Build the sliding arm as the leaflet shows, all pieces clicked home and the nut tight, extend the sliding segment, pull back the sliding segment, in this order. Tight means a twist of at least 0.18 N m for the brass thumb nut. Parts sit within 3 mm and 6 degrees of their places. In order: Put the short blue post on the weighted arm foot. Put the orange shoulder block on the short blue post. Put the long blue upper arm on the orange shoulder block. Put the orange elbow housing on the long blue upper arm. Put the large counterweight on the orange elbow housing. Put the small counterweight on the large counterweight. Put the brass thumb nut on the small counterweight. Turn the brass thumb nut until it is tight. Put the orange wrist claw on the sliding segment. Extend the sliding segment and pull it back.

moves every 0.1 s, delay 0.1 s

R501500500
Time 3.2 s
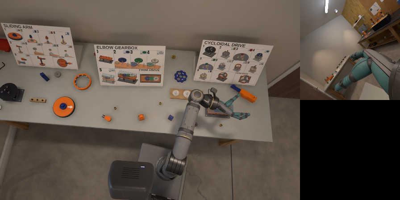C571 R612734324595496532532506405081t513490603i518589604m503590605e533740261

R501498501
R501494501e500494500
R501487501e500486500
R500479500e500478500
R500471500e500473500
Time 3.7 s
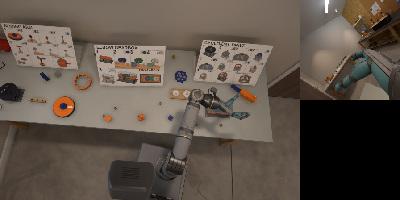C571 R612732324595496532532506405081t513490603i518589604m503590605e533739261

R500466500e500471500
R501465500e500470500
R501467501e500470500
R501469501e500470500
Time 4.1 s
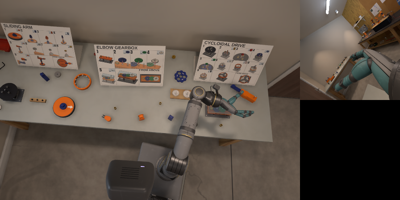C571 R612723324595496532532506405081t513490603i518589604m503590605e533730261

R501470501e500470500
R501470501e500470500
R501470500e500470500
R501471500e500470500
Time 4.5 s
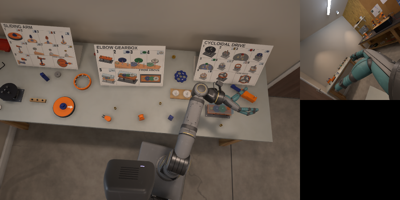C571 R612713324595496532532506405081t513490603i518589604m503590605e533721261

R500470500e500470500
R500470501e500470500
R500470501e500470500
R501470501e500470500
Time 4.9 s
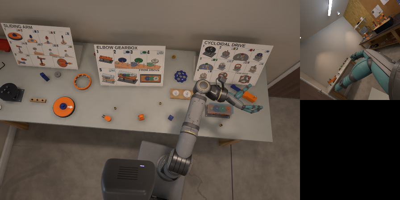C571 R612704324595496532532506405081t513490603i518589604m503590605e533712261

R501472500e500470500
R501476500e500470500
R501483500e500477500
hold
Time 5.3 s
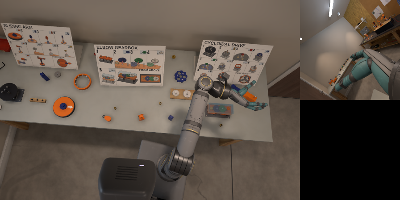C571 R612695324595496532532506405081t513490603i518589604m503590605e533702261

hold
hold
hold
R501500501
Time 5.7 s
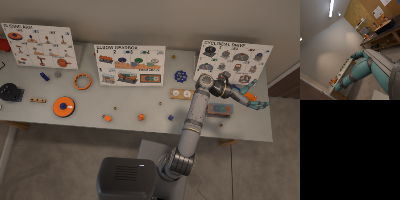C571 R612693324595496532532506405081t513490603i518589604m503590605e533699261

R499506506500499501500
R492525523499495503500
R478556547497488507500
R457596570494481512500
R429634581492476518500
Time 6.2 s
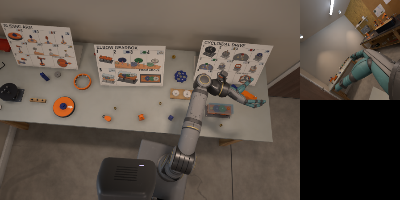C571 R610699329593498536536506407081t513490603i518589604m503590605e534699263

R399666573488472522500
R373685547485471525500
R358689508481472525500
R358677465478475523500e485531565
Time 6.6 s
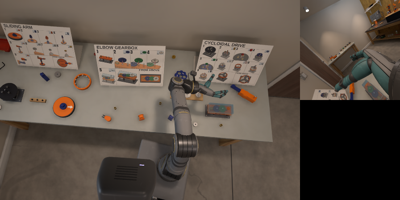C571 R584745354579520558558507419081t513490603i518589604m503590605e537702278

R373653429477478519500e478535560
R398622408478481514500e473536551
R426589404480484509500e472533539
R452560415484488506500e475528528
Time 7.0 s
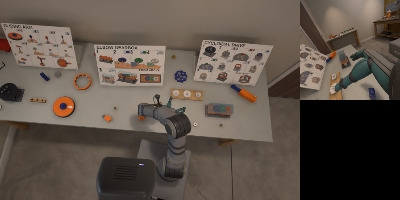C571 R541797341555548568576505435081t513490603i518589604m503590605e531712297

R473535439488492504500e482520517
R487518464
hold
hold
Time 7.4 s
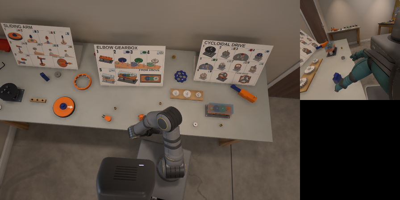C571 R528812319545560566583501444081t513490603i518589604m503590605e525719305

hold
hold
hold
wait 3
R502499501
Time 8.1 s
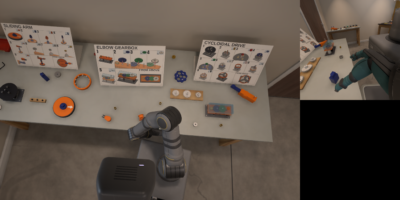C571 R528813318544562565583500444081t513490603i518589604m503590605e524720305

hold
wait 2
R504507503t500502501i500498501m500498500
R508515507t500507501i500493501m500492500
R513526514t500511501i500489501m500488500
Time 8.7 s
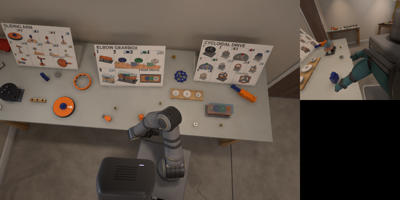C571 R528813318544562565583500444081t513490603i518589604m503589605e525720305

R517532519t500512500i500488500m500488500
R517531519500500499500t500512500i500489500m500488500
R514524517t500504500i500498500m500498500
R509515511t501521498i500486499m500492499
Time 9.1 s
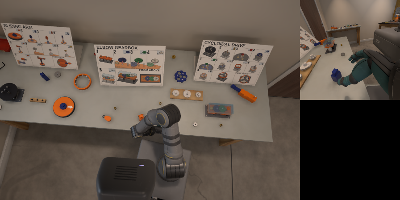C571 R532822323545561565582500443060t513503604i518575605m504576605e525726310

Rt500504500i500496500m500496500
Rt500515499i500491500m500494500
Rt499494500i500503500m500499500
hold
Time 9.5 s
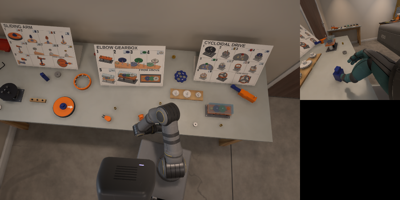C571 R534826326545561565582499443041t513514604i518567605m504569605e525729313

Rm500501500
R501500500
R503503503
R505507506
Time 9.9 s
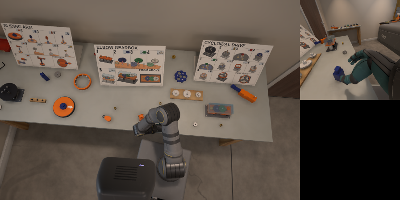C571 R534826326545561565582499443047t512510604i518569605m504569605e525729313

R508513511500500501500
R511518515t501504500i500497500m500497500
R512520517t501506500i500495500m500495500
R512520517499500501500i500495500
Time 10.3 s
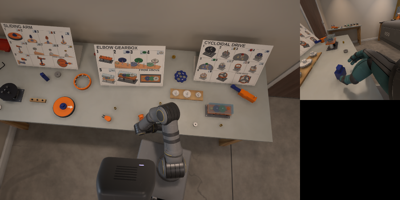C571 R536829328545561565582500443047t512510604i518569605m504569605e525732314

R509516514t500504500i500495500m500495500
R507511510t500504500i500495500m500495500
Ri500495500m500495500
Rt500503500i500495500m500495500
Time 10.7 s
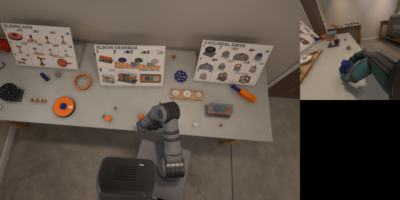C571 R539835333544562564582500443035t513515604i518563605m504563605e526736317

R502501501t500503500i500495500m500495500
Rt500503500i500495500m500495500
Rt500503500i500495500m500495500
Rt500499500i501500500m500498500
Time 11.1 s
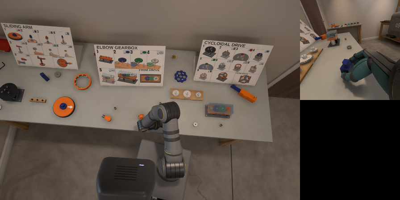C571 R540835333544562564582500443026t513518604i518557605m504557605e526736317

Rt500508499i500495499m500498499
Rt501518496i499490497m500496498
Rt502525492i499485495m500493497
hold
Rt502524492i499484494m500491497
hold
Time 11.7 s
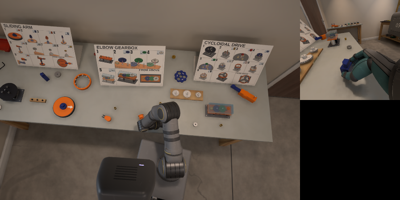C571 R540835333544562564582500443022t513521604i518555605m503556605e526736317

hold
hold
R500496500
R500491500
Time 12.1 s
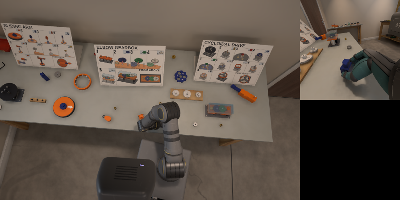C571 R540835333544562564582500443022t513520604i517555605m503555605e526736317

R501479500
R501470500
R501467500
R501470500e509476485
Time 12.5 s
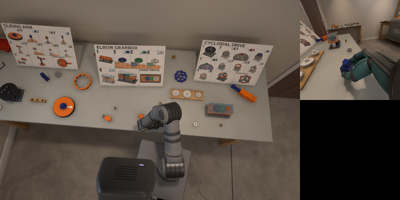C571 R540829333544562565582500443022t513520604i517555605m503555605e527732315

R501480500
R501489500
hold
hold
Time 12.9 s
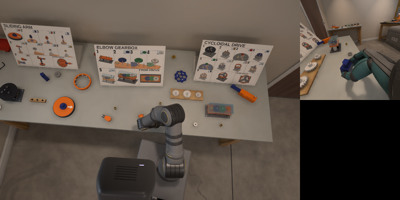C571 R540823333544562564582500443022t513520604i517555605m503555605e529726311

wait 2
R500499502500499500500t501524492
R499500507500495500500
R497499514500490500500
R494499522500483500500
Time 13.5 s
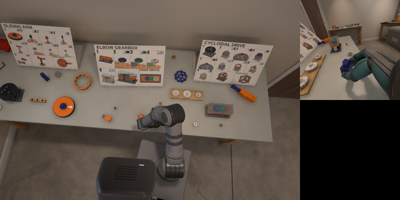C571 R540823334544562565583500444022t513520604i517555605m503555605e530725311

R489498530500476500500
R483498536500469500500
R475497541500463500500
R466496542500457500500e493490491
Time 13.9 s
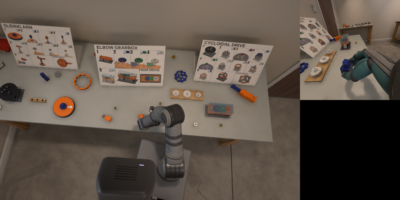C571 R536823342529562573593500463022t513520604i517555605m503555605e529724310

R457495540500452500500e492488489
R448495535500448500500e491487488
R442495527500446500500e491488487
R438496518500446500500e491489487
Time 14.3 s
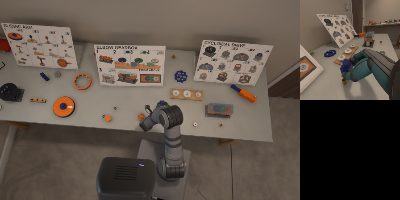C571 R523821355493562578600500510022t512520604i517555605m503555605e527721307

R437497508500446500500e489490488
R438498499500447500500e486491488
R442499490500449500500e481493488
R448499484500451500500e476494486
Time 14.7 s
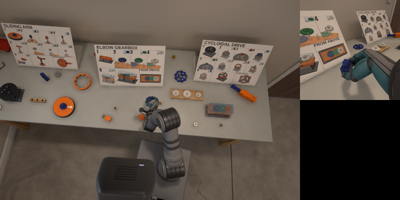C571 R503820360452562562579499562022t512520604i517555605m503555605e523718303

R455498479499455500500e469496484
R463497476499458500500e465497482
R470495475499463500500e462499480
R476493475500467500500e462502479
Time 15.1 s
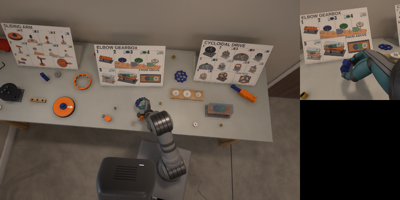C571 R487820354429562532540499592022t512520604i517555605m503555605e514717299

R480492475500470500500e463504479
R484491475500473500500e465505479
R487490475500475500500e467507479
R490490477500479500500e470508480
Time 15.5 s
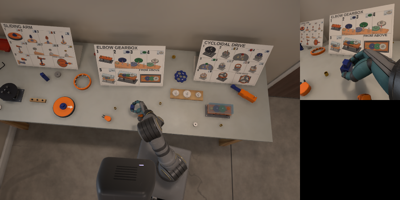C571 R480818346422563507508499600022t512520604i517555605m503555605e503718293

R493491479500482500500e475508482
R496492482500486500500e480507485
R498493486500489500500e485506489
R499495491500493500500e490504493
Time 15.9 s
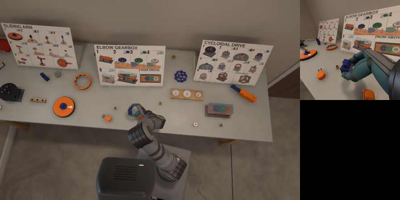C571 R477815338423563491487499599022t512520604i517555605m503555605e495720287

R500497495e495502496
Re498501499
hold
hold
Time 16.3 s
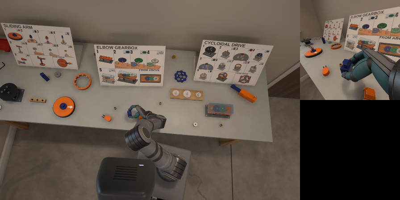C571 R476814336424563486481499598022t512520604i517555605m503555605e492721285

hold
B500501500
B502507502
Rt500524492i501485495 B506517506
B509530510
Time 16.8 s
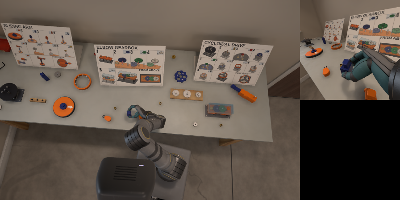C571 R475814336424563486480498598022t512520604i517555605m503555605e491721286

B512541513
B515550515
B518556518
Rt504524492 B519561519
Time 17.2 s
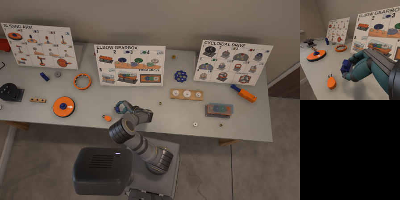C571 R454814344424563483477498597022t510520604i519555605m503556605e476721293

B519564520
B519564520
B518561519
B517555518
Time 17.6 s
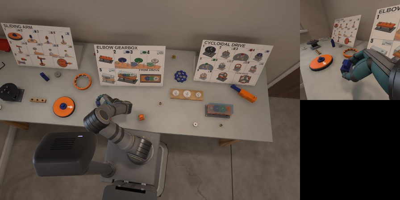C571 R424814353426563478471499596022t511520604i519555605m503556605e449721303

B514548515
B512539512
Rt505524492 B509528509
B505516505
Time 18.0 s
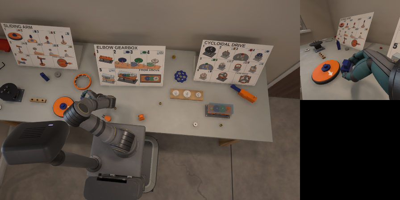C571 R403814359427563475467499594022t511520604i519555605m503556605e428721311

hold
hold
hold
hold
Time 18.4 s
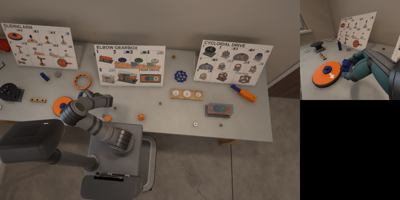C571 R401814359427563475467498594022t513520604i519555605m503556605e424721312

hold
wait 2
R498499500500497500500
R495499500500493500500
R489498500500487500500
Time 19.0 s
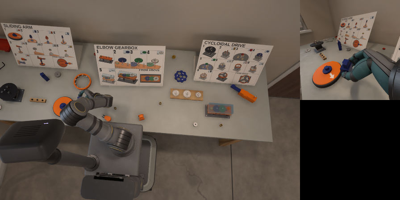C571 R400814359427563475466499594022t513520604i519555605m503556605e424721312

R484497500500482500500
R480497500500479500500
R478496500500477500500e494511507
R477496499500475500500e492513507
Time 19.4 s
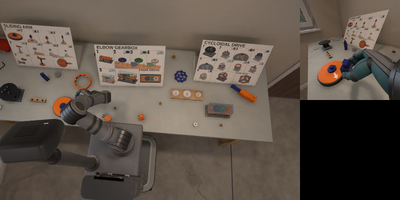C571 R396814359432563463452498587022t513520604i519555605m503556605e423723314

R476496499500475500500
R476496499500475500500
R476496499499475500500
R476496499500475500500
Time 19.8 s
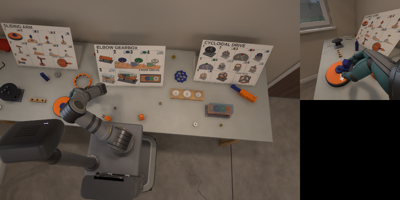C571 R389813358444563447430499572022t513520604i519555605m503556605e421727316

R476496499500475500500
R476496498500475500500
R476496498500475500500t504525491i498485495
R476496498500475500500e492523510
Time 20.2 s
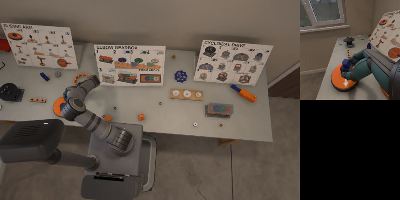C571 R381812357460563434414499551022t513520604i519555605m503556605e419732320

R476496497500475500500
R476496497500476500500
R477496497500477500500
R481497498500481500500t502523492
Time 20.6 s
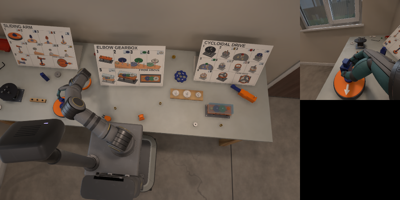C571 R374810356480563425403499526022t515521604i517556605m503555605e417739323

R486498498500485500500
R492499499500491500500
R496499499
Rt500523492
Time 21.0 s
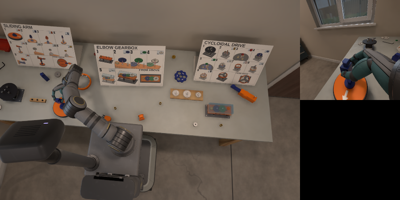C571 R369810356494563423400500508022t515521604i517556605m503555605e417744326

hold
hold
hold
R499502499499498501500
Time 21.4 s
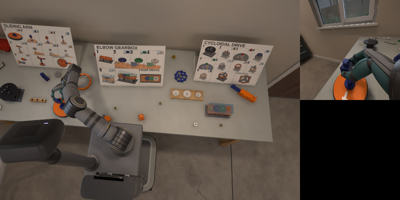C571 R369810356495563423400500506022t514521604i517556605m503555605e417745326

R497506498499497503500
R496513498499495503500
R496519498499496503500
R497523499
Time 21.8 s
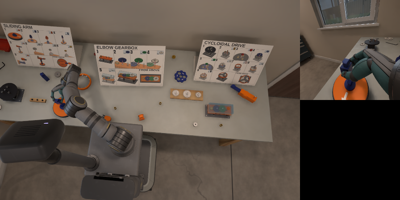C571 R368812355496563422400498504022t514521604i517556605m503555605e416747327

R498525499500498502500
R500522500
R501517500t500523492m501491496
R501510500
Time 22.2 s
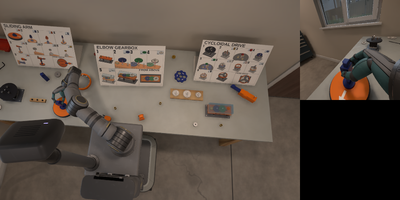C571 R367819355497562422400496501022t514521604i517556605m503555605e417753330

hold
hold
hold
hold
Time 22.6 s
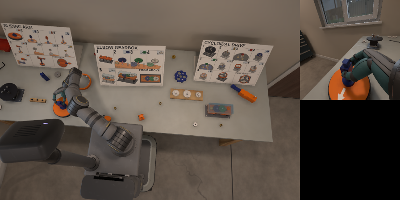C571 R367822355497563422400496500022t513521604i517556605m504556605e417755330

R501501500500501499500
R500503500500502499500
R500505500500503498500
R500506500499503498500
R501506500
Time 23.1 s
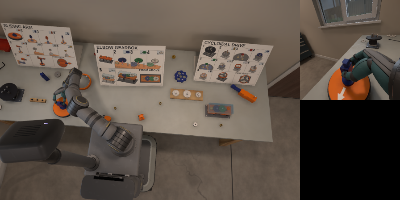C571 R367823355496563422400497502022t513521604i517556605m504556605e416755330

R501506500
R501507501
R501507500
R501507500
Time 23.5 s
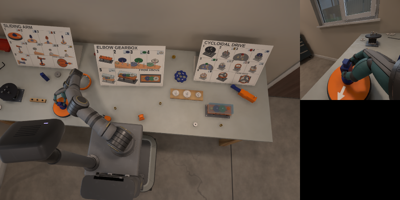C571 R367825355496562422400498504022t513521604i517556605m504555605e416756330

R501507500
R501507500
R501508500
R501508500t499523492
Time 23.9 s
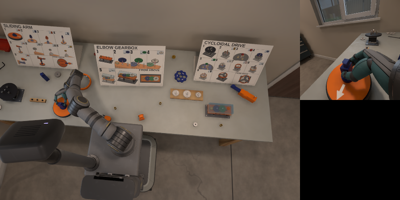C571 R367827355496562422400498504022t513521604i517556605m504555605e417758331

R501508500
R501510500
R501511500
R501513500
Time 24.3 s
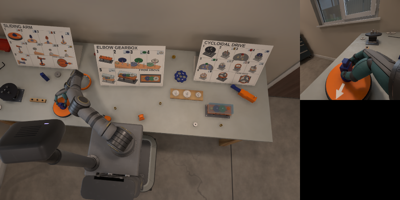C571 R367828355496562421400498504022t515520604i518555605m504555605e417759331

R501514500t500524492i499484494m499492497
R501516500
R500500501500500500500
R501500500
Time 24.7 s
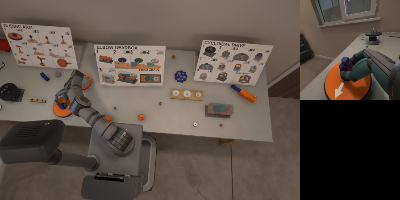C571 R366830355495562421400497503022t517520604i517555605m504555604e417761332

hold
hold
hold
hold
R501501500501501499500
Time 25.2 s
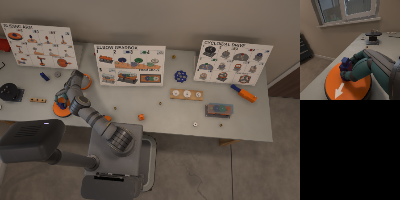C571 R367829355496562421400497503022t516520604i517555605m503555604e417760332

R501500500
R501498500
R501497500
R501496500
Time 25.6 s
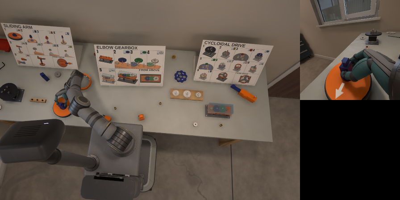C571 R367829355496562422400498504022t515520604i517555605m503555605e417759331

R501496500t501524492
R501496501500500500500
hold
hold
hold
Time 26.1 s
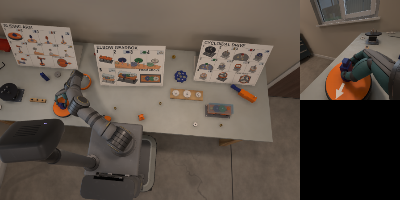C571 R367829355496562422400498504022t514520604i516555605m503555605e417759331

R501499500
Rt503524492m501491497
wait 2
Rt502515496i500490497m501495498
Rt500503500i500498500m500499500
Rt500499500i500501500m500501500
Rt500499500i500501500m499502500
Rt500499500i500502500m500502500
Rt500498500i500502500m500503500
Rt500495500i500507500m500506500
Rt499496500i501506500
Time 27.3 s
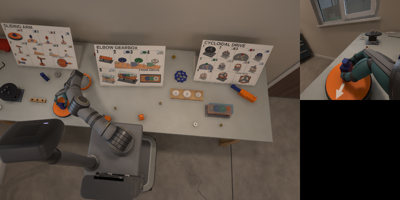C571 R367828355496562422400498504029t514517605i516558605m503559605e417759331

Rt499498500m500504500
Rt499500500
R501498502t499498500i501503500m501504500
R501493505t499493500i500508500m501508500
R502485511
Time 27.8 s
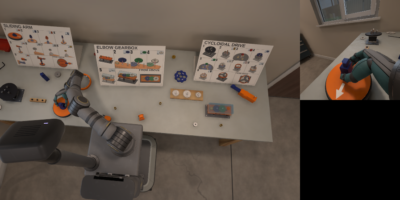C571 R367828355496562422400498504038t513514605i517564606m503564605e417759331

R502474519i500505500
R506466525500501500500
R514464526500505500500
R526468524500510500500
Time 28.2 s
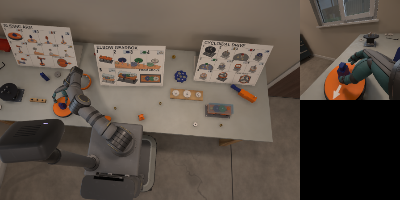C571 R367822359496562422400498504051t512508605i517571606m504571605e419757333

R540478518500517500500
R552487512500521500500
R559495508499524500500
R563498505499525500500e509468494
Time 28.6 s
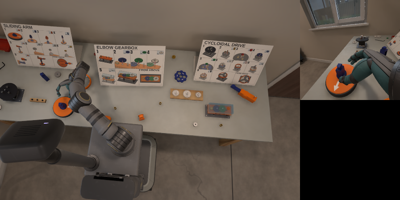C571 R376815366484562424402498519051t512507605i518571606m504571605e421747333

R564500504499526500500e510474496
R565500504500526500500e512477498
R564500504500527500500e514481502
R564500504500527500500e516483505
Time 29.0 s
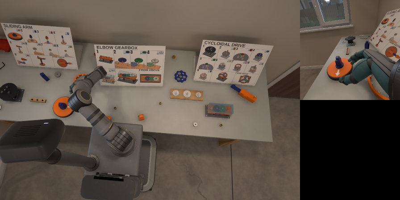C571 R395814367464562430411498545051t512507605i518571606m504571605e424738331

R564500504499526500500e516487507
R564500504499526500500e517490509
R564500504499526500500e518493511
R564501504499526500500
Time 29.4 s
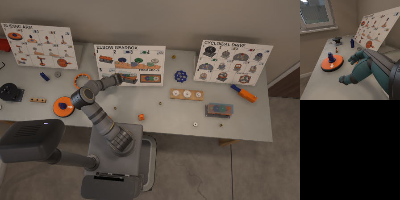C571 R414814369445562443427498568051t512507605i518571606m504571605e429733333

R563500504500526500500
R563500503500526500500
R562500503500527500500e522500515
R562501503499527499500e523503516
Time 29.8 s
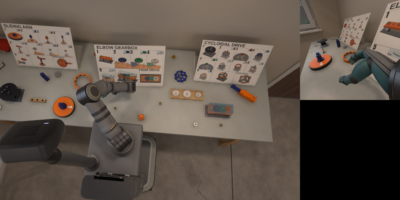C571 R433814371431561461449498586051t512507605i518571606m504571605e436732337

R561501503499526500500e523504516
R557501503499524500500e524505516
R547500502500520500500
R535500501500515500500
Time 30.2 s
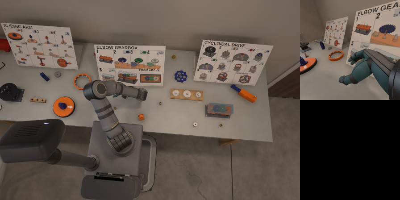C571 R451815372423561481475499597051t512507605i518571606m504571605e443733342

R521500501
hold
hold
hold
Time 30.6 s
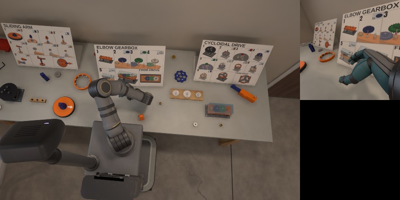C571 R459815372421561491488498599051t512507605i518571606m504571605e447733344

hold
B499501500
B493505500
B484511500
B474517500
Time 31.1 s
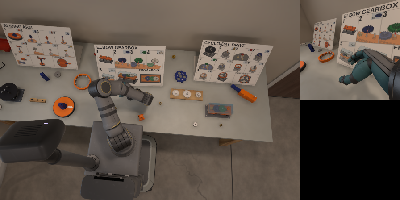C571 R459815372421561491488499599051t512507605i518571606m504571605e447733344

B466523500
B459528501
B452532501
B447535500
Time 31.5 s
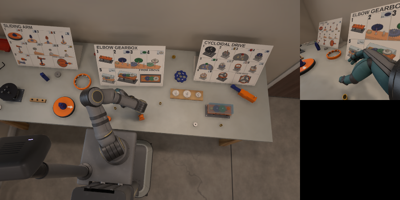C571 R449815359421561491488499599051t512507605i518571606m504571605e436733331

B444537500
B443538501
B443538501
B445537500
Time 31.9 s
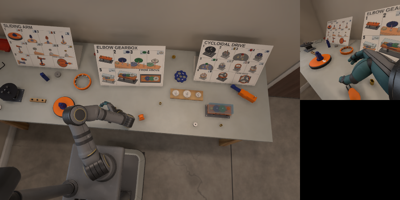C571 R431815338421561491488499599051t512507605i518571606m504571605e419733310

B449534500
B454531500
B461526500
B469521500
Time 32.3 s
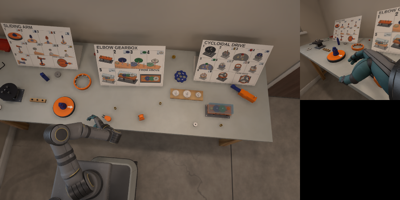C571 R415815317421561491488498599051t512507605i518571606m504571605e403733289

B478515501
B488508501
hold
hold
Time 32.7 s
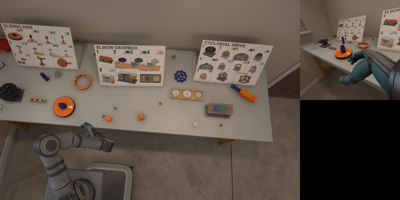C571 R407815308422561491487498599051t512507605i518571606m504571605e395733280

hold
hold
hold
hold
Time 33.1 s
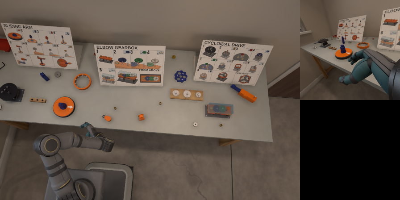C571 R407815308421561491487499599051t512507605i518571606m504571605e395733280

R507500500500503500500
R516500501500507500500
R529500501500513500500
R541500502500518500500
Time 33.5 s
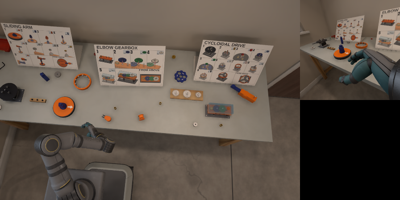C571 R409815308421561494491498600051t512507605i518571606m504571605e396733280

R549501502500521500500e524505510
R553501502500523500500e525506510
R555501502500524500500e526506509
R555501502499525500500e526505507
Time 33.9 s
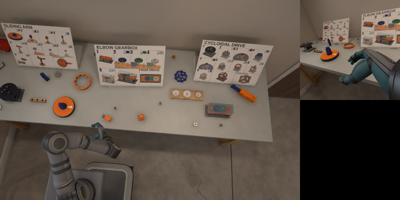C571 R424815309422561511513498599051t512507605i518571606m504571605e403734283

R556501502499525500500e526504506
R555501502499525500500e526503504
R555500502500525500500e525502503
R555501502500525500500e524501502
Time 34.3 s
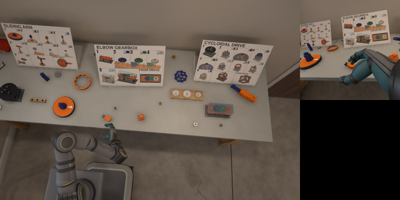C571 R441815310427561531538499592051t512507605i518571606m504571605e411736285

R555500502500525500500e522502501
R555501502500525500500e520502501
R554501503500525500500e518501500
R554501503500525500500e516500500
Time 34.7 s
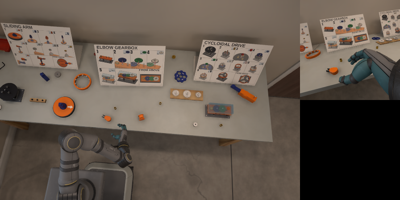C571 R458816311437561549561500579051t512507605i518571606m504571605e418736286

R554501503499525500500e515500499
R554501503499526500500e513500499
R554501503499526499500e511500499
R553501503500526499500e510501499
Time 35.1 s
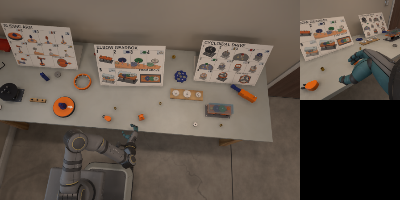C571 R475816313452561563580500560051t512507605i518571606m504571605e424737285

R553501503500525499500e508502500
R550500504500524500500
R542500504500520500500
R532500503500516500500
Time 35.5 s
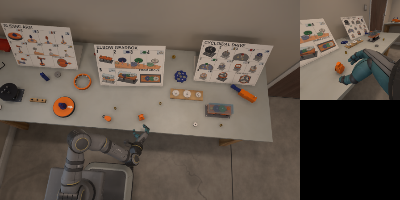C571 R492816314470561573593500538051t512507605i518571606m504571605e427737285

R520500502
hold
hold
hold
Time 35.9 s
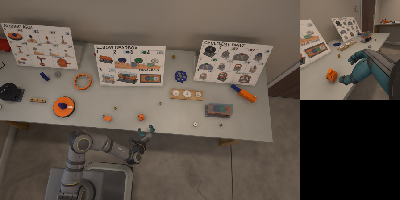C571 R499816314478561576596500528051t512507605i518571606m504571605e428737285

hold
R500500500
hold
hold
R500501499
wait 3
R498503505
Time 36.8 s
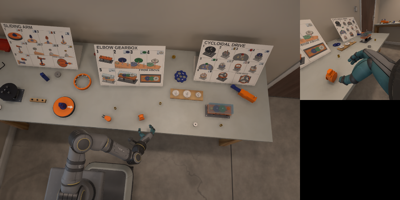C571 R499817314479561576596500527051t512507605i518571606m504571605e428738285

R496506510
R494512519
R492516525499501500500e491512506
R492516525
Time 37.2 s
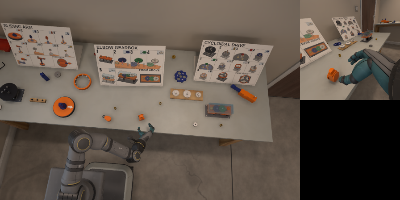C571 R498819317478561576596500527051t512507605i518571606m504571605e428738285

R493514521
R495509514
hold
R499502503
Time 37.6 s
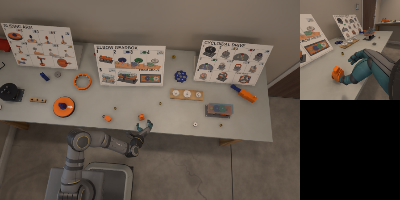C571 R496823323479562576596500526051t512507605i518571606m504571605e425741287

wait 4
R501499500
hold
hold
hold
R500502502
R499505505
R498511510
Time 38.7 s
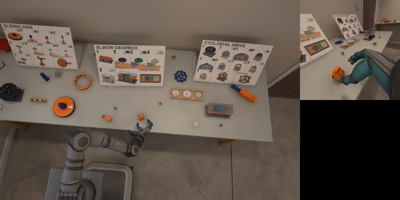C571 R496823324479562576596500526051t512507605i518571606m504571605e425742287

R496515515
R495518518501499500500
R495520519t500504500i500498500m500497500
R496518518t500506500i500496500m500495500
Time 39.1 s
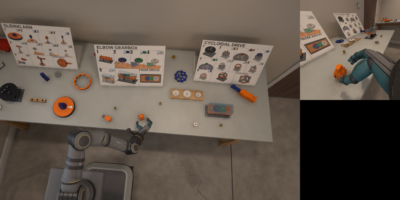C571 R495827328479562576596500527051t512507605i518571606m504571605e425745288

R496516516m500495500e496516505
R496512512t500505500i500496500m500495500e496512504
R497509508t500504500i500495500m500495500
Rt500504500i500495500m500495500
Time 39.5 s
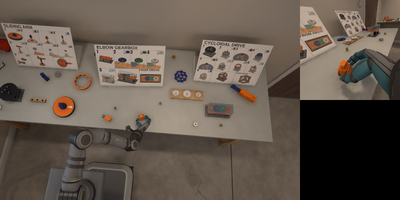C571 R494832333478561576596500527041t513513605i518567606m504566605e425749290

Rt500504500i500494500m500495500
R500500501t500504500i500494500m500495500
Rt500504500i500494500m500495500
Rt500504500i500494500m500495500
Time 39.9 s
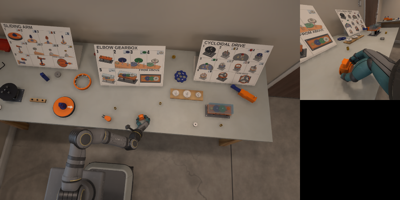C571 R493834334479561576596500527031t513517605i518561606m504560605e425750290

Rt500505500i500494500m500495500
Rt500501500i500498500m500499500
Rt501510498i500494498m500497499
Rt502520494i500489496m500495497
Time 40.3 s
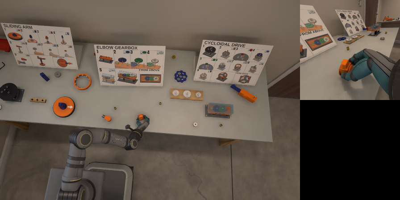C571 R493834334479561576596500527026t513518605i518556606m504557606e425750290

Rt502526491i499484494m500492496
hold
Rt502525492i499483494m500490497
hold
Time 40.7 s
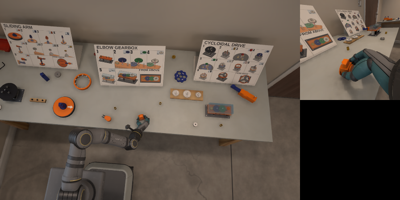C571 R493834334479561576596500527022t513521604i517556605m504556605e425750290

hold
hold
R500495500
R500488500
R498475499500499500500
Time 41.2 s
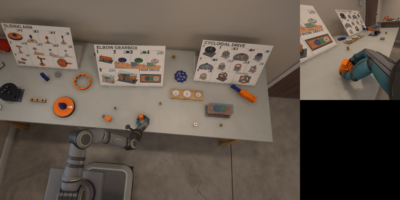C571 R493833334479561576596500527022t513521605i517555605m503556605e425750290

R494466498500497500500
R483465496500492500500e489470491
R471471493500486500500e488475492
R460480490500480500500e488482494
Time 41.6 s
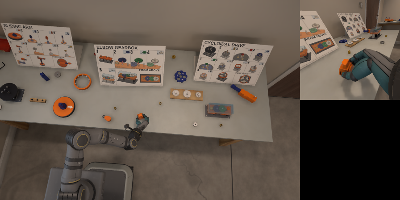C571 R491825334477561576596500530022t513521605i517555605m503556605e423743288

R453487488500477500500e489487495
R449492487500475500500e490490496
R447494486500474500500e490492497
R446495486500473501500e490495498
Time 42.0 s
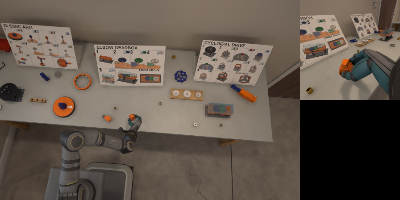C571 R478820330462562569587499549022t513521605i517555605m503556605e419738286

R446495487500473501500
R446495487500473501500
R445495487500473500500
R445494487500473500500e485494496
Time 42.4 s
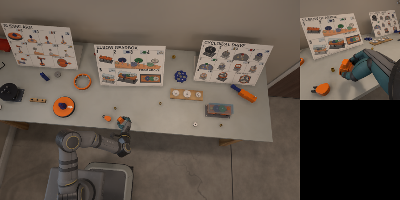C571 R461818326444562555570500571022t513521605i517555605m503556605e416736285

R445495487500472500500e483496497
R445495487500473501500e481497497
R445495487500473501500e481496496
R445495487500473501500e480496495
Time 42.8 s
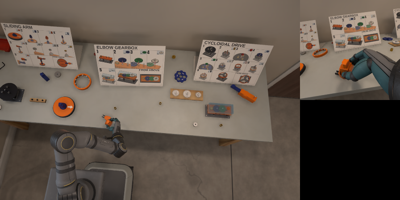C571 R443817322431562538548500588022t513521605i517555605m503556605e411734284

R444495487500473500500e478495493
R444495488500473500500e477495492
R444495488499473500500e476494490
R444495488499473501500e477494489
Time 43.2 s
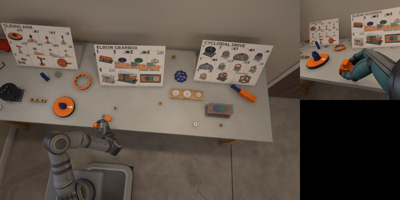C571 R426815317423562517522500598022t513521605i517555605m503556605e404732282

R445494487500473501500e476493488
R445494487500473501500e476493487
R444494487500474500500e476493485
R444495488500474500500e476493484
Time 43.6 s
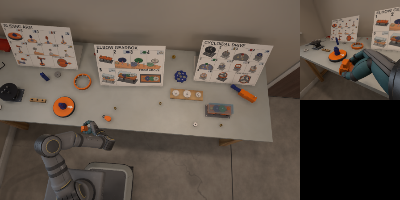C571 R408814313421562495493500600022t513521605i517555605m503556605e396730279

R444495488500474500500e477494484
R444495488500474501500e478495484
R443494488500473501500e478495483
R443494487500474500500e479496482
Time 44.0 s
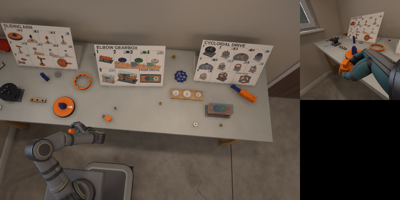C571 R391812309426562473466500594022t513521605i517555605m503556605e389728274

R443494487500474500500e480497482
R443495487500474500500e481498483
R443495487499474500500e482500485
R442494487500474500500e482502486
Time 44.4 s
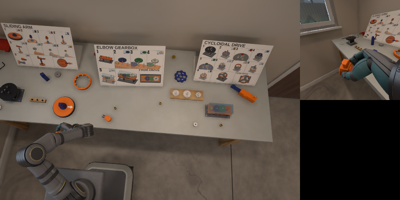C571 R373811305436562454441500581022t513521605i517555605m503556605e382727269

R442494487500474501500e482504487
R442494486500474501500
R442494486500474501500
R442494486500474500500
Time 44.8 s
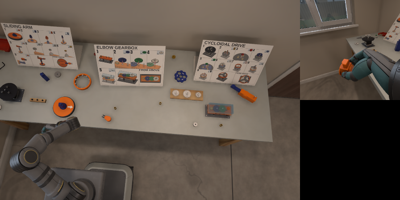C571 R356809300452562438421500562022t513521605i517555605m503556605e377728264

R443495486500474500500
R442494486500475500500e483517495
R442495486500475501500e483521497
R443494485500475501500e483524499
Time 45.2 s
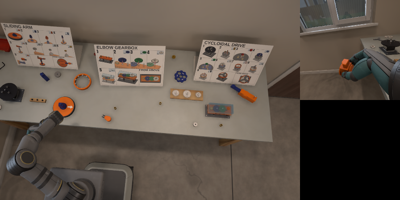C571 R338808296471561427407501537022t513521605i517555605m503556605e372731262

R445495486500476501500
R454495487500479500500
R464496490500484500500
R478497494
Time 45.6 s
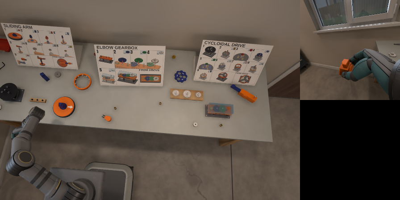C571 R321806292491561421401501512022t513521605i517555605m503556605e367739263

hold
hold
hold
R501499500500500501500
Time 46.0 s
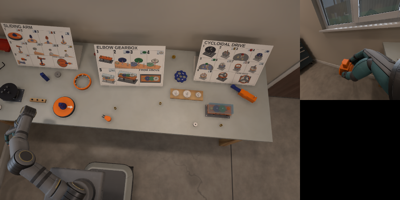C571 R316806290498561421400501503022t513521605i517555605m503556605e366742263

hold
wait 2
B505497500
B513491500
B523485500
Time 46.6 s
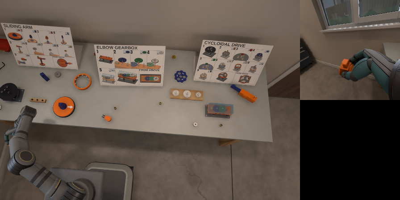C571 R316806291497561421400500503022t513521605i517555605m503556605e367742264

Rt501525491i500484495 B532479500
B540473500
B546469500
B551466499
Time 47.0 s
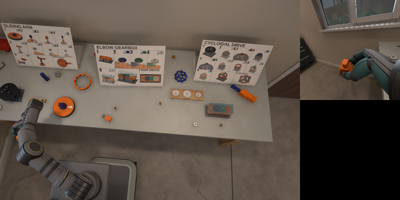C571 R326806302497561421400500503022t512521604i518555605m503556606e376742276

B555463499
B557461500
B557462500
B556463500
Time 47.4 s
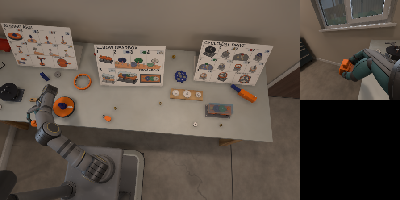C571 R343806324497561421400500503022t511521604i518555606m503556606e393742297

B552465500
B547468500
B540473499
Rt504525491 B533478499
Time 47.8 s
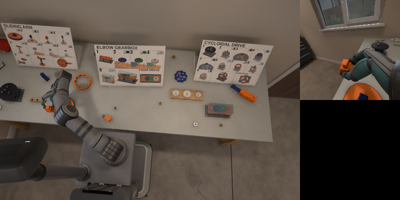C571 R360806345497561421400500504022t511521604i518555606m503556606e410742317

B524484500
B515491500
hold
hold
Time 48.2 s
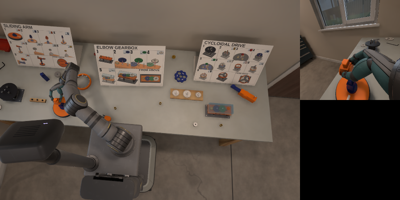C571 R368806355497561421400500504022t512521604i518555606m503556606e418742327

hold
hold
hold
R500501501
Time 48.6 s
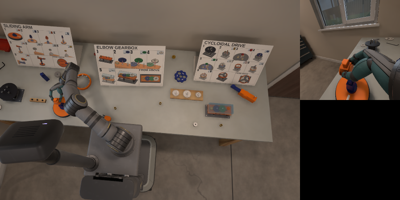C571 R368806355497561421400500504022t512521604i518555606m503556606e418742328

R499503501
R498509501
R498513501
R499514501
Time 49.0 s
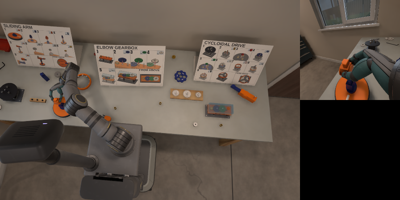C571 R367807355497561421400500504022t512521604i518555606m503556606e418743328

R500512500
hold
R501503500
hold
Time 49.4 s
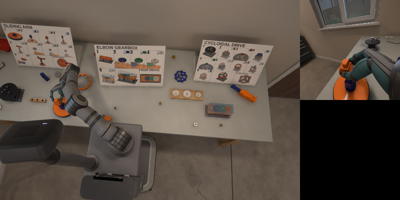C571 R367811355497561421400500504022t512521604i518555606m503556606e418746329

hold
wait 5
R501500501500501499500
R501502500
R501505500501502497500
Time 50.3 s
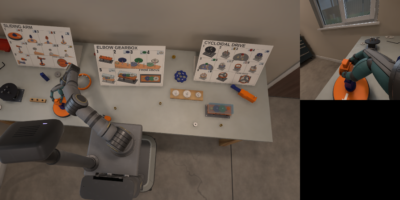C571 R367811355497561421400501504022t512521604i518555606m503556606e418746329

R501506500
R501506500
R501506500
R501507500
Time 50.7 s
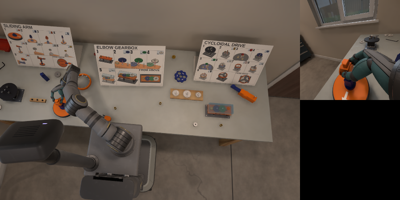C571 R367813355497562421400503506022t512521604i518555606m503556606e417746329

R501507500
R501508500
R501508500
R501508500
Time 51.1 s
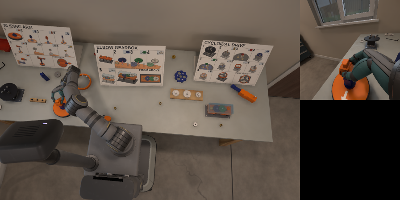C571 R367815355497562421400503506022t512521604i518555606m504556606e417748329

R501507500
R501507500
R502508501
R502510501
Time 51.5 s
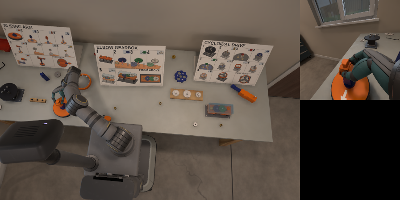C571 R367817355497562421400502505022t513521604i518555606m504556606e417749330

R502512500
R502513500
R502514500
R501515499
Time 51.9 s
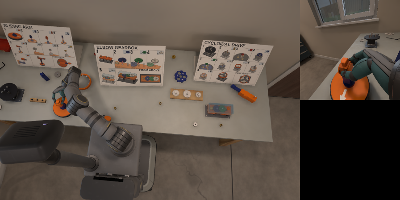C571 R367818355497562421400502505022t517521604i519556606m504556606e417751330

R501516499
R501516499
R501516499
R501516499
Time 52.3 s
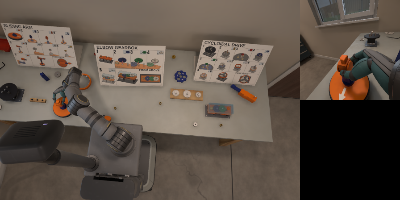C571 R367821355497562421400502505022t519521604i519555606m504556605e417752331

hold
R501510499
R502506499
R502505499
R502504499
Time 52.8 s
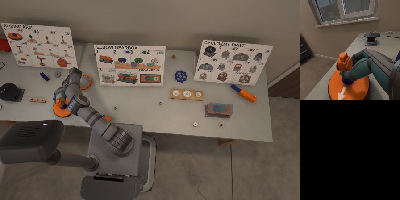C571 R367823355497562421400502505022t520521604i519555606m504556605e417754331

hold
hold
hold
R501499499
R501494499
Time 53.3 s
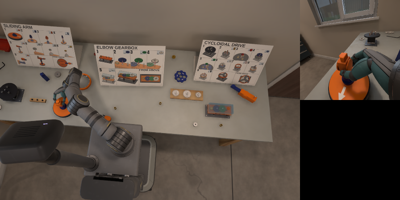C571 R367822355497562421400502506022t519521604i518555606m504556605e417753331

R501493499
hold
Rt500524492i499483494
hold
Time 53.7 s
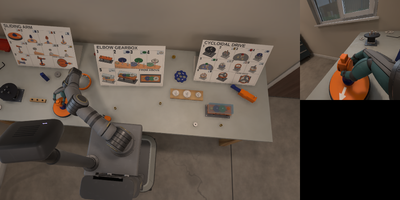C571 R367822355497562422400503506023t516521604i518556606m503556606e417752330

hold
R501499500500500500500
hold
hold
Rt502525492
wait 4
Rt502518495i500488496m500493497
Rt500505499i500496499m500498499
Rt500499500i500501500m500501500
Rt500499500i500501500m500501500
Rt500498500i500502500m500502500
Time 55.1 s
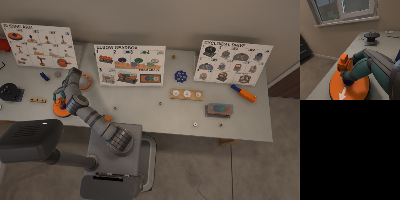C571 R367821355497562421400503506026t516519605i517557606m503558606e417752330

Rt500498500i500502500m500502500
Rt499495500i500507500m500506500
Rt498493500i500509500m500508500
Rt497495500
hold
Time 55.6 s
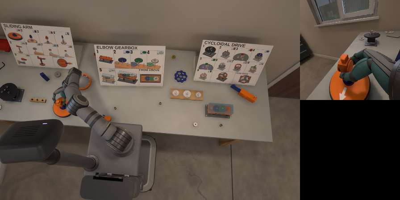C571 R367821355497562422400503506036t516515605i517563606m503563606e417751330

Ri500501499m501501499
hold
R501498501t499498500i500502500m500502500
R501494504t499497500i500503500m500503500
R502487510
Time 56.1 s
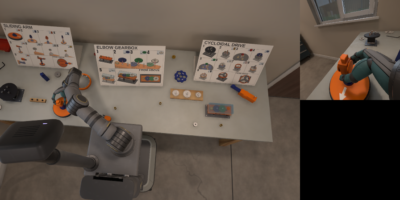C571 R367821355497562422400503506044t513511605i517568605m503567605e417752330

R502476518
R502465526500501500500
R503454533500504501500
R504446537499508501500
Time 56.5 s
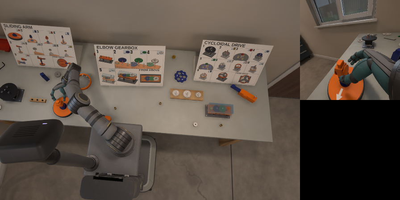C571 R367814361497562422400503506048t513509605i517570605m504569605e419751332

R506441541499514501500
R507439543499518502500
R508439543498522502500
R508442541498522502500
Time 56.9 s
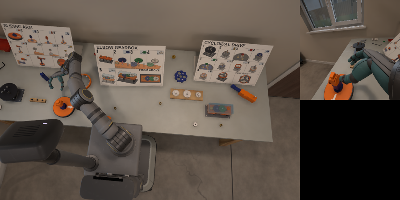C571 R368796373485561422402502520048t513509605i517570605m504569605e424745335

R507451535498519502500
R506463527499515502500
R504477516
R503487508
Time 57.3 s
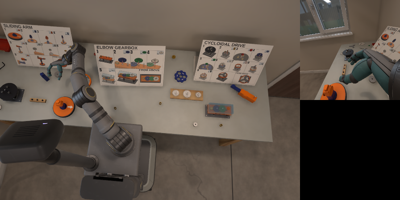C571 R370782384469560426408501539048t513509605i517570605m504569605e428738336

hold
R502498501500501500500
hold
R501499500
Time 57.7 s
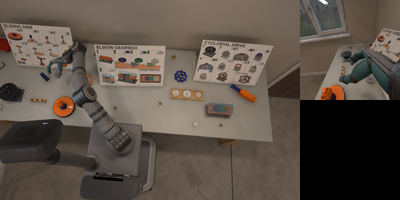C571 R370780385467559427409501542048t513509605i517570605m504569605e429737336

B500501500
B503510500
B508525500
B512540499
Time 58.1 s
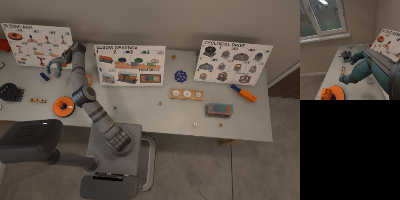C571 R368779386466560427409500542048t513509605i517570605m504569605e428737337

B515548499
B515549500
B513544500
B510533499
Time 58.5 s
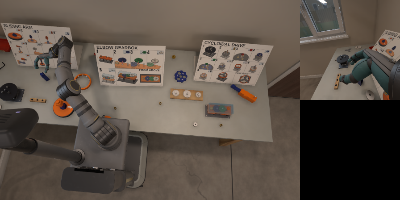C571 R348780394467560427409501542048t513509605i517570605m504569605e410737344

B505517499
hold
hold
hold
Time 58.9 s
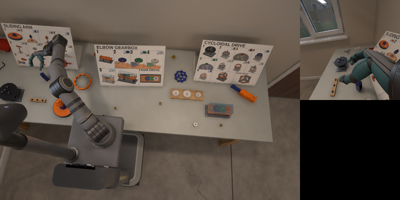C571 R343780397466560427409500542048t513509605i517570605m504569605e402737347

hold
hold
hold
R502507506500503500500
R503517513499507501500
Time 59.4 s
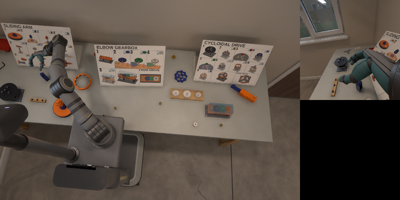C571 R343780396466560427409501542048t513509605i517570605m504569605e402737347

R504532524499513501500
R505545532498518502500
R506553538498522502500
R507556540498523502500
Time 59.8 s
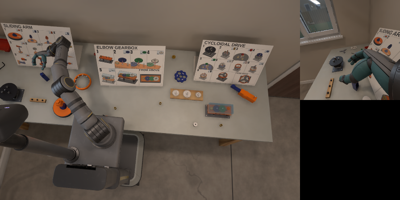C571 R343788402459558430414500551048t513509605i517570605m504569605e403740350

R507549535499521501500
R506539528499517501500
R504524518
hold
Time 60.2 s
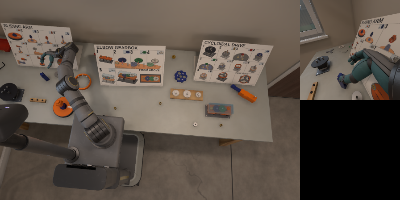C571 R345803414443556440427500569048t513509605i517570605m504569605e404748354

hold
R501501501
hold
hold
R500507499
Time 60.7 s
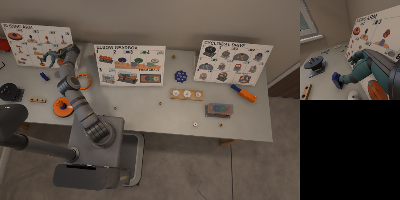C571 R345806416440556442431500572048t513509605i517570605m504569605e404750355

R499516498
R495529496
R492535493
R490533490
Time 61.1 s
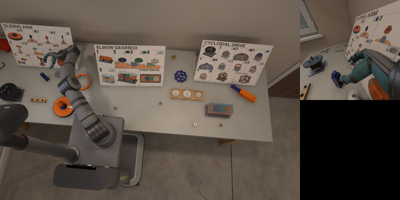C571 R344810416440556443431500572048t513509605i517570605m504569605e404753355

R490525490501501500500
R493515492
hold
R500502498500500500500
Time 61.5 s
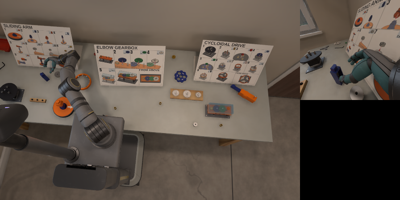C571 R341819413440556443431500572048t513509605i517570605m504569605e403757355

hold
hold
hold
R499502499
R497504496
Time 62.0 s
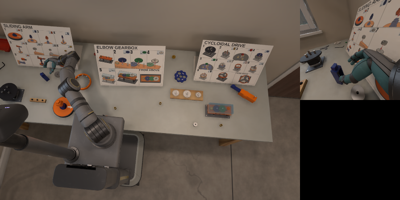C571 R341820412440556443431500572048t513509605i517570605m504569605e403757355

R493509492
R489513489
R487516486
R486517485t500503500i500497500m500497500
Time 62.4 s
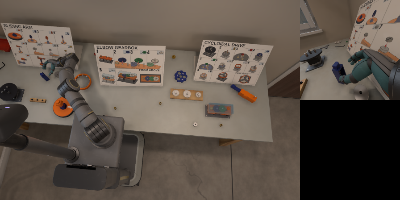C571 R338823410440556443431500572048t513509605i517570605m504569605e402758354

R487516486t500505500i500495500m500495500
R489514487t500505500m500495500
R491511491500499500500t500504500i500495500m500495500
R495507494t500504500i500495500m500495500
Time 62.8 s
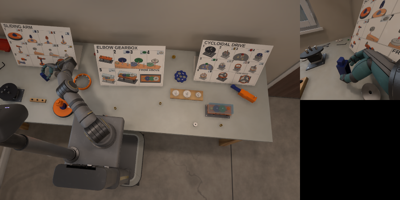C571 R334828406440556443431500572039t513513605i517565605m504565605e400760353

R497504497t500504500i500495500m500495500
R499501498t500505500i500495500m500495500
Rt500505500i500495500m500495500
Rt500505500i500496500m500495500
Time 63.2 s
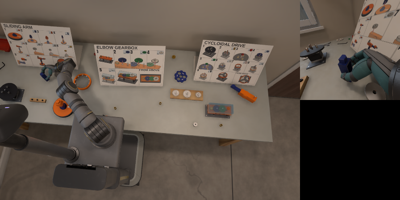C571 R333830405441556442430500572029t513518605i517559605m504559605e399761353

R501499500t500505500i500495500m500495500
Rt500502500i500499500m500499500
Rt501513496i500494498m500497498
Rt502524492i500487496m500493497
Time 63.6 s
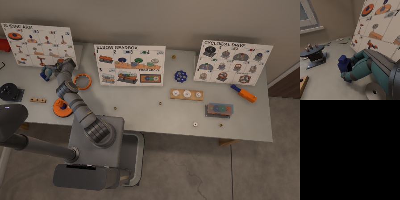C571 R333830405441556442430500572025t513519605i517557606m504557606e399761353

Rt503530488i500482494m500490496
Rt502528489i499482494
Ri499481493m500488496
hold
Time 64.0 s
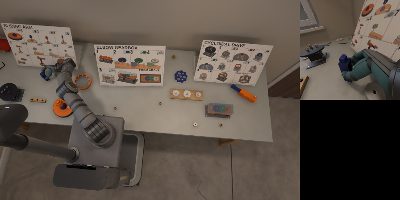C571 R333830405441556442430500572022t513522604i518557605m503557605e399761353

hold
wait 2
Re505498505
R501496500
R501491500
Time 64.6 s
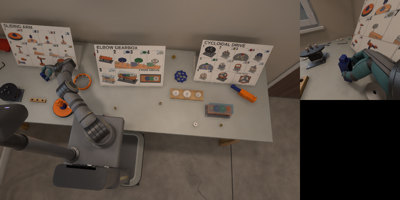C571 R333830405441556442430500572022t513522604i518556605m503557605e399761353

R501481499500501500500
R502469497500502500500
R504463491500506501500
R507464483500511501500
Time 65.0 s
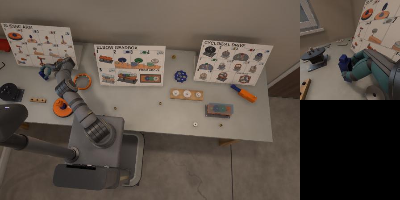C571 R333824405440556443431500573022t513522604i518556605m503557606e400756353

R510471474500517501500
R512479466500521500500
R514485462500524499500
R515488459500525499500
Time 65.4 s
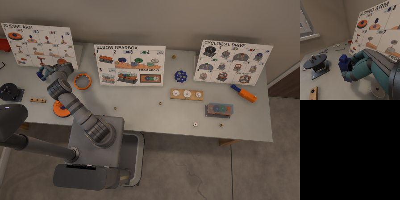C571 R335815398430555455446499584022t513522604i518556605m503556606e399739345

R515490459499526499500
R515491458499526499500
R515491459499526499500
R515491459500526499500
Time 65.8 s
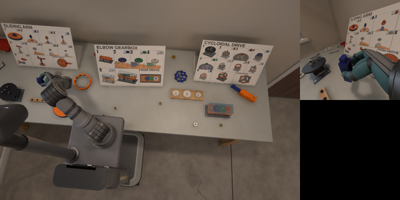C571 R338811386420556476471499596022t513522604i518556605m503556605e399724334

R515491460500526499500
R515491460500526500500
R515491460500527500500
R514490460500527500500e504486452
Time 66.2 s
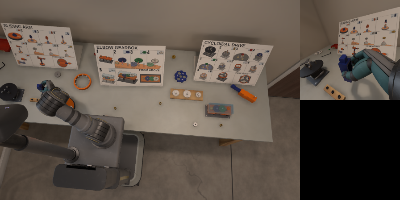C571 R342809374417556499498499600022t513522604i518556605m503556605e401715321

R514490461500527500500
R513490461500526500500
R512492465500524500500
R510493471500520500500
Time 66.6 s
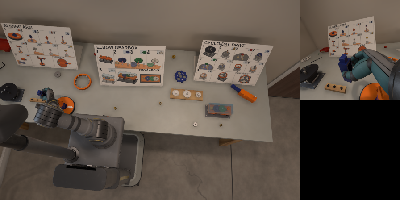C571 R346805363420556522525499597022t513522604i518556605m503556605e402711307

R507496480500515500500
R504497489
hold
hold
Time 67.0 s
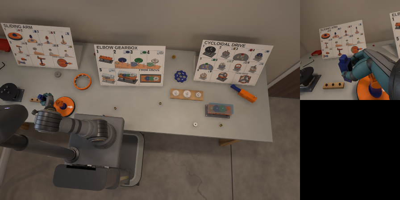C571 R348804356424556534540499592022t513522604i518556605m503556605e404710301

hold
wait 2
R501499501
R500496503500502500500
R498492506500507500500
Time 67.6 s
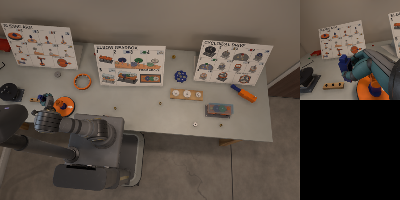C571 R348804356424556534541499591022t513522604i518556605m503556605e404710300

R497486511500513500500m501488495e503498507
R497481515500520500500e503498513
R502477518500528500500e501499519
R511476517500539500500e497503524
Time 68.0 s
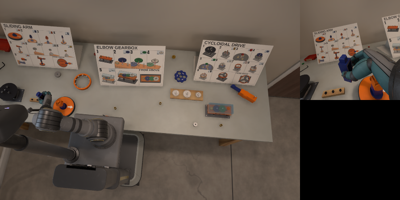C571 R347800360430556545553499585022t513522604i518556605m503556605e404709302

R523478510500549500500e491508527
R534484499500555500500e486513529
R540490486499556500500e484517529
R540493475499553499500e484518527
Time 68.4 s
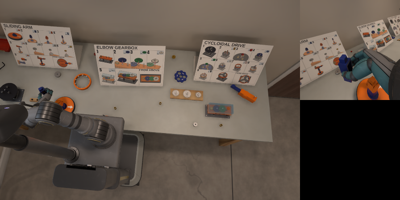C571 R354793364459555573587499549022t513522604i518556605m503556605e403711309

R535494469499546499500e486517523
R526494471500535499500e489514518
R517495479500523499500
hold
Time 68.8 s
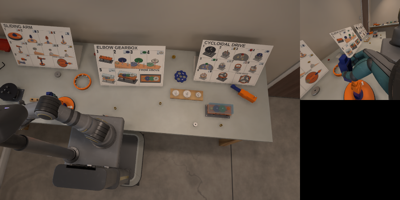C571 R365792355497556583600499505022t513522604i518556605m503556605e399715316

hold
R502499499
R501500500500501500500
R501500500
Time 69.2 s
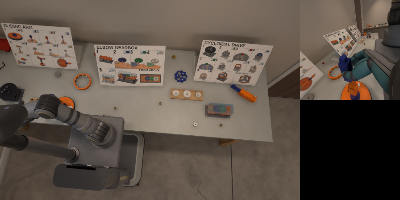C571 R367791353503556583600498497022t513522604i518556605m503556605e398717318

hold
R501501500
R501506500
R501511501
R501515501
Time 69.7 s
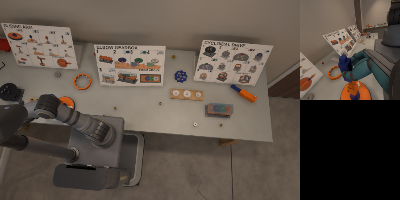C571 R367792353504556583600498497022t513522604i518556605m503556605e398717318

R501515501
hold
hold
R501502501500500501500
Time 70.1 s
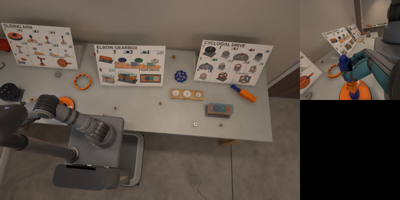C571 R367796353504556583600498497022t513522604i518556605m503556605e396719319

hold
hold
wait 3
R501501500500502500500
R501503500500504500500
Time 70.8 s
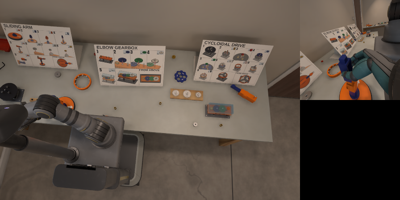C571 R367797353503556583600499497022t513522604i518556605m503556605e395720319

R501505500
R502506500
R502506500499501501500
R501507501
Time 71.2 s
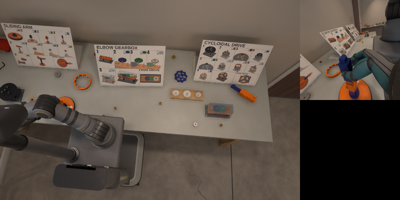C571 R367798353506556583600499494022t513522604i518556605m503556605e394721319

R501508501
R501508501
R501508500500500500500
R501507500
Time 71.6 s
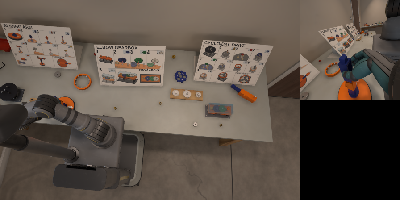C571 R367801353506556582600499493022t513522604i518556605m503556605e393722320

R501507500
R501507501
R501508501
R501510501
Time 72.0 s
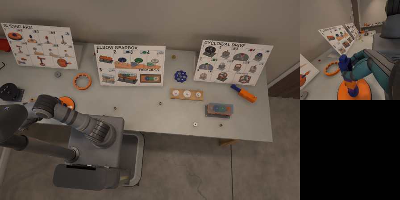C571 R367803353506556583600499493022t514522604i518556605m503556605e392723320

R501511501
R501512501
R501513501t500529489m500490497
R501514502
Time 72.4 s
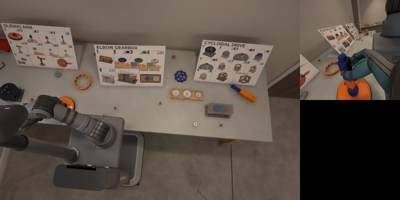C571 R367804352506555583600499493022t517522604i519556605m504556605e391724320

R501499502
R501495502
hold
hold
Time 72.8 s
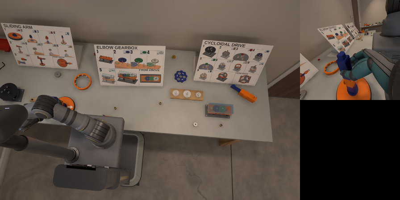C571 R367805352506556583600499494022t517522604i518556605m503556606e391725320

R501497501
Rt501529489m501489496
R501497501
R501496501
R501495501
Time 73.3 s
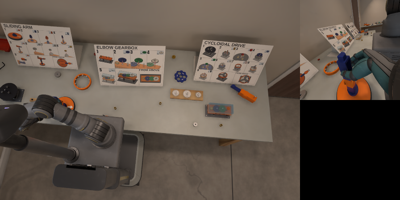C571 R367805353506556582600499493022t516522604i518556605m503556606e392724320

R501493501
R501493501
Rt504529488m501489495
hold
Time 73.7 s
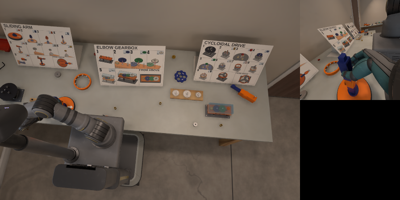C571 R367804353506556582600499493022t514522605i517556605m503556606e392724320

hold
R501499500500500500500
Rt502529489
hold
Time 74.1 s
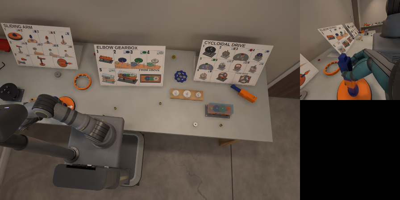C571 R367804353506556582600499493022t514522604i517556605m503556606e392724320

hold
R501499500
hold
hold
hold
R501499500
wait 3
Rt503526490i499484494m500491496
R501499501t501512497i500493498m500496499
Rt500499500i501500500m500500501
Ri501501500m500501500
Rt500498500i500501500m500501500
Rt500498500i500502500m500502499
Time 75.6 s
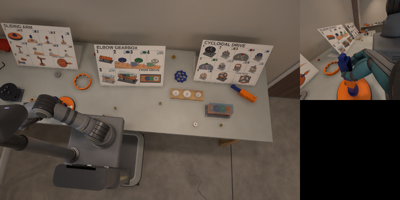C571 R367804353506556582600499493026t513519605i518558605m503558606e392724321

Rt500497500i500504500m500504500
Rt500494500i500507500m500506500
Rt500496500i500505500m500504500
Ri500502500
Rt499500500
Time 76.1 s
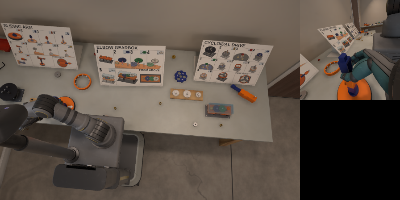C571 R367804353506556582600499493036t513515605i518564605m503563606e392724321

R501495497t500495500i500505500m500506500
R501489493t500491500i500509500m500510500
R500480485i500509500
R500471478
R500460476500499500500
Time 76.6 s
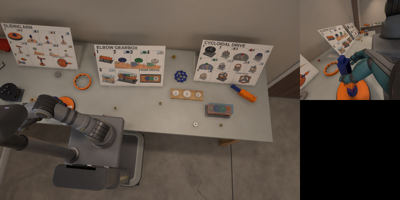C571 R367801351506556582600499493051t513508605i518572605m503572606e393722320

R503450478500498499500
R507441486499495498500
R511435496497493498500
R514432505496491497500
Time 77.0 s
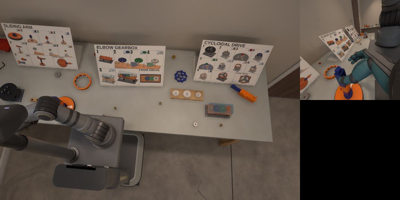C571 R367788344505557582600499495056t513505605i518574605m503573606e399715315

R517431511496490497500
R521437517496489496500
R528445522496488496500
R537459530496487495500
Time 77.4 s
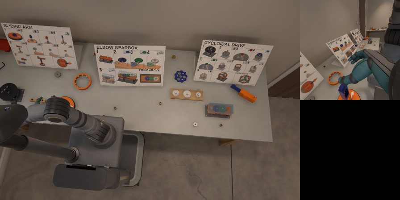C571 R371767346498560580600496506056t513505605i518574605m503573606e415704311

R546472538495485495500
R552483544495484495500
R556489547494484495500
R557491548494484495500
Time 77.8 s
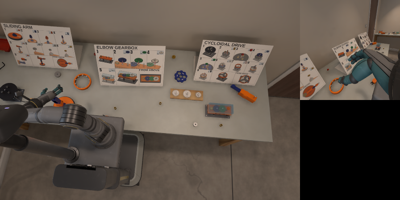C571 R383757356489565575597492522056t513505605i518574605m503573606e434699301

R558492548494484495500
R558493548494483495500
R558493548493483495500e541513472
R557494548493483495500
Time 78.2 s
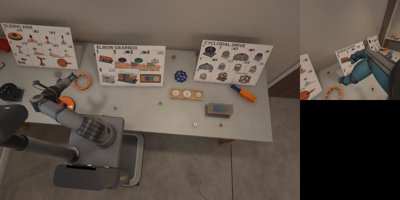C571 R400754371480570568592489538056t513505605i518574605m503573606e450701289

R556494547494483495500
R549495542495486496500
R540495534496489497500
R527496523498493498500
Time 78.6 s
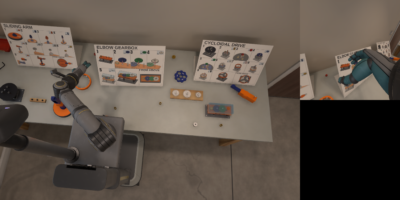C571 R417753384472576558583488555056t513505605i518574605m503573606e459704283

R516498514
R508499506500498499500
hold
hold
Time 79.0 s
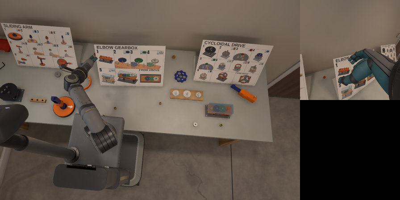C571 R423752389470578555579488560056t513505605i518574605m503573606e461705282

hold
hold
B500497499
B501491496
B502483493
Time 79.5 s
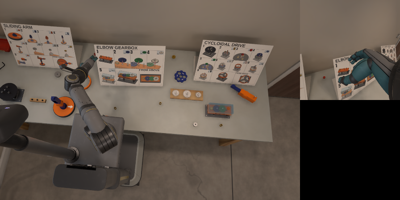C571 R424752389470578555579487561056t513505605i518574605m503573606e461705282

B502475489
B502467485
B503460482
B504453479
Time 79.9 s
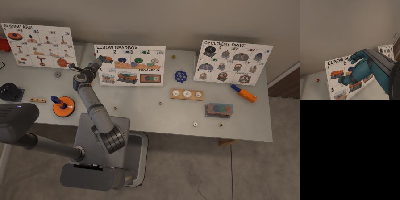C571 R437752390472578556580487558056t513505605i518574605m503573606e471705281

B504447477
B504441474
B504436472
B504432470
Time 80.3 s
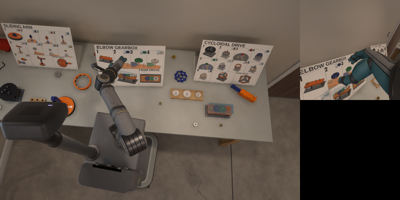C571 R465752389476578557584487553056t513505605i518574605m503573606e492705278

B504430469
B505428468
B505426468
R501500501 B505426467
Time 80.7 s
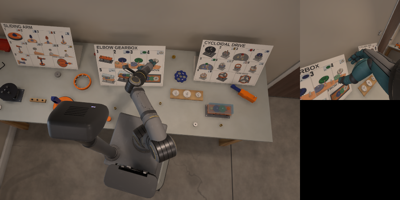C571 R504752384481578559589487545056t513505605i518574605m503573606e520705272

B504427467
B504429468
B504431470
B504435472
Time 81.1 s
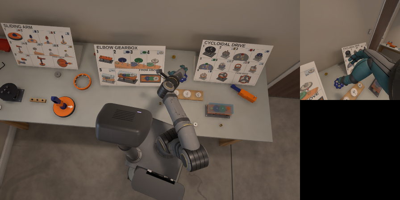C571 R544752376487578561592487536056t513505605i518574605m503573606e549705263

B504439474
B504445476
B504451478
B503458481
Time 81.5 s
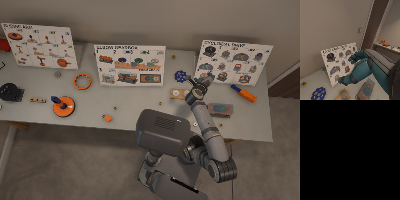C571 R576752367491578562595488529056t513505605i518574605m503573606e573705253

B503464484
B502472488
B502480491
B501489495
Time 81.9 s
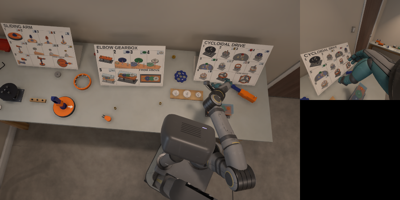C571 R596752359494578562596488524056t513505605i518574605m503573606e587705246

hold
hold
hold
hold
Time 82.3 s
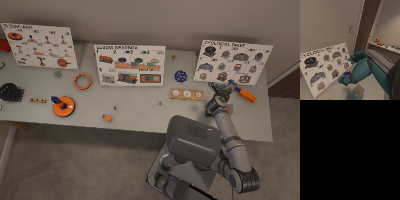C571 R599752358495578562596487523056t513505605i518574605m503573606e589705245

hold
hold
R503497504501500499500
R506493511502499496500
R511486521504498492500e486493513
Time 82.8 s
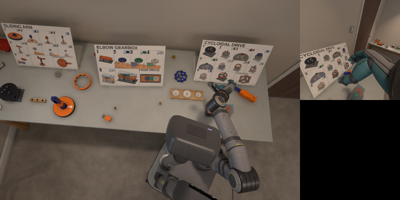C571 R599752358495578562596487523056t513505605i518574605m503573606e589705245

R516481531505496488500e479489521
R522479541505494484500e474487531
R526480551503491481500e474486541
R531486559501488480500e478488552
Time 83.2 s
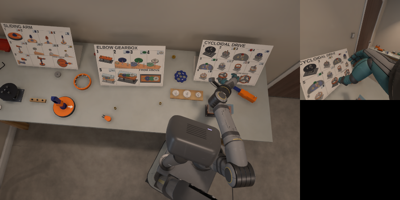C571 R603747366501576565594476526056t513505605i518574605m503573606e584702251

R537497564497486480500e485491562
R544512565493483482500e495495569
R552530562489481485500
R561548554485480490500
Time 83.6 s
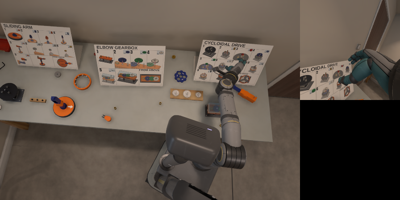C571 R613744385509576565582458538056t513505605i518574605m503573606e578699268

R569564540482480495500e540516568
R576575523479481500500
R580582505479483505500
R581583488480485510500e571534531
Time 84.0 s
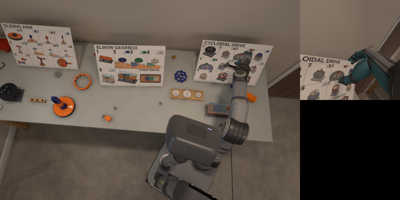C571 R633761399503586551568460562056t513505605i518574605m503573606e587702290

R578580473482488512500e573538517
R573573462484490514500e570539504
R564565455487493513500e562537494
R554555454489495512500e552534489
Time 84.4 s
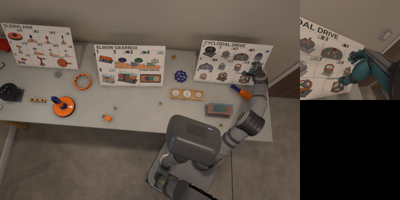C571 R656786393487594532561482577056t513505605i518574605m503573606e608713298

R542544458492497510500e540528487
R531532466494499508500e529522488
R519520477
R510510487498500503500
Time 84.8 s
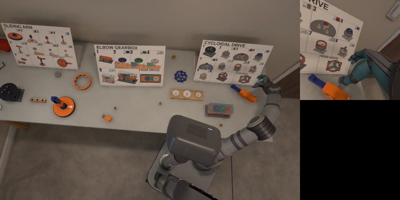C571 R670801379475594522559497581056t513505605i518574605m503573606e623722295

hold
hold
hold
hold
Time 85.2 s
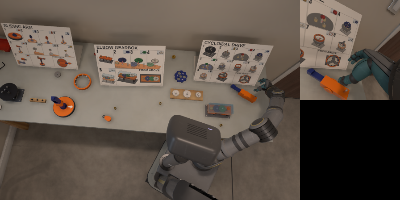C571 R672804376472594520559500581056t513505605i518574605m503573606e625724293

R500500500
hold
hold
R499501500
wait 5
R501499500
hold
hold
hold
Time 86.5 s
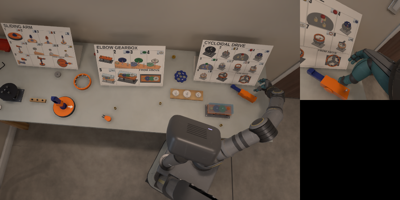C571 R672804376472594520559500581056t513505605i518574605m503573606e625724293

R499506498
R497514496
R494527491
R492538488500499500500
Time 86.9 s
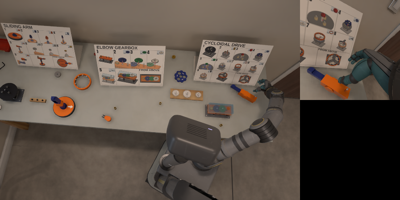C571 R672807375472594520559500581056t513505605i518574605m503573606e625724293

R490544489
R490544491
R491537496
R493527499
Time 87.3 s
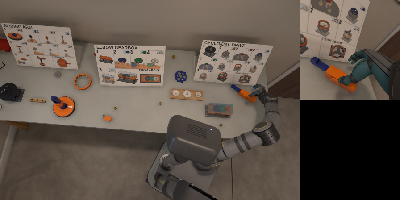C571 R669819372472594520558500582056t513505605i518574605m503573606e630729290

R496516501
R498508501
hold
hold
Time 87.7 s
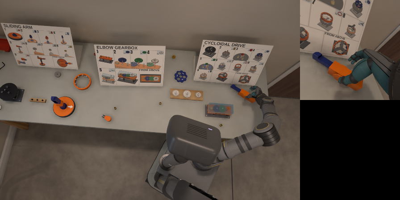C571 R667825372472594520558500582056t513505605i518574605m503573606e632733290

hold
R499505500
R497510501t500502500i500497500m500497500
R496517502t500504500i500495500m500495500
R496521503500499499500i500495500
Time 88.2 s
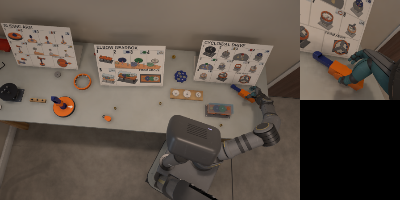C571 R667826372472594520558500582055t513506605i518573605m503573606e633733290

R496520503t500504500i500495500m500495500
R497515502t499504500i500495500m500494500
R498509501500500500500t499504500i500495500
Rt500504500i500495500m500494500
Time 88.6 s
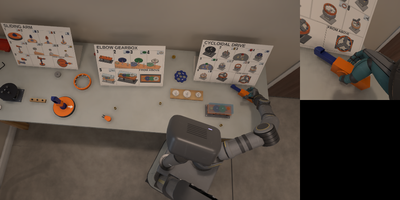C571 R666832373473594520557500582044t513510605i518567605m503567606e635738290

Rt500504500i500495500m500494500
Rt500504500i500495500m500494500
Rt500499500i500495500m500499500
Rt500506499i500497500m500497499
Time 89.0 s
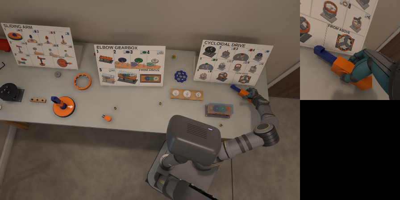C571 R666833373472594520557500582035t513513605i518561605m503561606e635738291

Rt501518496i500491497m500494497
Rt502530491i499484495m501490496
R500500500t503531490i499482494m501489496
Rt503531490i499481494m501488496
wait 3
R500494500
R500486500
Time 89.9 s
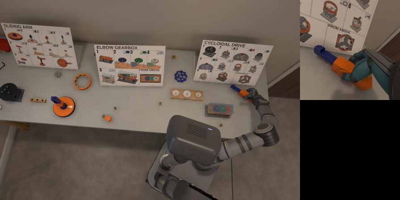C571 R666833373472594520557500582032t513515604i517560605m504560605e635739290

R498471499500498500500
R495457499500496500500
R489445497500491500500
R481440495499485500500
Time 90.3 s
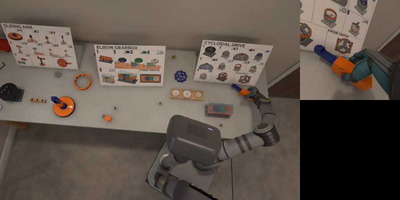C571 R665827373472594519556500583032t513515604i517560605m504560605e633734290

R475439493499479500500
R470439491499476500500
R468439491500474500500
R466439490500473501500
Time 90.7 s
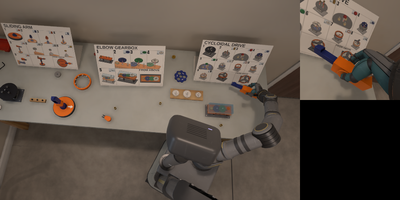C571 R659808371470594514541500591032t513515604i517560605m504560605e626722287

R466440490500472501500
R466440491499472501500
R466440491499472501500
R466440491499472501500
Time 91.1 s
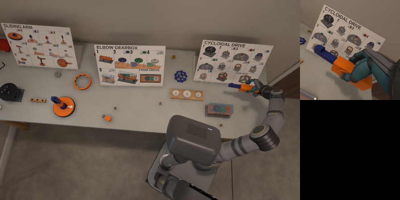C571 R648790368467594505513500599032t513515604i517560605m504560605e619715283

R466439491500472501500
R466440490500472500500
R467440490500473500500
R468442491500474500500
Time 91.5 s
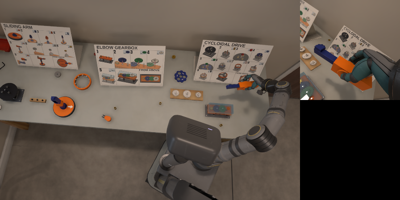C571 R638772365467594494484500599032t513515604i517560605m504560605e614710282

R472451492499477501500
R478461494499482501500
R486475496499488501500
hold
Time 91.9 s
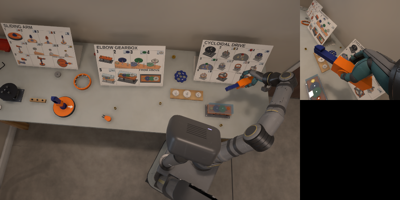C571 R629756363470594486460501592032t513515604i517560605m504560605e610708283

hold
hold
hold
hold
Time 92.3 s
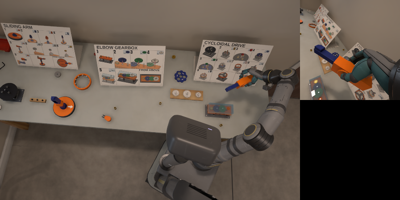C571 R627753362470594484455501589032t513515604i517560605m504560605e610708284

B500501501
B499506503
B498514505
B498522508
B497529512
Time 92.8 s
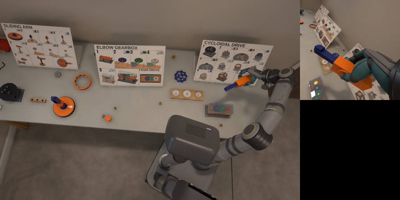C571 R624753363470594484455501589032t513515604i517560605m504560605e608708285

B496535515
B495541517
B494548519
B493554522
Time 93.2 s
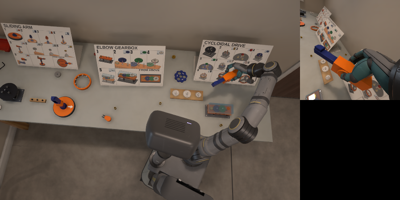C571 R606753371471594482451501587032t513515604i517560605m504560605e593708292

B493559524
B493563526
B492566527
B491569528
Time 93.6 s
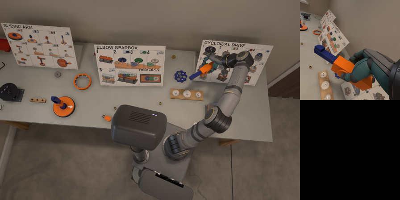C571 R576753382472594481445501584032t513515604i517560605m504560605e568708302

B490572529
B490574530
B490575531
B490574531
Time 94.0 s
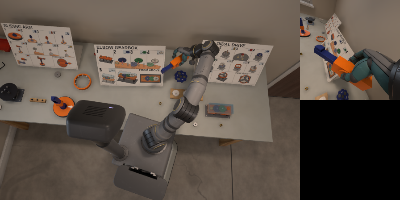C571 R537753393474594478438501579032t513515604i517560605m504560605e536708313

B490573530
B491572529
B491570529
B492567528
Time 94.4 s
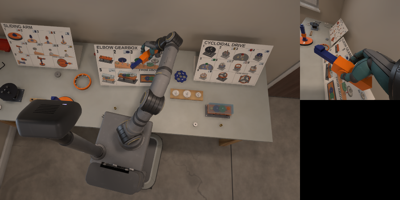C571 R496753401476594476432501573032t513515604i517560605m504560605e503708321

B492563526
B493559524
B493554522
B494549520
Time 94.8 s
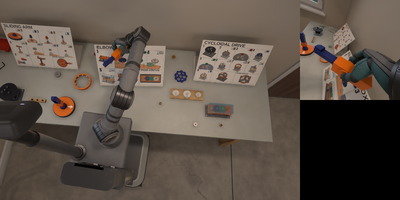C571 R460753404478594474426501567032t513515604i517560605m504560605e473708325

Rt502530490m500488497 B495543517
B496536515
B497529512
B497522509
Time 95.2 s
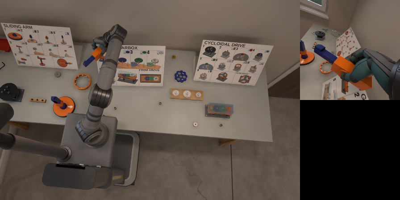C571 R435753405479594473423501563032t513515604i517560605m503560606e452708327

B498515506
B499507503
hold
hold
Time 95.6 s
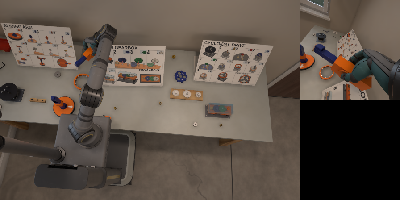C571 R426753405480594473421501562032t513515604i517560605m503560606e445708327

hold
hold
hold
R494502498500496500500
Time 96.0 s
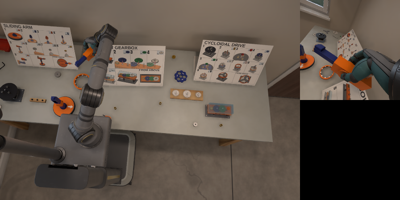C571 R426753405480594473422501562032t513515604i517560605m503560606e445708327

R481506495500488500500
R463513489500476500500e493503512
R444520481500463500500e488504518
R429525470500452500500e481505523
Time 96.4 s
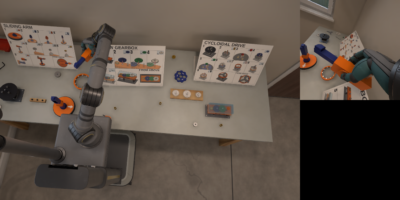C571 R422755404483594471416501554032t513515604i517560605m503560606e444709328

R420528459500442501500e475506526
R417530449499434501500e468507526
R419530440499428501500e461506525
R425528433499426500500e456505521
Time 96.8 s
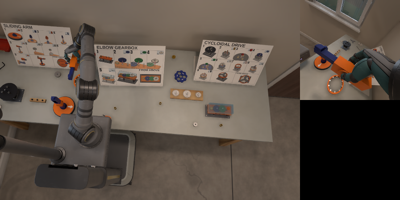C571 R399763393501594466400501501032t513515604i517560605m503560606e438710336

R433526429499425500500e452503514
R444522429499428500500e452501506
R454519432499433500500e454499499
R465515439499441500500e459498494
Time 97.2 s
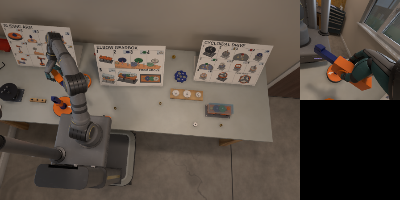C571 R378772373525594476429501429032t513515604i517560605m503560606e424711341

R475511448499450500500e467497491
R484508460499462500500e475497490
R491505474500474501500
R496502486
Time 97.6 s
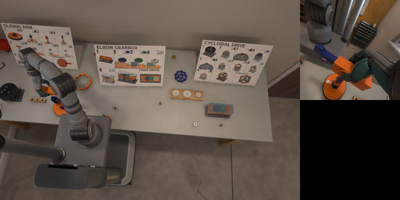C571 R368776357535593493480500402032t513515604i517560605m503560606e412711339

hold
R500499498500498500500
hold
hold
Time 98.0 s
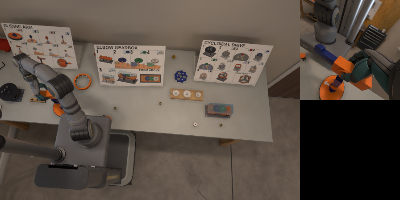C571 R367777353535594498492500400032t513515604i517560605m503560606e410710338

hold
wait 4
R502504501
R502509500499500500500
R502514500
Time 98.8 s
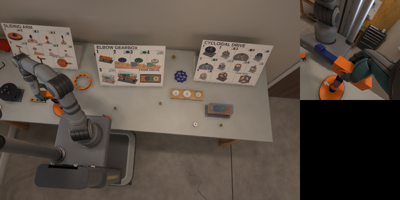C571 R367778353535594498492500400032t513515604i517560605m503560606e410710338

R502515500
R502512500
hold
R501502500
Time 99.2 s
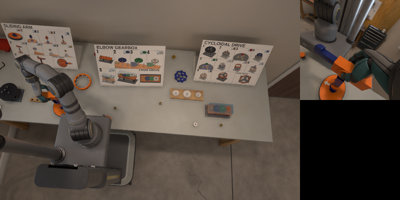C571 R367782353535593497492499400032t513515604i517560605m503560606e410712340

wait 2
R501500501500500501500
R501501501501500503500
R501504501501500505500
R501505501501499506500
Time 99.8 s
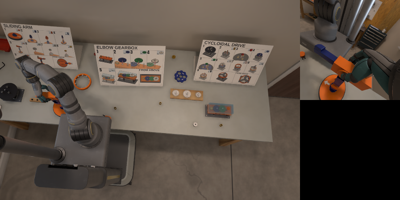C571 R367783353535594497492499400032t513515604i517560605m503560606e410712340

R501506501
R501506501
R501506500
R501507500
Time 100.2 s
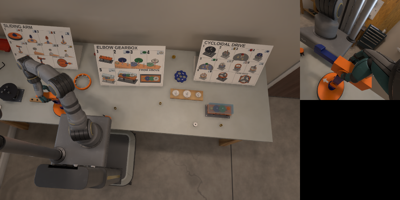C571 R367785354530595498493500400032t513515604i517560605m503560606e411711340

R501507500
R501507500
R501507500
R501507500
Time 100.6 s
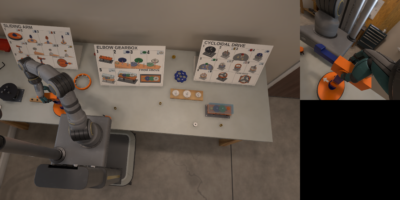C571 R367787354530595498493500400032t513515604i517560605m503560606e411712341

R501506500
R501505501
hold
hold
hold
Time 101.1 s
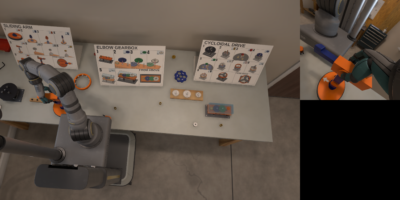C571 R367788354530595498493500400032t513515604i518560605m503560606e411712341

R501506501
R501508501
R501511501
R501513501
R501515501
R500499501
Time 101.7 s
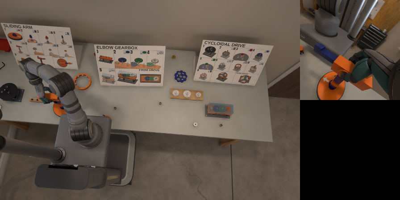C571 R367789353530595498493500400032t514515604i518559605m504560605e411713342

hold
R501495501
hold
hold
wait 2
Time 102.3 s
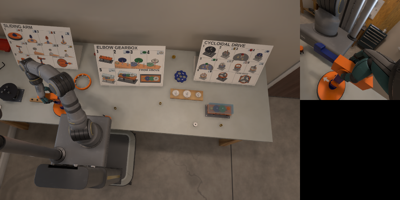C571 R367789354530595498493500400032t513515604i517560605m503560606e411713342

R501496500
hold
hold
Rt503530490m500488495
R500496500
hold
hold
R501499500
hold
hold
hold
R501499500
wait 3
Rt503529491i500482495
Rt501515497i500491498m501494498
Rt499500500i499500500m500500501
Rt500499500i500501500m500501500
Rt500499500i500502500m500502500
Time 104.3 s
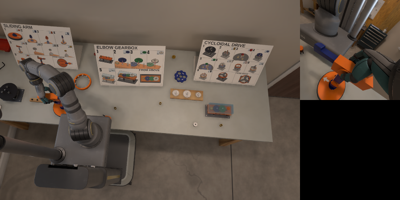C571 R367789354530595498493500400034t513514604i517560605m503560606e411713342

Rt500499500i500502500m500502499
Rt500497500i500503500m500503500
Rt500495500i500507500m500507500
Rt500497500i501505500m500506500
Rt500499500
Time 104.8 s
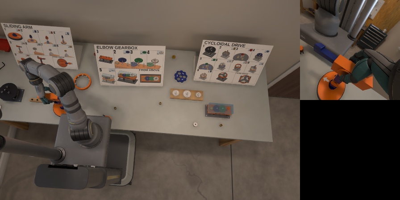C571 R367789354530595498493500400042t513510604i517565605m503565606e411713341

Rt500501500m501501499
R500497501
R499492501t500501500
R497483501
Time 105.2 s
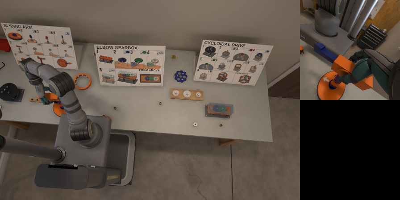C571 R367789354530595498493500400046t513510604i518568605m504568605e411713341

R495475501
R494466500
R493458501
R493458500
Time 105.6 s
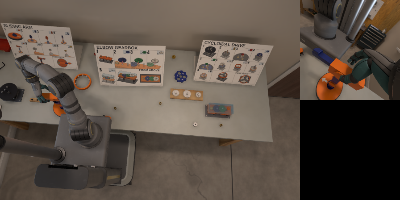C571 R365781354530595498493500400046t513510604i518568605m504568605e411711340

R494464500
R496476500
R499486501
hold
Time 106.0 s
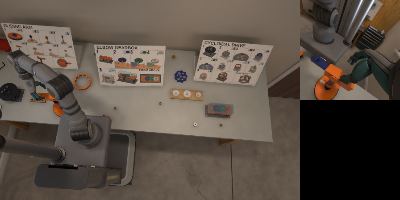C571 R363771354530595498493500400046t513510604i518568605m504568605e410710337

hold
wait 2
Ri500501500
Rt500498501i499504501m500495499
Rt500491501i498511501m500480489
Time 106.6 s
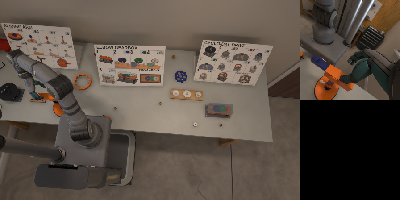C571 R363770354530595498493500400046t513510604i518568605m504568605e410710337

Rt500484500i496517500m501470472
Rt500483498i496516498m501474465
Rt500487498m501487471
Rm501498485
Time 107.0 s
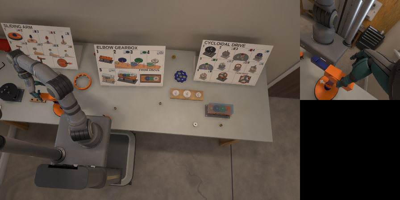C571 R363770354530595498493500400055t513494605i514586605m505538575e410710337

Ri499502499m500499493
Rm500500496
B500501500
B499508500
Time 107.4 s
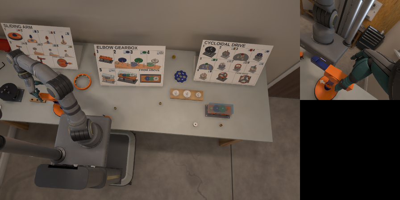C571 R363770354530595498493500400060t513489603i513587605m505537563e410710337

B497521499
B496535498
B494547497
B493556496
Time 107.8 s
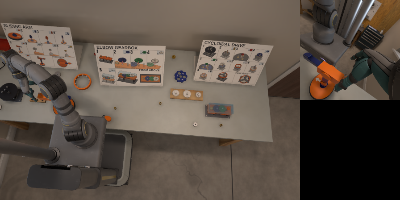C571 R353770354530596498493500400060t513489603i513587605m505537563e403710337

R499500500 B492562496
B492563496
B493560497
B494554497
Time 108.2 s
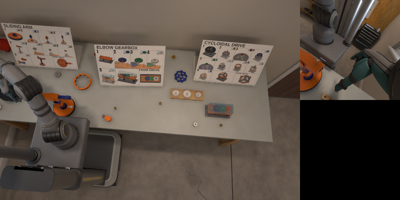C571 R328770353530595498492500400060t513489603i513587605m505537563e378710336

B495545497
B496534498
B497520499
hold
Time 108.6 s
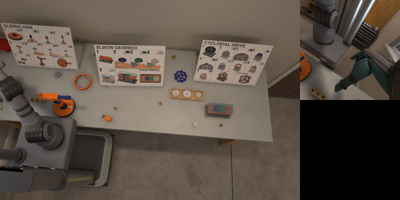C571 R311770353530595497491500400060t513489603i513587604m505537563e359710335

hold
hold
hold
hold
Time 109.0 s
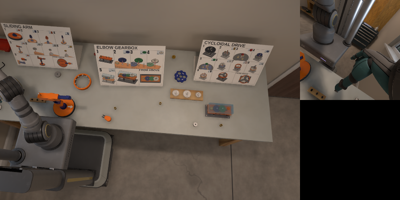C571 R310770353530595497491500400060t513489603i513587604m505537563e357710335

hold
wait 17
R503503503501497499500t500507502i500498501
R506507506502493498500t500513501i500492501
R510514510504487496500t500514501i500488501
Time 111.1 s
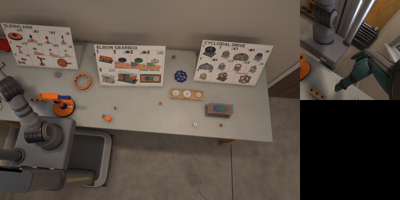C571 R310770353530595498491500400059t513490603i513587604m505537563e357710335

R513520513505482494500t500505500i500493500
R516524516506478493500t500503500i500496500
R517526517507477493500t500504500i500498500
R518527518507476493500t500514500i500488501m500500498
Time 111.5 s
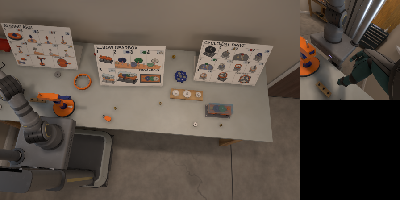C571 R314776357535594507507505400043t513501605i513577605m505537563e355712337

R519527518508476493500t500502500i500497500m501500500
R519527518508475492500t501511499i501488499m500500498
R519527518508475492500t500494500i500505499m500500501
R519527518508475492500
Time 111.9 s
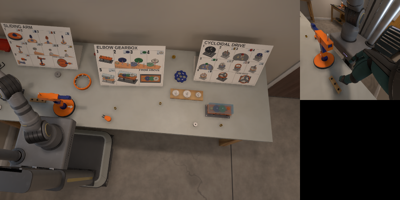C571 R319784363538590523533510406031t513509605i513569606m505537562e354713339

R519527518507475492500
R519527518507475492500
R519527518507475493500
R519527518508475493500
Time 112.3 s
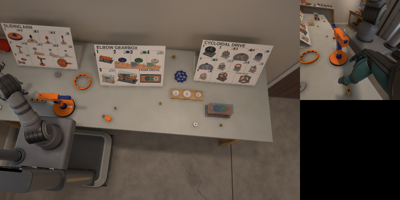C571 R325792369537584540557513419038t513504605i513574605m505537562e352714340

R520527518508476493500
R520527518508476492500
R519527518507475492500
R519527518507475492500
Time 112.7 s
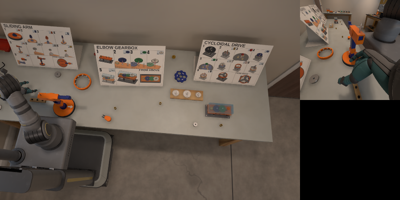C571 R331801375532577555577513438039t513504605i513574605m505537562e351715341

R520527518507475493500
R520528518507475493500
R520528518507475493500
R520528518507475493500
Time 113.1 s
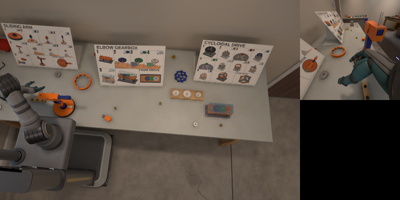C571 R337809381522570568592509461039t513504605i513574605m505537562e350717342

R520528519507476493500
R520528521507478493500
R519528523506481494500
R517528528504486496500
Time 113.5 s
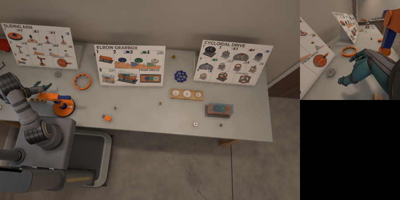C571 R342818387508563577599504486039t513504605i513574605m505537562e348721345

R516527533503491498500
R514527537
R513526538
R511523533500499500500
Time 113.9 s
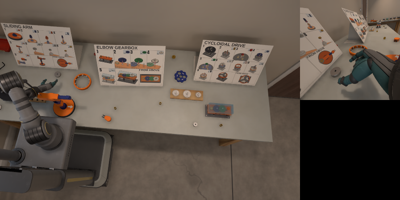C571 R347826397501560580600500499039t513504605i513574605m505537562e348728351

R509517527e505519513
R506511517
hold
hold
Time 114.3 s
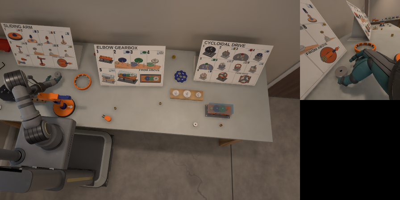C571 R349833406501560580600500499039t513504605i513574605m505537562e349734355

hold
hold
R500502503
R500506506t500501500i500496500
R500510511t500503500i500494500
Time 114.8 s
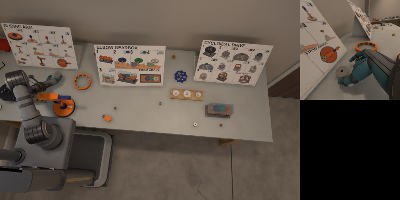C571 R350833406500560580600500499039t513504605i513574605m505537562e349735356

R500513513
R500511512t500503500i500495500
R500509509t500503500i500495500
R500505506t500503500i500495500
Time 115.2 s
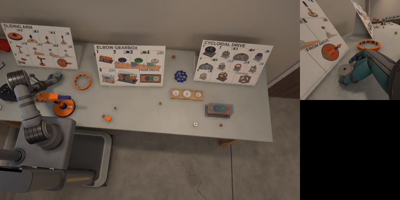C571 R349837410501560580600500499034t513506605i513569605m505537562e348738357

Rt500503500i500495500
Rt500503500i500500501
Rt500504500i500501500
Rt500504500
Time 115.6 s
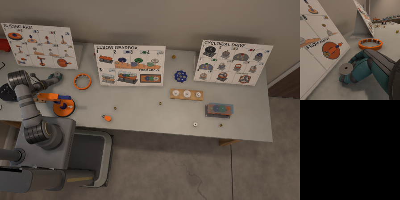C571 R349838411500560580600500499028t513510605i513565606m505537562e348740358

Rt500504500
Rt500501500i500498500
Rt500505499i500493499m500500499
Rt500510498i501488498m500500497
Rt501513498i502486498
R501499500t501513498m500500497
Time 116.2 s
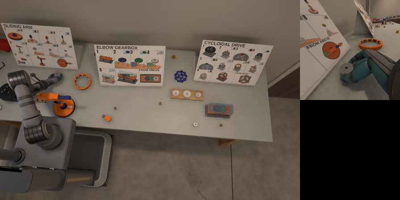C571 R349838411500560580600500499025t513513604i513564605m505537561e348740358

Rt501514498i501486498m500500497
Ri501486497
Rm500500497
hold
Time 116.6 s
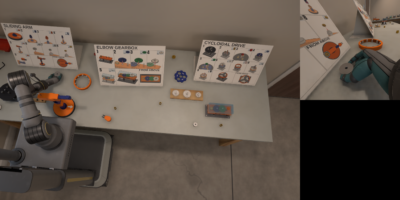C571 R349838411500560580600500499024t513513604i513563605m505537558e348740358

hold
R501494500m500500498
R501487500
R500472499
R500458497500501500500m500501498
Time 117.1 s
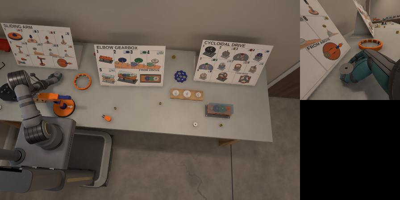C571 R349837411500560580600500499024t512513604i513562605m505537555e348739357

R499444494500503500500
R499436490500504500500e513452471
R498431486500505500500e514452466
R498429484501506500500e515454461
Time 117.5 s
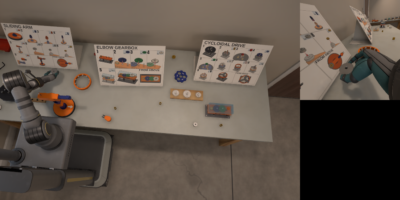C571 R349822410502560580600500498024t512513604i513562605m505538553e351727351

R497428482501507499500
R497428481500508499500
R497428481500508499500
R497429480500508500500
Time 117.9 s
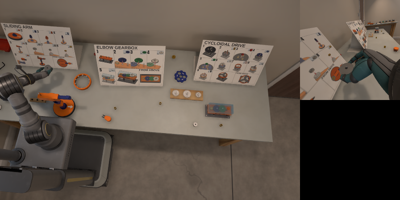C571 R348800405507560580600500491024t512513604i513562605m505538553e355713338

R498434476500508500500t502515497
R499442469500508500500
R503456457500510500500
R507469446500511500500
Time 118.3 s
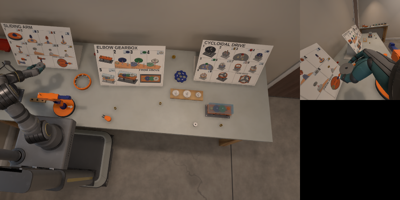C571 R347780398514560579599500483024t512514604i513563605m505538553e358704323

R510480437500512500500
R512485432499513500500
R512488430499513500500
R513490430499513500500
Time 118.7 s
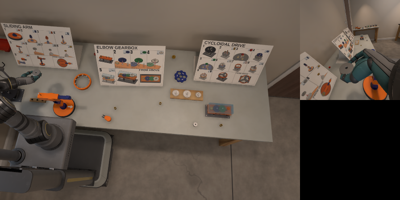C571 R349772380522560577596500472024t513514604i513563605m505538553e360700308

R512495437499512500500
R510500446499510500500
R507505463499508500500
R505508478t502514498
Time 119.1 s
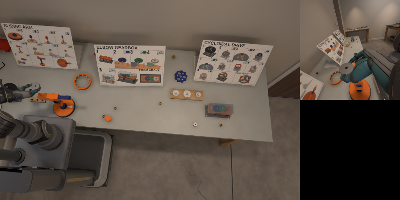C571 R353769360531560574592500461024t513514604i513563605m505538553e363699295

R503507490
hold
hold
hold
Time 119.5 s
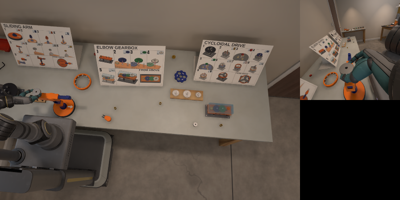C571 R354772354535560572590500457024t513514604i513563605m505538553e364699293

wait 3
R500500501
R500500502
hold
R501500501
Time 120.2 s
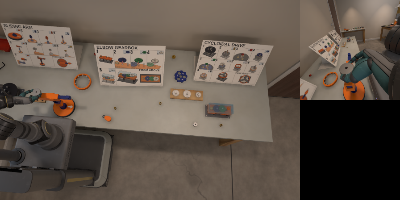C571 R353772354535560572590500457024t513514604i513563605m505538553e364699294

hold
hold
R501501501
R501503500501500500500
R502505500
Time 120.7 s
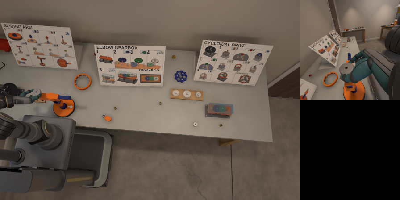C571 R354772354535560572590500457024t513514604i513563605m505538553e364699294

R502506500
R501507500501499501500
R501507500
R501506500
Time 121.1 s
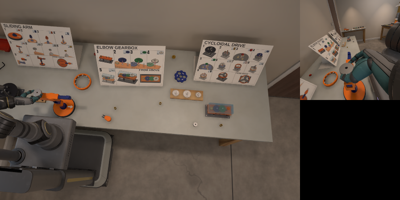C571 R354774354534560573590500457024t513514604i513563605m505538553e363699295

R501506501500500500500
R501506501
R501507501
R501507501
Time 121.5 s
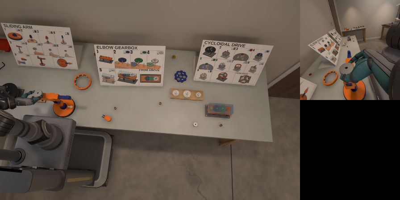C571 R354776354534559573590501457024t513514604i513563605m505538553e362699297

R501508500
R501507501
R501507500
R501507501
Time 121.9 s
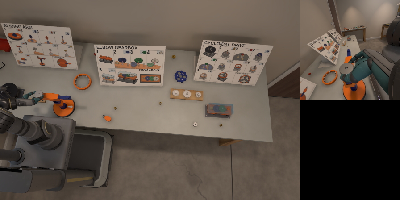C571 R354779354534559573590501457024t513514604i513563605m505538553e361699300

R501507500
R501508501
R501508500
R501507501
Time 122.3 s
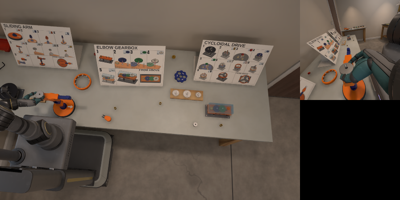C571 R354781354534559573590501457024t513514604i513563605m505538553e360699302

R501505501
R501503501
hold
hold
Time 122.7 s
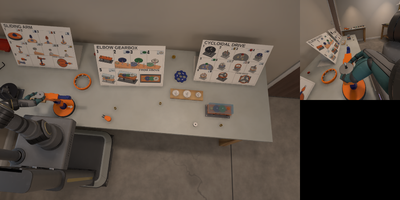C571 R354783354534559573590501457024t513513604i513563605m505538553e360699304

Rt503513498i501488497
Rt501506499i500494499
Rt499500500i500501500
Rt499499500i500501500
Rt499499500i500502500
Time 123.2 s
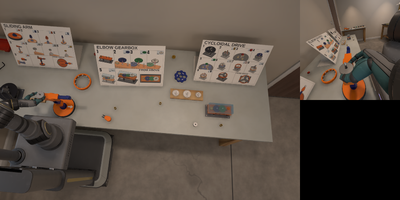C571 R354783354534559573590501457026t513512604i513563605m505538553e359699305

Rt500498500i500502500
Rt500496500i500504500
Rt500495500i500506500m500499504
Rt500498500m500500505
Ri500503500m500500505
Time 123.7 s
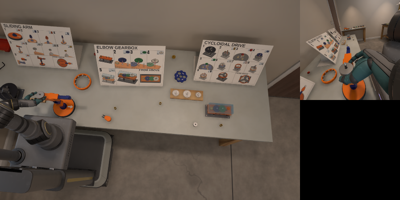C571 R354783354534559573590501457033t513508604i513569605m505537555e360699305

Rt500502500i500499500m500500507
R500498501t500505500i500496500m500499505
R498494501t500501500i500499500
R496483501t500501500
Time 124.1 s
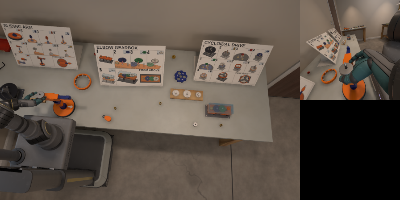C571 R354783354534559573590501457030t513510604i513568605m505537562e360699304

R494472501i500501500
R492460501
R491451501
R492453501
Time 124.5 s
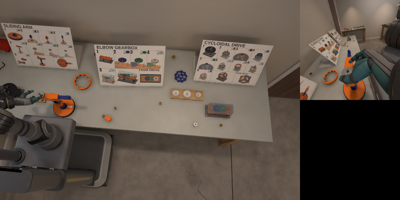C571 R352774354534560573590501457030t513510604i513569605m505536562e362699299

R494461501
R497474501
hold
hold
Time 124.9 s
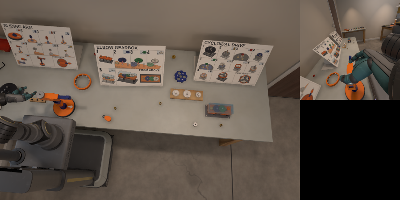C571 R349763354534560573590501457030t513510604i513569605m505536562e365699291

hold
hold
hold
B500497498
B501491495
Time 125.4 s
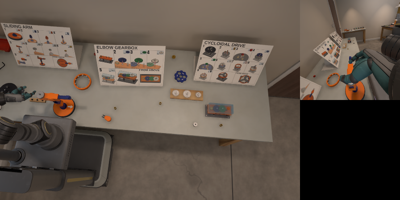C571 R349762354534560573590501457030t513510604i513569605m505536562e365699290

B503482490
B504472486
B505463481
B505456477
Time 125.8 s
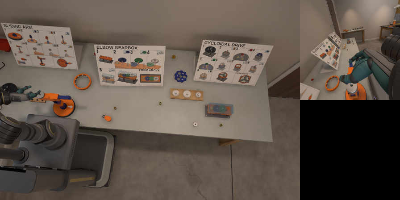C571 R358762355536559572589500455030t513510604i513569605m505536562e372699290

B506449473
B507442470
B507437467
B507433465
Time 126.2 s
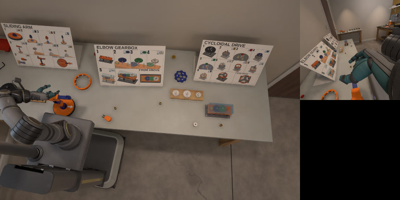C571 R384762355541559569586501448030t513510604i513569605m505536562e394699290

B508430463
B508428462
B508428462
B508429462
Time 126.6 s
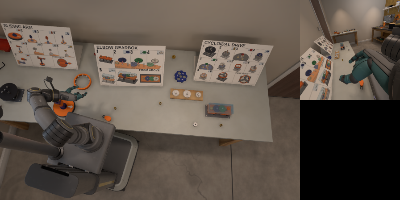C571 R421762353548560564580501439030t513510604i513569605m505536562e423699287

B508430463
B507433465
B507437467
B507443469
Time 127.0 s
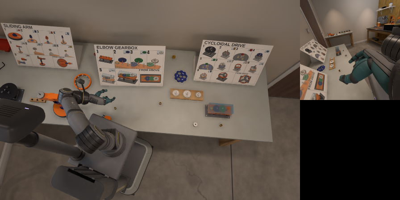C571 R458762346555560559573501431030t513510604i513569605m505536562e453699280

B506449473
B505456477
B504463481
B504472485
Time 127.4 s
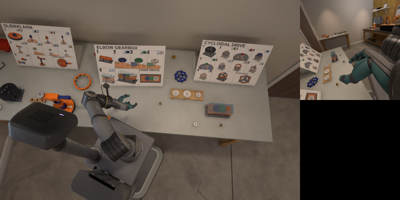C571 R484762339559560554567501426030t513510604i513569605m505536562e474699273

B503481490
B502490495
hold
hold
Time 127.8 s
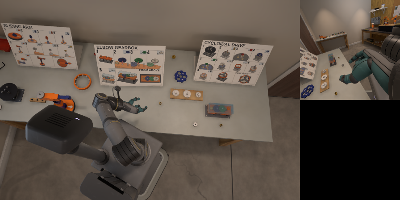C571 R495762335561560552564501423030t513510604i513569605m505536562e483699270

hold
hold
hold
R502501500500501501500
R504505499500505503500
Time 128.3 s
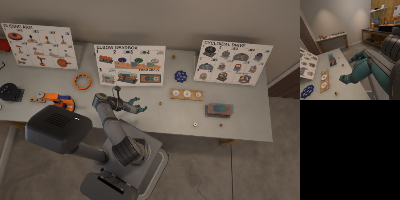C571 R495762335561559552564501423030t513510604i513569605m505536562e483699270

R508511498500512507500
R513520496501521513500
R517529494502532518500
R519537491503544523500
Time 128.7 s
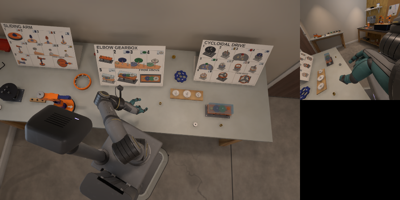C571 R496765334563563546556504418030t513510604i513569605m505536562e483699273

R519543489504557526500
R517546490506569529500
R515547494508581529500
R515545502509592527500e538508542
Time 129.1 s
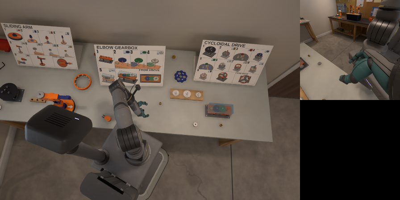C571 R502777330561578515504517401030t513510604i513569605m505536562e486699284

R518541512507601525500e550512538
R528536522505609524500e561516530
R544532531502614523500e569521518
R565529535499617522500e573525505
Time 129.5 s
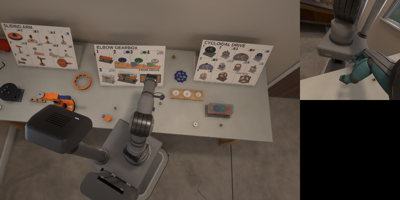C571 R505791330529592473415512449030t513510604i513569605m505536562e499702296

R588528531496618522500e574529492
R609528519494616524500e572532478
R625529499493612525500e566534466
R633530477494605526500e558535457
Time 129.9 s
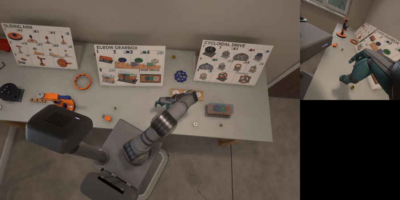C571 R526800340466590473425491565030t513510604i513569605m505536562e521710297

R631532455495597526500e548534452
R621532438497587524500e538533450
R604531428499576522500
R584528427500564519500
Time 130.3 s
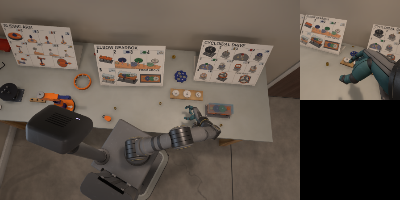C571 R564809332439575524524489597030t513510604i513569605m505536562e538721283

R564524433501551515500
R544518447501537511500
R526512466501523506500
R513506482
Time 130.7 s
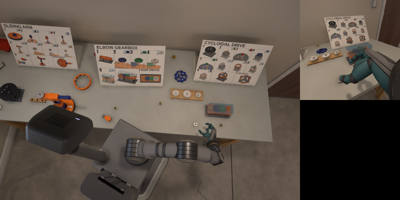C571 R587817312451564559576498565030t513510604i513569605m505536562e543728271

hold
R502500498500502500500
hold
hold
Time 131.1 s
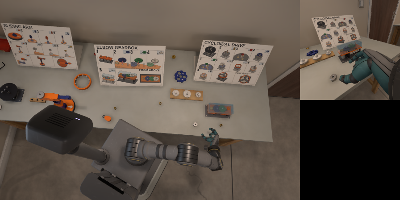C571 R591818307456563564582500557030t513510604i513569605m505536562e543730269

hold
hold
R499500501
R499499501
R499499501
R499499501
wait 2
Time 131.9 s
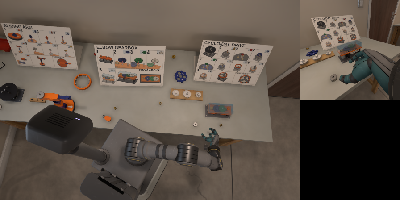C571 R590818308456563564582500557030t513510604i513569605m505536562e543729269

hold
R498504504
R495510508
R490519514
R487526519
R484530523
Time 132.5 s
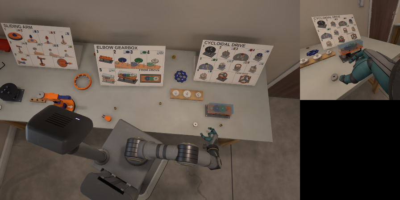C571 R589820309456563564582500557030t513510604i513569605m505536562e544730269

R483531524
R485527522
R488522517
R492514511
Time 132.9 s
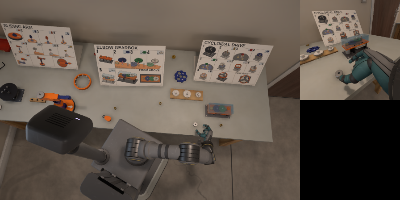C571 R584829316456563564582500557030t513510604i513569605m505536562e546734270

hold
hold
hold
hold
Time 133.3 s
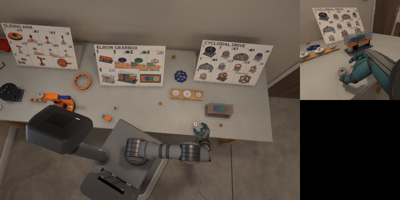C571 R583833319456563564582500557030t513510604i513569605m505536562e547736271

hold
hold
hold
R501500500
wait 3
R498502502
R496506505t500503500i500497500
R494510508t500505500i500495500
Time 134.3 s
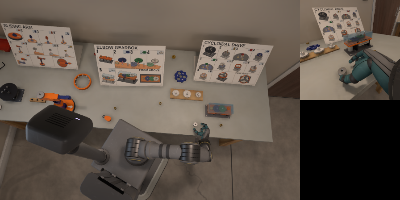C571 R582833319456563564582500557030t513510604i513569605m505536562e547736271

R493513510i500495500
R493512510t500504500i500495500
R494509508t500504500i500495500
Rt500504500i500495500
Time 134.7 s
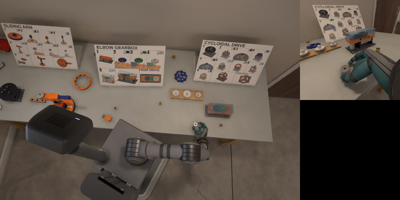C571 R580837322456563564582500557022t513515604i513563605m505536562e548739271

Rt500504500i500495500
Rt500504500i500495500
Rt500504500i500495500
Rt500504500i500495500
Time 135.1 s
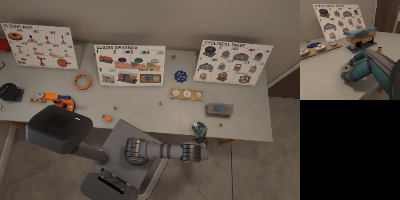C571 R580838323456563564582500557015t513519605i513558605m505536562e549739272

Rt499502499i500498499
Rt500506498i501494498m500500499
Rt500510498i501490497m500500497
Rt501510498
Rt501510498i501490498m500500497
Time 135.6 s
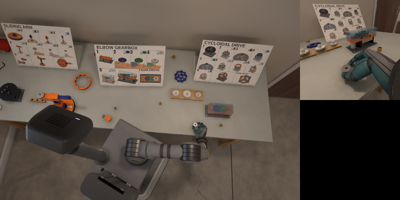C571 R580838323456563564582500557014t513520604i513557605m505537561e549739272

Rt501510498m500500497
hold
Rm500500497
hold
hold
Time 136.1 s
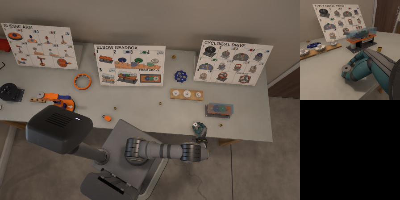C571 R580838323456563564582500557013t513521604i513556605m505537556e549739272

R500496501m500500498
R500490501
R500478501
R500465500m500501499
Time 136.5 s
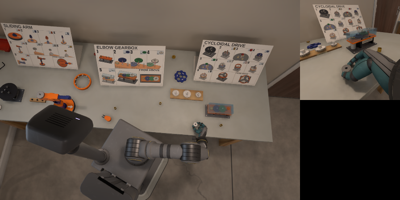C571 R580836323456563564582500557013t513521604i513556605m505537554e548738272

R500451500
R500442500
R500437500
R500438501
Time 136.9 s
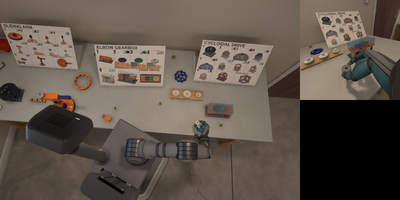C571 R580822322456563564583500556014t513521604i513556605m505538553e543728272

R500447501
R499460501
R500475501
hold
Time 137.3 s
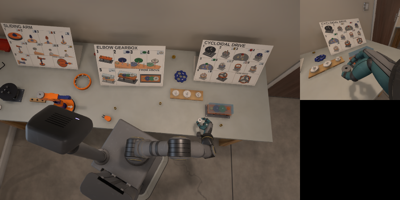C571 R580806323456563564583500557014t513521604i513556605m505538553e534717274

hold
R500498500
R500499500
hold
hold
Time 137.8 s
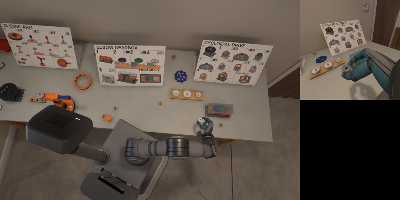C571 R580804323456563564582500557014t513521604i513556605m505538553e532715274

B497504504
B490512511
B483521520
B476530527
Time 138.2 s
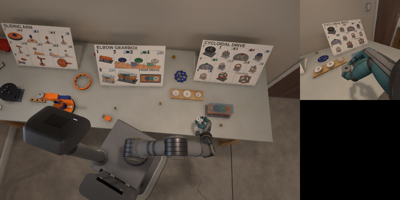C571 R575804324454563563581500558014t513521604i513556605m505538553e529715275

B470537534
B464543540
B460547545
B457551548
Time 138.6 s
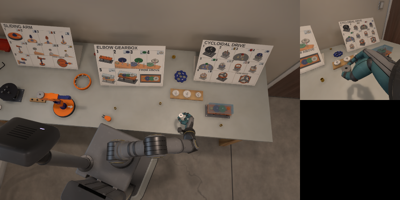C571 R548804330448563558575500567014t513521604i513556605m505538553e510715276

B455552549
B455552550
B457551549
B459549546
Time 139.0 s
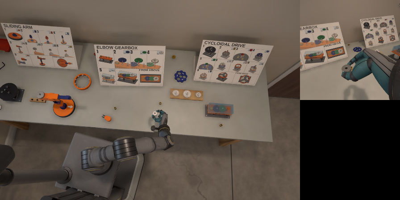C571 R510804333441563550564500577014t513521604i513556605m505538553e480715274

B463545541
B468539536
B474531530
B480524523
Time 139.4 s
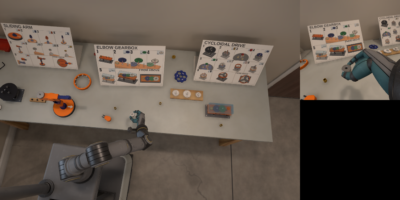C571 R478804331435563543555500584014t513521604i513556605m505538553e455715269

B487515514
B495507506
hold
hold
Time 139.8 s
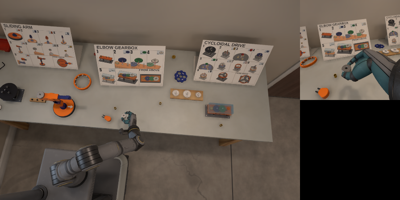C571 R469804330434563540552500585014t513521604i513556605m505538553e446715266

hold
hold
hold
hold
R500490500
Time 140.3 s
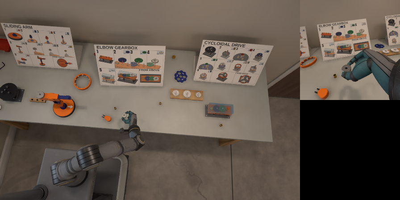C571 R470804330434563540552500585014t513521604i513556605m505538553e446715266

R500478500
R500460500
R498446501
R490442503500498500500
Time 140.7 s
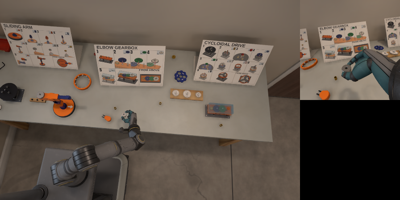C571 R470797330434563540552500585014t513521604i513556605m505538553e443713266

R479446505500497500500
R462460509500494501500
R447473512500492501500
R436483515500490501500
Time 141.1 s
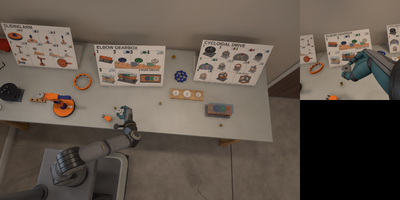C571 R463781332432563538549500587014t513521604i513556605m505538553e431705263

R430488516500488500500
R428490516500488500500
R427491516500488500500
R427492516500488500500
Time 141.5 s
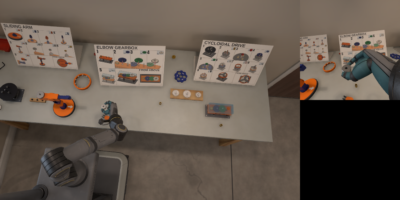C571 R442777336428563530539500592014t513521604i513556605m505538553e420701261

R427492516500488501500
R427492516500488501500
R426492516500488501500
R426492516500488500500
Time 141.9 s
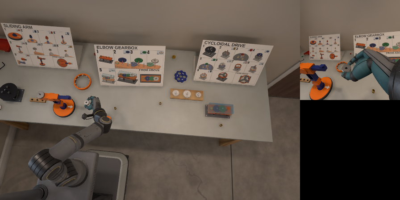C571 R419775341425563521527500596014t513521604i513556605m505538553e411699259

R426492516500488500500
R427491516500488500500
R427491516500489501500
R427491516501489501500
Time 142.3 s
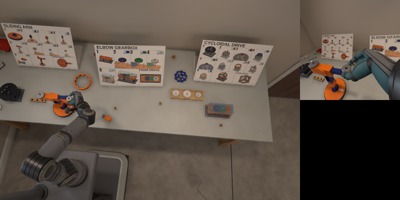C571 R396773346423563511514500599014t513521604i513556605m505538553e405699258

R427491516501489501500
R427491516501488501500
R428492516500489500500
R434495515500490500500
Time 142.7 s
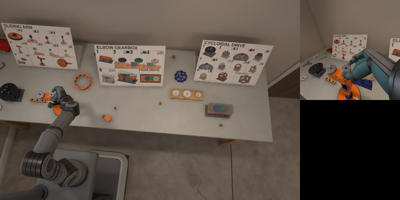C571 R374770351422563502502500600013t513521604i513556605m505538553e404699259

R444500513500492500500
R461505509500494501500
R477509506
hold
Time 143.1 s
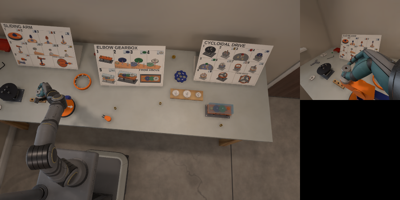C571 R357770355422563494493500600013t513521604i513556605m505538553e407700266

hold
hold
R500501500
hold
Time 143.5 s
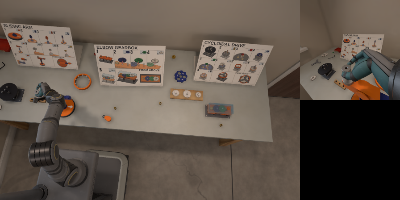C571 R355772355422562494492500600013t513521604i513556605m505538553e408701269

hold
hold
R502502501
R502504501500499500500
R502506501e507502506
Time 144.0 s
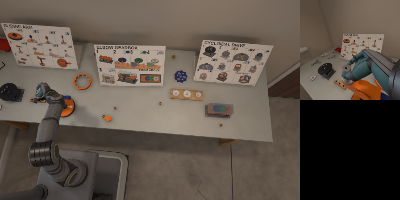C571 R355772355422562494492500600013t513521604i513556605m505538553e408701269

R502506500
R501506500
R501505500
R501505500
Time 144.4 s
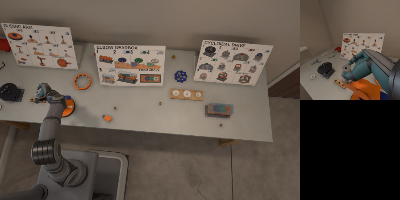C571 R355774355422562493492500600013t513521604i513556605m505538553e410701271

R501505500
R501506500
R500506500
R500506501
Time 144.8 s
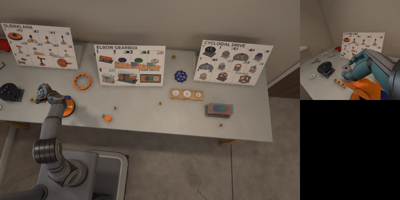C571 R355776355422562493491500600013t513521604i513556605m505538553e410702272

R501506501
R501506501
R501506500
R501505500
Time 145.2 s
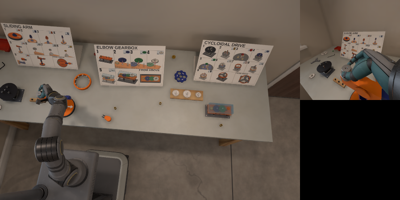C571 R355778356422562493491500600013t513521604i513556605m505538553e411702273

hold
hold
hold
Rt501509498m500500499
Rt500504499i500496499
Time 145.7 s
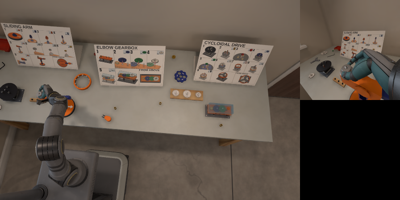C571 R355779355422562493491500600014t513521604i513556605m505538553e412703274

Rt500499500i500501500m500500501
Rt500499500m500500501
Rt500498500i500502500
Rt500498500i500502500
Rt500496500i500504500
Rt500496500i500505500m500499504
Rm500499506
Rm500499506
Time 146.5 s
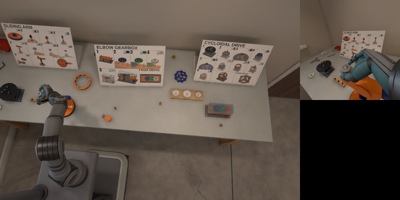C571 R355779355422562493491500600021t513516604i513562605m505537555e412703274

Rm500500505
R502498500
R504495501
R509488501m500500501
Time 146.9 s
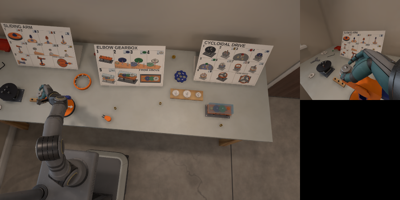C571 R355779355422562493491500600023t513515604i513564605m505536561e412703274

R514481502
R519472502
R523465503
R522465502
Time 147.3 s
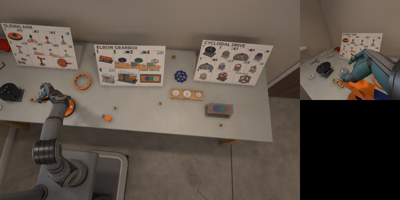C571 R359773356422562494492500600023t513515604i513564605m505536562e410702271

R519470502
R513480501
R508489501
hold
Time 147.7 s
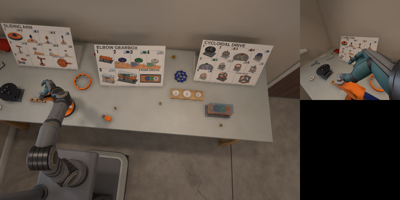C571 R365764356422562494492500600023t513515604i513564605m505536562e407700265

hold
hold
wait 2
Rt500496501i501505501m500500506
Rt499488501i503514501m499504522
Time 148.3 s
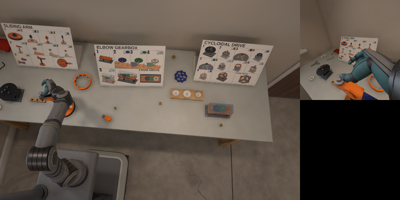C571 R365764356422562493491500600023t513515604i513564605m505536562e407700265

Rt500480500i504518500m499524538
Rt500479498i505517499m499545536
Ri505513498m499548522
Rt500492498m502531506
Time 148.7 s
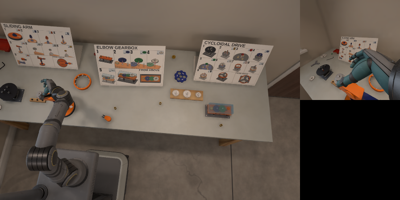C571 R365764356422562493491500600067t513495604i517584606m504565603e407700265

Rm502516500
hold
hold
R508498501500500499500t500510501i500495501m500494500
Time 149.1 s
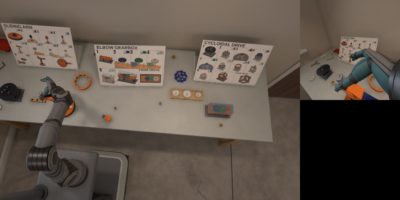C571 R365764356422562493491500600081t513490603i520589605m506589605e407700265

R517496503501500497500t500516502i500490501m500488500
R532493507502499493500t500516501i500487501m500488500
R544490509502498490500t500513500i500489500m500488500
R554488511502498487500t500509500i500490500m500488500
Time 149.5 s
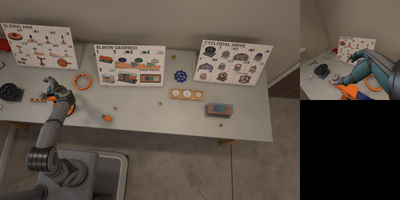C571 R371763357425566494491499600060t513504605i520577606m506578605e407700264

R561487512502498486500i500491500m500495500
R563486513502498485500i500497500m500495500
R564486513502497485500i500497500m500497500
R564486513502497485500t500504500i500500499
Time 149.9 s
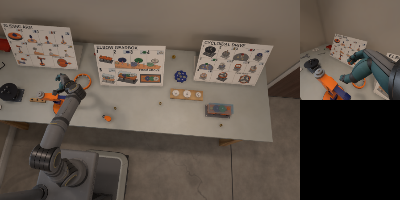C571 R389759361435576494489498599045t513511605i520568606m505569605e410700265

R564487513503498485500t500501500i500498500
R564488512503498486500t500503500i500498500m500498500
R560488512503498486500t500499500i500499500m500499500
R550490510502498489500
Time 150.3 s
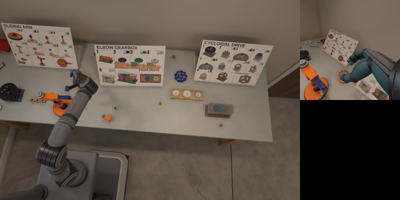C571 R409755364448585494485498599040t513513605i520567606m505566605e415702268

R538492507501499491500m500501500
R524495505
hold
hold
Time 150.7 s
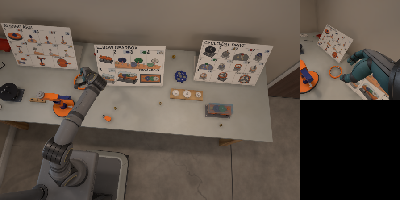C571 R421753366456590495484498599042t513512605i520567605m505567606e419703272

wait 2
R500500500
hold
B504497500
B510490500
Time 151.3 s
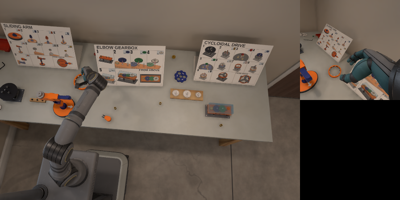C571 R422753366456590495484498599042t513512605i520567605m505567606e419703272

B518483501
B525476501
B532469501
B537464500
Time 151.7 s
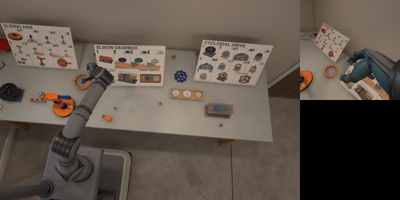C571 R430753374457590495484498599042t513512605i520567605m505567606e426703278

B542459500
B546456501
B549453501
B551451501
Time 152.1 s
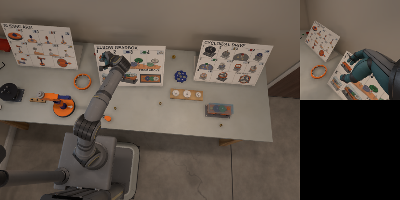C571 R449753390456590495484498599042t513512605i520567605m505567606e444703293

B551451501
B550452501
B548454501
B545457501
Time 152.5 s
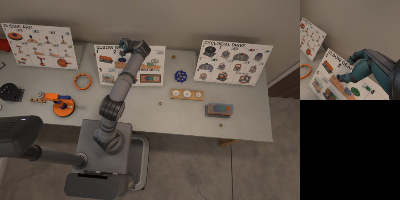C571 R471753409456590494483498599042t513512605i520567605m505567606e467703312

B541461501
B536465501
B530471501
B523478500
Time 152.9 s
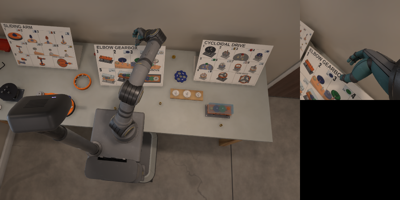C571 R488753424456590494483498599042t513512605i520567605m505567606e485703328

B516485500
B508492500
hold
hold
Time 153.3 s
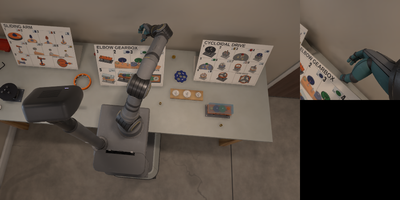C571 R494753430456590494483498599042t513512605i520567605m505567606e493703335

hold
hold
R502500501
R509501502500500498500
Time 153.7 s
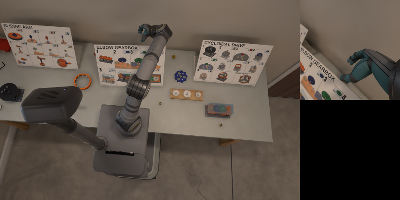C571 R494753429456590494483498599042t513512605i520567605m505567606e493703335

R519503504501499496500
R536506508501499493500
R550509511502498491500
R560510514502498489500
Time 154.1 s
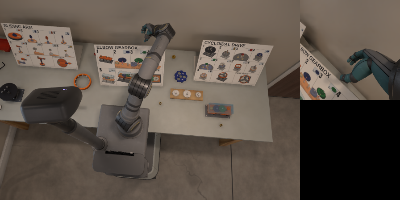C571 R500754431460592495482498598042t513512605i520567605m505567606e494704336

R566511515502498487500
R568511515502498486500
R569512515503498486500
R568513514503498487500
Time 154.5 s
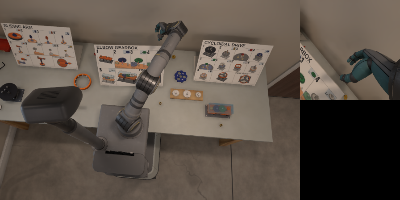C571 R521757435473596496480499598042t513512605i520567605m505567606e502710343

R565517514503498487500
R555526512502498488500
R544538510502498489500
R530551507502499492500
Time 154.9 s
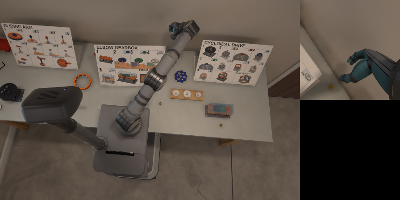C571 R540763439486599497477499597042t513512605i520567605m505567606e511720350

R520561504502499493500
R514568503501499494500
R511571502501499494500
R509572502501499495500
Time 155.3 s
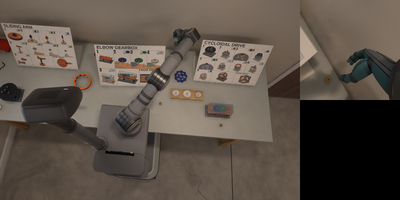C571 R548782440493600499476500597042t513512605i520567605m505567606e515725352

R509572502501500495500
R507569502501500496500
R506566504501500496500
R502561505
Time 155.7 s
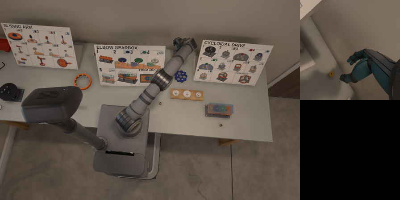C571 R550804441498600500475500597042t513512605i520567605m505567606e519732355

R500555508
R497551509
R496547509500500499500
R496539508
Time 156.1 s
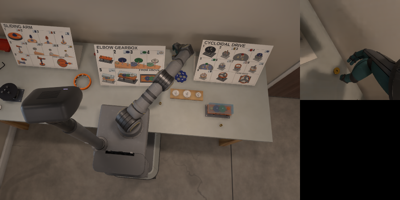C571 R551821443499600500475500597042t513512605i520567605m505567606e522741358

R497530506
R497519504
hold
hold
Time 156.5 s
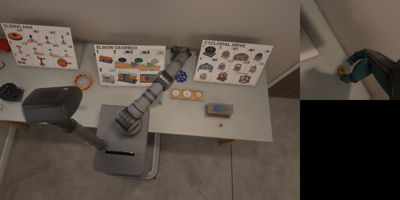C571 R550830445500600500475500597042t513512605i520567605m505567606e522748361

hold
hold
R500504500
R501508501t500503500i500497500m500497500
R501514501t500505500i500495500m500495500
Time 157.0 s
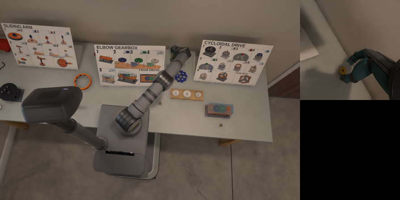C571 R549831445500600500475500597042t513512605i520567605m505567606e522749361

R501517502m500495500
R501516501t500505500i500495500m500495500
R501512501t500505500i500495500m500494500
R500508500t500505500i500495500m500494500
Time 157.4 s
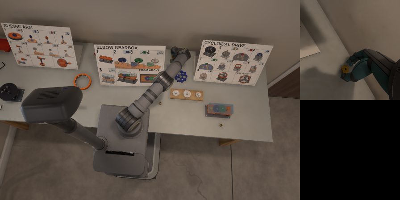C571 R550836446500600500475500597032t513517605i520562605m505562605e523753362

Rt500505500i500495500m500494500
Rt500505500i500495500m500494500
Rt500505500i500495500m500499500
R500500500t500502499i500499500m500498499
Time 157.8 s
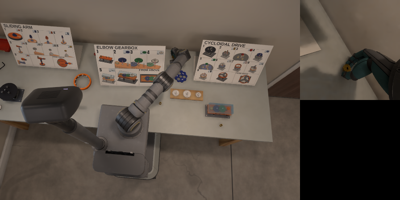C571 R550838446500600500475500597022t513521605i520556605m505556606e523755362

Rt500507498i500498499m500497498
R500499500t501511497i500496499m500494498
R500494500
R500486500
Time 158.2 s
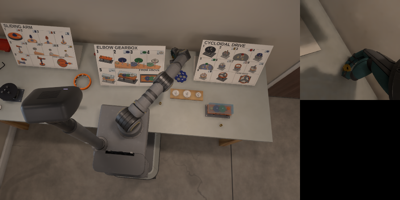C571 R550838446500600500475500597020t513523605i520555605m506555605e523755362

R500472497i499495498
R500458492m499494498
R498449481
R498444470t501511497
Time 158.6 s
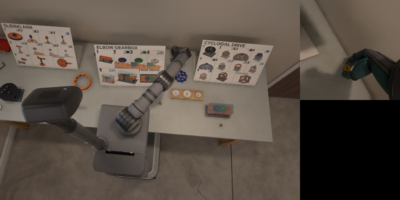C571 R550829445500600500475500597020t513523605i520555605m505555606e522749361

R496443459t501512497i499495499
R496444452
R495445447
R495446446
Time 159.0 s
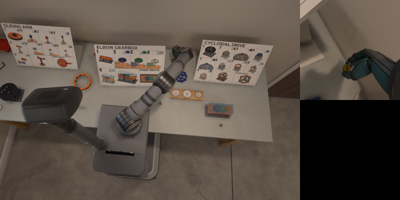C571 R549812433500600500475500597019t513523605i520555605m505555606e521731351

R495446445
R495446445
R495447446
R495449448
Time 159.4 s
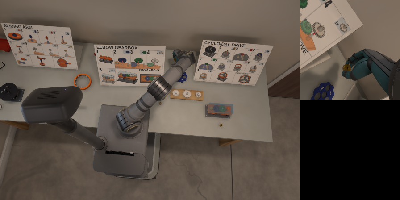C571 R547795416501600501475500597019t513523605i520555605m505555606e515715337

R496457456
R497466466
R498478479
hold
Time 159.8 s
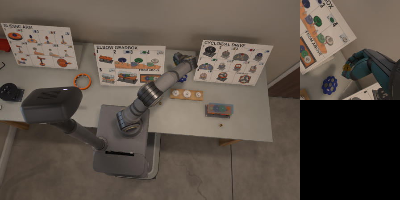C571 R546782403501600500475500597019t513523605i520555605m505555606e505706328

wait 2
Rt500511497
R500500500
R500500500
B498504500
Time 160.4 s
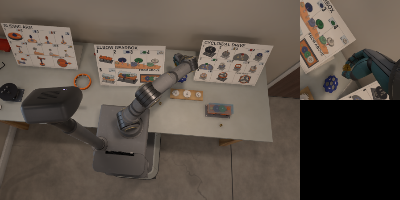C571 R546780401500600500475500597019t513523605i520555605m505555606e503705326

B495511500
B491519500
B488527500
B484535500
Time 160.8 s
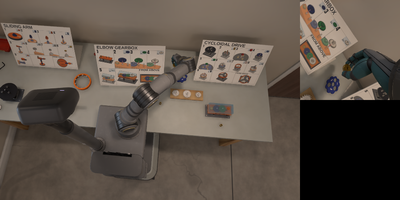C571 R542781399500600500475500597019t513523605i520555605m505555606e498705325

B481542500
B478547500
B476553499
B473558499
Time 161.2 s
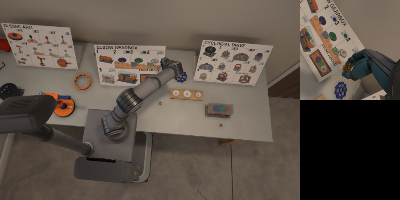C571 R524781393500600500475500597019t513523605i520555605m505555606e481705319

B471561500
B470564500
B470566500
B470567499
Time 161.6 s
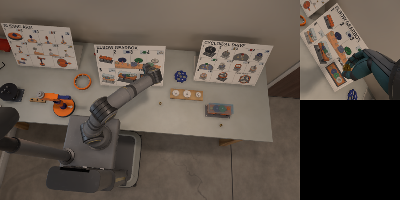C571 R498781384500600500475500597019t513523605i520555605m505555606e455705309

B470566499
B470565500
B471562500
B473559500
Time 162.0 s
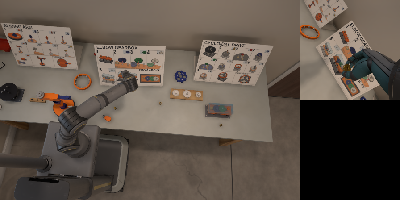C571 R469780374500600500475500597019t513523605i520555605m505555606e426705299

B475554500
Rt499511497i499494498 B477549500
B480543499
B483537499
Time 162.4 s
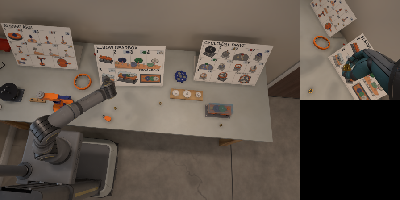C571 R445780365500600500475500597019t513523605i520555605m505555606e402705291

B486530500
B490522500
B494514500
hold
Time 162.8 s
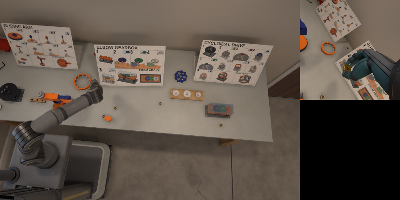C571 R431780361500600500475500597019t512523604i520554605m505555606e388705286

hold
hold
hold
hold
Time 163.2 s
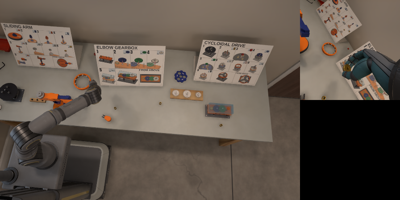C571 R430781360500600500475500597019t512523604i520554605m505555606e387705286

hold
R498500501
R494500502500499500500
R487499503
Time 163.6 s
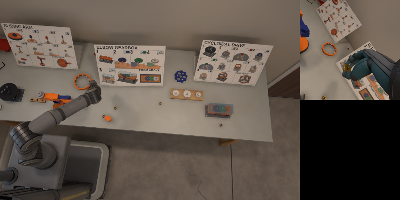C571 R430781360500600500475500597019t512523604i520554605m505555606e387705286

R480499505500498500500t502511497i499495499e486495502
R473497506500497500500e481494503
R468495506500497500500e476493503
R464493505500497500500e474492500
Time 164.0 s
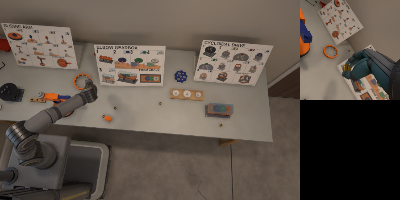C571 R424780362500600500473500596019t513523604i519555605m505555606e384703286

R462490505e472492497
R461488504500498500500e472493494
R461485503500498500500e472494491
R460484502
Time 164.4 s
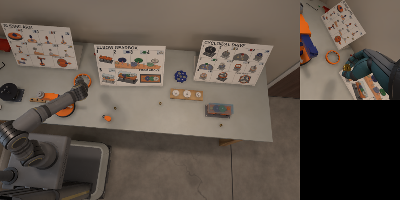C571 R412777363500600500471500596019t513523604i519555605m505555606e375701286

R460482501500498501500
R461482500
R462482499e485497477
R462482498500499500500e490498474
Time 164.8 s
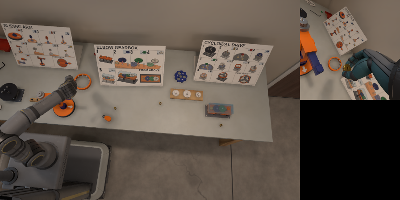C571 R400772364500600500469500595019t513523604i519555605m505555606e367699282

R462483496500498500500e497499470
R461483495e503500468
R462486495500498501500e509502469
R462488495500498501500e515504470
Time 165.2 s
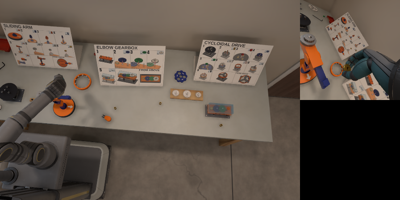C571 R388767363501600500468500595019t513523604i519555605m505555606e365699273

R463491494500497501500e521505471
R463493493500496501500e527507474
R462495492500496501500e531509477
R462498492500495500500t499511497m501494497e534510482
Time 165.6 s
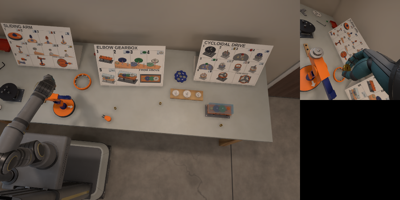C571 R377764361500600500465500594019t513523604i519555605m505555606e370700264

R461501492500495500500e535511486
R462504492500494500500e534512492
R464507491500494501500e531511496
R467508491500494501500e527510500
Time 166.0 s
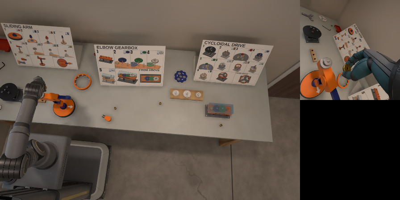C571 R365764358500600500460500592020t512523604i519555605m506555605e380703258

R471508492500495501500e523508502
R476507493500496500500e518507503
R483506495500497500500t502511497m499494498e512505503
R490503497e507503502
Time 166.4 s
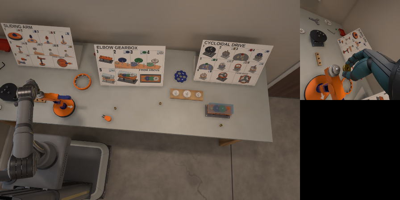C571 R356767356500600500456500590020t512523604i519555605m506555605e387706258

Re504502502
hold
hold
R500500501
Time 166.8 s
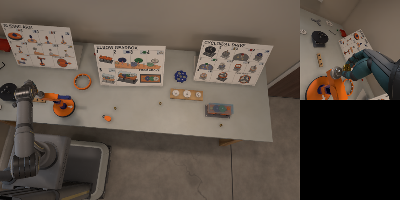C571 R354767355500600500455500589020t513523604i519555605m505555605e389707259

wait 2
R500502501
R500506501
R500510501
R501512501
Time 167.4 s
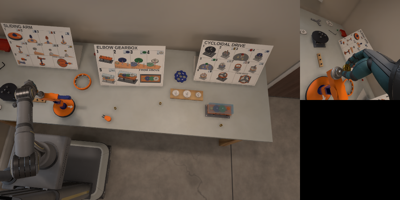C571 R354768355500600500455500589020t513523604i519555605m505555605e389707259

R501510501
hold
hold
hold
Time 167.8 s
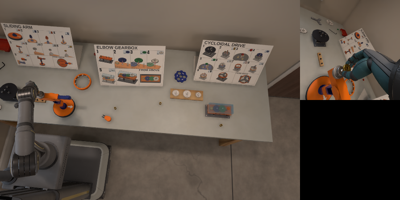C571 R354771355500600500455500589020t513523604i519555605m505555605e389706260

hold
R500501500
R500503500
R501505500499499499500
R501506500
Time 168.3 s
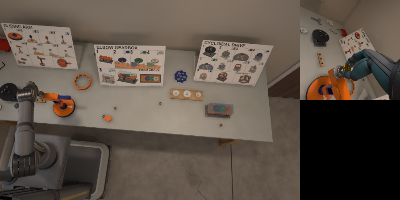C571 R354772355500600500455500589020t513523604i519555605m505555605e389706260

R501506500
R500506500500500500500
R500506501
R500505501
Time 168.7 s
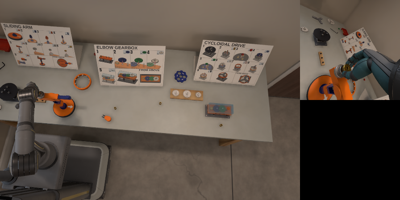C571 R354774355501600500454501589020t513523604i519555605m505555605e389706261

hold
hold
hold
R501501501500502500500
R501501501500507500500
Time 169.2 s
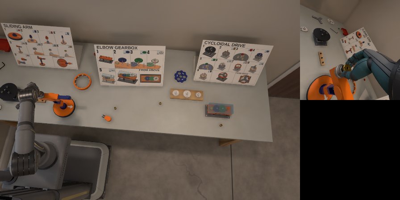C571 R354775355500600500454500589019t513523604i519555605m505555605e389706261

R501501501500522500500
R501501501500539500500
R501501500500553500500
R500502500500561500500e440489494
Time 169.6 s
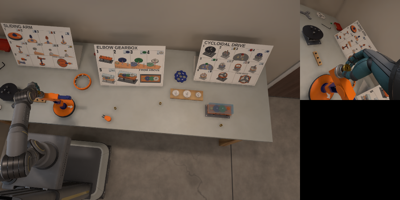C571 R354775355501600500477500597020t513523604i519555605m505555605e382704259

R501502501500565500500
R501502501500567500500
R501501501501568500500
R501501501501569500500
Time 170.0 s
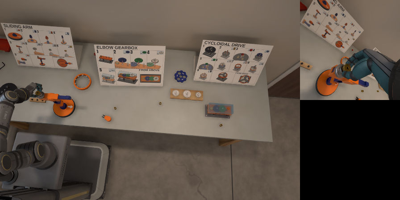C571 R354775355500600498543501590019t513523604i520555605m505555605e365701259

R501501501501569500500
R501501501501569499500
R500501501500569499500
R500501501500568499500
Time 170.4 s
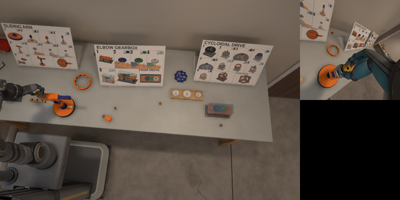C571 R354775355499600500592501539020t513522604i519554605m505554605e359699273

R501501500500568500500
R501501500499564500500t501509498i499496499m500496499
R501501500499546500500t500503500i500499500m500499500
R500501500499521499500t500499500i500501500m500501500
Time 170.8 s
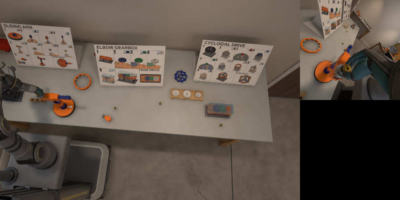C571 R354775355499600501595501470020t512522604i519554605m505554605e358701291

R500501500499486500500i500502500
R500500500499457500500t501499500i500503500m500502500
R500500500500438500500t501498500i500503500m500503500
R501499500500429500500t500496500i500505500m500506500
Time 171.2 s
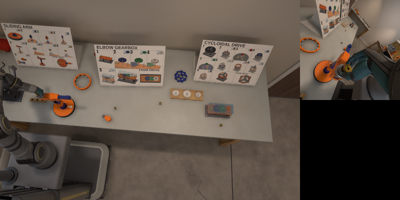C571 R354775355499600500598501482024t512520605i519557605m505556605e358701292

R501499500500425500500t500496500
R501499500500424500500t500498500m500503500
R501499499500423499500e514505434
R500499499501424500500
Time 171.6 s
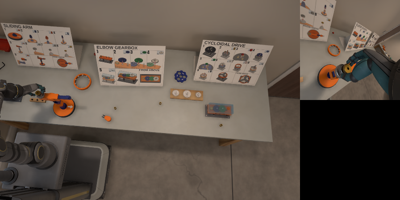C571 R354775355499600499582501557032t512517605i519561605m505561605e359699273

R500499500501424500500
R500499501501426501500
R501498502502427501500
R502498502502429501500e568513506
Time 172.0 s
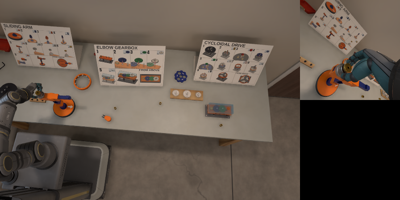C571 R354775355500600498516502599032t512517605i519561605m505561605e366701258

R502500502502445501500
R502502502501465500500
R501503501
hold
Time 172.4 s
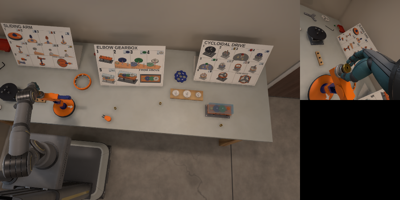C571 R354775355500600500461500592032t512517605i519561605m505561605e384704259

hold
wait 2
R500500501t500503500i501499500m500498500
R500500502t500506500i501496500m500495500
R500500502500502500500t500506500
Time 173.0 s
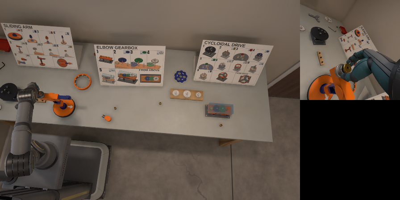C571 R354775355501600500458500591032t513517605i520561605m505561605e385705260

R500500502500505500500t500505500i500495500m500495500
R500500501500507500500t500502500i500495500m500495500
R500500501500511500500t500501500i500497500m500498500
R500499501500527500500t501505499i499499500
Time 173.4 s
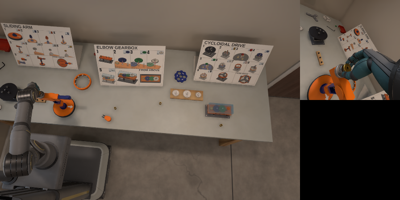C571 R354775355501600500462500592022t512521605i520556605m505556605e384704260

R500500501500545500500t501510497i499499499m500498498
R500500500500561500500t502513497i499497499m500496498
R499501501500569500500t502511497
R500501502501573500500t503511497i499494498m500495498
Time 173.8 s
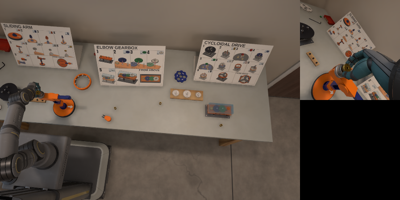C571 R354775355501600499498501600020t511523604i520556605m506555605e372702257

R500501502501575500500
R500500502502576499500i499494499
R500500502501576499500m499495499
R500500502501576499500
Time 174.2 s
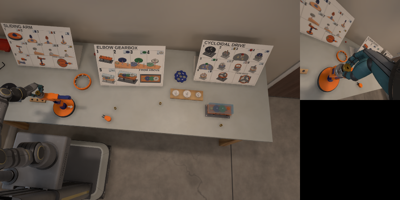C571 R354775355499600498569502572020t511523604i520556605m506555604e359700265

R500500502501575499500
R500500501500575499500
R500500501499573499500t503509498i500496499m500496499
R501500501499553499500t501503500i500498500m500499500
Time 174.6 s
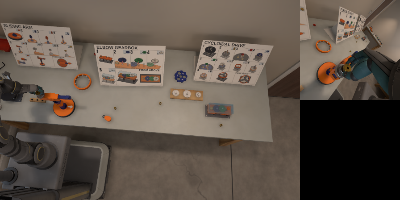C571 R354775355499600500600501501020t511523604i520556605m505555605e359700286

R501500501499527499500t500499500i500501500m500501500
R501500501499491499500t500499500
R500500500499460500500t500498500i500502500m500501500
R500500500500439500500t500498500i500503500m500502500
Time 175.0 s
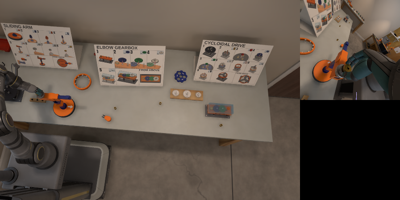C571 R354775356500600500592500462022t511522604i520556606m505556605e359702296

R500500500500429500500t500495500i500505500m500504500
R501499500500425500500t500496500m500504500
R501499500500424499500e504499429
R501499499500424499500t501499500
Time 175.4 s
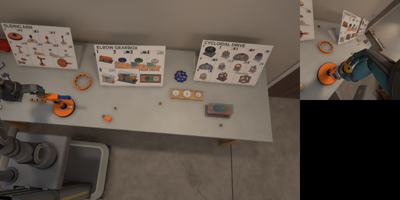C571 R353776356499600499596501528030t511518604i520561606m505560605e358699279

R501499499501424500500
R501499500501424500500m501500500
R501498501501425501500t501502500i500498500m501498500
R501498502502426501500t501505500i500494500m501495500
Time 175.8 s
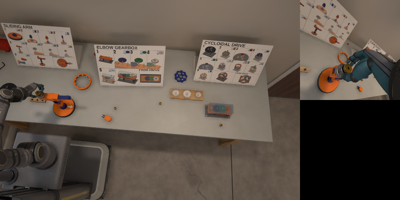C571 R354776355500600498546502589032t512517604i520562606m505561605e362700260

R501499502502428501500m500495500e567510506
R502500502502445501500t501505500i500494500m500495500
R502502502501468500500t500504500i500495500m500495500
R501502501500489500500t500502499i500498499m500499499
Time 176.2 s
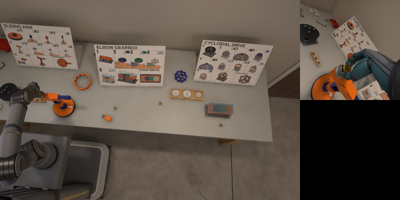C571 R354775355500600499473501596023t513521605i520556606m506557606e379703258

R500501501500501500500t500506499i499497499m500498499
R500500501500519500500t500511497i499496498m499497498
R501500501500539500500
R501500501500557500500t501511497i500495498m500495498
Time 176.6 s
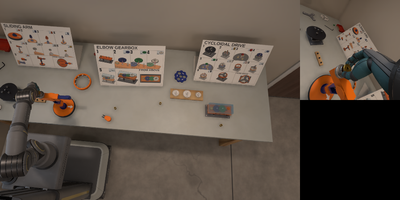C571 R354775355500600500468500595021t512522604i520555605m505555605e380703259

R500501501500567500500
R500501501500572500500i499494499
R500501502501575500500
R501500502501576499500
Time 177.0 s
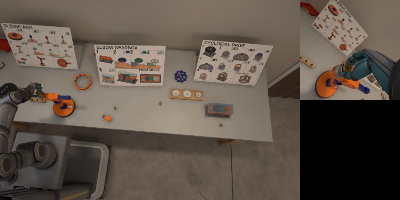C571 R354775355500600498530502595020t512523604i520554605m506555605e363701258

R501500502502576499500
R501500501501576499500
R500500501501575499500
R500500500500575499500t503511498m499495499
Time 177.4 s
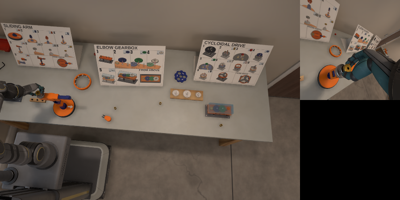C571 R354775355499600499589501545020t512522604i520554605m506555605e358699273

R500500500500575499500
R500500500499562499500
R500500500499540499500
hold
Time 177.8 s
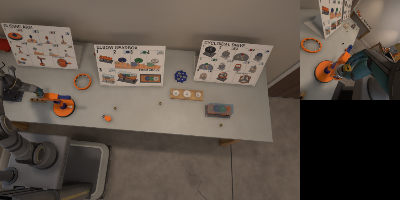C571 R354775355499600501595501470020t512523604i520554605m505555605e360702294

hold
hold
hold
Rt502510497
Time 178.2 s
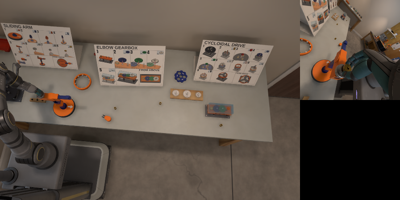C571 R354775355500600500589500454019t512523604i520554605m505555605e360703298

R500500501500498500500t501505499i500497499m500498499
R501500501500492500500t500499500i500501500m500501500
R501500501500473501500
R501500500500453501500t500498500i500502500m500502500
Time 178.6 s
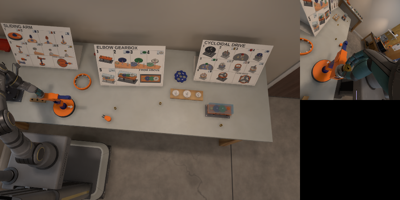C571 R354775355500600500591500458022t512522605i520556606m505556605e360703298

R501500500500437500500t500498500i500502500m500502500
R500500500500428500500t500496500i500503500m500503500
R501500500500425499500t500496500i500505500m500504500
R501499500500424499500e499500427
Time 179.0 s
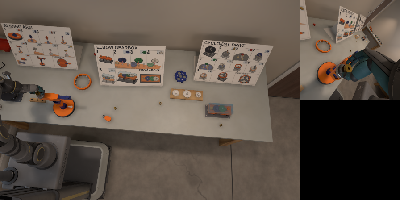C571 R354776356499600500598501520027t512519605i520558606m505559605e359699284

R501499499500424499500
R501499500501424500500
R501499500501424500500
R501498501502425501500t500503500i500497500m501497500
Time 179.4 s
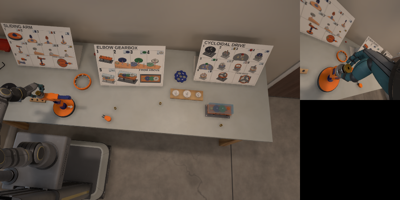C571 R354776355500600498553502585032t512517605i520562606m505562605e359700263

R501498501502426501500t500506500i500494500m501495500
R502499502502429501500m500495500e567509507
R502500502502447501500t500505500i500494500m500495500
R501502502501470500500t500505500i500495500m500495500
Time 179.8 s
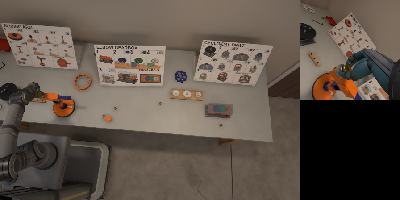C571 R354775355500600499479501598023t512522605i520557606m505557606e373702257

R501502502500490500500t500503499i500498499m500499499
R500501501500503500500t501508498i499497499m500498499
R501500501500521500500t501512496i499496498m500497498
R501500501500541500500t501511497
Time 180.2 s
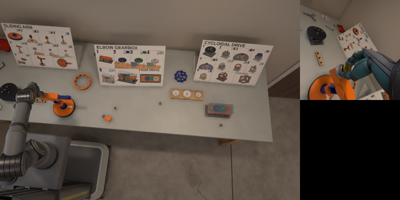C571 R354775355500600500465500594021t513522605i520555605m505556605e380703259

R500500501499558500500t501512497i499495498m500495498
R500501501500568500500i499494499
R500501501500573500500
R501501502501575499500
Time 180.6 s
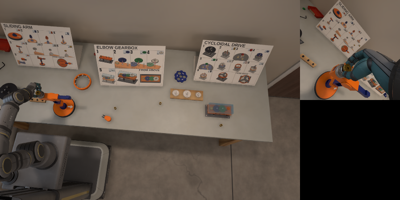C571 R354775355500600498522502597020t512523604i520555605m506556605e366701257

R501501502501576499500
R501500502502576499500
R500500501502576499500
R500500501501575499500
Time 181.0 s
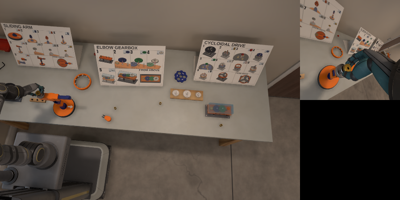C571 R354775355499600499585501552019t512523604i520554605m506555605e357699268

R500500501500575499500
R501500501500575499500t503510498i499495499m499496499
R501500500499558499500t501504499i500498499m500498499
R500501500499533499500t500499500i500501500m501500500
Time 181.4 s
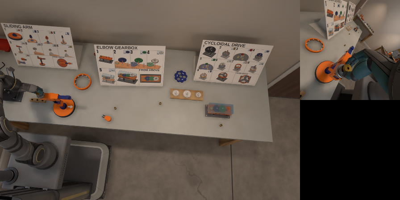C571 R354775356499600501597501476020t511523604i520555606m505556605e360701291

R500501500499498500500t500499500m501501500
R500500500500466500500t501498500i500502500m500502500
R500500500500443501500t501498500i500503500m500502500
R500499500500430500500t500496500i500504500m500504500
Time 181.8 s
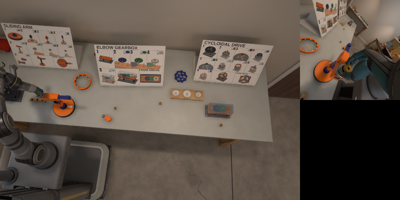C571 R354776356499600500597501477024t511521604i520556605m506558605e361702295

R501499499500425499500t501496500i500505500m500504500
R501499499500424499500m499502500e492499424
R501500499500424499500m499501500
R501499500500423500500
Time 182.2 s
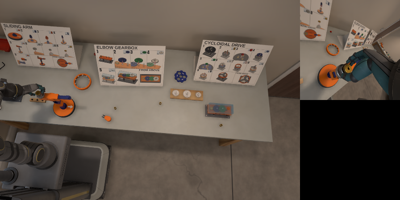C571 R354776355499600499585501552032t512517604i520561605m506562605e357699274

R501499500501424500500
R501498501502425501500t500501500i500499500
R501498501502427501500t500505500i500495500m500495500
R501498502502427501500
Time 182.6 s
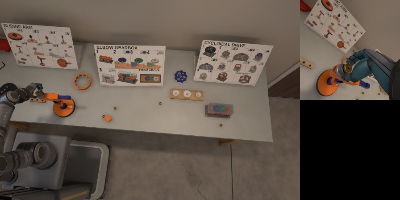C571 R353776355500600498521502598032t512517604i520561605m505562605e361701258

R502500503502440501500t500505500i500495500m500495500
R502501502501463500500t500504500i500494500m500495500
R501502502501485500500t500499500i500498500m500498500
R501501501500499500500t500504499i499499499m500499499
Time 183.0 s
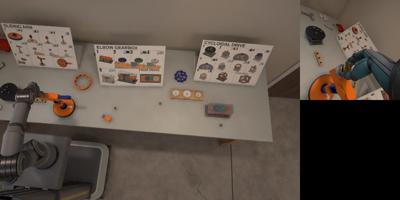C571 R354775355500600500464500593022t513521605i520555606m505556605e377703259

R501501501500515500500t501509498i499498499m500498499
R501500501500535500500t501512497i499496499m500497499
R501500501500553500500e450495490
R500500501500566500500i499494499m500495499
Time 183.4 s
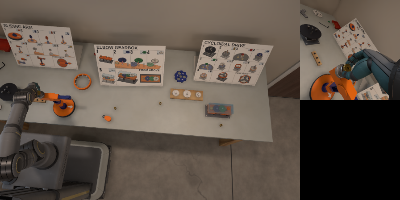C571 R354775355500600499482501598020t513523604i520555605m505556605e374702258

R500501501500572500500m500494498
R501501502500575500500
R501501502501575499500
R501500502502576499500
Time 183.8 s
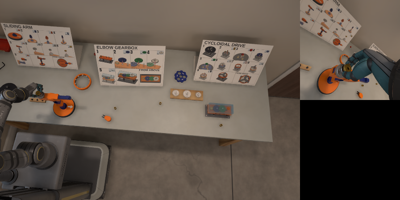C571 R354776355500600498553502585020t512523604i520554605m505555605e359701259

R500500501502576499500
R500500501501576499500
R500500501501575499500
R500500501500575499500
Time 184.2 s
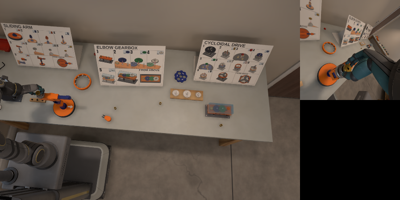C571 R354775355499600500598501520020t512522604i520554605m505555605e357699278

R500500500499565499500
R500500500499545499500
hold
hold
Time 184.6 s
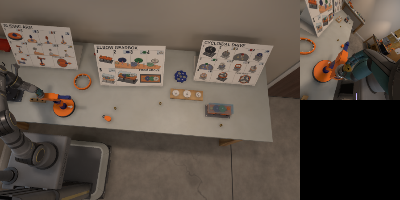C571 R354775356500600500591500458020t512523604i520554605m505555605e362702297

hold
Rt503511497
hold
R500500500500499501500t502506499i500497499m500497499
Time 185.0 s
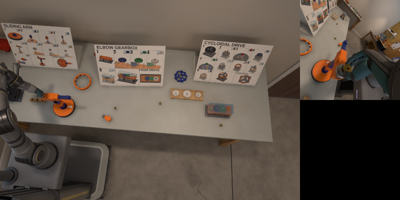C571 R354775355500600500589500453020t512523604i520554605m505556605e362703299

R500500500500497501500t499500500i500499500m500499500
R500500500500485501500t499499500i500501500m500501500
R501500501500465500500t499498500i500502500m500502500
R500500501500445500500t500498500i500502500m500502500
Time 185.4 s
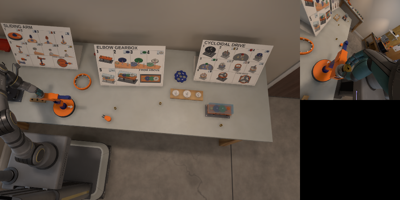C571 R354776355499600500592501460022t512521604i520556606m505557605e362703298

R501500500500432500500t500497500i500502500m500502500
R501499499500426500500t500497500i500504500m500504500
R501499499500424499500
R501499500500424499500i500504500
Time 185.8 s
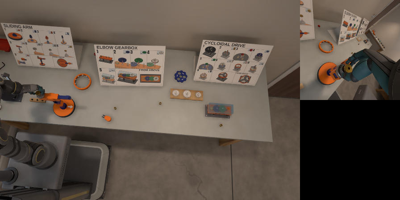C571 R354776356498600499596502528028t512519604i520559606m506560605e358699282

R501499500501424499500t501499500
R501499501501424500500
R501498501502425500500
R501498501502426501500t501504501i500494500m500495500
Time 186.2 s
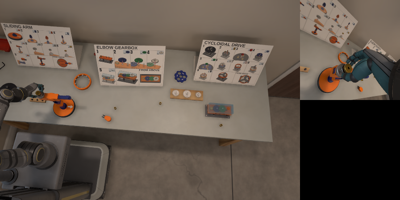C571 R353776355500600497546502589032t512518604i520562606m505562605e356700261

R502498502502428501500e563505499
R502500502502435501500t500505500i500493500m500495500
R502501502501455500500t500506500i500495500m500495500
R502502502501477500500t500504499i499497499m500498499
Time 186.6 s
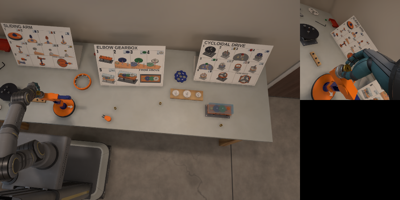C571 R354775355500600499474501597023t513521605i520556606m505557605e372702257

R501501501500495500500t500508498i499496499m500497499
R501501501500508500500t500512496i499495498m500496498
R501500501500526500500
R501500501500544500500t500512497i499494498m500495498
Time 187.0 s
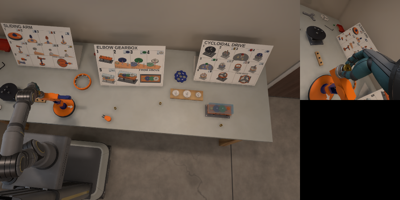C571 R354775355500600500467500594020t513523604i520554605m506556605e377702259

R500501501500559500500
R500501501500567500500
R501501501500571500500i499495499
R501501502501573499500e469494532
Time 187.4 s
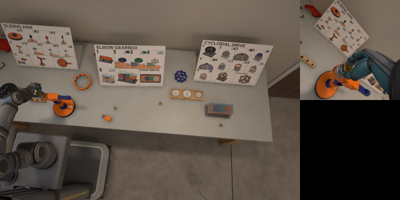C571 R354775355500600498525502597019t512523604i520554605m506556605e362701256

R501501502501575499500
R501500502501575499500
R501500501502576499500
R501500501501576499500
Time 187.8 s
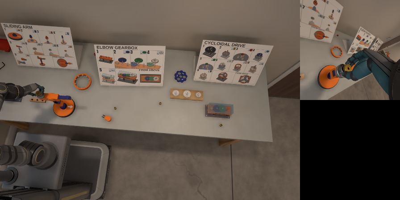C571 R354776355499600498586501551019t512523604i520554605m506556605e355699268

R501500501501576499500
R501500500500574499500t502510498
R500500500499555499500t501504499i500498499m500498499
R500501500499530499500t500499500i500501500m500501500
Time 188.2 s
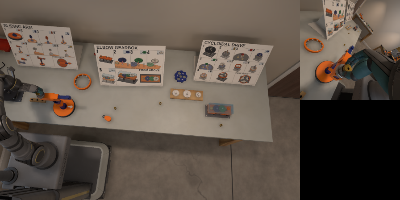C571 R354775356499600501597501474020t512523604i520554605m506556605e361701292

R500500500499494500500t500499500
R500500499500463500500t500498500i500502500m500501500
R500500499500441500500t500498500i500503500m500502500
R500500499500429500500t500495500i500505500m500504500
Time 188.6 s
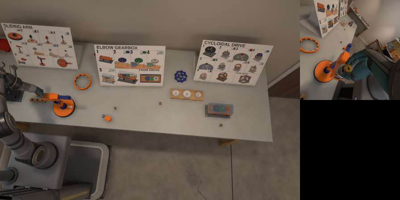C571 R354776356499600500598501478023t512521605i520556605m506558605e362702295

R501500500500425499500t501496500i500505500m500504500
R502499500500424499500
R501499500500424499500m500501500
R501498500501424500500
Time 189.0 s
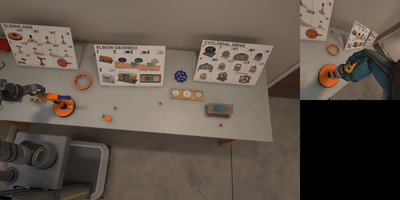C571 R354776355499600499584501554032t512517604i520561605m506562605e356699273

R501498501501425500500
R501498501502427501500t500501500i500499500
R501498502502429501500t500506500i500495500m500495500
R502499502502430501500
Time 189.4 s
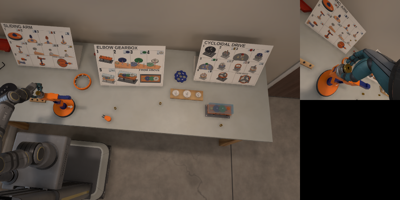C571 R353776355500600498521502598032t512517604i520561605m506562605e359701258

R502500502502441500500i499495500
Rt500504500i499495500m500495500
R502502502501483500500t500499500m500495500
R501501501500498500500t500503499i500499499m500499499
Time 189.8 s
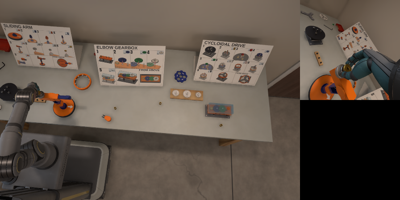C571 R354775355500600500464500593022t513521605i520555606m506556605e375702259

R501501501500513500500t500508498i500498499m499499499
R501500500499532500500t501513497i500497499m499498499
R501500500500550500500
R500500501500562500500i499495499m500496499e445498494
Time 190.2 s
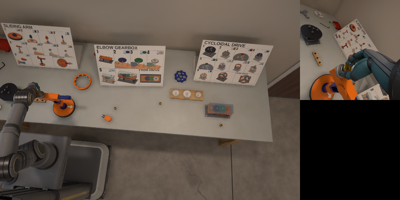C571 R354775355500600499480501598020t512523604i520555605m505556605e373702258

R500501502500568499500i499493498m500495498
R501501502500572499500m500494498
R501501502501574499500
R501500502502575499500
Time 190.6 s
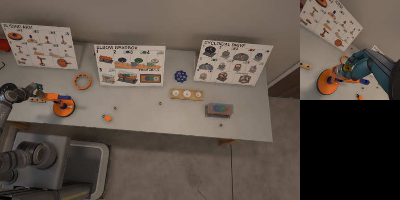C571 R354776355500600497548502587019t512523604i521554605m505556605e357701258

R501500502502575499500
R501500501502576499500
R500500501501576500500
R501500501501576500500
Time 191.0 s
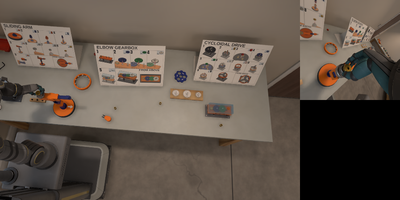C571 R354776355499600499596501526019t512523604i521554605m505555605e356699276

R501500501500570499500
R500500500499551499500
hold
hold
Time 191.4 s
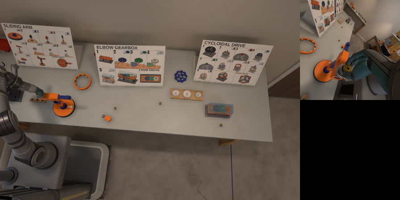C571 R354776356499600501592501460019t512523604i520554605m505555605e364703297

hold
hold
hold
R500500500500498500500t502508498i499496499m500497499
R500500500500492500500t501502500i500499500m500499500
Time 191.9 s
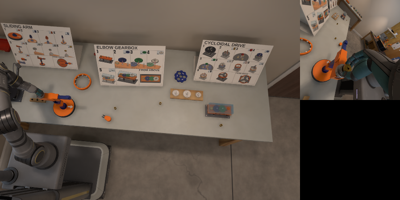C571 R354776355500600500589500454019t512523604i520554605m505555605e365704300

R500500500500473500500t500499500i500501500m500501500
R501500500500453500500t500498500i500501500m500501500
R501500500500436500500t499498500i500502500m500502500
R501500500500428500500t499497500i500502500m500502500
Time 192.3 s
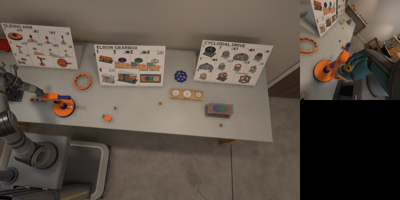C571 R354776356499600500596501474022t512521605i521556605m505557605e363702295

R501500500500425499500t500496500i500505500m500505500
R501499500500424499500m500504500
R501498500500424499500t501498500m500502500
R501498501501424500500
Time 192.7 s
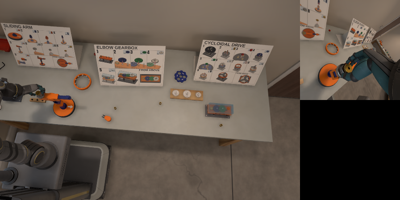C571 R354776355499600499587502548030t512518605i521560605m505561605e354699272

R501498501502426500500i499501500
R501498501502427501500t501503500i499498500m500498500
R502498501502429500500t500506500i500495500m500495500
R502499502502430500500i500495500
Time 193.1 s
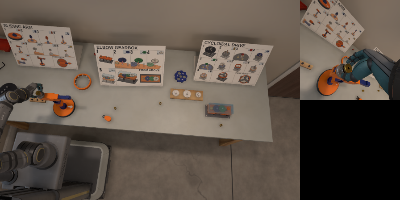C571 R353776355500600498526502596031t512518605i520561605m505561605e358701257

R502501502502445500500t500505500i500495500m500495500
R502502502501467500500t500502500i500495500m500495500
R502502502501487500500t500504499i500499500m500498499
R501501501500500500500t500508498i499498499m500498499
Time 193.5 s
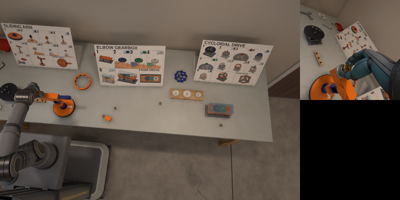C571 R354776355500600500465500594022t513522605i520555605m505556606e374702259

R501500501500517500500t500512496i499497498m500498498
R501500501499536500500t500509497i499498499m500498499
R501500501499553500500t500507498m500498499
R500500501500563500500t501506499
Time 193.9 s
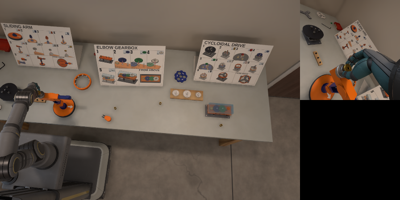C571 R354776355500600500476500597020t512523604i520555605m505556605e371701258

R500501501500569500500e449500506
R501501502501572499500t501508498i500497499m500496499
R501501502501575499500t501509498i500496499
R501500502502576499500
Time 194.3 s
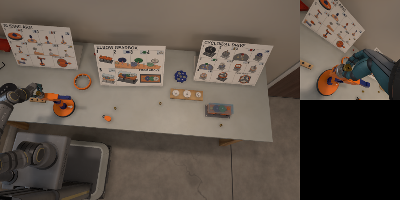C571 R354776355500600498543502590020t512523604i520556605m505556605e355701258

R501500502502576499500
R501499502502576499500t502509498
R501499501501575499500
R501499501501575499500
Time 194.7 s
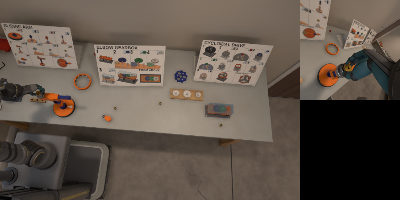C571 R354776355499600499595501532020t512523604i520555605m505556605e356699277

R501500500500566499500t501506499i499498500m500497499
Rt500501500i500499500m500499500
R500500500499513499500t500499500i500501500m500501500
R500500500499478500500t500498500m500502500
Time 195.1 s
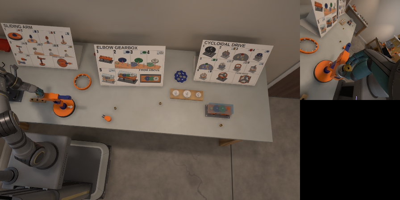C571 R354776356500600501593501463021t512523604i520556605m505557605e365703298

R500500500499451501500t501498500i500503500m500502500
R500500499499434500500t500497500i500503500m500503500
R500500499500427500500t500497500
R501500499500425499500t500497500i500502500
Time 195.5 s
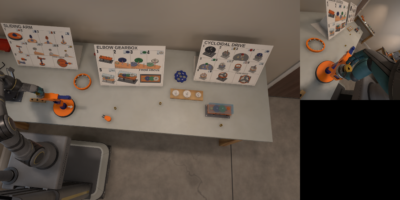C571 R354776356498600500600502497026t512520604i520558605m505559605e362700289

R502500500500424499500i500502500m500501500
R502499500501423499500t501498500i500502500m500501500
R501497501502424500500
R501497501502426501500
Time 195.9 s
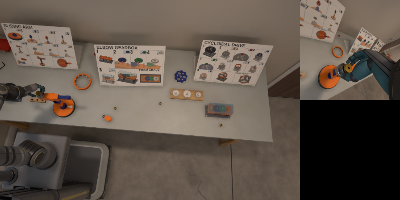C571 R354777355500600497572502569031t512518604i520561605m505561605e351701265

R501497502502428501500t500504500i500497500m500496500
R502499502502430501500t500505500i500496500m500495500
R502500502502433500500t500505500i500496500m500495500
R502501502501451500500t500505500i500496500m500495500
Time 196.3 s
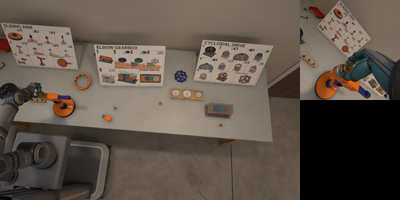C571 R353775355500600498503502600027t513520604i520559605m505559605e363701256

R502502502501473500500t500502500i500496500m500495500
R501502501500492500500t500500499m500499500
R501501501500504500500t500505499i499500500m500499499
R501500500500522500500t500510497i499499499m500497498
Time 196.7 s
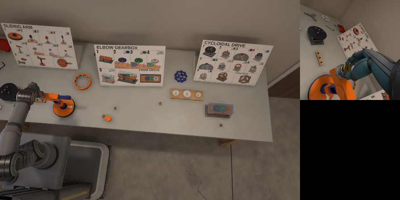C571 R354776355500600500463500593022t513520605i520555605m505555606e373702259

R501500500500541500500t500513497i499498499m500495498
R501500501500557500500t500511497i500497499
R500500501500566500500t501510498i500496499m500494498e444500498
R500501502500570500500
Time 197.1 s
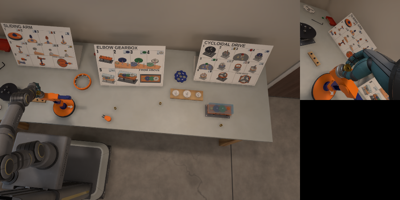C571 R354776355500600499495501600020t512523604i520555605m505556605e365701256

R501501502501573499500i499496499
R501501502501575499500t502510498
R501500501502576499500
R500500501502576499500
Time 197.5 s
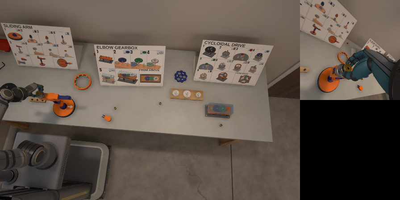C571 R354776355500600498564502576020t512523604i520555605m506556605e351701262

R501499501501575499500
R501499502501575499500
R501499501501575499500
R501500501500562499500
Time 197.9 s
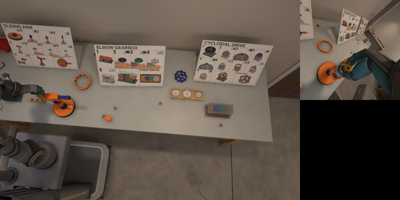C571 R354776355499600500600501507020t512523604i520555605m506556605e360700286

R500501500499540499500
hold
R500500499499508500500
R500500500
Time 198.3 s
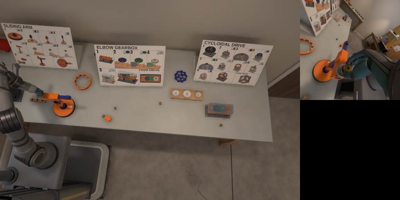C571 R354776356500600501590501456020t512523604i520555605m506556605e368704301

hold
hold
Rt503509498
R501500500500497500500t501504499i500498500m500497499
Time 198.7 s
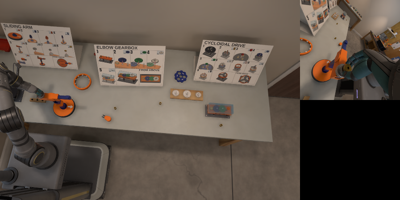C571 R354776355500600500588500453020t512523604i520555605m506556605e368705302

R501500500500492500500t499500500i500501500m500501500
R501500500500473500500t499499500
R500500501500453500500t500498500i500502500m500502500
R500500500500436500500t500498500i500502500m500502500
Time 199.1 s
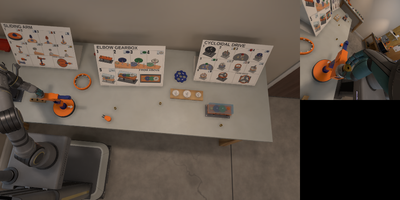C571 R354776356499600500592501461022t512522605i520556605m505557606e367704300

R500500499500428500500t500497500i500504500m500503500
R501500499500425499500t500496500m500504500
R502499500500424498500i500502500
R502498501501423499500i500501500
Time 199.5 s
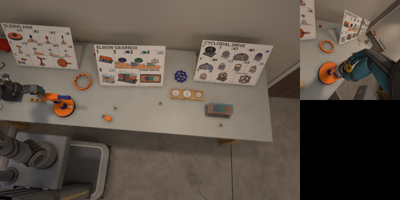C571 R353777355498600499595502530028t512519605i520560605m506560606e355699277

R502497501501424500500i500501500
R501497501502425501500m500500499
R501497501502428501500t501503500i500499500m500497499
R501498502502429500500t501506500i500496500m500494500
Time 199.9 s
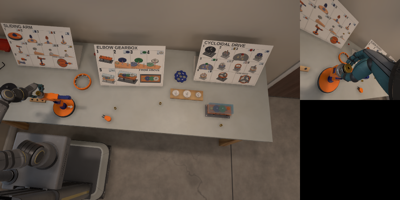C571 R353776355500600498544502590032t512517604i520561605m505562606e352701258

R502500502502430500500m500495500
R502502502501444500500t500505500i500496500m500495500
R503502502501467500500t500499500i500496500m500495500
R502501502501488500500t500499500i500496500m500499500
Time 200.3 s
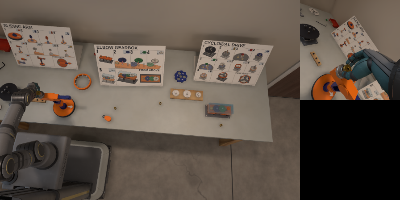C571 R353776355500600499474501596023t513522605i520557605m505557605e370701258

R501501501500500500500t500503499i500501500
R501500501500517500500t500509498i499500500m500499499
R501500500500536500500t500512497i499498499m500497498
R501500501500553500500t500506499i500499500m500498499
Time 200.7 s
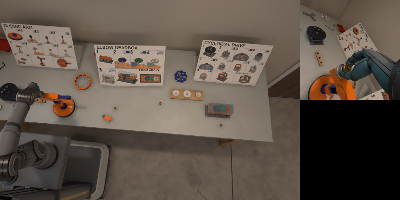C571 R354776355500600500467500594022t513521604i520556605m506556605e372701259

R500500501500563500500i500498499
R500501501500569500500t502507499i500497499m500496499
R501501502500572499500t502508498e455500519
R501501502501574499500t502509498m499495499
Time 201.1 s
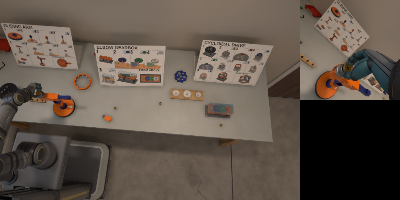C571 R354776355500600498525502597021t512523604i520556605m506556605e356702256

R501501502501575499500t502510497i499496499m499495498
R501500501501576499500
R501499501501576499500
R501498502501576499500m500496499e562506597
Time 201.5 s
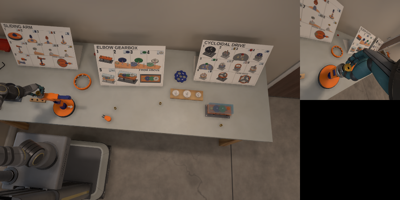C571 R354776355499600498586502551020t512523604i520555605m505556605e350700269

R502498502501576499500
R502499501500566498500t501505499i499497499m500497499
R501501500t500501500i500499500m500499499
R500501500499513498500t500499500i500501500m500500499
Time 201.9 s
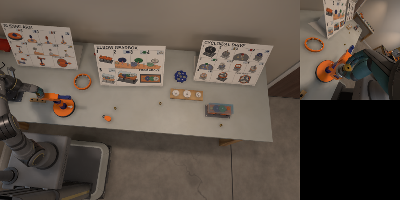C571 R354776356498600501597502475020t512524604i520556605m505557605e367702296

R500500500499478499500t501499500i500502500m500501500
R500500500500451500500t501498500i500503500m500502500
R500500499499434500500t501497500i500503500m500503500
R500501499499427500500
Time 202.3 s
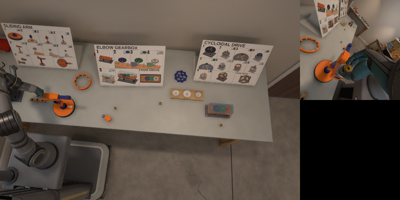C571 R354776356499600500598501478024t512522604i520558605m505558605e366702296

R501501499500425499500t500497500
R502499500501424499500i500501500m500501500
R502497501502423500500t500498500i500501500m500501500
R502496502502424500500i500501500
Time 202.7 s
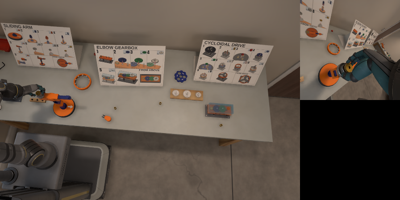C571 R353777355499600498585502553029t512519604i520560605m505560605e350700269

R501497502502426500500i500501500
R501498502502428500500t500503500i500498500m500497500
R502499501502429500500t500504500i500496500m500496500
R502500501501433500500
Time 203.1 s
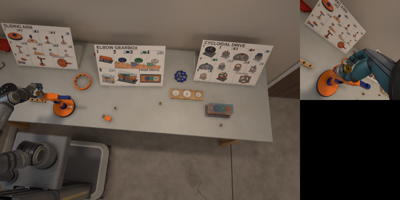C571 R353776355500600498521502598030t512518604i520561605m505561605e357702257

R503501502501451500500t500504500i500496500m500496500
R502502502501473500500i500496500m500496500
R502501501501492500500t500498500i500496500m500496500
R501501501500504500500t500502500i499500500m501500500
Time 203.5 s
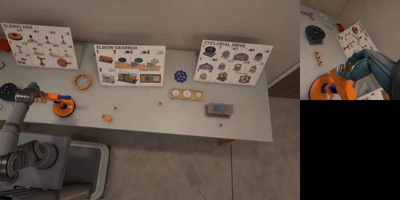C571 R354776355501600500464501593022t513521604i520556605m505556605e372701259

R501500501500522500500t501507498i499499499m500499499
R501500501499541500500t501512497i499498499m500498498
R500500500500557500500i500497499
R500500501500566500500i500495499m500495499
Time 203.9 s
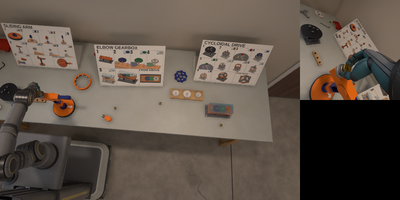C571 R354776355500600499479501598021t512522604i520556605m505556605e368701258

R500501501501570500500
R501501502501573499500t502509498
R501501502501575499500m500495498
R501501501501576499500e498491558
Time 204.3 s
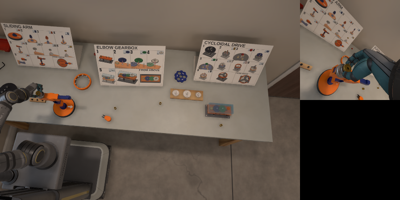C571 R354776355499600498548502588020t512523604i520555605m505556605e351702258

R501500501501575499500
R501498501501574499500e560496593
R501497502501574499500
R501498502501574499500
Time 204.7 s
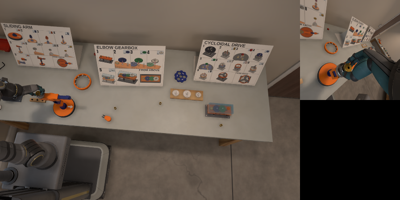C571 R353777355499600498596502527020t512523604i520555605m505555605e354699278

R501499502500563498500
R501500501499542498500
R501500500
Rt503508499
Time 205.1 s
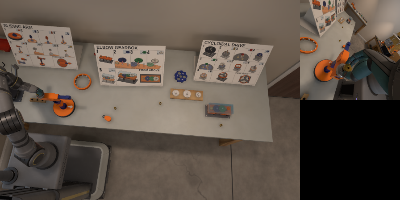C571 R354776356499600501592502460020t512524604i521555605m505557605e369704300

hold
R501500500499501500500t503505499i499497499m500495498
hold
hold
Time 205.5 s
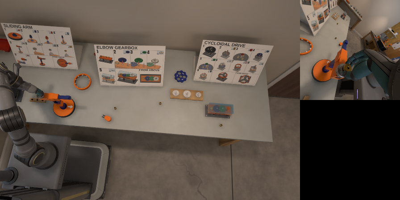C571 R354776355500600500589501454020t513523604i520555605m505556605e369705302

R500499500500498500500t501503500i500498500m500498500
R500499500500493500500t499500500i501500500m500500501
R500499500500477500500t499499500i500501500m500501500
R501499500500460500500t500499500i500502500m500502500
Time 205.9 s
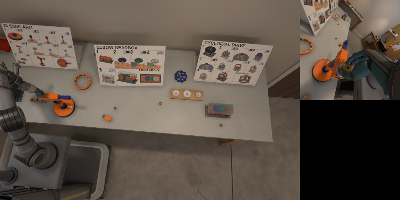C571 R354776355499600500590501457022t513522604i521556605m506557606e369705302

R501499500500447500500t500498500i499502500m500502499
R501499500500441500500t500497500i500503500m500503500
R501500500499438499500t500495500i500505500m500505500
R501500500500437499500m500503500
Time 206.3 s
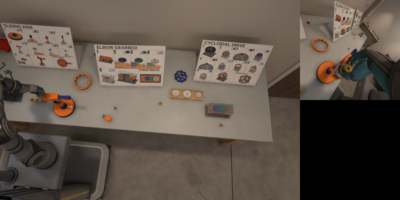C571 R353776355498600500600502509027t513520604i520559605m506560605e363700288

R502499501501437499500t500497500m500502500
R502497501501437500500
R501496501502437500500
R501496501502440500500i499500500
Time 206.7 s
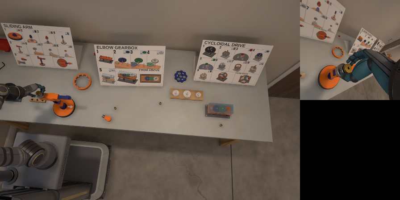C571 R354776355499600498573502569033t513517604i521562605m506562605e348701266

R501497501502455500500
hold
hold
hold
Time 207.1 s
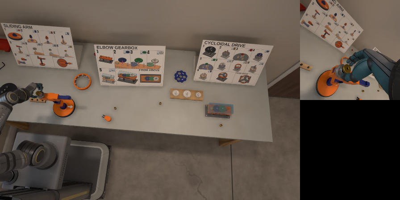C571 R354775355500600500535500594033t513516604i520562605m506562605e353702256

hold
hold
Rt500503500i500497500m500497500
R501501500t500505500i500492500m500495500
Ri500495500m500495500
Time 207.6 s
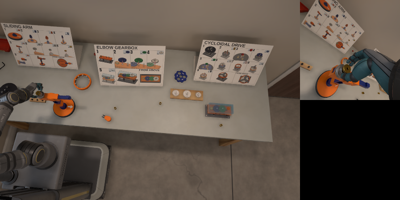C571 R354775355500600500533500594031t513517604i520561605m506561605e353702256

Rt500504500i500495500m500495500
Rt500504500i500496500m500495500
Rt500504500m500495500
R501501501t501511497i499495498m500495498
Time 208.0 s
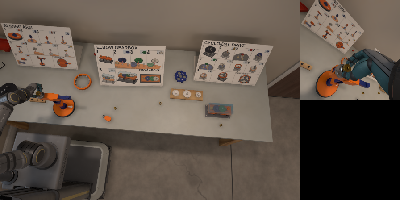C571 R354776355500600500533500594022t513521605i520555606m506555606e353702256

R501501501500502500500t502524491i499489496m499490495
R501501501500512500500t504532486i498485494m499486493
R501500501500524500500m499486493
R501500501500534500500t504531486i497482494m499484493
R501500501500539500500
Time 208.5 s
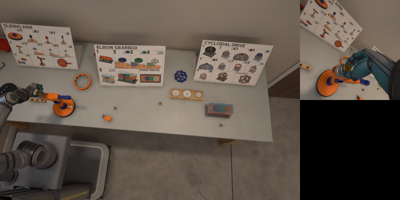C571 R354776355500600500542500591018t512524604i520555605m505555605e351702257

R501500501500541500500t504530487i497483494
R501500501500542500500t504528488i497485494m501488494
R501500501500542500500t504524491i497487496m502490496
R501500501500542500500t503522492i498488496m501491497
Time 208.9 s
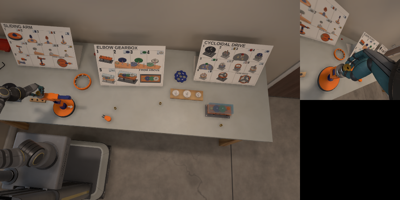C571 R354776355500600500575500566017t512524604i521554605m503553604e347701263

R501501501500542500500t503520493i498489497m501492497
R501500501500540500500t503518494i498490497m500492497
R501500501500530500500t503517495m500493497
R501500501500517500500t503512497i498493498m500494498
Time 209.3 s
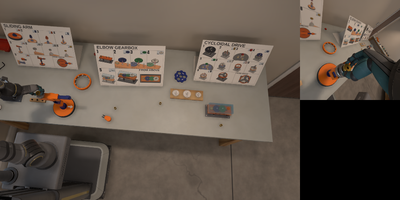C571 R354776355500600499596500527018t512524604i521554605m505554605e353699277

R501500501500500500500t501504499i500498499m500498499
R501500500500488500500t501500500i500501500m500501500
R501500500500484500500t500499500i500502500
R501500500500484500500t500499500i500502500m500502500
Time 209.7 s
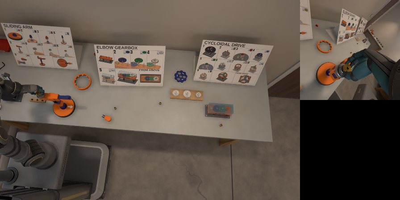C571 R354776355500600500598500518020t512522604i521555605m505555605e357699281

R501500501500474500500t500498500i500502500m500502500
R501500501500462501500t500495500i500505500m500506500
R501499501500450500500t500494500i500506500m500507500
R501498501501445501500t501496500i499505500m500505500
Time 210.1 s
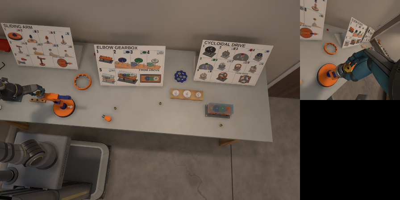C571 R354776355500600499591501542026t512520604i521558605m505558605e348700271

R501498501501442500500
R501499501501445500500
R501499501501459500500
R502500501501476500500
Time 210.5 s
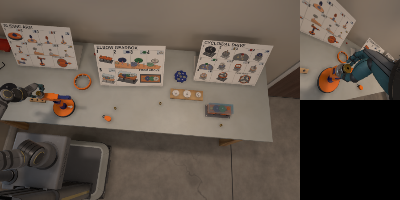C571 R354776355500600499552501585034t513516604i520563605m505563605e349702258

R501500501
hold
hold
hold
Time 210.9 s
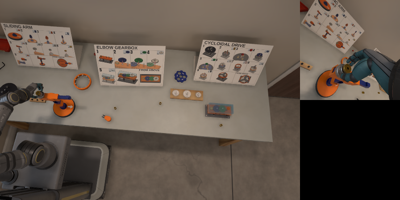C571 R354776355500600500533500594034t513516604i520563605m505563605e353702256

R501499500t500503500i500497500m500497500
R502498500t500506500i500495500m500492500
Ri500495500m500495500
Rt500505500i500495500m500495500
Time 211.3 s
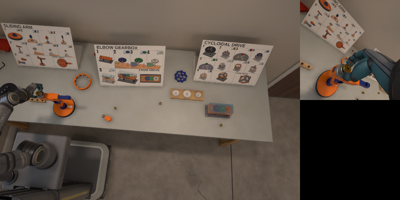C571 R354776355500600500533500594027t513519604i520560605m505558605e353702256

Rt500504500i500495500m500496500
R501500501t500504500i500495500
Rt500506499i500497499m500497499
R501501501500502500500t502520493i499491497m500492496
R500501501500512500500t503531486i498486494m500487493
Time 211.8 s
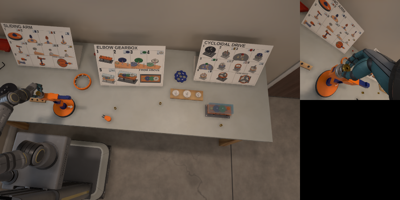C571 R354776355500600500533500594021t513522605i520556606m505555606e353702256

R500500501500525500500
R500500501500535500500t503530486i497483494m499485493
R501500501500540500500t505531486m498483493
R501500501500542500500
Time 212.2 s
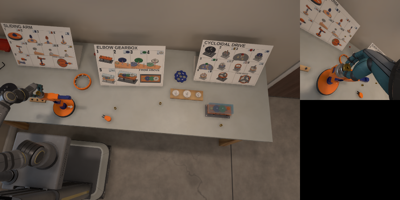C571 R354776355500600500551500586018t511525604i521555605m506555605e349702258

R501500501500542500500t507529487i497485495m500484493
R501500501500543500500t507527489i497486495m501488495
R501500501500541500500t507524491i498488496m501489496
R501500501500530500500t506522492m500490496
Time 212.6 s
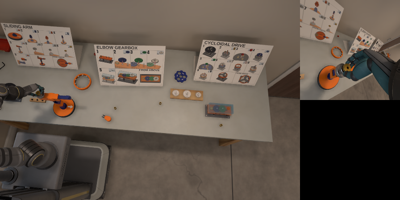C571 R354776355500600499583500556017t510524604i520555605m505553605e346701266

Rt505516495i498492498m500493497
R501500500500500500500t502506499i499497499m500497499
R501500500500488500500t501500500i499501500m500500499
R501500500500485500500t501499500i500502500m500501500
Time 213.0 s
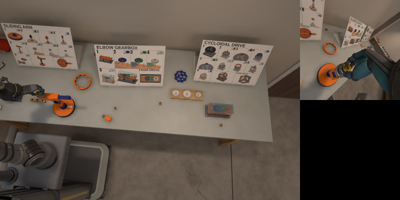C571 R354776355500600499594500535018t509524604i521555605m504554605e348700273

R501500500500483500500t501499500i500502500m500502500
R501500501500472500500t501498500i500502500m500502500
R501500501500456500500t501494500i500506500m500506500
R501499501500443501500t502492500i499507500m500507500
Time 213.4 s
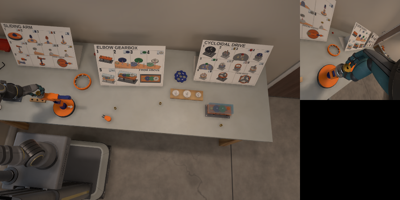C571 R354776355500600499586500552023t510521604i521557605m504556605e346701267

R501499500501439501500t502495500i499504500m501505500
R502499501501453500500t501498500
R502499501
Rt500501500
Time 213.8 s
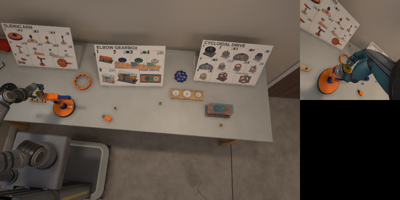C571 R354776355500600499543501590035t512515604i520563605m505562605e351702257

hold
hold
hold
Rt500503500i500498500m500498500
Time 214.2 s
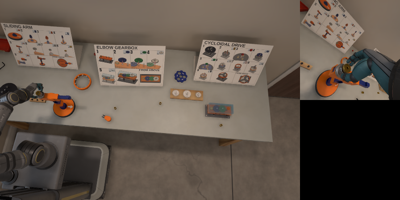C571 R354776355501600500533500594034t512516604i520563605m505562605e353702256

Rt500508500i500492500m500492500
R500499501t501503500i500499500m500499500
Rt501514497i500494499m500494498
Rt500502500i500497500m500497500
Rt500498500i500496500
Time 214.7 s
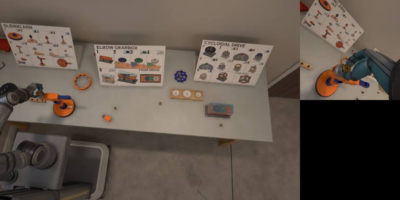C571 R354776355501600500533500594024t513522604i520559605m505558605e353702256

Rt501506499m500498500
Rt502521493i499492498m500493497
Rt504533486i498487495m499488494
Rt504531486i498486495m499487494
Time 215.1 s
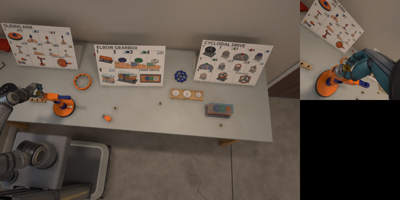C571 R354776355501600500533500594020t513523604i520556605m505556605e353702256

Rt504532485i498484494m499485493
Rt505531486i498483494
hold
R501500501
Rt504529486i497485494m500486494
Rt504528487i497485495m500487495
R501501502500502501500t504527488i497486495m500488495
R501501501500512501500
R501501501500524500500t504526489
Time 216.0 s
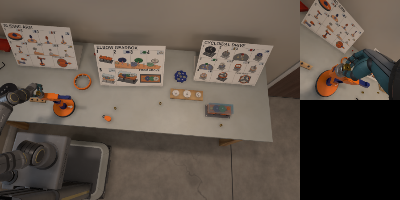C571 R354776355500600500534500594017t512525604i520556605m504555604e353702256

R501501501500535500500
R501501501500540500500
R501501501500542500500
R501501501500543500500
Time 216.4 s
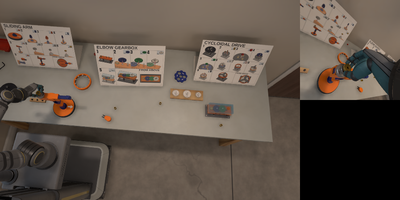C571 R354776355500600500559500580017t509525604i520555605m504555604e348702259

R501500501500543500500t509525490i498487496
R501500501500541500500
R501500501500530500500t512524490i497487496m501490496
R502500501500517500500t509519494i497490497m501492497
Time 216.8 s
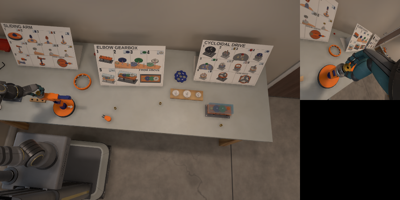C571 R354776355500600499588501547016t507526603i521555605m504554604e346701269

R502500501500501500500t503506498i499497499m500497499
R501500501500489500500t500499500i500501500m499500500
R501500501500485500500t500499500m499501500
R501500501500483500500t500499500i500502500m499502500
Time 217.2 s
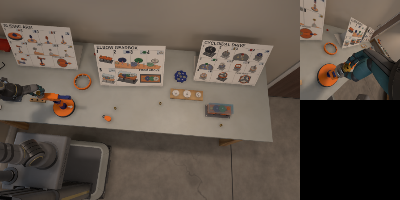C571 R354776355500600500592500538019t507524603i521556605m505555604e348700272

R501500501500471500500t501499500i500503500m500503500
R501500501500456500500t501494500i500506500m500506500
R501499500500443500500t504492500m501506500
R501499500500439500500t505493500i499503500
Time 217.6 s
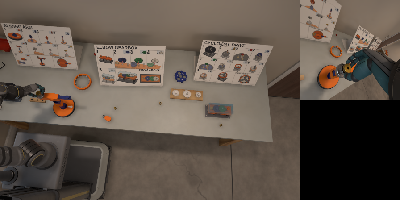C571 R354776355500600499579501562025t507521604i521559605m504558605e346701264

R501499501501453500500t504497501m501502501
Rt503500501
hold
hold
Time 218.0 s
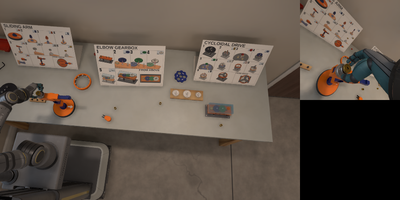C571 R354776355500600499536500593035t512515604i520562605m505563605e352702257

hold
hold
R501499500t500503500i500498500m500497500
Rt500505500i500492500m500495500
Rt500505500i500490500m500494500
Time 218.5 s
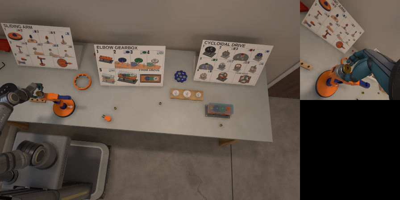C571 R354776355500600500533500594033t512517605i520562605m505562606e353702256

Rt500505500i500496500m500494500
Rt500505500i500498500m500494500
Rt500504499i499497499m500498499
Rt501513496i499492498m500495497
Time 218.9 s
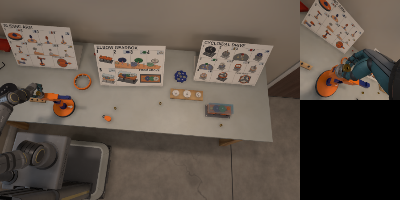C571 R354776355500600500533500594022t513521605i520556605m505555606e353702256

R501500501500502500500t502521492i498487496m500491495
R501500501500512500500t502524491i498487496m499489495
R501500501500525500500i498486495m499488495
R501500501500535500500
R501500500500540500500t504523492
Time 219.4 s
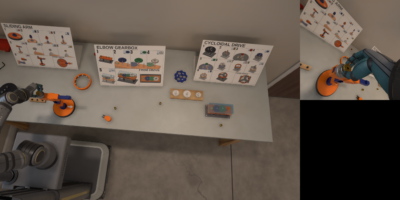C571 R354776355500600500542500591018t512524604i520554605m505555605e351702257

R501500501500542500500t506523491
R501500500500542500500t508525491
R501500501500543500500t509526490i497487496m500487495
R501500500500541500500t511527489i496486495m500486494
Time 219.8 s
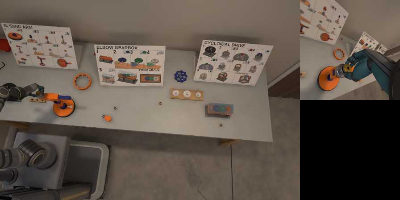C571 R354776355500600499576500565017t507525603i521553605m505555604e346702263

R501499500500531500500t512525490m500487495
R501499500500517500500t511518494i497490497m500490496
R501499501501500500500t503506499i500496499m500499500
R500499501500488500500t500499500i501499500m500503501
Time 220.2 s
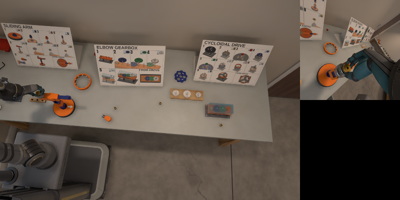C571 R354776355500600499594500535016t506525603i520554605m505553604e348700273

R500499501500485500500t500498500i501500499m500503500
R500500500500484500500t500498500i500501499m500503500
R501500501500472501500t500498500i500502500m500503500
R501500500500456501500t502494500i500506500m500506500
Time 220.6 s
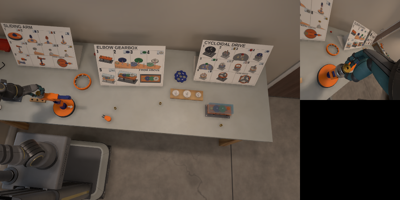C571 R354776355500600499589500546020t505523603i522555605m505556605e347701269

R501499500500442501500t505493500i499508500m500506500
R501499500501439500500t506495501i499506500
R501499501501453500500i498503500
Rt503499501
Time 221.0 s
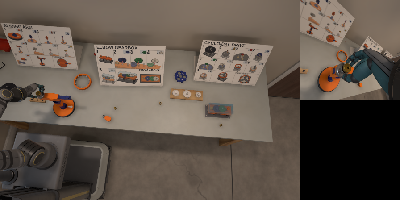C571 R354776355499600498555502584033t509517604i521562605m505562605e349702259

hold
hold
hold
hold
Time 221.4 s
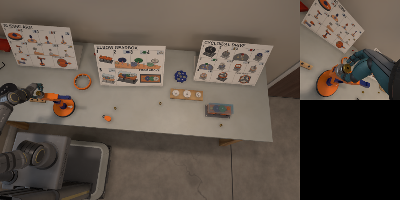C571 R354776355500600499533501594035t512516605i520563605m505563605e353702256

R501499501t501504500i500498500m500498500
R502498501t501509500i500492500m500492500
Rt501504500i500496501m500497501
Rt501510498i500496499m500496499
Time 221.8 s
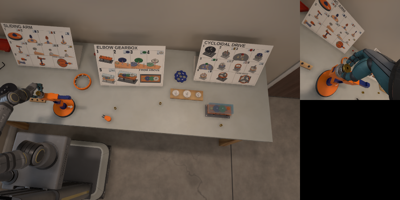C571 R354776355500600499533501594026t513520605i520559605m505559605e353702256

Rt502523492i499490497m500490496
R501500501t504534485i498483494m500484493
Rt504533484i498482494m500484493
hold
R500500502500506500500
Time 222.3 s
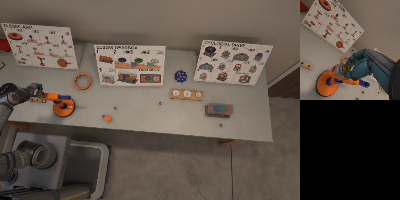C571 R354776355500600499533501594018t513525604i521556605m506555604e353702256

R500500502500512500500
R500500502500517500500t504532484
R500500502500520500500
R501500501500521500500
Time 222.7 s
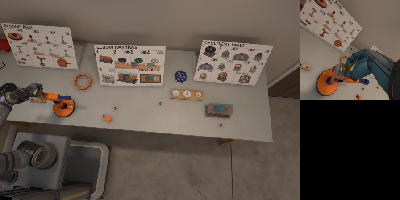C571 R354776355500600499542501591017t511525604i521555605m506555604e351702257

R501500501500522500500
R501500501500522500500t509531485i496486495m498486494
R501500501500522500500t510527488i496487496m498487495
R501500501500521500500t511522491i497490497m498490496
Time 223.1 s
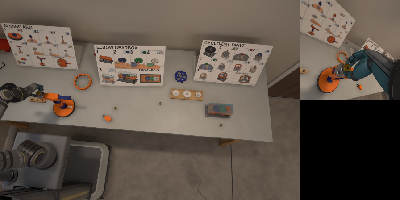C571 R354776355500600499561501579017t508526603i521555604m507555604e348702259

R501500501500521500500t512524490i498488496m499489496
R501500501500517500500t512527488i498486495m499489495
R501500502500513500500t513528487i497485495m499489495
R500499502500510500500m500491497
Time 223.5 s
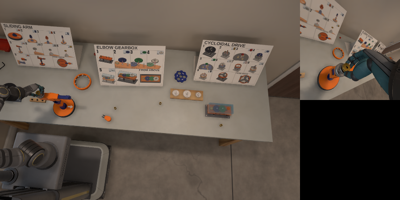C571 R354776355500600499577501564016t509526603i521556605m505553603e346702263

R500499503500508500500t512527488m500494498
R500499503500507500500
R500500502500508500500t513525489m500495498
R500500502500511500500e499500510
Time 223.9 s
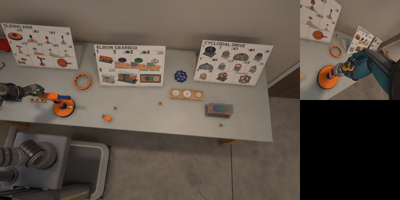C571 R354776355500600499583500556014t509527603i520556605m504551603e346701265

R500500502500515500500t513523490i497485495m500496499
R500500503500515500500t511521491m500499500
R501500503500512500500t509518493i498487496m500500499
R501499503500509500500t508517493i499486496m500498499
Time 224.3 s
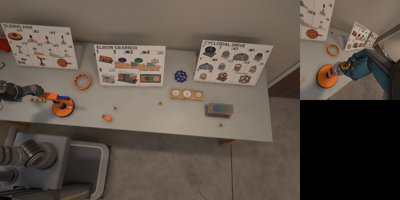C571 R354776354500600500589500545009t514530603i519555605m505547602e346701269

R501499503500508500500t499510496i500495499
R500500502500507500500t496487505i501505503m501506504
Rt496483505i501508502m501510504
R501501501500497501500t498477505i501513502m501515504
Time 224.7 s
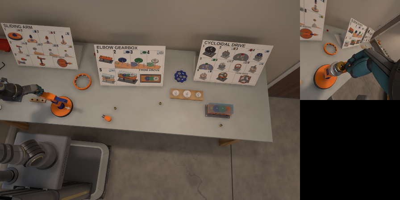C571 R354776355500600500593500536000t515539600i519548604m505546602e347701272

R499501501500488501500t499474503i501511500m500512501
R498501500500485500500t499473502
R500500500500483500500t500484500
R501500501500471500500t500499500
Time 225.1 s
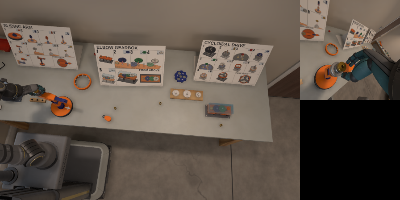C571 R354776355500600500591500542034t513515604i520561605m505561605e346701270

R501500500499456500500t500505500
R501499500500443500500t500507500
R501499500500439500500t500504500
R501499501501453500500
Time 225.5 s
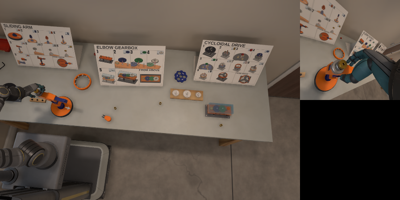C571 R354776355500600499568501573036t512514604i520562605m505563605e347702261

hold
hold
R501500501
hold
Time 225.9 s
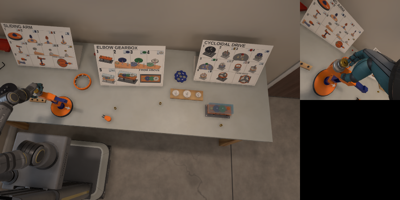C571 R354776355500600500534500594034t513516604i520562605m505563605e353702256

hold
hold
R501495501i500500501
R501489501
R501483501
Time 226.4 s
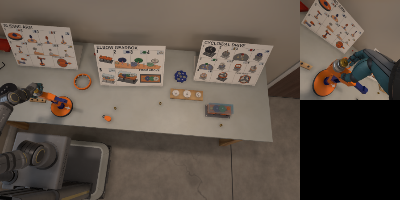C571 R354775355500600500533500594035t513516604i520563606m505563605e353702256

R501480500
R501484500i500500499
R500490500
hold
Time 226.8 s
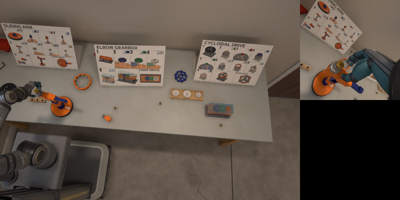C571 R354770355500600500533500594034t513516604i520562605m505563605e353703254

hold
R501499501
hold
hold
hold
Rt500499500i500501500m500501500
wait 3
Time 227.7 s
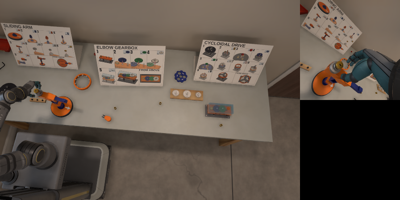C571 R354769355500600500533500594036t512515604i520563605m505563605e353703254

R499501503
R497502505
R494504508
R492506510500500501500
R492508509
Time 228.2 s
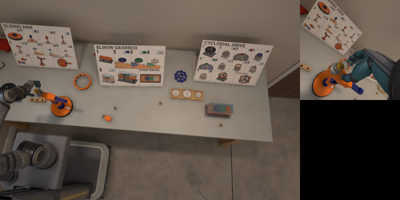C571 R353770356501600500533500594036t512515604i520564605m505563605e353702255

R494510507
R497511504
R499512502
R500511501
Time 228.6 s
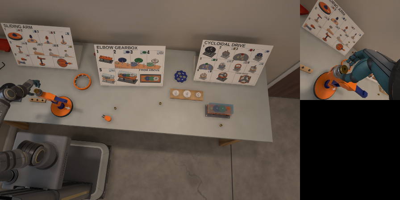C571 R351773358500600500533500594036t512515604i520564605m505563605e353701259

R501509501
hold
hold
hold
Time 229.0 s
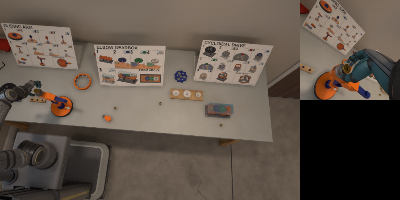C571 R351776358500600500533501594036t512515604i520564605m505563605e353701260

hold
R501496501
R501490501
R501480501
R501471500
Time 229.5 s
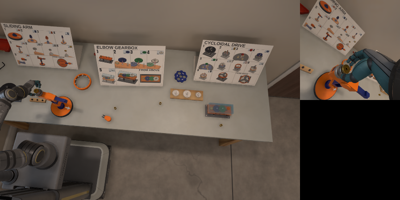C571 R351774358500600500533500594036t512515604i520564605m505563605e353701260

R501461500
R501454501
R501457501
R501465501
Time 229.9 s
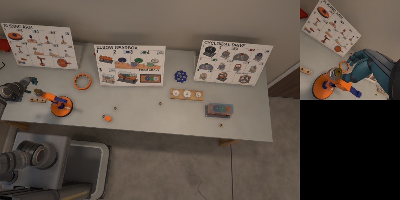C571 R351762358500600500533500594036t512515604i520564605m505563605e353702256

R500477500
hold
R501495501
hold
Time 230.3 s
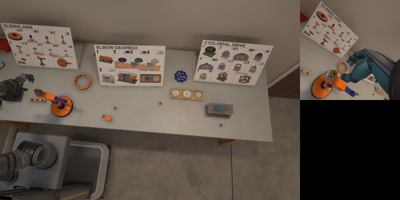C571 R351755358500600500533500594036t512515604i520564605m505563605e354702255

hold
R501500501
hold
Ri500501501
Rt500494501i498508502m499493497
Rt500485501i496517501m499479483
Rt500478500i495521499m500474466
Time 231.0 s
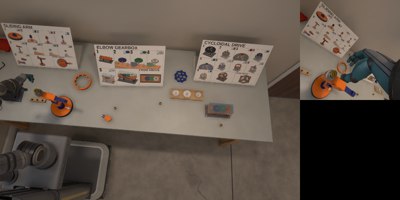C571 R351755358500600500533500594039t512512605i519568607m505560603e354702255

Rt501480498i495517497m501481466
Rt500487498i496510497m501492477
Rm500500489
Rm500500494
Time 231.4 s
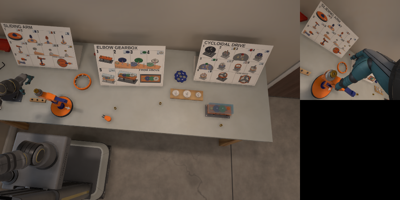C571 R351755358500600500533500594058t513491604i514587605m505536567e354702255

hold
R499500501501500501500t500505501i500494501
R495502503502501504500t500511501i500488501
R488504505504501509500t500513501i500488500
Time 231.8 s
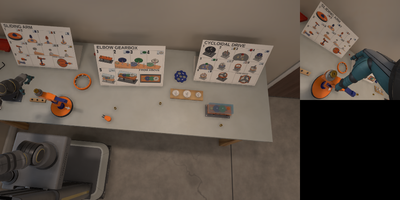C571 R351755359499600500533500594055t513492604i513583606m505537563e354702255

R480507508507502515500t500513500
R473509510509502519500t500511500i500494499
R469510511510503522500t500504500i500498500m500500499
R468511511510503523500t500505500i500495500m500500498
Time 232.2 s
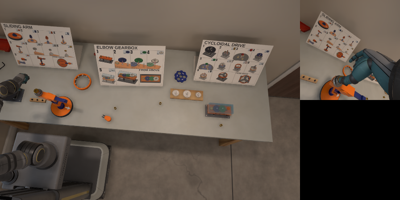C571 R344757361485599507535498594034t513507604i513571605m505536563e354702255

R467511511510504524500m500500499
R467511511511504524500
R467512511511503523500t500501500m500500501
R471511510510503521500t500502500i500497500
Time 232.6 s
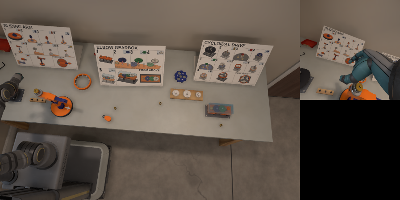C571 R333761365462590519539497592029t513510604i513568605m505537562e356702256

R477509509508502517500t500501500i499500500
R484506507505502512500
Ri500501500
hold
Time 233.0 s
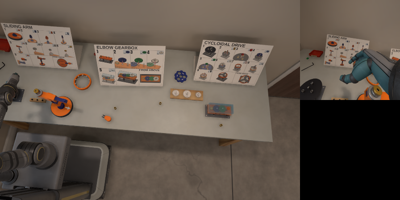C571 R325763368448581528542496591028t513511604i512567605m505537562e357701258

hold
hold
hold
B499497500
B497489500
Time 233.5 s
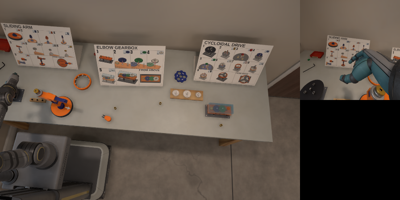C571 R324763368446580528542497591028t513511604i513567605m505537562e357701259

B494477500
R504499499500500501500 B490465500
R503499499 B487454501
B485446501
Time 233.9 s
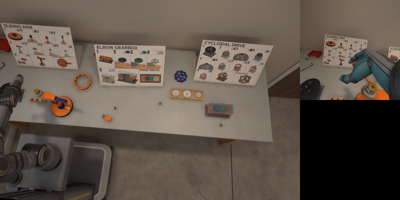C571 R332763365446580528542497590028t513511604i513567605m505537562e366701256

B484440501
B483436501
B483435501
B483438501
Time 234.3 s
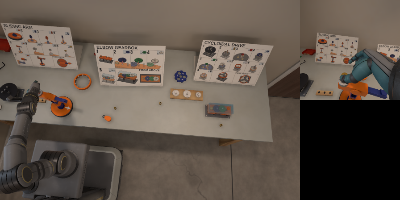C571 R356763356446579528542497591028t513511604i513567605m505537562e389701246

B484442500
B486449500
B489458501
B492469501
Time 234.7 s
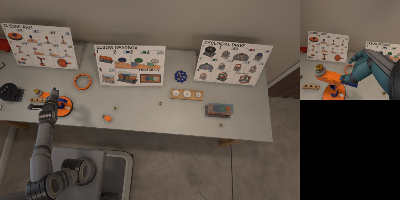C571 R380763346446579528542497591028t513511604i513567605m505537562e413701238

B495481500
hold
hold
hold
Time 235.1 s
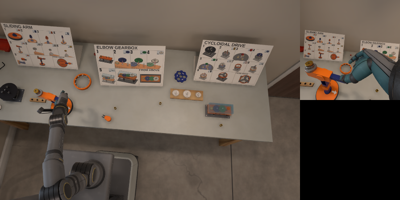C571 R388763343446579528542497591028t513511604i513567605m505537562e422701234

hold
hold
hold
hold
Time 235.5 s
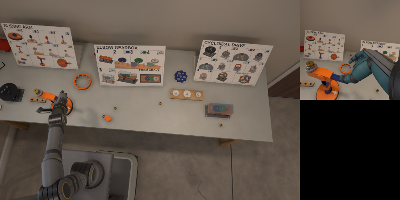C571 R388763343446579528542497591028t513511604i513567605m505537562e422701234

R496500502501500503500
R489501504503501507500
R480502507505502512500
R471503510507503517500
R465504512509503521500
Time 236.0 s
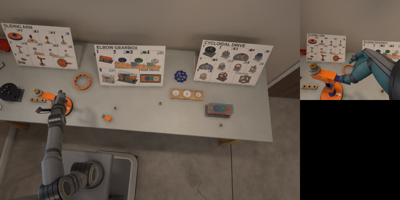C571 R384763345440574531543497590028t513511604i513567605m505537562e422701236

R462505513510503523500
R461506513511503523500
R462508513511503524500
R466514512510503523500
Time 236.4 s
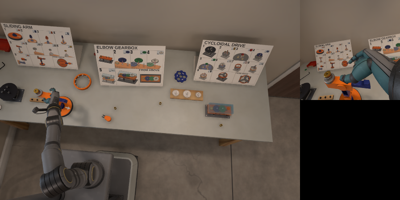C571 R372764349427555540547498588028t513511604i513567605m505537562e423699245

R472519510510503523500
R480521507508503519500
R486519504507502516500
R493513502
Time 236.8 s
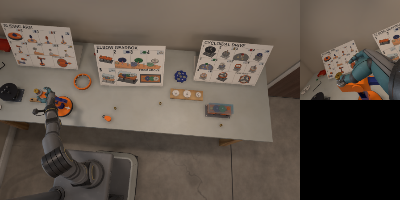C571 R362769352418533547550500587028t513511604i513567605m505537562e421700261

R497507501
hold
hold
hold
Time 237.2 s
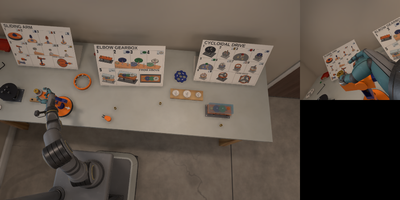C571 R361771353417526548550500586028t513511604i513567605m505537562e420702269

hold
R498502502t500501500i500499500
R494505504t500505500i500496500m500500499
R487508508t500502500i500498500m500500501
R483511511500501501500t500502500i500498500m501500500
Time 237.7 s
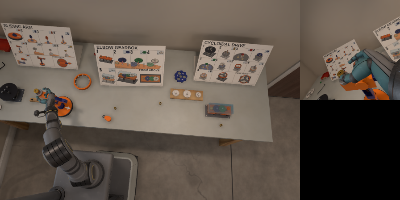C571 R360772353417526549550500586025t513513605i513565605m505537562e420702270

R481511512t500504500i500496500m500500498
R483511511t500502500i500498500m500500499
R486508508t500504500i500496500m500500498
R491505506t500499500i500501500m500500501
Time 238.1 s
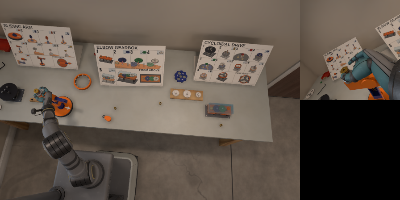C571 R354775357417526549551500586021t513516605i513562605m505537561e417705277

hold
R498501502
Rm500500501
hold
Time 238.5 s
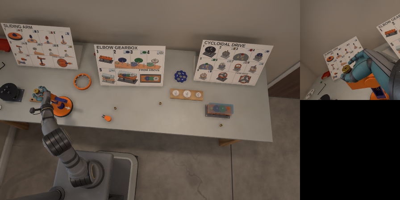C571 R352777358417526549551501586022t513515605i513563605m505537562e416707280

hold
R501499500501499499500t500503500i500497500
Rt500509500i500492500
Rt500512500i500488500
Rt500504499i500496499
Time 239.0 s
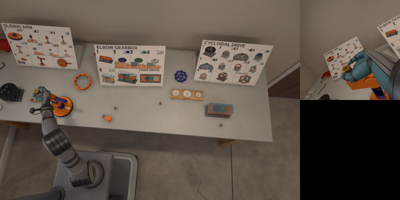C571 R352777358417526549550500586015t513520605i513559606m505536562e416707280

Rt501511497i501489497m500500498
Rt502521492i503480492m500500497
Rt503527489i504475489
Rt503526490m500500497
R501499501t503526490i504474489m500500497
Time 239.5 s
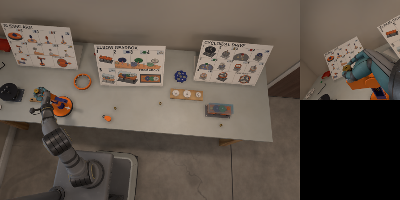C571 R352777358417526549550499586010t513524604i513556605m506537560e416707280

hold
Rm500500497
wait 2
Rm500500498
hold
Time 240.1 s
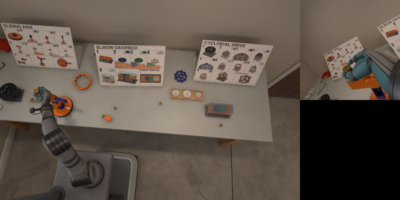C571 R352777358417526549550500586010t513523604i514555605m506537555e416707280

hold
Rm500501499
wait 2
R501498500500507500500
R500498499500514500500
R499498498500519500500
R499499498500521500500
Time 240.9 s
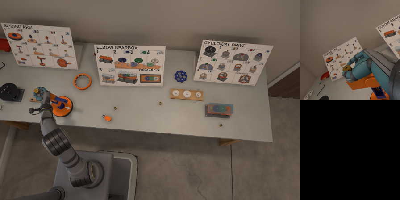C571 R352776358419526553555500584010t512523604i514555605m506538553e415707280

R499499498500522500500t505526489m500500499
R499500498500523500500
R499500498500524500500
R498502499499524500500t508526490
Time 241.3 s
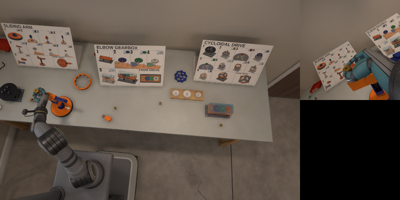C571 R352776358433525569572500570009t510524604i515554605m506538553e411708281

R498503500499524500500
R499503500499523500500
R499503500499523500500
R499503498499523500500t499515494i501487494
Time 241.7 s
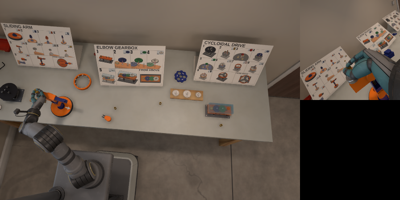C571 R351775358452525584587500550000t517535601i516542601m506538552e405713284

R498503498499523500500t499516493i502486493
R498503498499523499500t496492503i497510504m500499510
R499504499499523499500t497498501i498505502
R499505499499522499500t498508498i500496499m500500506
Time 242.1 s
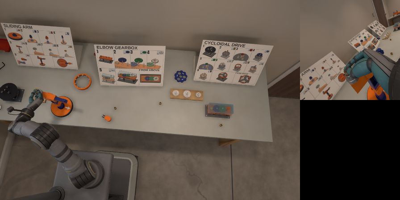C571 R351775357473525593596500528000t516535602i515542602m506537554e398718288

R500505500499516500500t499515494i501491496m500500498
R501505500t499512495i501493497m500500497
R502505500499504500500t498508497i500497499m500500497
Rt498504499i500500501m500500497
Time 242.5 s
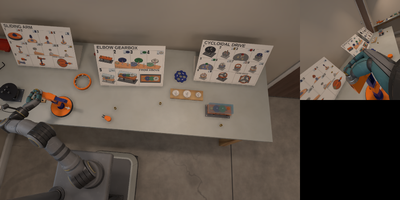C571 R351775357491525596600500509000t516534603i515542602m506536558e392724290

Rt498502500i500503502
Rt497500500i499504502m500500497
R501500501500500500500t497500500i499505502
Rm500501500
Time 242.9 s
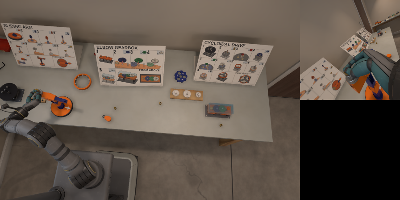C571 R351775357492525597600500508000t516533603i515541602m506537555e392725290

Rt497500500m500500501
hold
Rm500500501
R501500501
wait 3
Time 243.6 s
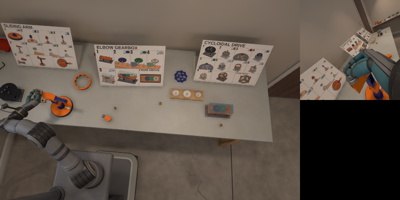C571 R351775357492525597600500508000t515532604i514545604m506537556e392724290

hold
Rt498496500i499506501m500500502
Rt498488501i499514502m500499503
Rt498483501i499518501m500500503
Rt498483501i499518501
Rt499486500i499513500m500500502
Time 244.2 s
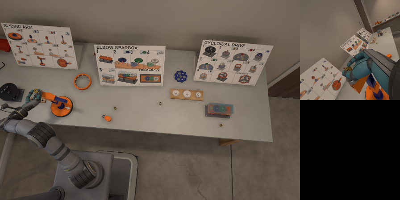C571 R351775357492525597600500508014t513521604i513558605m506537559e392724290

Rt500494500i500505500m500500503
R501499500t500499500i499500500
Ri500499500
Ri500499500
Rt500501500
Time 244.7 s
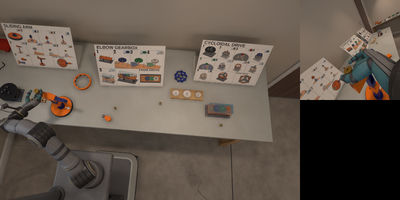C571 R351775357492525597600500508025t513514605i513565605m506537562e392724290

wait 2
R502503500500497500500t500502500i500498500
R503505501500492501500t501509499i501492499m500500499
R504505501501486501500t500503500i500497500m499500500
R505503501502480502500t500499500i500501500
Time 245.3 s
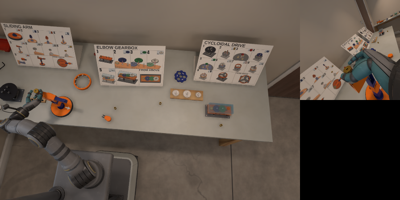C571 R351776357488525596599500512019t513518604i513561605m506537562e392724290

R505502501502477503500m500500501
R505501501502475503500
R505501501502474503500
R505501501503473503500
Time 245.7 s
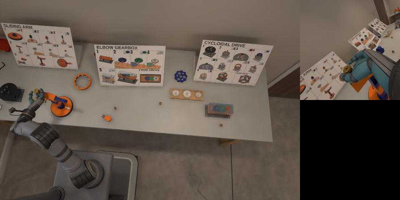C571 R351776358465522591593502536023t513515604i513564605m505537562e399718287

R505501501503473503500
R505501502503473503500
R505501502502474503500
R505501502502475503500
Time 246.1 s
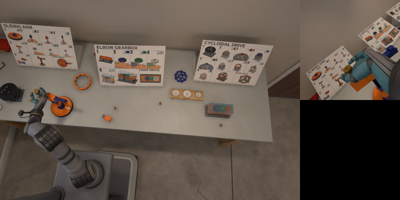C571 R351776358440517578579503561023t513515604i513564605m505537562e405712284

R504501502502478503500
R503501501501483502500
R502501501501489501500
R502500500
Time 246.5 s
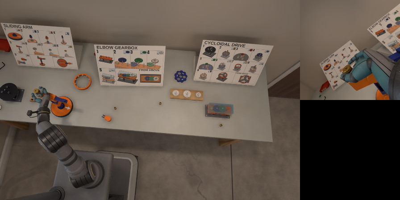C571 R352777358424514563564503577023t513515604i513564605m505537562e410710283

hold
hold
hold
hold
hold
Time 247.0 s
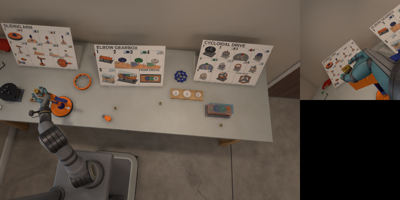C571 R352777358421513560561503579023t513515604i513564605m505537562e411709283

R501500501t500504500i500498500
Rt500509500i500492500
R501500502t500513500i500489500
Ri500489500
R501500501t501506498i501494498m500500499
Rt502519493i503483494m500500497
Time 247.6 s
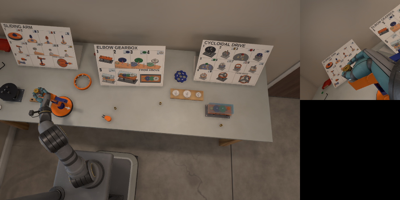C571 R352777358421513560561503579012t513522605i513557606m506537562e411710283

Rt504531486i505473487
Rt504532485i505472486m500500497
R501500500500504500500t503533485i505469485m500500497
R501500499500508500500
R500501499500512500500m500500497
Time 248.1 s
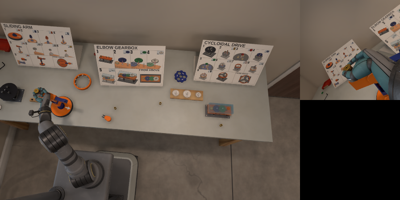C571 R352777358422513561562503579010t513524604i513555605m506537559e411710283

R500501498500514500500
R500501498499515500500
R500501498499515500500t504532485m500500498
R501501499500515500500
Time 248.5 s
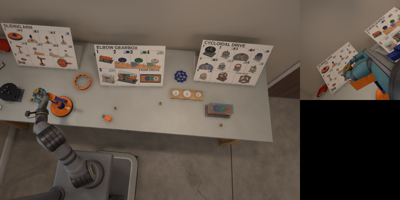C571 R351777358430513571571503570009t513524604i513556605m506537556e408711284

R501501499500514500500
R501501499500512500500m500501498
R501501499500509500500
R501501500500507500500
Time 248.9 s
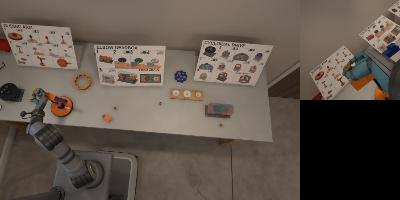C571 R351777358441513580581503559009t513525604i513556605m506537554e405713286

R501501500500506500500
R501501500500506500500
R501501500500506500500
hold
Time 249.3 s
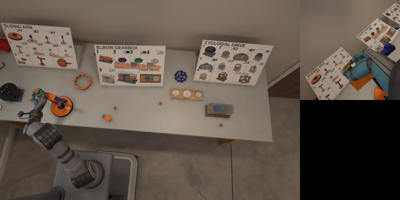C571 R351777357446513583584503554010t513525604i513556605m506538553e403715286

hold
hold
R501500501500500500500
hold
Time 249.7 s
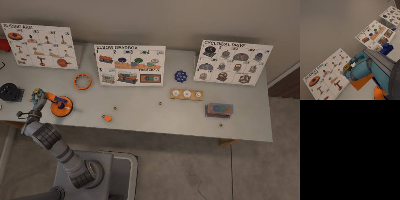C571 R351777357449513585586503551010t513525604i513557605m506538553e402715287

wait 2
Rt504530486i506467483
Rt503523491i504474489
Rt501508498i501491498
Rt500499500i501501500
Rt500499500i501501500
Rt500499500i500502500
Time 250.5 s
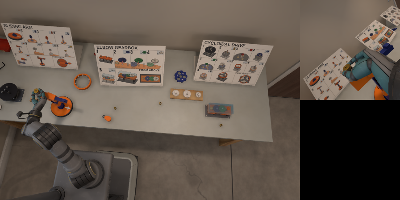C571 R351777357449513585586502551011t513524604i513558606m506538553e402715287

Rt500498500i500502500
Rt500494500i500505500m500500501
Rt500489500i500508500m500499505
Ri500505500m500498506
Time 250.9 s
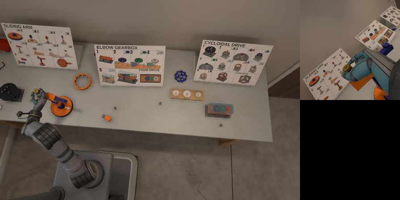C571 R351777357449513585586502551018t513520604i513562606m506538553e402715287

Rt500495500m500499506
Rm500500505
hold
R502499499
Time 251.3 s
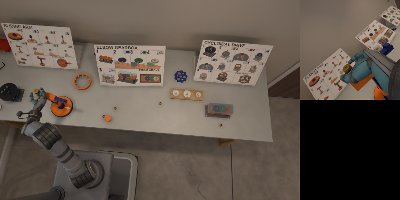C571 R351777358449513585586502551026t513513604i513566606m506537561e402715287

R504496496
R508493490m500500501
R513485482
R517478475
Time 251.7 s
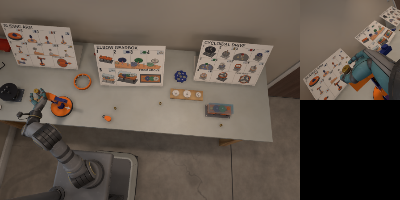C571 R352776356449513585586502551026t513513604i513566606m506537562e403714286

R518474473
R517476476
R512483484
hold
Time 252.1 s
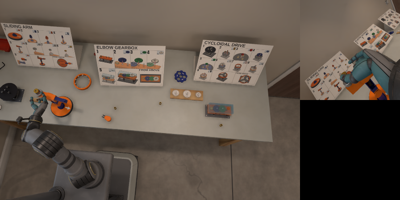C571 R357769348449513585586503551026t513513604i513566606m506537562e407708278

hold
R502498499
hold
R501499500
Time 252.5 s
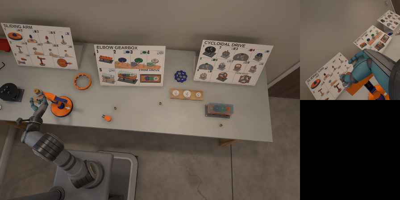C571 R358768346449513585586502551026t513513604i513566606m506537562e409706275

hold
Rt500498501i500503501m499500504
Rt500491501i502511501m499504519
Rt500483500i504516500m499520535
Rt500480499i505517499m499546538
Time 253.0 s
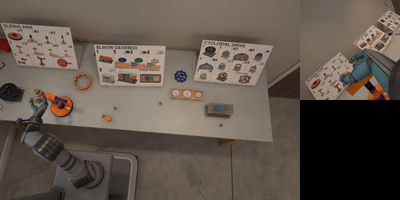C571 R358767346449513585586502551034t513508605i514572607m505537574e409706275

Rt500484498i505514497m499545525
Ri504508498m502536508
Rt500497499i502504499m502517500
hold
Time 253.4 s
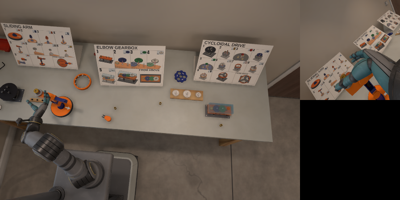C571 R358767346449513585586502551081t513490603i520589604m504585606e409706275

hold
B495497500
B486493500
B475488500
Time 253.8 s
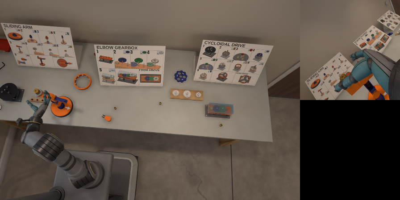C571 R358768346449513585586502551081t513489603i520589604m506590605e409706274

B465483500
B456479500
B449476500
B444473499
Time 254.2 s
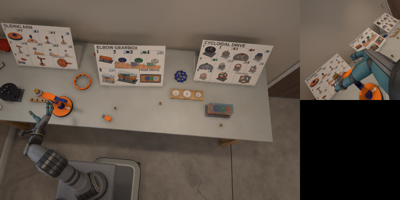C571 R365768329449513585586503551081t513489603i520589604m506590605e415706260

B440471499
B438470500
B438470500
B441471500
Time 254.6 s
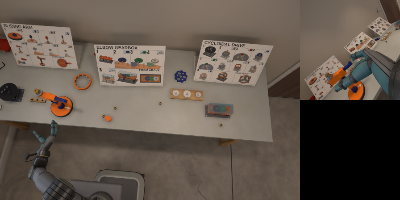C571 R374767303449513585586502551081t513489603i520589604m506590605e424706234

B445473500
B451476500
B459480500
B468485500
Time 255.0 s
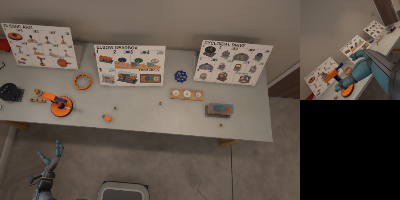C571 R383767279449513585586502551081t513489603i520589604m506590605e433706210

B478490500
B488494500
hold
hold
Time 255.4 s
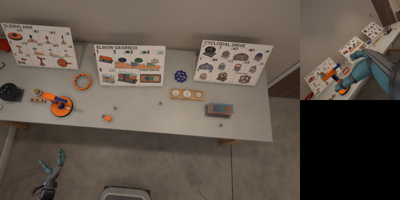C571 R386767271449513585586502551081t513489603i520589604m506590605e437706200

hold
hold
hold
hold
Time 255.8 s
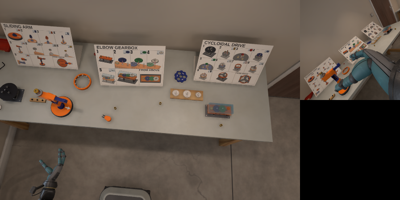C571 R386767271449513585586502551081t513489603i520589604m506590605e437706200

R501500501
R501503505498500499500
R502510514495499496500
R504521528490498492500e504507517
R508534543484497487500e508511528
R515545557478494483500e515516537
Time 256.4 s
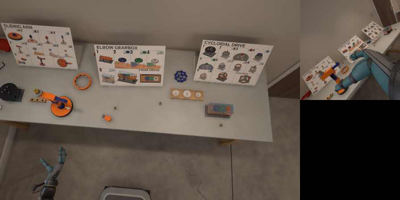C571 R386770274449518584586502551081t513489603i520589604m506590605e437707201

R524554569475491481500e523521544
R536560576473487480500e534526548
R550562580473484481500e545532548
R565560579475481483500e557536545
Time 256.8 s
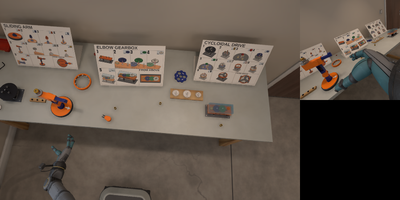C571 R392786293450547572582499557081t513489603i520589604m506590605e443713214

R580555574479478486500e566539537
R593549566484477489500e573541528
R601541554489477491500e574541517
R603534542494478493500e572539507
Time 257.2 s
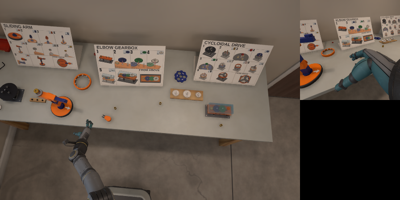C571 R413805315447571547569503573081t513489603i520589604m506590605e460724227

R598527529498481494500e564536499
R586520519501484495500e554531494
R569515510502488496500
R546509505
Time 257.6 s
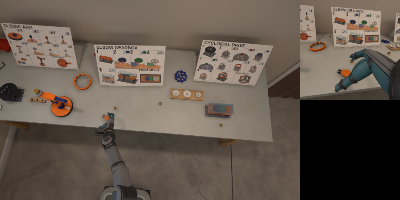C571 R442815326444577531552503585081t513489603i520589604m506590605e480735228

R526505502502496499500
R511502501
hold
hold
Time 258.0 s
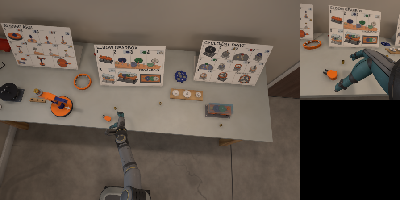C571 R454818327444578529546500589081t513489603i520589604m506590605e487739226

hold
hold
hold
R500500499
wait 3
R497503501t500508501i500497501m500497500
R494507502t500514501i500491501m500491500
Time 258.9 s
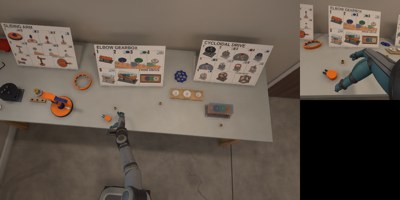C571 R454818326444577529546500589081t513489603i520589604m506590605e488740226

R488515505500500499500t500516501i500489501m500488500
R483521508t500512500i500488500m500489500
R480526510t500506500i500490500m500489500
R479527510t500506500i500498500m500498500
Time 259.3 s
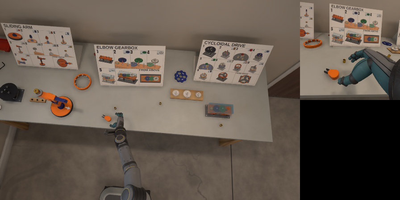C571 R451821328444578529546500589061t513505604i520578606m506579605e487743228

R482524509t501516499i500493500m500492499
R486518507t500501500i500498500m500497500
R492511504t500506500i500496500m500495500
Rt499492500i500501500m500500501
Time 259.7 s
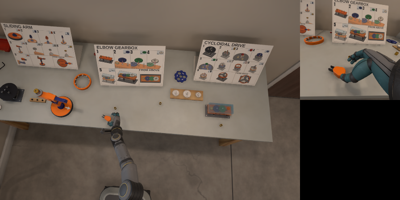C571 R445829331445578529546500589042t513516604i520570606m505571605e484750232

Rm500501500
Rt500494500i500501500m500501500
hold
hold
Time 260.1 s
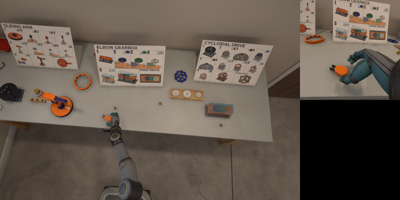C571 R444831331445578529546500589050t513508604i520571606m505571605e483752233

R498503501
R496507502t500503500i500498500m500497500
R493512504499501501500t500506500i500496500m500495500
R492514505i500496500m500495500
R493513504t500505500i500496500m500495500
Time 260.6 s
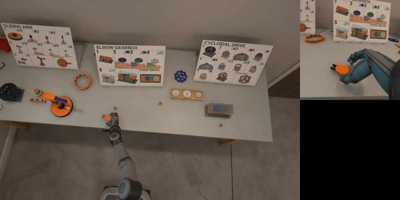C571 R443833332444578529547500589044t513511604i520569606m505568606e482753233

R495510503t500504500i500495500m500495500
R497506502t500504500i500495500m500494500
Rt500504500i500494500m500494500
Rt500504500i500494500m500494500
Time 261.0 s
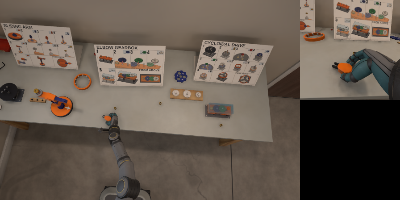C571 R441836333444578529547501588034t513516604i520563606m505561606e480756235

Rt500504500i500494500m500494500
Rt500499500i500494500m500500499
Rt500505499i500497499m500496498
Rt501518496i499492498m500492497
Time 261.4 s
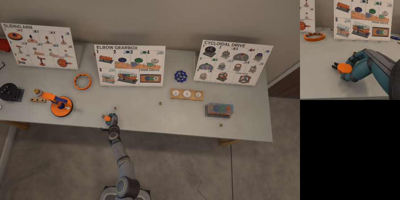C571 R441836333444578529547501588030t513516605i520558606m505558606e480757235

Rt502529490i498488496m499487495
Rt503532488i498486495m499485494
Ri498484495m499485494
Rt503530489m500484494
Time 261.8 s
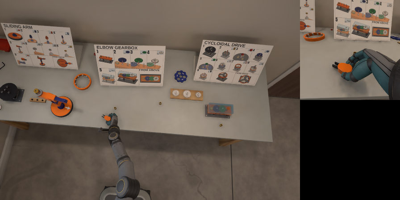C571 R441836333444578529547501588025t513519604i520558605m505557605e480757235

hold
hold
hold
R500495500
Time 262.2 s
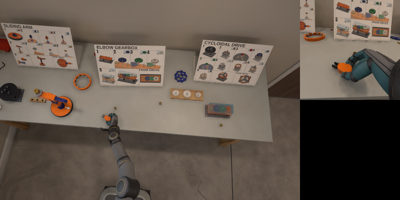C571 R441836333444578529547501588025t513519604i520557605m506557605e480757235

R500488499
R500474498500499500500
R500461494500497500500
R498450486500492500500
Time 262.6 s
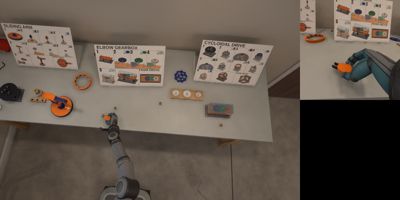C571 R441832333444578529547501588025t513519604i520557605m506557605e480754235

R497444476500487500500
R496442467500482500500
R494443460500478501500
R493444456499476501500
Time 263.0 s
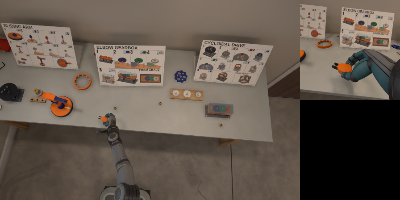C571 R440815326441578522535500594025t513519604i520556605m506557605e481739230

R493445454499475501500e497451465
R492444454499474500500e492454465
R492444454499474500500e490458465
R492444454499474500500e490463465
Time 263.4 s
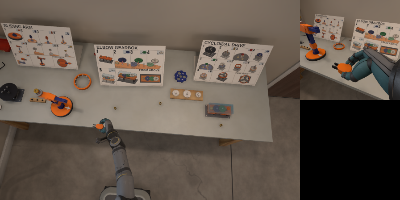C571 R437798312437578506510500600025t513519604i520556605m506557605e481724219

R492444454499474501500e489468466
R492444454499474501500
R492444454499473501500
R492444454499473500500
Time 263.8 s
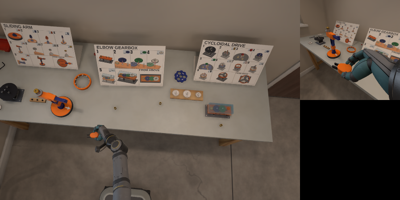C571 R434781298438577489484500599025t513519604i520556605m506557605e478713208

R491444454499473500500
R491445454499474500500
R492447456499475501500
R493455463499479501500
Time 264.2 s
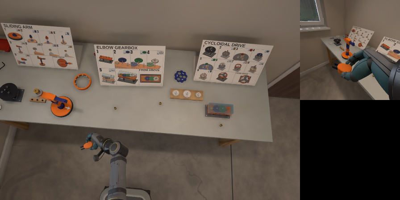C571 R431764283443578473458501591025t513519604i520556605m506557605e473706200

R495465471499483501500
R497478482
Rt504530488m498484493
hold
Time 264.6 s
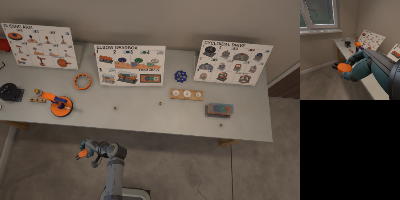C571 R430754274448577463443501582025t513519604i520556605m506557605e469704195

R500498499
hold
hold
R501504508500501501500t499524491i498489496m501485493
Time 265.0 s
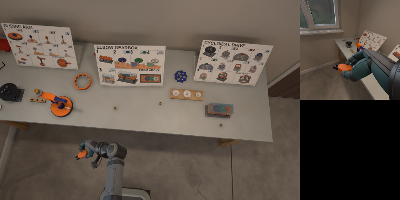C571 R430753274448577462442501582022t516521604i520555605m504557605e469704195

R501511517500503502500t498522493i499490497m501486494
R501520532501506503500t498520494i499491497m501487495
R501529544501509504500t498519494i499492497m500488495
R501535553501511504500t498518495i498493498
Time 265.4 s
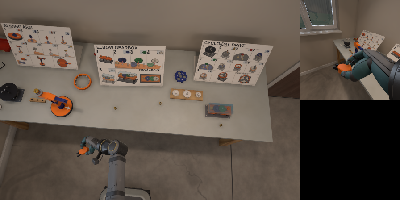C571 R430757279446576464445500583023t515520604i520554605m505557605e472705198

R501539558501513505500i499494498
R500541560502513505500t498518495
R500541560502514505500t499517495i499495498
R500542560502514505500t499517495
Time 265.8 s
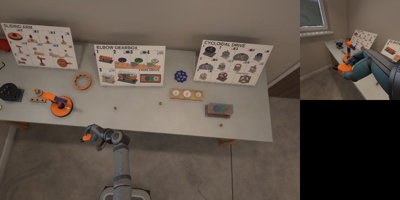C571 R430768297438573472455496589023t514520604i520554605m505557605e478714211

R500541560502514506500i499495499m500489496
R500542561502514506500
R501542561502514505500
R500543559502514505500
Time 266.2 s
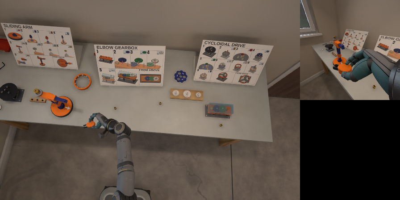C571 R430780316430569482469493595023t514520604i520554605m504558606e479728223

R500544555502513505500
R500550545502513505500
R501556532502512505500
R501564519502512505500
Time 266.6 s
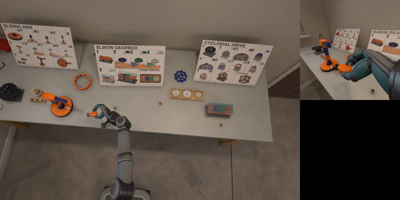C571 R430794332425566493482490598023t514520604i520554605m504558606e475745234

R501568509502512505500t498516496m501488495
R501570503501511504500
R501568500501510503500
R501560499501507503500
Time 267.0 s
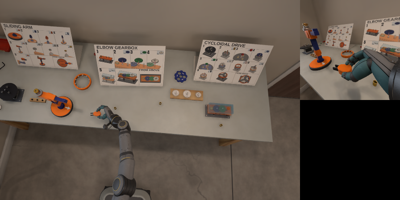C571 R430815336422562503494488599023t512520604i520554605m506558606e476759237

R501551499501505502500
R501538499t501517495i499497499
R500527499
R500516499
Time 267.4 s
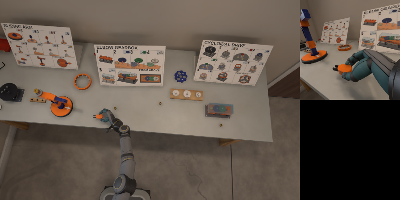C571 R430830336421560507499487599023t511520604i520554605m506558606e475771237

hold
R501503500
hold
Rt502516496i498496499
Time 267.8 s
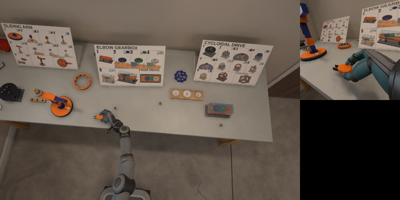C571 R430833336421560507499487599023t512520604i521554605m506558606e474775237

hold
hold
R500501500
R500503500
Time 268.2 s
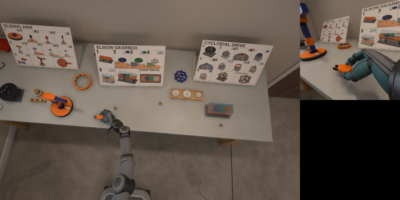C571 R430833336421560507499487599024t513520604i520554605m506558606e474775237

R500506500
R501507500
R500507500
R500506500
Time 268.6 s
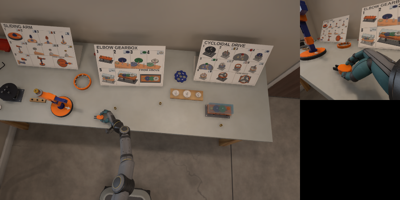C571 R430835336421560507499487599024t513520604i520554605m506558606e473776237

R500504500
R500503500
hold
R500500500
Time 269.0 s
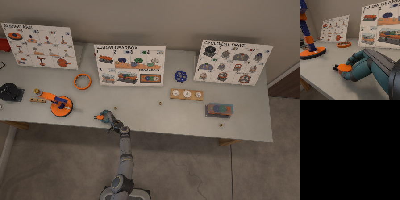C571 R430836336421560507499487599024t514520604i520554605m506558606e472778237

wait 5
Rt499515496i499496499m499489495
R500500499t500507498i500498499m500495498
Rt500499500i500501500m501500500
Rm501501500
Rt500498500i500502500m500501500
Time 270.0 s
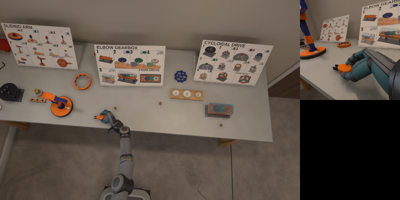C571 R430836336421560507499487599025t514519604i520555605m506559606e472778237

Rt500498500i500503500m500502500
Rt500496500i500505500m500503500
Rt499493500i500512500m500508499
Rt499495500i499513500m499508499
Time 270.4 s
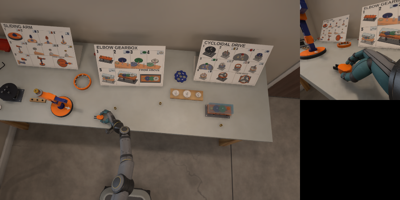C571 R430836336421560507499487599030t514517604i520557605m506562606e472777237

R501499500i499512500
Ri499503500m499500500
R501498500499500498500t500496500i500502500m500502500
R500498500499501496500
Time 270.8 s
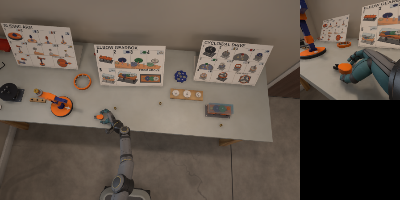C571 R430836336421560507499487599045t513512604i519570605m505569605e472777237

R500496500497501491500
R500494500496501486500
R500493499495501482500
R500493499494502479500
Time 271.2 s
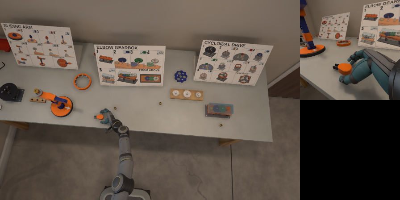C571 R430836336425566506499489599049t513509604i520571605m505570605e473773238

R501492500494502478500
R501492500494502479500
R502492501495502482500
R501494500496501485500
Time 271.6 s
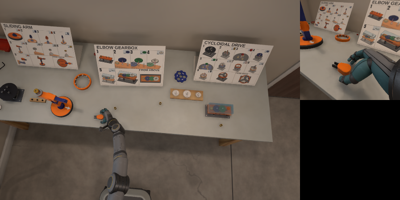C571 R430834335442581503499496600050t513508604i520571605m505570605e468762239

R501495501498501490500
R501497500
hold
hold
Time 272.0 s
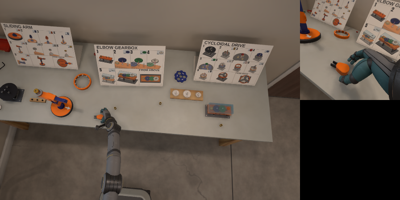C571 R431833336452588500500500600050t513508604i520571605m505570605e462757240

hold
R499501500
R497503501t500504500i500497500m500497500
R496507502500501500500t500506500i500494500m500495500
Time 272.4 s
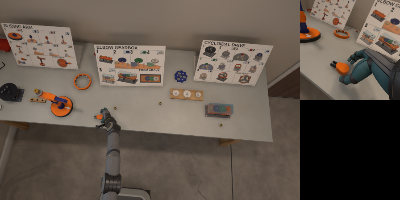C571 R431833336453588500500500600050t513508604i520571605m505570605e462756240

R495509502
R496509501t500505500i500495500m500495500
R496507501t500504500i500495500m500495500
Rt500504500m500495500
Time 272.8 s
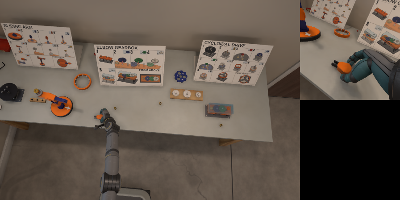C571 R429836336453588501501500600038t513515604i520564605m505565605e460759240

R499502500i500496500m500495500
Rt500504500i500496500m500496500
Ri500496500m500496500
Rt499499500i500496500m501500500
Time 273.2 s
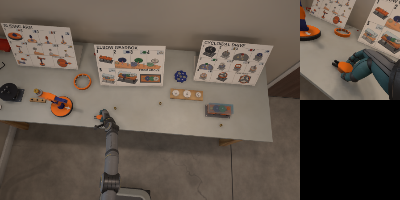C571 R429837336453588501501500600030t513518604i520560605m505560605e460760241

Rt500505499i500498500m500498499
Rt501517496i499494499m500493498
Rt503528491i499489497m499488496
Rt503529490i499487496m499487495
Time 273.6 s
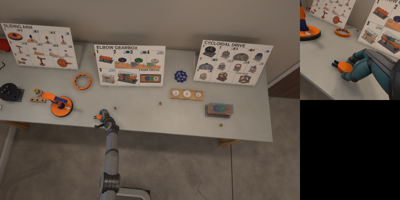C571 R429837336453588501501500600027t513519604i520559605m505559605e460760241

Rt503528490i498485496m499485495
Rm500484494
hold
Rt502524492i499488496m500487495
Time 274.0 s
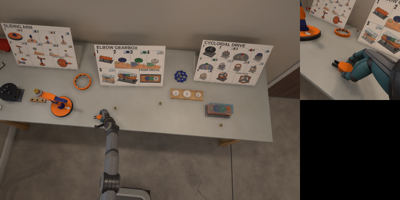C571 R429837336453588501501500600025t513520604i519558605m505558605e460760241

hold
hold
R501494500m499488496
R501487500
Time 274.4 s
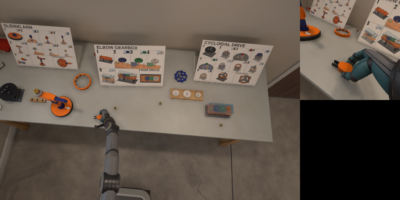C571 R429837336453588501501500600026t513520604i520558605m505558605e460760241

R500474498500499500500
R499462495500497500500t501520494i499490498m500490497
R497452489500492500500
R496449482499487500500
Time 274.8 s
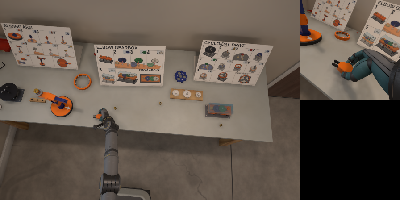C571 R429829336453588500500500600026t513520604i520558605m505558605e460755240

R494450475499481500500t501522493i498489497m500488496
R493451469499478500500t502525492i498488496m500487495
R492453466500475500500t502527490i498486495m499486494
R491453465500474500500t503528490m499485494
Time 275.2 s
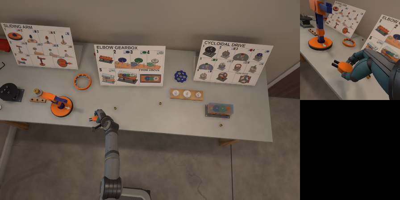C571 R426814328454588491481500598026t513520604i520558605m506558605e464743237

R492454465500474500500
R491454464499474500500
R491454464499473501500
R491454464499473501500
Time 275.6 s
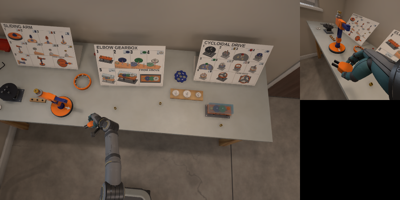C571 R424800317459589480456500590025t513520604i520557605m505558605e467734232

R491454464499473501500
R491454464499474500500
R491454464499474500500
R490454464499474500500
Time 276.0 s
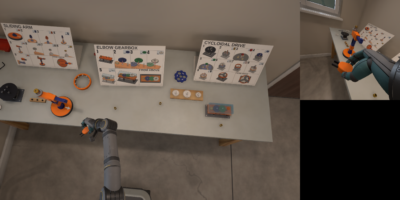C571 R421786306466588469433500574025t513520604i520557605m505558605e467728228

R490454465499473500500
R490454465499473500500
R490454464499474501500
R490454464499474501500
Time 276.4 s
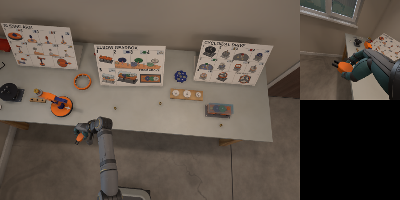C571 R418772295476588460415501553025t513520604i520557605m505558605e466724225

R491455464499474501500
R491457466500475500500
R493463471500479500500
R494471477499483500500
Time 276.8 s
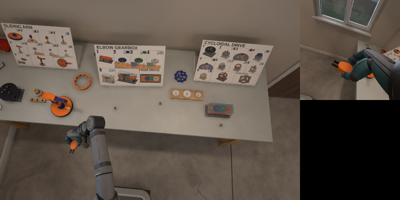C571 R415759284487588455404500529025t513520604i520557605m505558605e463721224

R497482486
R499490493t503526491i498488497m500487495
R500496497t503521494i498491498m500490496
hold
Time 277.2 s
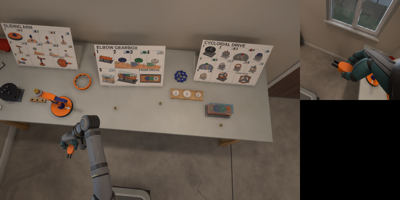C571 R414753279492588453402501518025t513520604i520558605m505558605e461721223

hold
hold
hold
B504501500
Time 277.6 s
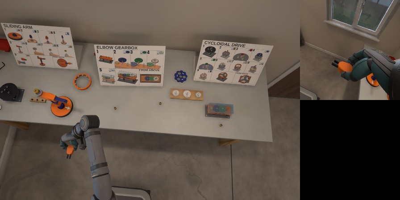C571 R413753279492588453402501517026t514520604i520558605m505558605e461721224

B511502500
B520504500
B529506500
B537507500
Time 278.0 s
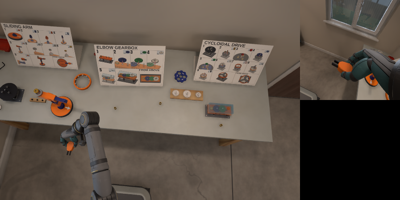C571 R413753285492588453402501517026t514520604i520558605m505558605e461721228

B544508500
B550510500
B556511500
Rt500521494i499490497 B561512500
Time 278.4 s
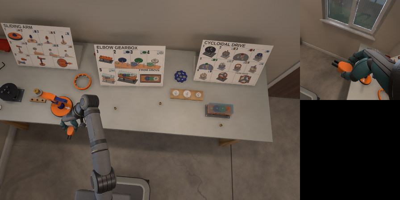C571 R411753304492588453402501517026t514520604i520558605m505558605e459721246

B566513500
B569514500
B571514500
B572514500
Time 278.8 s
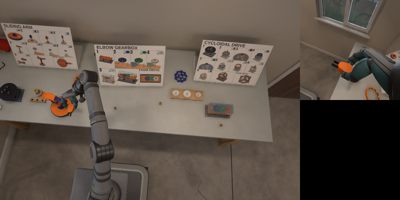C571 R408753333492588453402501517026t513519604i520557605m505558605e456721273

B572514500
B571514500
B569514500
B566513500
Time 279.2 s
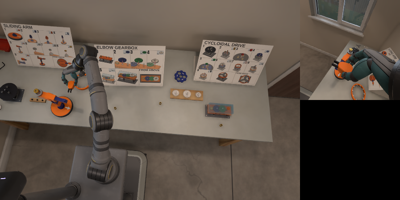C571 R405753363492588453402501517026t513519604i520557605m505558605e453721304

B561512500
B556511500
B551510500
B545509500
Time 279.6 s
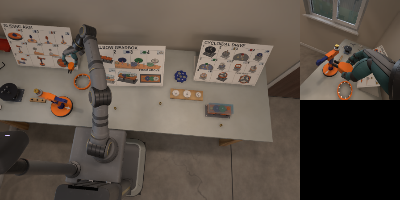C571 R403753389492588453402501517026t513519604i520557605m505558605e451721330

B537507500
Rt503521494m500490497 B529506500
B521504500
B513502499
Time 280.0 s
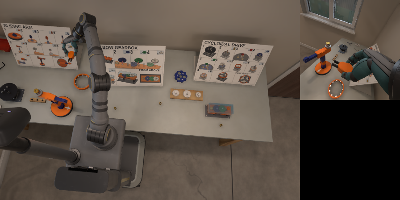C571 R401753404492588453402501517026t513519604i520557605m506558605e449721347

hold
hold
hold
hold
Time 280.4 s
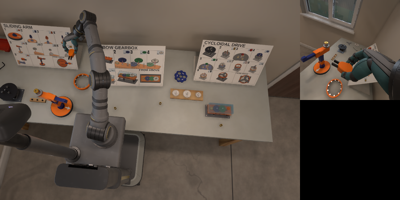C571 R401753406492588453402501518026t513519604i520558605m506558605e449721350

hold
R500500499500499500500
R492504489500492500500
R477512469500478500500
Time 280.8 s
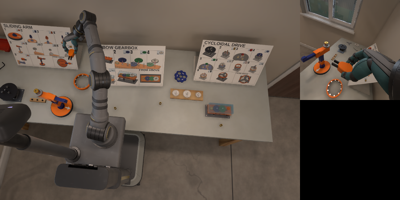C571 R401753405492588453401501517026t513519604i520558605m506558605e449721350

R460522440500458500500e475491494
R450531411500439501500e463486487
R453535390500426501500t502524492i498489497m499489496e456481479
R467534382499421501500t502526491i498488497m499488495e456478470
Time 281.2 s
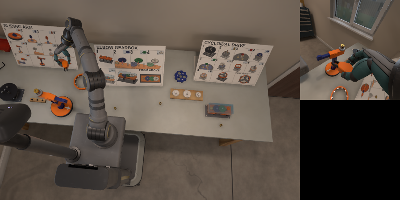C571 R390760388513588455404501473026t513519604i520558605m506558605e443718349

R484529388498424501500t503529489i498486496m499486494e462477465
R498523405498435500500e470479464
R506516430498451500500e480483469
R508509457499469500500
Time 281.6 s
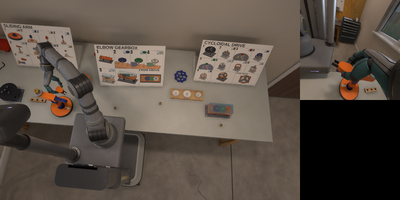C571 R384769355541588476449500414025t514520604i519558605m505558605e431712339

R506504478
hold
hold
hold
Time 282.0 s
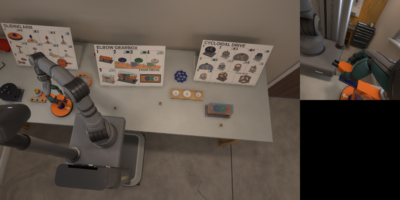C571 R385771348545588484467499405025t514520604i519558605m505558605e428709334

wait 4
R502499501
hold
hold
R502501501500499500500
R502504501t501528489
R502509501
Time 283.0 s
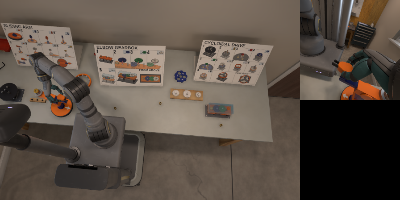C571 R386771348545588484468499405025t514520604i519558605m505558605e428709334

R501513501
R501514501
R501512501
hold
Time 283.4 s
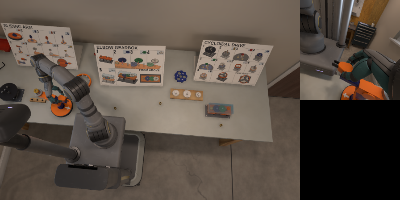C571 R386775348545588484468499405025t513520604i519558605m505558605e428710335

hold
hold
R501500500
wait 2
R501501500499500501500
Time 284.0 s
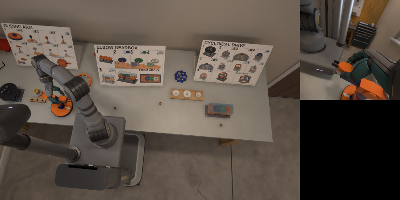C571 R386776348545588484468499405025t513520604i519558605m505558605e428710335

R501503500
R502505500500501502500
R502506500500502502500
R502507500500502502500
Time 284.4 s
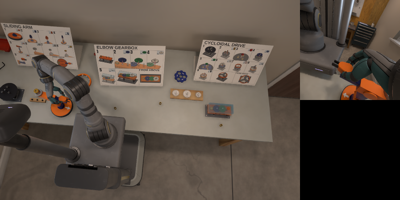C571 R386777348544588484468498405025t513520604i519558605m505558605e428710336

R501507500
R501507500
R501506500500500501500
R501507500
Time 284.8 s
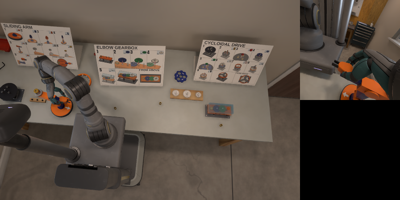C571 R386780348543589483467498406025t513520604i519558605m505558605e428710336

R501506500
hold
hold
hold
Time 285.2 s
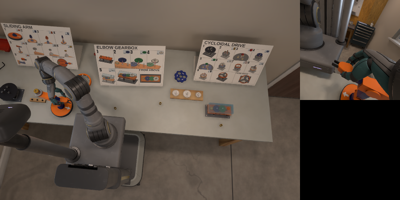C571 R386782348542589483467498406025t513520604i519558605m505558605e428711336

hold
R501501500
R501503500
R501505500
R501507500
R501508501
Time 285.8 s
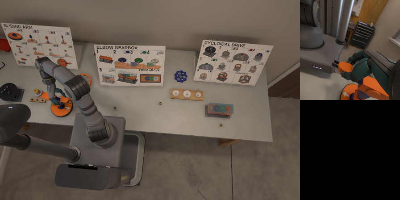C571 R386782348542589483467498406025t513520604i520558605m505558605e428711337

R500510501
R500511501
R500513501
R500499501
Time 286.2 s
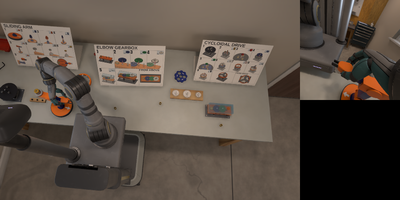C571 R386783347542589483467498406025t515520604i520558605m506558605e428711337

hold
hold
Rt501528490
hold
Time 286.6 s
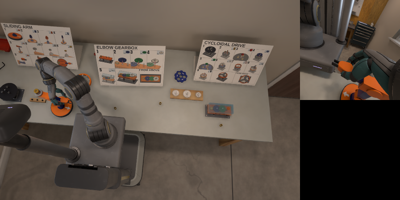C571 R386783348542589483467498406025t515520604i520558605m505558605e428711337

hold
hold
R501499501
hold
R501498500
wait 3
Rt501515496i499493498m500493498
Rt501500500i501500500m500499500
Rt500499500i500501500m500501500
Rt500499500i500502500m500502500
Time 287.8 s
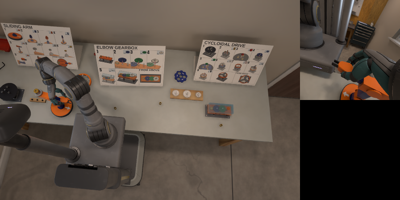C571 R386783348542589483467498406027t514519604i520558605m505558605e428711337

Rt500499500i499502500m500502500
Rt500498500i500503500m500503500
Rt499493500i500506500m500507500
Rt499495500m500506500
Rt499497500m500503500
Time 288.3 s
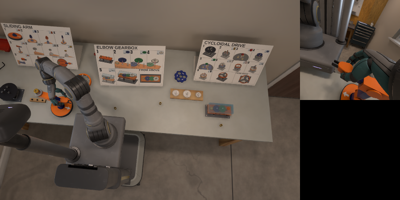C571 R386783348542589483467498406035t514515604i519562605m505562605e428711337

hold
R500500501500500501500t499499500i500502500m500502500
R498501502501500503500m500502500
R494503503502499506500
R490506503504498509500
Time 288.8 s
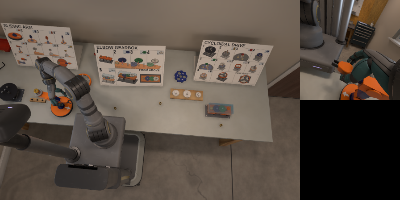C571 R386783348542589483467498406043t513512604i520567605m505567605e428711337

R488507504505498511500t500506500i500495500m500495500
R486508504506498513500
R487508504505498513500m500495500
R489506503504498511500t500504500i500495500m500495500
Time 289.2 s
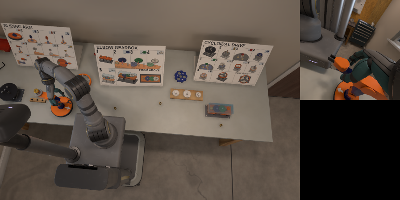C571 R382785349533594488469499405037t513515605i520564605m505564605e428711337

R493504502503498507500t500504500i500495500m500495500
R496502502502499504500t500504500i500495500m500495500
Rt500504500i500495500m500495500
Rt500504500i500495500m500495500
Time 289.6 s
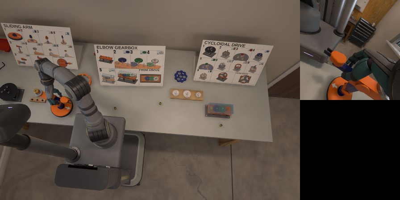C571 R378787350524597493471500404027t513519605i520559605m505559605e429710336

Rt500505500i500495500m500495500
Rt500505500i500495500m500495500
Rt500505500i500495500m500495500
Rt500501500i500499500m500499500
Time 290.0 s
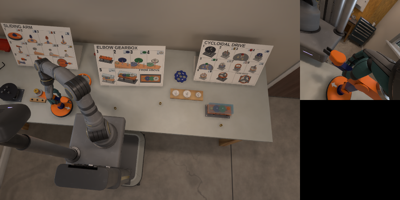C571 R378787350523597493471500404017t513524605i520553606m505553605e429710336

Rt500507498i500497499m500497499
Rt501513496i499494498m500495497
Rt501517494i499492497m499492496
Rt501515495
Rt501516495i499491497m499491497
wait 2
R506500499
R512500497
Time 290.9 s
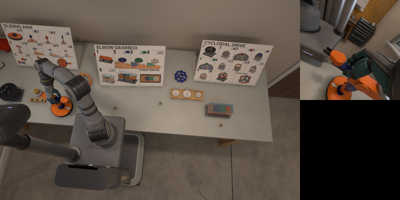C571 R378787350523597493471500404013t513526604i520552605m505552605e429710336

R522500494
R530499492
R535499490
R537499490
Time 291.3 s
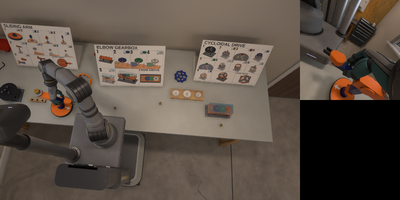C571 R384787348523597493471500404013t513526604i520552605m505552605e431708333

R534499491
R530499492
R522500494
R515500496
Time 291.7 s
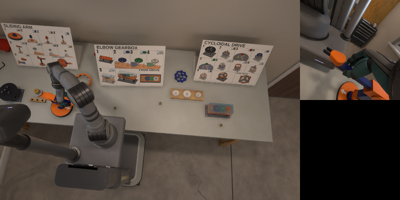C571 R394787345523597493471500404013t513526604i520552605m505552605e435704326

hold
hold
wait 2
R497499502t503517494m500492496
R491499504
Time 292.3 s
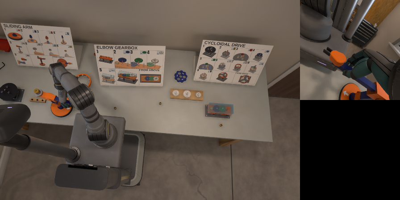C571 R396787344523597493471500404013t512526604i520551605m505552605e436703324

R481499507
R472500509
R466500511
R464500511
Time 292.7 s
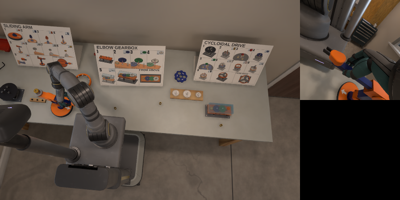C571 R392787346524597493471500404013t513526604i520552605m505552605e435705328

R466499511
R471499509
R479499507
R487499505
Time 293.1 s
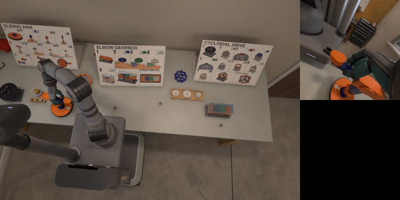C571 R381787349524597493471500404013t513526604i520552605m505552605e430709335

R494499503
hold
hold
hold
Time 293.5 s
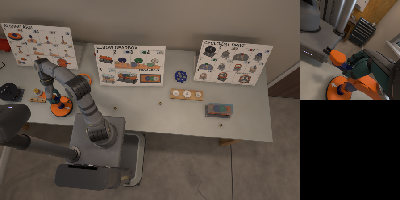C571 R378787350524597493471500404013t514526604i520552605m505552605e429711337

Rt501512496i498493498m500493497
Rt500504499i499498499m500498499
Rt500499500i500501500m500501500
Rt500499500
Rt500498500i500502500m500502500
Rt500498500i500502500m500502500
Rt500494500i500506500m500505500
Rt500490500i500510500m500510500
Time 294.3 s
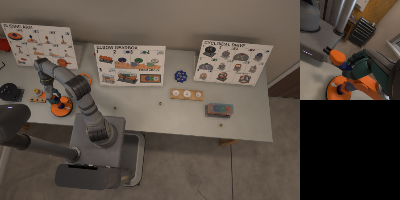C571 R378787350523597493471500404019t513524605i520555606m506555606e429711337

Rt499486500i500514500m500514500
hold
hold
hold
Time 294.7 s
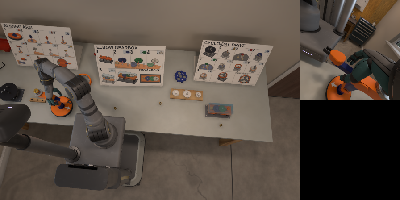C571 R378787350523597493471500404045t513511605i520569606m506569606e429711337

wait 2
R501499500t500498500i500502500m500502500
R500495500t500494500i500506500m500506500
R500489500
R499480501
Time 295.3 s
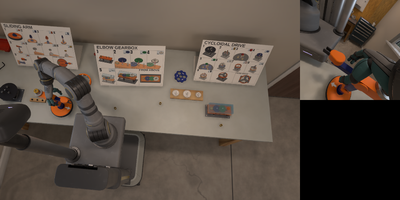C571 R378786350523597493471500404055t512506605i520573606m506573606e429711337

R499471501
R497460502
R497451501
R499446495
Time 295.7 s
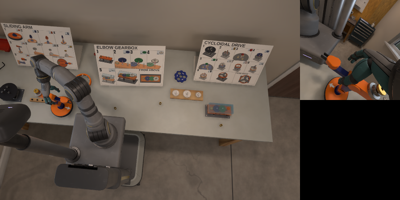C571 R377777351523597493471500404060t512503605i520576606m506576606e429709335

R502446486
R508452470
R514462459
R516473457
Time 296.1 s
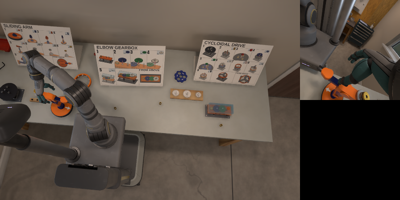C571 R377762346523597493471500404060t512503605i520576606m506576606e431705328

R514482463
R510490476
hold
hold
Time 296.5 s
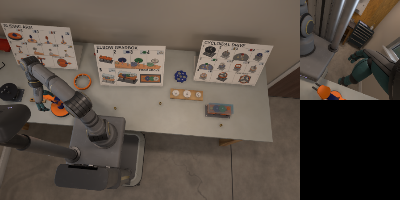C571 R381756335523597493471501404060t512503605i520576606m506576606e434701315

hold
hold
hold
hold
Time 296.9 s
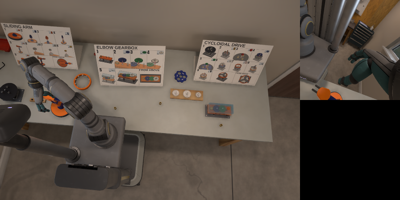C571 R381756334523597493471500404060t512503605i520576606m506576606e434700314

hold
hold
hold
hold
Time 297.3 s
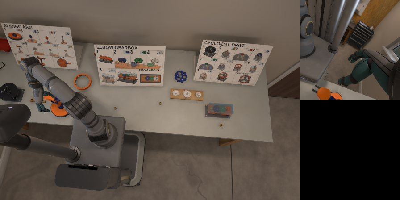C571 R381756334523597493471500404060t512503605i520576606m506576606e434700314

done
